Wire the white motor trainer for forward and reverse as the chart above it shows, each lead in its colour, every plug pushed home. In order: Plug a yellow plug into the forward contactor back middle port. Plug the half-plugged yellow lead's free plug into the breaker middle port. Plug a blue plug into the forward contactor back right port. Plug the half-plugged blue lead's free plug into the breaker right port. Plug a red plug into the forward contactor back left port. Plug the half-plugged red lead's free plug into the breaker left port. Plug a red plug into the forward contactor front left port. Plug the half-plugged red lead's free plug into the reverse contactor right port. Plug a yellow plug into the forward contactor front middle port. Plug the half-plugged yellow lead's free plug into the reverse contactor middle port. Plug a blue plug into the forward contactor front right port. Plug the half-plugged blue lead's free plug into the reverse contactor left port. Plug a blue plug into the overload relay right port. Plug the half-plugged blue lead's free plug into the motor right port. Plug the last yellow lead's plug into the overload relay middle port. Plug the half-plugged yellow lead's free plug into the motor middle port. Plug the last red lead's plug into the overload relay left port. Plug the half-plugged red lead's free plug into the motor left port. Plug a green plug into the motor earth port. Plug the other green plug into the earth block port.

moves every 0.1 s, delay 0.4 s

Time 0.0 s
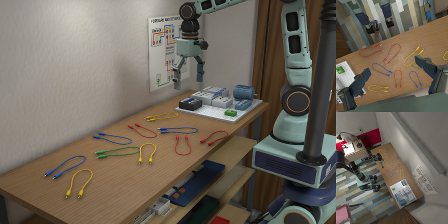C519 R519588577502600501437502422138e597498539

hold
B500499500
B500496501
B501492502
B501487503
B501483503
B502480504
B502477505
B502474506
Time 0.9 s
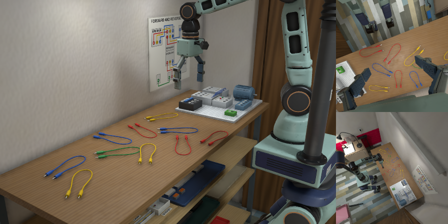C519 R520588578502600501438502422138e598498540

B503471506
B503468506
B503466507
B503464508
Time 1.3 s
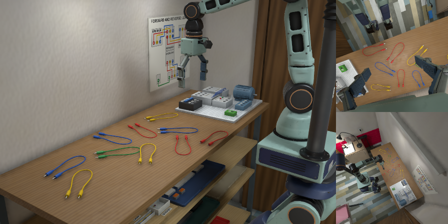C519 R524588584502600501439502421138e602498547

B503463508
B503463508
B504462508
B504461508
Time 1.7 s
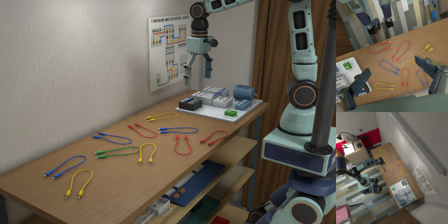C519 R531588594502600501440502420138e610498558

B503462508
B503464508
B503465507
B503466507
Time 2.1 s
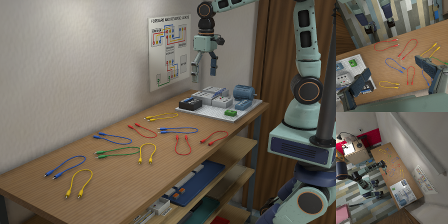C519 R538588605501600501442502418138e618498571

B503469507
B503472506
B502474505
B502477505
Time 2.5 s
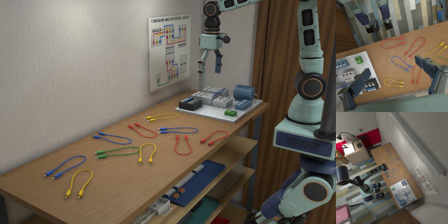C519 R545588617501600501444502417138e626498585

B502480504
B501484503
B501488503
B501493502
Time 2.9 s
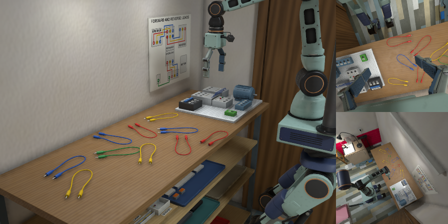C519 R551588626501600501446502416138e632498596

B500497501
hold
hold
hold
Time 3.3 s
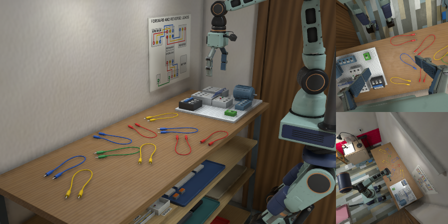C519 R554588631501600501447502415138e635498602

R496503502498503500492
R492506503497507500484
R486510506495511500500
R482513507494513500487
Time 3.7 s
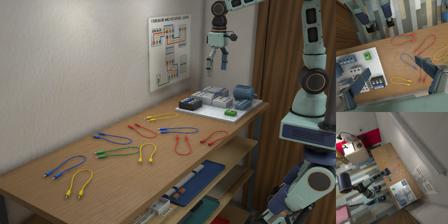C519 R554588632501600501447502415138e636498603

R481514508493514500500
R481514507493515501490
R482513506493515501500
R483514506493515501489
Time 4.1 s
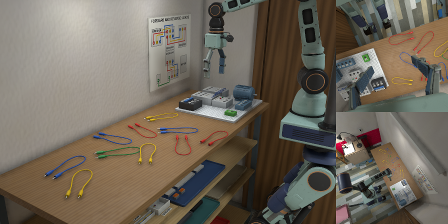C519 R551591633501600497439498421122e631499604

R482515508493515501500
R482515509493515501490
R481514509492515501500
R481514509493514501490
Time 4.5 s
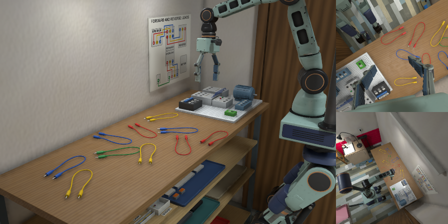C519 R543597636500599486423491437107e620502608

R481514509493515501500
R482514508493515500490
R481514508493515501500
R481514507493514501491
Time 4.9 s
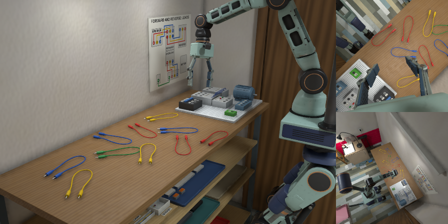C519 R533604641494596474410484460089e609508614

R481514507493515501500
R481514509493515501490
R482514509493515501500
R482514508493515500490
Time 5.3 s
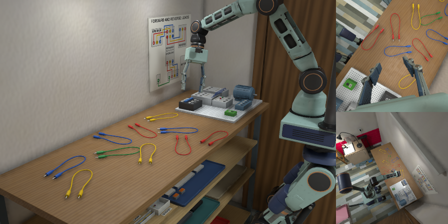C519 R526609644489594467404481480075e603512618

R482513507493515500500
R481512506493515501490
R482514507493515501500
R483515508493515501490
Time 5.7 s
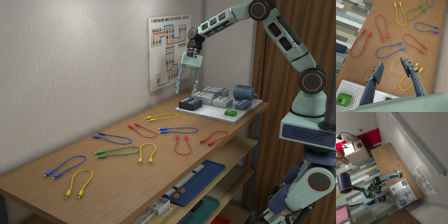C519 R518615648480590460402480504060e597518624

R482515508493515501500
R481514508493515501490
R481514508493515500500
R481514509493515500500
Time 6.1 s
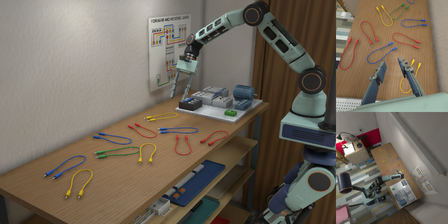C519 R509622652470584456406483530042e592525630

R481514509493515501500
R481513508494515501500
R481513508494515501500
R481513507493515500500
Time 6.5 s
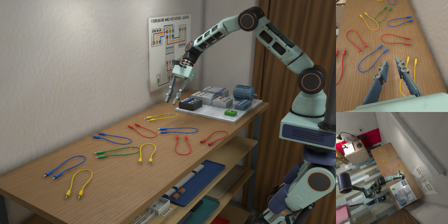C519 R502628655461580455414487550028e589530633

R482514509493515500500
R482513509493515501500e493512503
R486510507494512501500
R490508505496508500500
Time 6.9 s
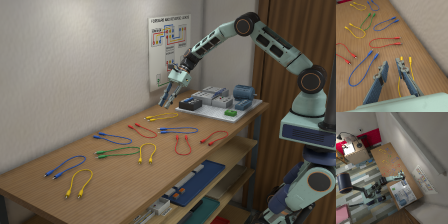C519 R493634659450575457429493570028e585537637

R494504503499505500500
hold
R500499499500500501500
hold
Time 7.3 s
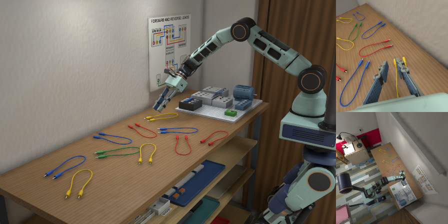C519 R487640662442571460444501583028e583542638

R500500500500500500500
R500501500
R498505499
R496511498
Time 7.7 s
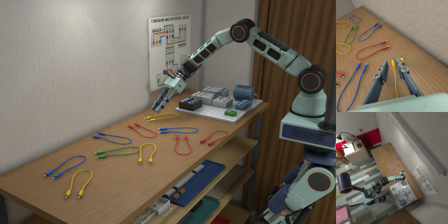C519 R486640663440570461447501584028e583542638

R494518496500499500500
R492521494
R493519495
R494512497
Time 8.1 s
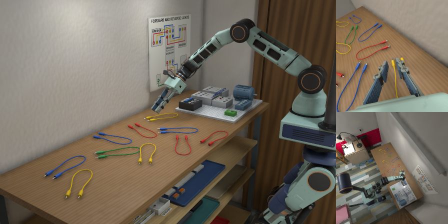C519 R485641663440570461447501585028e582542638

R497506499
hold
hold
hold
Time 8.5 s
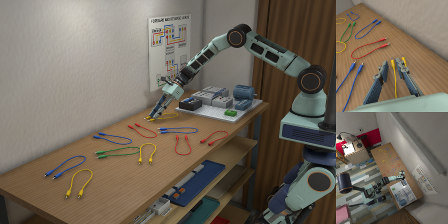C519 R482649660441570460446502584028e580548639

hold
R500502500
hold
R500502501
R500501501
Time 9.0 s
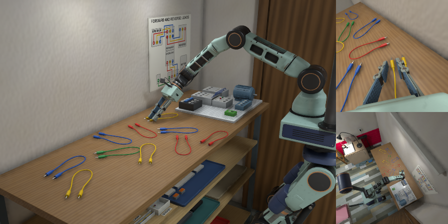C519 R482651660441570461446501584028e579549639

R500502500
hold
R500500500
hold
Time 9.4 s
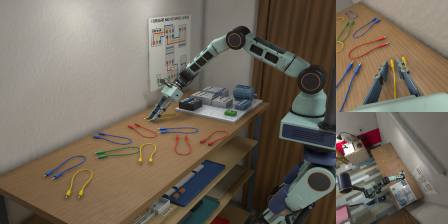C519 R482651660441570461446501584028e579550640

hold
hold
hold
hold
R500500500500500500472
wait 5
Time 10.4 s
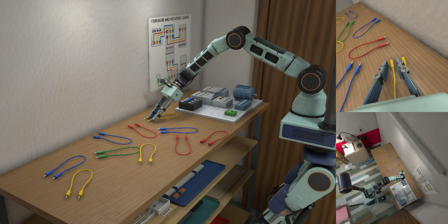C519 R482651660441570461446501584026e579550640

hold
hold
R500491500502499500500
R501482501503497499500
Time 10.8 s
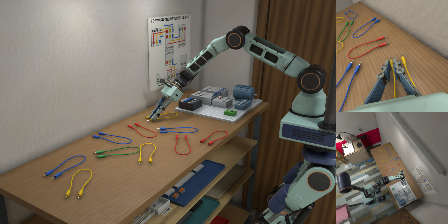C519 R482651660441570461446501584010e579550640

R503474503506495499500
R505472505508493500500
R508474506509492500500
R510478506510491499500
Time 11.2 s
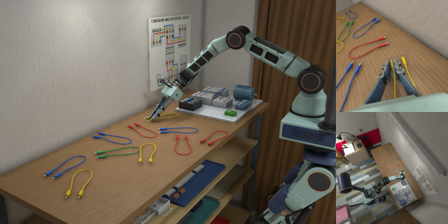C519 R482650660441571461445500584010e579549639

R510482506511490499500
R510484507512489500500
R511487509513489500500
R512488510513490499500
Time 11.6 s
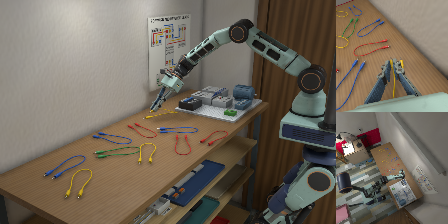C519 R484638662445575464438492578010e582541636

R512487509513490499500
R513487508513489499500
R513486509512489499500
R513486509512489500500
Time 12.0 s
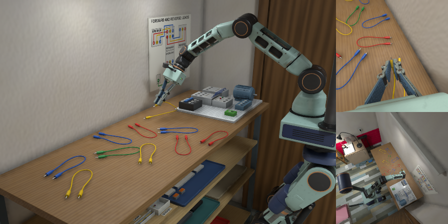C519 R488631666450581470426479564010e584535632

R512487509513489500500
R512487509513489499500
R513487509513490499500
R513488510513489499500
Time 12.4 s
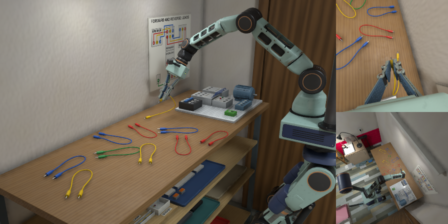C519 R494625669455587479417468546010e587529629

R513489511513489499500
R513491513512490499500
R513494514512490500500
R513496516513489500500
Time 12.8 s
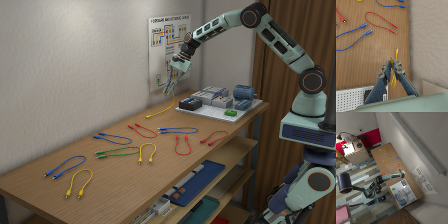C519 R499619673458590488411461526010e591524625

R514499517513489499500
R514498517513490499500
R514498517513490499500
R513498518513489499500
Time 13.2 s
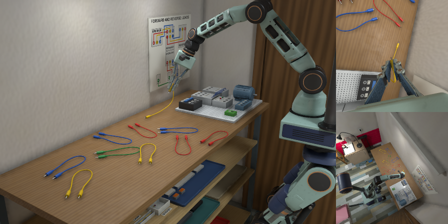C519 R505615679459591500409459500010e596518623

R513498518513489500500
R514498517513490500500
R514497515512490499500
R514497516513489499500
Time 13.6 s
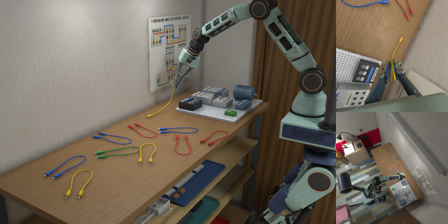C519 R510614685459591510410461481010e599516622

R515498517513489500500
R516498518513490500500
R515497518512490500500
R514498516511490499500
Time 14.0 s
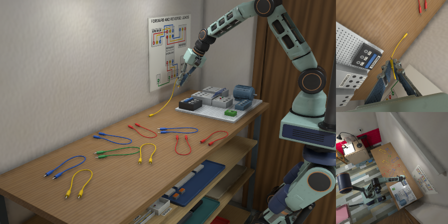C519 R516613693457588521415467459010e604513623

R509498510507494499500
hold
hold
hold
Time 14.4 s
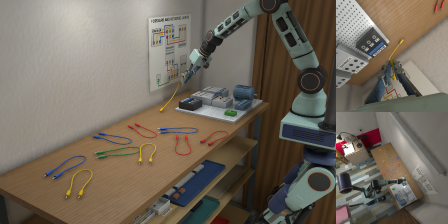C519 R523612700453583530423477441010e611510626

hold
hold
hold
hold
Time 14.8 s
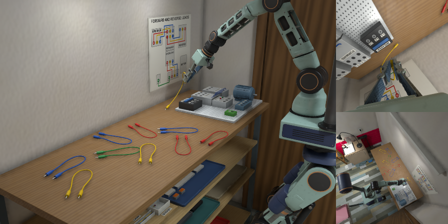C519 R525612702452581532426482435010e613509627

hold
Re499500498
Re496501496
R500501500500500501500e493501493
Re490501491
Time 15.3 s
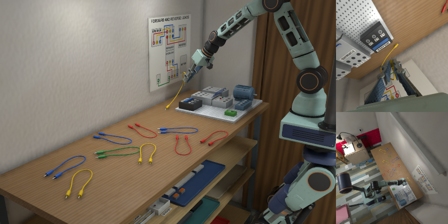C519 R525612702452581532426482435010e613510627

Re489502490
Re489503489
R500497500501499500500e491502489
R502490499502498500500
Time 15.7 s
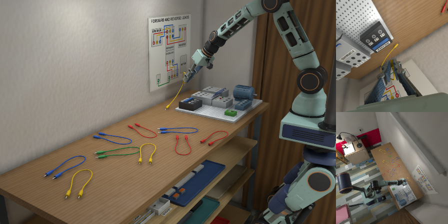C519 R525612702451581532426481435010e611510625

R504481497504496500500
R507470496506494500500
R508463495506492500500
R508459495507491500500
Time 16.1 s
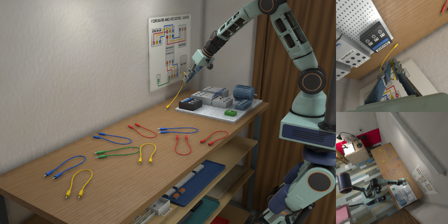C519 R525612702451581532427481435010e607511621

R507459495507491500500
R506460494507491500500
R506460493507491500500
R509462493507492500500
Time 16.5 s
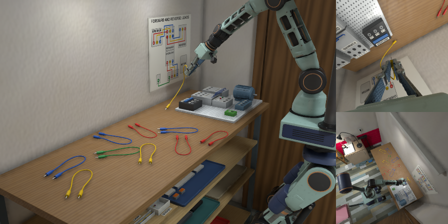C519 R527600701447578534433486427010e614506617

R513466493506493501500
R519473491504494501500
R525482489503494500500
R530490489502496500500
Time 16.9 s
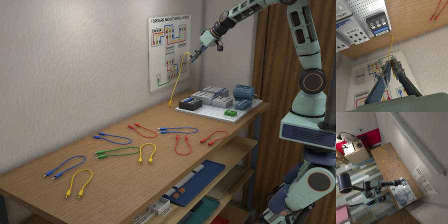C519 R531580697442574535445496417010e628500611

R534496488501497500500
R536499487500497500500
R537500486
R538501486499498499500e538501490
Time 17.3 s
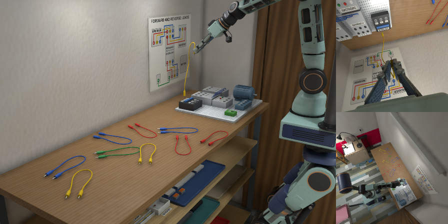C519 R539570694439571535452501412010e639498607

R539502486499497499500
R540501486499497499500
R538500487500498499500
R529500489
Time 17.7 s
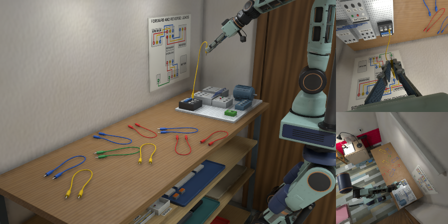C519 R556569687437570533455502411010e658497601

R519501493
R508501497
R502501499
R500500500500499500500
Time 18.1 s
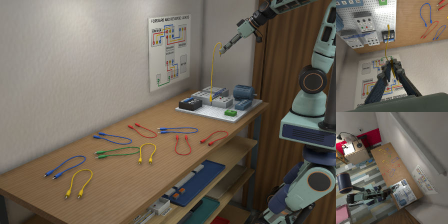C519 R571570682436570531458501409010e671499597

hold
hold
hold
hold
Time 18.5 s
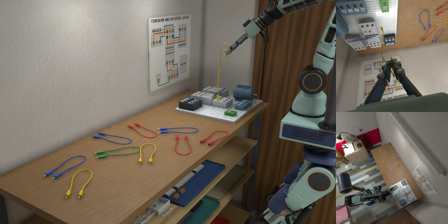C519 R576570680436571530459502409010e675500594

hold
hold
hold
hold
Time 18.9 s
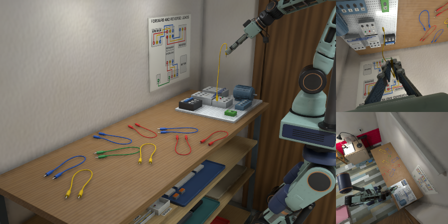C519 R577570680436571530459502409010e676500594

hold
hold
hold
hold
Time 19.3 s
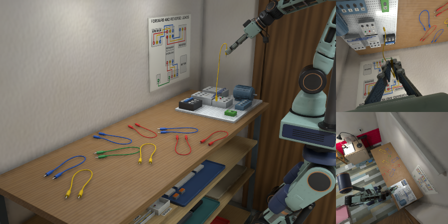C519 R577570680436571530459502409010e675500594

hold
hold
hold
hold
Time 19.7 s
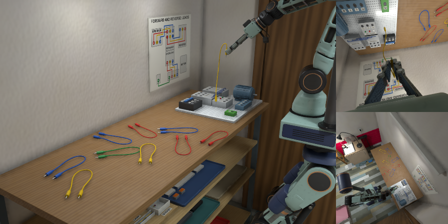C519 R577570680436571530459502409010e675500594

hold
hold
hold
hold
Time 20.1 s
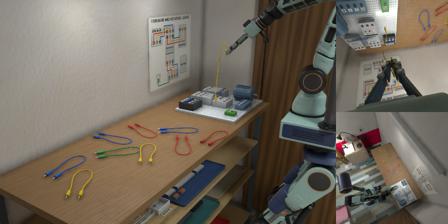C519 R577570680436571530459502409010e675500594

hold
R496508496
R491516492
R486525491500501500500
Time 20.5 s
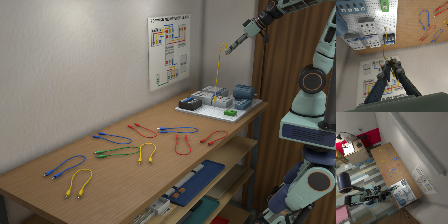C519 R577570680436571530459502409010e675500594

R485532492
R486534499500501500500
R490532507499502500500
R494529517499502500500
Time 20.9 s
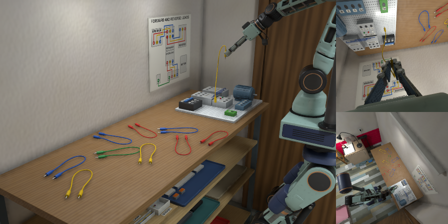C519 R575573679436571530459501409010e675500595

R496527525500503500500
R498524528500503500500
R499520527500503499500e432498498
R498516529501503500500e416504493
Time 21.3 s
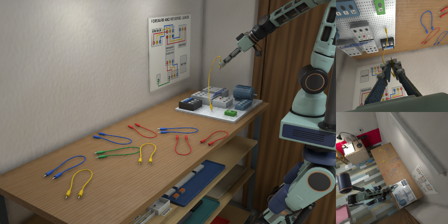C519 R568589679437571530457500410010e665498604

R496518534502503500500
R492520537501503500500
R487521535500504501500
R482521533500504501500
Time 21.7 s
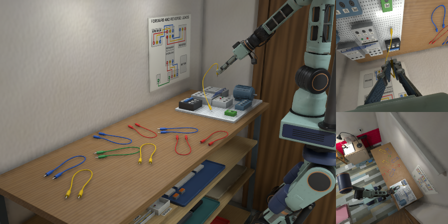C519 R567598689438572532454500411010e647497606

R480520533501504500500
R478519533501503500500
R477520533501503501500
R477521531500503501500e471529521
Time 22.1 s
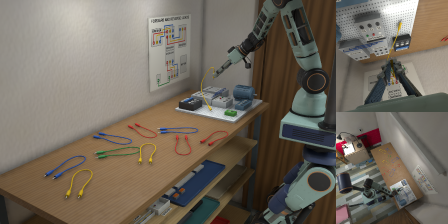C519 R564606704440571535450501413010e614505611

R479522529500503500500
R481522523501503500500
R489521514
R496517504
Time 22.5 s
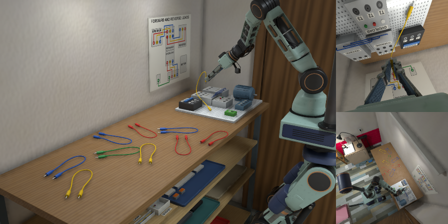C519 R555616719441571538447501415010e598516622

R500508500
hold
hold
hold
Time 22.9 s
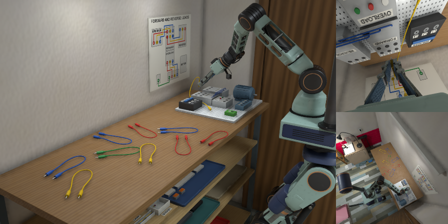C519 R547627729443571540444501417010e589528630

hold
hold
R499499500
hold
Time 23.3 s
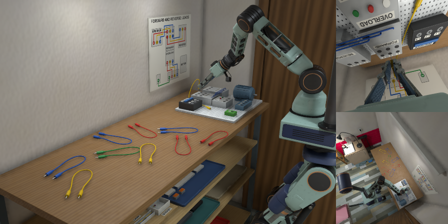C519 R547628729443571541443501418010e589529630

hold
hold
R500501500
R501504500
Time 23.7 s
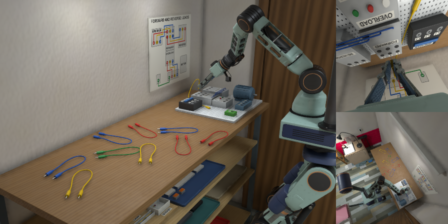C519 R547628729443571541443501418010e589529630

R501507500
R501508500
R501508500
hold
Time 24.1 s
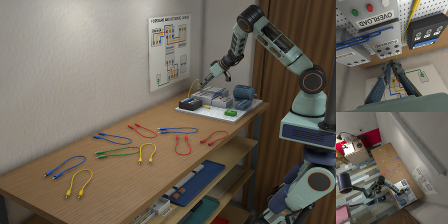C519 R547628729442571541444501418010e589529630

hold
R500500500
hold
hold
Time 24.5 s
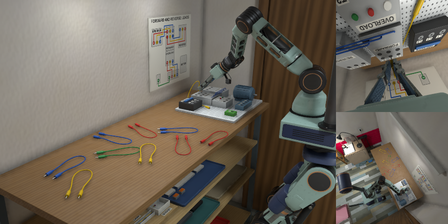C519 R547631729442571541443501418010e588530631

hold
hold
R500501500
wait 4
R500500501
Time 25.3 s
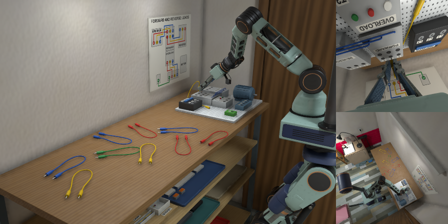C519 R547632729443571541443501418010e587531631

R499501501
R499502500
R500502500
R500502500
R500502500
R500502500
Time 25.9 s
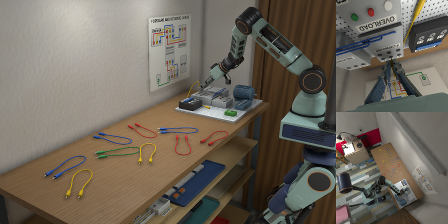C519 R547632729443571541443501418010e587531632

R500503500
hold
R500502499
hold
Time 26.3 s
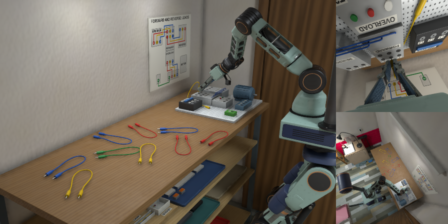C519 R547633729442571541443501418010e587531632

hold
R500502499
R500503499
R500504499
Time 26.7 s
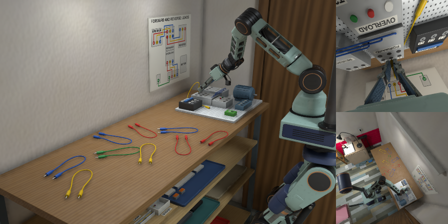C519 R547633729442571541443502418010e587532632

R500505499
R500505499
R499505499
R499505499
R499505499
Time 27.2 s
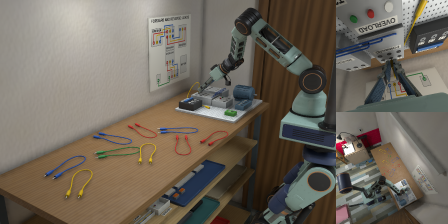C519 R547634729442571541443502418010e587532632

R499506499
hold
R500507499
R500508499
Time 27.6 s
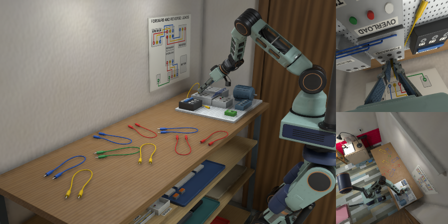C519 R547634729442570541443502418010e586532632

R500509499
R500509499
R500507499
R500507499
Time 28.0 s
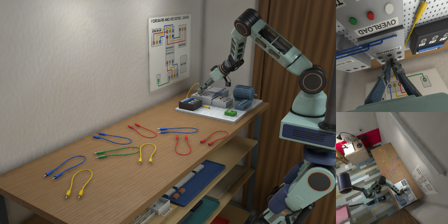C519 R547635729442570541443502418010e586533633

hold
hold
hold
R500505499
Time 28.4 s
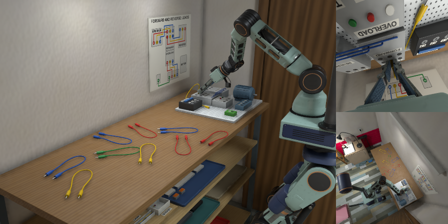C519 R547636729442570541443502418010e586533633

R500503500
R499502500
R499500499
hold
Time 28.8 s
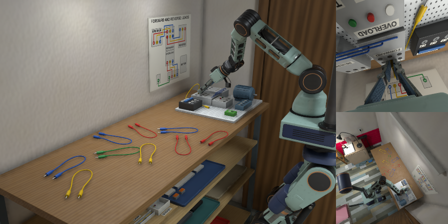C519 R547636729442570541443502418010e586533633

hold
hold
hold
hold
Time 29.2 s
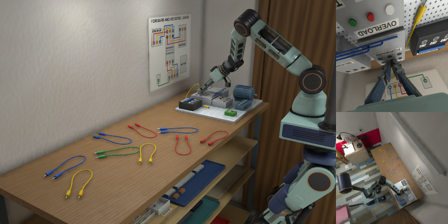C519 R547636729443571541443502418010e586533633

R500500500
R500499500
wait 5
R500499500500500500514
R500499500500500500512
hold
hold
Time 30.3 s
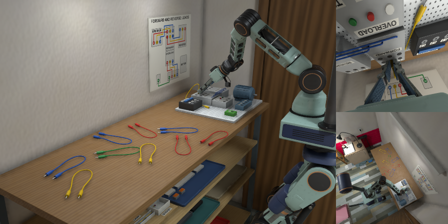C519 R547636729443571541443502418010e586533633

hold
hold
R505493496
R509486492499500500500
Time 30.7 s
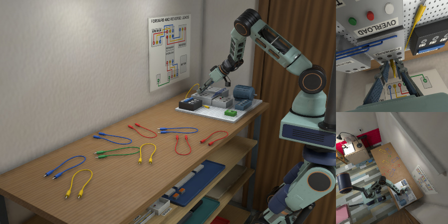C519 R547635729443571541443502418022e586533633

R511483488498500497500
R511484486496500494500e508484485
R509485485494500492500
R507487486492500490500
R505490487491500488500
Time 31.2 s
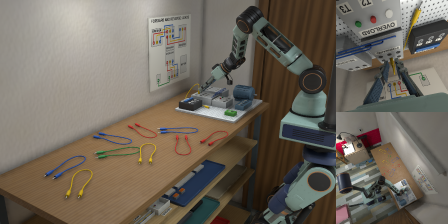C519 R550631727443572540443501418022e588530631

R504494487491500487500
R503496487491500487500
R503498487491500487500
R503498487491500487500e484515495
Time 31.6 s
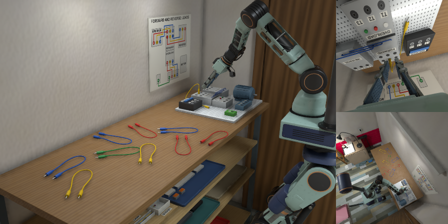C519 R554625721453582533443501418022e591524625

R502498487490500486500
R501500487490501486500
R500503488491501487500
R499505489491500487500
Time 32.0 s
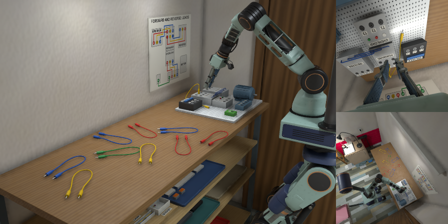C519 R555624714472594520444501417022e586527620

R498506489490500487500
R497507490490500487500
R496507490491500487500
R496508490491500488500
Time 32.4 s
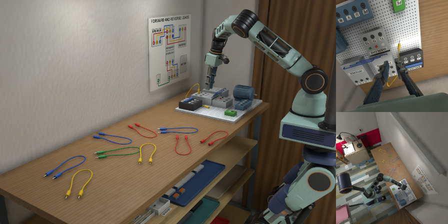C519 R556624709490599509443501418022e581533621

R496509490491500488500
R497511491491500487500
R497512491491501488500
R497513491491501488500
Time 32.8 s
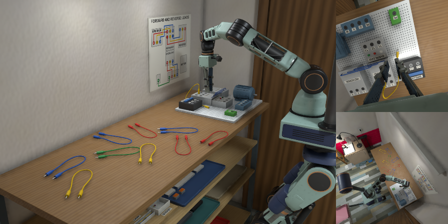C519 R554627705510599495443502418022e577543627

R498515492491500489500
R499519495493500492500
R501520499495500495500
R501513500
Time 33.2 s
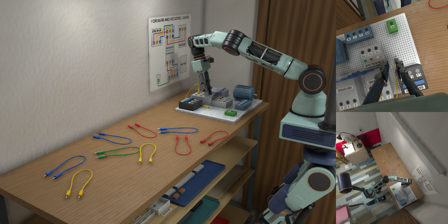C519 R553632701529594482443502418022e574555636

hold
hold
hold
hold
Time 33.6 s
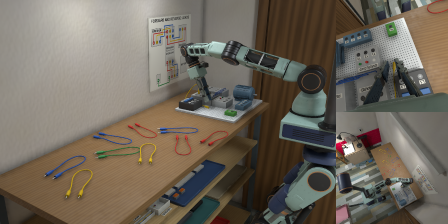C519 R553640699540588474443501418022e576569646

R499502500
R498504500
R497505500
R498505501501501500500
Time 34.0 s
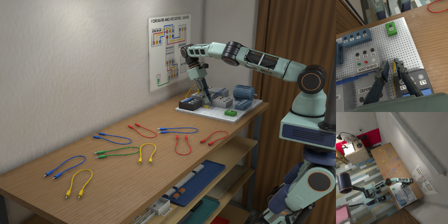C519 R553640699539588474443501418022e576569646

R499506501
R499506500
R498506501
R498506502
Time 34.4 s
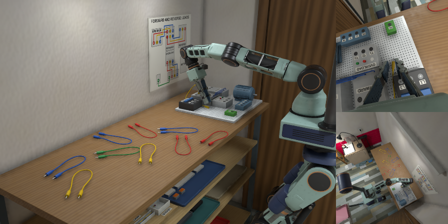C519 R552642699539588474443501418022e576570647

R499506502
R499506501
R498505501
R498505501
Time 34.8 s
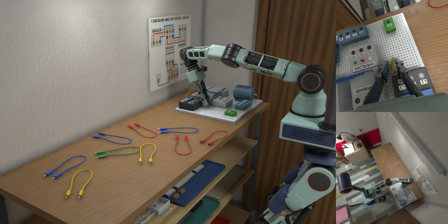C519 R551644699539588474442502418022e576571647

R499503501
hold
hold
hold
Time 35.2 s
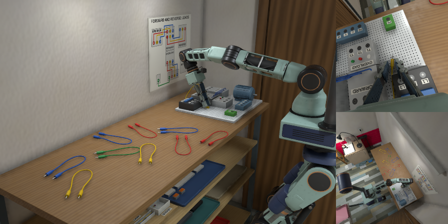C519 R551647700539588474442502418022e576574649

R501501500
R502501501
R502501501
hold
hold
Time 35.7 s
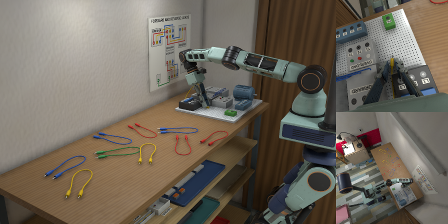C519 R551647700539588474442502418022e576574649

hold
R500500500500500500478
hold
hold
hold
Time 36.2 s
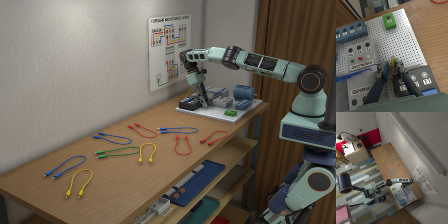C519 R551647700539588474442502418022e576574649

hold
hold
hold
hold
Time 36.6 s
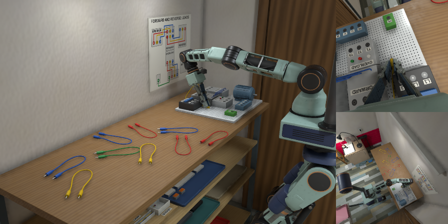C519 R551647700539588474442502418011e576574649

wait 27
R501491499e498497496
R502482498
R502475497502499503500
R502475497504499506500
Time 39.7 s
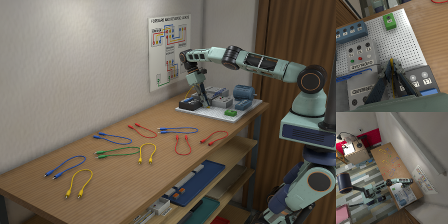C519 R551647700539588474442502418011e576574649

R501476497505499509500
R500479498506498511500
R499483498507498512500e498465467
R498486497508498513500
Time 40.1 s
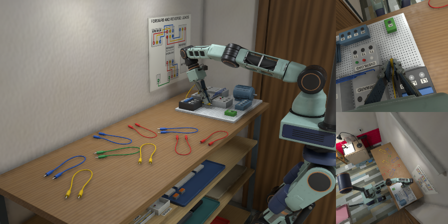C519 R552641700538589475443501418011e575569645

R498489497508498513500
R498489498508498514500
R497489498508498514500
R496488497508498514500
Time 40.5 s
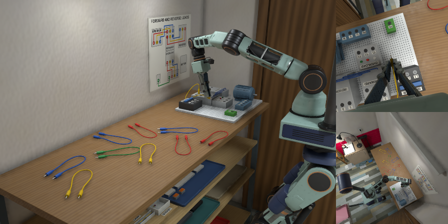C519 R552632699522596484444499417011e574553632

R497488497508498513500
R497489498508498514500e515475480
R496490499508498514500
R496493499508498514500
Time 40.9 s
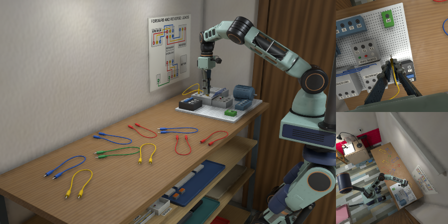C519 R551627698502600496447497415011e577538620

R495495499508498514500
R495498499508498514500
R493501499508498514500
R493504499508498514500
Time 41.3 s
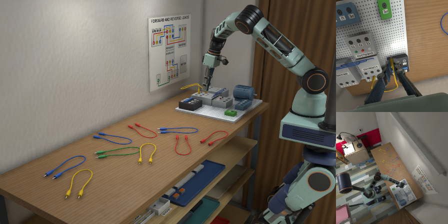C519 R549622697480598507450496413011e584527612

R493504499508498514500e516489506
R493504499508498514500
R493505498507498514500
R494506499508498514500
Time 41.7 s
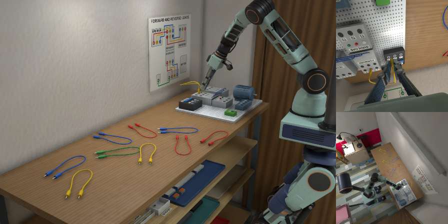C519 R547621696460590518454497411011e593518610

R493506499508497515500
R493506499508497515500
R493507500508498514500
R494509501508499514500
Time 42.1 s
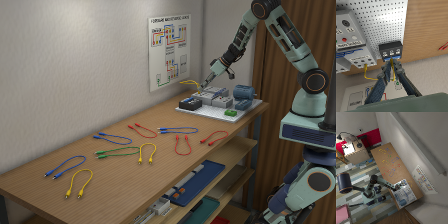C519 R544623695441577526457497410011e599514613

R496512500507499511500
R499513500505499508500
R500508499502499505500
hold
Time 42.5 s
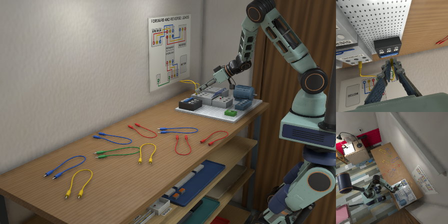C519 R541627695424556532461499408011e592521620

hold
hold
R499502501503500498500
R499505502506500497500
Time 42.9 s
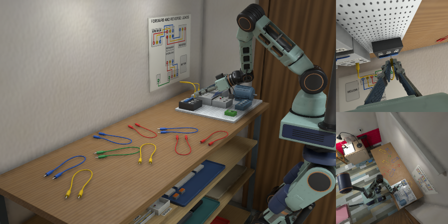C519 R540631695418546534462501408011e587528624

R499506501
R500506501
hold
hold
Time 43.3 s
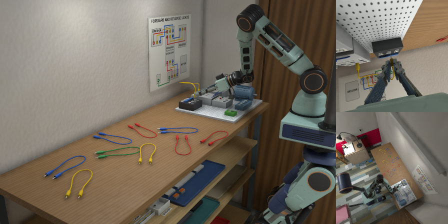C519 R540631695418546535462503407011e587528624

hold
hold
R501500500
R502500500
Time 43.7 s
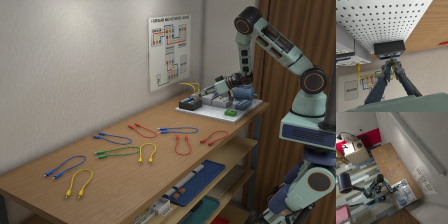C519 R540633695419546536462506408011e585530623

R502501501
R500502501
R500503500
R500503499
R500503499
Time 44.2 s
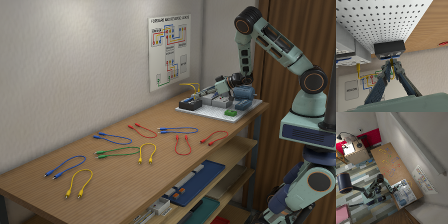C519 R541633695419546536462506408011e585530623

R500503499
R500503500
R501503500
hold
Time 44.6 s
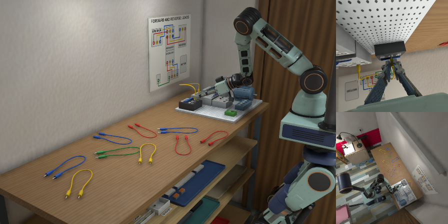C519 R541634695419546536462506408011e584531624

hold
hold
R500502500
R500503500
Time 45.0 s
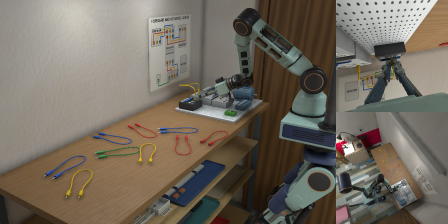C519 R541635695419546536462506408011e583532624

R500504500
R500503500
R500503500
R500504501
R500504501
R500505501
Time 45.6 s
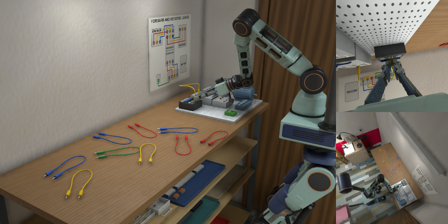C519 R540636695419546536462506408011e583532625

R500506501
R500506501
R500507501
R500508501
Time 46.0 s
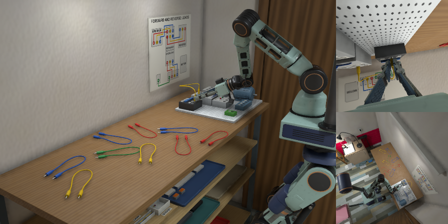C519 R541636695419545536462506408011e583533625

R500508501
R500507501
R500507501
R500508501
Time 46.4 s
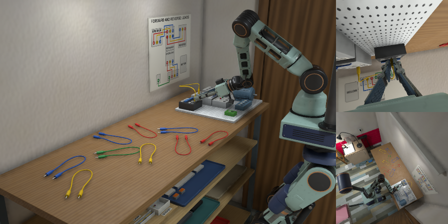C519 R541637695418545536462506408011e582534625

hold
hold
R501505501
R501502501
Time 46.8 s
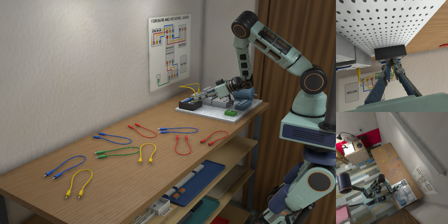C519 R541638695418545536462506408011e582535626

R501499501
R501496501
hold
R501496501
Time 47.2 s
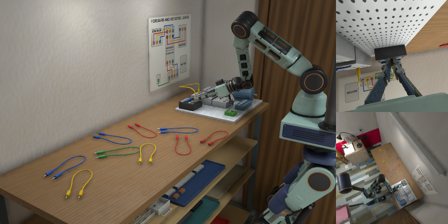C519 R540638695418545536462506408011e582534626

hold
hold
hold
R501499500500500500500
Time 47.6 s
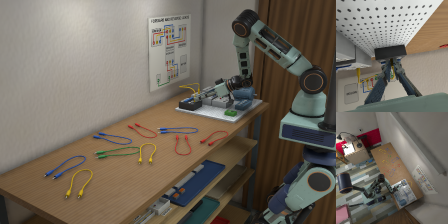C519 R540637695419547536462506408011e583533625

hold
hold
hold
R500500500
hold
hold
hold
R500500500500500500514
R500500500500500500511
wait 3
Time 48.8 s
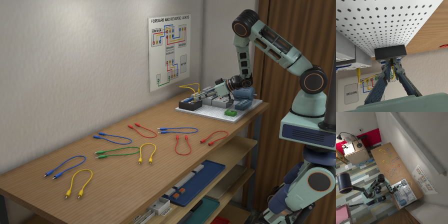C519 R540637695419547536462506408011e583533625

hold
R508493496501500501500
R516485492
R518482488497502501500
R515485486493503502500
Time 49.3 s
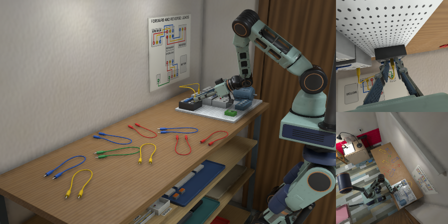C519 R540637695419547536462506408022e583533625

R510488485490503503500
R506490484489504503504
R501493484487505503500
R497494483485506504500
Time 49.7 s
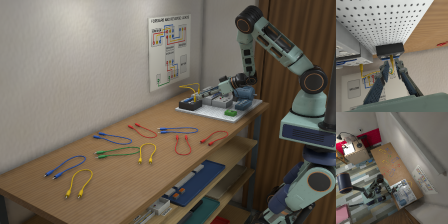C519 R546632692419547536461505408022e586528623

R496494484485506504500
R496494484485506504500
R495494484485506503500
R494494484484506503500
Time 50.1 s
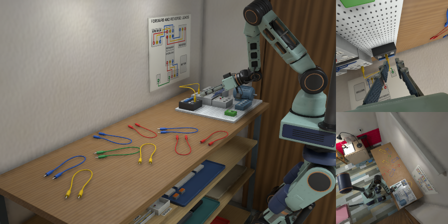C519 R549628686420549534455488411026e594520620

R495494483484506503500
R495493483485507503500
R496493483485507503500
R495494482485506503500
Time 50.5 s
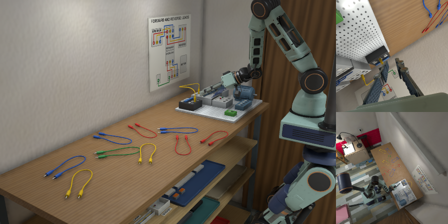C519 R546624678420552529448463423026e602512616

R495495483485506503500
R494495484485507503500
R494496484484507502500
R493497485484507502500
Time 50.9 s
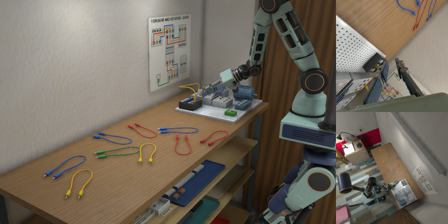C519 R545622672420555526443447437026e608508614

R491499485485507502500
R489500484485507502500
R488501485485508502500
R488501486486508501500
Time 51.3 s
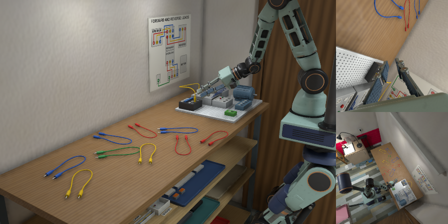C519 R542620665421557521440432458026e615505611

R487501486486507501500
R487501486485508501500
R487501486485508501500
R487501485485508501500
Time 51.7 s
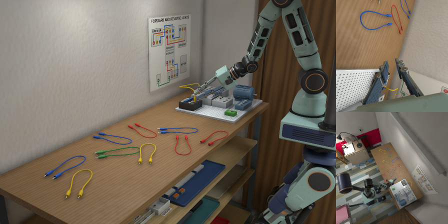C519 R537620658421560517438423485026e617503609

R488502486485508501500
R488502486485508501500
R487502486486508501500
R487502485486508500500
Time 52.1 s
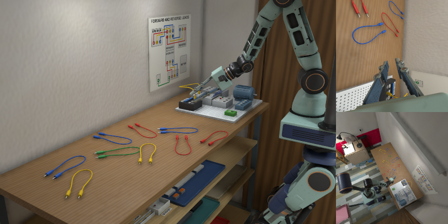C519 R532620652423562512439422509026e617503608

R487502485486508500500
R488502486486509500500
R488502485486509500500
R488501485486509500500
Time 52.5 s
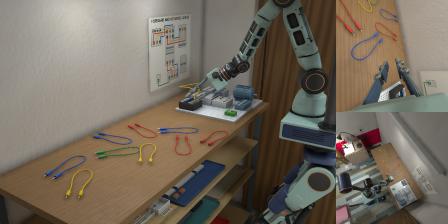C519 R527621647423563509442425531026e616504608

R488501485485509500500
R488502486486508499500
R487502487486508499500
R488501487486509499500
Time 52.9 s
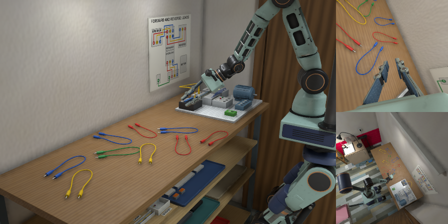C519 R522622641424565505447434554026e615504608

R489501486486510499500
R489501485486510499500
R488501486486509499500
R487502486486509498500
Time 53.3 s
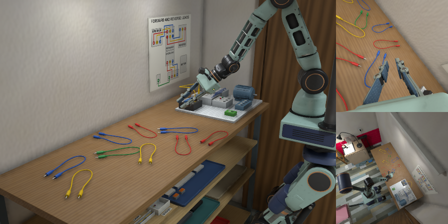C519 R517623634426567501455449573026e613505608

R486504486486510498500
R487506486487510498500
R487510487488509499500
R488516489488509499500
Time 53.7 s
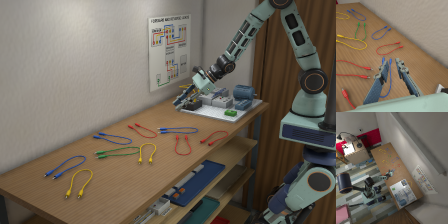C519 R512624628427568497466467588026e612506609

R488522492489508499500
R489526496491507499500
R491526497494504499500
R493521498
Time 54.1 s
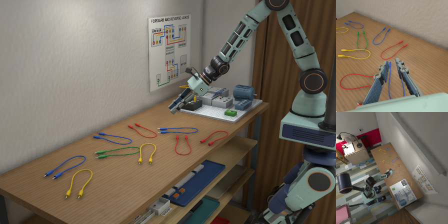C519 R506627623428570495479486597026e608508611

R496512500
hold
hold
hold
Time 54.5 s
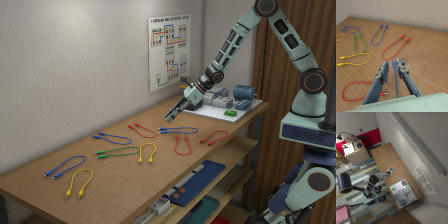C519 R502638620429570492489500599026e598515613

R497506500
R494514501499500499500
R493518502
R495519502
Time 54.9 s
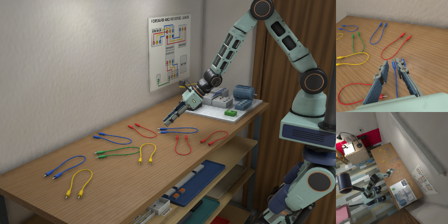C519 R501641620429570492489500599026e595517613

R497515500
R499511499
R500505500
hold
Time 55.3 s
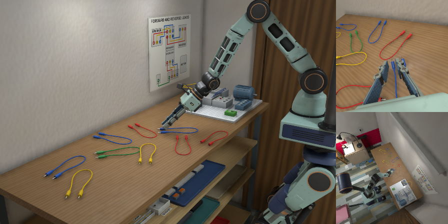C519 R499646620430571491489501599026e591520614

R500500500
hold
hold
R500502500
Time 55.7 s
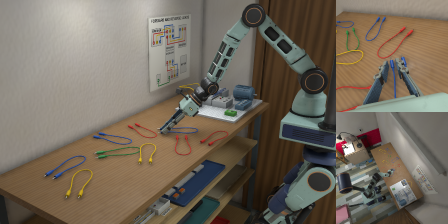C519 R498651620430571491489501599026e587524613

R500503499500500500474
hold
hold
hold
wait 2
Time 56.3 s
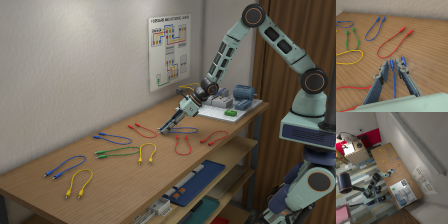C519 R498651620430570491489501599026e587524613

hold
hold
hold
Re497501492
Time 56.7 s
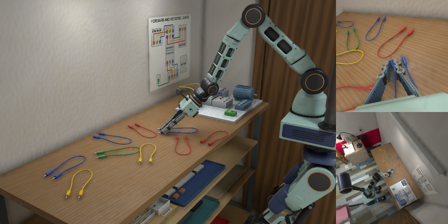C519 R498651620430570491489501599011e587524613

Re495501483
Re495502480
R500499500e497501481
R499491500
R499480501
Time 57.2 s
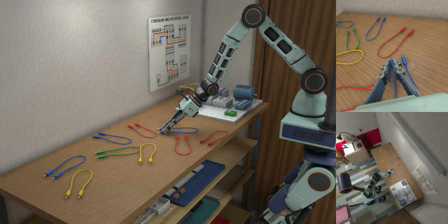C519 R498652620430570491489501599010e587524612

R503471502501499500500
R507467503502496500500
R510469504504494501500
R512474506505493502500
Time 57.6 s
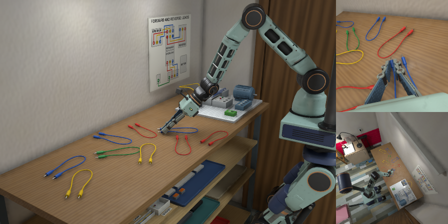C519 R497650620430570491489501599010e586524605

R515481508507491503500
R517486509509490503500
R517488508510489504500
R517488507511488504500
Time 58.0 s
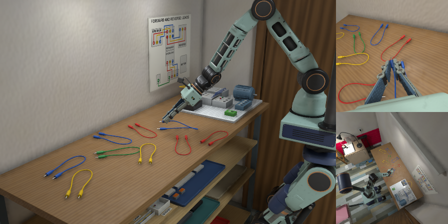C519 R500637621430570491484497599010e596515607

R517488508512488504500
R517488508511489504500
R516490508511489504500
R516490507512489504500
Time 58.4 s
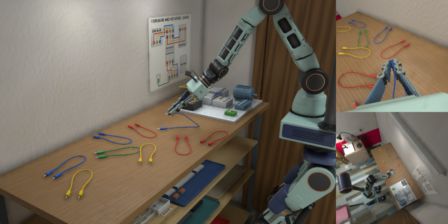C519 R507630625428568489471484594010e604510608

R516490508512489504500
R517489508512489504500
R517489507512489503500
R515488507512489503500
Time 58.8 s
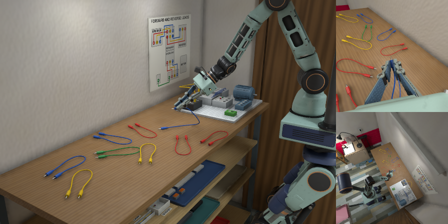C519 R514624628425565488457466583010e610507608

R515488508512489503500
R515488508512489504500
R515488507512489504500
R515489506512489503500
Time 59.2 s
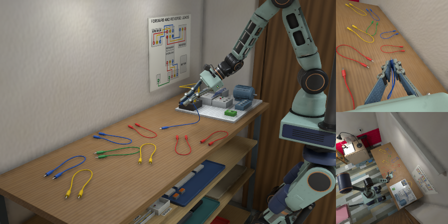C519 R521619632423563487447449567010e616504608

R516489507512489503500
R516489507512489503500
R515488507513490503500
R515488506513490503500
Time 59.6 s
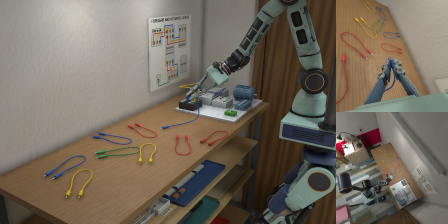C519 R527613635422561486441435547010e622501608

R515489506513490503500
R515489508512490503500
R515489508512490503500
R515488508513489503500
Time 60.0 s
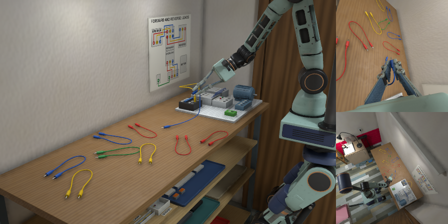C519 R534608637421560484438425524010e630499608

R515487508513489502500
R515488507513490502500
R515488507513490503500
R515487507513490502500
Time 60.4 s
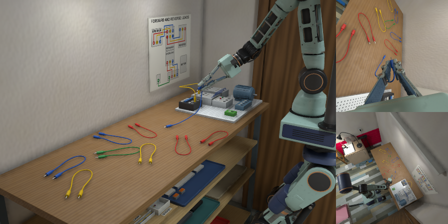C519 R542602641421559484441419496010e638498607

R516487507513490502500
R517488506513490502500
R517488505513490502500
R516487506513490501500
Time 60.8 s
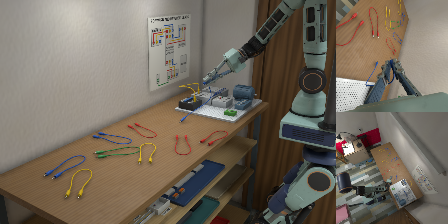C519 R548598643421559483446420474010e644497606

R515487507514490501500
R515489507513490501500e518501497
R515488507513490501500
R515487507514490501500
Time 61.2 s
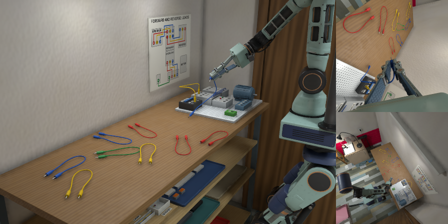C519 R555592645422560483454426451010e652496603

R515488508514490501500
R514490509513490501500
R513492511513491501500
R512495512514491501500
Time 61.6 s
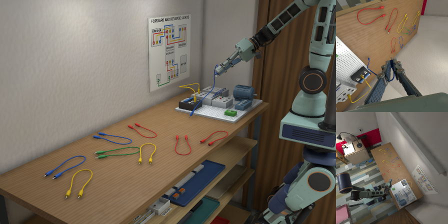C519 R562587648423561484465437431010e660497601

R511499514514491501500
R509502517513491500500
R508505518513490499500
R508506518513490499500
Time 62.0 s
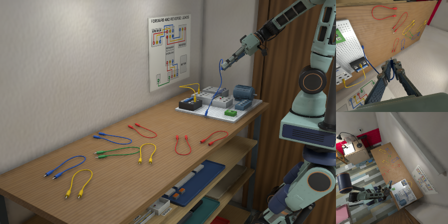C519 R569582652424563486478455413010e665498599

R508507520513490498500
R508507521513490498500
R508509524512491498500
R508509523509492498500
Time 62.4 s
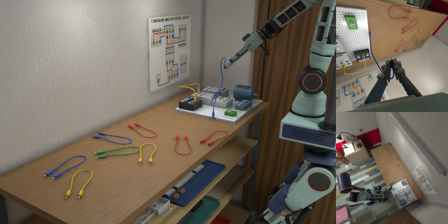C519 R573583659426566488492473404010e660497602

R505505515505495499500
hold
hold
hold
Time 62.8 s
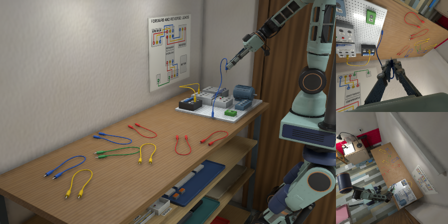C519 R577587669429570489506491401010e649497607

hold
R503505515503498499500
R507510531505496499500
R505513539504497500500
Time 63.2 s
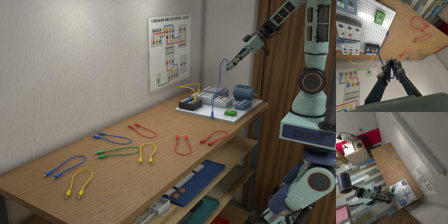C519 R578588671430571489509494401010e648497607

R501514539503499500500
R497514539
R493515541
R488515542501500501500e468524536
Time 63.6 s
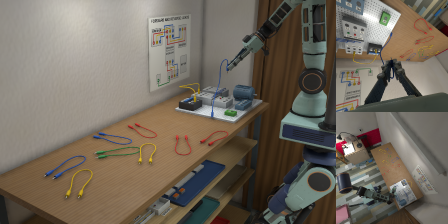C519 R579590678431572490512498401010e639498611

R484514541
R483515540
R484515539
R483516539
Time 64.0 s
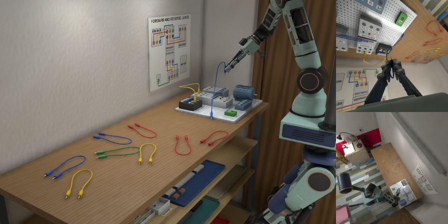C519 R578596695431572490514500401010e622506627

R481517538
R481520536e488529527
R482521533
R481524528
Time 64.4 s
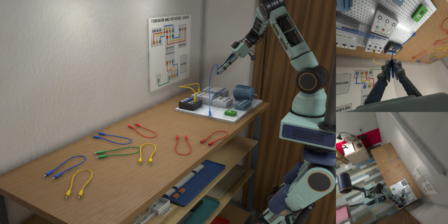C519 R571603712431572490514500401010e612518642

R480527524
R480530520
R483532517
R489529510e493521509
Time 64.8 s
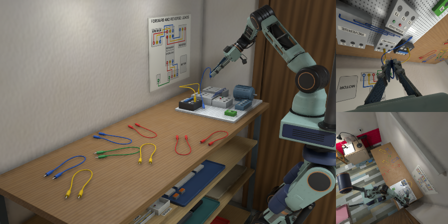C519 R563611728431572490515500401010e607531656

R496522503
R499511500
hold
R500500500
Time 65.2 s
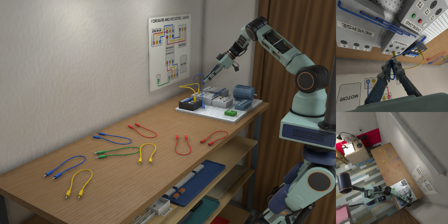C519 R555624737431572490514500401010e605544664

hold
hold
R498501500501500499500
R497503500
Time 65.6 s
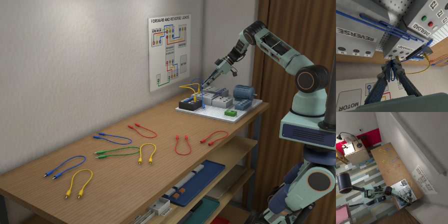C519 R554630738431571491513501401010e604547666

hold
R499501501
hold
R500500500
hold
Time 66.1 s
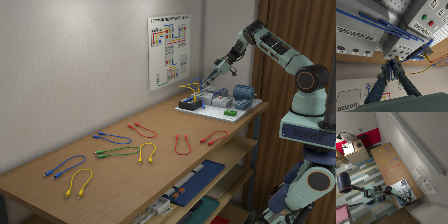C519 R553631738431572492513501401010e603547665

R500500500
R500501501
R500502501
R500502501
R500502500
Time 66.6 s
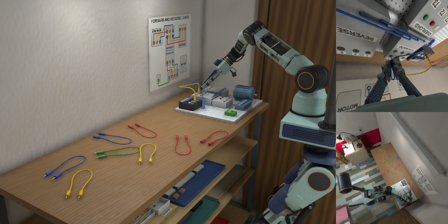C519 R553631738431572492513501401010e603547665

R500502500
R500502500
R500502500
R500502500
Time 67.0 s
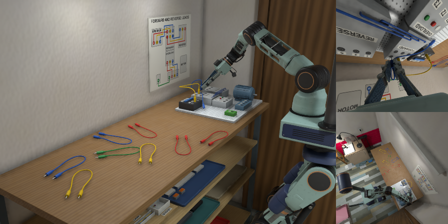C519 R553632738431572492514501401010e603548666

R500503500
R500504500
R500504500
hold
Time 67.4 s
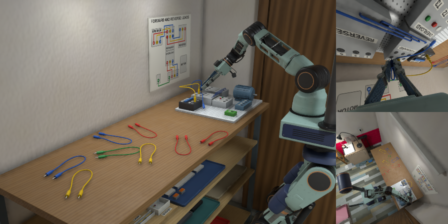C519 R553633738431572492514501401010e603548666

hold
R500502501
R500503501
R500504501
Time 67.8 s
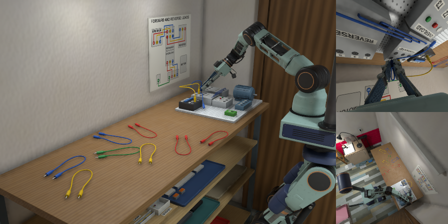C519 R553633738431572492514501401010e603549666

R500505501
R500504501
R500504501
R500505501501501499500
R500506501
R500506502
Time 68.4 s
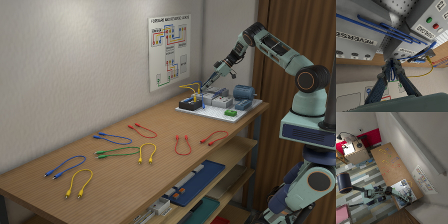C519 R553634738431572491514501401010e603549666

R501507502
hold
R500508501
R500508501
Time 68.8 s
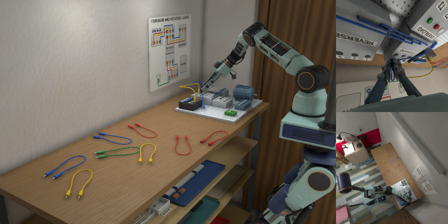C519 R553635738431572492513502401010e603549666

R500508501
R500507501
R500507501
hold
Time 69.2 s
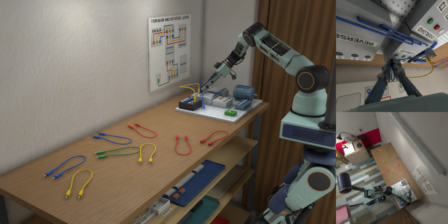C519 R553635738431572492513502401010e603549666

hold
R500506502
R500503502
R500501501
R500499501
hold
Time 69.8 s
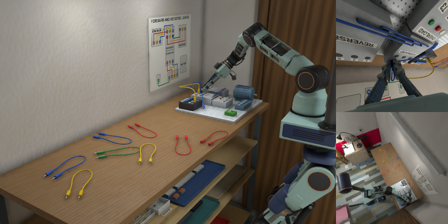C519 R553636738431572492513502401010e603550666

R500499501500500500500
hold
hold
hold
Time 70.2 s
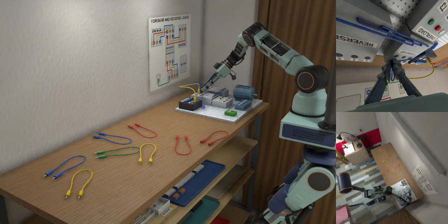C519 R553636738431572492513502401010e603549666

R501499501500500500514
R501499501500500500513
hold
hold
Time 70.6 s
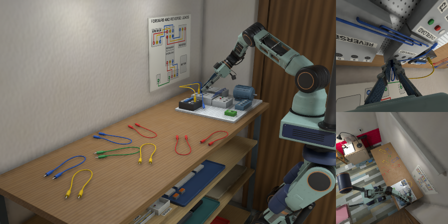C519 R553636738431572492513502401010e603549666

hold
hold
R504493500
R510486501499501499500
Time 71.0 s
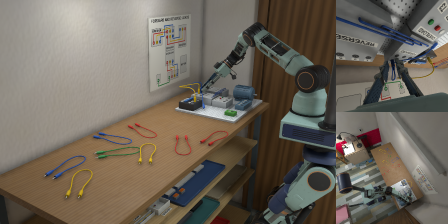C519 R553636738431572492513502401023e603549666

R514482501495504498500
R513484500491507496500
R509487497489508495500e499497497
R505489493488509494500
R501493489488509494500
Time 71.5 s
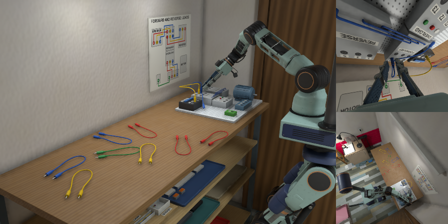C519 R556632738432573492512500401023e604547666

R499494486488510494500
R497495483488510493500
R496494481488510493500
R495494481488510493500
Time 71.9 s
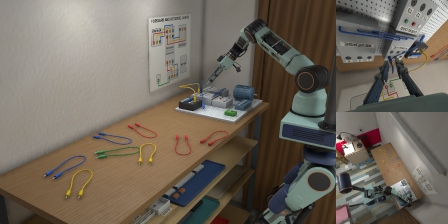C519 R559626737436576489498484401023e604545665

R495495482489510493500
R494495482489510493500
R495496482489511492500
R496497483490511492500e489498488
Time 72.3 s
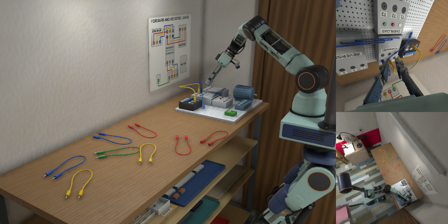C519 R558623729442580484481468407023e602541660

R495497482490511492500
R496499482490511491500
R498500483490511491500
R500503482491511491500
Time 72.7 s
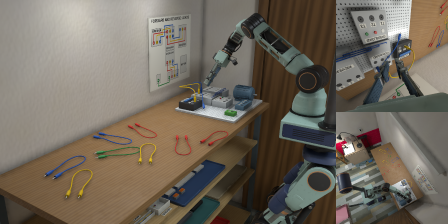C519 R555621722449583480462457418023e598538655

R501506482491511491500
R502508482492511491500
R504510482492511491500
R503510483492511491500
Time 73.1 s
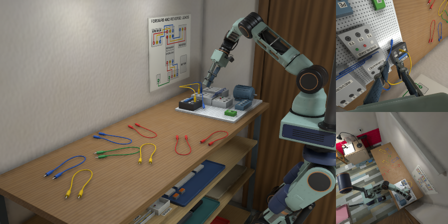C519 R554621713457587475441452435023e593537648

R502512484493511491500
R499517484494509492500e487507490
R496521485496507494500
R493522489498504496500
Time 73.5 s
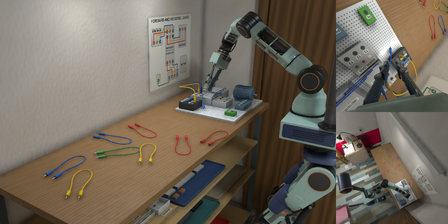C519 R555625706464589472425455453023e590536643

R493519492
R495511495
hold
R500500500
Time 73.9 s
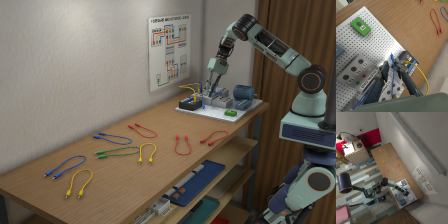C519 R554632701469590470416459464023e586539640

hold
hold
hold
R499504498
R497509497
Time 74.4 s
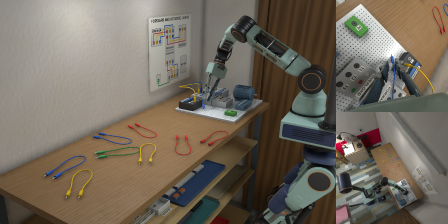C519 R552637699470590470416460464023e584540639

R495514495
R495516495
R496515495
R497510497
R498505499500500501500
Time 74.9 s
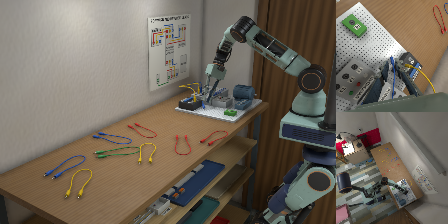C519 R551639698470590470416460464023e584541639

hold
hold
hold
R499499500
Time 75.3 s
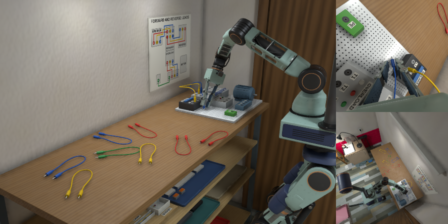C519 R550645696469590470416459464023e582543639

R499498499500500500477
hold
hold
hold
hold
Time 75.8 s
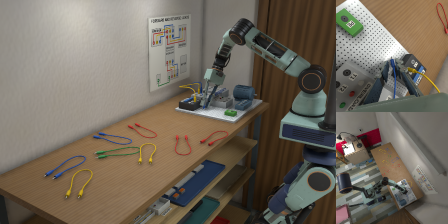C519 R549645696469590470416459464023e582543640

hold
hold
hold
R500490500e500498497
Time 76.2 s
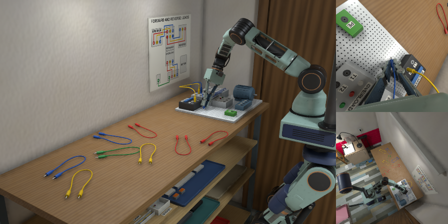C519 R549644696469590470416459464011e582543639

R500479499
R500470500502498502500
R500467501503496504500
R500470502505494507500
R499476502508492509500e509482491
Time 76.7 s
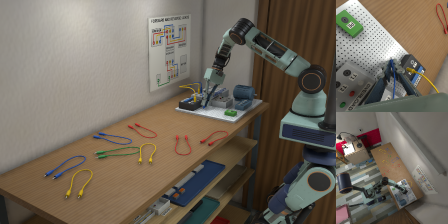C519 R549643696469590469416459464011e582543639

R498480502510491510500
R498481502510491510500
R499481503510492509500
R498481503511492509500
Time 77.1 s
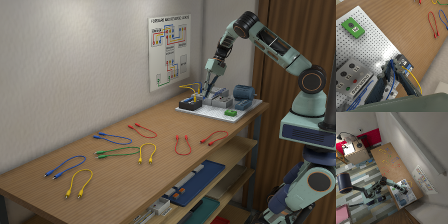C519 R549629696465589472421456458011e586534635

R498480502512492508500
R499479501513493508500
R499479501513493507500e513483484
R499480502514493507500
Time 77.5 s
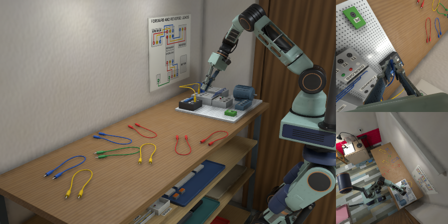C519 R549621697455587480434453441011e591527631

R499481502514493506500
R499480502515494505500
R499480501515494504500
R498483501515494504500
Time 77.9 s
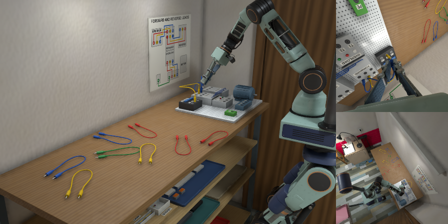C519 R548612697446584491448458426011e597519626

R497490502516494504500e512490487
R497500503516495503500
R495513503515496501500
R494521504514497500500
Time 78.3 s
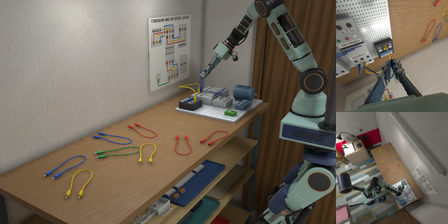C519 R548603698439579504458472414011e605512619

R492529506510498500500
R492535508506499500500
R494541507503499500500
R496542505e474523516
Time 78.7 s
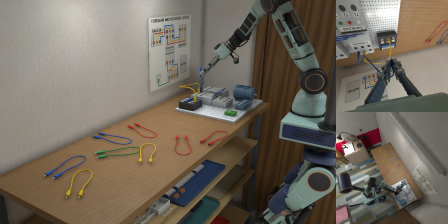C519 R546605699435574518467494406011e608509615

R498534502
R499525500
R501513500
hold
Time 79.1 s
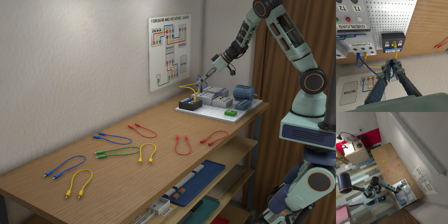C519 R543619702434572522469502405011e601514620

hold
hold
hold
hold
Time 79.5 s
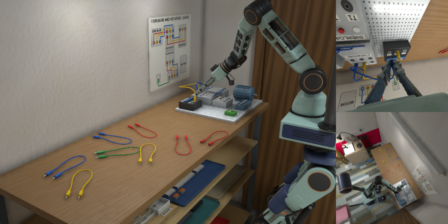C519 R543630702434572523469502405011e594521624

R500491501500499500500
R500481501500497500500
R500472500500492500500
R498465500499488500500
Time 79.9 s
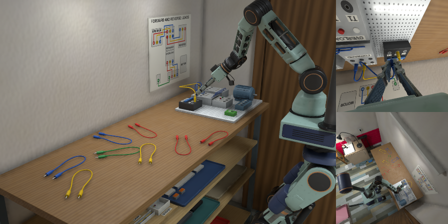C519 R543630702434572523469502405011e594521624

R497462500499485499500
R497462500499483499500e506498507
R496462500499482500500
R496463501499483501500
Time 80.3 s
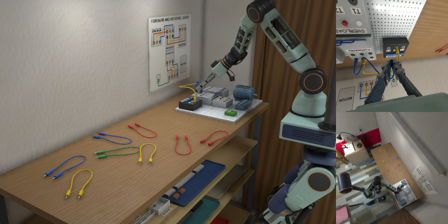C519 R542621702433572518477502403011e599517624

R496462500500483501500
R496462499500483501500
R495458497500483501500e502505514
R494459497500484502500
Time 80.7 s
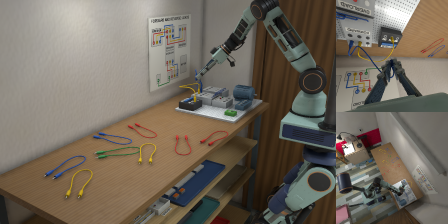C519 R541606702432573502498501400011e601516626

R495467497500486502500
R497480499500488501500
R498491500500493501500
hold
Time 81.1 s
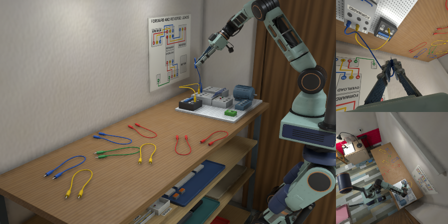C519 R540586702434573483527501404011e603518633

hold
hold
R503516503
R506534505
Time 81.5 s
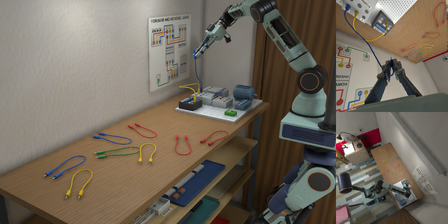C519 R539579701436572474540502408011e604520637

R506544506500499501500e491512509
R505545504
R505545504
R507544504
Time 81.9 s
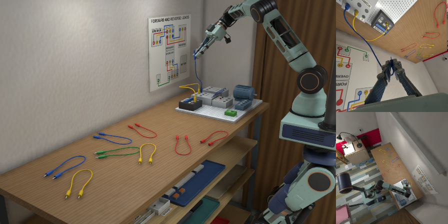C519 R540583702436572474540502408011e603521639

R507544504e491515509
R506544503
R505544503
R505541502
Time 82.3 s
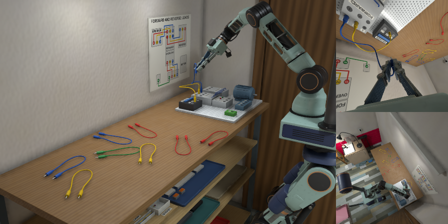C519 R542600703435571473541502409011e600526642

R503535501
R501525500e493512504
R500514500
hold
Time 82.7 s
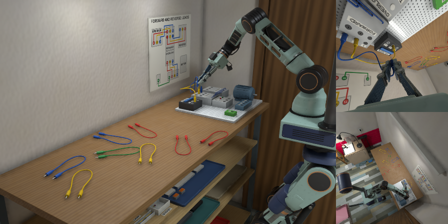C519 R545619705435571473541502409011e597533648

hold
hold
hold
R500503499
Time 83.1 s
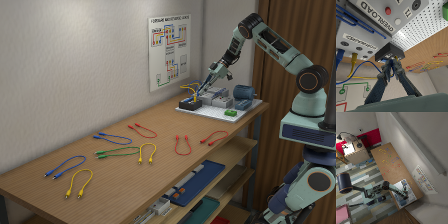C519 R545631705435571473541502409011e594538650

R499505499499500502500
R499504499
hold
hold
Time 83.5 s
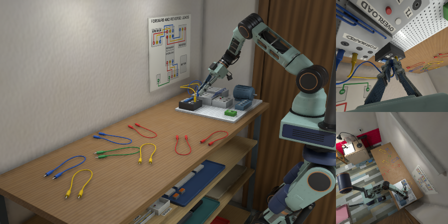C519 R545631705436572473541502409011e594538650

hold
hold
hold
hold
hold
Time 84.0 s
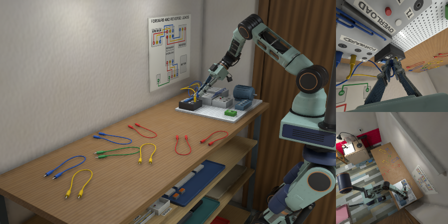C519 R545632705434570473541502409011e594539651

R500501500
hold
R500502500
R500502500
R500502500
R500502500
R499502499
R499502500
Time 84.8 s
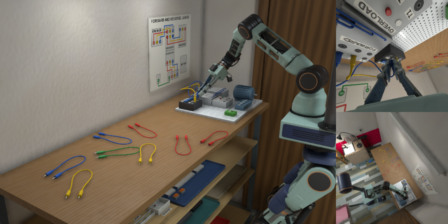C519 R545633705434570473541502409011e594539651

R500503500
R500503500
R499503499
hold
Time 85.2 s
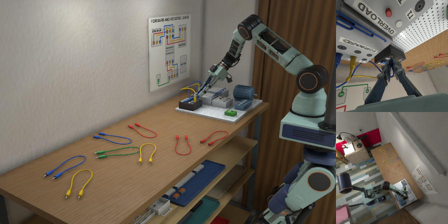C519 R545634705434570473541502409011e594540652

hold
hold
hold
R500503499
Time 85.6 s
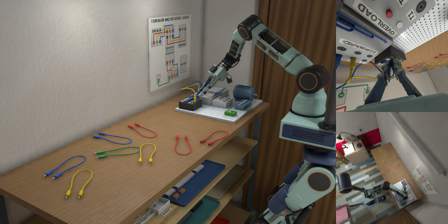C519 R545634705434570473540502409011e594540652

R500504499
R500504499
R500504499
R500504499
R500505500
R499506499500500499500
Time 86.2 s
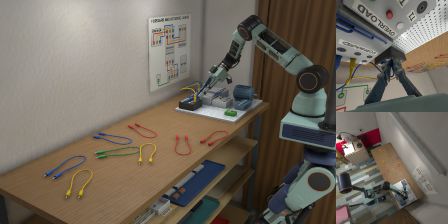C519 R545635705434570473540503409011e594540652

R499506499
R499507499
hold
R499507499
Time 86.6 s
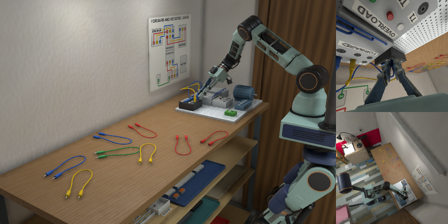C519 R545636705434570473540503409011e594541653

R499507499
R499507499
R500507499
hold
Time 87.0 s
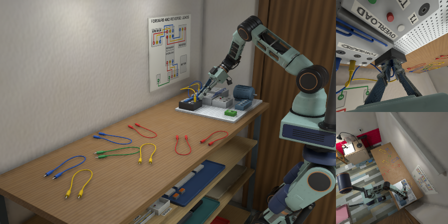C519 R545637705434570473540503409011e594541653

R500508499
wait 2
R500505499
R500503499
R500501499
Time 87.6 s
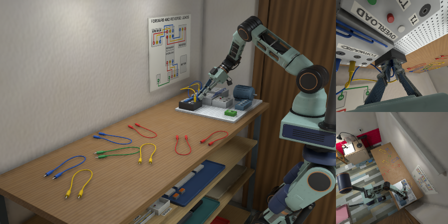C519 R545637705433569473540503409011e594542653

R500499499
hold
hold
R501499499
hold
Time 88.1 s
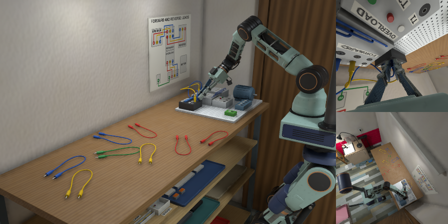C519 R545637705434570473540503409011e594541653

hold
R500500500500500500500
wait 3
R500500500500500500514
R500500500500500500511
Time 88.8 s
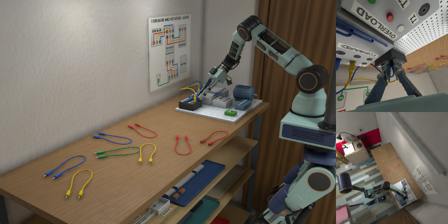C519 R545637705434570473540503408011e594541652

hold
hold
hold
hold
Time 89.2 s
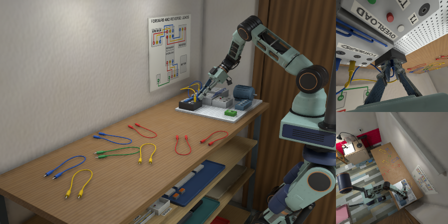C519 R545637705434570473540503408017e594541652

R506491502
R511483503499500500500
R514479499497502499500
R513479494495505498500
R512482489493507498500
R510486485491507498504
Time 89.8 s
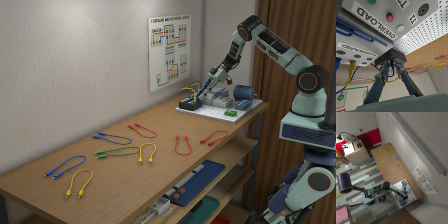C519 R546636705434570473540503408022e595540652

R507489481489509497500
R504491478488510497500e499488485
R502493477488510496500
R500495477487510496500
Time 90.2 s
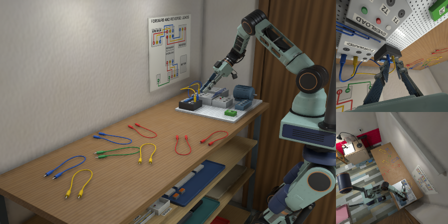C519 R552626702434570473532494406022e599532648

R500495478487510496500
R501495479487510496500
R501496479487510495500
R501497477487510495500
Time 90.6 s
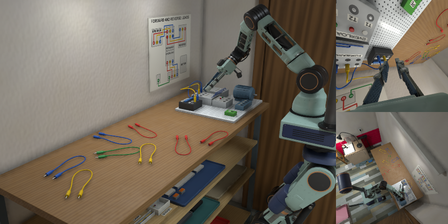C519 R553622694433568472519479404026e599527643

R500497476488510495500
R500498477488510495500
R500499477487509495500
R500500478487509495500e499496489
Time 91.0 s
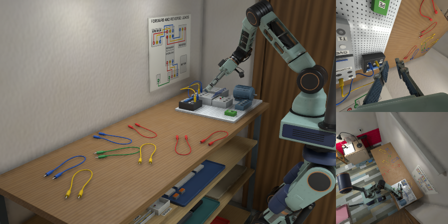C519 R553620684433567469499458409026e600522636

R499501476487509494500
R499502475487509494500
R499502476487509494500
R499501477487509494500
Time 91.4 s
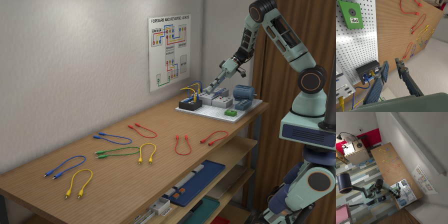C519 R553619674433566467483442420026e601518631

R499500477488509493500
R499501477488509493500
R499501477488509493500
R499501476487509493500
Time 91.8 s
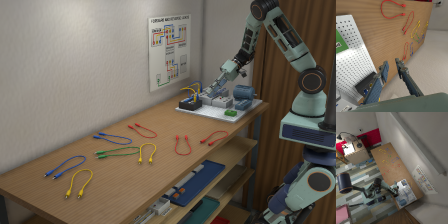C519 R553620664434566464466431436026e602515626

R500501476488508493500e500496488
R500501476488508492500
R498501476488508492500
R498501476488509492500
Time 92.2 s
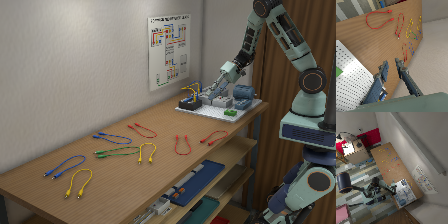C519 R552620655435566462453426453026e604513622

R499501476488509492500
R500501475488508491500
R500501476488508491500
R499500476488508491500
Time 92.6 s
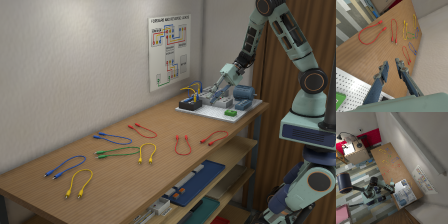C519 R552621645438566458439425473026e605511617

R500500477489508491500
R500501477490508490500
R499502476489509490500
R498502476489509490500e502498488
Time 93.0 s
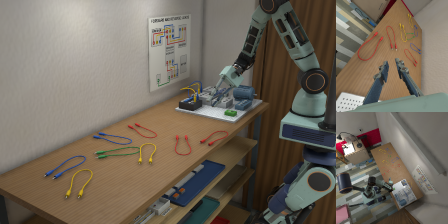C519 R552621633441566454426433498026e608508611

R498502475490508490500
R498502475490508489500
R499501475490508489500
R499501476490508489500
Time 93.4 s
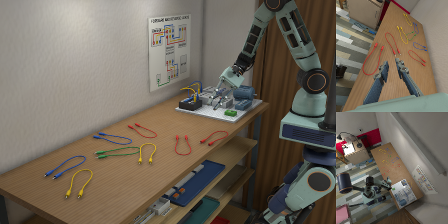C519 R551622623444567450418446519026e610506606

R499501475491508489500
R499502475491508489500
R499503475491508489500
R498505477492508488500
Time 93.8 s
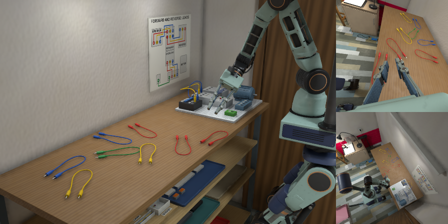C519 R551623613449568447414464536026e613505602

R497509478493507489500
R497514481494505491500
R497521484495504493500e476512491
R496527487497504495500
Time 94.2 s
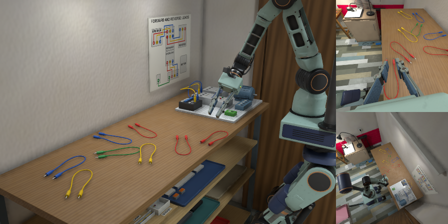C519 R551625603454569444415482549026e614504599

R496526491
R497521496499501499500
R498512499
hold
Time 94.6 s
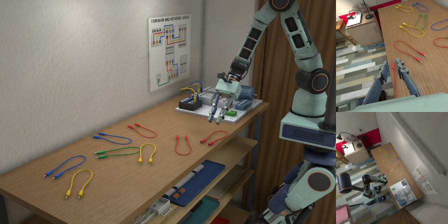C519 R549631595459570442418499557026e608507596

hold
hold
hold
R499507498
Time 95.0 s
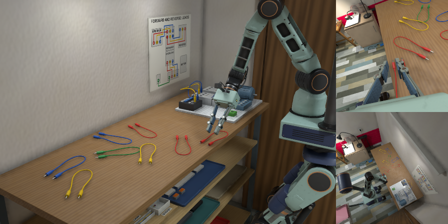C519 R548640592460570441419502559026e598513595

R498514496501500501500
R497519496
R499520497
R500517498e483514496
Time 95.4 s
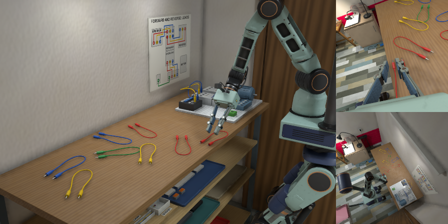C519 R548640592459570441419502559026e599513595

R500512498
hold
R500502500
hold
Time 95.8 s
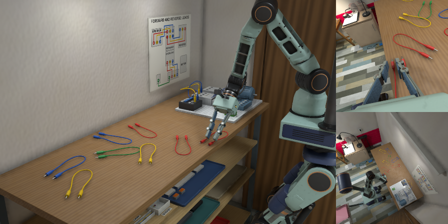C519 R547647591459570442419501558026e592518594

hold
hold
hold
R500501501500500500474
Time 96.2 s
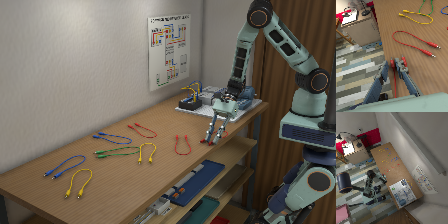C519 R547651590459570442419501559026e589521593

hold
hold
hold
hold
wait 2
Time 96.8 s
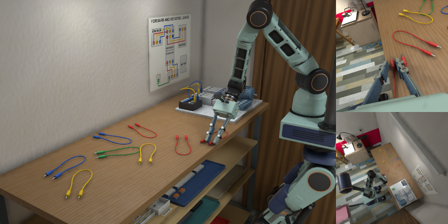C519 R547651590459570442419501559026e588521593

hold
hold
hold
R499491500
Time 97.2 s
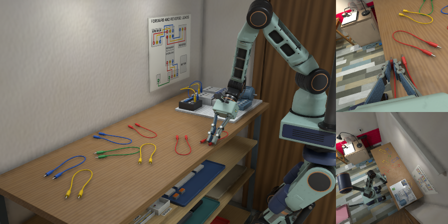C519 R547651590459570442419501559011e588521593

R499480501
R502469503501499500500
R503465506502497501500
R504466510504495502500
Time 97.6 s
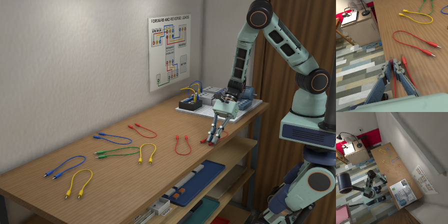C519 R547651590459570442419501559010e588521593

R505470514505494504500
R507474517507492506500
R508479520509491507500
R508480520510491508500
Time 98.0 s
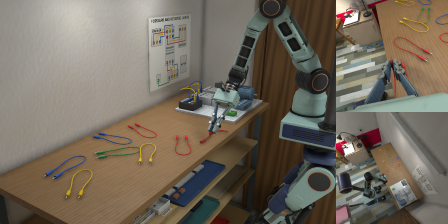C519 R548636593460572443417497556010e604509594

R508480520511491509500
R509481520512492509500
R509481521512492509500
R509481520512491508500
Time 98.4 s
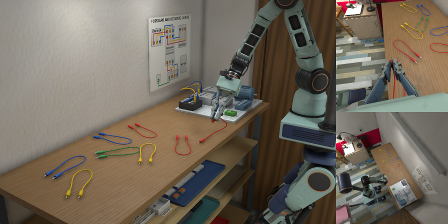C519 R551626600459574447412484545010e615504597

R508481520512491508500
R506481520512492508500
R506481520513492508500
R506481520513492507500
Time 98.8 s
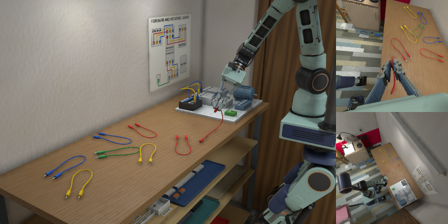C519 R554617609455576454411465530010e630499601

R507481520513493507500
R507480519513493506500e540503509
R508479518514492506500
R507480518514492506500
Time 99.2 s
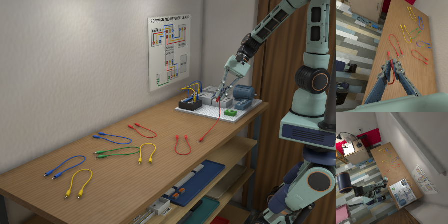C519 R558608618450579464414449508010e651497605

R507481519514493505500
R507481519515493505500
R507481519515493505500
R508481519515493504500
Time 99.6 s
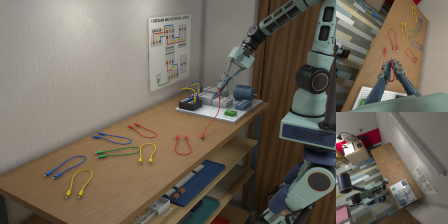C519 R561600625446580473419442490010e664498608

R509481519515493503500
R509481519515494503500
R509482518515494502500
R508481518515494502500
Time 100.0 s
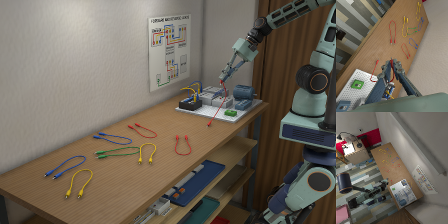C519 R564590634442580486427441466010e679501606

R507481518516494501500
R508483519516494500500
R508486520516494500500
R509491520516494499500
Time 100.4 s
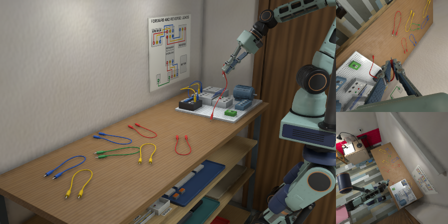C519 R568583641440580497433447449010e685503604

R509497520516495498500
R509502520515495498500
R509506521515495497500
R509510524515495496500
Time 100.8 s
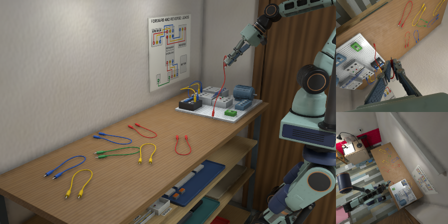C519 R571576650438578510439461431010e690506600

R507512523514496496500
R504508515509497497500
hold
hold
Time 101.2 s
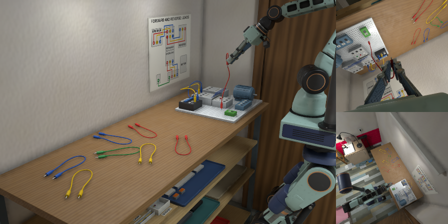C519 R575578658440577523444480420010e692506598

hold
hold
hold
hold
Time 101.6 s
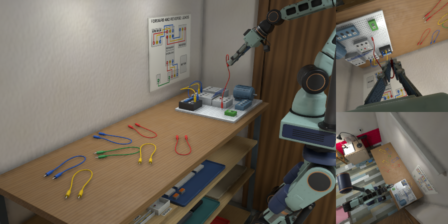C519 R577580663441576529447491416010e690506598

hold
hold
hold
hold
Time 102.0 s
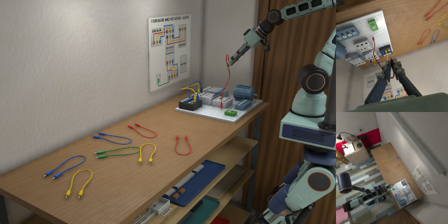C519 R577580663441576529446491416010e690505598

Re508504509
Re514508518
Re516509522
Re516511524
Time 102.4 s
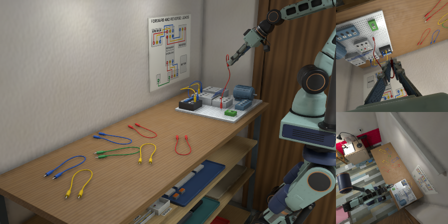C519 R577580663441576529446491416010e690505598

Re516512525
Re516514527
Re515515529
Re514518531
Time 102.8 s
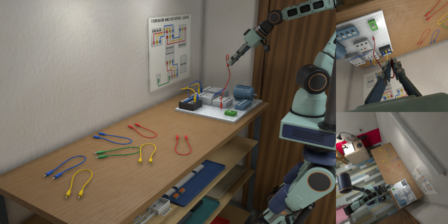C519 R577580663441576529447490416010e695508604

R500500500501500499500e511516529
R499499500503500497500
R499498499506500494500e490491498
R499497499509500491500
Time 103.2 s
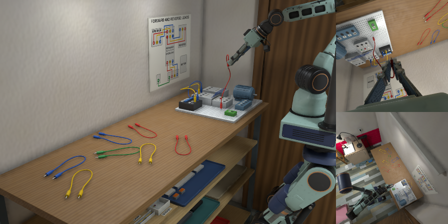C519 R577580663441576529447490416010e701514616

R499496499511500489500
R499496499512500488500
R498496498513500487500
R498496499512500488500
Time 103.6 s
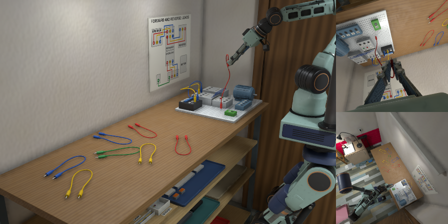C519 R576580663446577534446499416010e702516622

R497496500512500488500e475487492
R498495501512500488500
R498495500512499488500
R499495499512499488500
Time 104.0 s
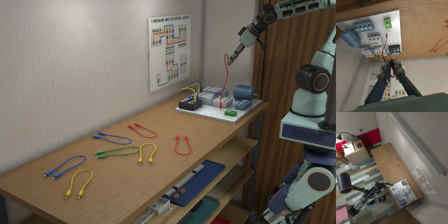C519 R576579663461578548449524418010e692508616

R499495500512500487500
R499494500512500487500
R498494500512500488500
R499495501512500488500
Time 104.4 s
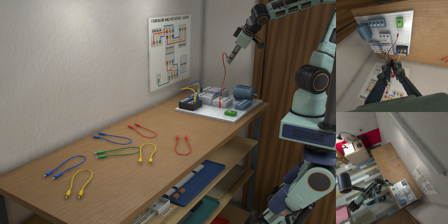C519 R575577663474574562456547424010e681503612

R499500504512500489500
R499509511511500491500
R500518518509499495500
R500525526507498500500
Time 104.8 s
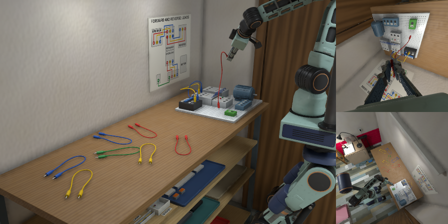C519 R575575663488564576468570436010e667498606

R499527532505498503500
R496529535502498506500
R494527531501498507500
R497516517500499505500
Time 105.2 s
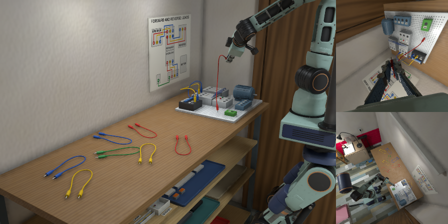C519 R574580669493554584475580446010e658497604

hold
hold
hold
hold
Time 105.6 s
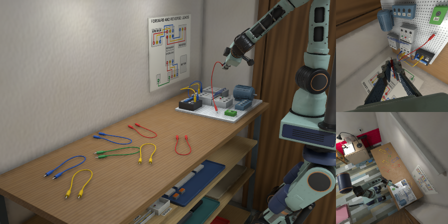C519 R572592683488550586470580449010e646496602

R491508514498500505500
R481517528496501510500
R476521535494501513500
R476520535494500514500
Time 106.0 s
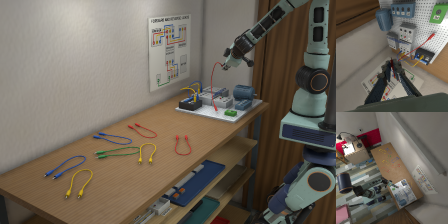C519 R572592683487551585469580448010e646497602

R478517533494500514500
R478517533493501514500
R478516532492502514500
R478516531491502514500
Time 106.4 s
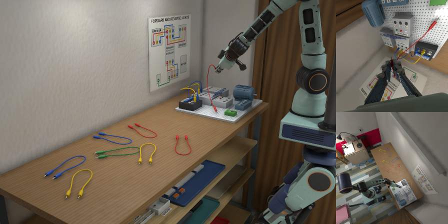C519 R563599696479554582456569443010e630499603

R481516526490502513500
R484516520489503513500
R487516515487504512500
R489516512487504511500
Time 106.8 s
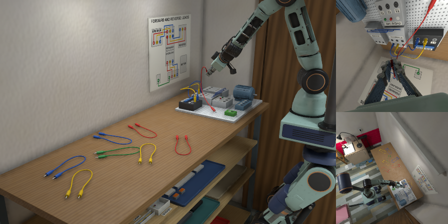C519 R554606708471557577443554438010e619502608

R490515510487504511500
R491516509487504511500
R492520509488503511500
R492525508490502510500
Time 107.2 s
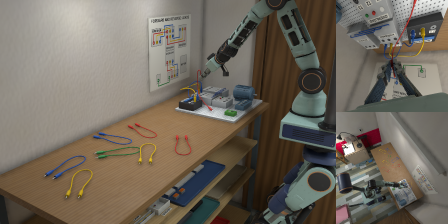C519 R547613717465565568432532434010e614506619

R495525507493501507500e519515542
R498521504497501503500e514513532
R500512501499500501500
R501505500
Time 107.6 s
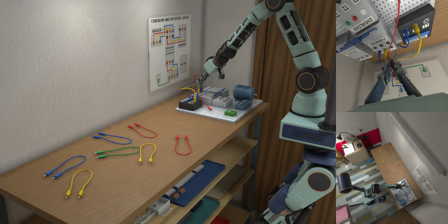C519 R544621721458570558425509435010e618510634

hold
hold
hold
R497500497
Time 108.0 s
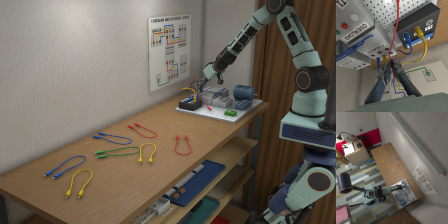C519 R543628722455571555424503435010e624515647

R495500494499499500500
R494499491499497501500
R494498489499496501500
R493499488499496501500
R492500488499496500500
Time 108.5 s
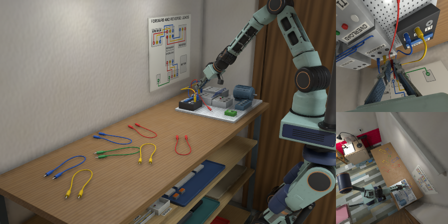C519 R543628722455571555424503435010e624515647

R494502491499497500500
R495504493499498501500
R497507497
R499507499
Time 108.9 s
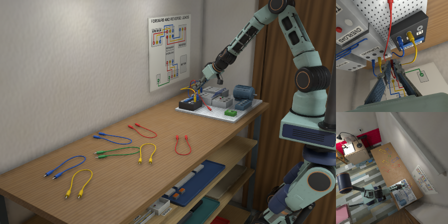C519 R539628716452571551428501431010e626515648

hold
R500501500
hold
hold
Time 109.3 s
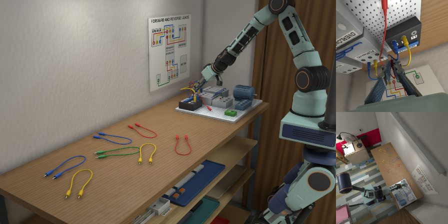C519 R538629714450571549430500429010e626516649

hold
hold
hold
hold
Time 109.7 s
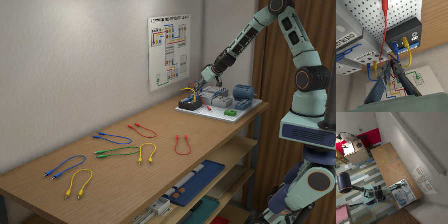C519 R538630714450571549430500429010e626516650

hold
R501494499500499500500
R502486499500498499500
R504476498500498499500
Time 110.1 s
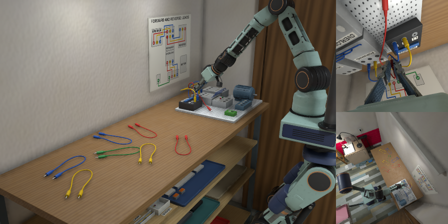C519 R538630714450571549430500429010e626516650

R504469497500497500500
R504467496500497500500
R504466497500497499500
R502467497500498499500
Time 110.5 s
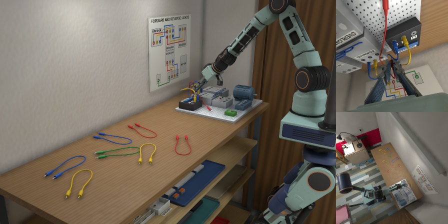C519 R538628714450572548431500428010e627515648

R500467497500498500500
R499466497500498500500
R500467497500498500500
R499474497
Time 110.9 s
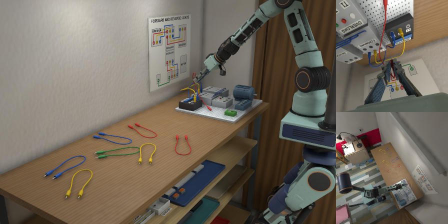C519 R540612712448572546434500424010e629506633

R499483499
R499491500
R500497500
hold
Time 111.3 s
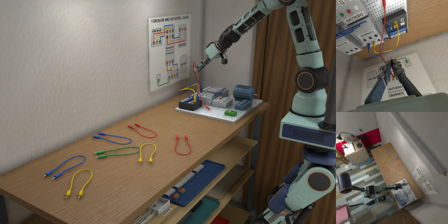C519 R540599711446572544437500423010e629503625

R500500500
hold
Re497501497
Re493501495
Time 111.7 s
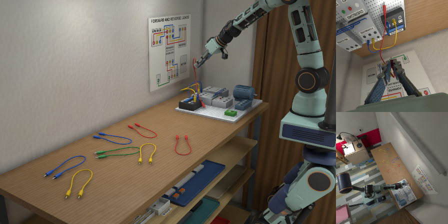C519 R540594710446572544437500423010e629502622

Re492501494
Re491501494
Re491501493
Re490501493
Re490501493
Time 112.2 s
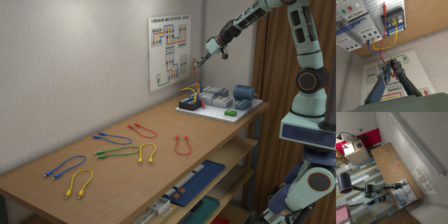C519 R540594710446572544437500423010e628502621

R501495497500499500500
R504487491500497500500
R507477485500495500500
R509470480500494500500
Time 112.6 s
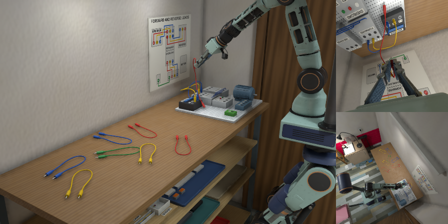C519 R540594710446572544437500423010e624502618

R511466477500493500500
R513465475500492500500
R516469473499492500500
R520475470499492500500
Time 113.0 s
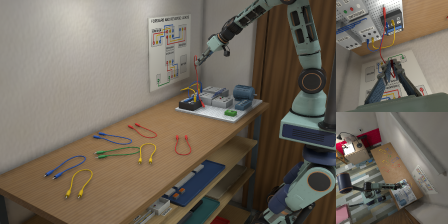C519 R541589707444572542440500420010e627500614

R524484468500491500500
R526493467500491499500
R528499468500491499500e542503489
R530503468499491499500
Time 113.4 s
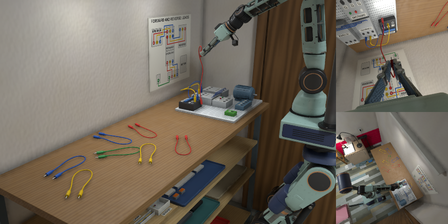C519 R547574696440571536449500414010e642497607

R530505468499490500500e535506485
R529507470499490500500e527506481
R525515475499489499500
R519526484500488499500
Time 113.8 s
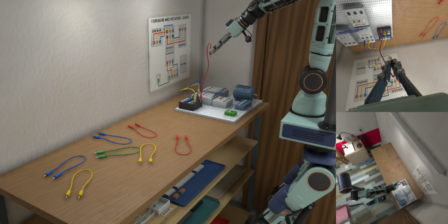C519 R560570680435571527462501408010e665497599

R509535494500488499500
R500540503500489499500
R492540511501491498500
R487535518502493498500
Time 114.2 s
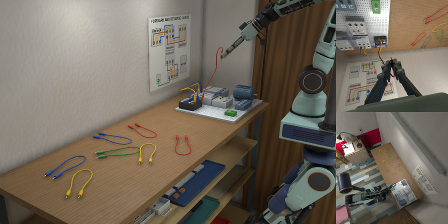C519 R571573669432571518474500403010e674499594

R489523516503495498500
R494510509
hold
hold
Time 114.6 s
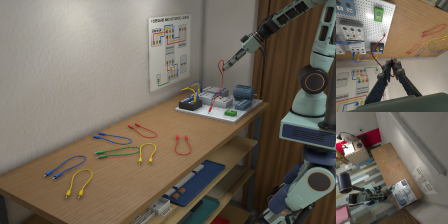C519 R572590669431572507491501400010e664497603

hold
hold
hold
hold
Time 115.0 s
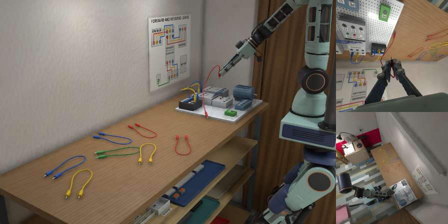C519 R569596674432573506495503400010e649497606

R490511510502499499500
R480521521504497497500
R473527529505497496500
R475525529505498497500
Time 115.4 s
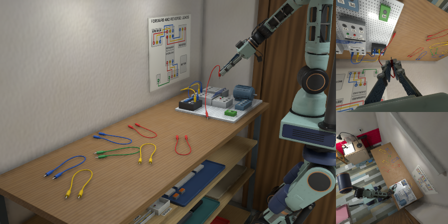C519 R569596674432573506495503400010e649497606

R476523529506498497500
R475520529507498496500
R473517531507499496500
R473513533508500496500
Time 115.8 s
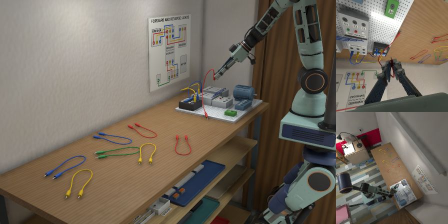C519 R562603681435575506499508400010e628500610

R474511535508501496500
R476508536507503497500
R482508532505506499500
R490509527503510502500
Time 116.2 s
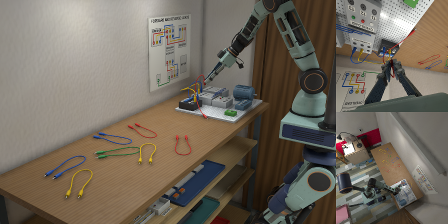C519 R549613696440579512503517402010e605511619

R498508521500513505500
R504507516498514507500
R504503509498509505500
hold
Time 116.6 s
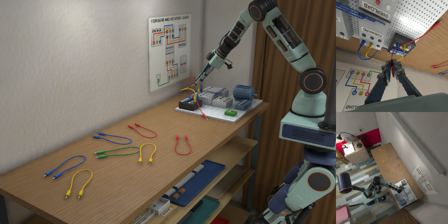C519 R541617708444580520500524403010e597517623

hold
R500500500
R501501501500501500500
R503503505498506503500
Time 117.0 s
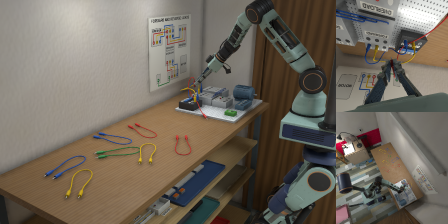C519 R541620715442576528483522404010e596520626

R504506510496511506500
R505508512495513507500
R504509510494513507500
R505511509493513507500
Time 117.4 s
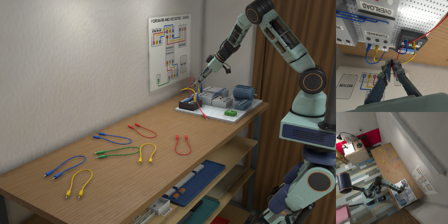C519 R541620716442576528482522404010e596520626

R505513508492512507500e495509508
R503514506494508505500
R501514504497505503500
R500508502499503501500
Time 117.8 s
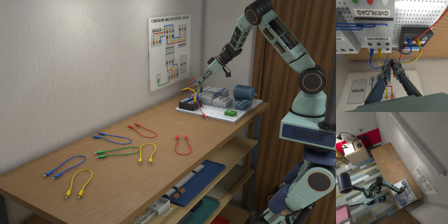C519 R542623720440573533463512408010e596521629

hold
hold
R500500500
hold
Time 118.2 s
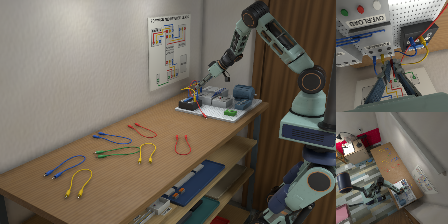C519 R543629723439571535451501413010e594525632

hold
R500503499
R500505498500500499500
hold
R500501499
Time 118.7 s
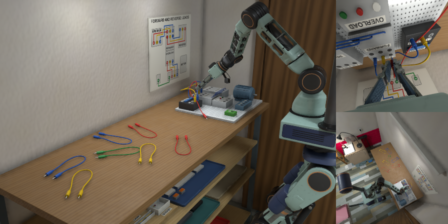C519 R544630723440572535450501413010e593525632

hold
hold
hold
R500500501
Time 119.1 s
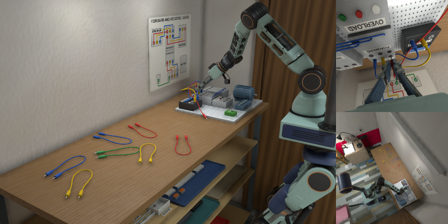C519 R544631723440572535450501413010e593526632

hold
R500501500
R500502500
R500503500
hold
R500502500
R500503501
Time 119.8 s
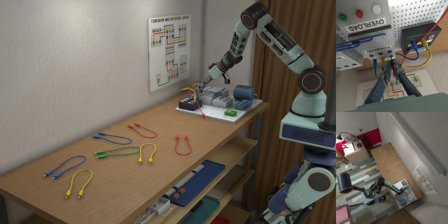C519 R544631723440572535450501413010e593526632

R500503501
R500503501
R500503500
hold
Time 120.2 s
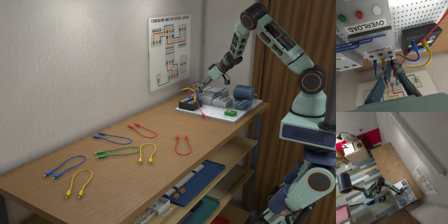C519 R544632723440572535450501413010e592527633

hold
hold
R500504500
R500505500
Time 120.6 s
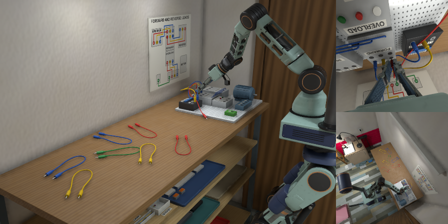C519 R544633723440572535450501413010e592527633

R500506500
hold
R500504500
R500505500
R500506500
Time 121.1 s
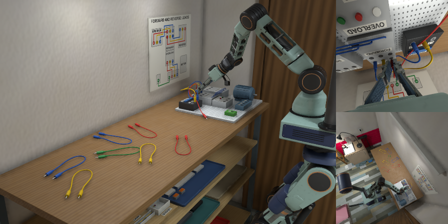C519 R544634723440572536450501413010e592527633

R500507500500500499500
R500508500
R500509500
hold
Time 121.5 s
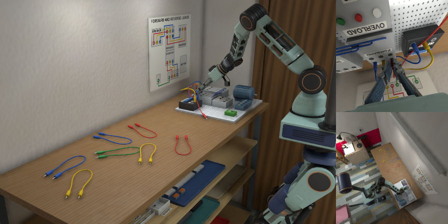C519 R544634723440571536450501413010e592527634

R500507500
R500507500
R500508500
R500509500
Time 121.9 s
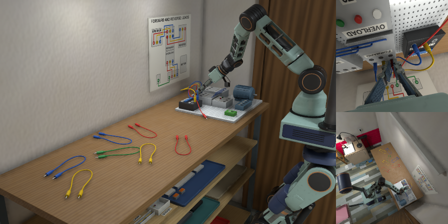C519 R544635723440571536450502413010e592528634

hold
hold
R501507500
R501505500
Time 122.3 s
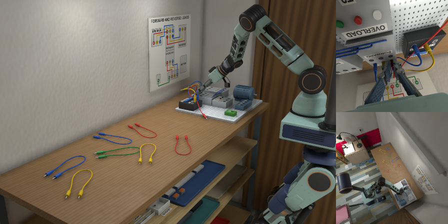C519 R544635723439571536450502413010e591528634

R501502500
R500500500
hold
hold
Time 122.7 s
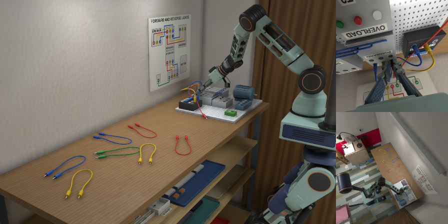C519 R544635723439571536450502413010e591528634

hold
hold
hold
R501500500500500500515
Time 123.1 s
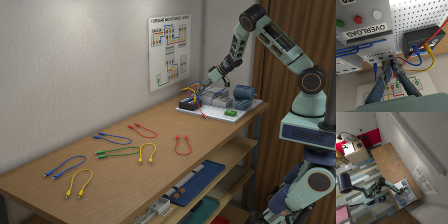C519 R544635723440572536450502413010e592528634

R501500500500500500508
hold
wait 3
R504492498
R508485495
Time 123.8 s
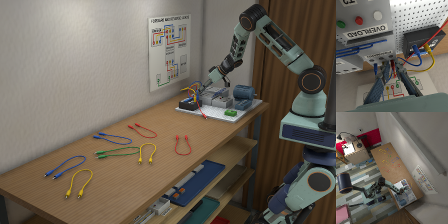C519 R544635723440572536450502413018e592528634

R511481490502503499500
R511483486504505498500e507480474
R509485483505508497500
R507488482505510496504
R504491482506512495500
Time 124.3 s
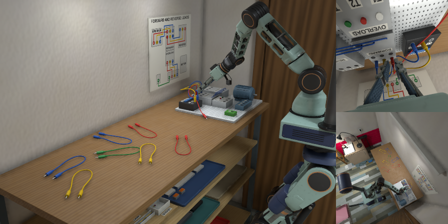C519 R546631722441572537449502414018e594525632

R503494482506513495500
R503496481504514494500
R503497481503515494500
R503497481501515494500
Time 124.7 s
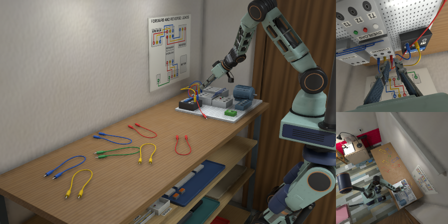C519 R550625714449571549439511421021e597517620

R502497481500515493500
R501496482498515493500
R500497483497514494500
R499498485495514494500
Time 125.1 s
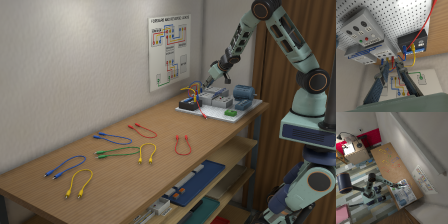C519 R551623706467571562425521437022e597514604

R498501485493513493500
R495503486492512493500
R492506487491511493500
R490507487489511493500
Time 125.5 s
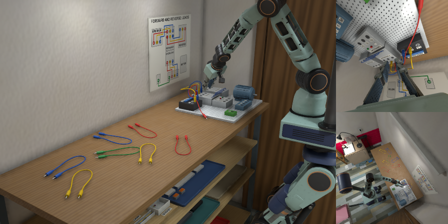C519 R552622698491576564415528456022e601511601

R491507488489510494500
R492506488488509494500
R492506488487508494500
R492507488487508495500
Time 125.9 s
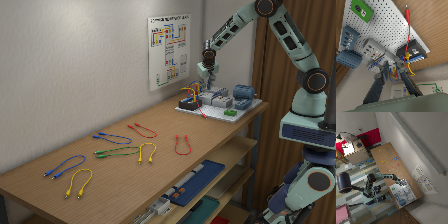C519 R549623693508583555411531466022e600512606

R493507488487507495500
R493506488486506495500
R493506489485505495500
R493505489485504495500
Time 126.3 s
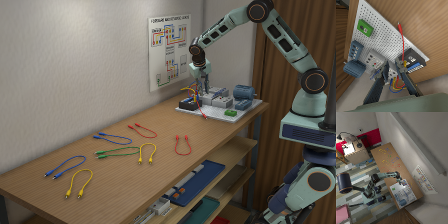C519 R545627687524591535410534473022e592520615

R493505490485504495500
R493505489484503496500
R494505489484502496500
R495507489486502496500
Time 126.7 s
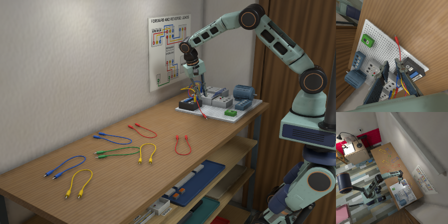C519 R542629682533593513411536472022e586528624

R495510488487502497500
R498514488490501498500
R501517489492501498500
R504519491495501499500
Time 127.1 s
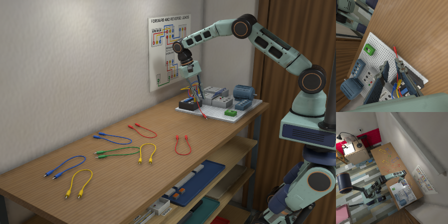C519 R540631677539592493412535468022e583536632

R506520495
R504512498
R501504499
hold
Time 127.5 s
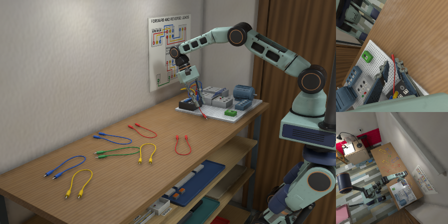C519 R539637672542588479413534465022e580546637

hold
hold
R503504499
R505509498
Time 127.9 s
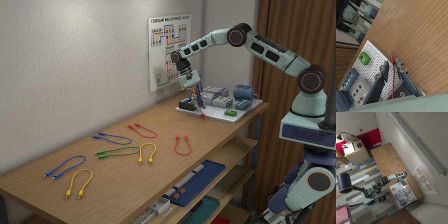C519 R541642671542588478413533465022e580546638

R507513497500499499500
R509515495
R507513495
R504508497
R501504498
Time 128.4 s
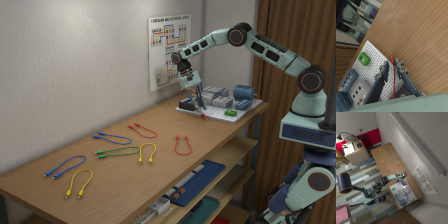C519 R542644671542588478412533465022e580546638

hold
hold
hold
R499500500
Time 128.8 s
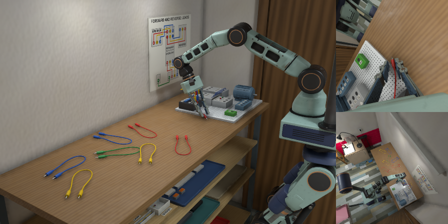C519 R545649669543588479413534464022e579546637

R498500499500500500478
hold
hold
hold
hold
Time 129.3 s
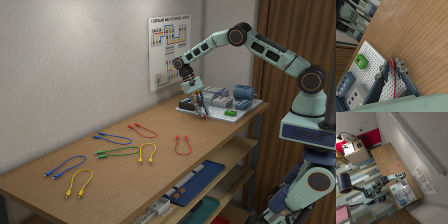C519 R545649669543588479413534464022e579546637

hold
hold
hold
R500492500
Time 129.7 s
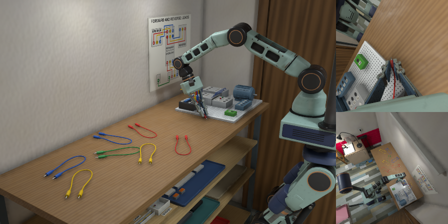C519 R544649669543588479413534464011e579546637

R500482500500500501500
R501473500500499504500
R502469500500497507500
R502470502500496510500
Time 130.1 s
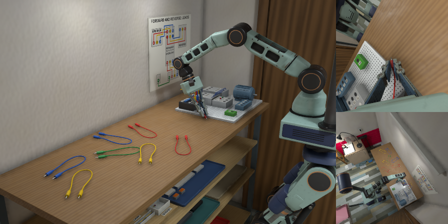C519 R544648668543588479413534464010e579545637

R501473504501495513500
R500475507502495514500
R499476508502495515500
R499477507503494514500
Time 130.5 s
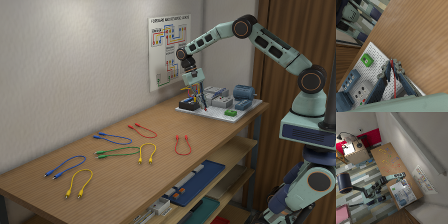C519 R545636669535592481412525461010e587533634

R499477507504494514500
R498477507505494514500
R498476507506495514500
R498476507507495514500
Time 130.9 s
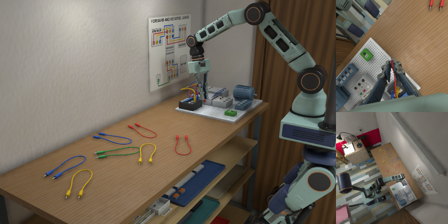C519 R545626671517597485411509455010e596523632

R498477507508495513500
R499476508509495513500
R499476509510495512500
R499477510510495511500
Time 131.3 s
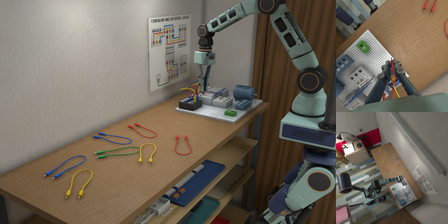C519 R544616674497600494415494447010e608512628

R499478510511495510500
R497478509512496510500
R496476509513496510500
R497477509514496509500
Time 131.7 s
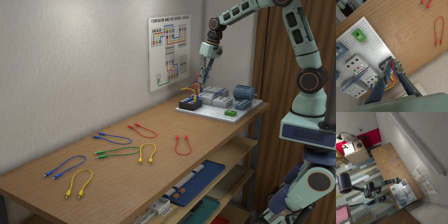C519 R543604678476597508422486438010e623503620

R497479509514497507500
R497479508514498506500
R496480508515498506500
R495482507515498505500
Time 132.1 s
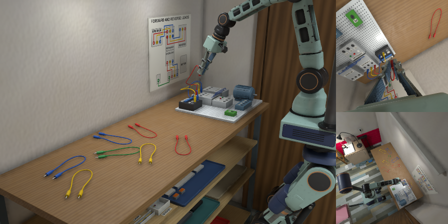C519 R542594682461589524429487431010e633499613

R496487507514499504500
R496502506511499503500
R496513504507499502500
R497512502
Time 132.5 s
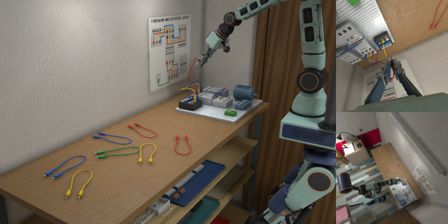C519 R540586685453579539432495427010e638498609

R499504500501500500500
hold
hold
R499509501
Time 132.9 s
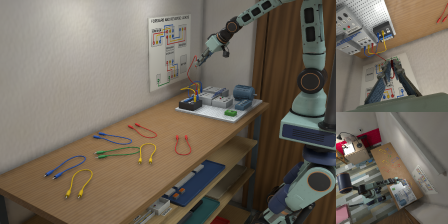C519 R539588687450572548433503426010e638497607

R498519502
R497529503
R497534502
R498538502501500500500
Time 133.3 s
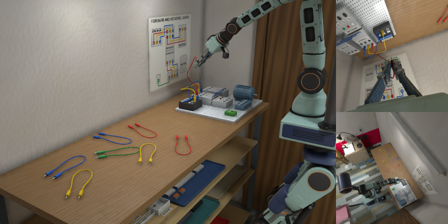C519 R539588687450571549433503426010e638497607

R497539501
R496539500
R496538501
R497538501
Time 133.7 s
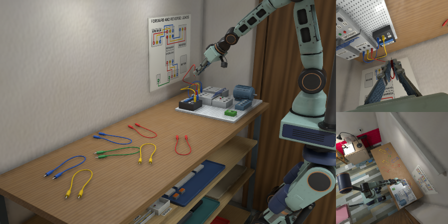C519 R537602688450571549433503426010e631499610

R499538500
R500531499
R500522499
R501511499
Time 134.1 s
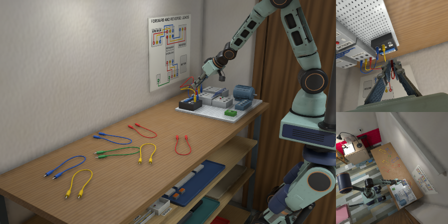C519 R536618689450571549433504426010e615504611

hold
hold
R500500500
hold
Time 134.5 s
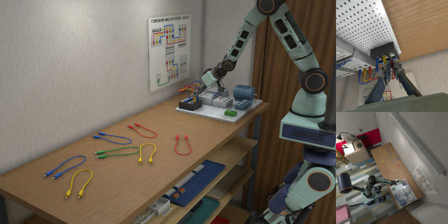C519 R536631688450571550433504426010e603511612

hold
R498504500499500500500
R496509500
R497507500499500500500
hold
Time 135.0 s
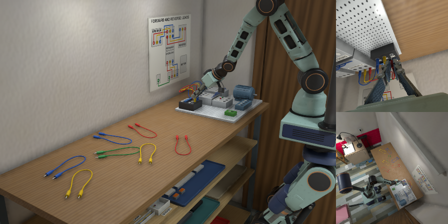C519 R536631688450571549433504426010e603511612

hold
R500500500
hold
hold
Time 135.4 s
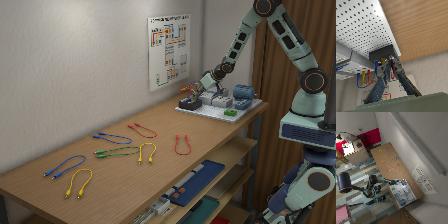C519 R535633688450572548433503426010e601512613

hold
R500501501
hold
R500501501
R500502501
R500503501
hold
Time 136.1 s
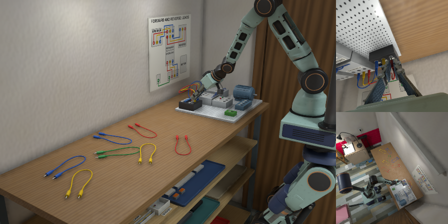C519 R535633688450572548433503426010e601512613

R500504500
R500505501
R500506501
R500500500
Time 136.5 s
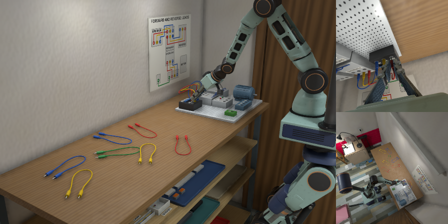C519 R535634689450572548433503426010e600513614

R500500500
hold
hold
hold
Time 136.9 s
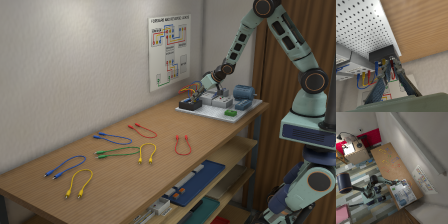C519 R534634689449571549433502426010e600513614

hold
R500501499502500502500
R501501498504500504500
R501501498504500504500
R502501498504500504500
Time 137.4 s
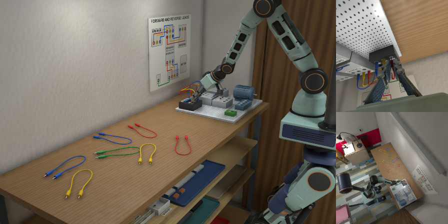C519 R534634689450572548433503426010e600513614

R501500499
hold
hold
hold
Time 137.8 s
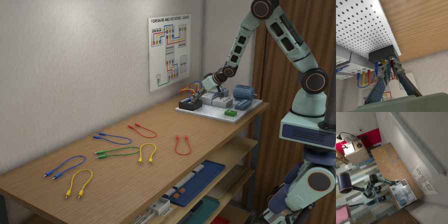C519 R535634688446567551433503426010e598514611

hold
R501501501
hold
R500502501
hold
R500502501
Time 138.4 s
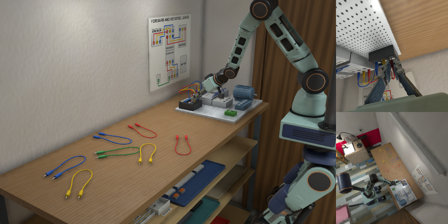C519 R535634688445565552433503426010e596515610

R500502501
hold
hold
hold
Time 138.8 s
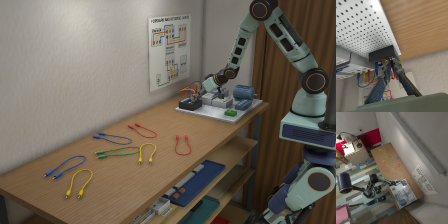C519 R535635688445565552433503426010e596515611

R500502501
R500504501
R500505501
R500504501
R500503501
R500504501
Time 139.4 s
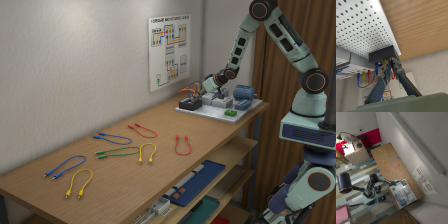C519 R535635688445565552433503426010e596516611

R500505501
R500505500
R501506500
R500507500500500499500
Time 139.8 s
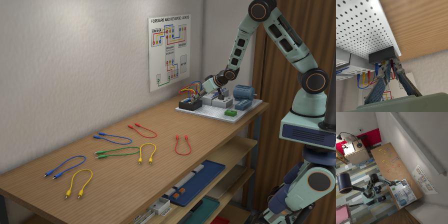C519 R535636688445565552433503426010e595516611

R500507500
R500508500
R500507500
R501507501
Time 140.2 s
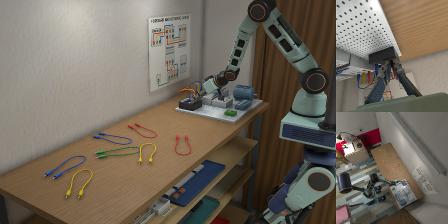C519 R535637688444564553433502426010e594517611

R501507500
R501508500
hold
hold
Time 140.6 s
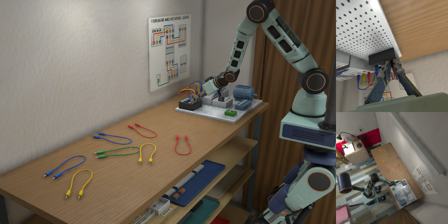C519 R535638688444564553433503426010e593518611

R501506500
R501503500
R501501500
R501498500
hold
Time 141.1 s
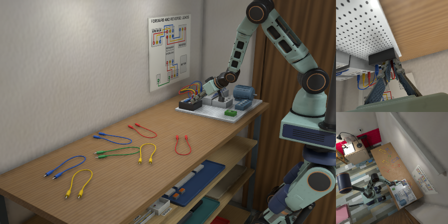C519 R535638688444563553433503426010e593518611

hold
hold
hold
hold
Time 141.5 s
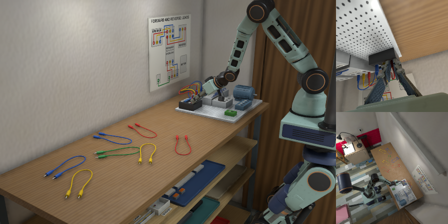C519 R535638688445565552433503426010e594517611

R500500500
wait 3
R500500500500500500515
R500500500500500500508
hold
hold
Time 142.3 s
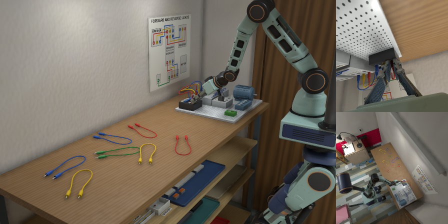C519 R535638688445565553433503426010e594517611

hold
hold
R505492496
R510484491
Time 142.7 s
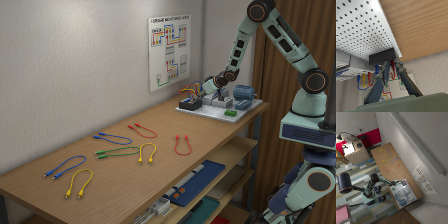C519 R535638688445565553433503426019e594517611

R511479486501498497500
R508480482502496494500
R505483481503494492500
R502485481504493491507
R499489481504492490500
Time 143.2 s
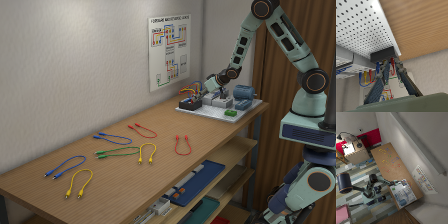C519 R538633685445565552433504426019e597514610

R496492481505491488500
R494493482506491488500
R493493481505491488500
R493493481505490488500
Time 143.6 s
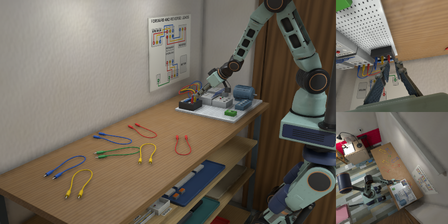C519 R540626677449569551442515420022e607507602

R493493482505490488500
R494493482505490488500
R494494482506490488500
R494495481506490488500
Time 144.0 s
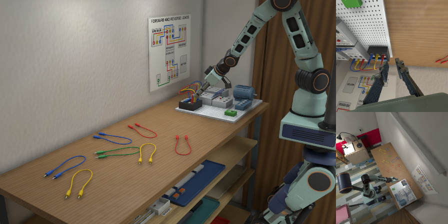C519 R538623668455574550458531415026e611505594

R494496480505490488500
R495496481505490489500
R495498481505490489500
R495500480505490488500
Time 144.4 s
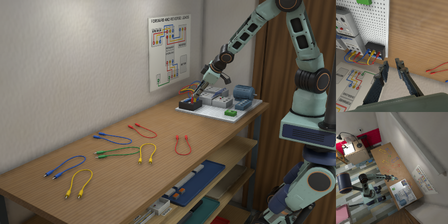C519 R535620659462578550481546413026e613506585

R494502478505489488500
R494503478504489489500
R495503480504490489500
R495503480505490488500
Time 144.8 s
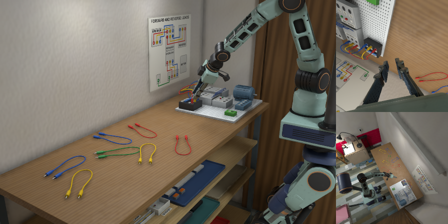C519 R534619652467580550499553415026e614506581

R495504479505489488500
R496503480504489489500
R496503480504489489500
R495503479505489489500
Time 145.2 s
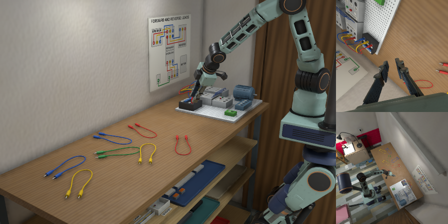C519 R532621643473582551522557421026e613507578

R495503480505490488500
R495502480504490488500
R495503480504489489500
R494503479504489489500
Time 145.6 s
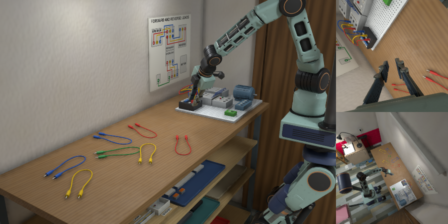C519 R530622634478582553545557431026e611509576

R495503479505489489500
R495502480505489489500
R495502480504489489500
R494503479504490488500
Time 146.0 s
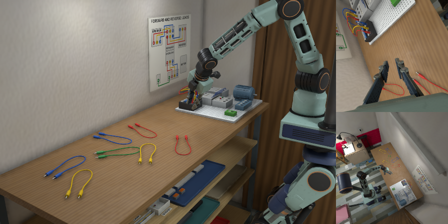C519 R528623623485581556567551445026e607512572

R493503479504490488500
R493503478505489488500
R494503479505489489500
R495504478504490489500
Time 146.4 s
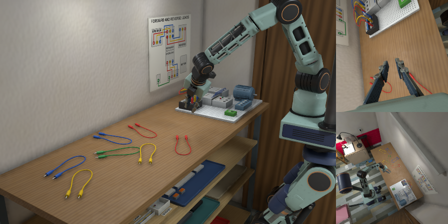C519 R527624616488580559581543459026e604515569

R495503479504490488500
R496503481504490488500
R496505482504489488500
R497509486504490489500
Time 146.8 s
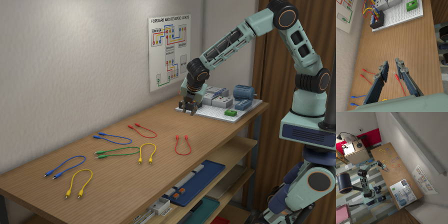C519 R524625607492577564592530476026e600519565

R497515490504491490500
R497522495504493492500
R498527499503494493500
R499526503e491516492
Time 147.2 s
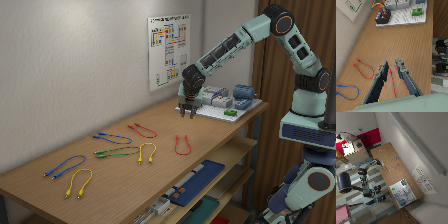C519 R523627599496574568599513492026e596525561

R500521504500499499500
R501511502
R500504501
hold
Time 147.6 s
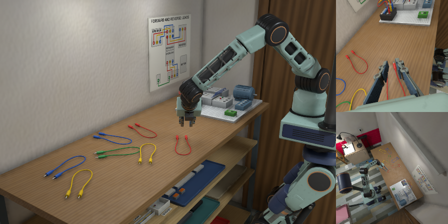C519 R522637597497570571600501502026e591532558

R500500500
hold
hold
R500506501
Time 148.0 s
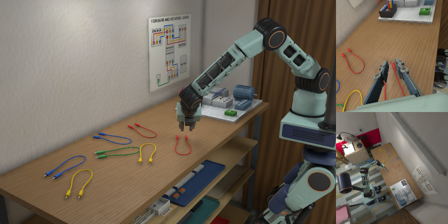C519 R522641598497570571600501503026e589536556

R500513502500499500500
R501518503
R501519503500499500500
R500515502
R500510502
R500505501
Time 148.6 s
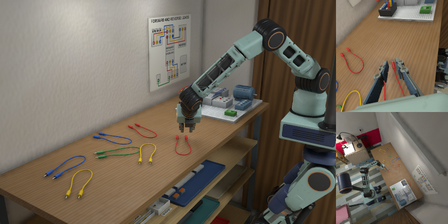C519 R522644598497570571600501503026e588537556

hold
hold
hold
R499500500
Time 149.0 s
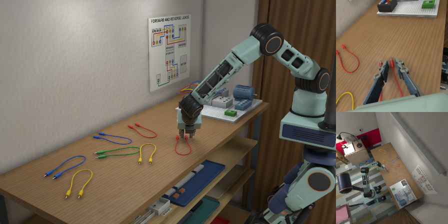C519 R522650600496570571600501504026e586540555

R498501501500500500474
hold
hold
hold
hold
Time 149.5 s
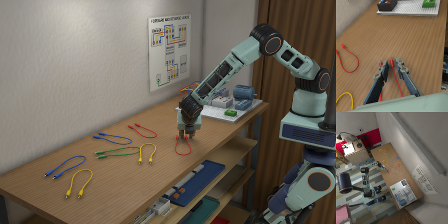C519 R522651600496570571600501504026e586541555

hold
hold
hold
hold
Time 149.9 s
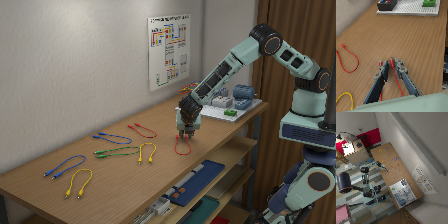C519 R522651600496570571600501504018e586541555

hold
R500491500
R500482500499502500500
R500474501496506498500
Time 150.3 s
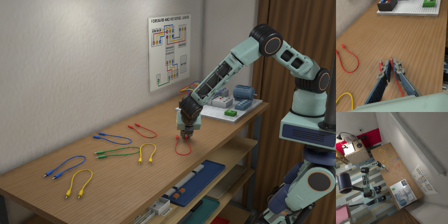C519 R522651600496570571600501504010e586541555

R500471504493510496500
R499471506491512496500
R499473507491513496500
R500476508490513496500
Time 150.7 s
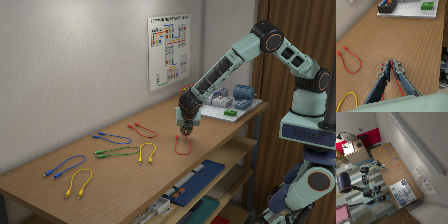C519 R522646600498571570600501502010e587538556

R501477509490513496500
R502478510489513497500
R502480510489513498500
R503480511489513498500
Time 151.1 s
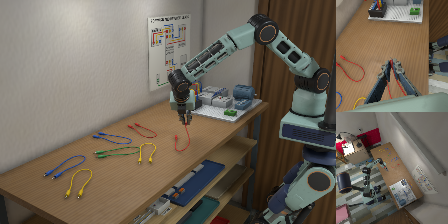C519 R522633602514579559599494485010e585533566

R504480511489512499500
R505479510488512500500
R506479509488512500500
R507479510488512501500
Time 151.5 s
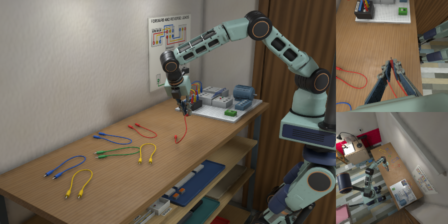C519 R522624606527587542594487468010e583531578

R507478511488511502500
R507477512488511503500e509489520
R506477511488511503500
R506478511488511504500
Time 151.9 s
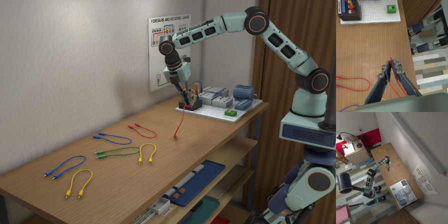C519 R524615610533592520586479454010e583527588

R507478511488510505500
R509478511488510507500
R510477510489511508500
R510477510489510508500
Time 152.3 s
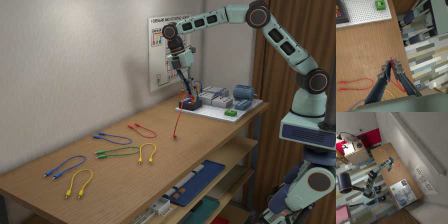C519 R527603615529596495578474444010e589520600

R510477510490509508500
R510476511490509510500
R510476511491509511500
R509477510492509511500
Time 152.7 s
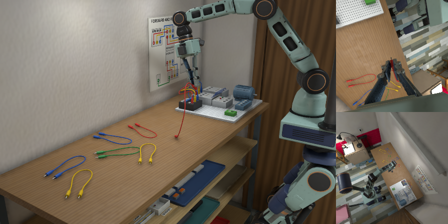C519 R531593620516596475572472437010e599513607

R509478510493509511500
R512481512494509512500
R514484514495509513500
R516488517496508514500
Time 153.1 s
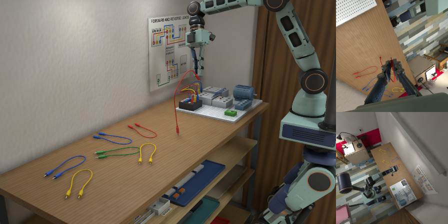C519 R535584624499593462568473432010e608508610

R517492518498508514500
R518495520499508514500
R520497522500508514500
R521498525500507513500
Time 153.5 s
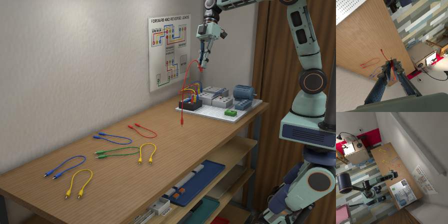C519 R540576629476587456563479425010e622502610

R522498527501506511500
R522498529501505508500
R522498530501503506500
R523499534501502504500
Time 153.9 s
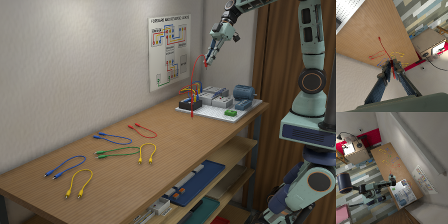C519 R549574640450577460556492417010e639498608

R525499536501501502500
R525499536
R524500537500500500500
R523500538
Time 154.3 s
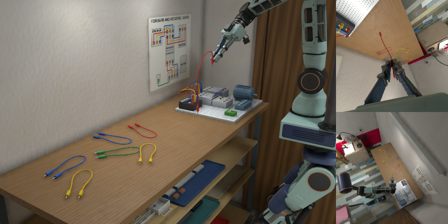C519 R557574652441572463552499414010e642497608

R523499536e483507522
R519499530
R513499523
R507499512
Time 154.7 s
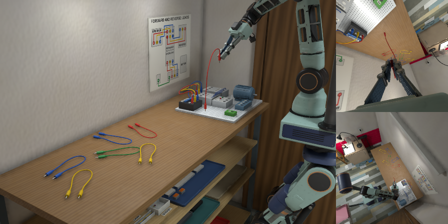C519 R568573668440571464551500414010e637499615

hold
R500500500
R500500500
hold
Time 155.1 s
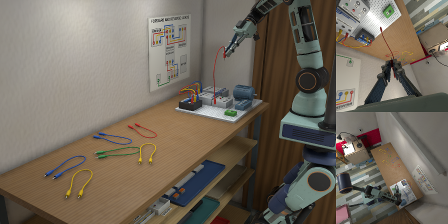C519 R575573680440571464551500414010e631502623

hold
R500500500500500501500
R500500500
hold
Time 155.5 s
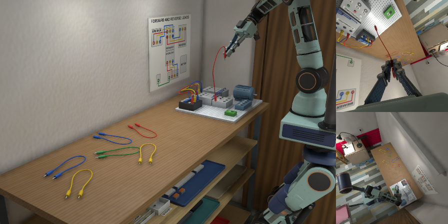C519 R576573680440571464551500414010e631502624

hold
hold
hold
hold
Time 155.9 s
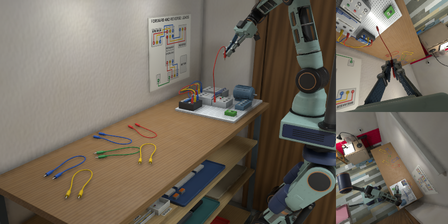C519 R576573680439571464551500414010e631502624

hold
hold
hold
hold
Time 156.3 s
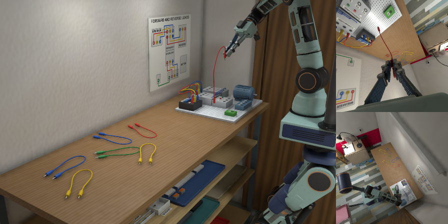C519 R576573680439571464551500414010e631502624

hold
hold
hold
hold
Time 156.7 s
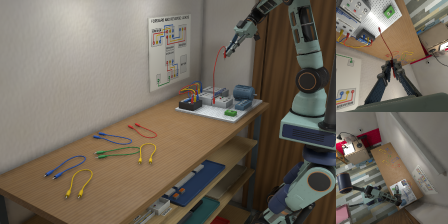C519 R576573680439571464551500414010e631502624

hold
hold
hold
hold
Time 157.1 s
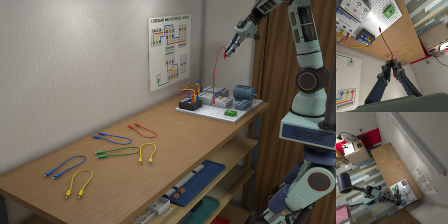C519 R576573680439571464551500414010e631502624

hold
hold
hold
hold
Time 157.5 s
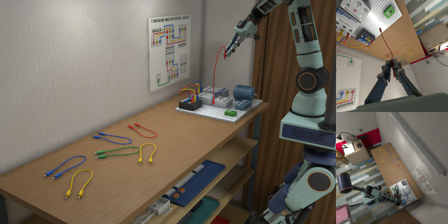C519 R576573680439571464551500414010e631502624

hold
hold
hold
hold
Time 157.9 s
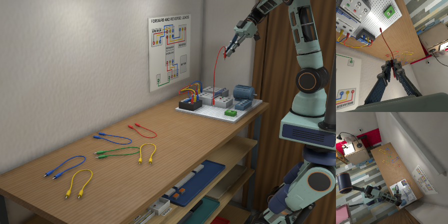C519 R576573680439571464551500414010e631502624

hold
hold
hold
R503507494
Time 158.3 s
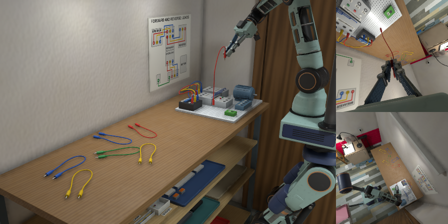C519 R576573680439571464551500414010e631502624

R506516489
R509525492
R509532502500500500500
R505532518
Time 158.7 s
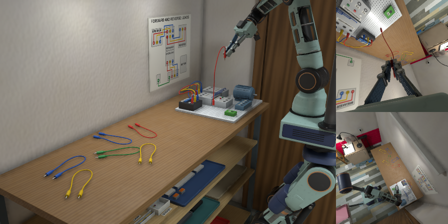C519 R576573680439571464551500414010e631502624

R501528531
R498525537
R495524538500501500500
R491524535501503500500e482524531
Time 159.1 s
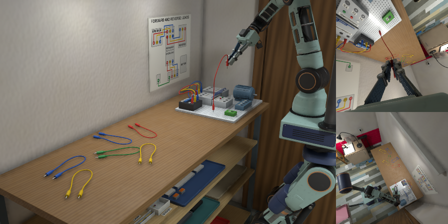C519 R579584679439570464551500414010e631502625

R486526534501505500500
R480526532501506500500
R477525530501508501500
R475526529501509501500
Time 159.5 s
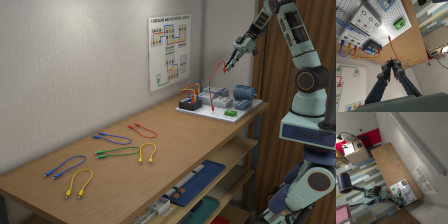C519 R578595694439570463551499414010e623511640

R477525526501508500500
R486516517501505500500
hold
R500498500
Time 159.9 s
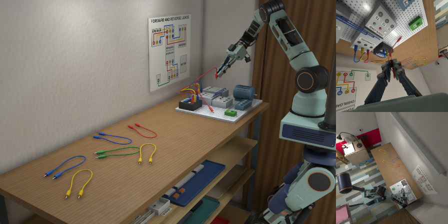C519 R567608709436570470542500409010e615524653

R500499500500501500500
hold
R500500500
hold
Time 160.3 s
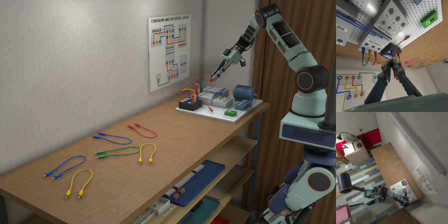C519 R564612713434570473538500408010e614527656

hold
R499501502500501500500
R491510509500504500500
R482520516500508499500
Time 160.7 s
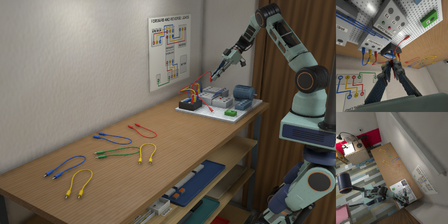C519 R564612713434570473538500407010e614527655

R475528517500511499500e485514504
R474529513501512500500
R481526508501510501500
R490521505501506500500
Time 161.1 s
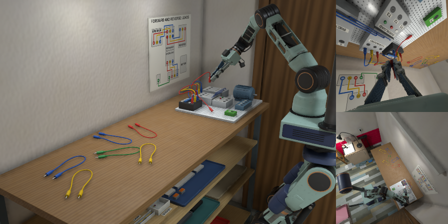C519 R561615716433571476534500406010e613528656

R496512502
hold
R500500500
hold
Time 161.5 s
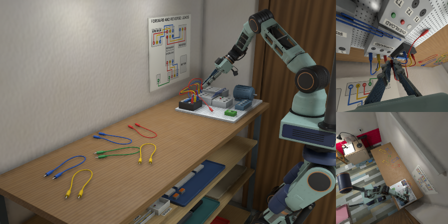C519 R551628721431571486519500402010e607534658

hold
hold
R501505500
R502509500501500501500
R502507500
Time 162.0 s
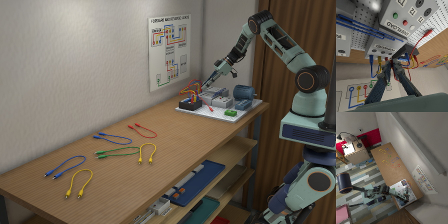C519 R551629721431571487519500402010e607535658

hold
hold
hold
hold
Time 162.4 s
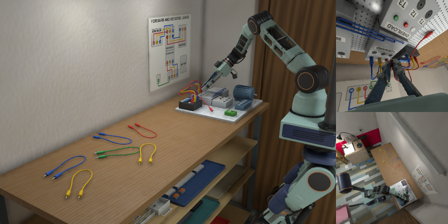C519 R552631721430571487519501402010e607535659

R500500500
hold
hold
hold
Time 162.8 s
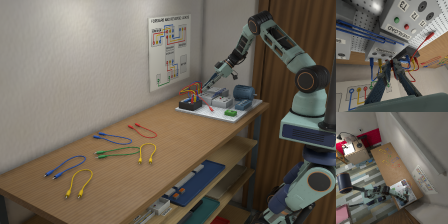C519 R552631721430571487519501402010e607535659

hold
hold
hold
hold
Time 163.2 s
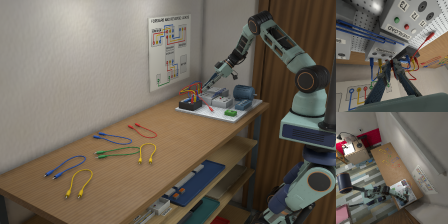C519 R552631721430571488519501402010e607535659

hold
hold
R499501501
R498501501
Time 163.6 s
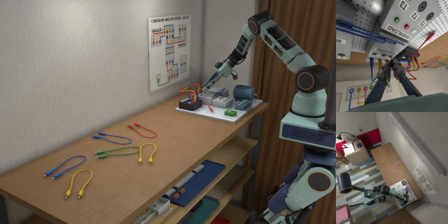C519 R552631721430571488519501402010e607535659

hold
hold
hold
hold
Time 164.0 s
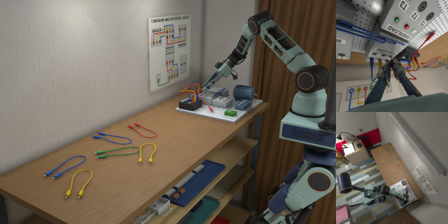C519 R552632722430571487519501402010e607536659

hold
R500501500
hold
R501502500
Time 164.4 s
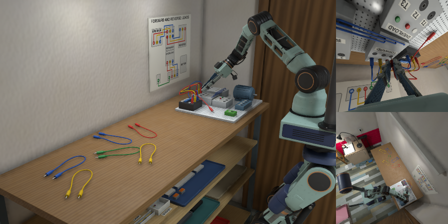C519 R551632722430571488519501402010e607536659

R502502500
R501503500
R500503500
R500503500
R501504500
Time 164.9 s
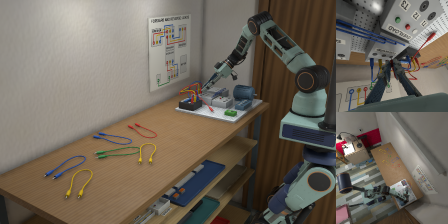C519 R552632722430571488519501402010e607536659

hold
hold
hold
hold
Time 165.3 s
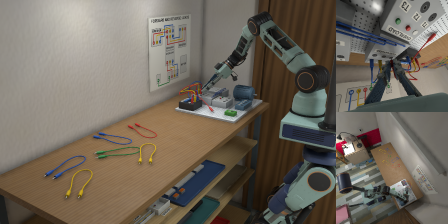C519 R551633721430570487519501402010e607536660

R501502500
R501503500
hold
R502504500
R502504500
R501504500
R501505500
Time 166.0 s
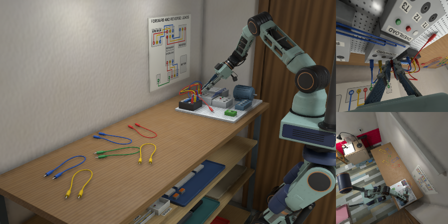C519 R551633721430570488519502402010e607536660

R501505500
R501506500
R500507500
R500508499
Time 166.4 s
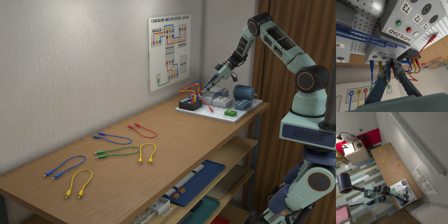C519 R552634721430570488519502402010e607537660

hold
R500508499
R500507499
R500507499
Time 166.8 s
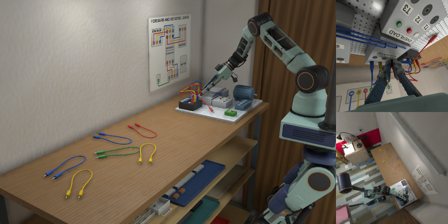C519 R552635721429570488519502402010e607537661

R500508500
hold
hold
R500506500
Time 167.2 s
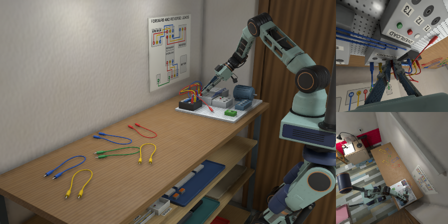C519 R552636721429570488519502402010e607538661

R500504500e495501497
R500501500
R500499500
hold
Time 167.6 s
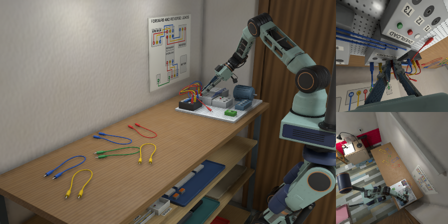C519 R552636721429570488519502402010e607538661

R500499500
hold
hold
hold
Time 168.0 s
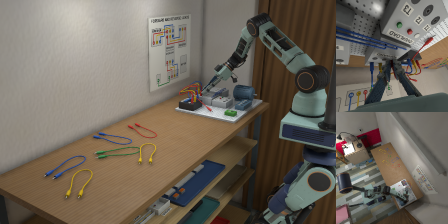C519 R552636721430571488519501402010e606538660

R500499500500500500515
R500499500500500500509
hold
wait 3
R506493502
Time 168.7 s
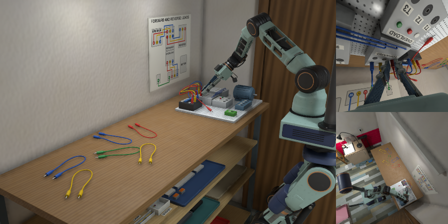C519 R552635721430571488519501402020e606537660

R512485503498501499500
R514482502494502496500
R512483499491502493500
R509486496489502491500
R508489493487503489504
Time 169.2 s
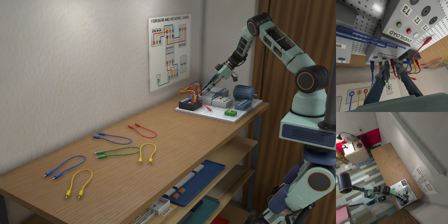C519 R554632722431571487518500402020e607536660

R505492490487504489500
R503494487489504488500
R502494485489504488500
R501494485490504488500
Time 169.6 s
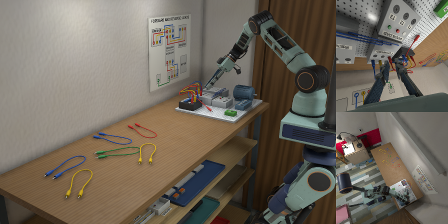C519 R558625721440577478513483402020e607535659

R503495486491505487500e488504493
R503495485491505486500
R502496485492505486500
R501496487493506485500
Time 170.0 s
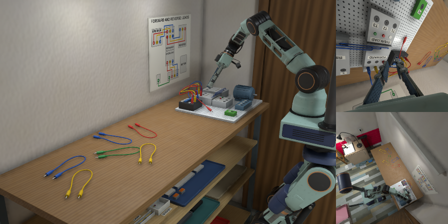C519 R559623716451582470504468405024e605536658

R500498487494506485500
R498500488495506485500
R495502489496507485500
R492504489497507485500
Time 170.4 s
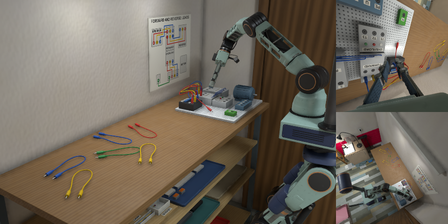C519 R560621710466587463488457410024e600537655

R492505490498507485500
R492505490498507485500
R491506490500507485500
R492506491501507485500
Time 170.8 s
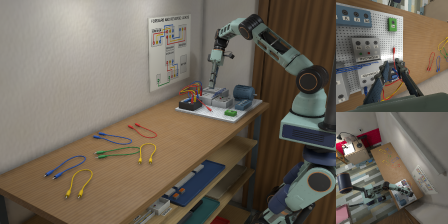C519 R559621705482590460469457415024e595539652

R492505490501508486500
R492505490502508486500
R492506491503508485500
R491507491503508485500
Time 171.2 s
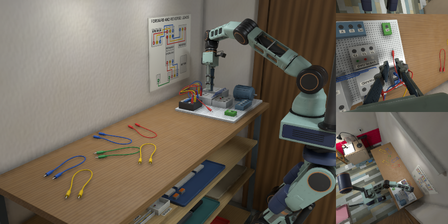C519 R555624700499592461451465420024e589544649

R493507492504508486500
R495508492505507488500
R498512492505506489500e487512489
R501516492504505491500
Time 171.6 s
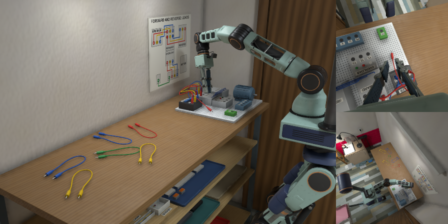C519 R551626696515592463435481426024e583550646

R504519491502503495500
R506518492
R504511495
R501504498500500500500
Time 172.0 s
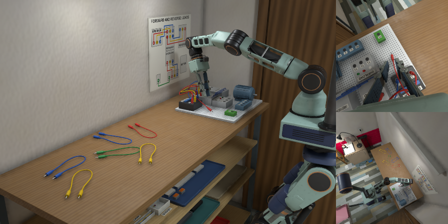C519 R550631693528590468426499433024e578556643

hold
hold
hold
R501505498
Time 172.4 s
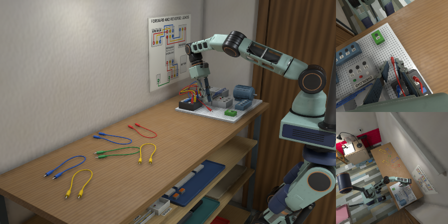C519 R551637690530590468425501434024e575557639

R502511496501500500500
R503516494
R504518494e494503491
R504515496
R503510497
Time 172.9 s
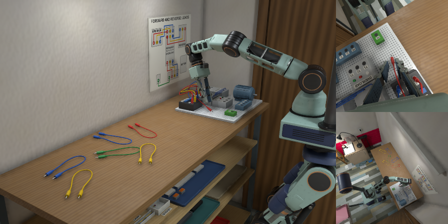C519 R552639690530590468425502434024e574557637

hold
hold
hold
hold
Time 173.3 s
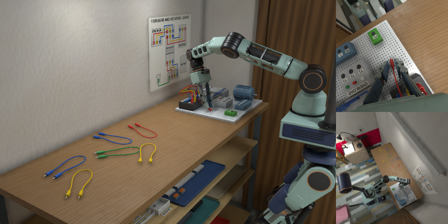C519 R553645688530590469425502434024e573558635

R500500501
R500500502500500501476
hold
hold
hold
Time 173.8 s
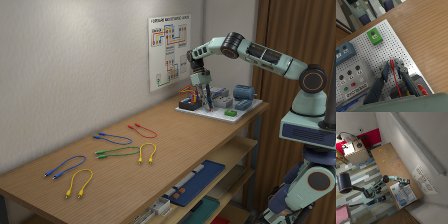C519 R553646687530590469425502434024e572558635

hold
hold
hold
hold
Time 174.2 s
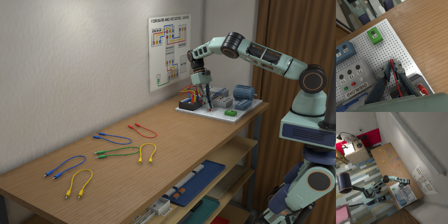C519 R553646688529591469425501434011e573558635

R501490501
R501479501
R502468501501499502500
R503463501501499505500e508476493
R503464502500499508500
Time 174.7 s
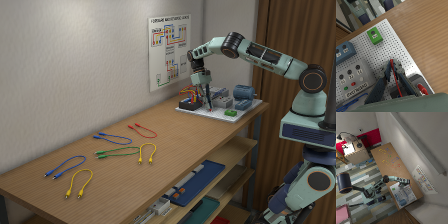C519 R553646688529591469425501434011e573557635

R502470504500498511500
R502474505502498514500
R503476505503498516500
R502475503504498516500
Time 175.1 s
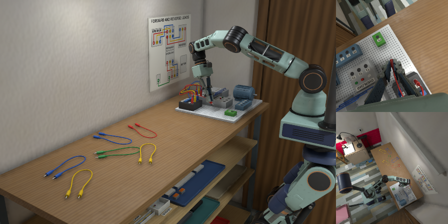C519 R554633688525592470425499434011e575549633

R501476503505498515500
R502475503506499515500e520471486
R502474504506499515500
R502474503507499515500
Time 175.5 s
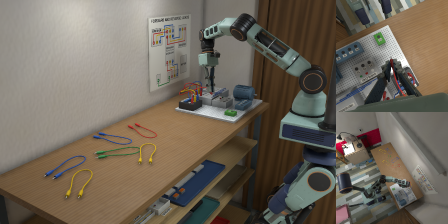C519 R555621690507596473429486431011e583536630

R502475504509500514500
R503475504510502513500
R502474505510502513500
R501475508511502511500
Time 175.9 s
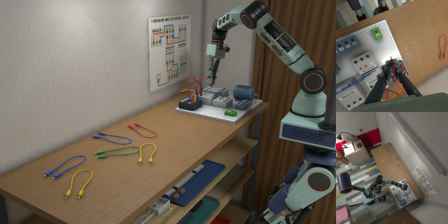C519 R556610692485597480435475428011e592523624

R499476513512503510500e525483483
R497477515513504509500
R498477516514505508500
R498476516514506507500
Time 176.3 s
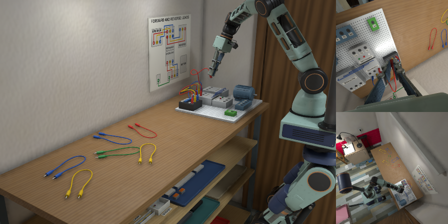C519 R557599693465593494439472426011e605511617

R497474515514507506500
R495475516514508504500e519492484
R494475517514509502500
R494476518514510500500
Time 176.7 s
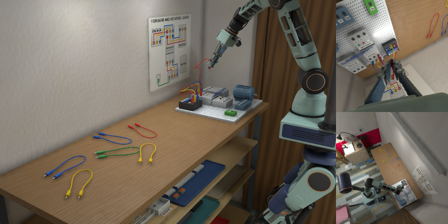C519 R556589700452587514439478424011e616504610

R495478520513510499500
R497486523510508498500
R499496527507507498500
R502506533505505499500
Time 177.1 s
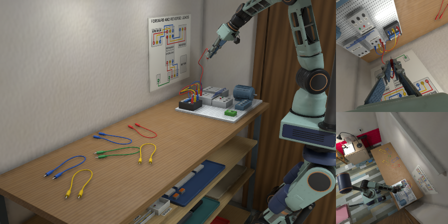C519 R554578707450578537431489428011e625500604

R504514537
R506518540e480512530
R506518537501500500500
R503511522
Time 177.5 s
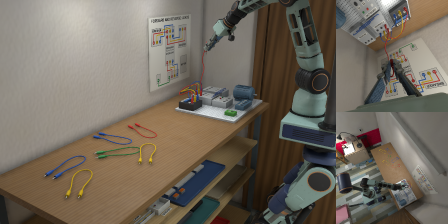C519 R553572718458572555422502438011e616503603

R501503507
hold
R500501499
hold
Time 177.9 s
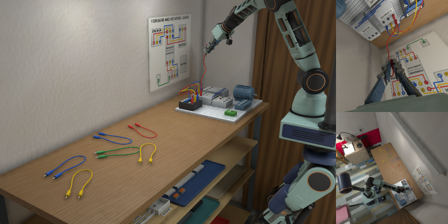C519 R555580734459572557421503439011e609508614

hold
R502501506500497500500
R503503513500493500500
R505506521499488501500
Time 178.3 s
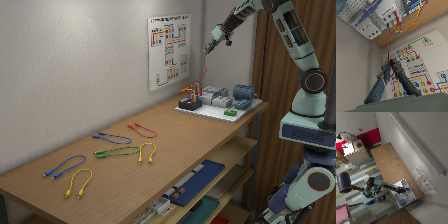C519 R555580735459571557421503439011e609508614

R507507525500485501500
R508508526500484501500
R508509525500484501500
R508509525500484501500
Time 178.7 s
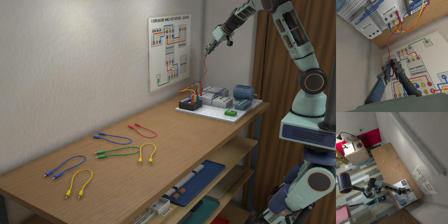C519 R556581737456571555424504435011e610508618

R508510526500484501500
R510514526500484501500
R512520524501484501500e508532545
R513527523501484501500
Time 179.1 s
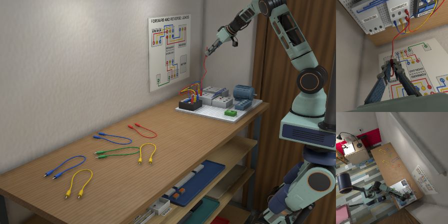C519 R559585749443571541444503417011e612516640

R513533521500485501500
R513535521500486501500
R513536519501487500500
R512537511501491500500
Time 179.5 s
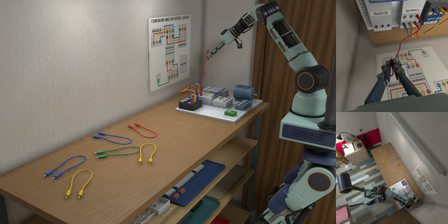C519 R563590759436571528463502407011e614526655

R510539503500496501500
R507540496
R505538493e492504499
R502523495
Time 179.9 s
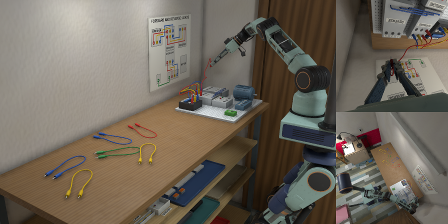C519 R569605767431571513484502401011e621546674

R501507499
hold
R500500500
hold
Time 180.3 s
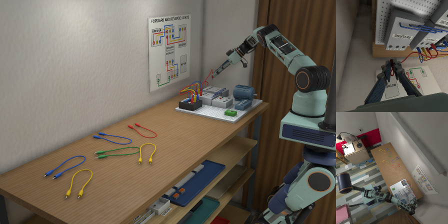C519 R572622767430570510488502401011e622552677

hold
R498510499501500500500
R496518498
R497515498500501499500
R499505499500501499500
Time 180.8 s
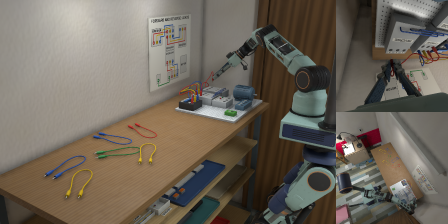C519 R573624766430571510488502401011e621552677

hold
hold
hold
R500503499500500501500
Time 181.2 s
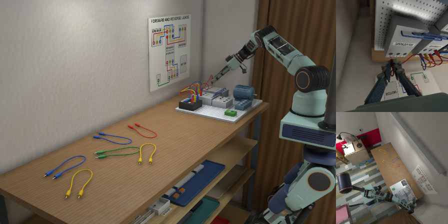C519 R571630766430571511487503401011e620554677

R500505499
R500504499500500501500
hold
hold
hold
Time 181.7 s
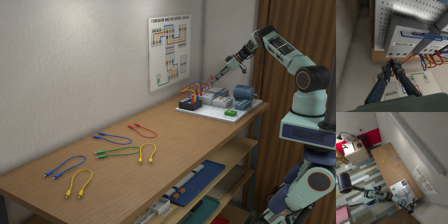C519 R571630765430571511487503401011e620553677

hold
R500501501
hold
R500501501
hold
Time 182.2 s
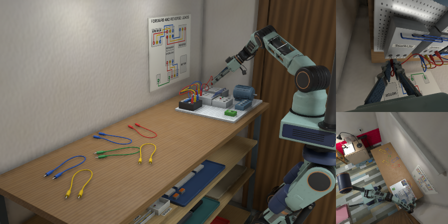C519 R571631765430570511487503401011e620553677

hold
hold
hold
hold
R500501500
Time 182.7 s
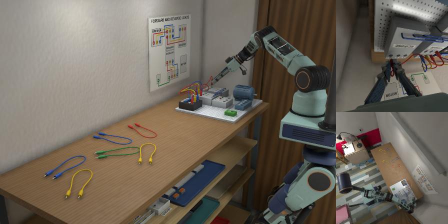C519 R571631766430570511487503401011e620554677

R499502500
R499503500
R499502500
R499502500
R499503500
R500504500
R500505501
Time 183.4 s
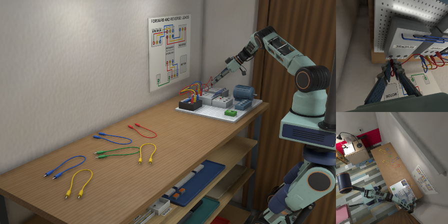C519 R571632766430570511487503401011e620554678

hold
hold
hold
R500501501500500500500
hold
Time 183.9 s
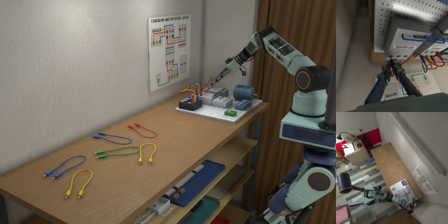C519 R571632766429570511487503401011e620555678

hold
hold
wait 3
R500501500
hold
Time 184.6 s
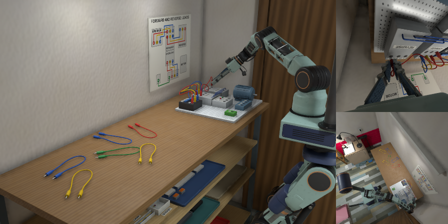C519 R571632766429570511487503401011e621555678

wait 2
R500501500
R499502500
R499503500
R499503500
hold
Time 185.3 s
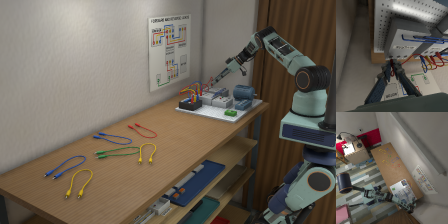C519 R571632766429570511487503401011e620555678

hold
hold
R499503500
hold
R499504500
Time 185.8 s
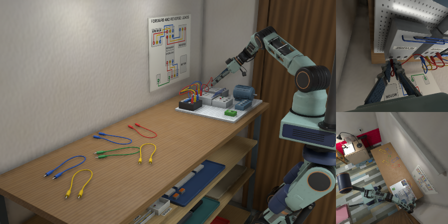C519 R571633765429570511487503401011e620555678

R499504500
R499503500
R499504500
hold
R499505501
R499506501
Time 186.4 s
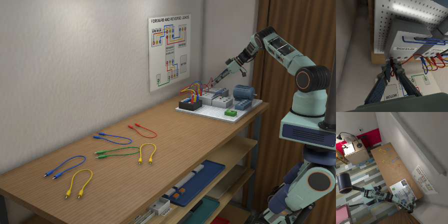C519 R571634765429570511487503401011e620555678

R499506501
R499507501
R499508500
R499509500
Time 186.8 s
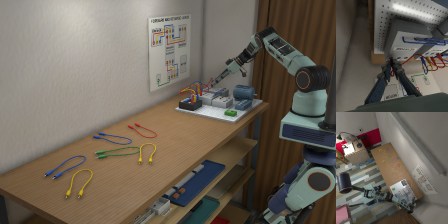C519 R571634766429570511487503401011e621555678

R499510501
R499510501
R499508501
hold
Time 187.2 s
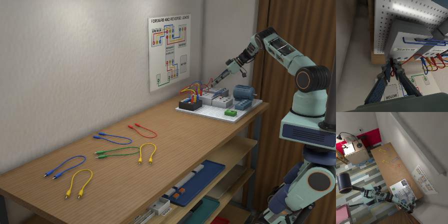C519 R571634765429569511487503401011e621556678

hold
R499505501
R499503501
R499502501
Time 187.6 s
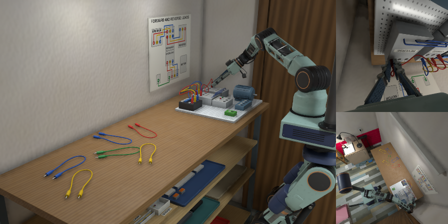C519 R571635766429569511487503401011e621557679

R499500501
hold
hold
hold
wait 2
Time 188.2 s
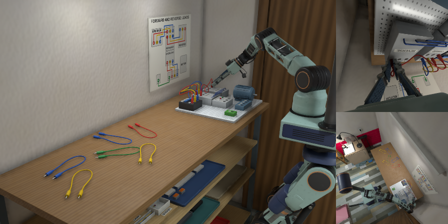C519 R571635766429570511487502401011e621556678

R499499501
R499498500
R499497500
hold
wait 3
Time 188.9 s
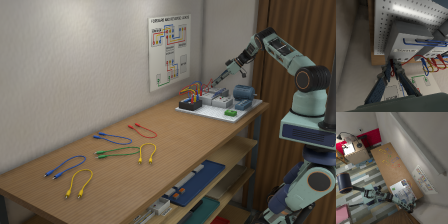C519 R571635766430570511487502401011e621556678

R500500500500500500500
hold
hold
hold
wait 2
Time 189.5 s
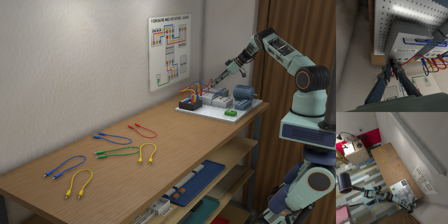C519 R571635766430571511487502401011e620556678

hold
hold
R500500500500500500514
R500500500500500500510
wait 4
R505492499500500501500
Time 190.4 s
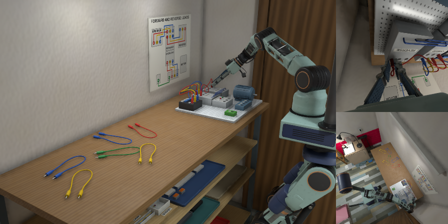C519 R571635766430571511487503401021e620556678

R511483497
R515476491499501501500
R514473483496501500500
R512473475494501500500
R509476470492501500505
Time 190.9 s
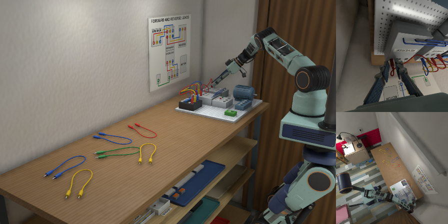C519 R572634765430570511487502401021e621555678

R505477465490502500500
R502478462489502500500
R498481460487502499500e493477479
R494485460486503499500
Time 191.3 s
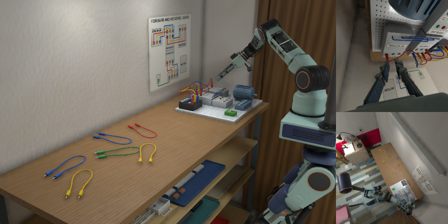C519 R578623759429570509485498401021e622544673

R490489461486503499500
R488491460486503498500
R485494459487502497500
R482496458487502498500e490487480
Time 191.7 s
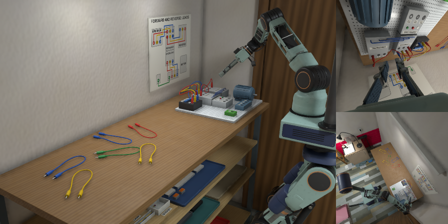C519 R579613743429571501481483403026e621531664

R481498459487503497500
R481498459487503497500
R482498459487503496500
R484499459487503496500
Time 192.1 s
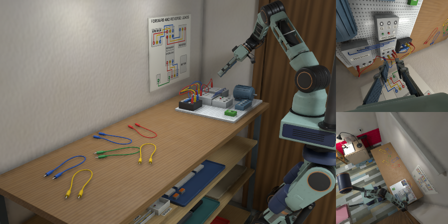C519 R574609725431572491476465410026e619523655

R483499459488503496500
R482499458488503495500e493492480
R481498460488503495500
R480497462488503495500
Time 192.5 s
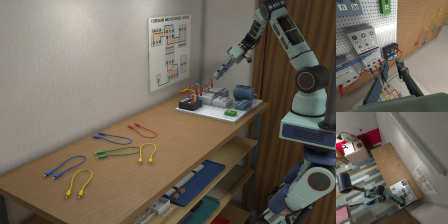C519 R565608705434572480468448421026e615516643

R481496461488503494500
R483497459489503494500
R482498459489503493500
R481499461490504493500
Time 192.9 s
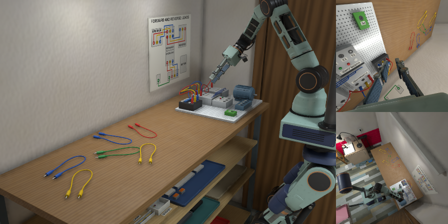C519 R558608690437573471461439431026e613513637

R481499461490504493500e495496483
R481497460490503493500
R480499459490503492500
R480502459490504492500
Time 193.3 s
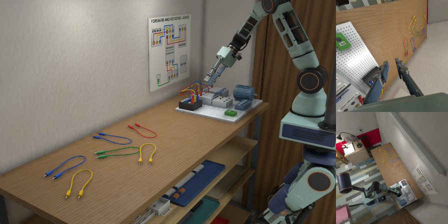C519 R550606672443573462451433444026e613510629

R479504460491504492500
R479506463491504492500
R478507463491503491500
R476507463491503491500
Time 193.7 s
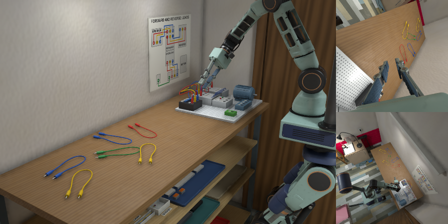C519 R542606655449573455441432457026e612508621

R474507463492504491500e484507488
R473508464493504491500
R473506464493504491500
R473505464493505490500
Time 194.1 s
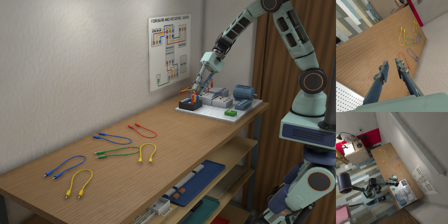C519 R532609637457573447428436471026e607509616

R474505464493505490500
R474506464494504490500
R474506465494504490500e480514487
R474506465494504490500
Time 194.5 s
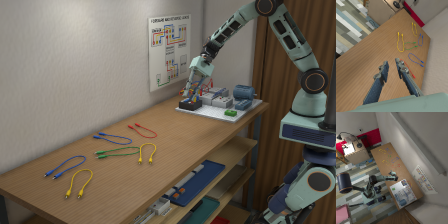C519 R521612623463572442419444481026e601512612

R474508465495504490500
R474508464495504490500
R474507465495505490500
R474506465495505490500
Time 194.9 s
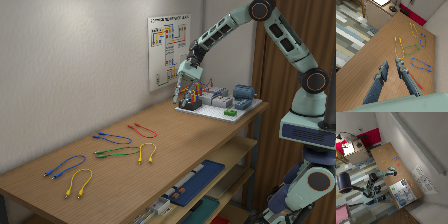C519 R510615607471572437410457491026e593517607

R475506466496505490500
R476507465497504489500e481523486
R476508464497504490500
R474509465497504491500
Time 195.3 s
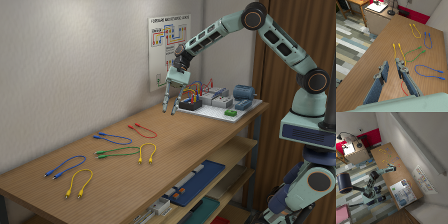C519 R499618591479572433404472500026e584525602

R473509466498504492500
R472510468498503494500
R476513470498503496500
R481517474499502497500
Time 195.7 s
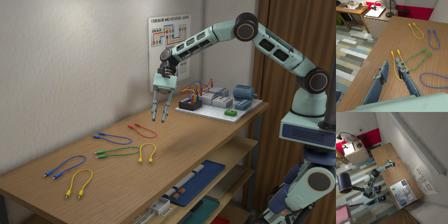C519 R488621576487571431401488506026e576535597

R486522476
R489528479
R493528486
R496523493
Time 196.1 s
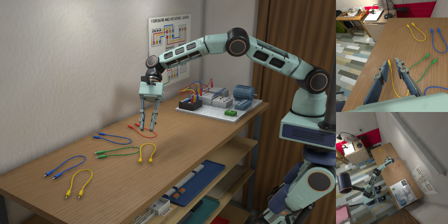C519 R477626562492571430401500511026e568550594

R499512498
R500504500
hold
hold
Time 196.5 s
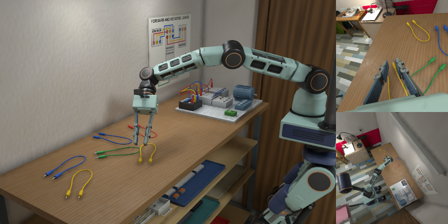C519 R473637553493571430401501511026e564561592

R500507498500501499500e499505496
R500514496
R500519495500501499500
R500518496
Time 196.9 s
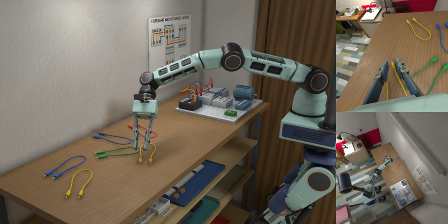C519 R473640552492571430401500511026e564562592

R500515497
R499510498
R500504500
hold
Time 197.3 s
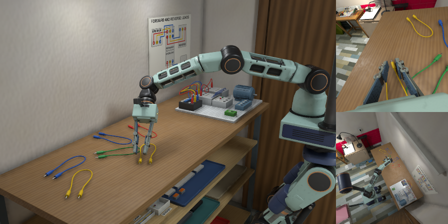C519 R472645551492571430401502513026e563566590

R500500500
hold
hold
hold
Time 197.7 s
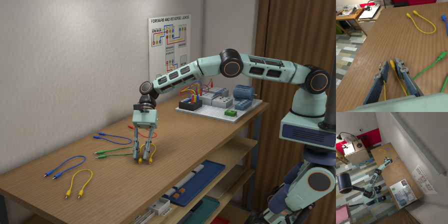C519 R472650550492571430401502513026e562568590

R500501501
R499502501500501500474
hold
hold
hold
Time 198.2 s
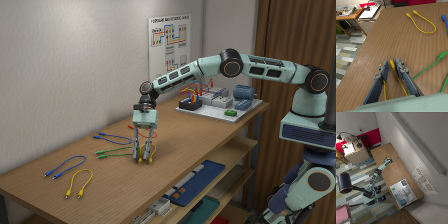C519 R472650550492571430401502513026e562568590

hold
hold
hold
hold
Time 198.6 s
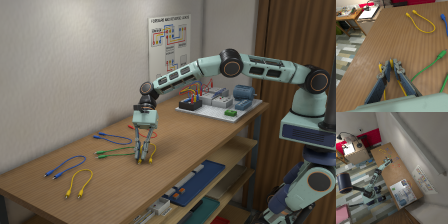C519 R472651551491571430401502514011e562568590

R501491500
R502480501500499501500
R504468504500498504500
R506462508500496506500
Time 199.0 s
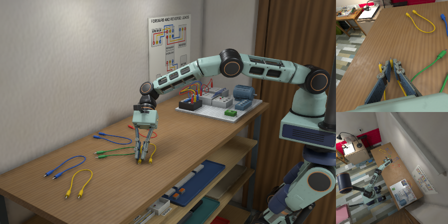C519 R472651551491571430401502514010e562568590

R509459511501495508500e513462498
R510462512501494510500
R511464512501493513500
R512467515502493514500
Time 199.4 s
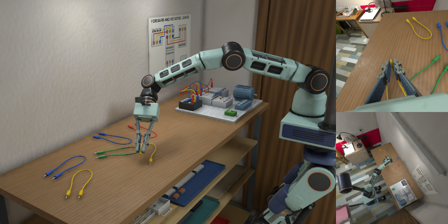C519 R473641552490570429401497512010e564561590

R512469515503493514500
R512469514503492514500
R511469515503491514500
R512469516504492514500
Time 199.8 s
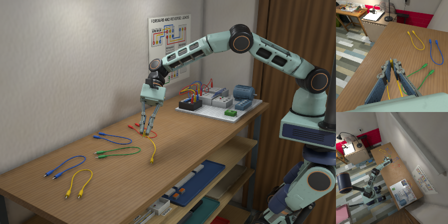C519 R478622558483568429403477502010e573540591

R513470516504492514500e522476503
R514469515504492515500
R513469514505492514500
R513468515506492514500
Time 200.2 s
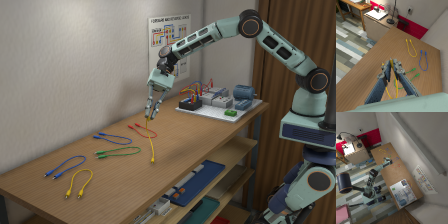C519 R483610564477567430409459491010e579530593

R514468514506492514500
R515469513506492514500
R515472515506492513500
R514476517506492513500
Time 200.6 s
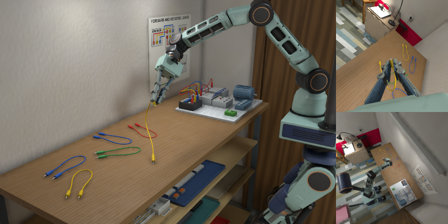C519 R489596570469566432422441478010e590520595

R515481520507492513500
R516484521507492512500
R518487523508492512500
R519492524508492513500
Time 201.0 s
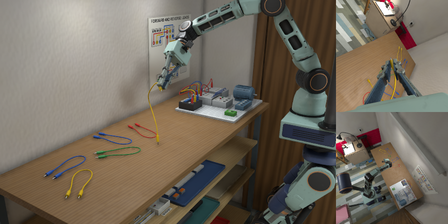C519 R495583576463565433440429464010e601511598

R520495525508492512500
R521496526509492512500
R522497526510492512500
R523497525510491511500
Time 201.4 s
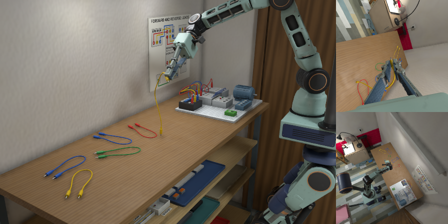C519 R502577586458564436459424450010e610506601

R522497525509491510500
R521496524509492511500
R521496524510492511500
R522496525511492510500
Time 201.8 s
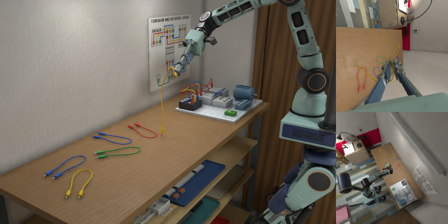C519 R512575597453564439481426436010e619502604

R521497526511491510500
R521497527511491510500
R521495527511491509500
R521495526511491508500
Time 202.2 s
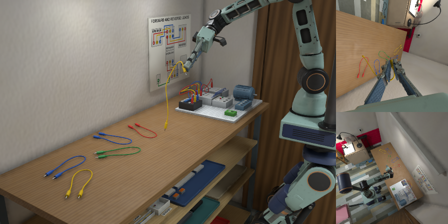C519 R523573609449565443504436423010e628499605

R521496524511491509500
R521497523511491509500
R522497524511491508500
R522497526512490507500
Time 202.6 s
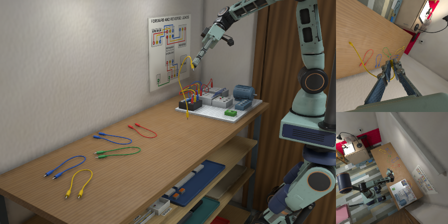C519 R532571620447566447524451416010e634498606

R522498526512490507500
R522499527511491507500
R522500528510491506500
R523502529509492505500
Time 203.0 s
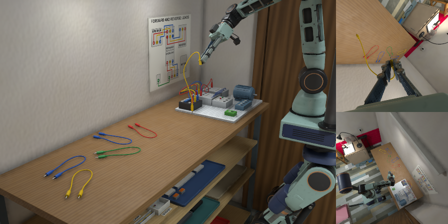C519 R542570631445568451541470414010e638497607

R523503530507494504500
R525503532506496503500
R528504534504497501500e488503510
R529505534502498500500
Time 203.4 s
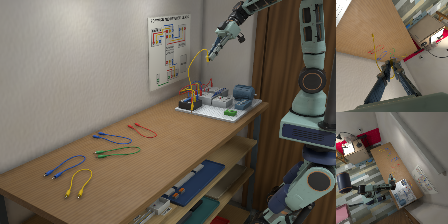C519 R551570641445569454553487416010e639497608

R528504534
R531503535
R531503533
R529503532
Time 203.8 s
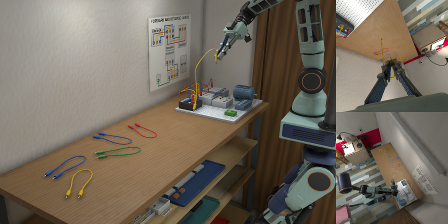C519 R564572657445571456559495419010e634499613

R522502525500500500500
R516501518
R509501509
R502500503
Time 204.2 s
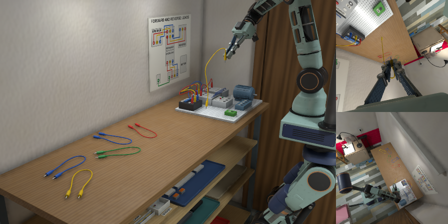C519 R577573672445571456559495419010e629502622

hold
hold
hold
hold
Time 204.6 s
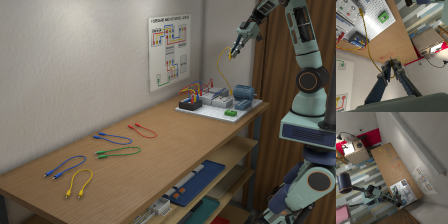C519 R581574677445571456559495419010e628503626

hold
hold
hold
hold
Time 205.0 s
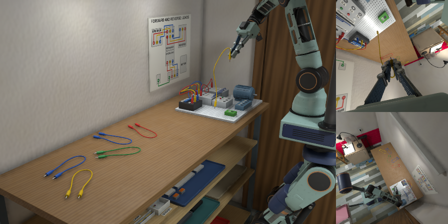C519 R581574677445571456559495419010e627503626

hold
hold
hold
hold
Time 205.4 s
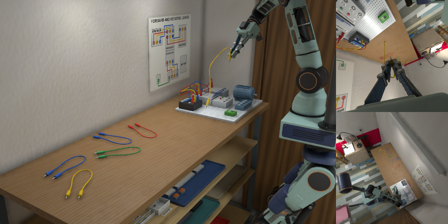C519 R581574677445571456559495419010e628503626

hold
hold
hold
hold
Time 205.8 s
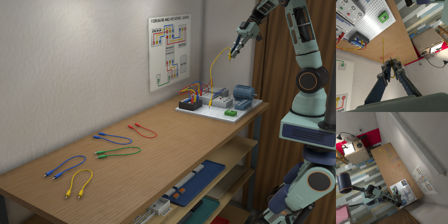C519 R581574677445571456559495419010e628503626

hold
hold
hold
hold
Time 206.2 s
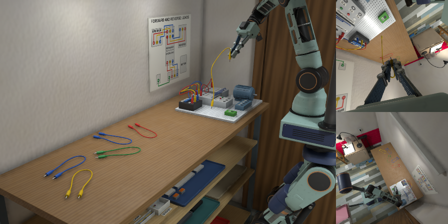C519 R581574677445571456559495419010e628503626

hold
hold
hold
hold
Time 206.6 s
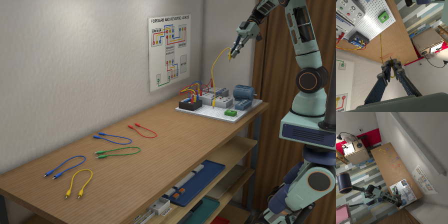C519 R581574677445571456559495419010e628503626

hold
hold
hold
hold
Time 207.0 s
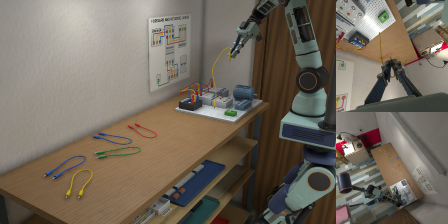C519 R581574677445571456559495419010e628503626

hold
hold
hold
hold
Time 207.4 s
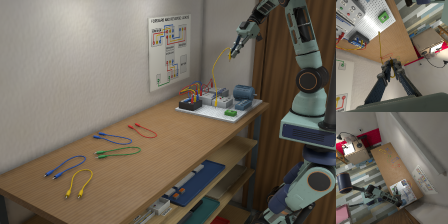C519 R581574677445571456559495419010e628503626

hold
hold
hold
hold
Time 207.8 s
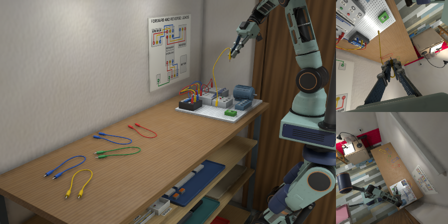C519 R581574677445571456559495419010e628503626

hold
hold
hold
hold
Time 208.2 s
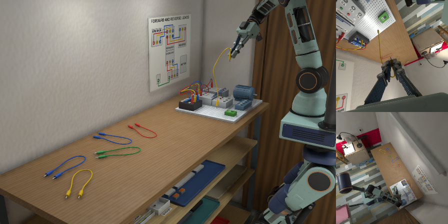C519 R581574677445571456559495419010e628503626

hold
hold
hold
hold
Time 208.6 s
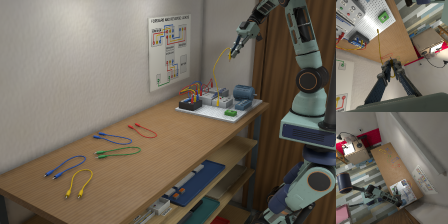C519 R581574677445571456559495419010e628503626

hold
hold
hold
hold
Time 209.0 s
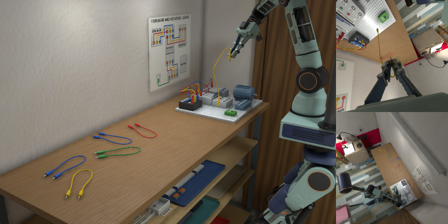C519 R581574677445571456559495419010e628503626

hold
hold
hold
hold
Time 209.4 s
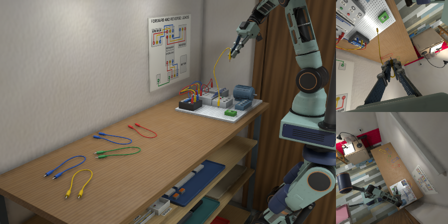C519 R581574677445571456559495419010e628503626

hold
hold
hold
hold
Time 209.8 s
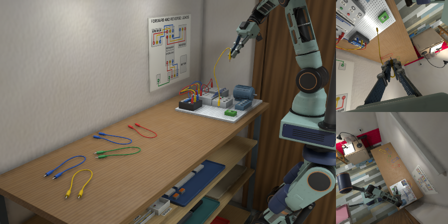C519 R581574677445571456559495419010e628503626

R499503501500496501500e492504505
R499506502500492501500
R497509503500488500500
R497511504500485500500
R496513505500484500500
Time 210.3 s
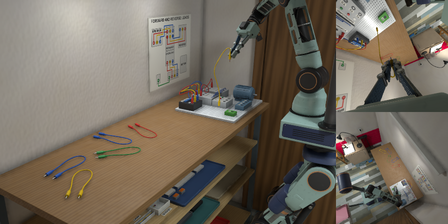C519 R581574677445571456559495419010e628503626

R496515508500484500500
R497515518500487500500e493520531
R497515530500491500500e502523538
R497514539e506527541
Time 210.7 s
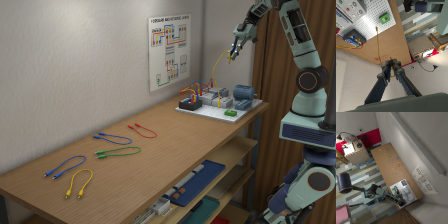C519 R581577678453571447572496430010e621508633

R495513541500499501500e508529540
R495514542
R497516543501502501500
R495520540501505501500
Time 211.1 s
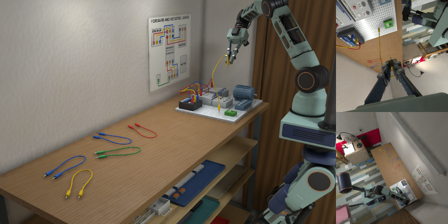C519 R579584686465571439584495446010e617517647

R493523536500508501500
R490528531500512500500
R487531527500515500500
R486532523501517500500
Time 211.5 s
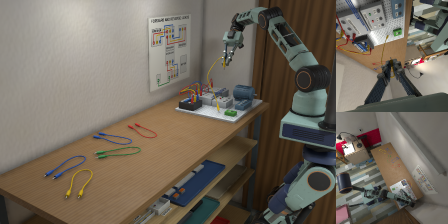C519 R577590705465571438585495447010e619533664

R486533521501518500500
R487533516501518500500
R487532511501518500500
R488532506501518500500
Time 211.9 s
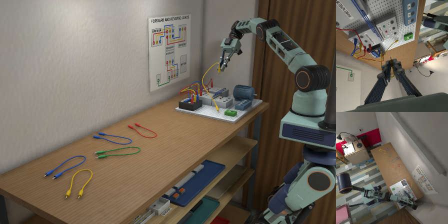C519 R573603719455570445574495433010e621547675

R490532503501517499500
R492525502501514499500
R493516502500510500500
R495508502500505500500
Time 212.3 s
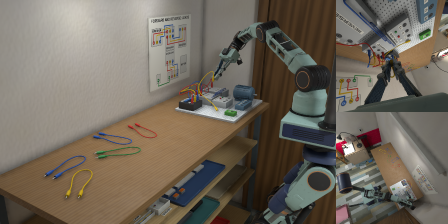C519 R567616725443570457557495418010e620546674

hold
hold
hold
R497499502
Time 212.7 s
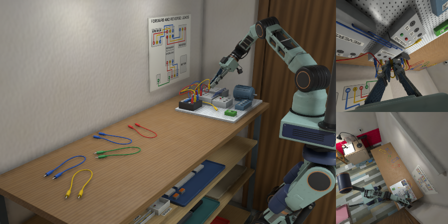C519 R563627726436570470538496408010e619542671

R494500503
R492501504
R491502504499500500500
R491504504
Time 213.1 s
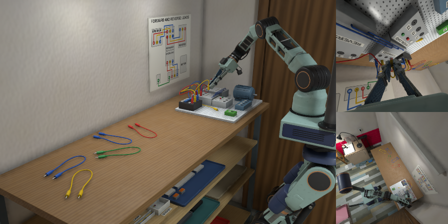C519 R563627726435570471537496407010e618542671

R491505503499501501500
R493504503
R495503502
hold
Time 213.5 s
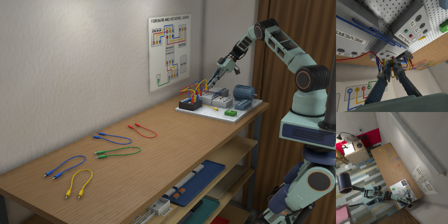C519 R559628728436571470537495407010e617545672

hold
R500500500
hold
hold
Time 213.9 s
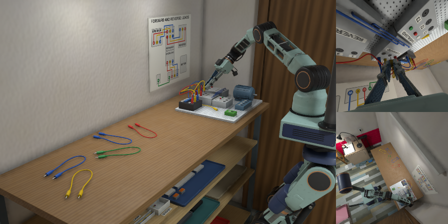C519 R556630729435570470537494407010e617548673

R499503500499500500500
R498505499
R498505499
hold
R500500500
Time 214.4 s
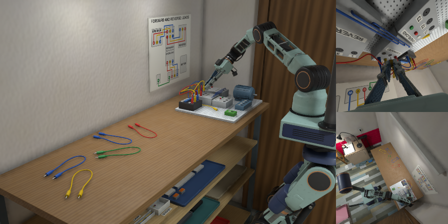C519 R556630729435570470537494407010e617548673

hold
hold
hold
R500501500501500500500
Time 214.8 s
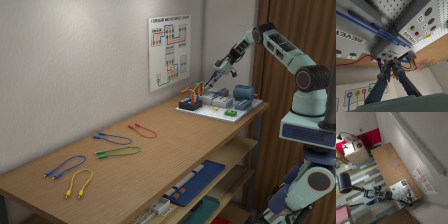C519 R556631729435569469537494407010e616549674

R500501500502500500500
hold
R500500500
hold
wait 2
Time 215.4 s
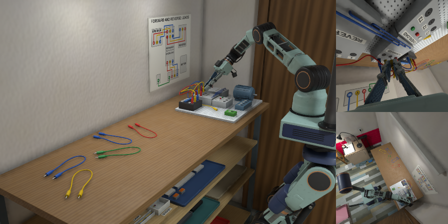C519 R556631729435570470537495407010e616548673

R500500499
hold
R500501499
R499502499
hold
R500501500
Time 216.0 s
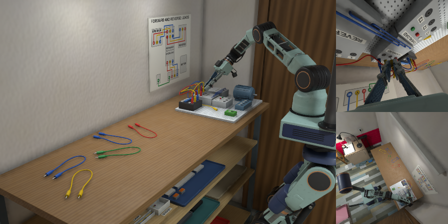C519 R556631729435570471537495407010e616548673

R501501500
R500502500
R500503500
hold
R500504500
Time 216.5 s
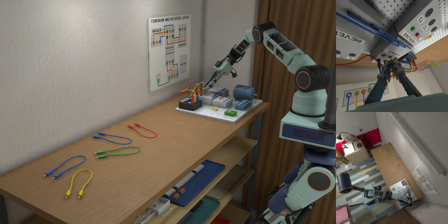C519 R556632728435570471537495407010e616548673

hold
hold
hold
hold
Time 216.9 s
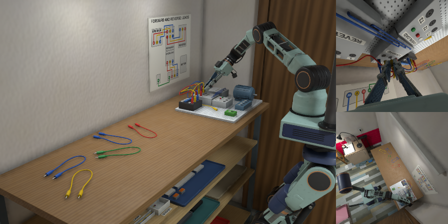C519 R556632729434570471537496407010e616548673

R500502499500499500500
R500504499
hold
R500505498
hold
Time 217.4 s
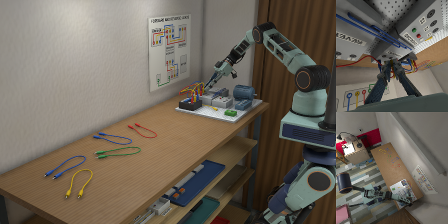C519 R556633729434570471537496407010e616548673

R500504498
hold
R499506498
R499506498
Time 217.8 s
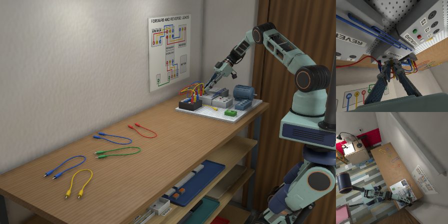C519 R556634729434570471537496407010e616549673

R500507498
R500507498
R499508498
R499509498
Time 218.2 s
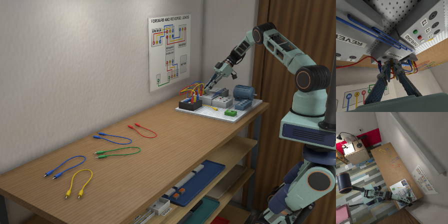C519 R556634729434569471537497407010e616549674

R499509498
R499507498
R499508499
hold
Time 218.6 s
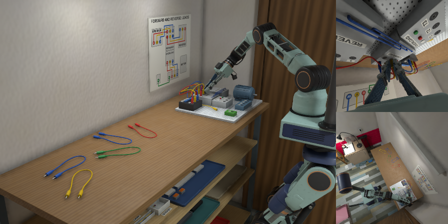C519 R556635729434569471537497407010e617549674

hold
R500506499
R500503499
R500501499
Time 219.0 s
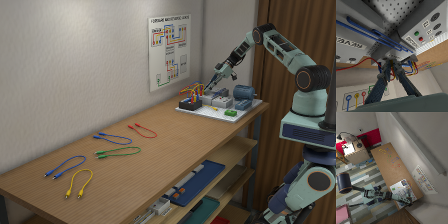C519 R556635729434569471537497407010e616550674

R500499499
R501498499
hold
hold
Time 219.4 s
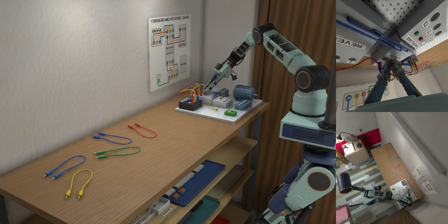C519 R556635729434569471537496407010e617550674

hold
hold
R500500500500500500500
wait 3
R500499500500500500514
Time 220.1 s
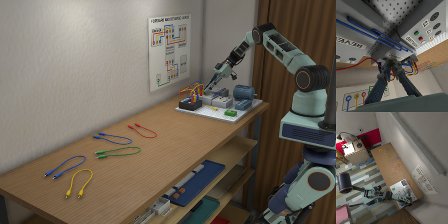C519 R556635729435570471537496407010e616549674

R500499500500500500508
hold
hold
hold
hold
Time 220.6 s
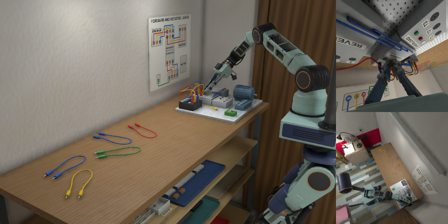C519 R556635729434570471537496407011e616549674

R506494501499500499500
R511486503498500499500
R513482504496502496500
R513484503493503492500
R509486500491504491500
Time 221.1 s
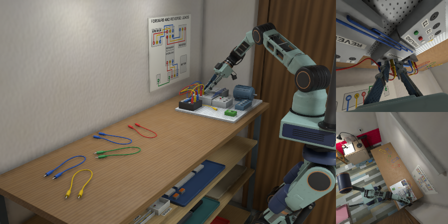C519 R556635729434570471537496407019e616549674

R507490497490504490504
R504493493490505489500
R502496491490505489500
R501496490490505489500
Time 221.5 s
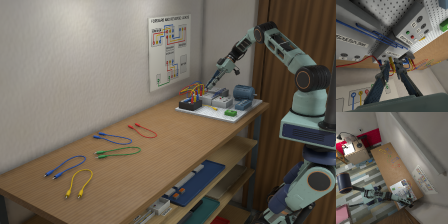C519 R561628730438572469534488407019e618548674

R502497489490505488500
R501496489491506487500
R502497488492506487500
R502497487493506487500
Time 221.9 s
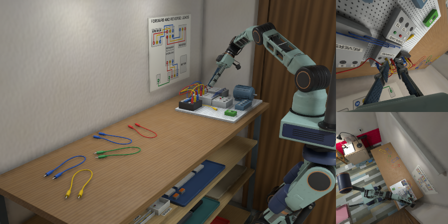C519 R562625728448576462524470408023e616550674

R502498487493506487500
R502497487494506487500
R503497488494506486500
R502496489494506486500
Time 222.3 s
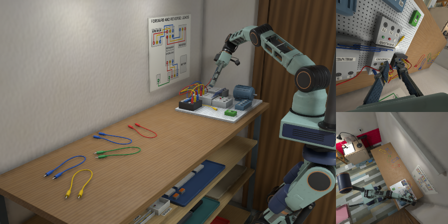C519 R563623723459580456508455411023e613551673

R501498489495506486500
R500499489496507486500
R500500488496507486500
R499502489496507486500
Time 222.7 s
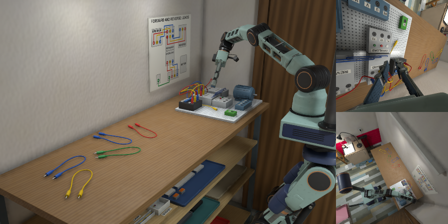C519 R564622718471583452490447416023e609550670

R497504490497507486500
R496504490498507486500e485509494
R497504490499507486500
R497505490499507485500
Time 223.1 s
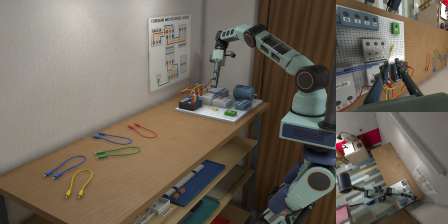C519 R564621713483584449470446421023e605551668

R497505491499507485500
R496505490500507486500
R497504490501507486500
R497504490501507486500
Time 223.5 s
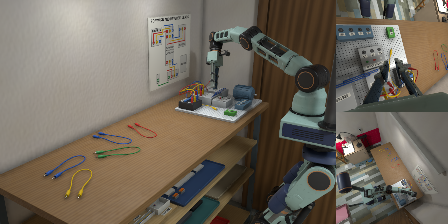C519 R562623709496585447450452427023e599554666

R497505491502508486500
R497505491502508486500
R497504490503507486500
R498507490503507487500
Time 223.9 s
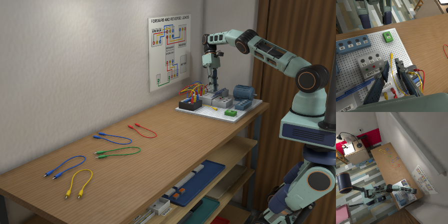C519 R561625705509585447434466434023e594558663

R499510490503506488500
R500513490503506489500
R501515491503505491500
R501517493502503495500
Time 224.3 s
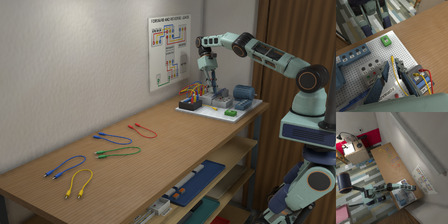C519 R560628701521583449421484441023e590561661

R502517495
R502512498
hold
R500500500
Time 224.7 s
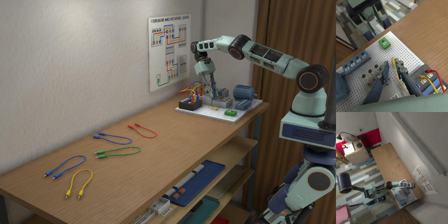C519 R560633696530582450414500448023e585563657

hold
hold
hold
R500506498
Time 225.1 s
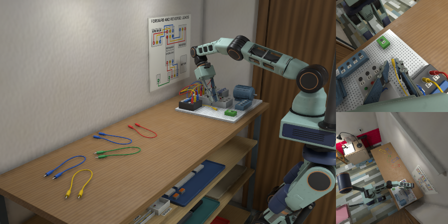C519 R560638695530581451414501449023e584564655

R501512496
R502517495
R502518495
R502515496
R501510497
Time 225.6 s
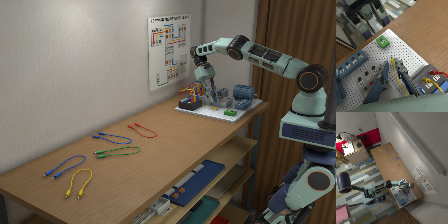C519 R560640695530581451414501449023e583563655

R500505499
hold
hold
hold
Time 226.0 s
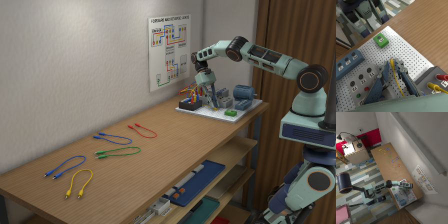C519 R561647693530581451414501449023e582564653

R501500500
R501501501500500500477
hold
hold
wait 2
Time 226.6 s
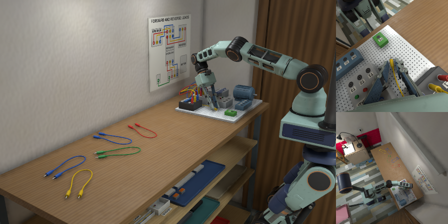C519 R561647693530582451414501449022e582565653

hold
hold
hold
R500490499
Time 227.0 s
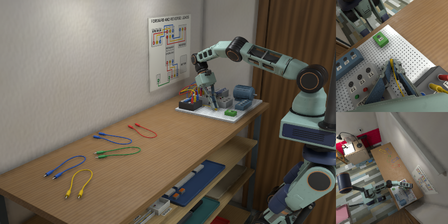C519 R561648693530582451414501449011e582565653

R499479499501501500500e498491495
R499470501502501501500
R499466502504502503500
R501463502507503505500
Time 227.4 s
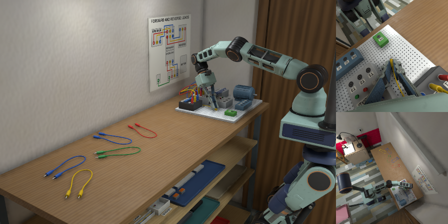C519 R561647693530581451414501449010e582565653

R502462501509503507500
R501465502511503508500
R501466503513503509500
R501467503514503509500
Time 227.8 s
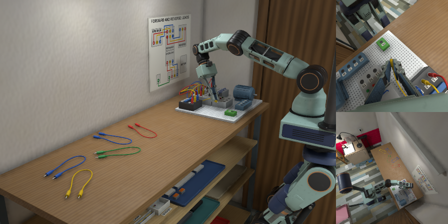C519 R561634693526585454413501452010e582557650

R501467503514502508500e513461466
R500469505515502508500
R499469506515501508500
R500470508515500507500
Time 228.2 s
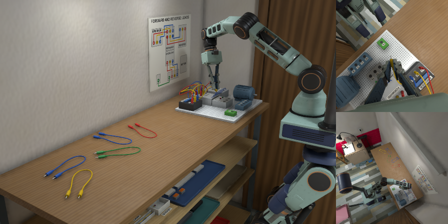C519 R562618694512594469410497456010e586537638

R499471510515500507500
R498474511515499507500
R499477511515498507500e519482475
R498478511516498507500
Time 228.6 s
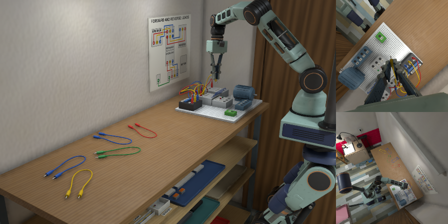C519 R561605697499600490410495457010e594521624

R498479510516498507500
R498480510516498507500
R498481510515498507500
R499482510515497506500
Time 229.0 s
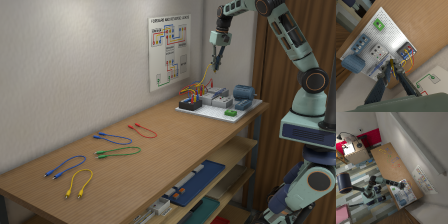C519 R561594701488598513411495454010e603511614

R500483511516497506500
R500484511516497507500
R500485510516497507500
R500485509515497507500
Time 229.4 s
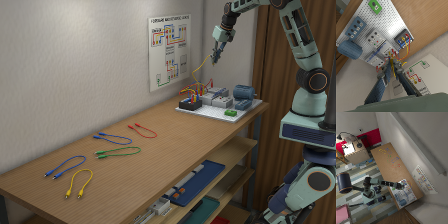C519 R560585706477591534413497450010e614504605

R499486509515497507500
R499487511514497506500
R498489514512498505500
R499494517508499503500
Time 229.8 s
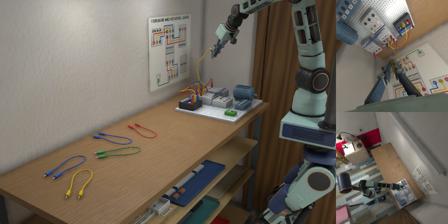C519 R560578710466578553416500446010e627499601

R500499519504499502500
R500501520503499502500
R500505521
R499509523e484505516
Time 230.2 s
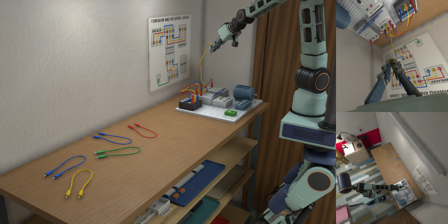C519 R559573716457562566418504443010e636497603

R499512525501500500500
R498508518e489505513
hold
R500499500
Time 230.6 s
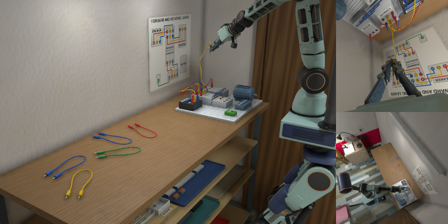C519 R559574724456560567418504442010e634498608

hold
hold
hold
R501504506500498500500
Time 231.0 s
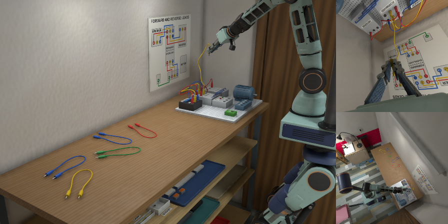C519 R559577730456559567419505442010e628500613

R503510513500496500500
R505516521500493500500
R505519525500491501500e494509531
R505520528500491501500
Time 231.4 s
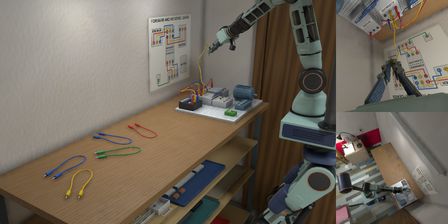C519 R559577730456559567419505442010e628500613

R505521527500491501500
R506523523500494501500
R506526520500497501500
R505530516501500500500
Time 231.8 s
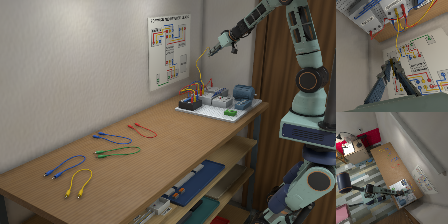C519 R561585740449560562425504434010e628502623

R505534514501503500500
R505535511500505500500
R505535510500506500500
R504534508500507500500
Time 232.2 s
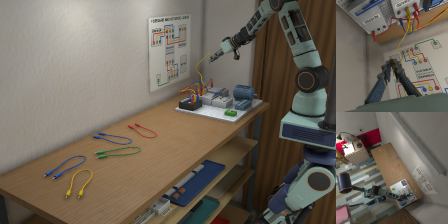C519 R563597750444559558430504428010e622510639

R504534507500508500500
R501534505500508499500
R498533504500506499500
R498526502501504500500
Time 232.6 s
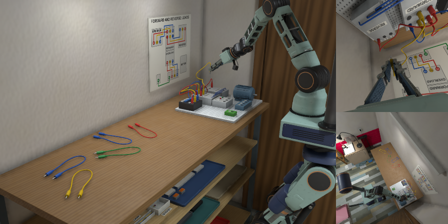C519 R565611755448559561426503433010e618515644

R500519501
R501510501
hold
hold
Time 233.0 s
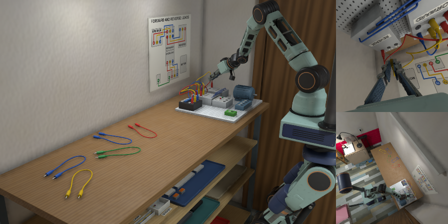C519 R565625757454560566419504441010e609523648

hold
hold
hold
hold
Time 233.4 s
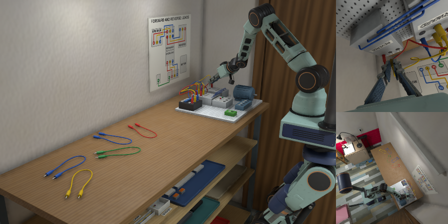C519 R565629757455559567419504442010e605527649

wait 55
R500503499499500501500
R501506499498500502500
R501507500
R501506500
hold
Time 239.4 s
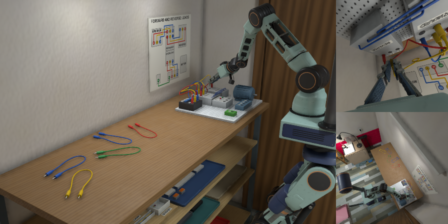C519 R565629757455559567419504442010e605526649

hold
R500500500
hold
hold
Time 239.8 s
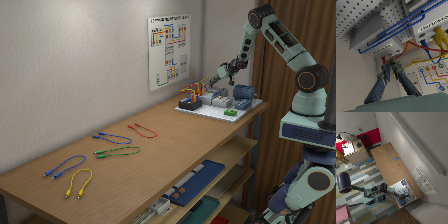C519 R565631757453559566419501441010e605528651

R499500500
R499501501
R499501501
hold
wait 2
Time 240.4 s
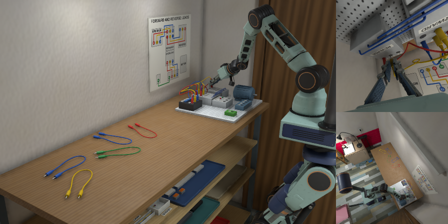C519 R565632757454559566419501442010e605528651

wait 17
R500501500
R500501501
R500502501
hold
R500502500
R500502500
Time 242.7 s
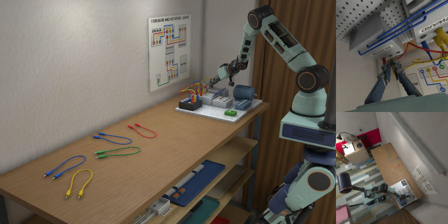C519 R565632757454559566419501442010e605528651

R500502500
R500502500
hold
hold
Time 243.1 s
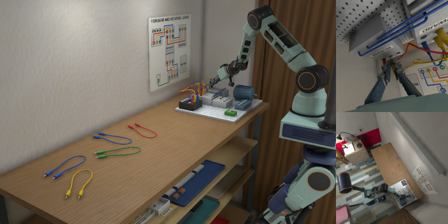C519 R565633757453559566419501442010e604529651

hold
R500502500
R500503500
R500504500
R500504500
R500504500
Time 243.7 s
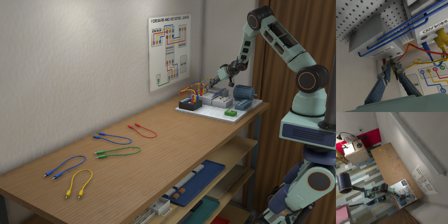C519 R565633757453559566419501441010e604529651

R500504500
R500505499
hold
R500505500
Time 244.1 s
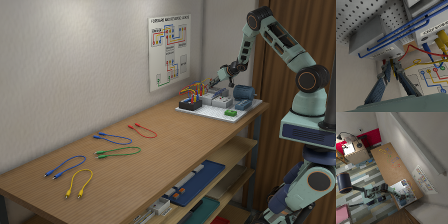C519 R565634757453559566419501441010e604530652

R500506500
R501507500
R501508500
R500508500
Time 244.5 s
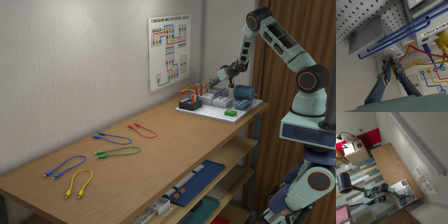C519 R565634757453558566419501442010e603530652

R500509500
R500509500e501503503
R500509500
hold
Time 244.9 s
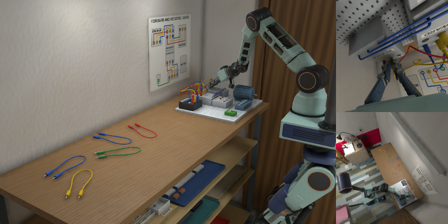C519 R565635757453558566419501441010e603531652

R500509500
hold
hold
R500506500
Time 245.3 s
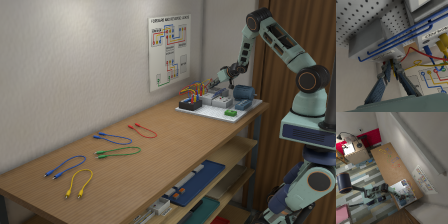C519 R565636757453558567419501441010e603531652

R500504501
R500501501
R500499500
hold
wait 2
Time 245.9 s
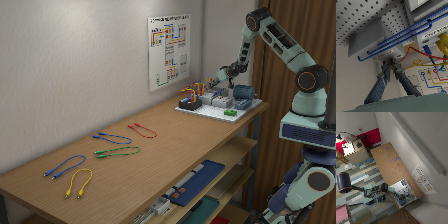C519 R565636757453559566419501441010e603531652

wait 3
R500499500500500500514
R500499500500500500507
hold
R500500500
hold
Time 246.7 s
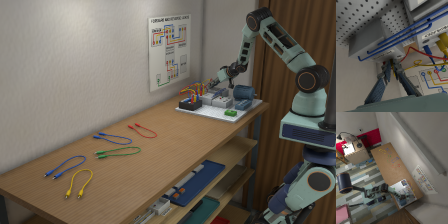C519 R565636757454559566419501442011e603531652

hold
R505493493
R510485485500499499500
R511476477501494497500
R510473472502489495500
R510472471502487494500
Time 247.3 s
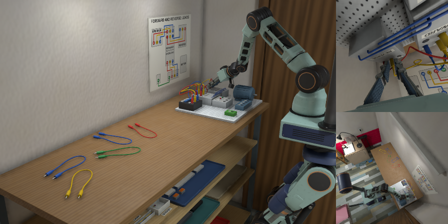C519 R565635757454559566419501442018e604530652

R509473471502485493508e528473482
R507474472503484492500
R503476471503483492500
R497479470503482492500
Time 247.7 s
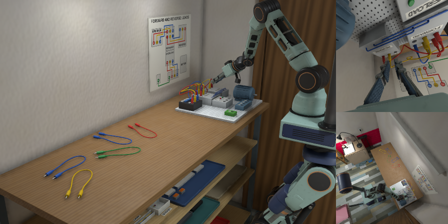C519 R570625746450560562426507434018e609521645

R493483470504482491500
R487488469504483491500
R482491469504483492500
R478493469505483492500
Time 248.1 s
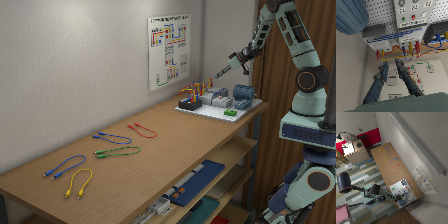C519 R572614734443563553445518419026e620510636

R476496467505483492500
R476498467505484492500
R477498468505483492500
R476498469506483492500
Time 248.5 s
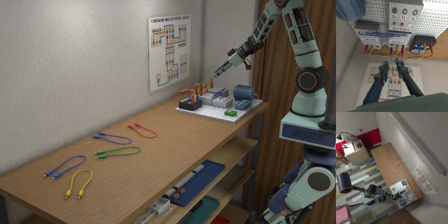C519 R567609720440567542470530409026e625505628

R475498469506484492500
R475499468506484492500
R475499468507484493500
R475500468507484493500
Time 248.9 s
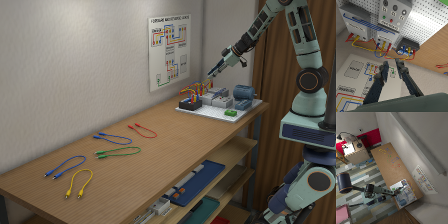C519 R557608706439572533497540408026e626502622

R475500467507484493500
R476499468507484493500
R477498466508484493500
R477497467508485493500
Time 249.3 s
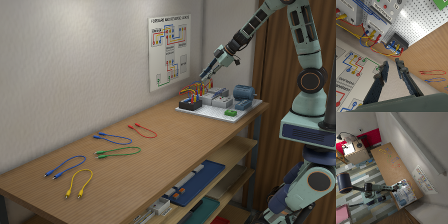C519 R547608692440576526523548415026e627501617

R477496467508485493500
R474497468509484494500
R472500468509484494500
R471502471509485494500e483504488
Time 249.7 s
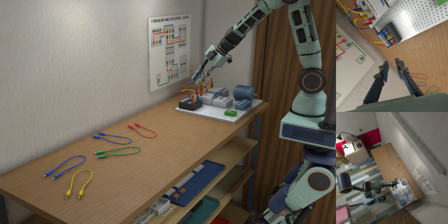C519 R536607675443580521550554432026e625500611

R469503474509485494500
R468504476510485495500
R469507479510485495500
R468508480510485495500
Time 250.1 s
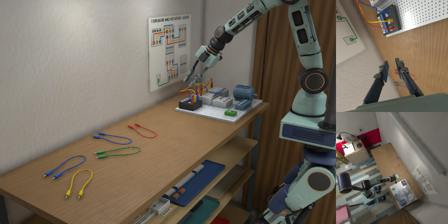C519 R525607662446582519569556454026e621501607

R467509481510485496500
R466507481511485496500
R465506480511485496500
R465506479511485497500
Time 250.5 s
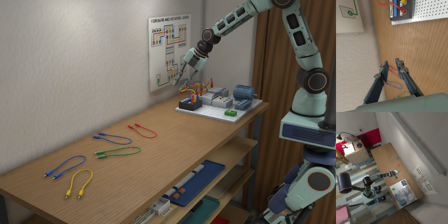C519 R513609654449584520580555476026e613504603

R465506480511486497500e476516485
R465506481512486497500
R465507482512485498500
R465508483512485498500
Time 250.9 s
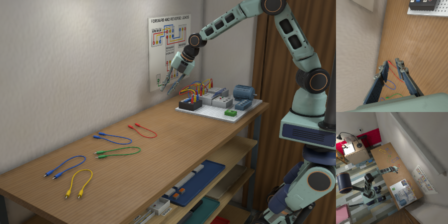C519 R498612645450584522586551504026e602510599

R464509482512485498500
R463510479512486499500
R462510479512486500500
R462510478512486500500e479527484
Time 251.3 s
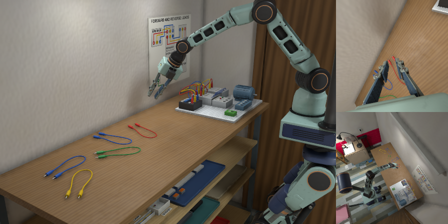C519 R481616637448582526584542535026e590519592

R463510479513486500500
R463508479513486500500
R464507480513486501500
R464507480512486501500
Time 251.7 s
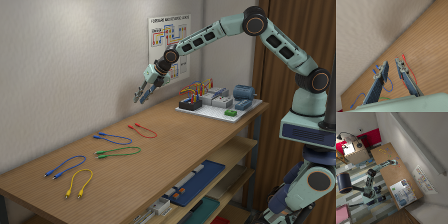C519 R467620629445578528576533556026e582527588

R464508480512486501500
R465512482512487502500
R468517484511488502500
R472523488510489502500
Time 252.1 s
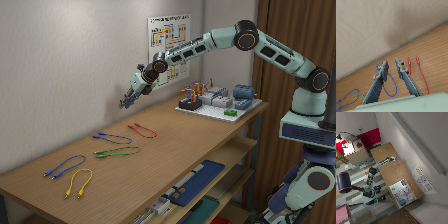C519 R451623620439573531562520576026e574540583

R476528493509491502500
R482529499505494502500
R489525503
R496514504
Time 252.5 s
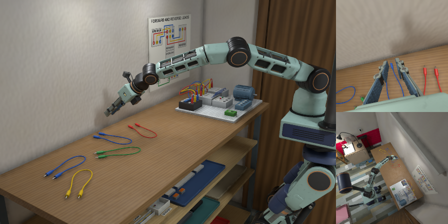C519 R436629612432567531546506588026e567556582

hold
R500500501
hold
hold
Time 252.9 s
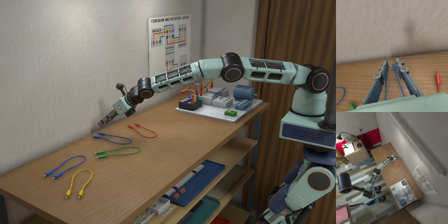C519 R429640612429564530540501592026e562571584

R500500500
R500501500
R499507501
R498514502
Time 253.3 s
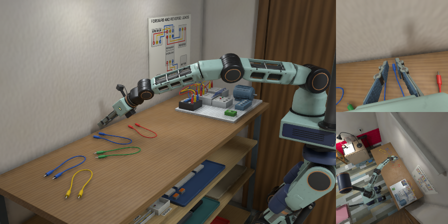C519 R429641612429564530540501592026e562572585

R498519502
R498519501
R498515500500499500500
R498511500
R499506500
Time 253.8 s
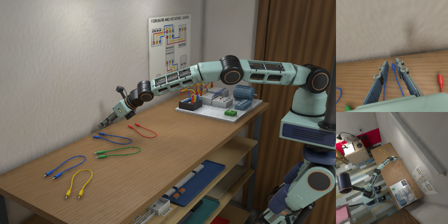C519 R429645613429564530540501592026e561577586

hold
hold
R500499500
hold
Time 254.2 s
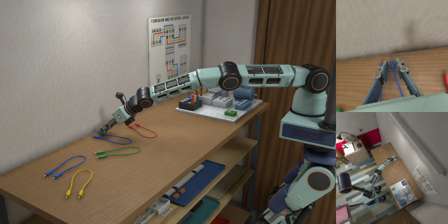C519 R428650613429564529539501592026e561581587

hold
hold
R499500499500500500474
hold
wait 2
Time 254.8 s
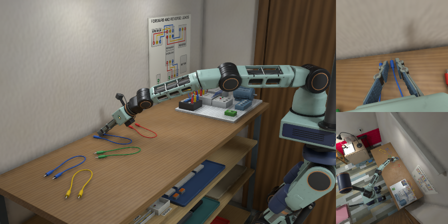C519 R428651613429564529539501592026e561582587

hold
hold
hold
hold
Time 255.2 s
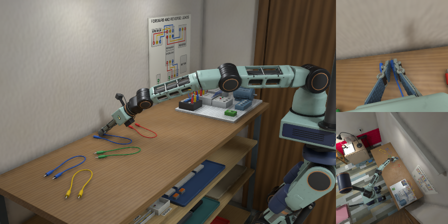C519 R428651613429564529539501592011e561583587

R500491500
R501480499
R505467497
R511461495e508458485
R515458493
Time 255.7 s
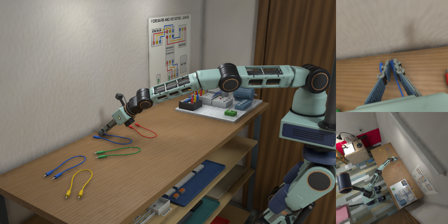C519 R428651613429564529539501592010e561583587

R517459492501501499500
R518459493
R518460494
R518459494
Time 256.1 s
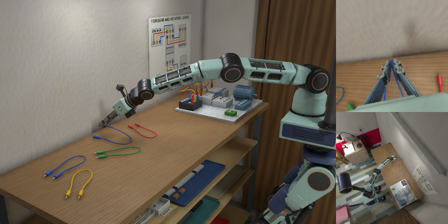C519 R431636611428564529539502592010e564565582

R519458494
R519457494
R519458495499501499500e520469495
R519462495498503499500
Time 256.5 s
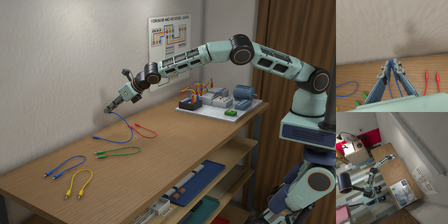C519 R437621608429564530539501592010e570551578

R518464495498504499500
R519466495497506498500
R519466497496509498500
R518468495494511498500
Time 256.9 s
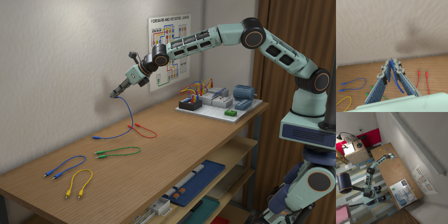C519 R446602606429564530540501592010e579536576

R516471494493512498500
R514472495492514497500
R513472497492515497500
R513474499491515498500
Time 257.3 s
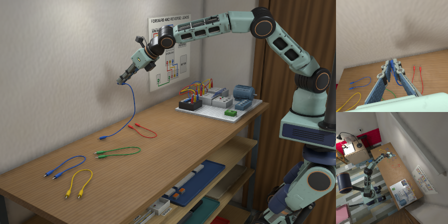C519 R454587604433567533548505588010e586527574

R513475499491514498500
R514476498491514498500
R515477498491514498500
R517479500490514498500
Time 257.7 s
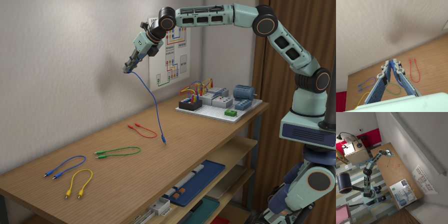C519 R462573602444574537566513574010e587527575

R519483503490514498500
R521488508490514498500
R523493511489514498500
R524497515489514499500
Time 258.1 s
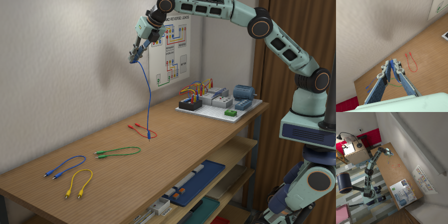C519 R468564601452579538579520558010e584529578

R526500518489514499500
R528500519489513499500e520479505
R529501520489513499500
R530502520489513500500
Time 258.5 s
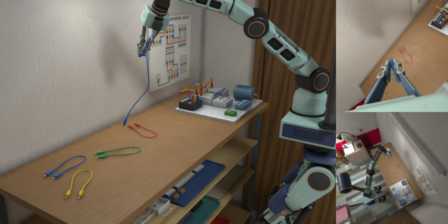C519 R477558603462586534589525537010e583528583

R531502521489513500500
R532502521489513500500
R533503521488512500500
R533502523488512500500
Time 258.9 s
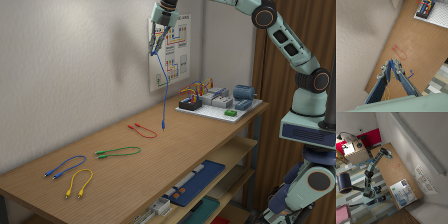C519 R488558611468591526595529514010e591519585

R535501525488512500500
R535501524488512501500
R536501523488512501500
R536502525488511502500
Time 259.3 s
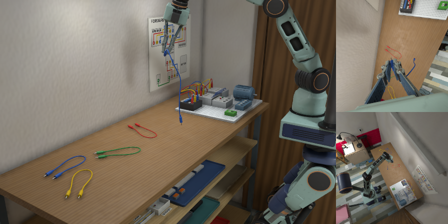C519 R502559620472595515595530491010e603510590

R535503525488510502500e523492510
R535504526488511502500
R534504525488511502500
R535504527488509502500
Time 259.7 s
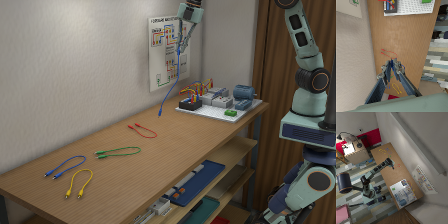C519 R519560631471596501590528466010e618502598

R536505528489509502500
R534507529489509502500
R532508529490508503500
R531508531490508503500
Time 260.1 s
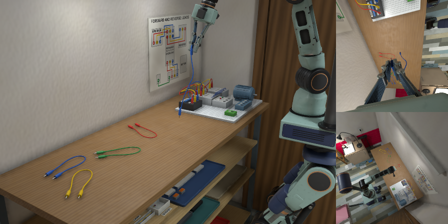C519 R532561641467594490583524449010e626499601

R531507532490507502500
R531507533490507502500
R531507532491507503500
R532508531491507503500e486506517
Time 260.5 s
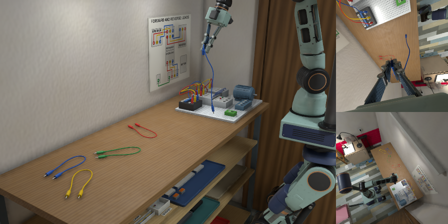C519 R546564653461590480575517436010e631498606

R531509529492506503500
R529509530492505502500
R528508531493505502500
R523507527495503501500
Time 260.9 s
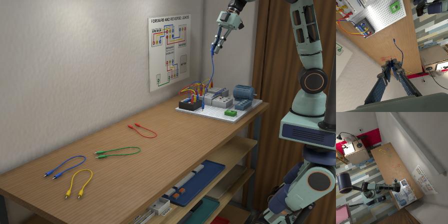C519 R560567668455584471566510426010e628500612

R517505520497502501500
R508502510
R503501503
hold
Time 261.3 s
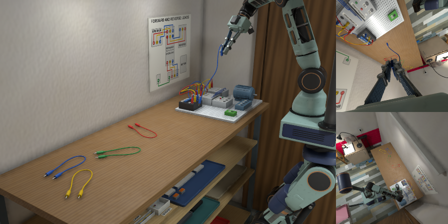C519 R572570681449578465560503420010e622504622

hold
hold
hold
hold
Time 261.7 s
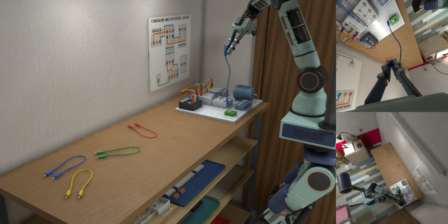C519 R577571686447577464558502419010e620506627

hold
hold
hold
hold
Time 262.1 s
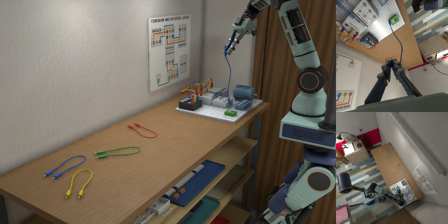C519 R577571686447577464558502419010e620506627

hold
hold
hold
hold
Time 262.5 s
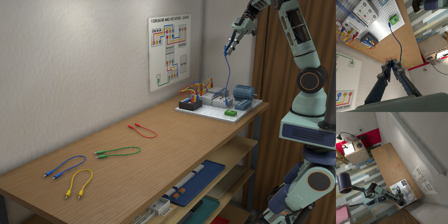C519 R577571686447577464558502419010e620506627

hold
hold
hold
hold
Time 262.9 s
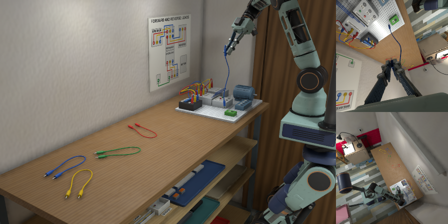C519 R577571686447577464558502419010e620506627

hold
hold
hold
hold
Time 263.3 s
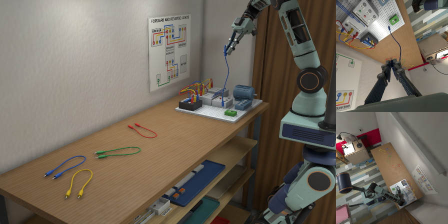C519 R577571686447577464558502419010e620506627

hold
hold
hold
hold
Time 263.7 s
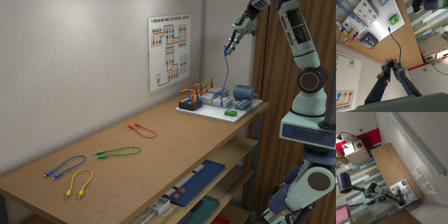C519 R577571686447577464558502419010e620506627

hold
hold
hold
hold
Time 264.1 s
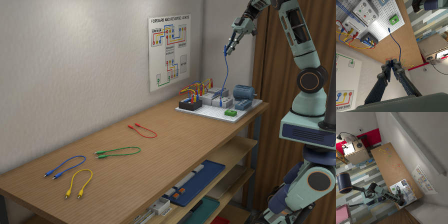C519 R577571686447577464558502419010e620506627

hold
hold
hold
hold
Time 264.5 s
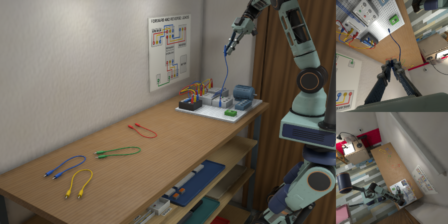C519 R577571686447577464558502419010e620506627

hold
hold
hold
hold
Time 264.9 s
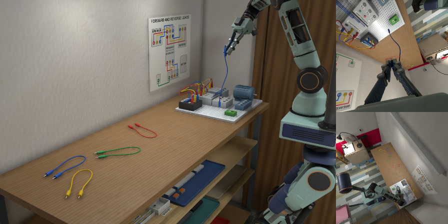C519 R577571686447577464558502419010e620506627

hold
hold
hold
hold
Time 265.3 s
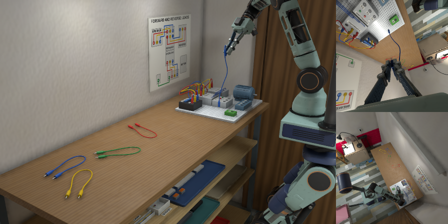C519 R577571686447577464558502419010e620506627

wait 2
R499509501
R499520504499500500500e490506507
R499530512499501500500
R500535522500502500500
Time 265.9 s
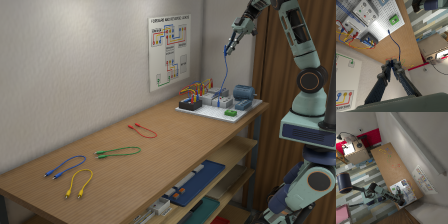C519 R577571686447577464558502419010e620506627

R501530531500503500500
R501522538500504500500
R501518542501504500500
R500519542501505500500e493527532
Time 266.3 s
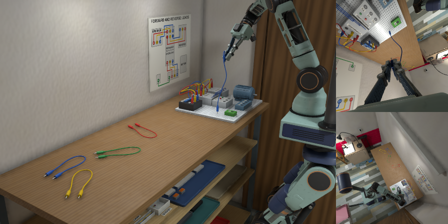C519 R576581690447577463558501418010e617509631

R497522538501506500500
R494526535501506500500
R493530533501506501500
R493533531501507501500
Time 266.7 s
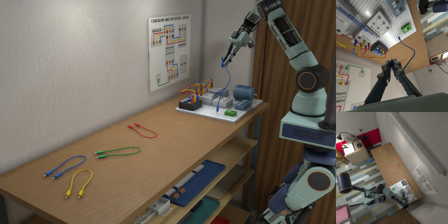C519 R577591706446577466554500416010e612519645

R492534527501508500500
R491534523501508500500e494522514
R489537518501508500500
R489538513501508500500
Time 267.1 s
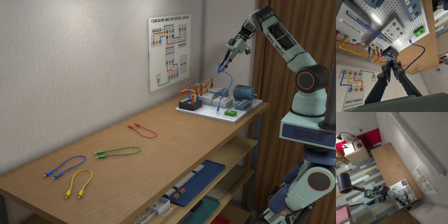C519 R574603721443577470547500412010e610531657

R491532508500507500500
R494523505500506500500
R497513503
hold
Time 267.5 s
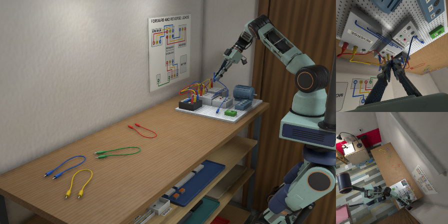C519 R570619730440577477537501407010e609541664

hold
hold
hold
hold
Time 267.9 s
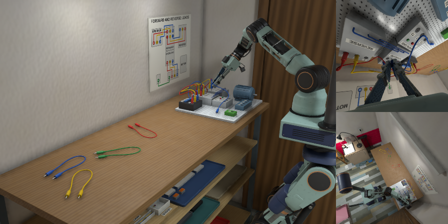C519 R567627732439577481531501405010e607545666

hold
R496500501
R491501502
R488503503
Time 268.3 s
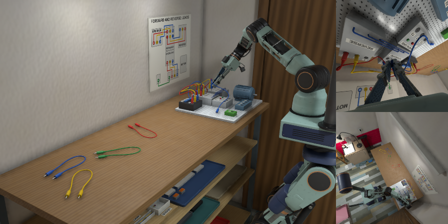C519 R567627732439577481531501405010e607544666

R488504503
R488504503
R489505503e494508501
R491505503
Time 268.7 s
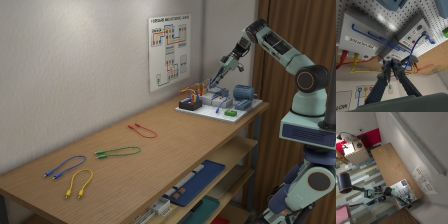C519 R564628733439577481531500405010e606546666

R493505502
R497502502
hold
R500500500
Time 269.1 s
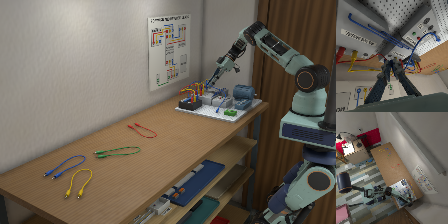C519 R560630734439577481531500405010e605548667

hold
hold
hold
R502501500
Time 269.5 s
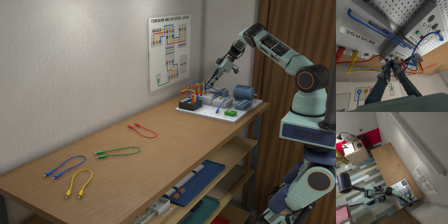C519 R559631735439577481531501405010e604550667

R503503499
hold
hold
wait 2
R500501500
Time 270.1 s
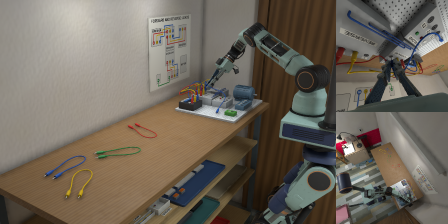C519 R559631734439577481531501405010e604550667

hold
R500501500
R500501499
R500502499
R500502500
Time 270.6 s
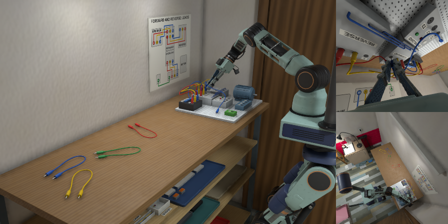C519 R559632734439577481531501405010e604550667

R500503500
R501503500
R501503499
R501503499
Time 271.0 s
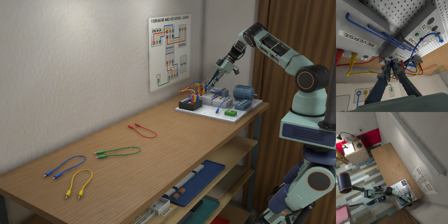C519 R559632734439577481531501405010e604550667

R500503499
R500503499
R500504500
hold
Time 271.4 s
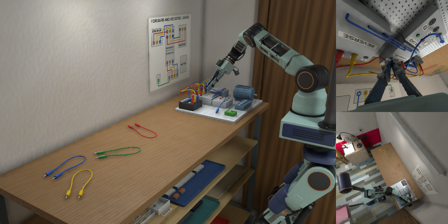C519 R559633734438577481531501405010e604550668

hold
R501501499500500500500
hold
hold
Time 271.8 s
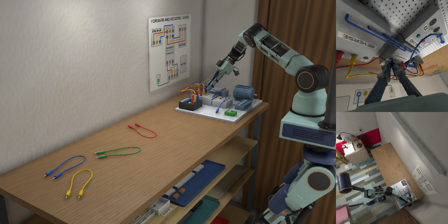C519 R559634734439577481531501405010e604551668

hold
R500502499
R500503499
R501504499
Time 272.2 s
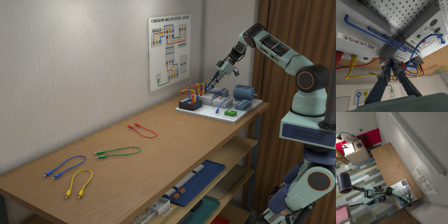C519 R559634734438576481530501405010e604551668

R501505499
R501506499
R501506499
R501507499
R500508499
R500508499
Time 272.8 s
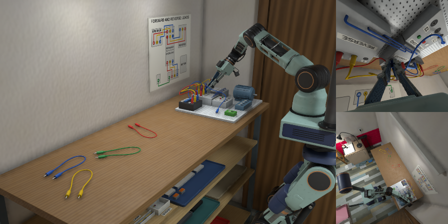C519 R560634734438576481531502405010e604551668

R500507499
R500507499
hold
R500507499
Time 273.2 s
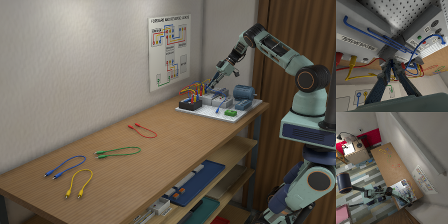C519 R560635734438576481530502405010e604551668

R500508499
hold
hold
hold
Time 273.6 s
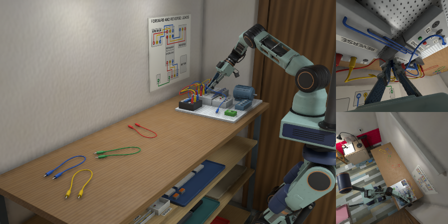C519 R560636734438576481530502405010e604552668

R500506499
R501503499
R501501499
R501499499
R501498499
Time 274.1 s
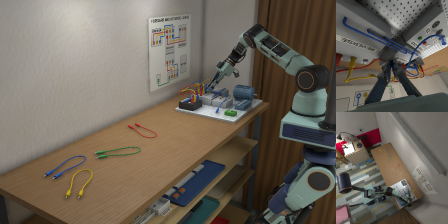C519 R560636734437576481531502405010e604552669

hold
hold
hold
hold
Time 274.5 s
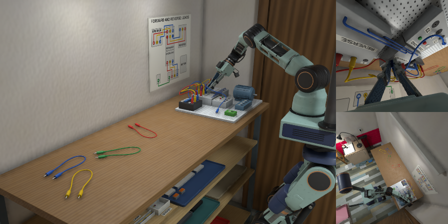C519 R559635734438576481530501405010e604551668

R500499500500500500500
hold
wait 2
R500499500500500500514
R500500500500500500508
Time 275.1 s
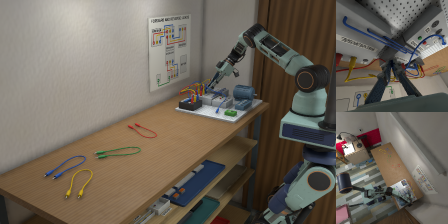C519 R559635734438577481530501405010e604551668

hold
hold
R501500500
hold
R500500500
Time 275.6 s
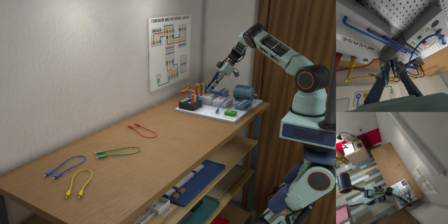C519 R559635734438577481530501405018e604551668

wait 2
R505492501
R509483502499501500500
R512480502496504498500
R512483501493506496500
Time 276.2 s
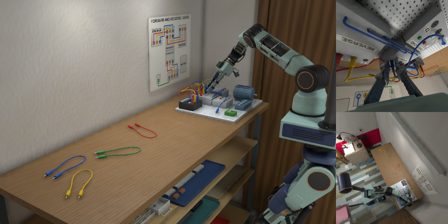C519 R560635734438577481530501405018e604551668

R510484501492508495500
R509485500491509494505
R508487499490510494500
R507490498490511494500
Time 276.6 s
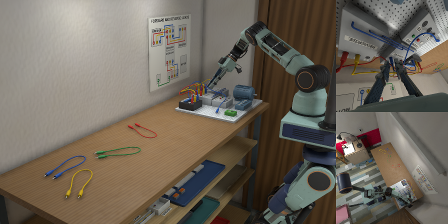C519 R563629735439577481527497404018e606548668

R506489496490511493500
R505489494490511493500
R505490493491511493500
R505492492491511493500e495497495
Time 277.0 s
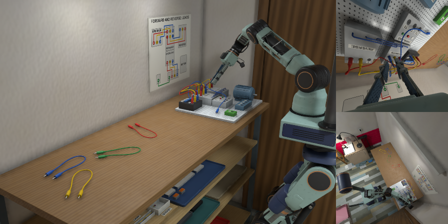C519 R567622735443580479511482402023e608546668

R504493491490511493500
R502496490490511493500
R503497488491512493500
R502498487492512493500
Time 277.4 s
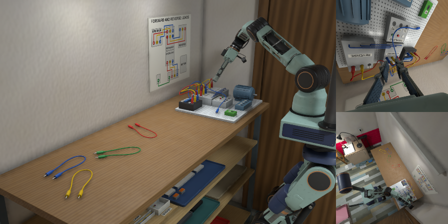C519 R569618733448582476492468406023e607544666

R501499486492512493500
R501500486491512492500
R502500486491511492500
R502501487492511493500
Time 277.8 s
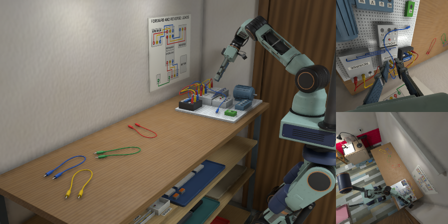C519 R570616728452584474472457414023e605542663

R502502487492512492500e490498491
R501501486492512492500
R501501485492512492500
R502500485492512492500
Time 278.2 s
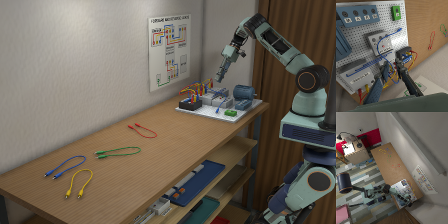C519 R571616722458586471450451428023e601538657

R502499486493512492500
R502500486493512492500
R502501486493512492500
R502501487493512491500
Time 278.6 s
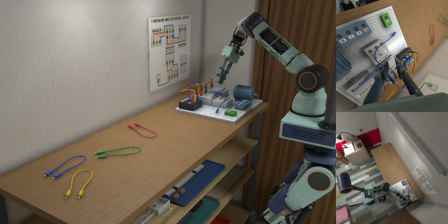C519 R571616717462587469434451443023e598537654

R502501486493513491500e490500489
R501501486494512492500
R500502487494512492500
R499503488494513491500
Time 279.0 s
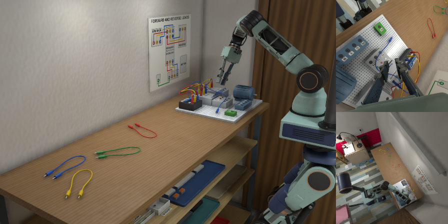C519 R572617711467588467419455462023e596535650

R499504488494513491500
R498505487494512491500
R497506487495512491500
R496507488495513491500
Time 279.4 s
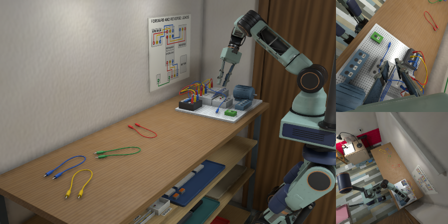C519 R573618705472589465408465485023e591535644

R495507488495513491500e489507491
R495508489495513491500
R495508489496512492500
R496510489496512492500
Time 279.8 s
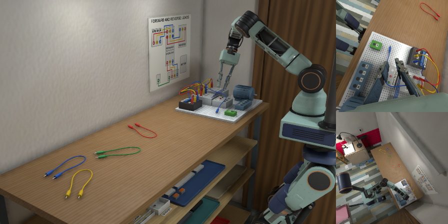C519 R572620700476590463403476503023e589535641

R496512488496511492500
R496514486496510493500
R496517485497508494500
R495519485498507495500e488510489
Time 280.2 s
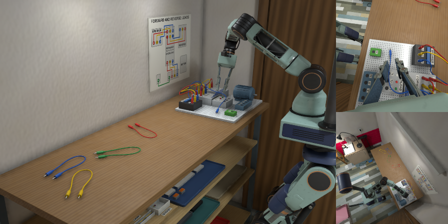C519 R570624696481590461403489523023e584538637

R495521488
R496519492
R498512495500500500500
hold
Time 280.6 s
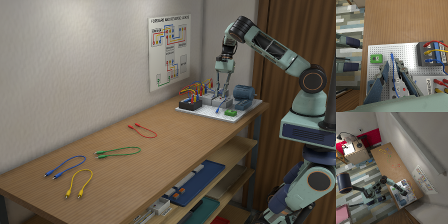C519 R568632689485590459408502538023e579542632

hold
hold
hold
R499505498501500500500
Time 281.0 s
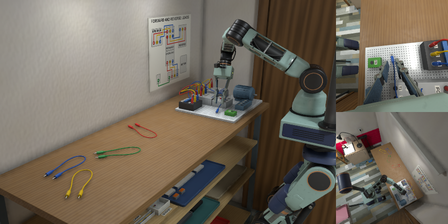C519 R567637686485590459408502539023e577544631

R497511495
R495516492501499499500
R495517492
R497514493501500500500
R499509495
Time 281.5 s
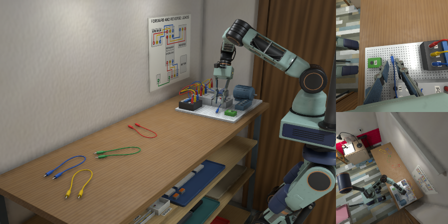C519 R566638686485590460408502539023e577544630

R499504497
hold
hold
hold
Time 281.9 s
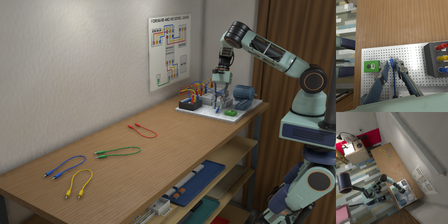C519 R565645683485591460408502538023e575545628

R500502501
R501503501500500500477e497505500
hold
R500501500
hold
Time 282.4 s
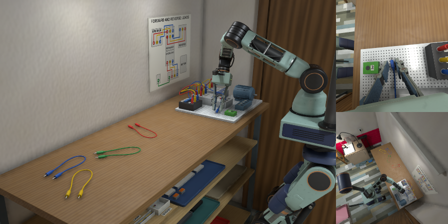C519 R565645682485591461408502538023e575546628

hold
hold
hold
hold
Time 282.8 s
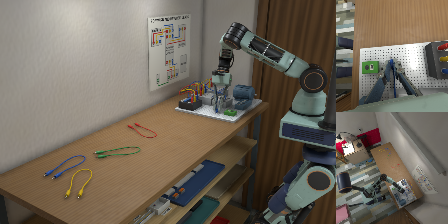C519 R565646682485591461408502538011e574547628

R500491501
R500480501
R500471501502499501500
R501467502504497503500
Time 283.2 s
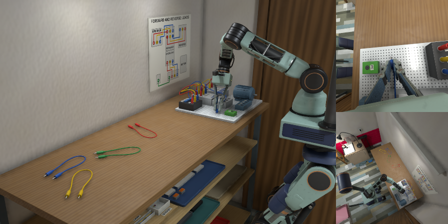C519 R565646682485591460408502538011e574547628

R503468505506495506500e510479490
R505472508507494508500
R504477508509493508500
R503480508511492508500
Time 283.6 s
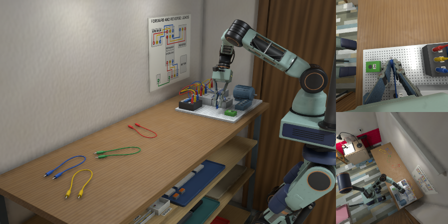C519 R565637683484591463407500538011e577539625

R503480508512492508500
R503481508512492508500
R503480508512493507500e512482485
R503480508513493507500
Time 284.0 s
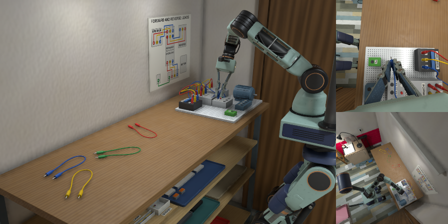C519 R566626686478593471405487529011e581533622

R503479509514493506500
R503479510514493505500
R503479510514493505500e515485484
R502479510514493504500
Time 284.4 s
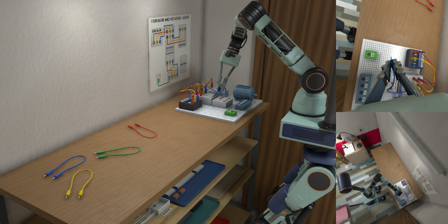C519 R567618689469594484405471514011e587524616

R501479511515494503500
R500480512515495503500
R499480515516495502500
R498480517516495501500e507495485
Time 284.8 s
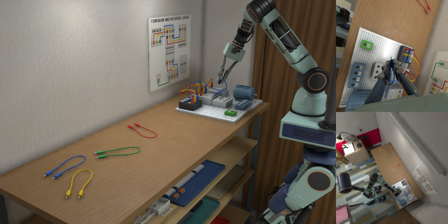C519 R569608693461592500408461497011e594516609

R497480517516496499500
R497480516516496498500
R497479516516497498500
R497480517516497497500
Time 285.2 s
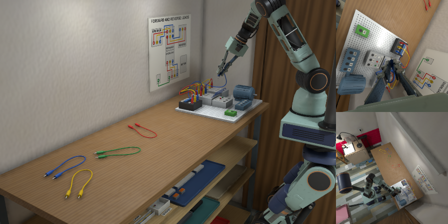C519 R569598699456588520411461478011e601510601

R496480518516498495500
R497478519516498493500
R497475519515499492500e488509488
R497476520514499492500
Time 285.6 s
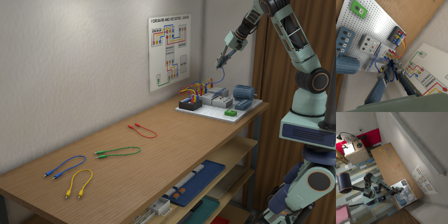C519 R568590705457583535411468466011e602510596

R496480522512500492500
R496484525509500493500
R496494528506500495500
R495505531504500497500e486510522
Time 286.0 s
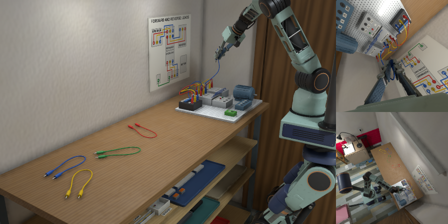C519 R566579714464576554410488457011e598513590

R495515533
R495520530
R497515519501500500500
R499505506
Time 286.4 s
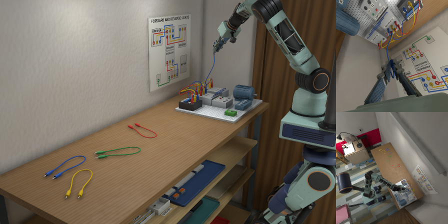C519 R564574723471572562410501456011e594516593

hold
hold
hold
hold
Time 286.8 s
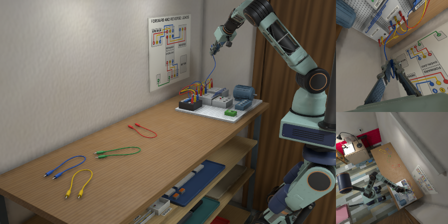C519 R562581736472571564410504456011e589520604

R498507507
R496515515
R493525525500500501500e489514525
R492530529
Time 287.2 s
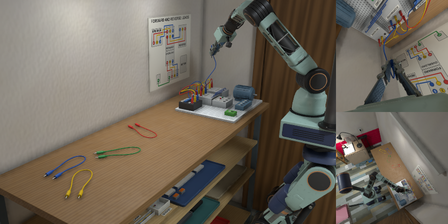C519 R562581736472571564410503456011e589520604

R494536526
R497538519
R499540512e493515517
R501542506
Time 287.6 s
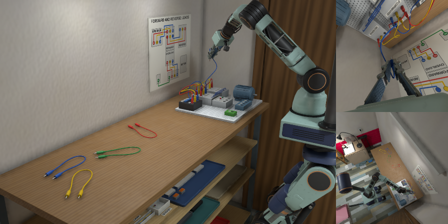C519 R560589743472571564410503457011e586523611

R502545501
R503544499e493515510
R504537499
R503526500
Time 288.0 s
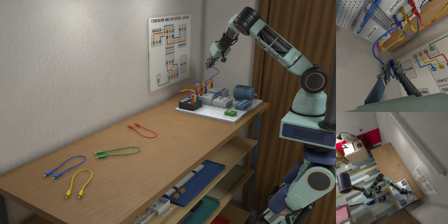C519 R559608751471571564410503456011e582532623

R503512501
R501504500
hold
hold
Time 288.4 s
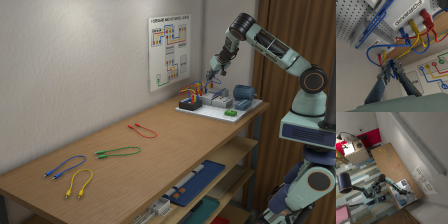C519 R560623751471571564410503457011e580537626

hold
hold
hold
hold
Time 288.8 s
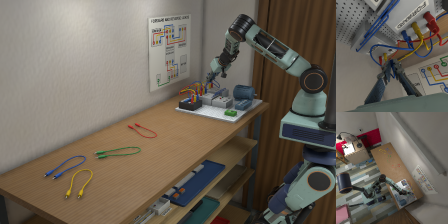C519 R560625751471571564410503457011e579538628

hold
hold
hold
hold
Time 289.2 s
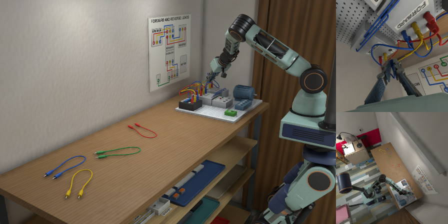C519 R560625751471571564410503457011e579538628

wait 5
R499509499
R499516499
R500513500
hold
R500500499
hold
hold
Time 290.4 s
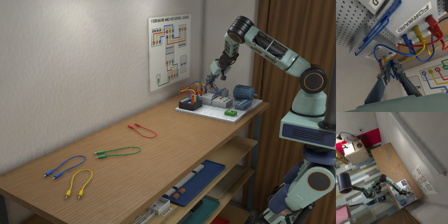C519 R560629751471571564410503457011e579540628

hold
R499502500
R497504499
R498505499
R499504499
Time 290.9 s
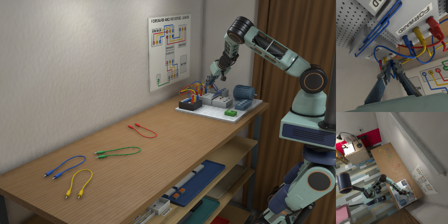C519 R560629751471571564410503457011e578540628

hold
hold
hold
R501501501
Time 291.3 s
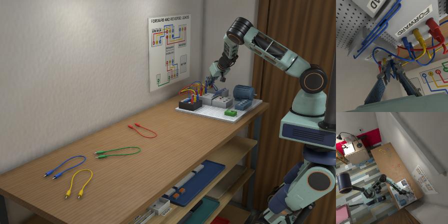C519 R559631751471571564410503457011e578541628

R502503502
hold
hold
hold
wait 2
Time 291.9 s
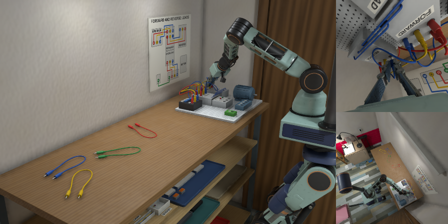C519 R560632751471571564410503457011e577542629

R500501500
hold
R501502500
R501502500
R501503500
hold
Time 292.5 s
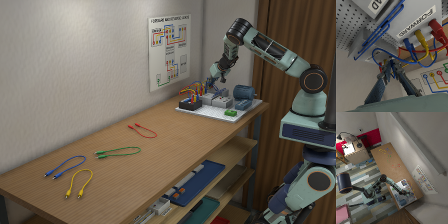C519 R560632751471571564410503456011e577542629

R501504499
R500504499
R501504499
hold
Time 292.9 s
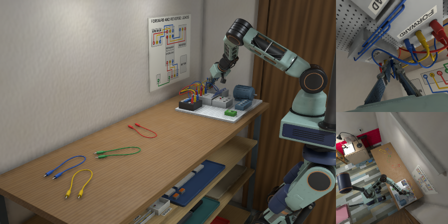C519 R560633751471571565410502457011e577543629

R501503499
hold
hold
R500503499
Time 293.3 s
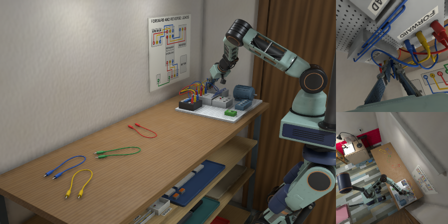C519 R560633751471570565410502456011e577543629

R500504499
R500504499
R500504499
R500504499
R501505499
R500506499
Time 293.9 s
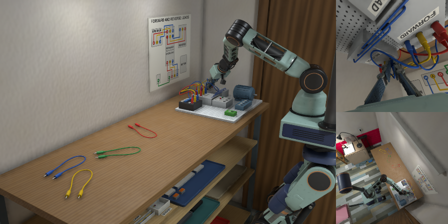C519 R560634751471570565410503457011e577544629

R500507499
R500507499
R500508499
R500509499
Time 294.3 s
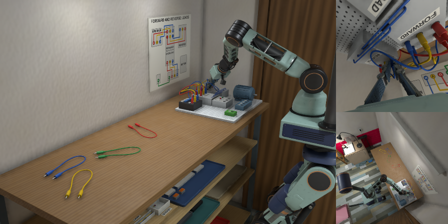C519 R560634751471570565410502457011e576544629

R500509499
R500508499
R500508499
hold
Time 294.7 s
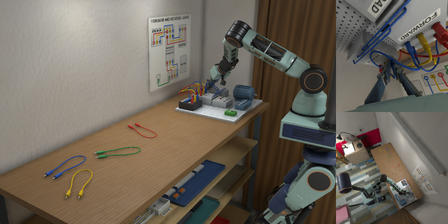C519 R560635751471570565410502457011e576545629

R500508499
hold
hold
R500505498
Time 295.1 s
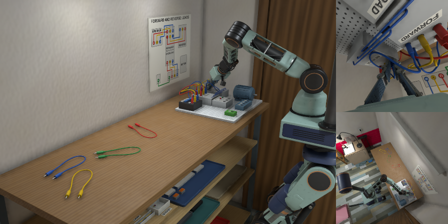C519 R560636751471570565410503457011e576545629

R500503498
R500500499
R500498499
R500497499499500500500
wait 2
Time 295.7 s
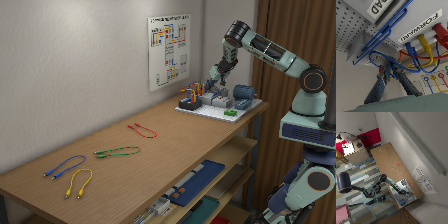C519 R560636751471570565410503457011e576545629

hold
hold
R500499499
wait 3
R500500500
hold
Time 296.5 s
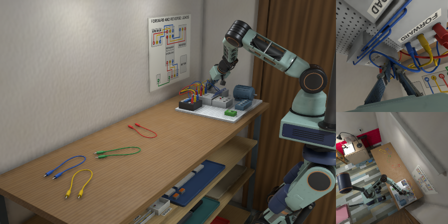C519 R560636751471571564410502457011e576544630

hold
hold
R500500500500500500514
R500500500500500500508
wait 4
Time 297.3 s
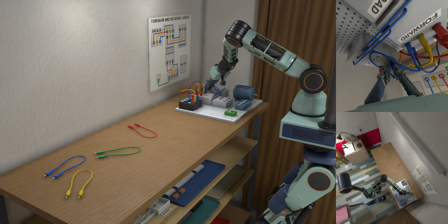C519 R560636751471571564410502457014e576544630

R502490494
R505479488
R508467482499500501500
R508463479497500503500
R504460478494499506500
R499462478491499508507e525467489
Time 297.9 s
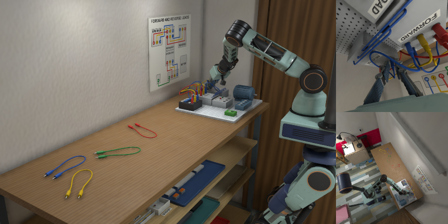C519 R560634750471571564410502457019e577543629

R495468477488499509500
R491476475487498510500
R486483472485498510500
R482490469484499510500e510491496
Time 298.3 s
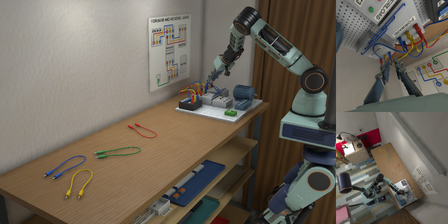C519 R563619742467572561410496456019e585528622

R478496468484499509500
R477499467484499508500
R476499467483500508500
R476499466483500506500e501499498
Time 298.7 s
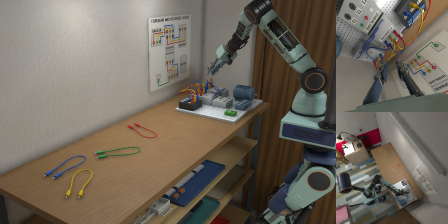C519 R560607731456577546413476457026e594518619

R475499465483500505500
R475498465483500504500
R475499464482500504500e497502499
R476500464482500503500
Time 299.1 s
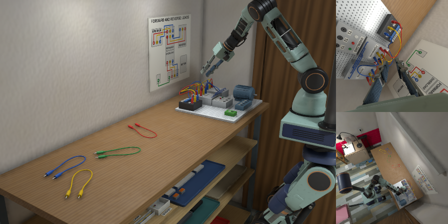C519 R550606717446579528417456465026e597516617

R476500464482501501500
R477498464482501500500
R476497464482501499500e492505499
R475499465483501498500
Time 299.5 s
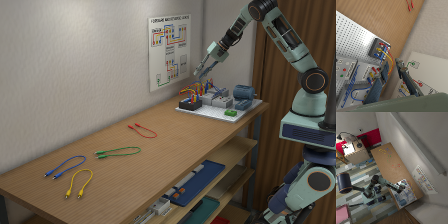C519 R538605699441580505421442481026e596516616

R473502466483501497500
R472505466483501497500
R471511468483502495500e483518503
R470514470483502494500
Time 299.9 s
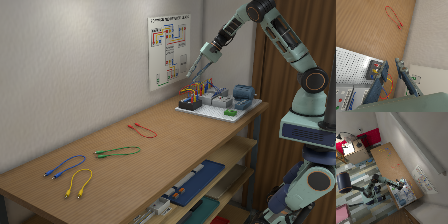C519 R528604684442580484419441499026e593518615

R469516471484502493500
R469516473485502493500
R469516471486503492500e480525505
R468516469486503490500
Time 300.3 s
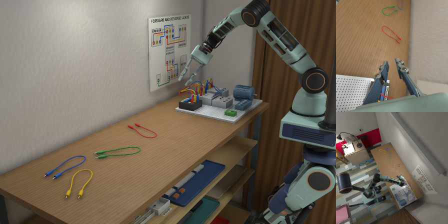C519 R516608669447577466416449515026e586525616

R467516467487503489500
R466516468488504489500
R466516467489504489500
R466516467490504489500e483535503
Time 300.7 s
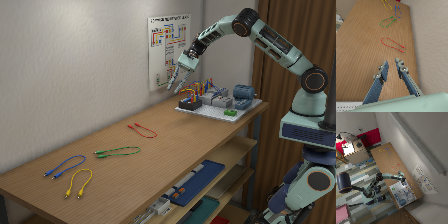C519 R502615657455575451411465528026e578536619

R467517468491504489500
R469517470493504491500
R474513476496503495500
R479509483
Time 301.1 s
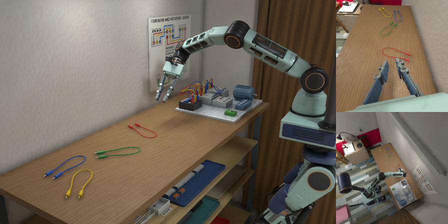C519 R488623642466572439408488537026e570550621

R488504492
R496501498
hold
hold
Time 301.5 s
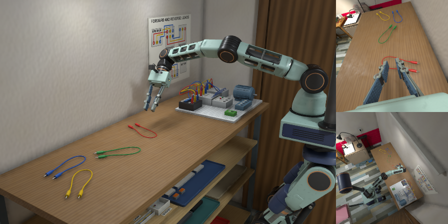C519 R476629630473571435409502541026e566563623

hold
R500500500
B500501500
B500504500
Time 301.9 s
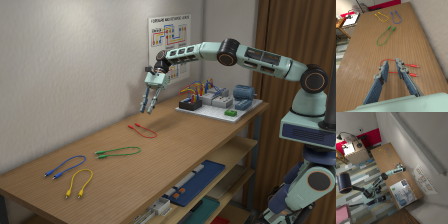C519 R474630629472570435409501541026e566563623

B500507500
B500510500
B501512500
B501515500
B501517500
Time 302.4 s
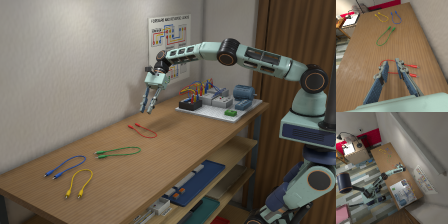C519 R473630628471570435409501541026e565563621

B500520500
B500522500
B501525500
B501527500
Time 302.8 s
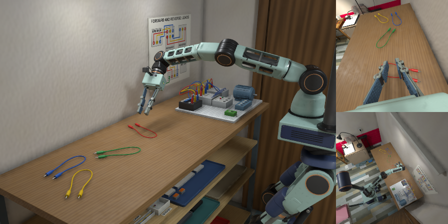C519 R471630624471570435409501541026e563563618

B501528500
B501530500
B501533500
B501534500
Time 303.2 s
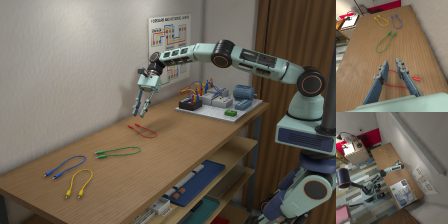C519 R464630615471570435409501541026e556563607

B501535500
B502537500
B502538499
B501538499
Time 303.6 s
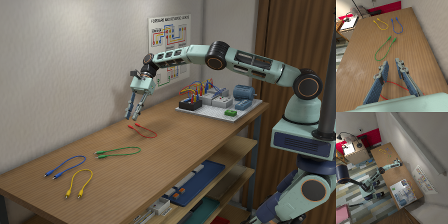C519 R457630603472570435409501541026e548563596

B501538500
B501539500
B501540500
B501540500
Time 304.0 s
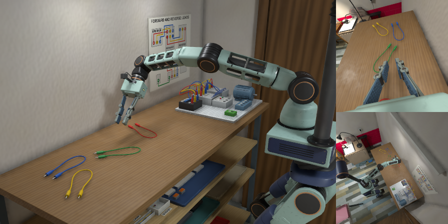C519 R449630592471570435409501541026e541563586

B502540500
B502539500
B501539500
B501538500
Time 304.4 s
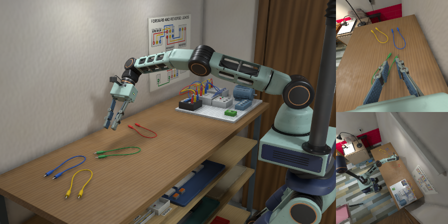C519 R439630578471570435409501541026e532563572

B501537500
B501537500
B501535500
B501534500
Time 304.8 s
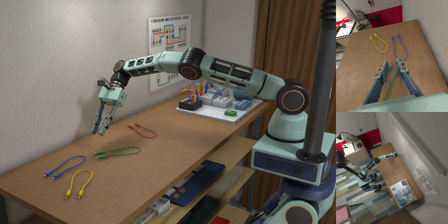C519 R429630564471570435409501541026e522563557

B501533500
B501531500
B501528500
B501526500
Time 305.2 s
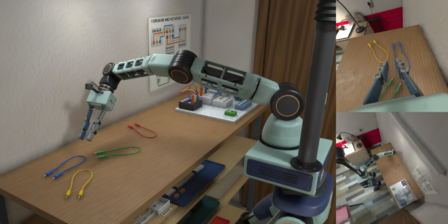C519 R421630550471571435409501541026e513563544

B501524500
B501523500
B501520500
B501517499
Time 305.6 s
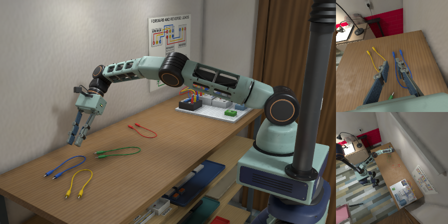C519 R413630539471570435409501541026e505563533

B501514499
B500512500
B500510501
B500507500
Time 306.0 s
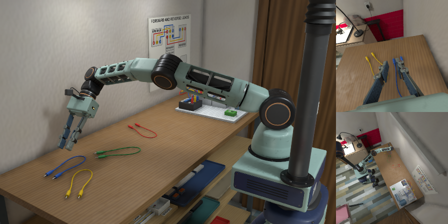C519 R407630531471571435409501541026e500563525

B500504500
hold
hold
hold
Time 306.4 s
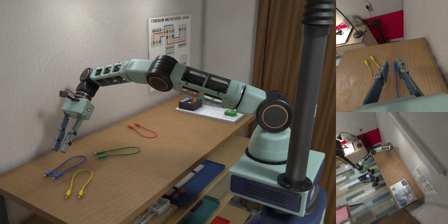C519 R404630527471570435409501541026e497563520

R498511496
R497523492
R498532489500499500500
R499533491
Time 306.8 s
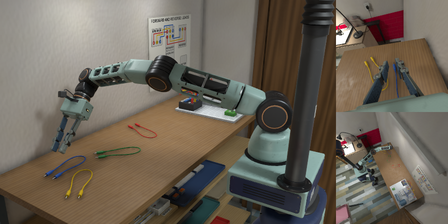C519 R404630526471570435409501541026e496563520

R500526494
R500517498
R501508499
hold
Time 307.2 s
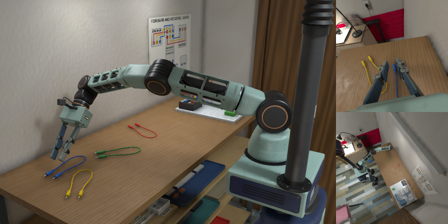C519 R403638523472570435409501541026e495566518

hold
hold
hold
R499503502
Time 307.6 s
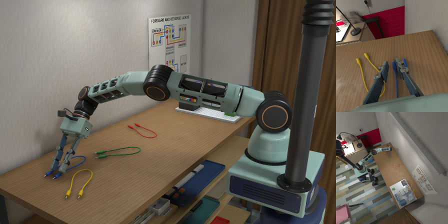C519 R403647521472570435409501541026e494570518

R498507503
R499509503
R499508502
R499507502
R499505501
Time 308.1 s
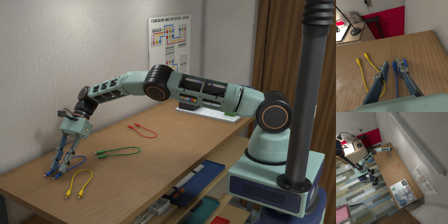C519 R403647522472571435409501541026e494570518

R500503500
hold
hold
hold
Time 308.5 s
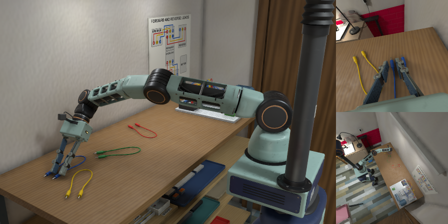C519 R402651523472571435409501541026e494574520

R501501498
R501502497500500500474
R501502497
hold
hold
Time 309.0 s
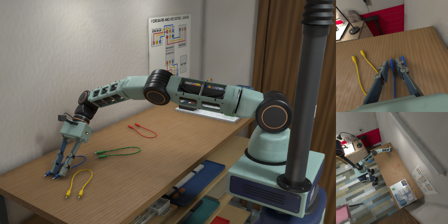C519 R402651523472570435409501541026e494574520

hold
hold
hold
hold
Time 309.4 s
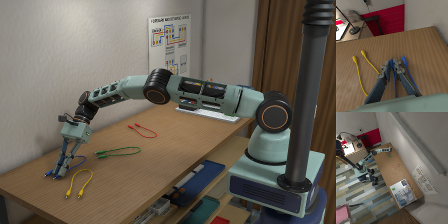C519 R403651522472570435409501541011e494573519

R500490501
R500478501502499500500
R502466501507496500500e501479488
R503463501511494501500
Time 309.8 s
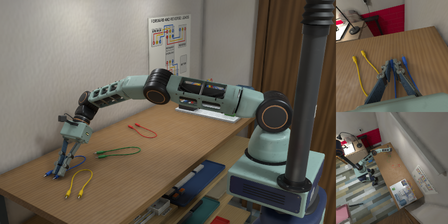C519 R403652522472570435409501541010e494574519

R503466501514492501500
R502470501516491501500
R502473500517491502500
R503473499517491502500
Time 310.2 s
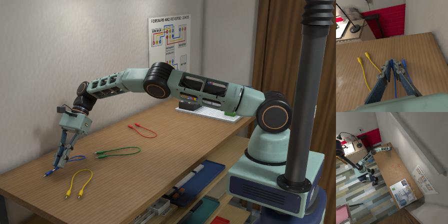C519 R403641522474574439407498537010e494568517

R503473500517491501500
R502473501517491501500
R501474501517491502500e504485475
R501475501517491502500
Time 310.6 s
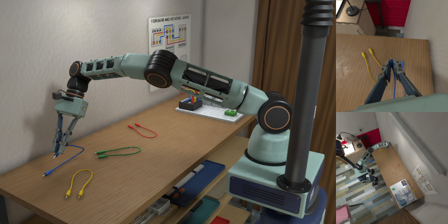C519 R404628522478586455404488523010e496556508

R502476501517492501500
R502474501517492502500
R502473500517491502500
R502473499517491501500
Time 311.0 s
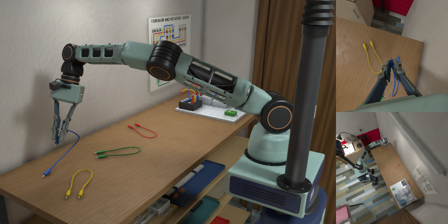C519 R405616523480595475402481506010e498548498

R502474499517491501500
R503473499517492502500
R503473500516492502500e510492473
R502473501516491501500
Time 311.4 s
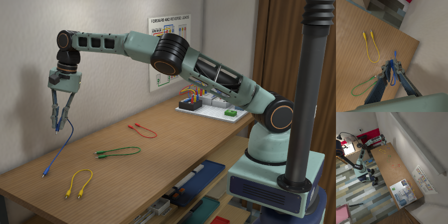C519 R406604523479598497403479488010e502542487

R502474501517491501500
R502474500518492502500
R502473499518492502500
R501474499517491502500
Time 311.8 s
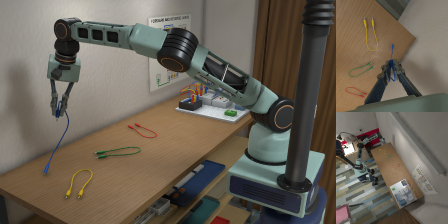C519 R407591522474594520407482468010e508537473

R501474500517491502500
R503474501517491502500
R506475505516490501500
R509478511514489501500
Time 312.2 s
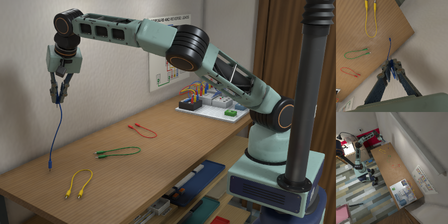C519 R408581522468587538412488454010e513534465

R516485523509486502500e526477496
R523493533504483501500
R529497539501482500500
R530499539500482500500
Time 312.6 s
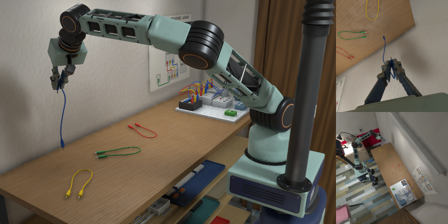C519 R410570523459575552420499440010e520531456

R530500541500481500500
R531499543499481500500
R531499544499481499500e531476560
R530499544500481499500
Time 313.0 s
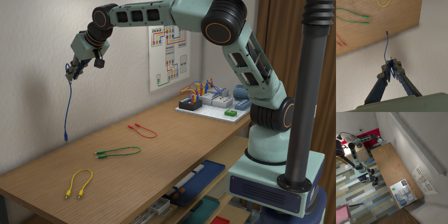C519 R420567537446571545438502422010e534517461

R530500543500480500500
R530500540500481500500
R534500538500482500500e497502525
R538501535500484500500
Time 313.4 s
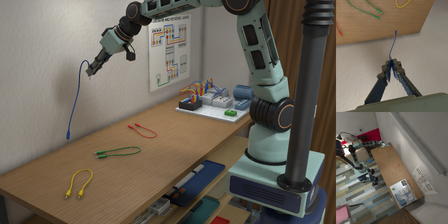C519 R433567556436572527462501407010e549502486

R545502533500487501500
R549503529500491500500
R550503525501492499500
R550504523501492499500
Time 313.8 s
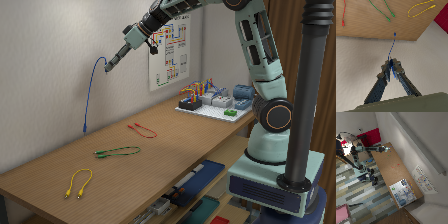C519 R450567574430571506492501400010e551501504

R550504524500492499500e496504518
R550502526499492500500
R549502525500492500500
R550503524500492499500
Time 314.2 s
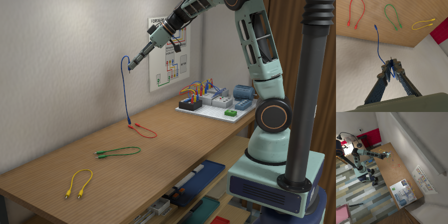C519 R468568585430571499503502400010e554501509

R550503522500493499500
R549502521500493499500e497513531
R548501520500492500500
R549500520499492500500
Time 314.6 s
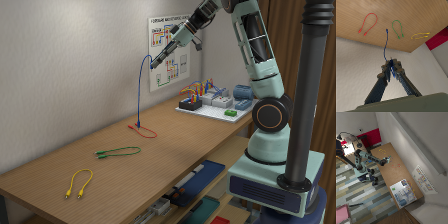C519 R490569595430571491515502401010e552503518

R550500522499493500500
R548500521500493500500
R539501517500494500500e518512529
R528501512500496500500
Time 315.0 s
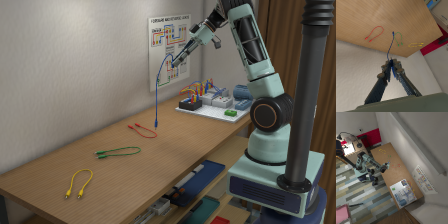C519 R512569605432571483526502404010e552508531

R514500506500498500500e511503509
R503500501
hold
hold
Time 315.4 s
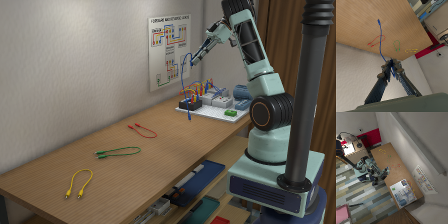C519 R532569614434571475536501407010e559515548

hold
R500500500
B500499500
B500496500
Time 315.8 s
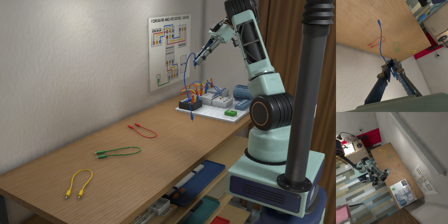C519 R533569614434571475537501407010e560515549

B500491500
B499487500
B499483500
B499480500
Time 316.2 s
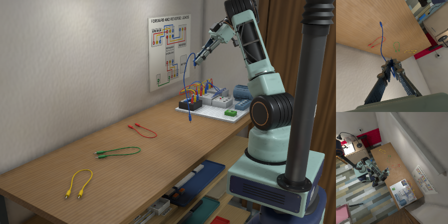C519 R533569614434571475537501407010e560515549

B499476500
B499473500
B499470500
B499468501
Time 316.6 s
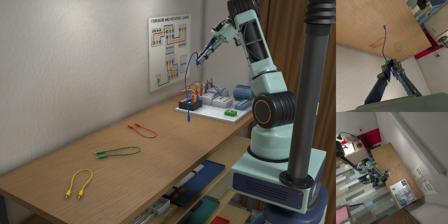C519 R536569619434571475536501407010e563515553

B499466501
B499464500
B498462500
B498462500
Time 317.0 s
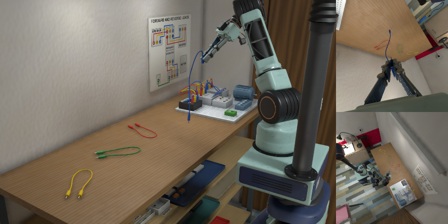C519 R543569629434571475537501407010e570515562

B498462500
B499462500
B499463500
B499464500
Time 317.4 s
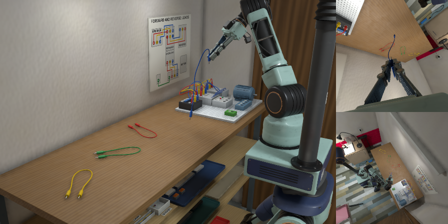C519 R552570642434571475537501407010e579515575

B498465500
B498466501
B499468501
B499471500
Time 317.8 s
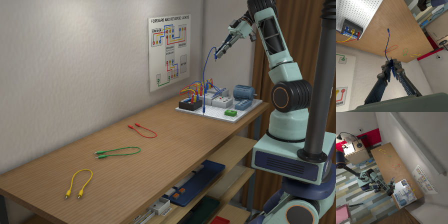C519 R563570657434571475537501407010e590515592

B499475500
B499478500
B500481500
B500485500
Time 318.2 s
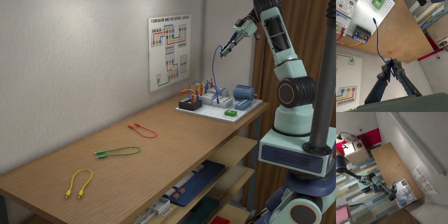C519 R570570669434571475537501407010e598515603

B499489500
B499493500
hold
hold
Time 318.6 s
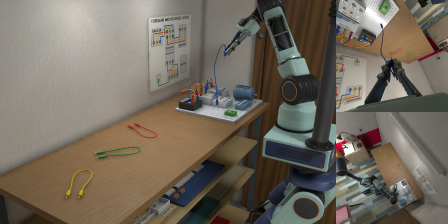C519 R575569675434571475537501407010e602515609

hold
hold
hold
hold
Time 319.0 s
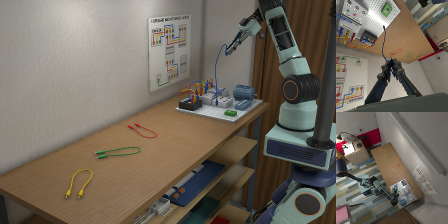C519 R576570677434571475537501407010e604515612

hold
hold
hold
hold
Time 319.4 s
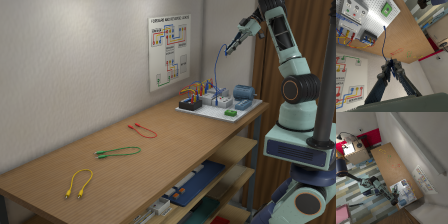C519 R576569677434571475537501407010e604515612

hold
hold
hold
hold
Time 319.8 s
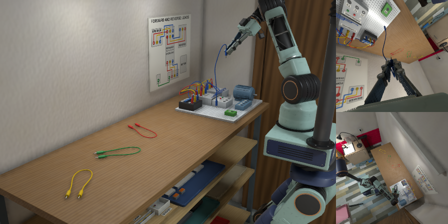C519 R576569677434571475537501407010e604515612

hold
R501509501500501500500e503499500
R502518502
R506528506500503500500e505503505
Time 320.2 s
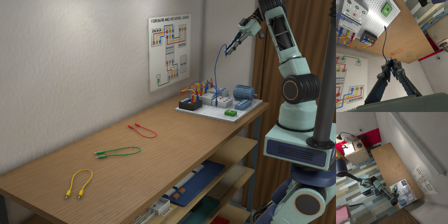C519 R576569677434571475537501407010e604515612

R509534512500504500500
R512534519501505500500
R513530525501505500500
R514525528500506500500
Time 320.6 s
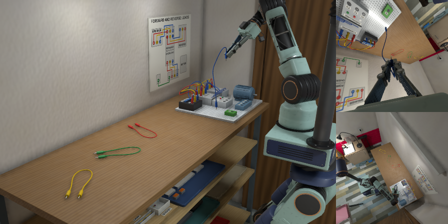C519 R577577678434571476535501406010e605516613

R515524530500507500500
R515527529501507500500
R514530528501508500500
R513534526500510500500e503518516
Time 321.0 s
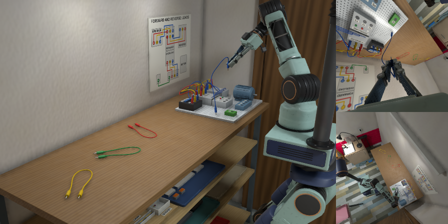C519 R582589687432571480529501404010e607521619

R511536523500512500500
R507537521501512499500
R505537519501511499500
R503538516501510500500
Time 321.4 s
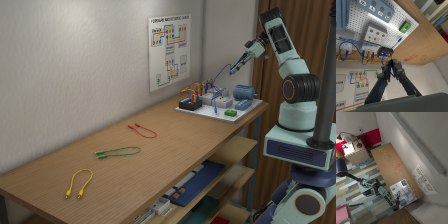C519 R588601699430571487518501402010e610530628

R502538512500509500500e496515508
R501533507500506499500
R499524504
R500513502501501500500
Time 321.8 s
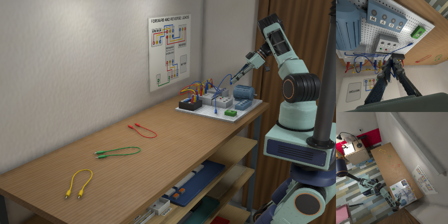C519 R590617708429571499502501400010e611537634

hold
hold
hold
hold
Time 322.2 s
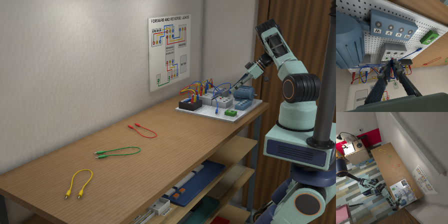C519 R590630711430571504495501400010e610543637

hold
hold
hold
hold
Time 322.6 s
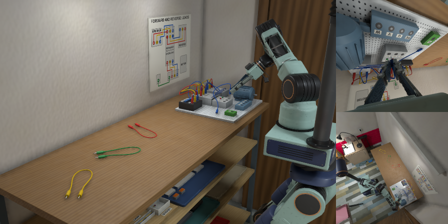C519 R590630711430571505495501400010e610543637

hold
hold
R498504503
R497507505
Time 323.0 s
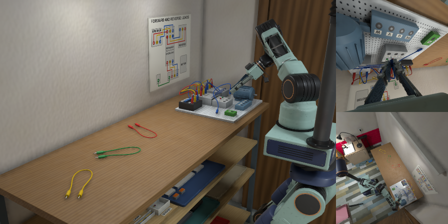C519 R591630711430571505495501400010e610543637

R498508504
R500506502
R500503501
hold
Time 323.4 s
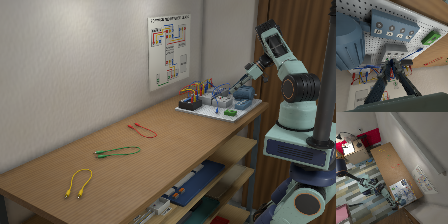C519 R590631712430571505495501400010e610544638

hold
hold
hold
hold
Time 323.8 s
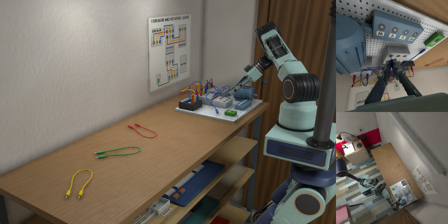C519 R590633713430571505495501400010e611546639

hold
R500501500
R500502499
hold
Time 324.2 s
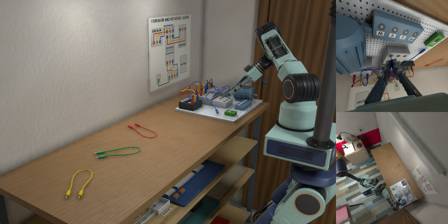C519 R590633713430571505495501400010e610546639

hold
R499500500
hold
hold
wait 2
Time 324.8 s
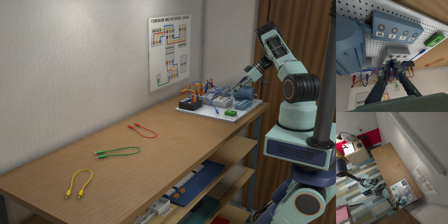C519 R590634713430571505495501400010e610546639

hold
hold
hold
R501500500
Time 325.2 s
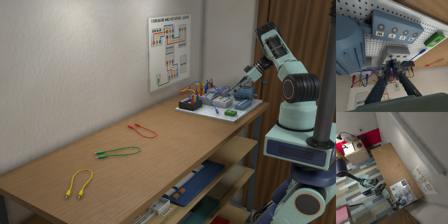C519 R589634713430571505495501400010e610546639

hold
R501501500
hold
R500502500
R500502500
R500502501
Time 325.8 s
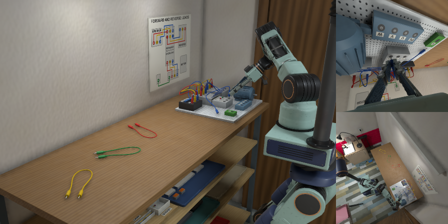C519 R590634713430571505495501400010e610546639

R500502501
hold
R500502500
hold
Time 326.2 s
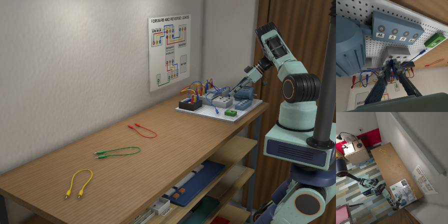C519 R590635713429571505495501400010e611546639

hold
R500501501
hold
hold
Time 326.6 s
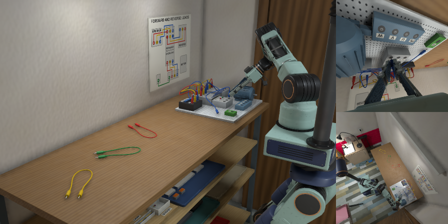C519 R590635713429571505495501400010e611547639

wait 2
R500502500
R500503500
R500504500
hold
R500503500
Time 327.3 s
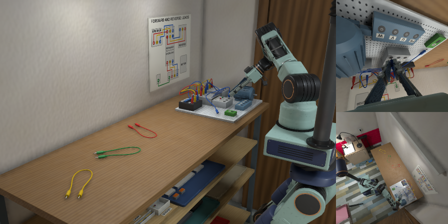C519 R590635713429571504495501400010e611547639

R500503500
R500504501
R500505501
R500505501
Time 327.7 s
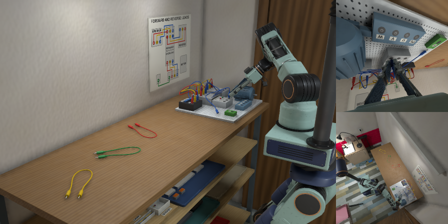C519 R590636713429571505495501400010e611547640

R500506501
R500506501
R500507501
R500508501
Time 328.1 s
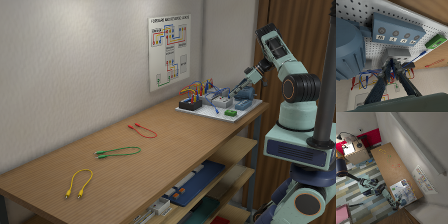C519 R590636713429570504495501400010e611548640

hold
R500506501
R500506501
hold
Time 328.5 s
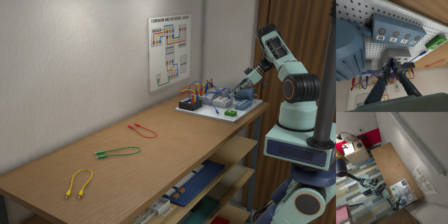C519 R590637713429570505495501400010e611548640

hold
hold
R500504500
R500501500
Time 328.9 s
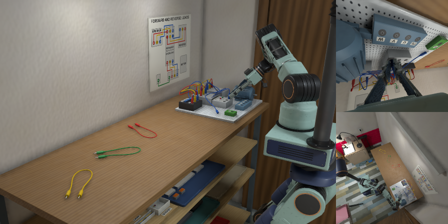C519 R590638713429570505495502400010e611549640

R500499500
R500497500
hold
hold
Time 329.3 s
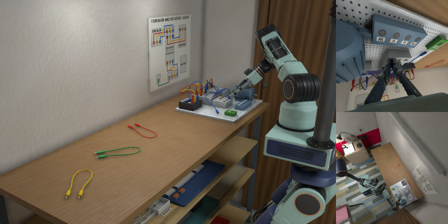C519 R590638713429570505495502400010e611548640

hold
hold
hold
R500500500500500500500
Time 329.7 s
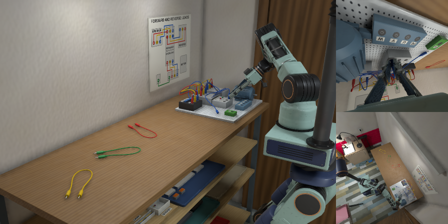C519 R590638713430571505495501400010e611547640

hold
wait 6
R500500500500500500514
R500500500500500500510
hold
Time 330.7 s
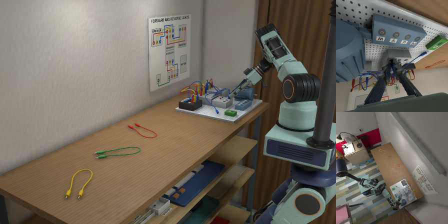C519 R590638713430571505495501400010e611548640

hold
hold
hold
R505492499
R511484498498500500500
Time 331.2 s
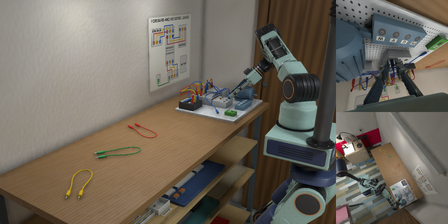C519 R590637713430571505495501400021e611548640

R513480496494502499500
R511482495490503497500
R505485493487504496500
R500488492486504496506
R495491490485505495500
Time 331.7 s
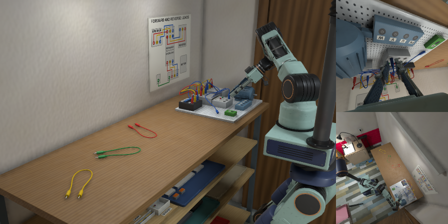C519 R592634712430571504495500400021e612546639

R492494489485505494500
R490494487485505493497
R490494487486506492500
R490494487487506492500
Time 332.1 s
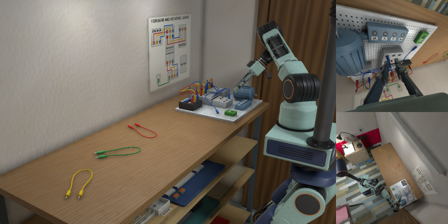C519 R594627710434575495488483402022e612545639

R490493487487506492500
R489494487487506491500e485503498
R490496487487506490500
R490499487488507490500
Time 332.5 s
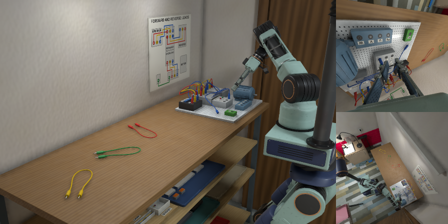C519 R590624704441579484477465409023e608545638

R491499487489507490500
R490500487490507489500
R490501488490507488500
R490501487490507488500
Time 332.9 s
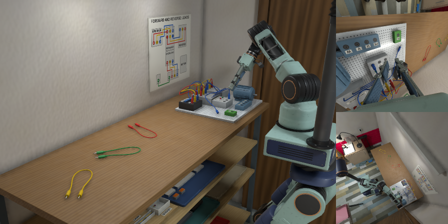C519 R586622699451583473463452420024e601545636

R489500487491508488500
R488500487492508487500
R489501488493507487500
R488502489494508487500
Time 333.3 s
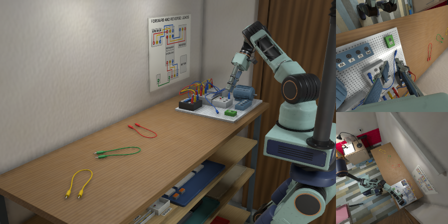C519 R581622693463586464444449435024e594546634

R489502491494508487500e482508495
R488503493495508486500
R488505496495508486500
R488505498496509486500
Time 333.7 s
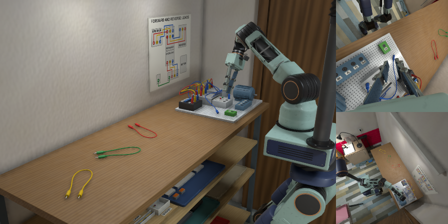C519 R577622688474587459430453446024e588547632

R489506502497509486500
R489506505498508486500
R489508506498508486500
R488510505499509487500
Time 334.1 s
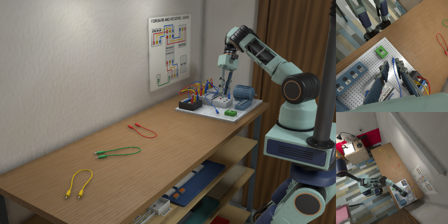C519 R571624685487588454415466459024e581551631

R488514503499508489500
R490517500500506490500
R492520497500505492500
R495521494500503496500
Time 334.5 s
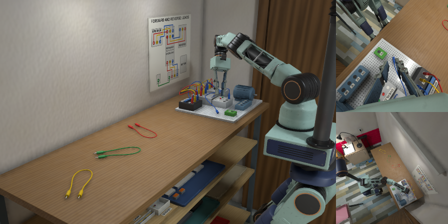C519 R566627687500588452405485472024e580560634

R499519492
R501511494
hold
hold
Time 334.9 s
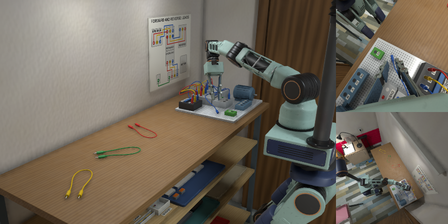C519 R562634687509587451402500482024e579569636

hold
R500500500
hold
R500501500
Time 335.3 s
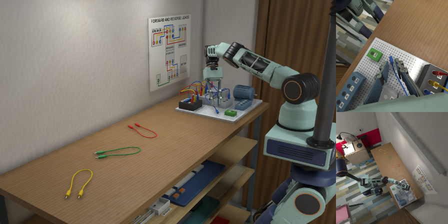C519 R562639685509587451402501483024e576568633

R501504497501500500500
R502508494502500499500
R503511492
R504514491e486499490
R503511493
R500507495
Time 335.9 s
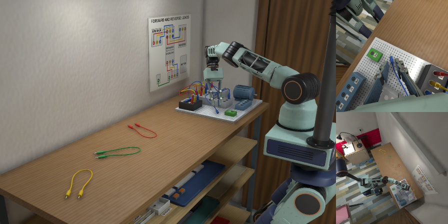C519 R562640684509587452402501483024e575567632

R500503497
hold
R500500500
hold
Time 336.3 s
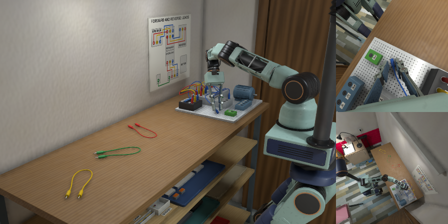C519 R563645681510588453402502483024e569566628

hold
R500502500
R499503500500500500477
hold
hold
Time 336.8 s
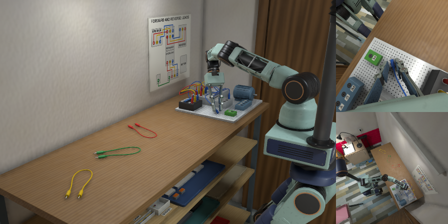C519 R564646680510588453402502482024e569566628

hold
hold
hold
hold
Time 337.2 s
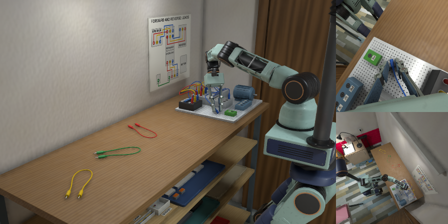C519 R563647680510588453402502482024e569566628

hold
hold
hold
R500491500
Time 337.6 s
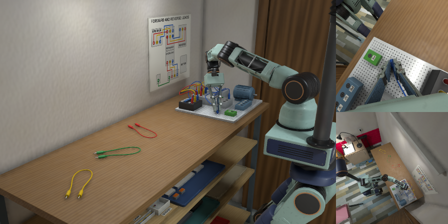C519 R563647680510588453402502482011e569566628

R501481500501500500500e500492496
R502471502503501500500
R503464504505503500500
R506460507508504499500
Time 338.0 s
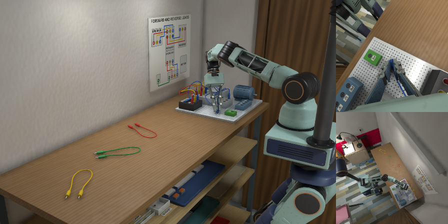C519 R563646680510588453402502482010e569566628

R509460509511505499500
R511462511514507499500e495469478
R512464511515507498500
R512465510514507498500
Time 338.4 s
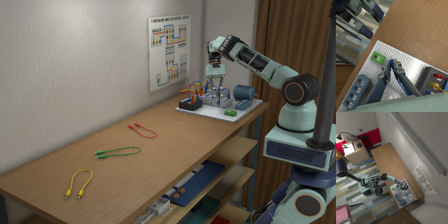C519 R564633682509590458401503486010e569559625

R512465510514507497500
R512467510515508497500
R510469509515507497500
R509469509514507497500e494484476
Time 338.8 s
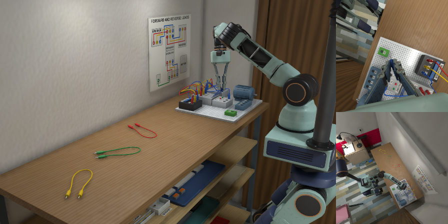C519 R569617687507597477400506496010e567545616

R510469510514507497500
R511472512515507497500
R514477512515507497500
R517481513515508496500e492497482
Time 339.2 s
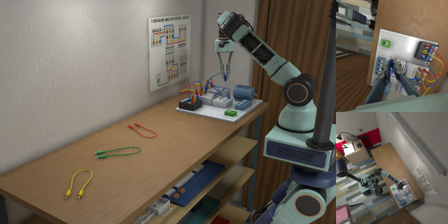C519 R574601691509600500401509511010e566533603

R520484514514508496500
R520486515514507496500
R521487516514507496500
R519487517515508495500
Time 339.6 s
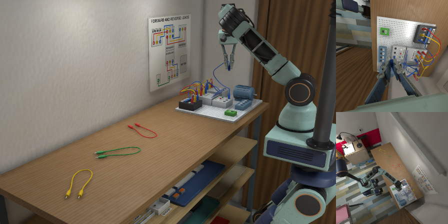C519 R581590697514597521403509524010e564529594

R518488517515508495500e487510492
R518492515515507495500
R519498512514507495500
R520507509514507495500
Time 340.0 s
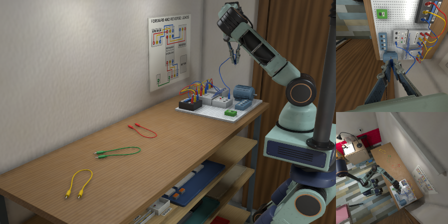C519 R589584703521591536407508535010e562529590

R520515507514507495500
R521522505514507495500e480526492
R521527503512506495500
R519533501508505497500
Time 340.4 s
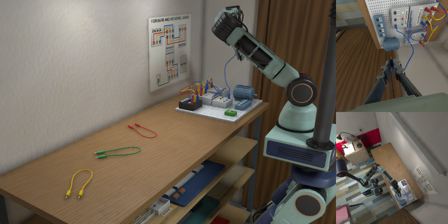C519 R597582709532580552411505546010e556533587

R515538500504503498500
R509542499502501499500
R504545497e495511504
R501544495
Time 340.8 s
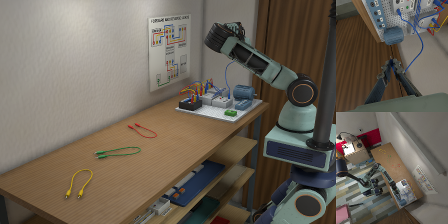C519 R606592712542566562416502555010e549543584

R500545495
R500544496
R500541497
R501534498
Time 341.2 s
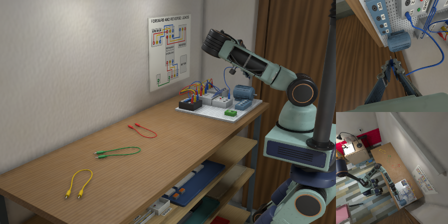C519 R609610711544564563417501556010e546548585

R501524498
R501513499e501503505
hold
hold
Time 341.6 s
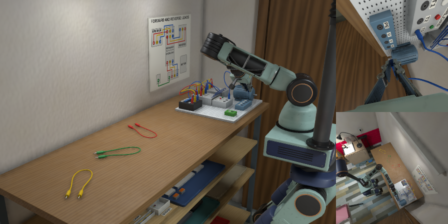C519 R609629709544564563417501556010e546552588

hold
hold
hold
hold
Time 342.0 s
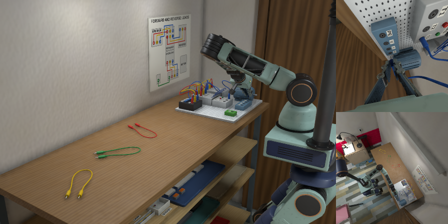C519 R610633709544564563417501556010e546553591

hold
hold
hold
hold
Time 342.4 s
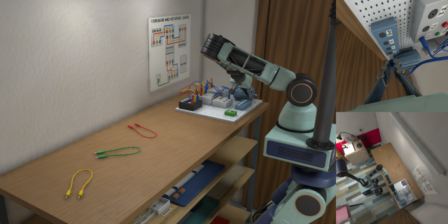C519 R610633709544564563417501556010e546553591

hold
hold
hold
hold
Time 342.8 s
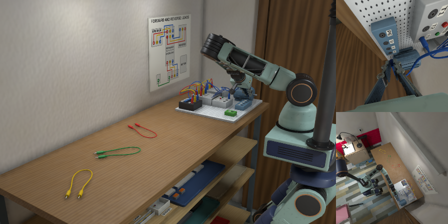C519 R610633709544564563417501556010e546553591

hold
hold
R499492498
R496482496500499500500
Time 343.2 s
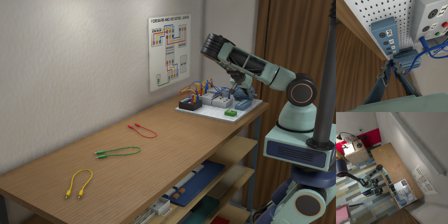C519 R610633709544564563417501556010e546553591

R486474491500498500500
R478472487500497500500
R470473483500496500500
R467477481500495500500
R466479481500495500500
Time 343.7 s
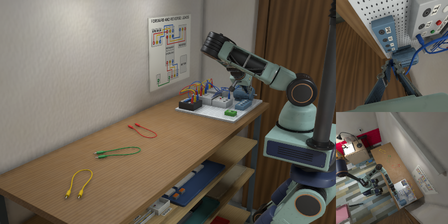C519 R608628708543564564417501555010e546551588

R467479482500495500500
R467479481500495500500e496501465
R467480480500494500500
R466479480500494500500
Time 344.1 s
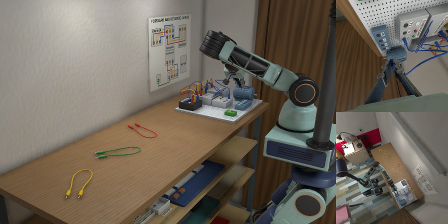C519 R595617700538565566413500549010e543548574

R466478482500495500500e500504469
R466478484500495500500
R468479489500495500500
R473480505
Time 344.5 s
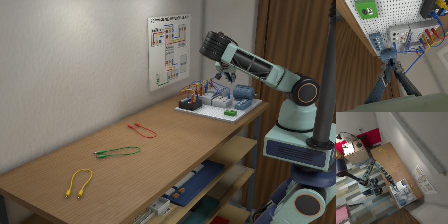C519 R581608691532565569409500542010e542547558

R477482522500500500500
R481485536500502500500e492512535
R485485541500503500500
R488486542500503501500
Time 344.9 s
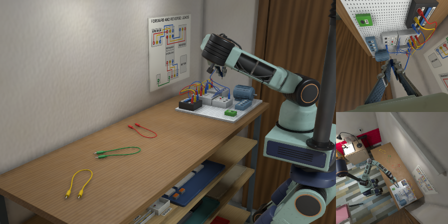C519 R566598685526564572406500535010e543548546

R491486542501503501500
R498488541501503500500
R505490541501504500500
R516493539501505501500e509506543
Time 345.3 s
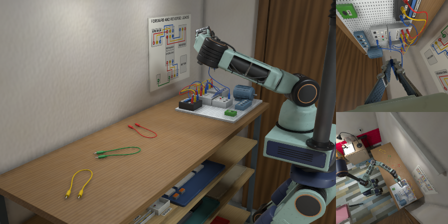C519 R558591703530565569408501540010e540553565

R525494536501505501500
R528496535501505501500
R530498534500506500500
R533502531500506500500
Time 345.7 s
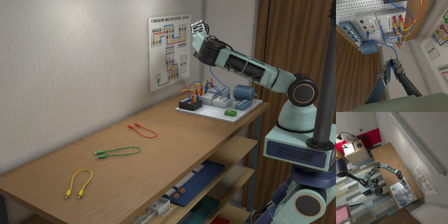C519 R560586720536565567411501546010e543556585

R537506526501507500500e515510532
R539510520501507500500
R538513516501508500500
R539514514501509500500
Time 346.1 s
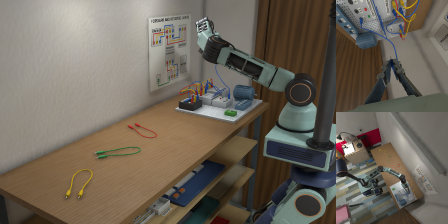C519 R571585733541565564416501554010e548557598

R537514512500508500500
R523509507
R508502502
R499499499
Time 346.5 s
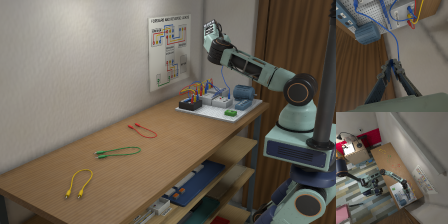C519 R590591743549565558424500565010e556562613

hold
R500501500500501500500
hold
hold
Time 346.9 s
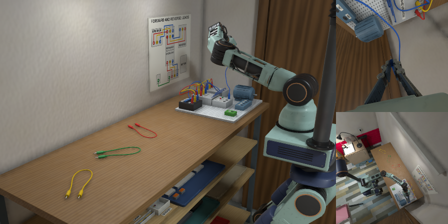C519 R596593745551565557426500567010e558563616

R514509498500504500500
R528519493500508500500e499515505
R532525486500510500500
R527524477500511500500
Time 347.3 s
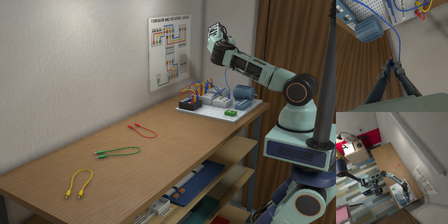C519 R596593745552565556427500568010e558563617

R522525472500510499500
R518526471500510499500
R509526468500508500500
R499525465499506500500
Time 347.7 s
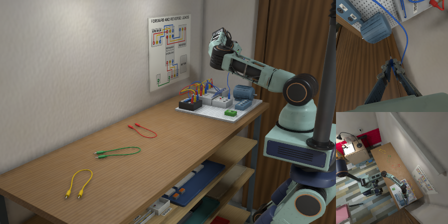C519 R607601741557565550435499576010e558568617

R491525464499504500500
R487527466499504500500e481519472
R488531471
R490535477499502500500
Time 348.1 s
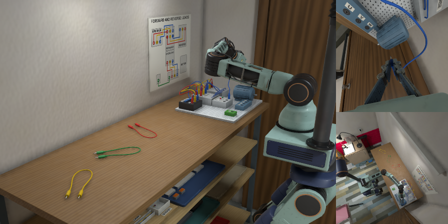C519 R613612727563565543445499583010e551574611

R494532485
R497523493500501500500
R500512498
R500504500
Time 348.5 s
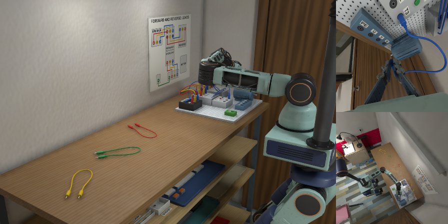C519 R608627712565565540448500586010e542583597

hold
hold
hold
hold
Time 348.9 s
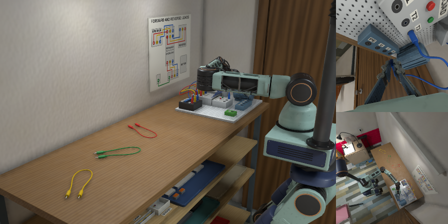C519 R608633711566565539449500586010e541586595

hold
hold
hold
hold
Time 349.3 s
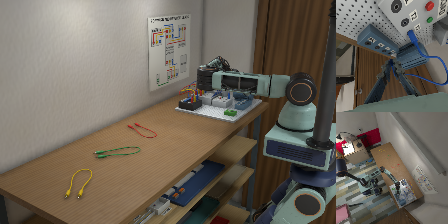C519 R608633711565565539449500586010e541586596

hold
hold
hold
hold
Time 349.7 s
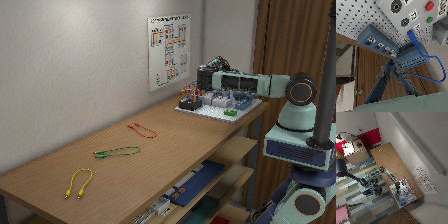C519 R608633711565565539449500586010e541586596

hold
hold
hold
hold
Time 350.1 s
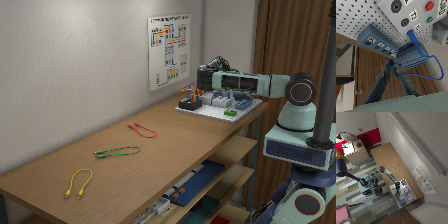C519 R608633711565565539449500586010e541586596

hold
hold
hold
hold
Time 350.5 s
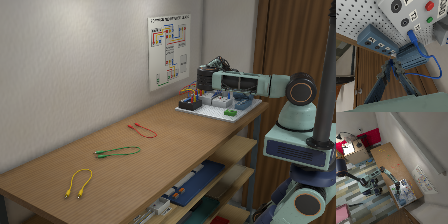C519 R608633711565565539449500586010e541586596

hold
hold
hold
hold
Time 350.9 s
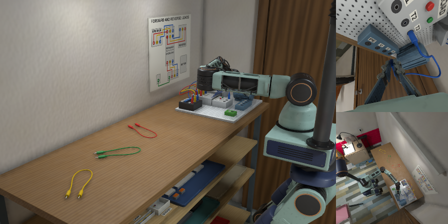C519 R608633711565565539449500586010e541586596

hold
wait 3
R502503501
R504505502500500499500
R504506502
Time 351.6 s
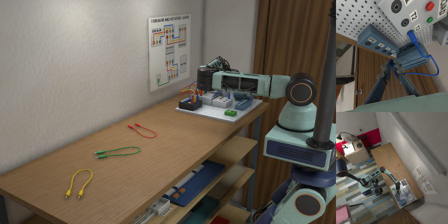C519 R608633711565565539449500586010e541586596

R502505501
hold
hold
hold
hold
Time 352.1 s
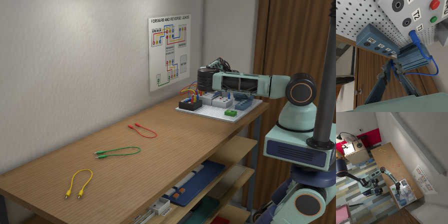C519 R609635711566564539449500586010e542587596

R499501499
R498502499
hold
R499501500
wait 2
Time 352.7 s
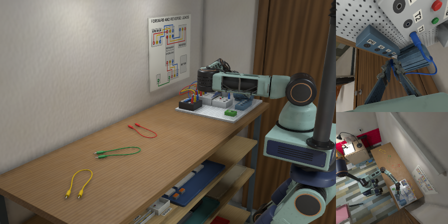C519 R609636711566564539449500586010e542587596

hold
hold
R501500499
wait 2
R500501500
R500502500
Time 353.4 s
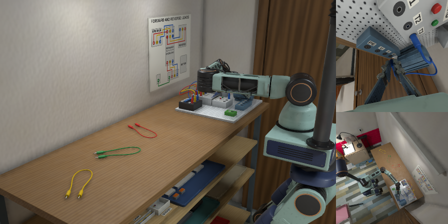C519 R608636711566564539449500586010e542588596

R500503500
R500503500
hold
R500502499
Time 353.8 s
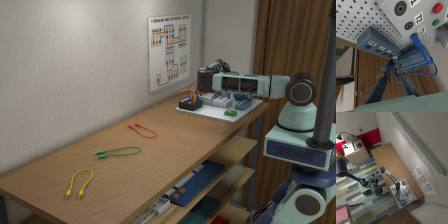C519 R609637711566564539449500586010e541588596

hold
hold
hold
hold
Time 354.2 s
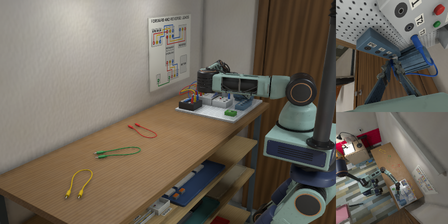C519 R609637711566564539449500586010e541588596

hold
R500502499
R500503499
R500504499
R500505499
R501504499
R500504499
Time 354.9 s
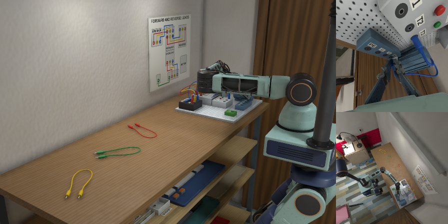C519 R609638711566564540449500586010e541588596

R500504499
R500505499
R500506499
R500506499e500504499
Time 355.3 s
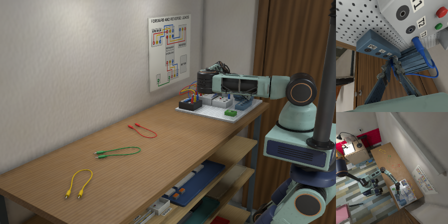C519 R609639711566564540449499586010e541589596

R500507499
R500508499
R501509499
R501507499
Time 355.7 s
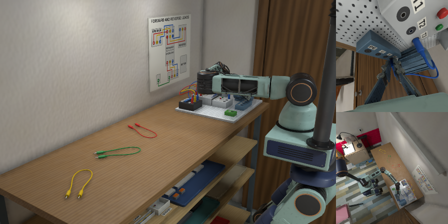C519 R609639711566563540449499586010e541590595

R501506499
hold
hold
R501504499
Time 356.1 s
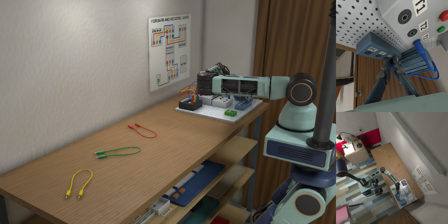C519 R609640711566563540449499586010e541591595

R501502499
R501500499
R501498499
hold
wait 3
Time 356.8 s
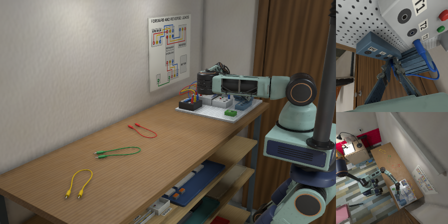C519 R609640711566564540449500586010e541590596

hold
R500500500500500500500
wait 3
R500500500500500500514
R500500500500500500508
hold
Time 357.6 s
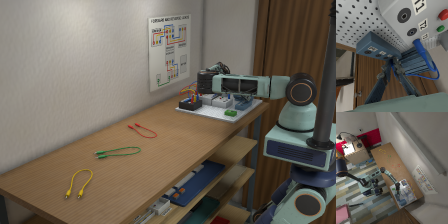C519 R609640711566564539449500586010e541590596

hold
hold
hold
R496489496
R490478492
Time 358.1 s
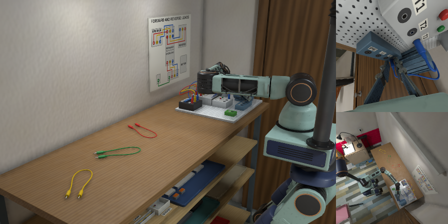C519 R609640711566564539449500586019e541590596

R483468487
R479464484
R475462482498500501500e494481481
R472463481497500503507
R472466481496499504500
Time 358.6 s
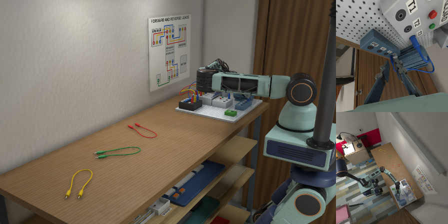C519 R606634709566564540449500586019e540587594

R472468479495498505500
R470473477493497507500e501468484
R468477474491497509500
R468485471490496509500e504471483
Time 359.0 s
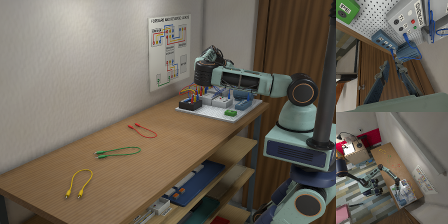C519 R595618701563567538448500585025e538578585

R467491468490496509500
R465496464490496509500
R466499464490496509500e505479478
R466499464490496509500
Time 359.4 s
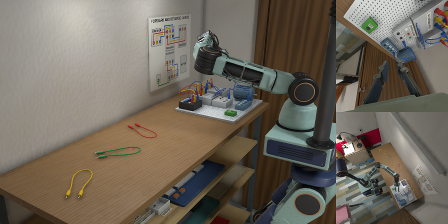C519 R581606690553578533443503582026e538563577

R465498465490495509500
R464498466489495509500e507482487
R464499467489495509500
R463500466489495508500
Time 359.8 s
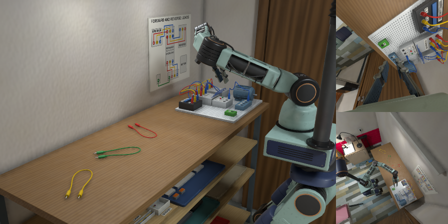C519 R567605674540588525437507578026e540553568

R464500465489495508500e507487491
R464499464488494508500
R465499464488494508500
R465500464488494508500e506490494
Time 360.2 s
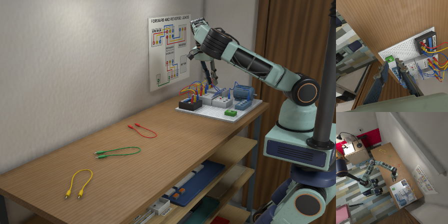C519 R549604657526596512430510570026e544544559

R465501463488493508500
R465504463489493507500
R464506462488493507500e503496496
R465508465488493507500
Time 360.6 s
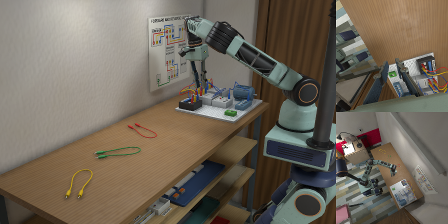C519 R536604643516599499423513563026e547539556

R466509466488493507500
R468511466488493507500e499501502
R468513465488492507500
R468517465488492507500
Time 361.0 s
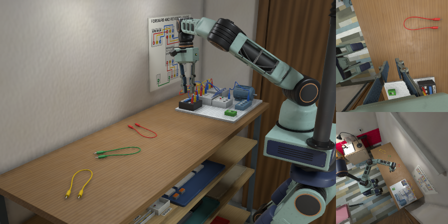C519 R520606626507598483416515551026e549537554

R469517465489492507500e495509503
R469515465489491506500
R468514466489491506500e497504512
R468513467488491506500
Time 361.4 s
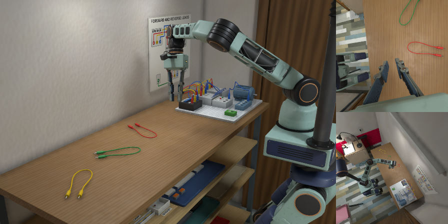C519 R506611611501594467409514538026e548537554

R467513466488491506500
R466514465489490506500
R466513465489490506500
R467511466490491506500e492518516
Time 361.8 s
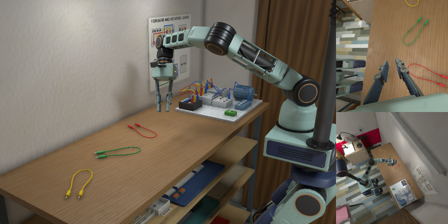C519 R490618593499586449403511521026e546541559

R468512465491492505500
R469513465492493504500
R470515466493494504500
R475512474496497503500
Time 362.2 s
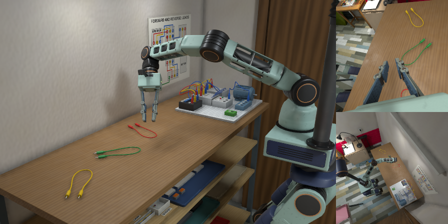C519 R476624578502577436400506505026e542549565

R481509482
R489505491
hold
hold
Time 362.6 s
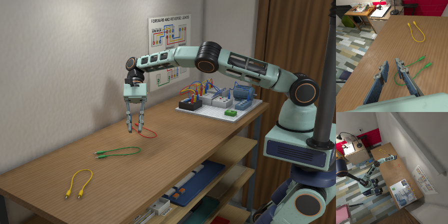C519 R465629564505571430400502495026e538559568

hold
hold
B500501500
B500504500
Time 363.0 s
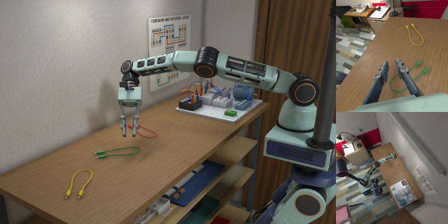C519 R461630561504571429400501495026e537563569

B500508500
B501512500
B501516500
B501520500
B501523500
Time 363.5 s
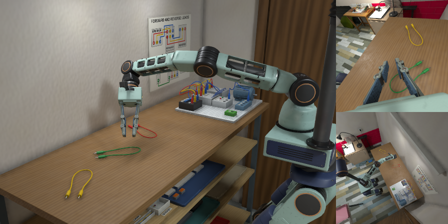C519 R461630560504571429400501496026e536563568

B501526500
B501529500
B501532500
B501534500
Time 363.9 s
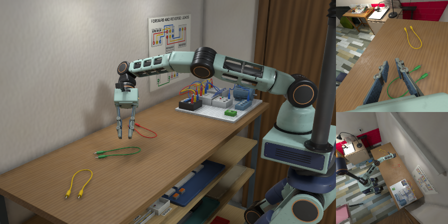C519 R457630555504571429400501496026e533563563

B502535500
B502537500
B502538500
B501538500
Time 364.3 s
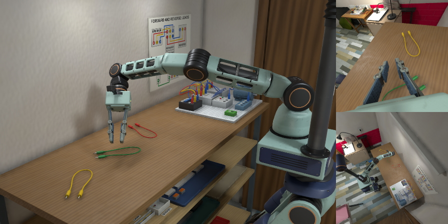C519 R450630545504571429400501496026e526563553

B501538500
B501538500
B502536501
B502535501
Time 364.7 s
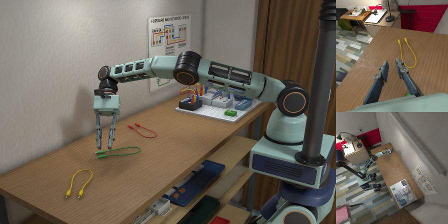C519 R441630531504571429400501496026e517563540

B501533500
B501531500
B501528500
B501525500
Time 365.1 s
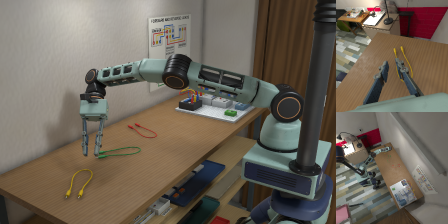C519 R430630516504571429400501495026e505563523

B501522500
B501519500
B501515500
B500511500
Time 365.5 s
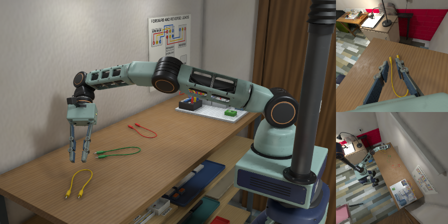C519 R423630505504571429400501495026e498563513

B500506500
hold
hold
hold
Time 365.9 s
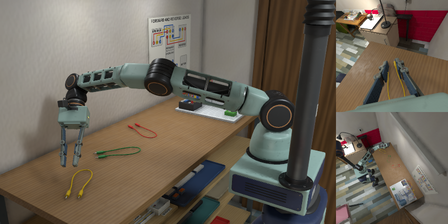C519 R418630499504571429400501495026e494563507

hold
hold
R500511495
R500523490500501500500
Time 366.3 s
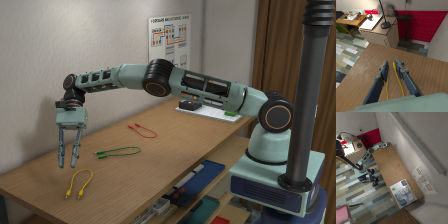C519 R418630498504571429400501495026e494563507

R500531488
R500531489500501500500
R501526493
R500517497
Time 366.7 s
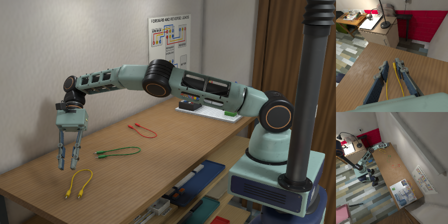C519 R418633497504571429400501495026e494564506

R500509499
hold
hold
hold
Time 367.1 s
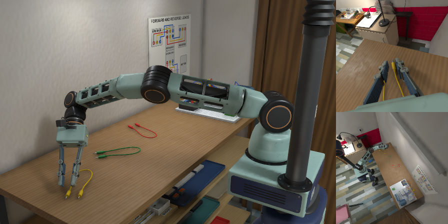C519 R418645493503570429400501497026e493567503

R500503501
R500506501
R500509501
R500509501
R500507500
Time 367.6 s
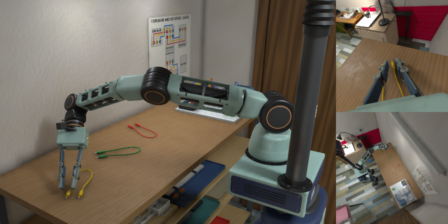C519 R418647493503571429400501497026e493569503

R500504499
R500502499
hold
hold
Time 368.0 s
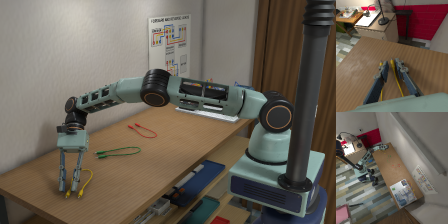C519 R418650493503571429400501497026e492571504

R500500500500500500490
R500500500500500500474
hold
hold
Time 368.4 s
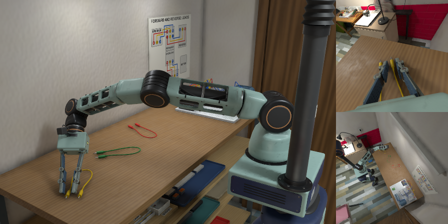C519 R418651493503571429400501497026e492571504

hold
hold
hold
hold
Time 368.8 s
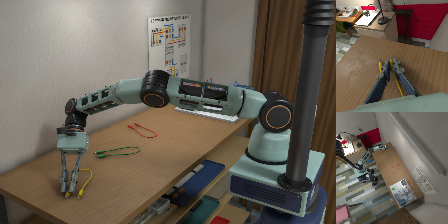C519 R418651493503571429400501497011e492571504

R500488501e501495497
R500476502501500500500
R500467501506500500500
R500465502511499500500
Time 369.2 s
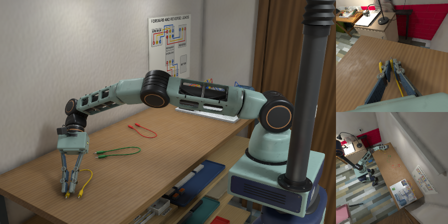C519 R418651493503571429400501497010e492571504

R499466502515498501500
R498469504517498501500
R498471504518499501500e508479472
R498472503518499501500
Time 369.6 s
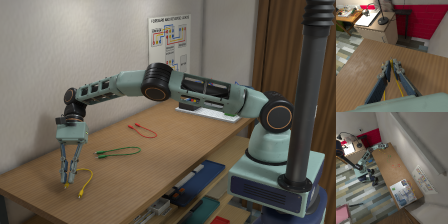C519 R418639494503576435400501497010e494562499

R499473502518499501500
R499471503518498501500
R500471503518498501500
R500472503518499501500
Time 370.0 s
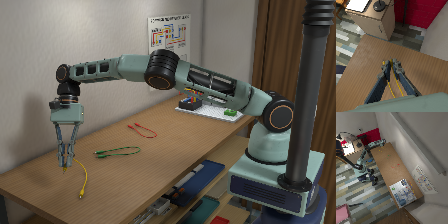C519 R418627495502589454400500495010e497554491

R499472504518499501500
R497472505518499501500
R497472505518499501500
R498472504518499501500
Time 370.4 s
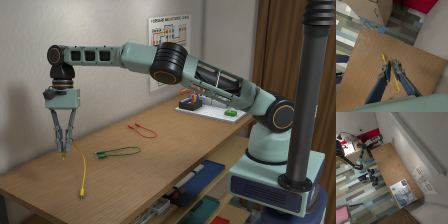C519 R417614497501598479400499493010e501547481

R499472503518499501500
R499472503518499501500
R499472504518498501500
R499472504518498501500e500507489
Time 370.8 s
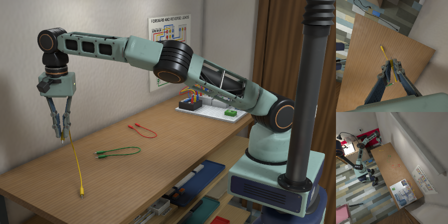C519 R416602499499600506400499491010e504544474

R498472503518499501500
R497472502518499501500
R498472504518499501500
R499472505518499501500
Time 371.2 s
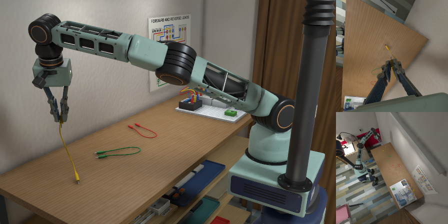C519 R416587501496593536401500489010e506546467

R501475511516496502500
R505479519513493501500
R510484527509490501500
R512492533505487501500e533482464
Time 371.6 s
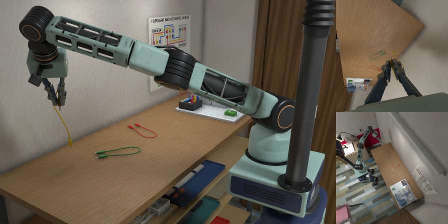C519 R415576502494582556401501488010e505548466

R515497538502485501500
R518499542500483500500
R520501545500483500500
R520502545500482500500e530464506
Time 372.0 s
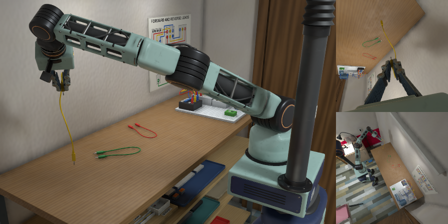C519 R417568511485572568403502476010e512545455

R519502543500482500500
R519501544500482500500
R519500545500482500500
R520500546500482500500
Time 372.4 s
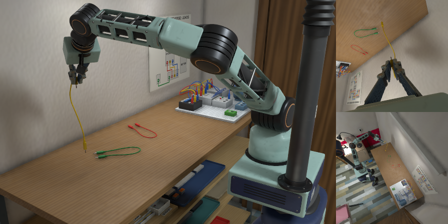C519 R425568529468571562412502453010e527532448

R520501544499482500500
R520501544499482500500
R523500543500483500500
R529500541500485500500
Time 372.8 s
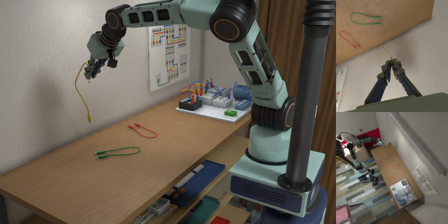C519 R432568547453571552428502431010e539515460

R535499534500487501500
R541499527500489501500
R545501523500491500500
R546503523500492499500
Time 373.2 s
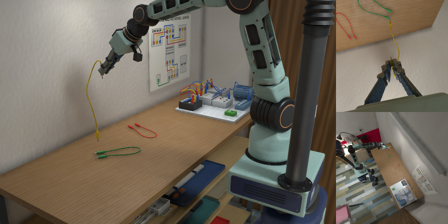C519 R442569566441571538448502415010e552501487

R547503524500493499500
R549502525500493499500
R548501524500493499500
R546503524500492499500
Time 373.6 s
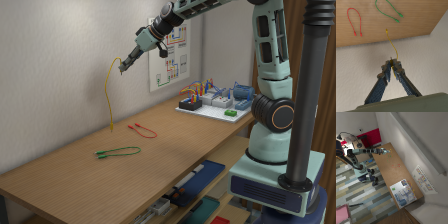C519 R463569579435571527463501407010e568497501

R546503524500492500500
R546502523500493500500e480503508
R548500524500493499500
R545500524500492499500
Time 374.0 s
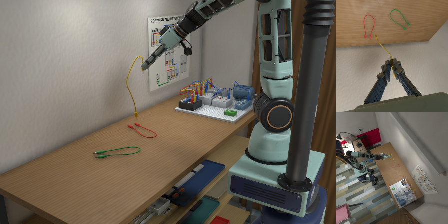C519 R481569589433571521472502404010e573497503

R544503523500492500500
R545505521500492500500
R546504520500493500500
R546504522500493500500
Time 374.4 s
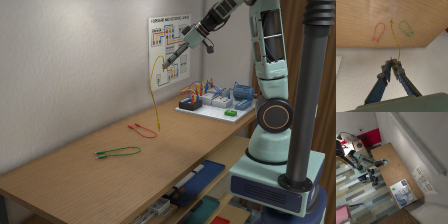C519 R504570600431571512484502401010e562499510

R541503521500494500500
R531503517499495500500e496515534
R519501510500497500500
R507501504
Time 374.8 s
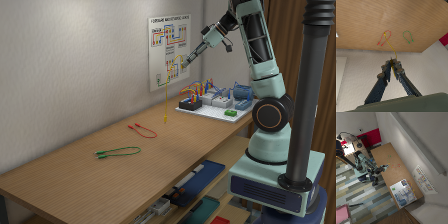C519 R521571608430571505494502400010e557503521

hold
hold
hold
hold
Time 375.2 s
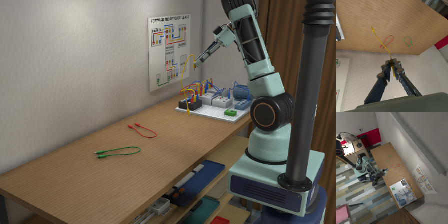C519 R533572615429571500501501400010e555509535

hold
hold
B500498500
B500495500
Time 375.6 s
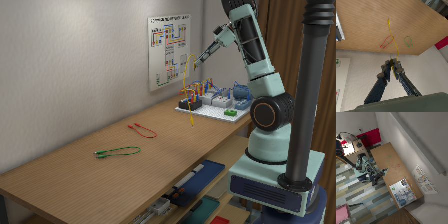C519 R533572614430571501501502400010e555508535

B500491500
B500488500
B499483500
B499479501
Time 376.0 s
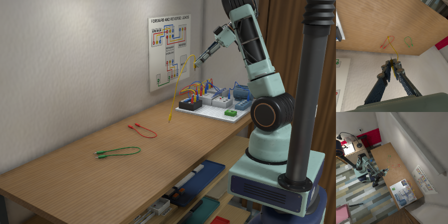C519 R533572615430571501501502400010e555508535

R501500501 B499476501
B500473500
B499471500
B499468501
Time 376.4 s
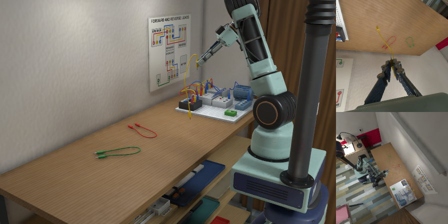C519 R537572621430571501501502400010e560508541

B499465501
B499464501
B499463500
B499462500
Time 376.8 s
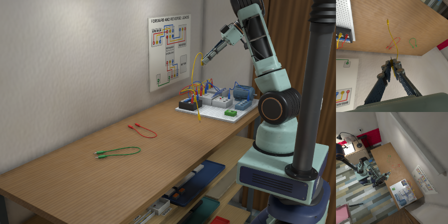C519 R543572630430571501501502400010e565508549

B499462501
B499462501
B499462501
B499463500
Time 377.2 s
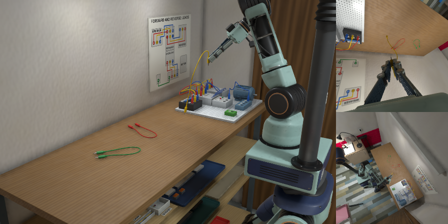C519 R553572645430571500501502400010e575508565

B499465501
B499467501
B499470501
B500472500
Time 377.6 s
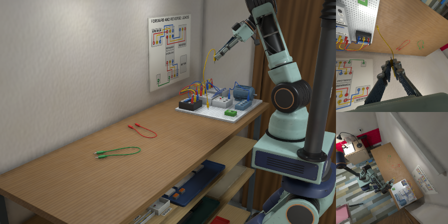C519 R561572657430571500501502400010e582508575

B500474500
B499477500
B499482500
B500486500
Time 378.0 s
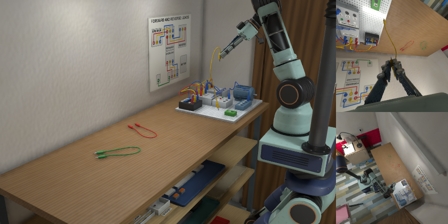C519 R568572668430571500502502400010e590508587

B500489501
B500493501
hold
hold
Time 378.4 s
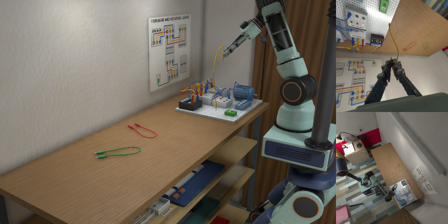C519 R573572677430571500502502400010e596508597

hold
hold
hold
hold
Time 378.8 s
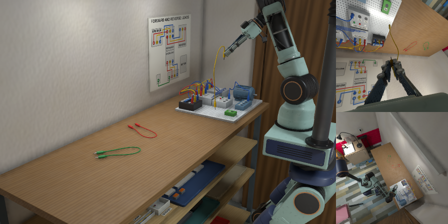C519 R574572678430571500502502400010e597508599

hold
hold
hold
hold
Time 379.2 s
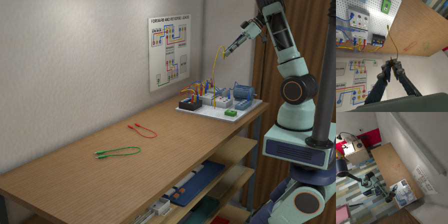C519 R574572678430571500502502400010e597508598

hold
hold
hold
hold
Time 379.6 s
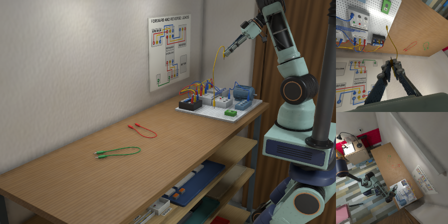C519 R574572678430571500502502400010e597508598

hold
hold
hold
hold
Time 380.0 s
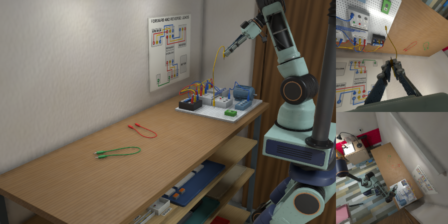C519 R574572678430571500502502400010e597508598

hold
hold
hold
hold
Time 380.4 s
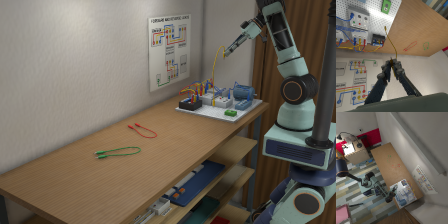C519 R574572678430571500502502400010e597508598

hold
hold
hold
hold
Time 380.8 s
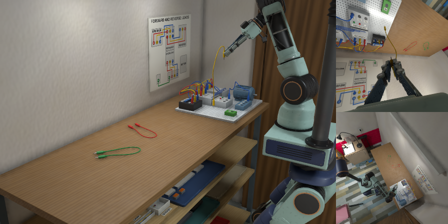C519 R574572678430571500502502400010e597508598

hold
hold
hold
hold
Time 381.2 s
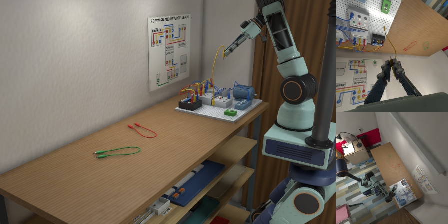C519 R574572678430571500502502400010e597508598

hold
R502509500500501500500
R505519501500502500500
R510528507500504500500
R514533515500505500500
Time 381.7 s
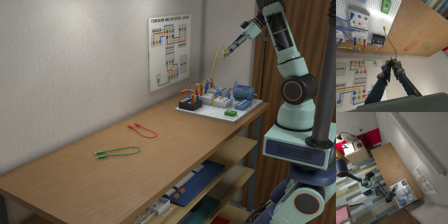C519 R574572678430571500502502400010e597508598

R515534521500507500500
R514533524500508500500e494516522
R514532526501510499500
R512532526501511499500
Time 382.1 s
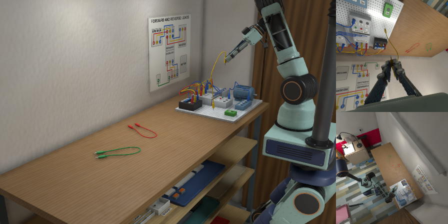C519 R577581680429571503498502400010e597510600

R510535524500512500500
R508538521500514500500e493515514
R505539518501515499500
R503540515501514499500
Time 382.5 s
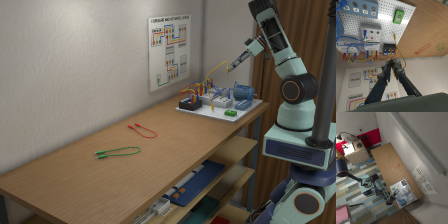C519 R583596691430571511485501401010e595517611

R501540511500512499500
R500539509500510500500e489515510
R499532505500507500500
R499523503
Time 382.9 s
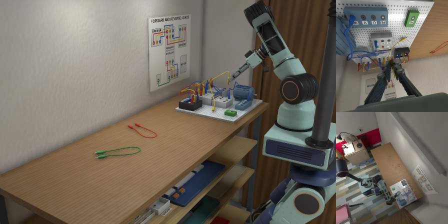C519 R585612700434571525466501406010e593523617

R500511502
R500503501
hold
hold
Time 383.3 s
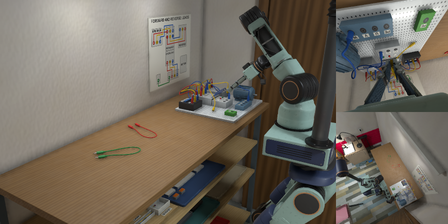C519 R585627703437571533455501411010e589529622

R500500500
hold
hold
hold
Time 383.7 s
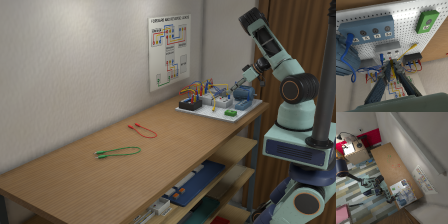C519 R585629704438571533454501411010e589531623

hold
hold
hold
hold
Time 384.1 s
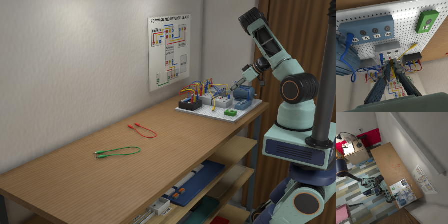C519 R585629704438571533454501411010e589531623

R499505502
R499509505
R499510504
R499508501
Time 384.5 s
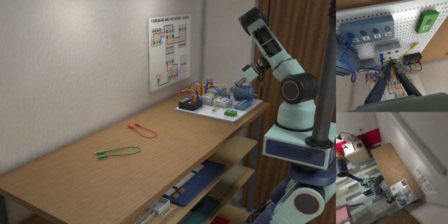C519 R585629704438571533455501411010e589531623

R499505499501501500500
hold
R500500500
hold
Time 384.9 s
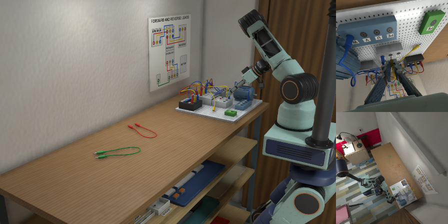C519 R585633705438571533455501411010e589533625

hold
hold
hold
hold
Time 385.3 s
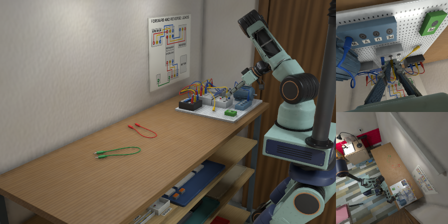C519 R584633705438571534454502411010e589533625

hold
R500502500
R500503500
R500503500
R500502500
R500502500
R500503500
R500503501
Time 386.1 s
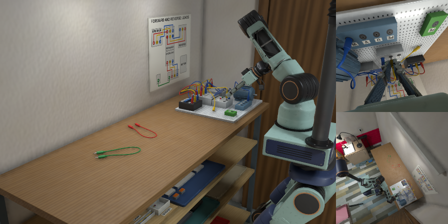C519 R584634705438571534454502411010e589534625

R500503501
hold
hold
hold
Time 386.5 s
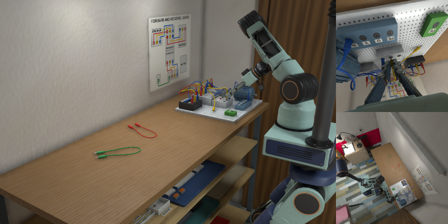C519 R585635705438571534454502411010e589534626

hold
R500502501
R500503501
R500504501
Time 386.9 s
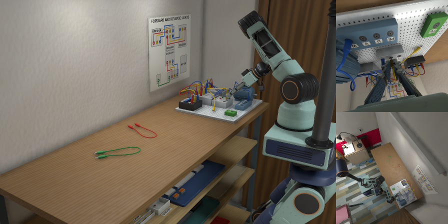C519 R585635705438571534454502411010e589534626

R500504501
R500504501500500499500
hold
R500504500
R500505500
R499506501
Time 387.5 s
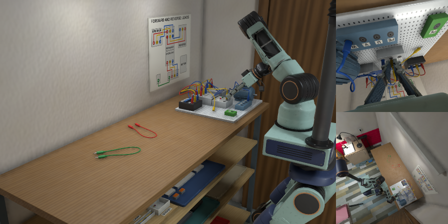C519 R585636705438571534454502411010e589535626

R500507501
R500507501
R500507501
R500506501
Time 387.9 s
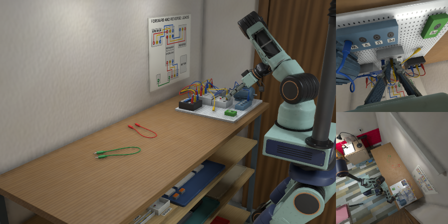C519 R585636705438571534454502411010e589535626

R500506501
R499507501
R499508500
hold
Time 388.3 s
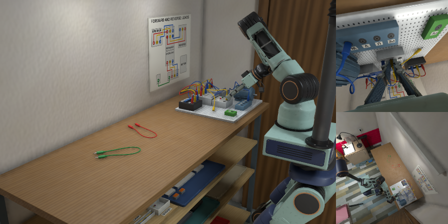C519 R585637705438571534454502411010e589536627

hold
R499505500
R499503500
R498500500
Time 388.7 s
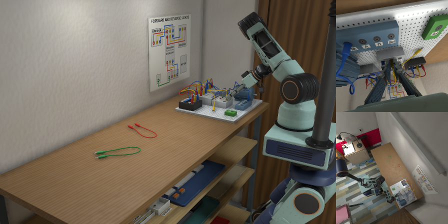C519 R585637705437570534454502411010e589536627

R498498500
hold
R499497500
hold
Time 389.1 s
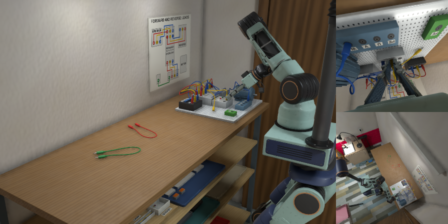C519 R585637705438571534454502411010e589535627

hold
hold
hold
R500500500500500500500
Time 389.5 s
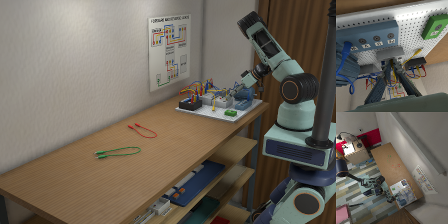C519 R584637705439572533454502411010e588535626

hold
hold
hold
R500500499500500500515
R500500499500500500507
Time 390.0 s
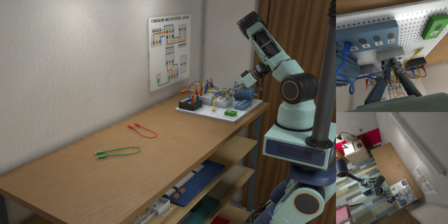C519 R584637705439572533454502411010e588535626

hold
hold
hold
hold
R506492498500500501500
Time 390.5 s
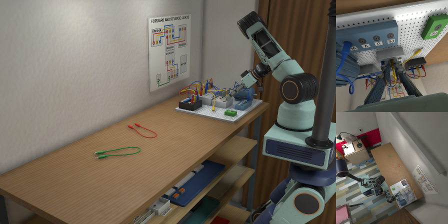C519 R584637705439572533454502411018e588535626

R511483496
R512480493496501501500
R508481491491502502500
R503484492487503502500
R499486493485504501506
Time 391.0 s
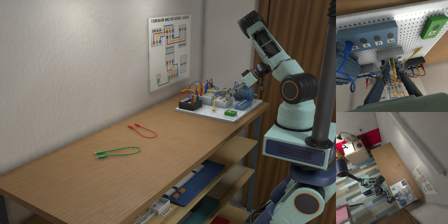C519 R586635704438571533454502411018e589534626

R495491492484504501500
R492493491484504500500
R491494491484505499500e492504499
R490493491484505499500
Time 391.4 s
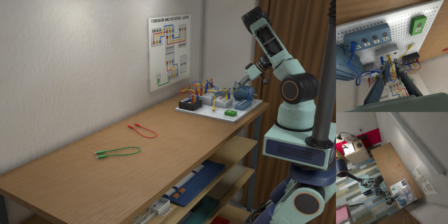C519 R589626700438575524450486415019e592529623

R489494492485506498500
R490494492485506497500
R489496491485506496500
R489498492485507495500
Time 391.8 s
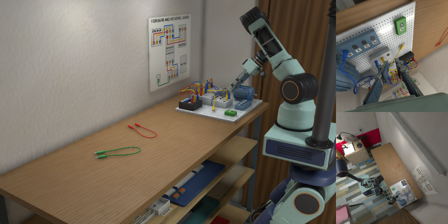C519 R585623697440579511444469423024e590530623

R488499492486507494500
R488499492486507493500
R487500492487508493500
R487501493488508492500
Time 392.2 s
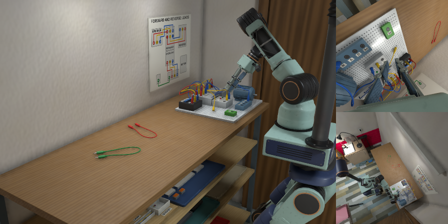C519 R580621693446584497434455439024e586532622

R487500493489508492500e485510499
R488501494489509491500
R489501495490509490500
R489501497491509490500
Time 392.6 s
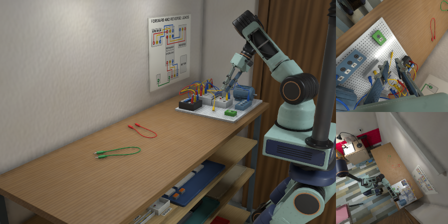C519 R575621691453588487424453455024e582534622

R490502500491510490500
R490503502492510489500
R490505505493510489500
R490505506494510489500
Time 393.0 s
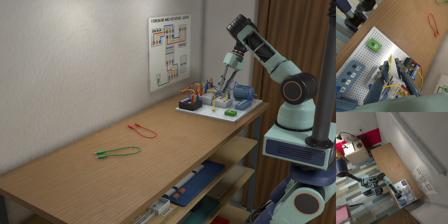C519 R570621688464591478413459473024e576538621

R492506508495510488500
R492506508495510488500
R492508507496510488500
R493510504497510489500
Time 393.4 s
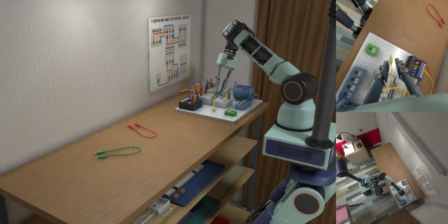C519 R566623690476593472404473491024e573544622

R493514501498509491500
R493518499499507492500e491517500
R494521497500504495500
R496520495
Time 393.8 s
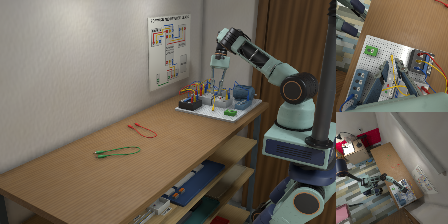C519 R562627693490594468401491507024e571552626

R500512496
hold
hold
hold
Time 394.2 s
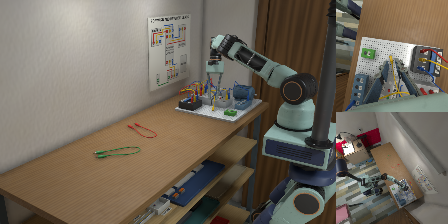C519 R560636692496595468401501516024e567559626

hold
R501504498
R501510496500501499500
R501515495
R501517496
R501515496501500500500
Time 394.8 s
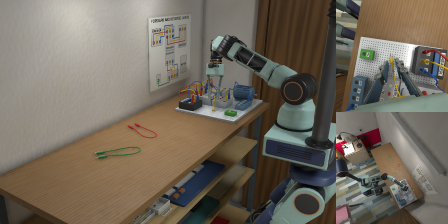C519 R560637692496595468401501515024e566559625

R500511497
R499505498
hold
hold
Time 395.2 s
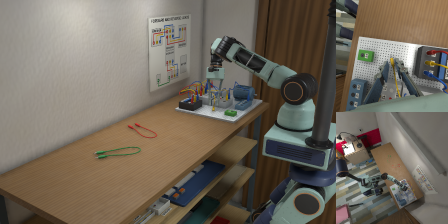C519 R560643690496595468401502516024e564561624

R501501500
R501503500500500500476
hold
hold
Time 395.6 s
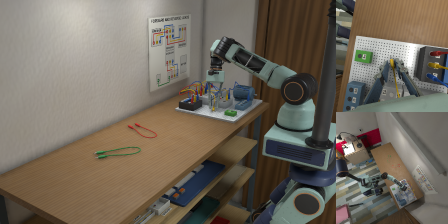C519 R560645689496595469401502516024e564561623

hold
hold
hold
hold
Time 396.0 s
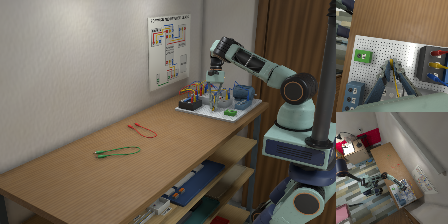C519 R560646689496595469401502516011e564561624

hold
R500491500e498499498
R500480501501500499500
R499470500505501498500
R498464499508501497500
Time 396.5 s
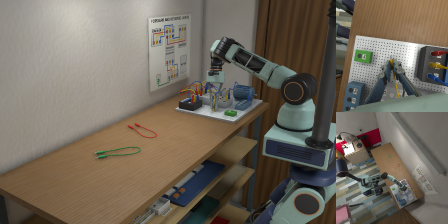C519 R560646689496595469401502516011e564561624

R499465498512501495500
R500470498514502494500e480479463
R500474498515502493500
R499474499515502493500
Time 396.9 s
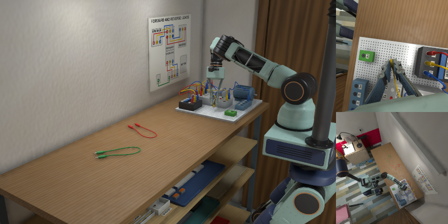C519 R560639689497596472402502517011e562557621

R499475498515502493500
R500475498515502493500
R500474498515502493500
R501473498516502493500e487499461
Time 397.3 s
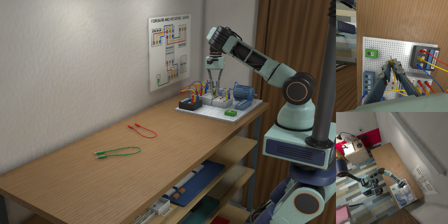C519 R560623689505600495402506521010e553545601

R503475501516502494500
R506478504515503494500
R509480508515503495500
R511483511516503495500
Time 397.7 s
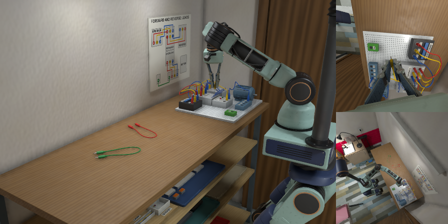C519 R560612688515597517404510526010e548542584

R512483513516502496500e489513481
R511483515517502496500
R511483515516503496500
R511483513515503496500
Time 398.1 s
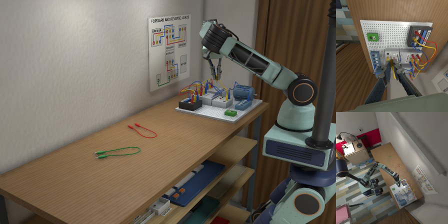C519 R563603690522591536406510531010e545543575

R507489508510502497500
hold
hold
hold
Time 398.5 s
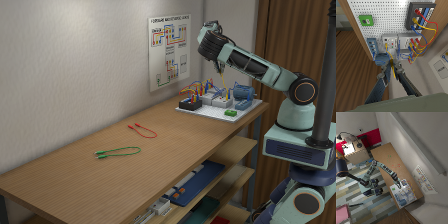C519 R568595696529577558408507538010e540550567

hold
hold
hold
R511496508505501499500
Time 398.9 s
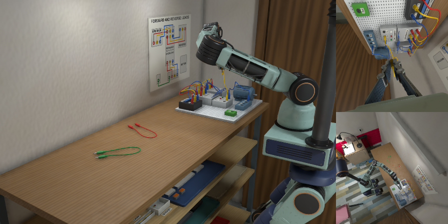C519 R569593698531572562408506539010e540551566

R523494518510503498500
R531497523508505498500
R534503523504505499500e501505526
R537508522501505499500
R538513518500505500500
R535521508500505500500
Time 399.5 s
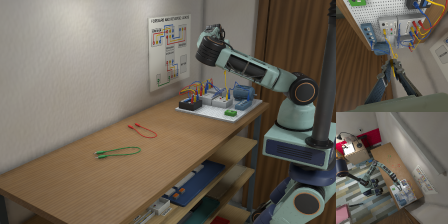C519 R578591704535566567410504543010e539553569

R530528499501505500500
R525533492501504500500e497512503
R521536489500504500500
R516537488500504499500
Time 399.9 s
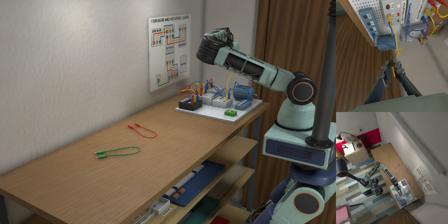C519 R592596712540565564413504550010e541554579

R511539488
R504540488500501500500
R501541488e496510498
R500534492
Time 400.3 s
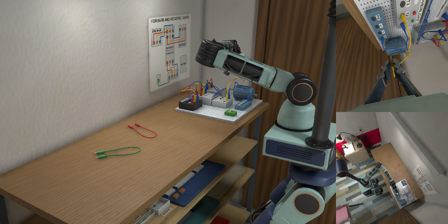C519 R602611708544565562416504555010e540557582

R501525497
R501514499
hold
hold
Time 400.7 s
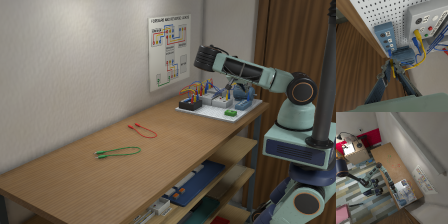C519 R604628704545564562417504556010e538562581

hold
hold
R503504501500500501500
R506507502500500502500
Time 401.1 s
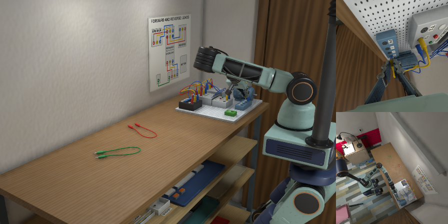C519 R604633703545564562417504556010e538564582

R505507501
R500506499
hold
hold
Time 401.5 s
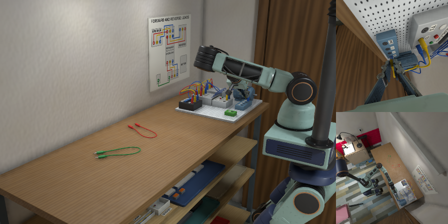C519 R605634704544565562417503556010e538563583

hold
R500502500
R499504500
hold
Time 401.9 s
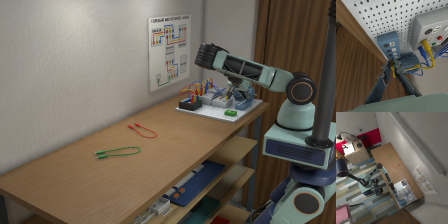C519 R606636704544565562417502556010e539561584

hold
hold
hold
hold
hold
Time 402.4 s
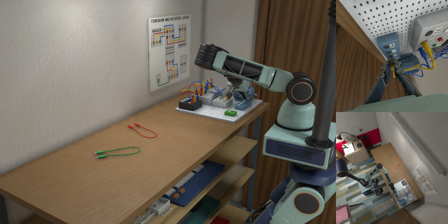C519 R605637704544565562417502556010e539562585

R501501501
hold
R500502500
R500502499
R500503499
R501503500e500503500
hold
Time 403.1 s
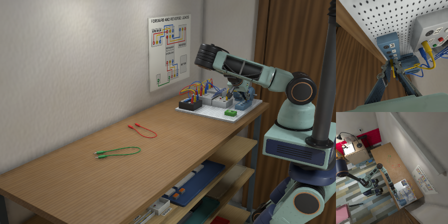C519 R606637704544565562417502556010e539562585

hold
hold
hold
hold
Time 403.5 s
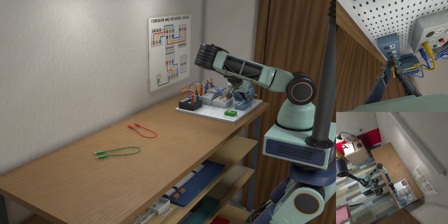C519 R606638704544565562417502556010e539562585

hold
R501502500
R501503500
R501503501
R501503501
R501503501
R501504500
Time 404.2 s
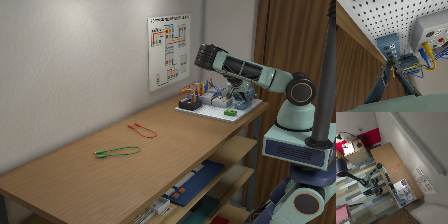C519 R606638704544565562417502556010e540562585

R501505500
R501505500500500500500
R501505500
R501506501
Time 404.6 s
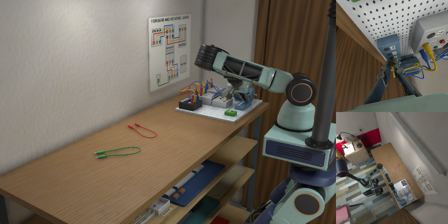C519 R606639704544565562417502556010e540563585

hold
R501507501
hold
R501507501
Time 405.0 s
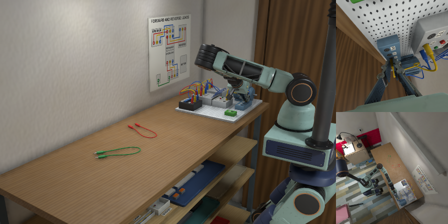C519 R606639704544564563417502556010e540562585

R501506501
hold
hold
R500503501
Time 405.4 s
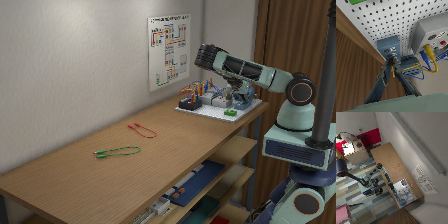C519 R606640704544565563417502556010e540563585

R501501501
R501499501
R501497501
hold
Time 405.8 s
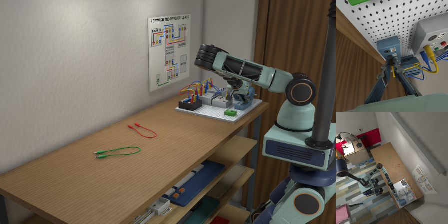C519 R606640704544564563417502556010e540563586

R500497501
hold
hold
hold
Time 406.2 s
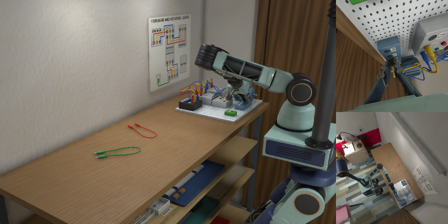C519 R606640704543566562417502556010e540562586

R500500500500500500500
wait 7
R500500500500500500514
R500500500500500500508
hold
hold
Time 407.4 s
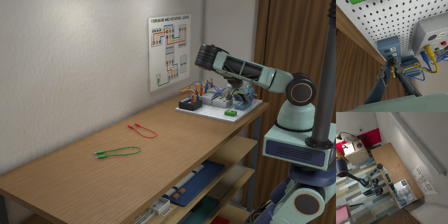C519 R606640704544566561417502556010e540562586

hold
hold
R497491494501500499500
R492482488500499499500
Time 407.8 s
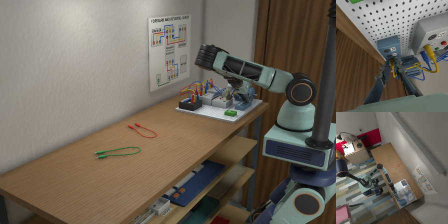C519 R606640704544566561417502556019e540563586

R486478484497495496500
R484479484494491494500
R481479486492488492500
R482480488491487491507
R481482490491487491500
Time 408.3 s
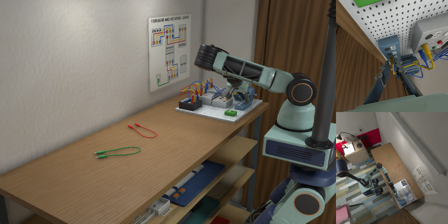C519 R604636701544565562417503555019e539561582

R481484492491487491500e501493484
R481485494492486490500
R481485494492485490500
R481485493492486491500
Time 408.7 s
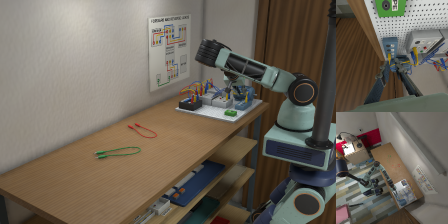C519 R596627695541567562410518540019e539555571

R481486492492486491500
R481486492493486491500
R481486492493485491500
R481486492492485491500
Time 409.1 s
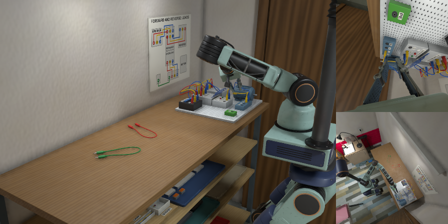C519 R588621691537569562408535517026e540550565

R481487493493485491500e506490490
R479488493494485491500
R479489491494485491500
R479491490494485492500
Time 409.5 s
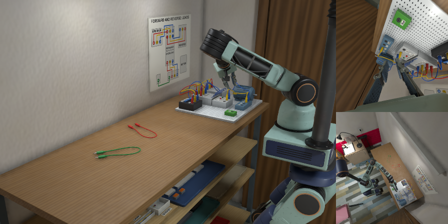C519 R579615687533571562412548492026e543544559

R479494489494485492500
R479497487494484491500
R479498486494484491500
R479498487495485492500
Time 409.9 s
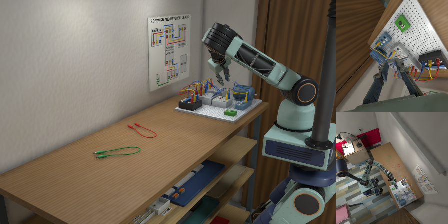C519 R570609683529573562425557468026e546540554

R478499488495484492500e505493491
R477499489495484491500
R477499490495484491500
R477498490495484492500
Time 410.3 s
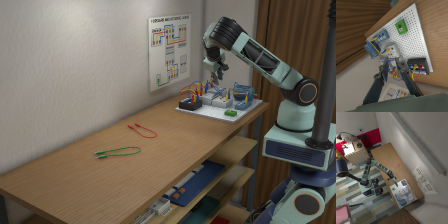C519 R561608676524575562445563445026e551534548

R477498488496483492500
R477499487497483492500
R476500487497483492500
R477500489496484492500
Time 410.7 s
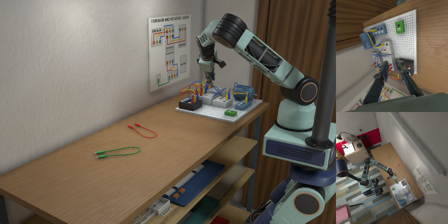C519 R552607672520576561466564431026e552532546

R478500490496484492500
R478501488497483492500
R479500486498483492500
R478499486498483492500e507495495
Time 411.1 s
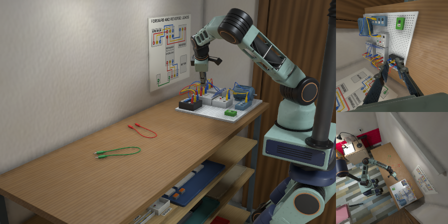C519 R542607666513578562493563422026e556528543

R478499488498483493500
R477499488498483493500
R477499487498483492500
R477501487499483492500
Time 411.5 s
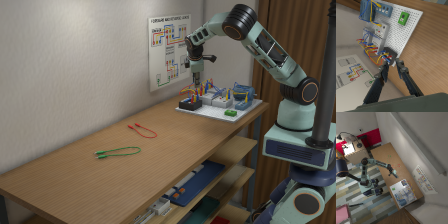C519 R533607660508579561521558422026e560525542

R477501489499482493500
R478502489499482493500e503497501
R478504489500483493500
R476506489500483493500
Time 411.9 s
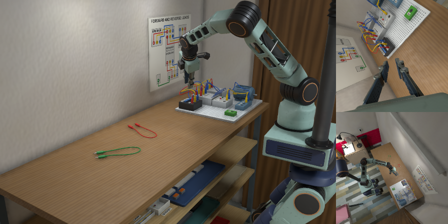C519 R524606655502580560547552429026e562522542

R476506491500483493500
R477507492500482493500
R476508491501482494500
R477509492501482494500
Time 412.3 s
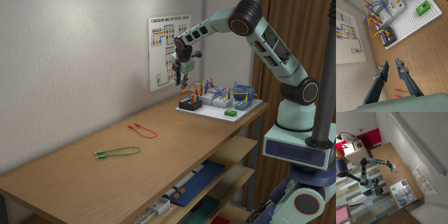C519 R514607650495580559569545444026e564521542

R477509493501482494500
R477508494502482494500
R477508492502483494500
R477509492502482494500
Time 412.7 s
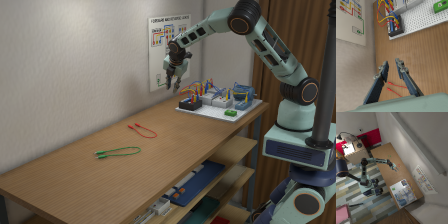C519 R503611645488581557587536468026e563521545

R477510492502482494500
R477510492503482494500e495505505
R477511491503483494500
R477511492503482495500
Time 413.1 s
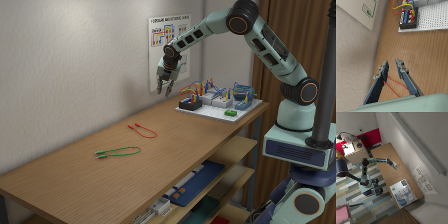C519 R495614643481581556595529490026e562521548

R476509494503482495500
R477508494504482495500
R478509493504483495500
R480515494504484496500
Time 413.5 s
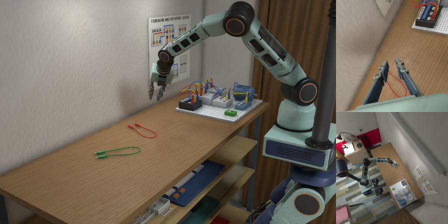C519 R485619640475581553597519517026e560523551

R483519497504485497500
R490513498502491498500
R497504499
hold
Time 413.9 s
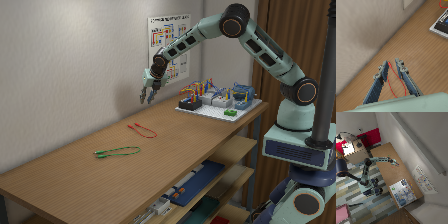C519 R475623637468580550590509543026e557525555

hold
R494514501502495499500
R488527501503490497500
R489531502502492498500
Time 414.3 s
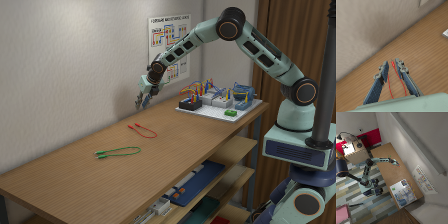C519 R470628636464580548583504555026e555527557

R494524503
R499514502500499500500
hold
hold
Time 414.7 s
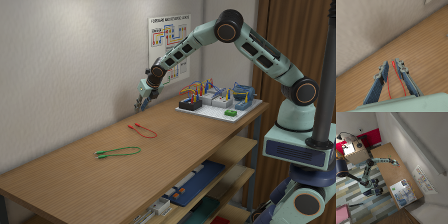C519 R468633637462579548579502561026e552530559

hold
hold
R500508501
R499515503499499500500
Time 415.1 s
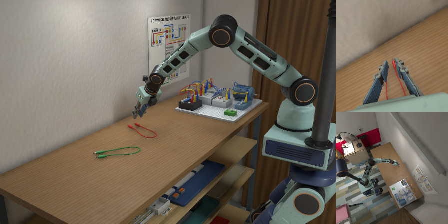C519 R466640638461579547577501563026e550534562

R499521504
R499520504
R500517501
R500512500
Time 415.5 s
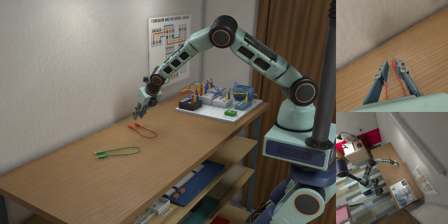C519 R466642638461579547577501563026e549535562

hold
R500502500
hold
hold
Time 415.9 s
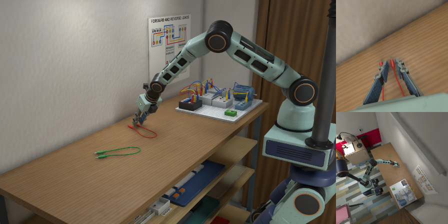C519 R466650639461580546577501564026e546539564

hold
R500500501500499500490
R499499501500499500490
R500499501500500500477
hold
R500500500
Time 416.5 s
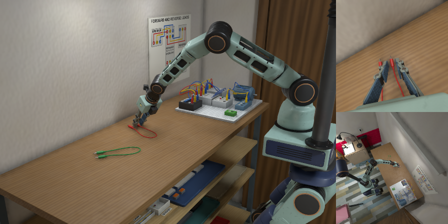C519 R466651639460580546577501564025e546540565

hold
hold
hold
R501490500e503495496
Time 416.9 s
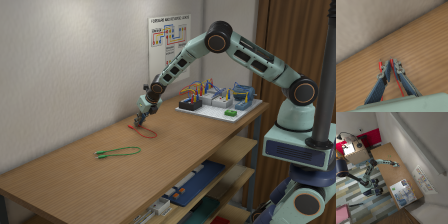C519 R466651639460580545576501565011e546540565

R502479499499501500500
R502469497498505500500
R503464496497509500500
R503463493496512500500
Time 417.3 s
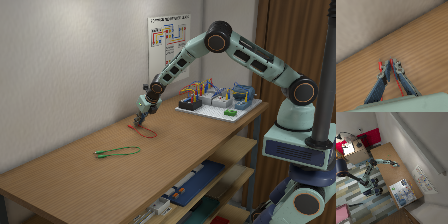C519 R466651639460580546576501564010e546540565

R504464493496514500500
R504468491496515500500
R505469489495516500500e503496485
R506469489494517501500
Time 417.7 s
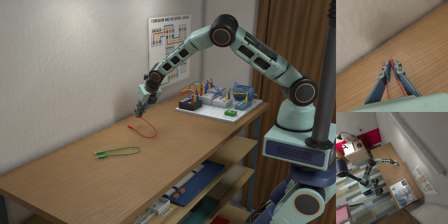C519 R467637638464581546582504557010e550534562

R506469489494517501500
R506469491494517501500
R506469493494516501500
R506469494493516502500
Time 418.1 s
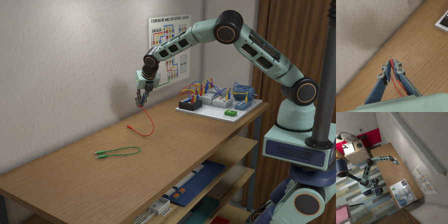C519 R470621633475585547594509533010e553529555

R506468494493516502500
R506469493493516502500
R507470493493516503500e502498504
R510470494493515504500
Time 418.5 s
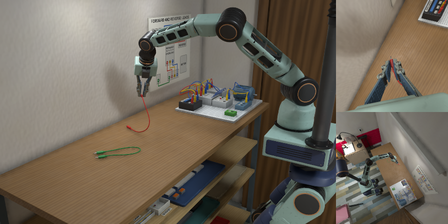C519 R472609629484588544599513512010e555528555

R513472495493515504500
R518475497492515504500
R521478498492515504500
R525479500492515504500
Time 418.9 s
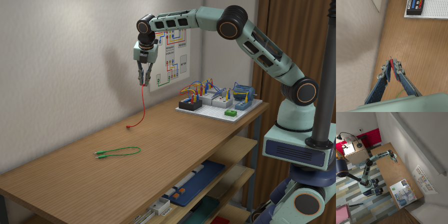C519 R475595626489592538598517486010e556526557

R526480503492515504500
R528480505492515505500
R528480505492514506500
R529481504492514506500e523483501
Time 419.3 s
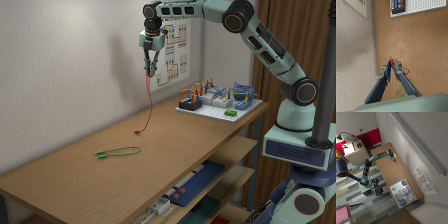C519 R483584624491595530590520463010e561521559

R531482505492514506500
R532485507492514507500
R534487509492514507500
R534491513493513507500
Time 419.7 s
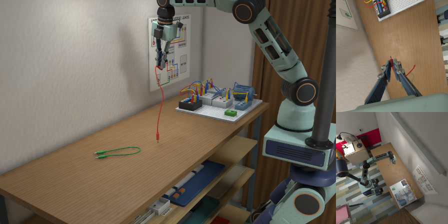C519 R495576626488597520578522441010e570513561

R534495515493513508500
R535498516492513508500
R536499515492513509500
R535500516493513509500
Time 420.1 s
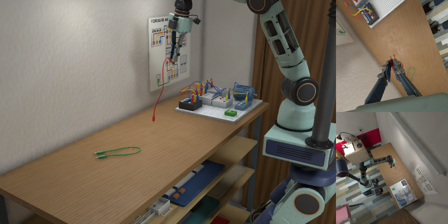C519 R508569629481597512561522424010e583506562

R535501518494512510500
R534501518494512511500
R535500517494512511500
R536500517494511511500
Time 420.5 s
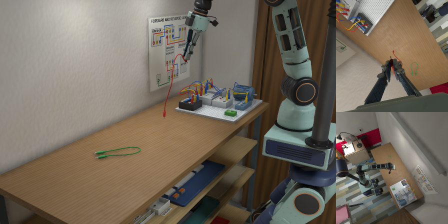C519 R523568636469595506542519411010e597500565

R535501518494511511500
R533502522494511512500
R531504524495511512500
R530506527495510512500
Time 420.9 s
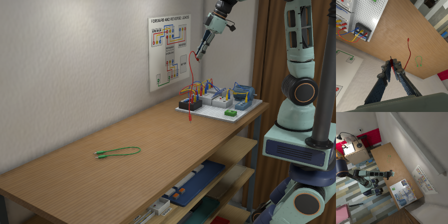C519 R540569644453588504520515403010e614497568

R529505529496510513500e472505512
R528503531497510513500
R529502531497509513500
R530501531498508512500
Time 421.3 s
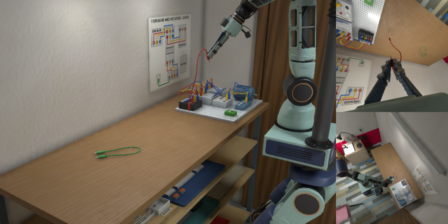C519 R554570655438578505502508400010e615497570

R529500530498507511500
R524501525499504507500
R518502520
R509502511
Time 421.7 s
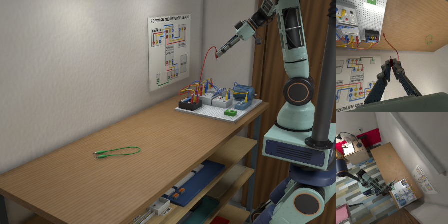C519 R565571667426567510489503401010e605500577

hold
R500499500500501500500
hold
hold
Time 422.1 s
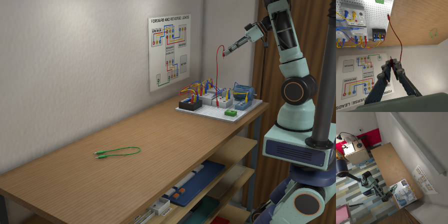C519 R574571677422561513484501401010e600505591

hold
hold
hold
hold
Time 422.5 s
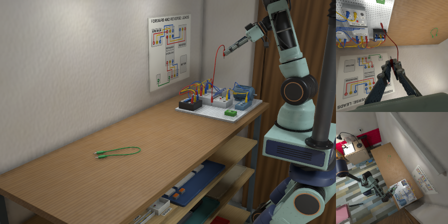C519 R574571677422561513484501401010e600505592

hold
hold
hold
hold
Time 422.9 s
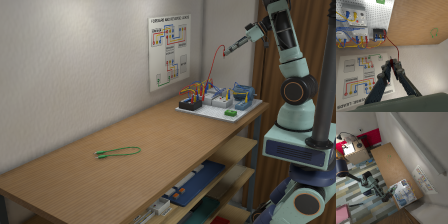C519 R574571677422561513484500401010e600505592

hold
hold
hold
hold
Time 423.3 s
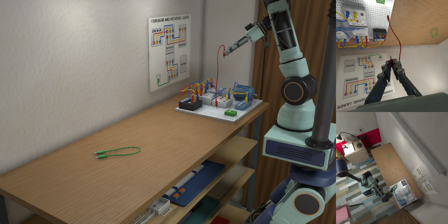C519 R574571677422561513484500401010e600505592

hold
hold
hold
hold
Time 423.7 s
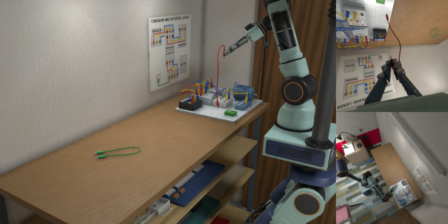C519 R574571677422561513484500401010e600505592

hold
hold
hold
hold
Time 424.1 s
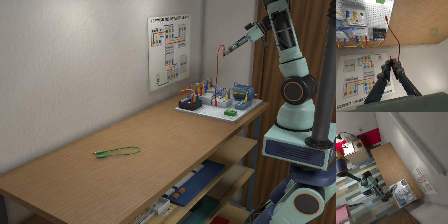C519 R574571677422561513484500401010e600505592

hold
hold
hold
hold
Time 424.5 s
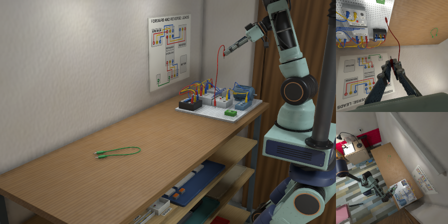C519 R574571677422561513484500401010e600505592

hold
hold
hold
hold
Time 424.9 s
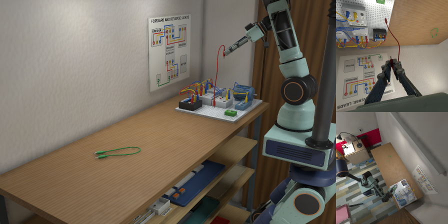C519 R574571677422561513484500401010e600505592

hold
hold
hold
hold
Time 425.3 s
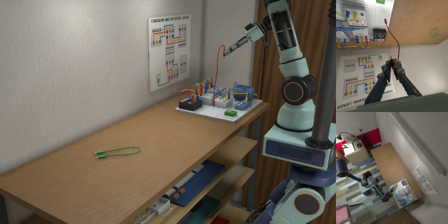C519 R574571677422561513484500401010e600505592

hold
hold
hold
hold
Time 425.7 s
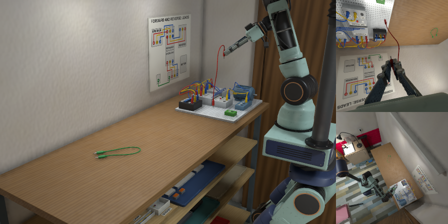C519 R574571677422561513484500401010e600505592

hold
hold
hold
hold
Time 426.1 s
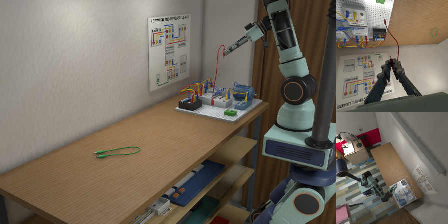C519 R574571677422561513484500401010e600505592

hold
hold
R502509500e495503505
R505518502500501500500
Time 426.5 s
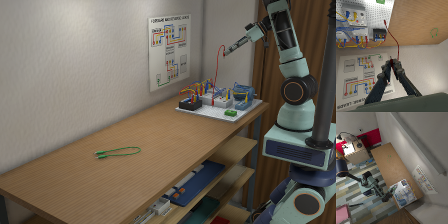C519 R574571677422561513484500401010e600505592

R508528507500502501500
R512534513500503500500
R512536518500505500500
R510535520500506500500e491517525
R509535521500507499500
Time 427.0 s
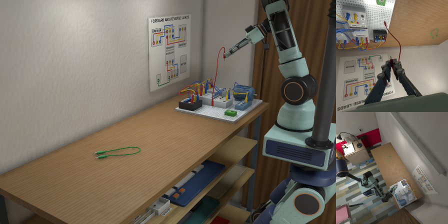C519 R575576678422560514483501401010e598507596

R508538521500508499500
R507539518501509500500
R505540514501509500500e491517517
R501540511500510499500
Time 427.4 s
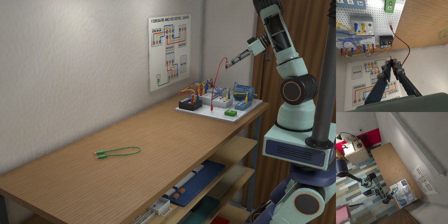C519 R580590685422560518477500403010e596513605

R498540510500509499500
R497540510500507499500
R497540509500506500500
R498534506e493520515
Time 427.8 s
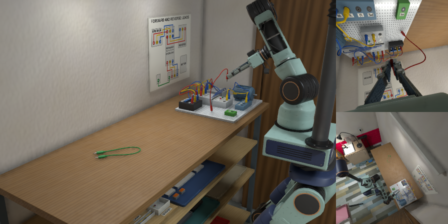C519 R582609693425560529464500407010e592522615

R499524503
R500512501500501499500
R500503500
R500500499
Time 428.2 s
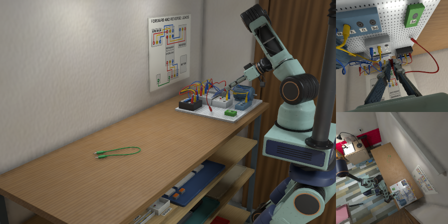C519 R581624697428560535456500410010e589528621

hold
hold
hold
hold
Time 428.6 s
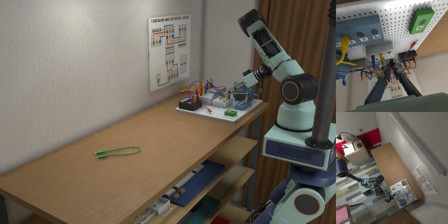C519 R581631698429560537454501411010e588532623

R501503500
R502505500
R501506500
R500506500
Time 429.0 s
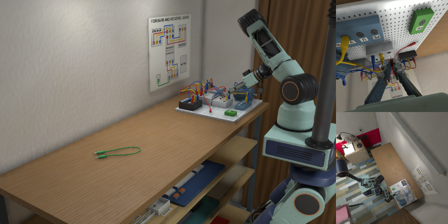C519 R581631698429561537454501411010e588532623

hold
hold
hold
R500501501
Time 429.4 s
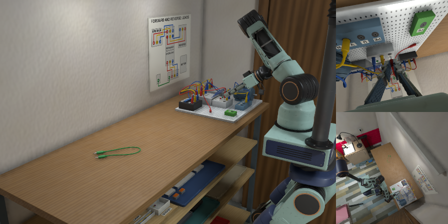C519 R581633698429560537454500411010e588534625

R500502502
R500502501
hold
hold
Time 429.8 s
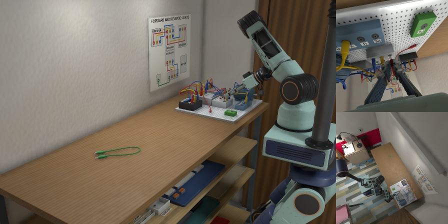C519 R581633698429561537454500411010e588534625

hold
hold
hold
R500501500
hold
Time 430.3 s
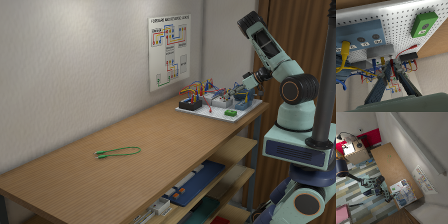C519 R581634698429561537454500411010e588535625

hold
R500501500
hold
R500502500
R500502499
R500503499
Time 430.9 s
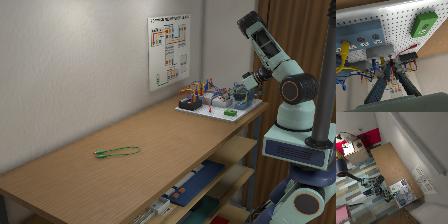C519 R581634698429560537454501411010e588535625

hold
hold
R500501499
hold
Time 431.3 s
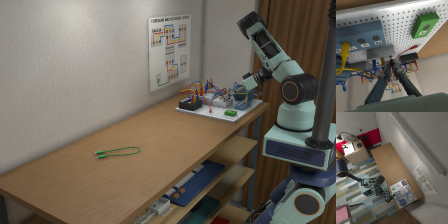C519 R581635698429560537454501411010e588535626

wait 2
R500502499
R500504499
R500505499
hold
R500503499
R500504499
R500505499
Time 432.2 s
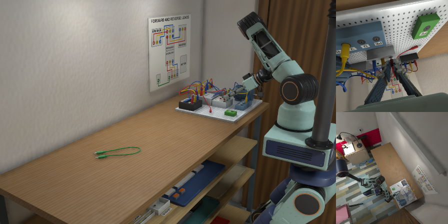C519 R581636698429560537454501411010e588536626

R500505499
R500506499
R499507499
R499507499
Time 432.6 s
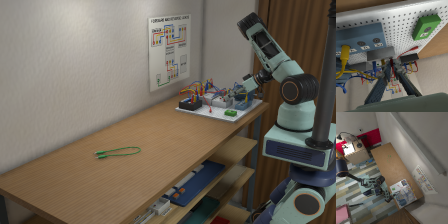C519 R581636698429560537454501411010e588536627

R499507499
R500507499499499499500
hold
R500507499
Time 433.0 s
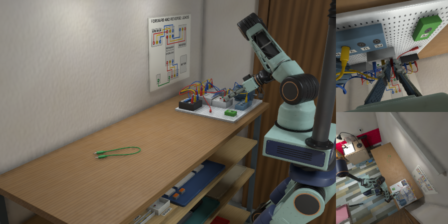C519 R581637698429559538454501411010e588537627

hold
hold
R500505499
R500502499
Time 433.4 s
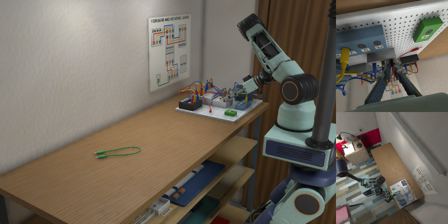C519 R581638698429559537454501411010e588537628

R499499499
R499497499
hold
hold
hold
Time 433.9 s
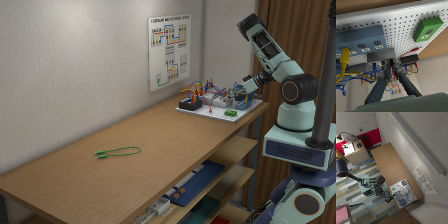C519 R581638698429559537455501411010e588537628

hold
hold
R500500500500500500500
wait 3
R500500499500500500514
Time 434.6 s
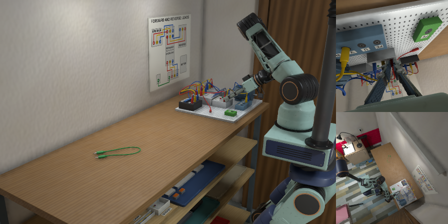C519 R581638698430561537454501411010e588536627

R500500499500500500508
R500499500
hold
hold
hold
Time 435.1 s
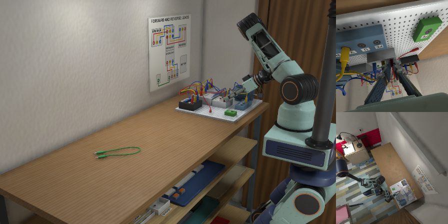C519 R581638698430561537454501411012e588536627

R505492498
R511484495499500501500
R512482493495499502500
R509484492491499503500
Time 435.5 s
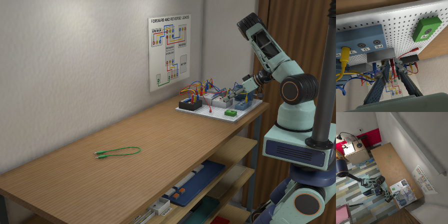C519 R581637698430561537454501411018e588536627

R505486491488499503500
R502489490486499503505
R497491492484499503500
R494493493484499503500
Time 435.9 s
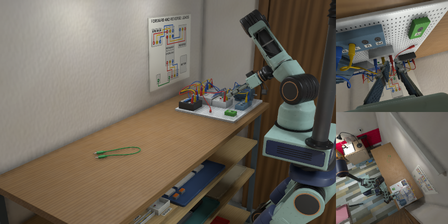C519 R585631696428561534455496411018e591533625

R491494493483499502500
R490494492483499501500e497507504
R490495492483499500500
R491495492483500499500
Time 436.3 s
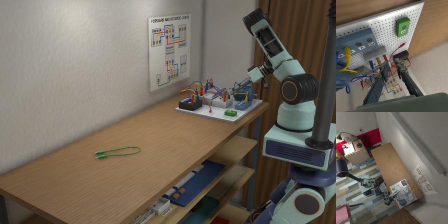C519 R585626692426564519456475414023e593531625

R491494494483500498500
R490495495484500497500
R489497495484501496500
R489498494484501495500
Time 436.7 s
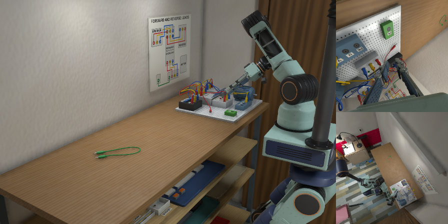C519 R581623689425567500457451424023e592534627

R489498493485502494500
R489500494485502493500
R489501495486502492500
R488501495486502491500
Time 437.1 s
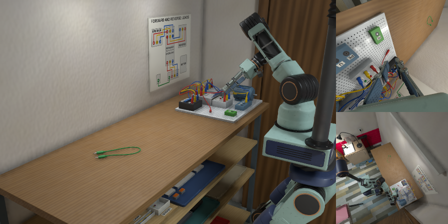C519 R577621687429569486453438437023e591536628

R489502495486503491500e496506502
R489502495487503490500
R490502496488504489500e498504502
R490502496489504489500e500503502
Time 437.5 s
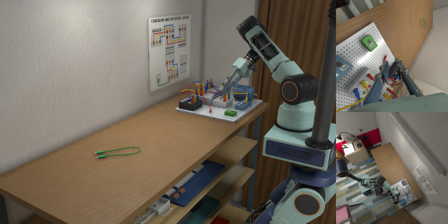C519 R572621685437572472444432453023e588539629

R490502498489504489500
R490503500490505488500
R490504501491505487500e496511504
R490504502492505487500
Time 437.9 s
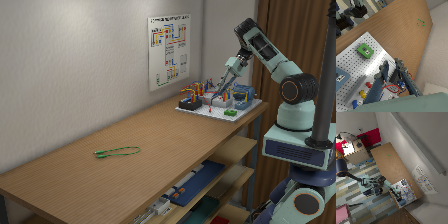C519 R567623683447575460431435469023e586542630

R491504503492505486500e498513506
R491505504493506486500
R492505505494507486500
R493506506495507486500e502517508
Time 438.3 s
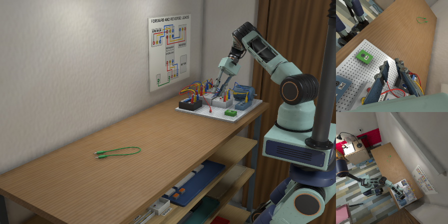C519 R563624683459578452417446483023e585546632

R493506506496507485500
R494506505496507485500
R493508504497507486500
R495511503498508487500
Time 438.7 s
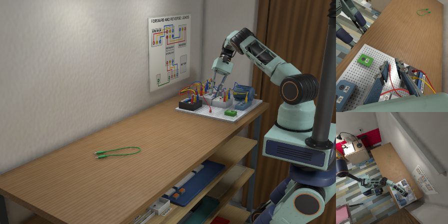C519 R559626685472580448407465496023e583553634

R497513501498508487500
R497515499499507488500
R498519498500504492500
R500519498500502497500
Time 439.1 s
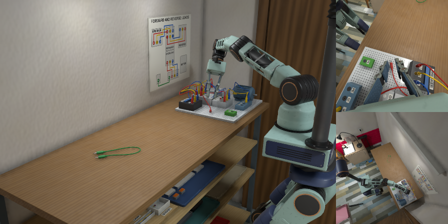C519 R556630687484583446401486507023e583562638

R501512499
hold
hold
hold
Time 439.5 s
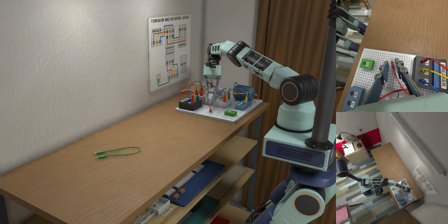C519 R555637687492584446401501516023e581568638

hold
R500505500
R500510500500499500500
R500514500
R500515500
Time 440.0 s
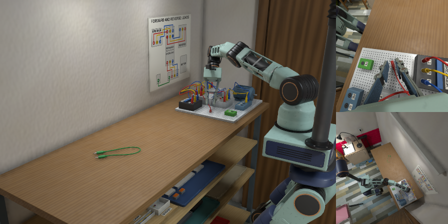C519 R555639687492584446401501516024e581568638

R500512499
R500507499
R500503499
hold
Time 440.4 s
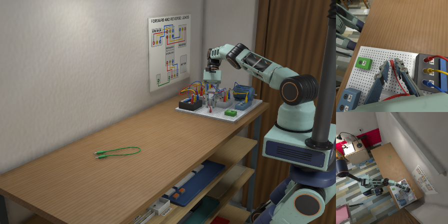C519 R555645686492584446401501515024e580571638

hold
hold
R500501501
R500503501500500500477
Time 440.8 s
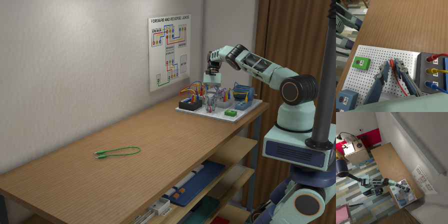C519 R555647686492584446401501515023e580571638

hold
hold
hold
hold
hold
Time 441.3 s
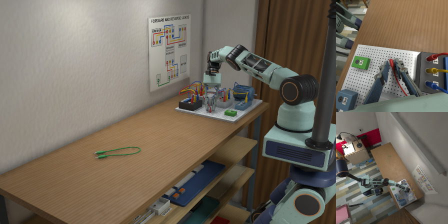C519 R555647686492584446401501515015e580572638

hold
hold
R500490499501500500500
R500480499502500499500
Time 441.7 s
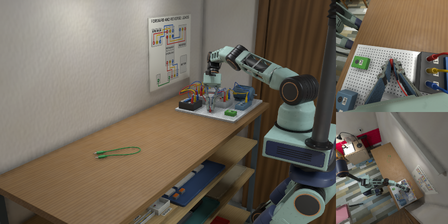C519 R555647686492584446401501515011e580572638

R501470499505500498500
R501467499509500497500
R500470497513501496500e475456467
R501477496515501495500
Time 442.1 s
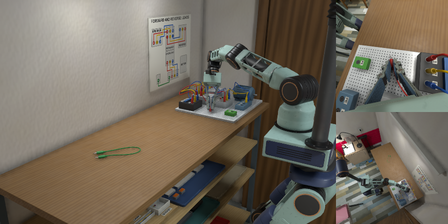C519 R555643686492584447401501516010e579568637

R501480497516501494500
R502481498516501494500
R502481497516501495500
R501481497516501495500
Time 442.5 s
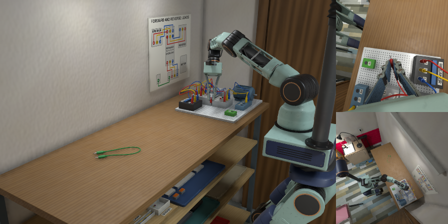C519 R556632685495591460402502517010e573555629

R501481497516501495500
R501481497516501495500
R500481498516501495500
R500481498516501494500e489487459
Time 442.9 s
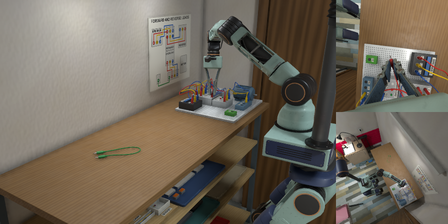C519 R557624684501599483402504520010e565539611

R500482497516501494500
R500482497516501495500
R502482498516501495500
R503482500515502495500
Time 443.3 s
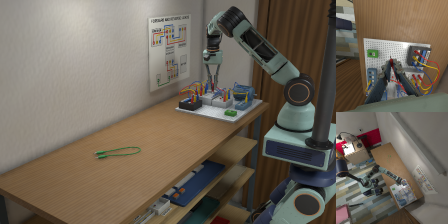C519 R557615683508599508403506523010e562529593

R504484503515503495500
R507486506516504496500
R508487509516505496500e486514474
R510486510516505496500
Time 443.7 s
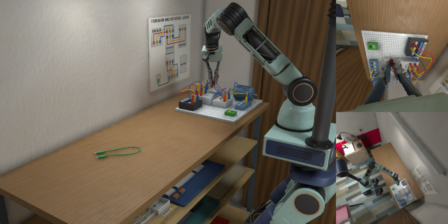C519 R558607682515594531404506526010e559525575

R510486511516504496500
R510487511516504496500
R510487511516505496500
R510487512516505496500
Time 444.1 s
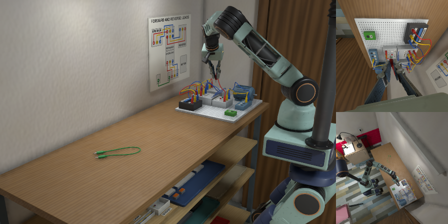C519 R561601685522583551406505533010e555527563

R515488514515506496500
R522491517513507496500
R530496521508508497500
R536502523504509499500
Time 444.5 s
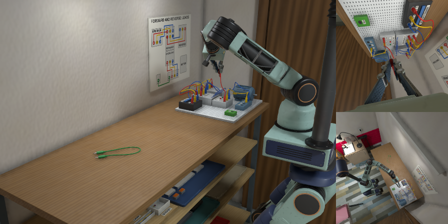C519 R566594691531566569409500541010e547538554

R538507522502509500500
R536512518501509500500
R533519510500509500500
R528527502500508500500e493521516
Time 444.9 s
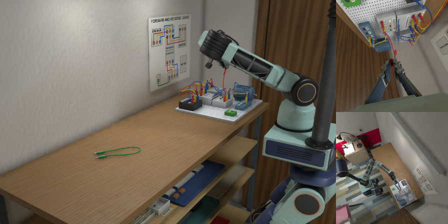C519 R576592698541556573413498550010e543546557

R524533494500507500500
R520536490500506500500
R517540487500506500500
R513542485500505500500
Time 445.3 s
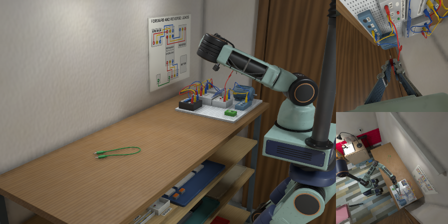C519 R592600705551555566422497563010e540553571

R507542486
R503539490500501500500
R501533493
R499525497
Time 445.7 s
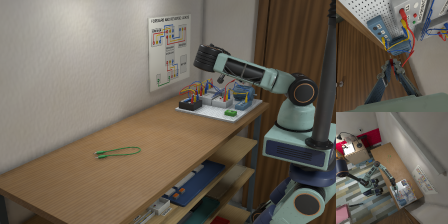C519 R599615701556555562427497568010e537560572

R499513498
hold
hold
R500500500
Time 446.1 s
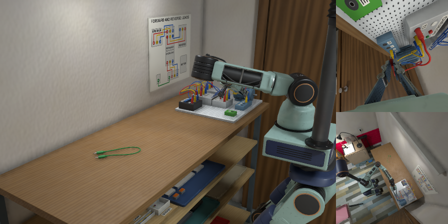C519 R601632697557554561428497569010e535571571

hold
hold
hold
hold
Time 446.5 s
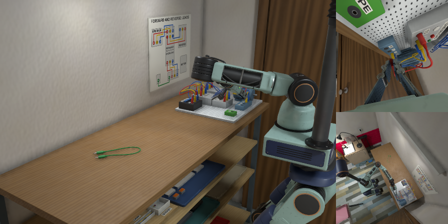C519 R601633697557555561428497569010e535571571

hold
hold
R500504502
R500507503
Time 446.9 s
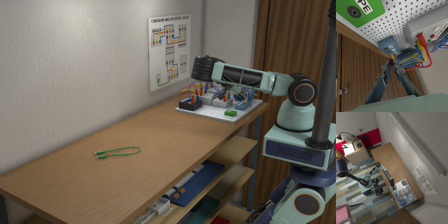C519 R601633697557555561428497569010e535571571

R500508503
R500507501
R500504500
hold
hold
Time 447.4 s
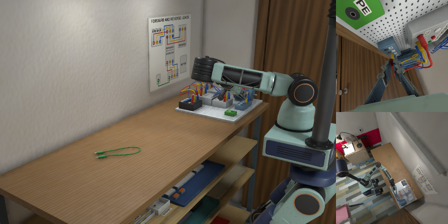C519 R601634697557555561428497570010e535572572

hold
hold
hold
hold
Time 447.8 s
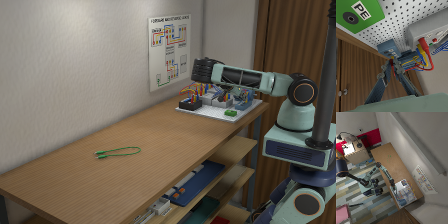C519 R601636697557555561428497569010e535573573

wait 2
R499501500
R499501499
R499502500
R500502500
R500502500
R500502499
R500502500
R500502500
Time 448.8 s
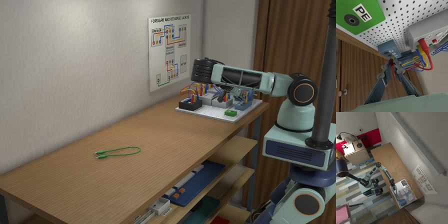C519 R600636697557555561428497569010e535573573

R500503500
R500503501
R499503501
hold
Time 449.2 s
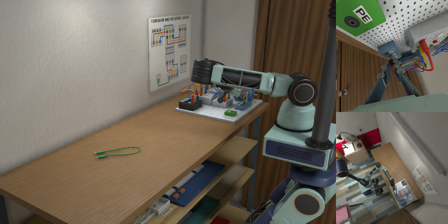C519 R600637697557554561428497569010e534574573

hold
hold
R500501500
hold
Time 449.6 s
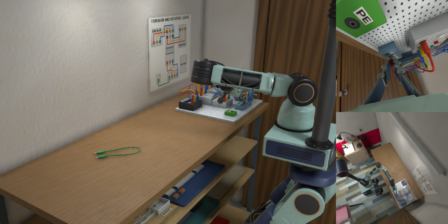C519 R601638697557554561428498570010e534575573

hold
hold
R499502501
R499503500
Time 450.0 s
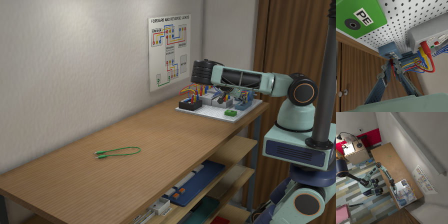C519 R601638697557554561428497569010e534575573

R499504500
R499504501
R499504501
R499505501499500501500
hold
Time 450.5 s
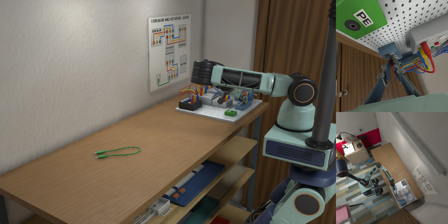C519 R601639697557554561428497569010e534575573

R499506501
R499507500
R499507500
R499506500
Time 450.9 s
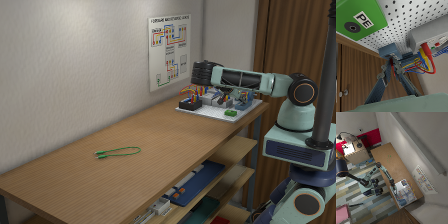C519 R601639697558554561428497570010e534576573

R499506500
R499506501
R499507501
hold
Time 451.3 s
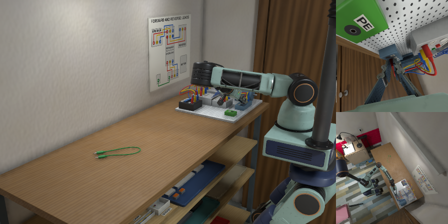C519 R601640697558554561428497570010e534576573

hold
R499504501
R499501501
R500498501
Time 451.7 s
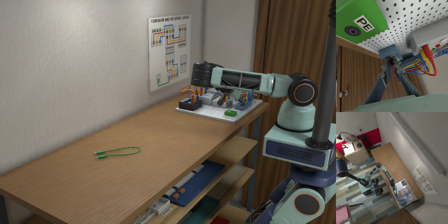C519 R601640697558554562428497570010e534577573

R500495501
hold
hold
hold
hold
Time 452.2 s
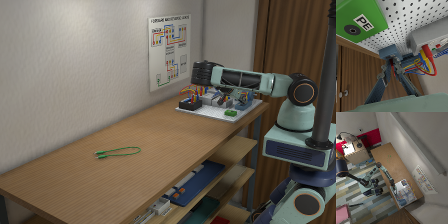C519 R601640697557555561428498570010e534575573

hold
hold
R499498500
R499499500
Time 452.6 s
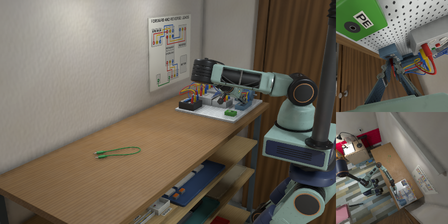C519 R601640697557556560428498570010e535574574

R499500500
R499501500
R499503500
R499504500
R499505500
R500506500
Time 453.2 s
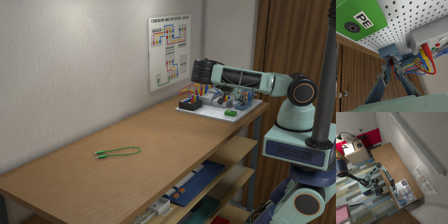C519 R601640697557555561428498570010e535574574

hold
R499507501
hold
hold
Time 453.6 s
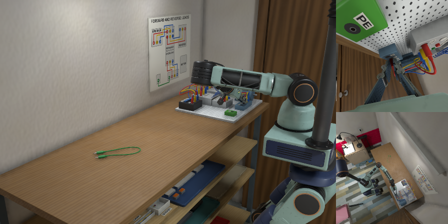C519 R601640697557554561428497570010e534576573

hold
hold
hold
hold
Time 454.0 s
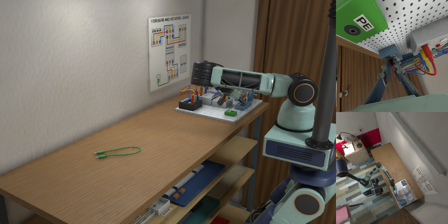C519 R601640697558554561428497570010e534576573

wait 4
R500504500
R500502500
R500501500
R499500500
hold
hold
hold
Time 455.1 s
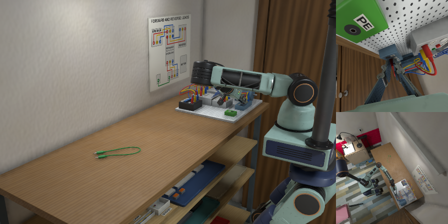C519 R601640697557555561428497570010e534575573

hold
hold
R499500500500500500514
R499500500500500500508
hold
R501500499
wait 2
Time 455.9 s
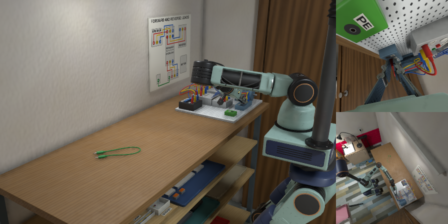C519 R601640697557555561428498570011e534575573

hold
R495493494
R489485487
R480476480500500501500
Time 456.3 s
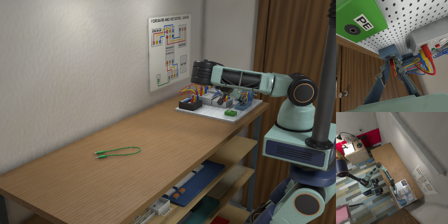C519 R600640697557555561428498570019e534575573

R473471477500500503500
R469469476499500505500e502483465
R467471476498500507507
R465474477498500510500
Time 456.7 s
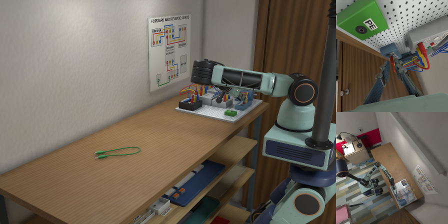C519 R596634692557555561428497569019e534572566

R464475476497500512500
R463478474496500512500
R462482473496500513500
R461487474496500513500e513481477
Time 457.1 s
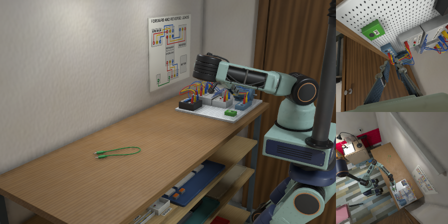C519 R583623683551561560428492569022e535566554

R462491474496500513500
R461495472495500513500
R461498469495500513500
R461500468495500513500
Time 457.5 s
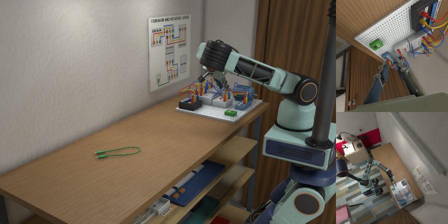C519 R568614671538573557430482569026e541553543

R458500467494500513500
R459499468493501512500e511490486
R459498468493501513500
R460499468493500513500
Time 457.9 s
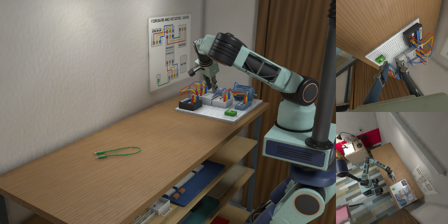C519 R551612658523582552434474571026e547546534

R461500469493500513500
R459501469492501513500e509491494
R459500469492501512500
R459500469491500512500
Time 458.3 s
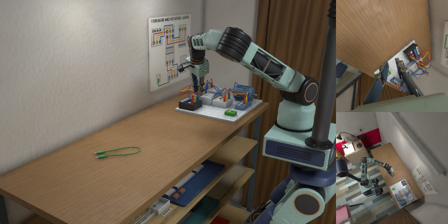C519 R531611642505590543441468574026e554540526

R461500469491500512500
R460500469491501512500e507493499
R459500468491501512500
R460501468490500512500
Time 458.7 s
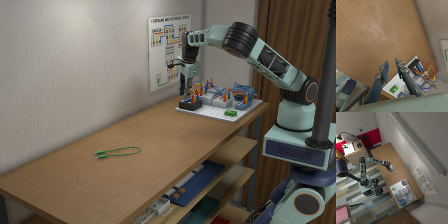C519 R516611630491594533447467578026e557537524

R462502469490500512500e504494503
R461504470489500512500
R458505470489500511500
R459506472489501511500e495500507
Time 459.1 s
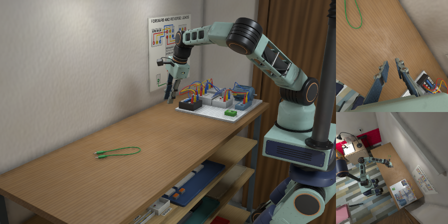C519 R497612614473594519454470584026e561533524

R460509471489501511500
R461512472488500511500
R462512472488500510500e491506510
R462512471488500510500
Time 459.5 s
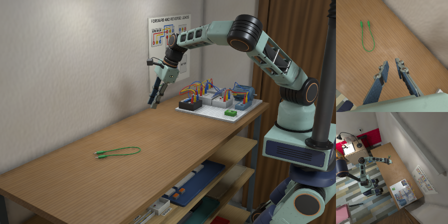C519 R481614603460591506459476588026e561532525

R462512469488500510500e489510508
R461512471488500509500
R462513473490500508500
R463516475492500507500e485518506
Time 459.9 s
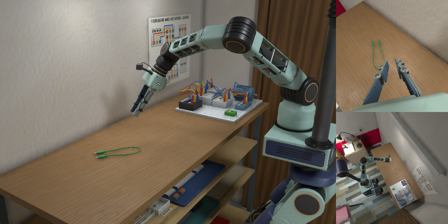C519 R463619588446583489462488592026e556535530

R468521478494500505500
R472528481495500504500
R477532485e486527502
R485530492
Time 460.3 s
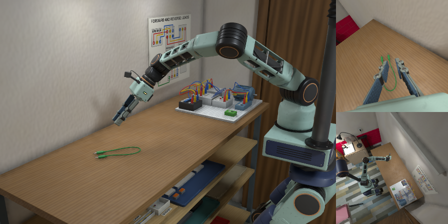C519 R448624577437575477463497593026e552539532

R492525497
R497514501
hold
hold
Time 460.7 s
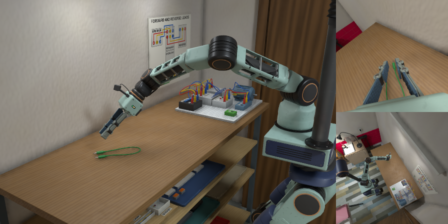C519 R436636569435571473463501593026e545549534

hold
R499506499
R497513498
R497518499e494513501
R499519500499499500500
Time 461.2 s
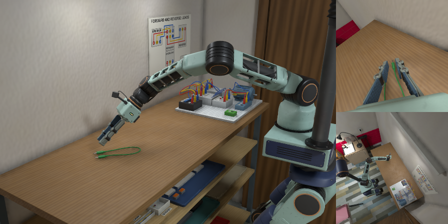C519 R435641568434570473463501593026e543553534

R500515499
R500511499
R500505500
hold
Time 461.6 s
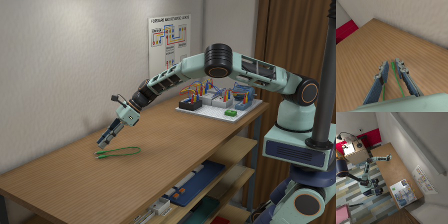C519 R434647568435571473463501593026e541558535

hold
hold
hold
hold
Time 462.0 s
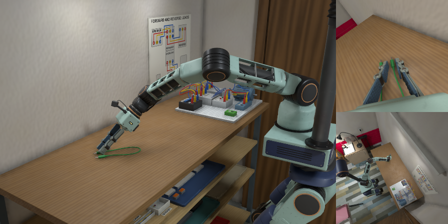C519 R434651568435570472462502593026e541559536

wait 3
R498500499
R497501498500500500474
hold
R500501499
hold
hold
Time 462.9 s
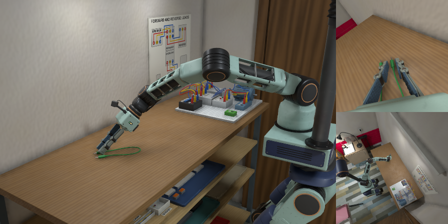C519 R434651567435570472462502593026e541559536

hold
hold
hold
R499490500e502496496
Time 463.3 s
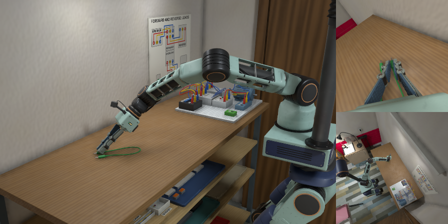C519 R433651567435570472462502593011e541560536

R500478500501499501500
R504469501505497502500
R508464504509494503500e512479492
R511463507511491503500
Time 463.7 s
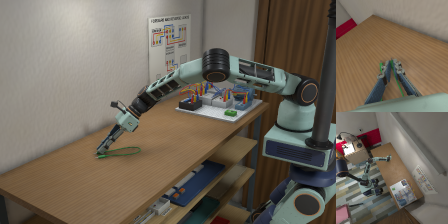C519 R433649567434570472462502593010e541559535

R514465508511490503500
R515468510512490504500e512480492
R516471509513490504500
R517471508514489504500
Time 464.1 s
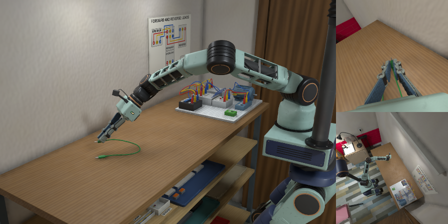C519 R436637568434570474457492590010e544552533

R518469508514489503500e516482492
R517470509513489503500
R517471511514489503500
R517469512514489503500e514484496
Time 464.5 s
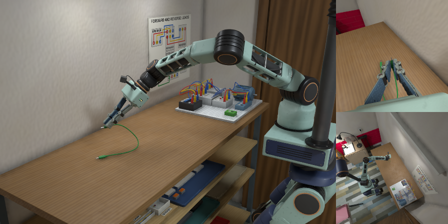C519 R442622572433571478445472579010e550544530

R517468512513489503500
R518470512513490502500
R519472514514490502500
R519475516514489502500e512488500
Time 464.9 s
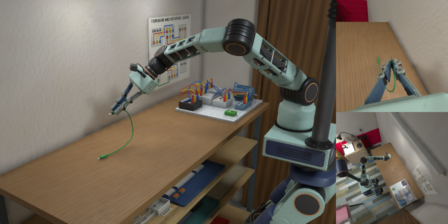C519 R451607577432571482434452558010e558534527

R519478517513489502500
R519483520513489502500
R520485524514489502500e507490506
R521486526514489501500
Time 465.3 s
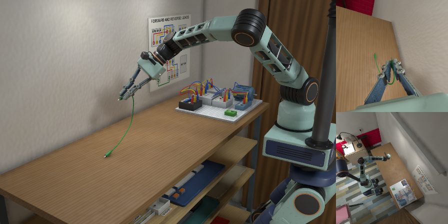C519 R458595582432572485429441539010e564528526

R522486525514489501500
R520486526513489501500e505492509
R519486528513489501500
R519487529513489501500
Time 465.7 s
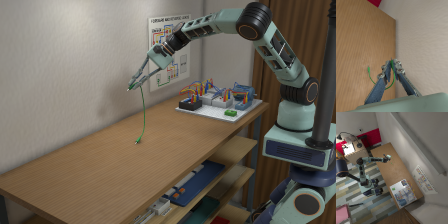C519 R467587592432572489427433510010e568522529

R521487529514489501500e503493512
R523486529514489501500
R524486529513488501500
R525486529513488500500e506492515
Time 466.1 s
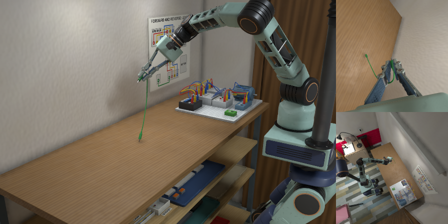C519 R475581602432573492428431487010e570519533

R525487527513489500500
R527490524514489500500
R531494522513488501500e510491510
R532497518513488501500
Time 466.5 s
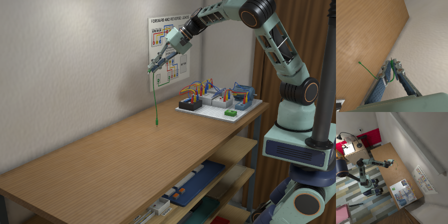C519 R485575615431573495434435462010e572515539

R532500515513488500500
R534501514513488499500
R536501515513488500500e514491508
R537500515513488500500
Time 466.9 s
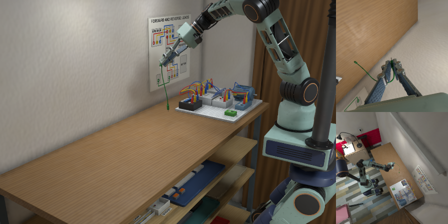C519 R499572626431572498446446436010e577510546

R537499514513488500500
R537499514512488499500
R538500514513487500500
R537501514512488500500e517492513
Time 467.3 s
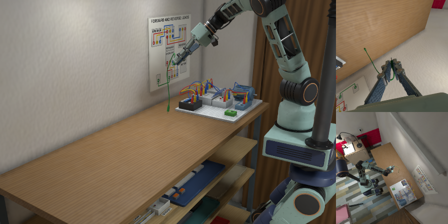C519 R513572631431572499457458420010e582507549

R537501515512488500500
R536501514512488500500
R537501513512488500500
R537501514512488500500
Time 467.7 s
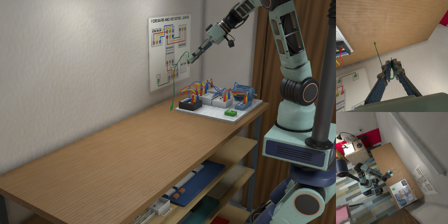C519 R531572638430572500476477406010e593502555

R535501514511489500500
R530500513507493500500
R524500510
R513500505
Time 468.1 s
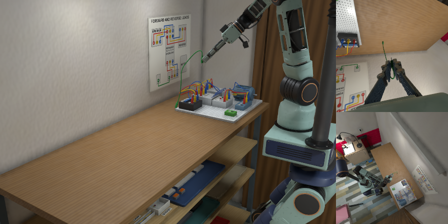C519 R546573643430571500492493401010e600499560

R504500502501500499500
hold
R500500500500500500500
hold
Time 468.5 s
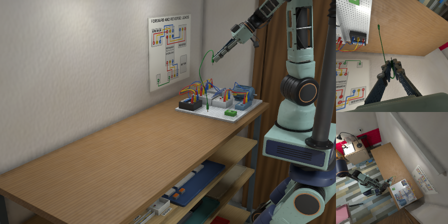C519 R558573648429571500501501400010e613497567

R500500500
hold
hold
hold
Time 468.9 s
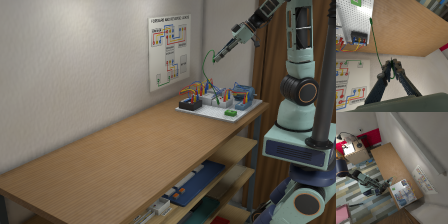C519 R558573648430571501501502400010e613497567

hold
hold
hold
hold
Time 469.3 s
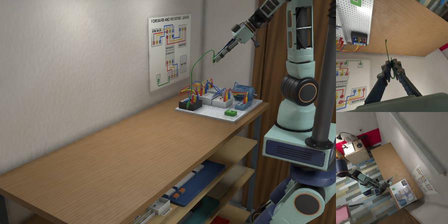C519 R558573648430571501501502400010e613497567

hold
hold
hold
hold
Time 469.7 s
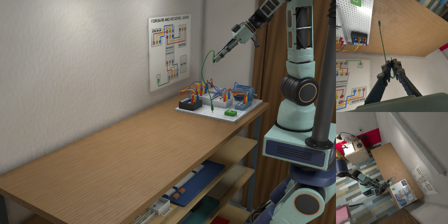C519 R558573648430571501501502400010e613497567

hold
hold
hold
hold
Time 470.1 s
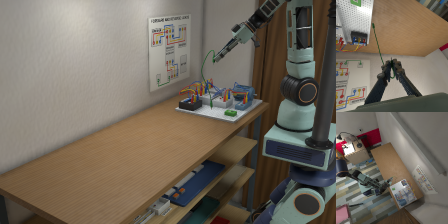C519 R558573648430571501501502400010e613497567

hold
hold
hold
hold
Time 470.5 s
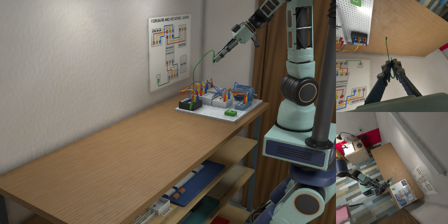C519 R558573648430571501501502400010e613497567

hold
hold
hold
hold
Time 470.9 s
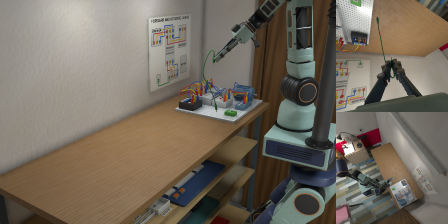C519 R558573648430571501501502400010e613497567

hold
hold
hold
hold
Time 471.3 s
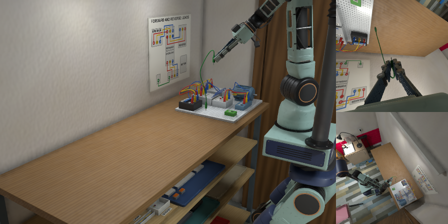C519 R558573648430571501501502400010e613497567

hold
hold
hold
hold
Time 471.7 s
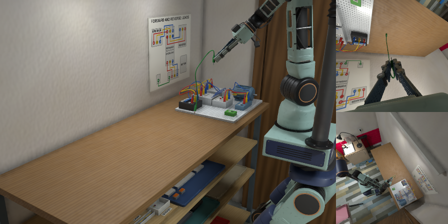C519 R558573648430571501501502400010e613497567

hold
hold
hold
hold
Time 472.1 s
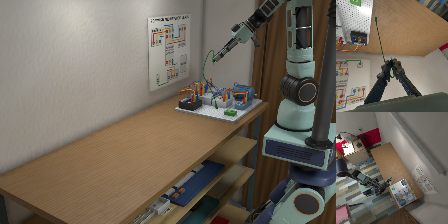C519 R558573648430571501501502400010e613497567

hold
hold
hold
hold
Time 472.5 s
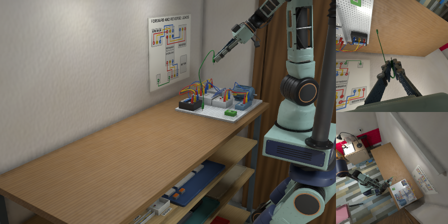C519 R558573648430571501501502400010e613497567

hold
hold
hold
hold
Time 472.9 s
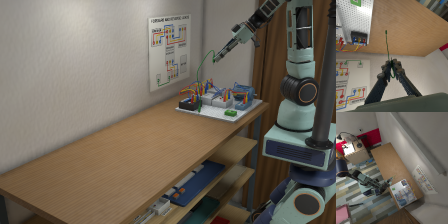C519 R558573648430571501501502400010e613497567

hold
hold
hold
hold
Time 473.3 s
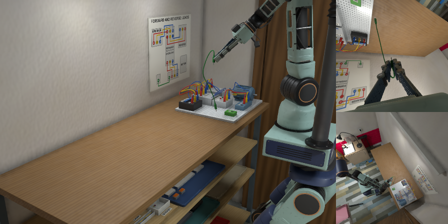C519 R558573648430571501501502400010e613497567

hold
hold
hold
hold
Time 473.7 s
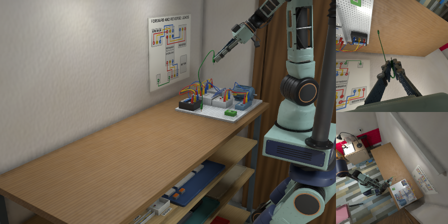C519 R558573648430571501501502400010e613497567

hold
hold
hold
hold
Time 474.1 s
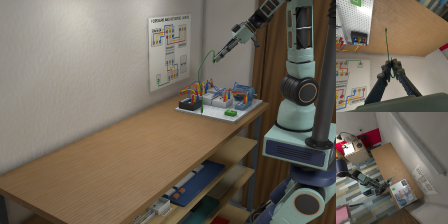C519 R558573648430571501501502400010e613497567

hold
hold
hold
hold
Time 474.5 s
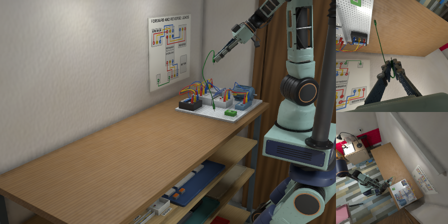C519 R558573648430571501501502400010e613497567

hold
hold
hold
hold
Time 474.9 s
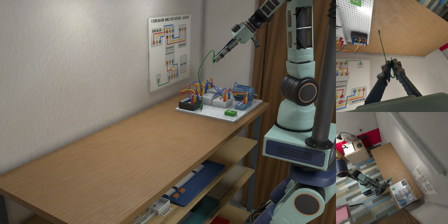C519 R558573648430571501501502400010e613497567

hold
hold
hold
hold
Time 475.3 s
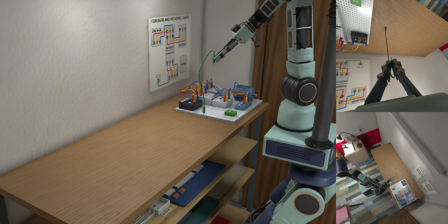C519 R558573648430571501501502400010e613497567

hold
hold
hold
hold
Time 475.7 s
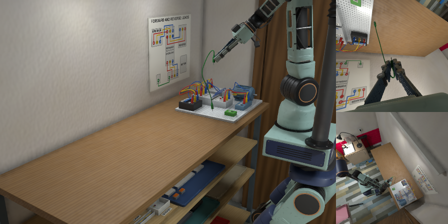C519 R558573648430571501501502400010e613497567

hold
hold
hold
hold
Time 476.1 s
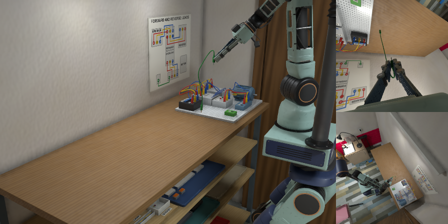C519 R558573648430571501501502400010e613497567

hold
hold
hold
hold
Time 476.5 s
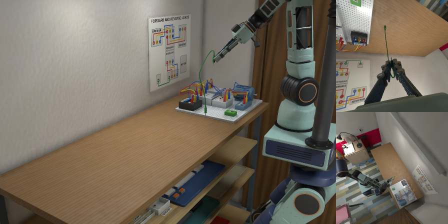C519 R558573648430571501501502400010e613497567

hold
hold
hold
hold
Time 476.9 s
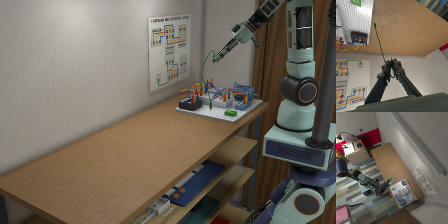C519 R558573648430571501501502400010e613497567

hold
hold
hold
hold
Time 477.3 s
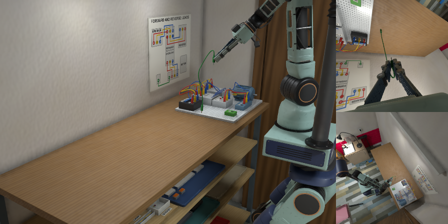C519 R558573648430571501501502400010e613497567

hold
hold
hold
hold
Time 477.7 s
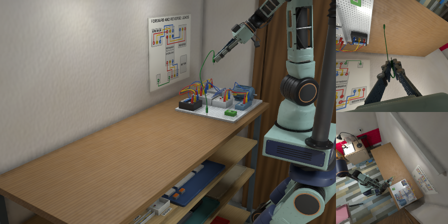C519 R558573648430571501501502400010e613497567

hold
hold
hold
hold
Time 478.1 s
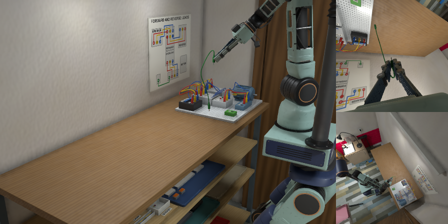C519 R558573648430571501501502400010e613497567

hold
hold
hold
hold
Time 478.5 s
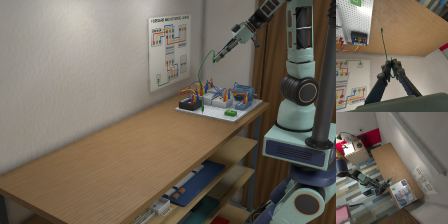C519 R558573648430571501501502400010e613497567

hold
hold
hold
hold
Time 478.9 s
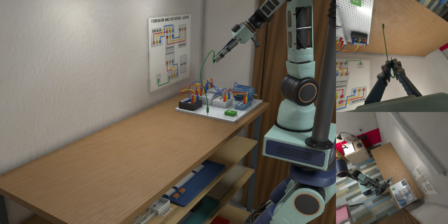C519 R558573648430571501501502400010e613497567

hold
hold
hold
hold
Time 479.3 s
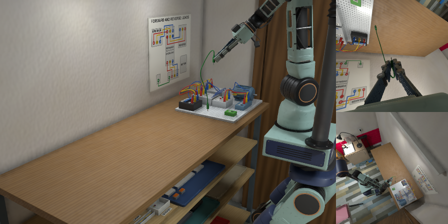C519 R558573648430571501501502400010e613497567

hold
hold
hold
hold
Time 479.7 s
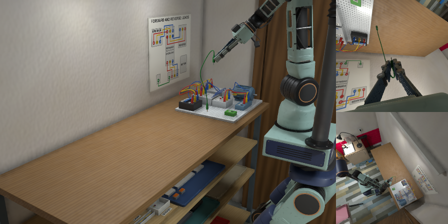C519 R558573648430571501501502400010e613497567

hold
hold
hold
hold
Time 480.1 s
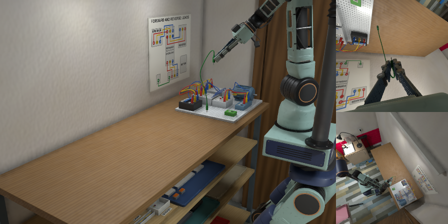C519 R558573648430571501501502400010e613497567

hold
hold
hold
hold
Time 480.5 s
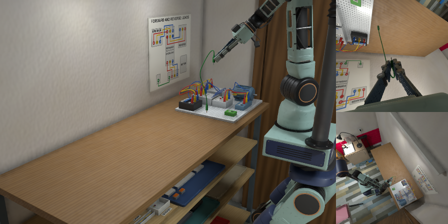C519 R558573648430571501501502400010e613497567

hold
hold
hold
hold
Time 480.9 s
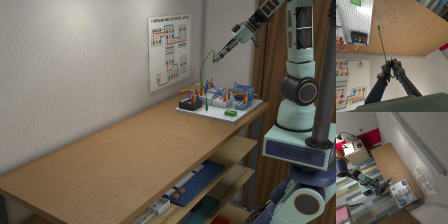C519 R558573648430571501501502400010e613497567

hold
R500501500e496501500
R500509501e496501503
R501518502500501500500
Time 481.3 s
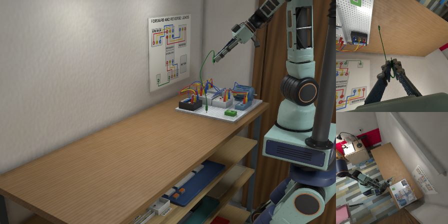C519 R558573648430571501501502400010e613497567

R505527506500503500500
R509533508500504500500
R514534512500507500500
R520530515500509500500e475508516
R526525517500509499500
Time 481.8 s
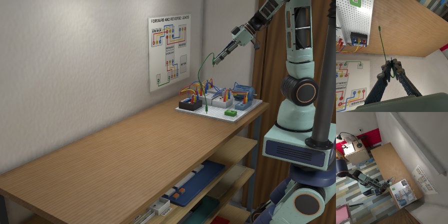C519 R558577648430571501500502400010e612497568

R527522520500510499500
R528521521500510499500
R528521522501510499500
R528522524501509500500e486514529
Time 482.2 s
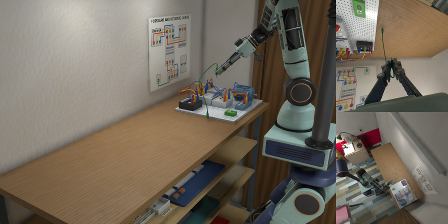C519 R564591653429570507491501400010e601500575

R527521524500508500500
R527520524500507500500
R529519523500507499500
R529519524500507499500e498517531
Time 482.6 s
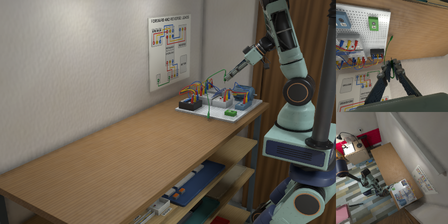C519 R576600662432571517477501403010e595504585

R527520523500507500500
R525523523501507500500
R524526523501507500500
R520530522500506499500e501524531
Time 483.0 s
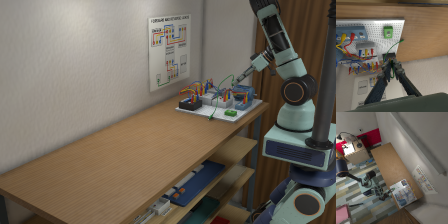C519 R588609673434571524467501406010e592512600

R515533519500505499500
R508529513
R505521507501502500500
R502510502
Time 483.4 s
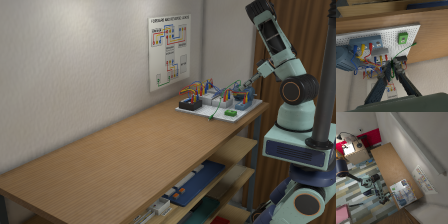C519 R598619683436571531458501409010e593520614

R500503500500501499500
hold
hold
hold
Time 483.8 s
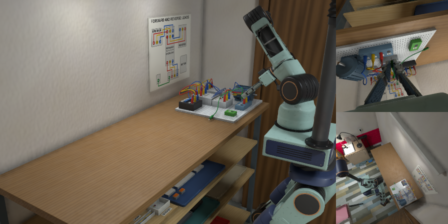C519 R603631690438571534454501411010e594529624

hold
hold
hold
hold
hold
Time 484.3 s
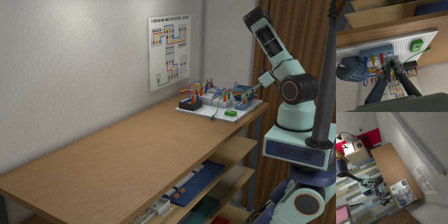C519 R603632690439571534453502412010e593529624

R502505500
R503510500
R503511501
R501508501e498508506
R499505500
R499502500
hold
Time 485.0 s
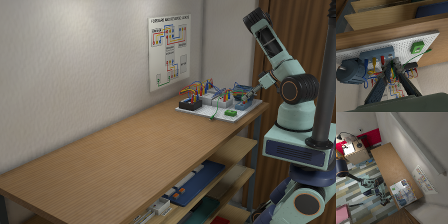C519 R604635690439571534453502412010e594531625

hold
hold
hold
hold
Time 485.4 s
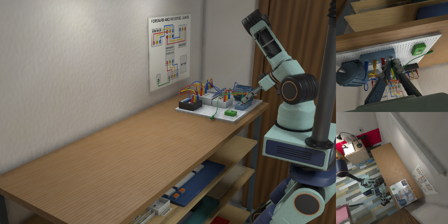C519 R604637690439571534453502412010e593533627

hold
R500501500
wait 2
R500501501
R500502501
hold
R500502500
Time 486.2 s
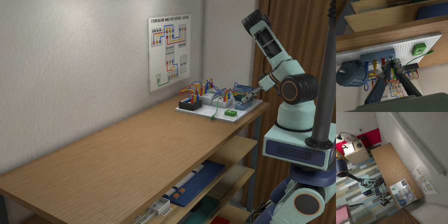C519 R604637690439571534453502412010e593533627

R500503500
R500503500
R501502500
hold
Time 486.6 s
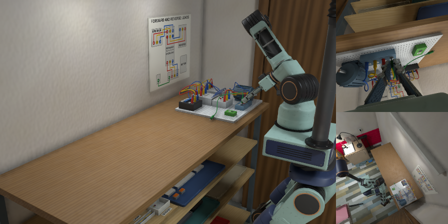C519 R604637690438571534453502412010e593534627

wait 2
R501502500
hold
R500503500
R500504500
R500505500
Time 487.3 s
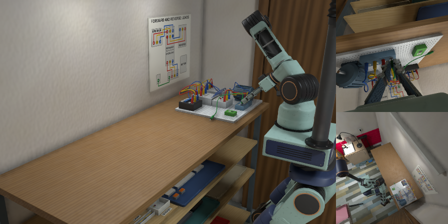C519 R604638690438571534453501412010e594534628

R500504500
R500504500
R500505500
hold
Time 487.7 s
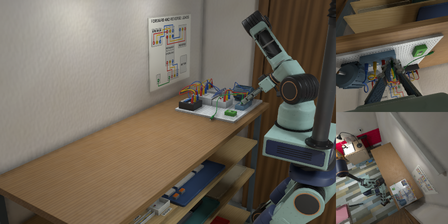C519 R604639690438571534453502412010e594534628

R499505500
R499506500
R499507501
R499508501
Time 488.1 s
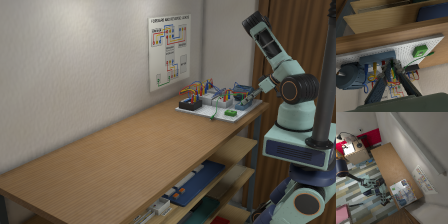C519 R604639690438570535453502412010e594535628

R499507500
R499506500
R499508500
hold
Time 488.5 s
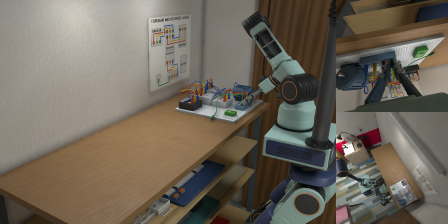C519 R604640690438570535453502412010e594535629

hold
R499505500
R499503501
R499500501
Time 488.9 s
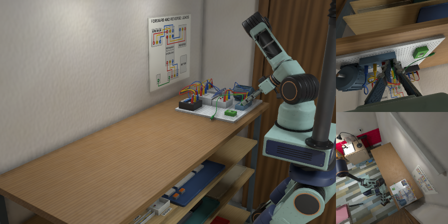C519 R604641690438570535453502412010e594536629

R499498501
hold
hold
hold
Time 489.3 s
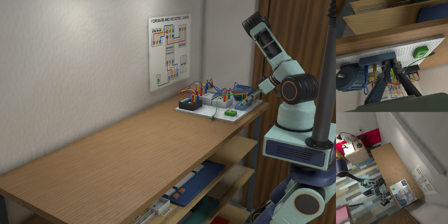C519 R604641690438571535453502412010e594535629

hold
hold
R500500500500500500500
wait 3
R500500500500500500514
R500500500500500500507
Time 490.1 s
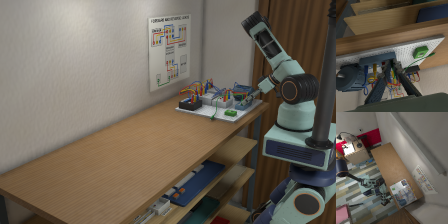C519 R603640690439572534453501412010e593535628

hold
hold
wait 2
R505492497500500501500
R509483494
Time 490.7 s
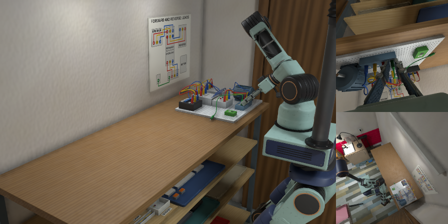C519 R603640690439572534453501412018e593535628

R509479492496502502500
R505480491491503503500
R500484492488504503500
R496487492487505503506
R492490491486505503500
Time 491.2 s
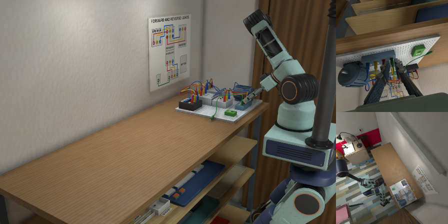C519 R606636688438571534452500412018e595533627

R490492492486506503500e493499496
R488493492485506503500
R486493492484506502500
R487493493485506502500
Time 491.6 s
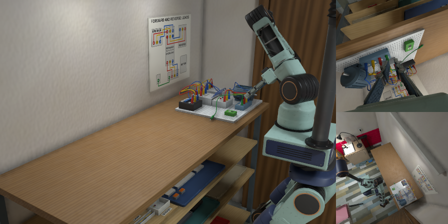C519 R605628684437574523446480418024e595528623

R487494493486506501500
R486495493485507500500
R485495493485507499500
R485497492485507499500
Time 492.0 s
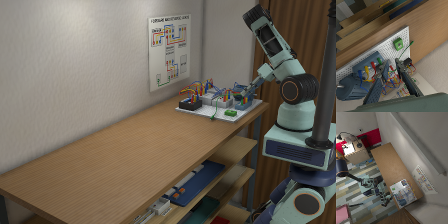C519 R600625682437576514440463429024e593527622

R486498492485507499500e489504498
R485499493485507498500
R485500494486507497500
R485500494486507497500
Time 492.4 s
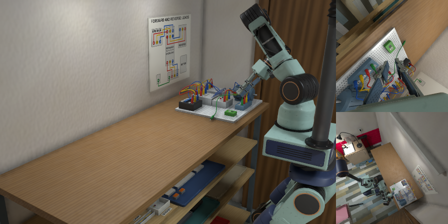C519 R594623679438579503433450445024e589527619

R486500493486508496500
R485500493486508495500
R485499493487508495500
R485500493487508495500e487507496
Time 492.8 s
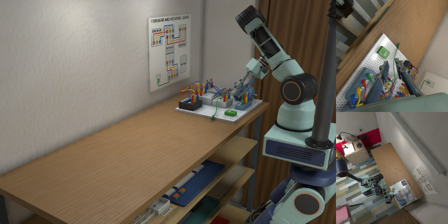C519 R588622676441581492426443465024e585529618

R485500493487508494500
R485501493488508493500
R486501493488508493500
R486501494488509493500
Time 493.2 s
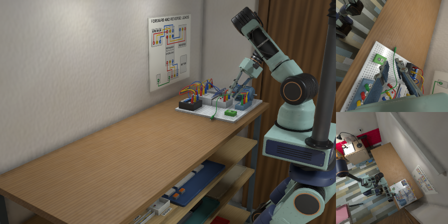C519 R581622673446582483419443486024e580530617

R485502495489509492500
R486503495489509491500
R487503497490509491500e486512498
R487504499490509491500
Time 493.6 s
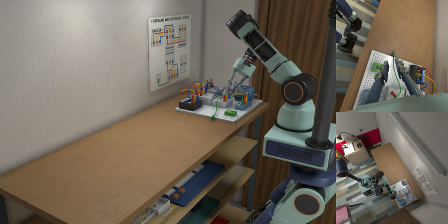C519 R575623670452584473412452507024e575533615

R487506500491509491500
R488507503491509490500
R489508504492509490500
R489512504493509490500e496512505
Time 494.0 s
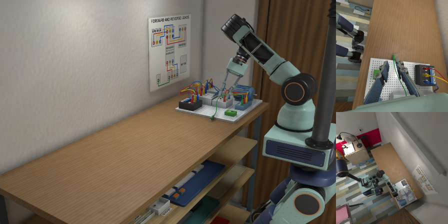C519 R568625669461585465409469528024e568539614

R489514503494508490500e498508505
R490517501495508491500
R490520499496507493500
R491520495497504496500
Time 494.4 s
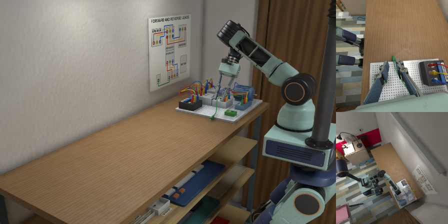C519 R564628670468586460410486542024e566543615

R494517493
R497511494
hold
hold
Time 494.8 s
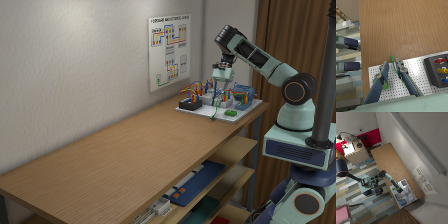C519 R559636670474586456414501551024e563548616

hold
R499505497501499500500
R498511494501498499500
R496516492
R496518492
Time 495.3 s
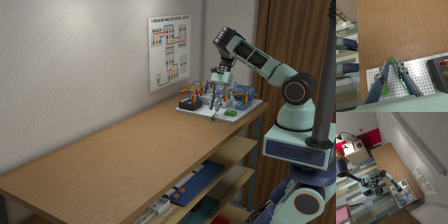C519 R558640668474586456415501552024e562550616

R497515494
R498509496e495506498
R499504499
hold
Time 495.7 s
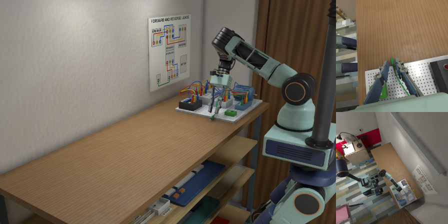C519 R557644666476587456414501550024e560551614

hold
hold
hold
hold
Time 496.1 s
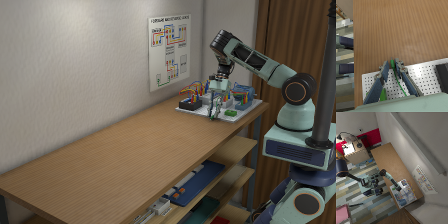C519 R556649664476587456414501550024e558553614

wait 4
R500500500500499500476
hold
R500500500500500500500
hold
hold
hold
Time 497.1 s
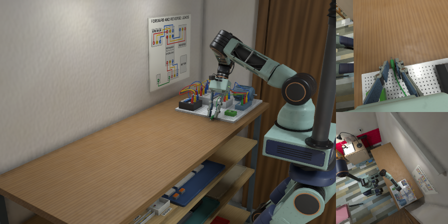C519 R556649664476587456413501550016e558553614

hold
hold
R500490500
R500480499501500499500
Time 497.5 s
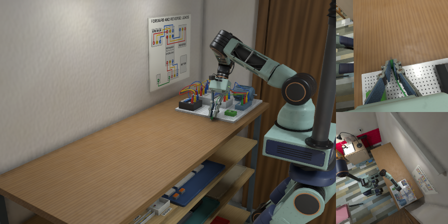C519 R556649664476587456413501550011e558553614

R500472499504501497500
R501469499507501494500e493479474
R502473500510501491500
R503481499512501489500
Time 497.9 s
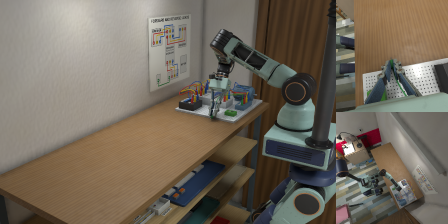C519 R556646664476587456413501550011e559552613

R503484499512501489500
R503484499513502489500
R503483500513502489500e487496462
R503483500512502489500
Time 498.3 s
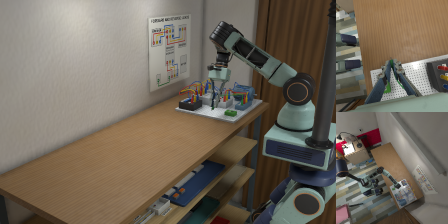C519 R557633664486595470415504552011e555542599

R504483500512501489500
R505483500513501489500
R505485500513502490500
R505488500513502490500e487512467
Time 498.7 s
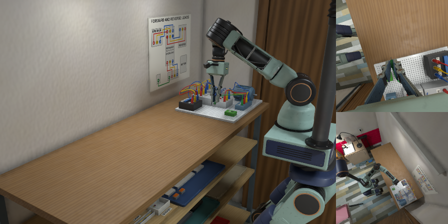C519 R559626664501599490417507556011e550539583

R508491500513502490500
R510494500513502490500
R512496502513502490500
R512498503514503490500
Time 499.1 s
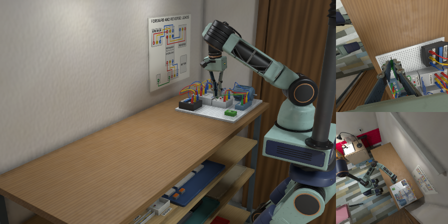C519 R561620664514599507419507559011e547539572

R512499503514503490500
R512498502513502490500e489532475
R513498502513502490500
R513500502514502490500
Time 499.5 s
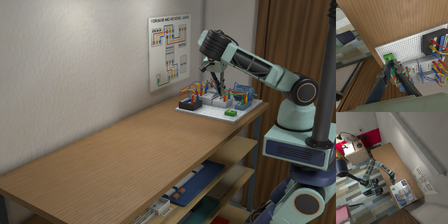C519 R565617665528593525422506563011e542546558

R515507504512503492500
R517517505510503493500
R516529506506502495500
R513536505e496524503
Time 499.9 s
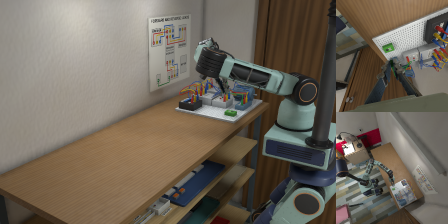C519 R571616666542581542425504566011e538559547

R509533503
R504524501500500501500
R501512499
hold
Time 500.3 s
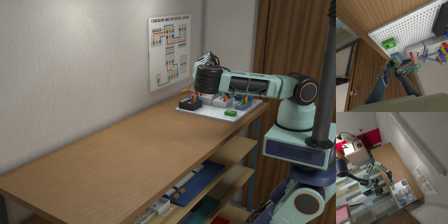C519 R578625668550571550428502569011e535573543

R500501499
hold
R500500500
hold
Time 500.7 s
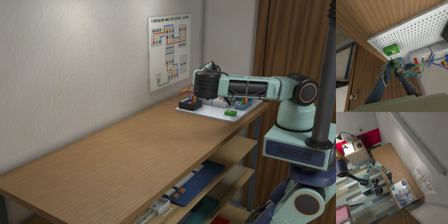C519 R579634668550571550428502569011e535578544

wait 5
R500504501
R501507502
R501508502
R500507501
R500504500
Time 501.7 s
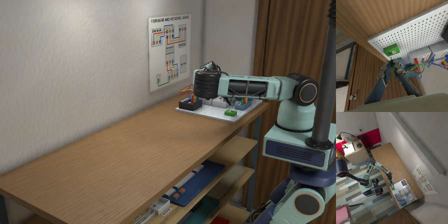C519 R579634668550571550428502569011e535578544

hold
hold
hold
hold
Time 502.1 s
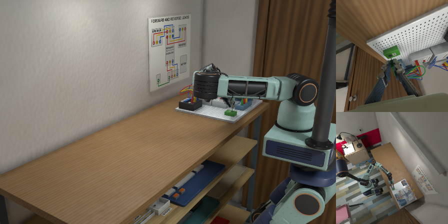C519 R580637669550571550428502569011e534579545

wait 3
R501501500
hold
R500501499
R500502499
R500503500
hold
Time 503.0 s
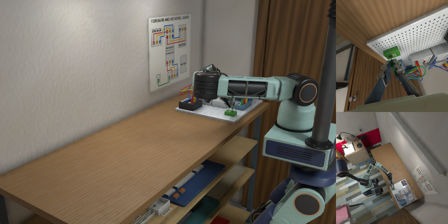C519 R580638669550571550428502569011e534579545

R499501500
R500502500
R500503500
hold
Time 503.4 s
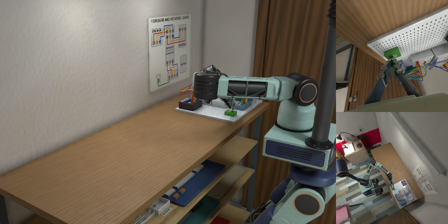C519 R580638669550571550428502569011e534580545

R500502500
hold
R500502500
hold
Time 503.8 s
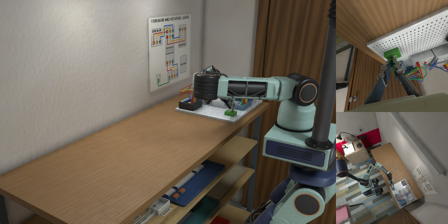C519 R580639669550571550428502569011e534580545

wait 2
R500502501
R500503501
R500503500
R500503500
R499504500
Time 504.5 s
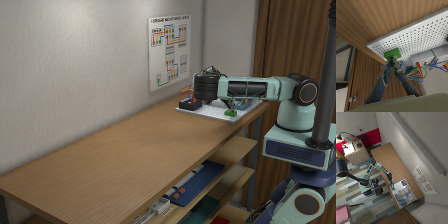C519 R580639669550571550428502569011e534580545

R499504501
R499505501
R500505501
R500506501
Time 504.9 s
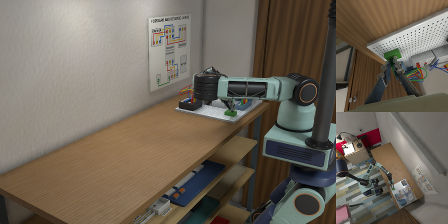C519 R580640669550571550428501570011e534581545

R500506500
R500507500
hold
R500505500
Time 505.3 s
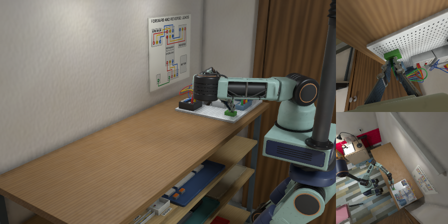C519 R580641669550571550428502570011e534581545

R500506500
R500506500
R500507500
hold
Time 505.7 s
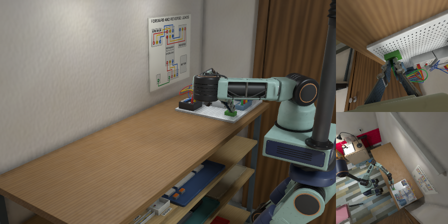C519 R580642669550571550428501569011e534582545

hold
R500505500
R500502500
R500500500
R500498500
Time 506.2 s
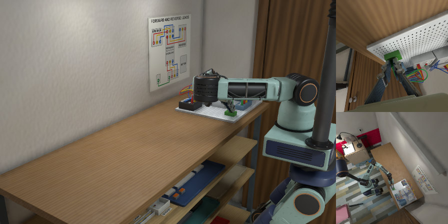C519 R580642669550570551428501569010e534582545

R500497500
hold
hold
hold
hold
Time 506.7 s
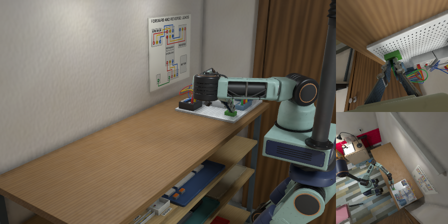C519 R580642669550571550428502569011e534580545

R500500500500500500500
hold
hold
hold
R500500499500500500515
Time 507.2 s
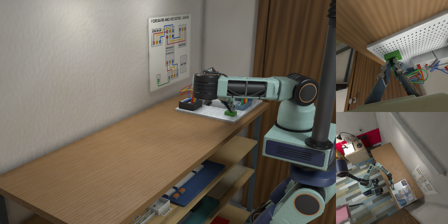C519 R580642669549572549428502569011e534580545

R500500500500500500513
hold
hold
hold
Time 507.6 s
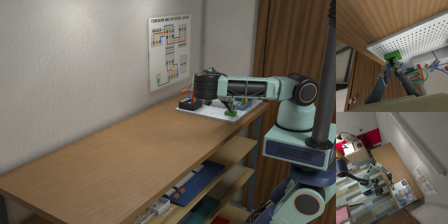C519 R580642669549572549428502569011e534580546

R500500499
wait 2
R496493496501500499500
R491485492
R486476487
R484470485500500500516
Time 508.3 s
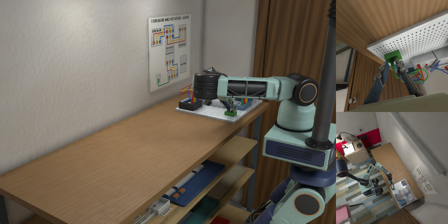C519 R580642669549572549428502569024e534580545

R486467485e505491483
R488466486500501500533
R490466487
R489465486500500500530
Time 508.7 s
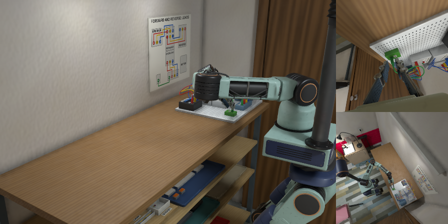C519 R576634664550571550428502569024e536577538

R489464487e506490489
R488464487500500499520
R489465486
R489465484500501500527
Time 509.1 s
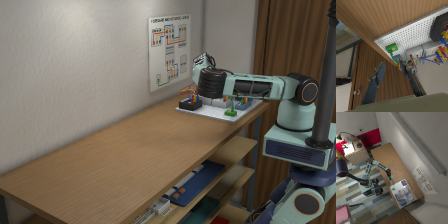C519 R571621659550571550428501570056e538574533

R489464485
R488462486500500500526e504489495
R488464486
R488466486500500499527
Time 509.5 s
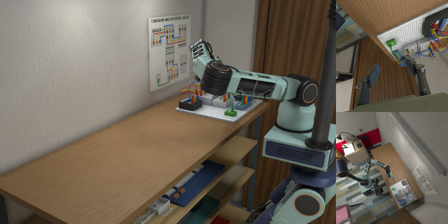C519 R566605653550571550428501569089e541569528

R490474488
R492482492
R496490496
hold
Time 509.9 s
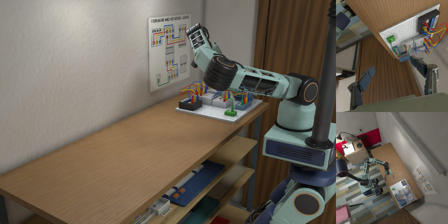C519 R561589646549571550428501569122e543563525

hold
hold
hold
hold
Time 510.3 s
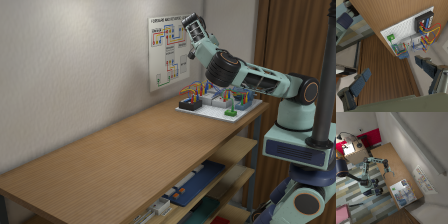C519 R557580642550571550428501569138e545560524

hold
hold
hold
hold
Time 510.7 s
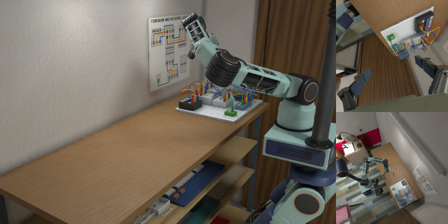C519 R558580642550571550428501569138e545560524

hold
hold
hold
hold
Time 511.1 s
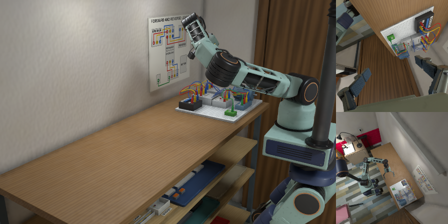C519 R558580642550571550428501569138e545560524

done
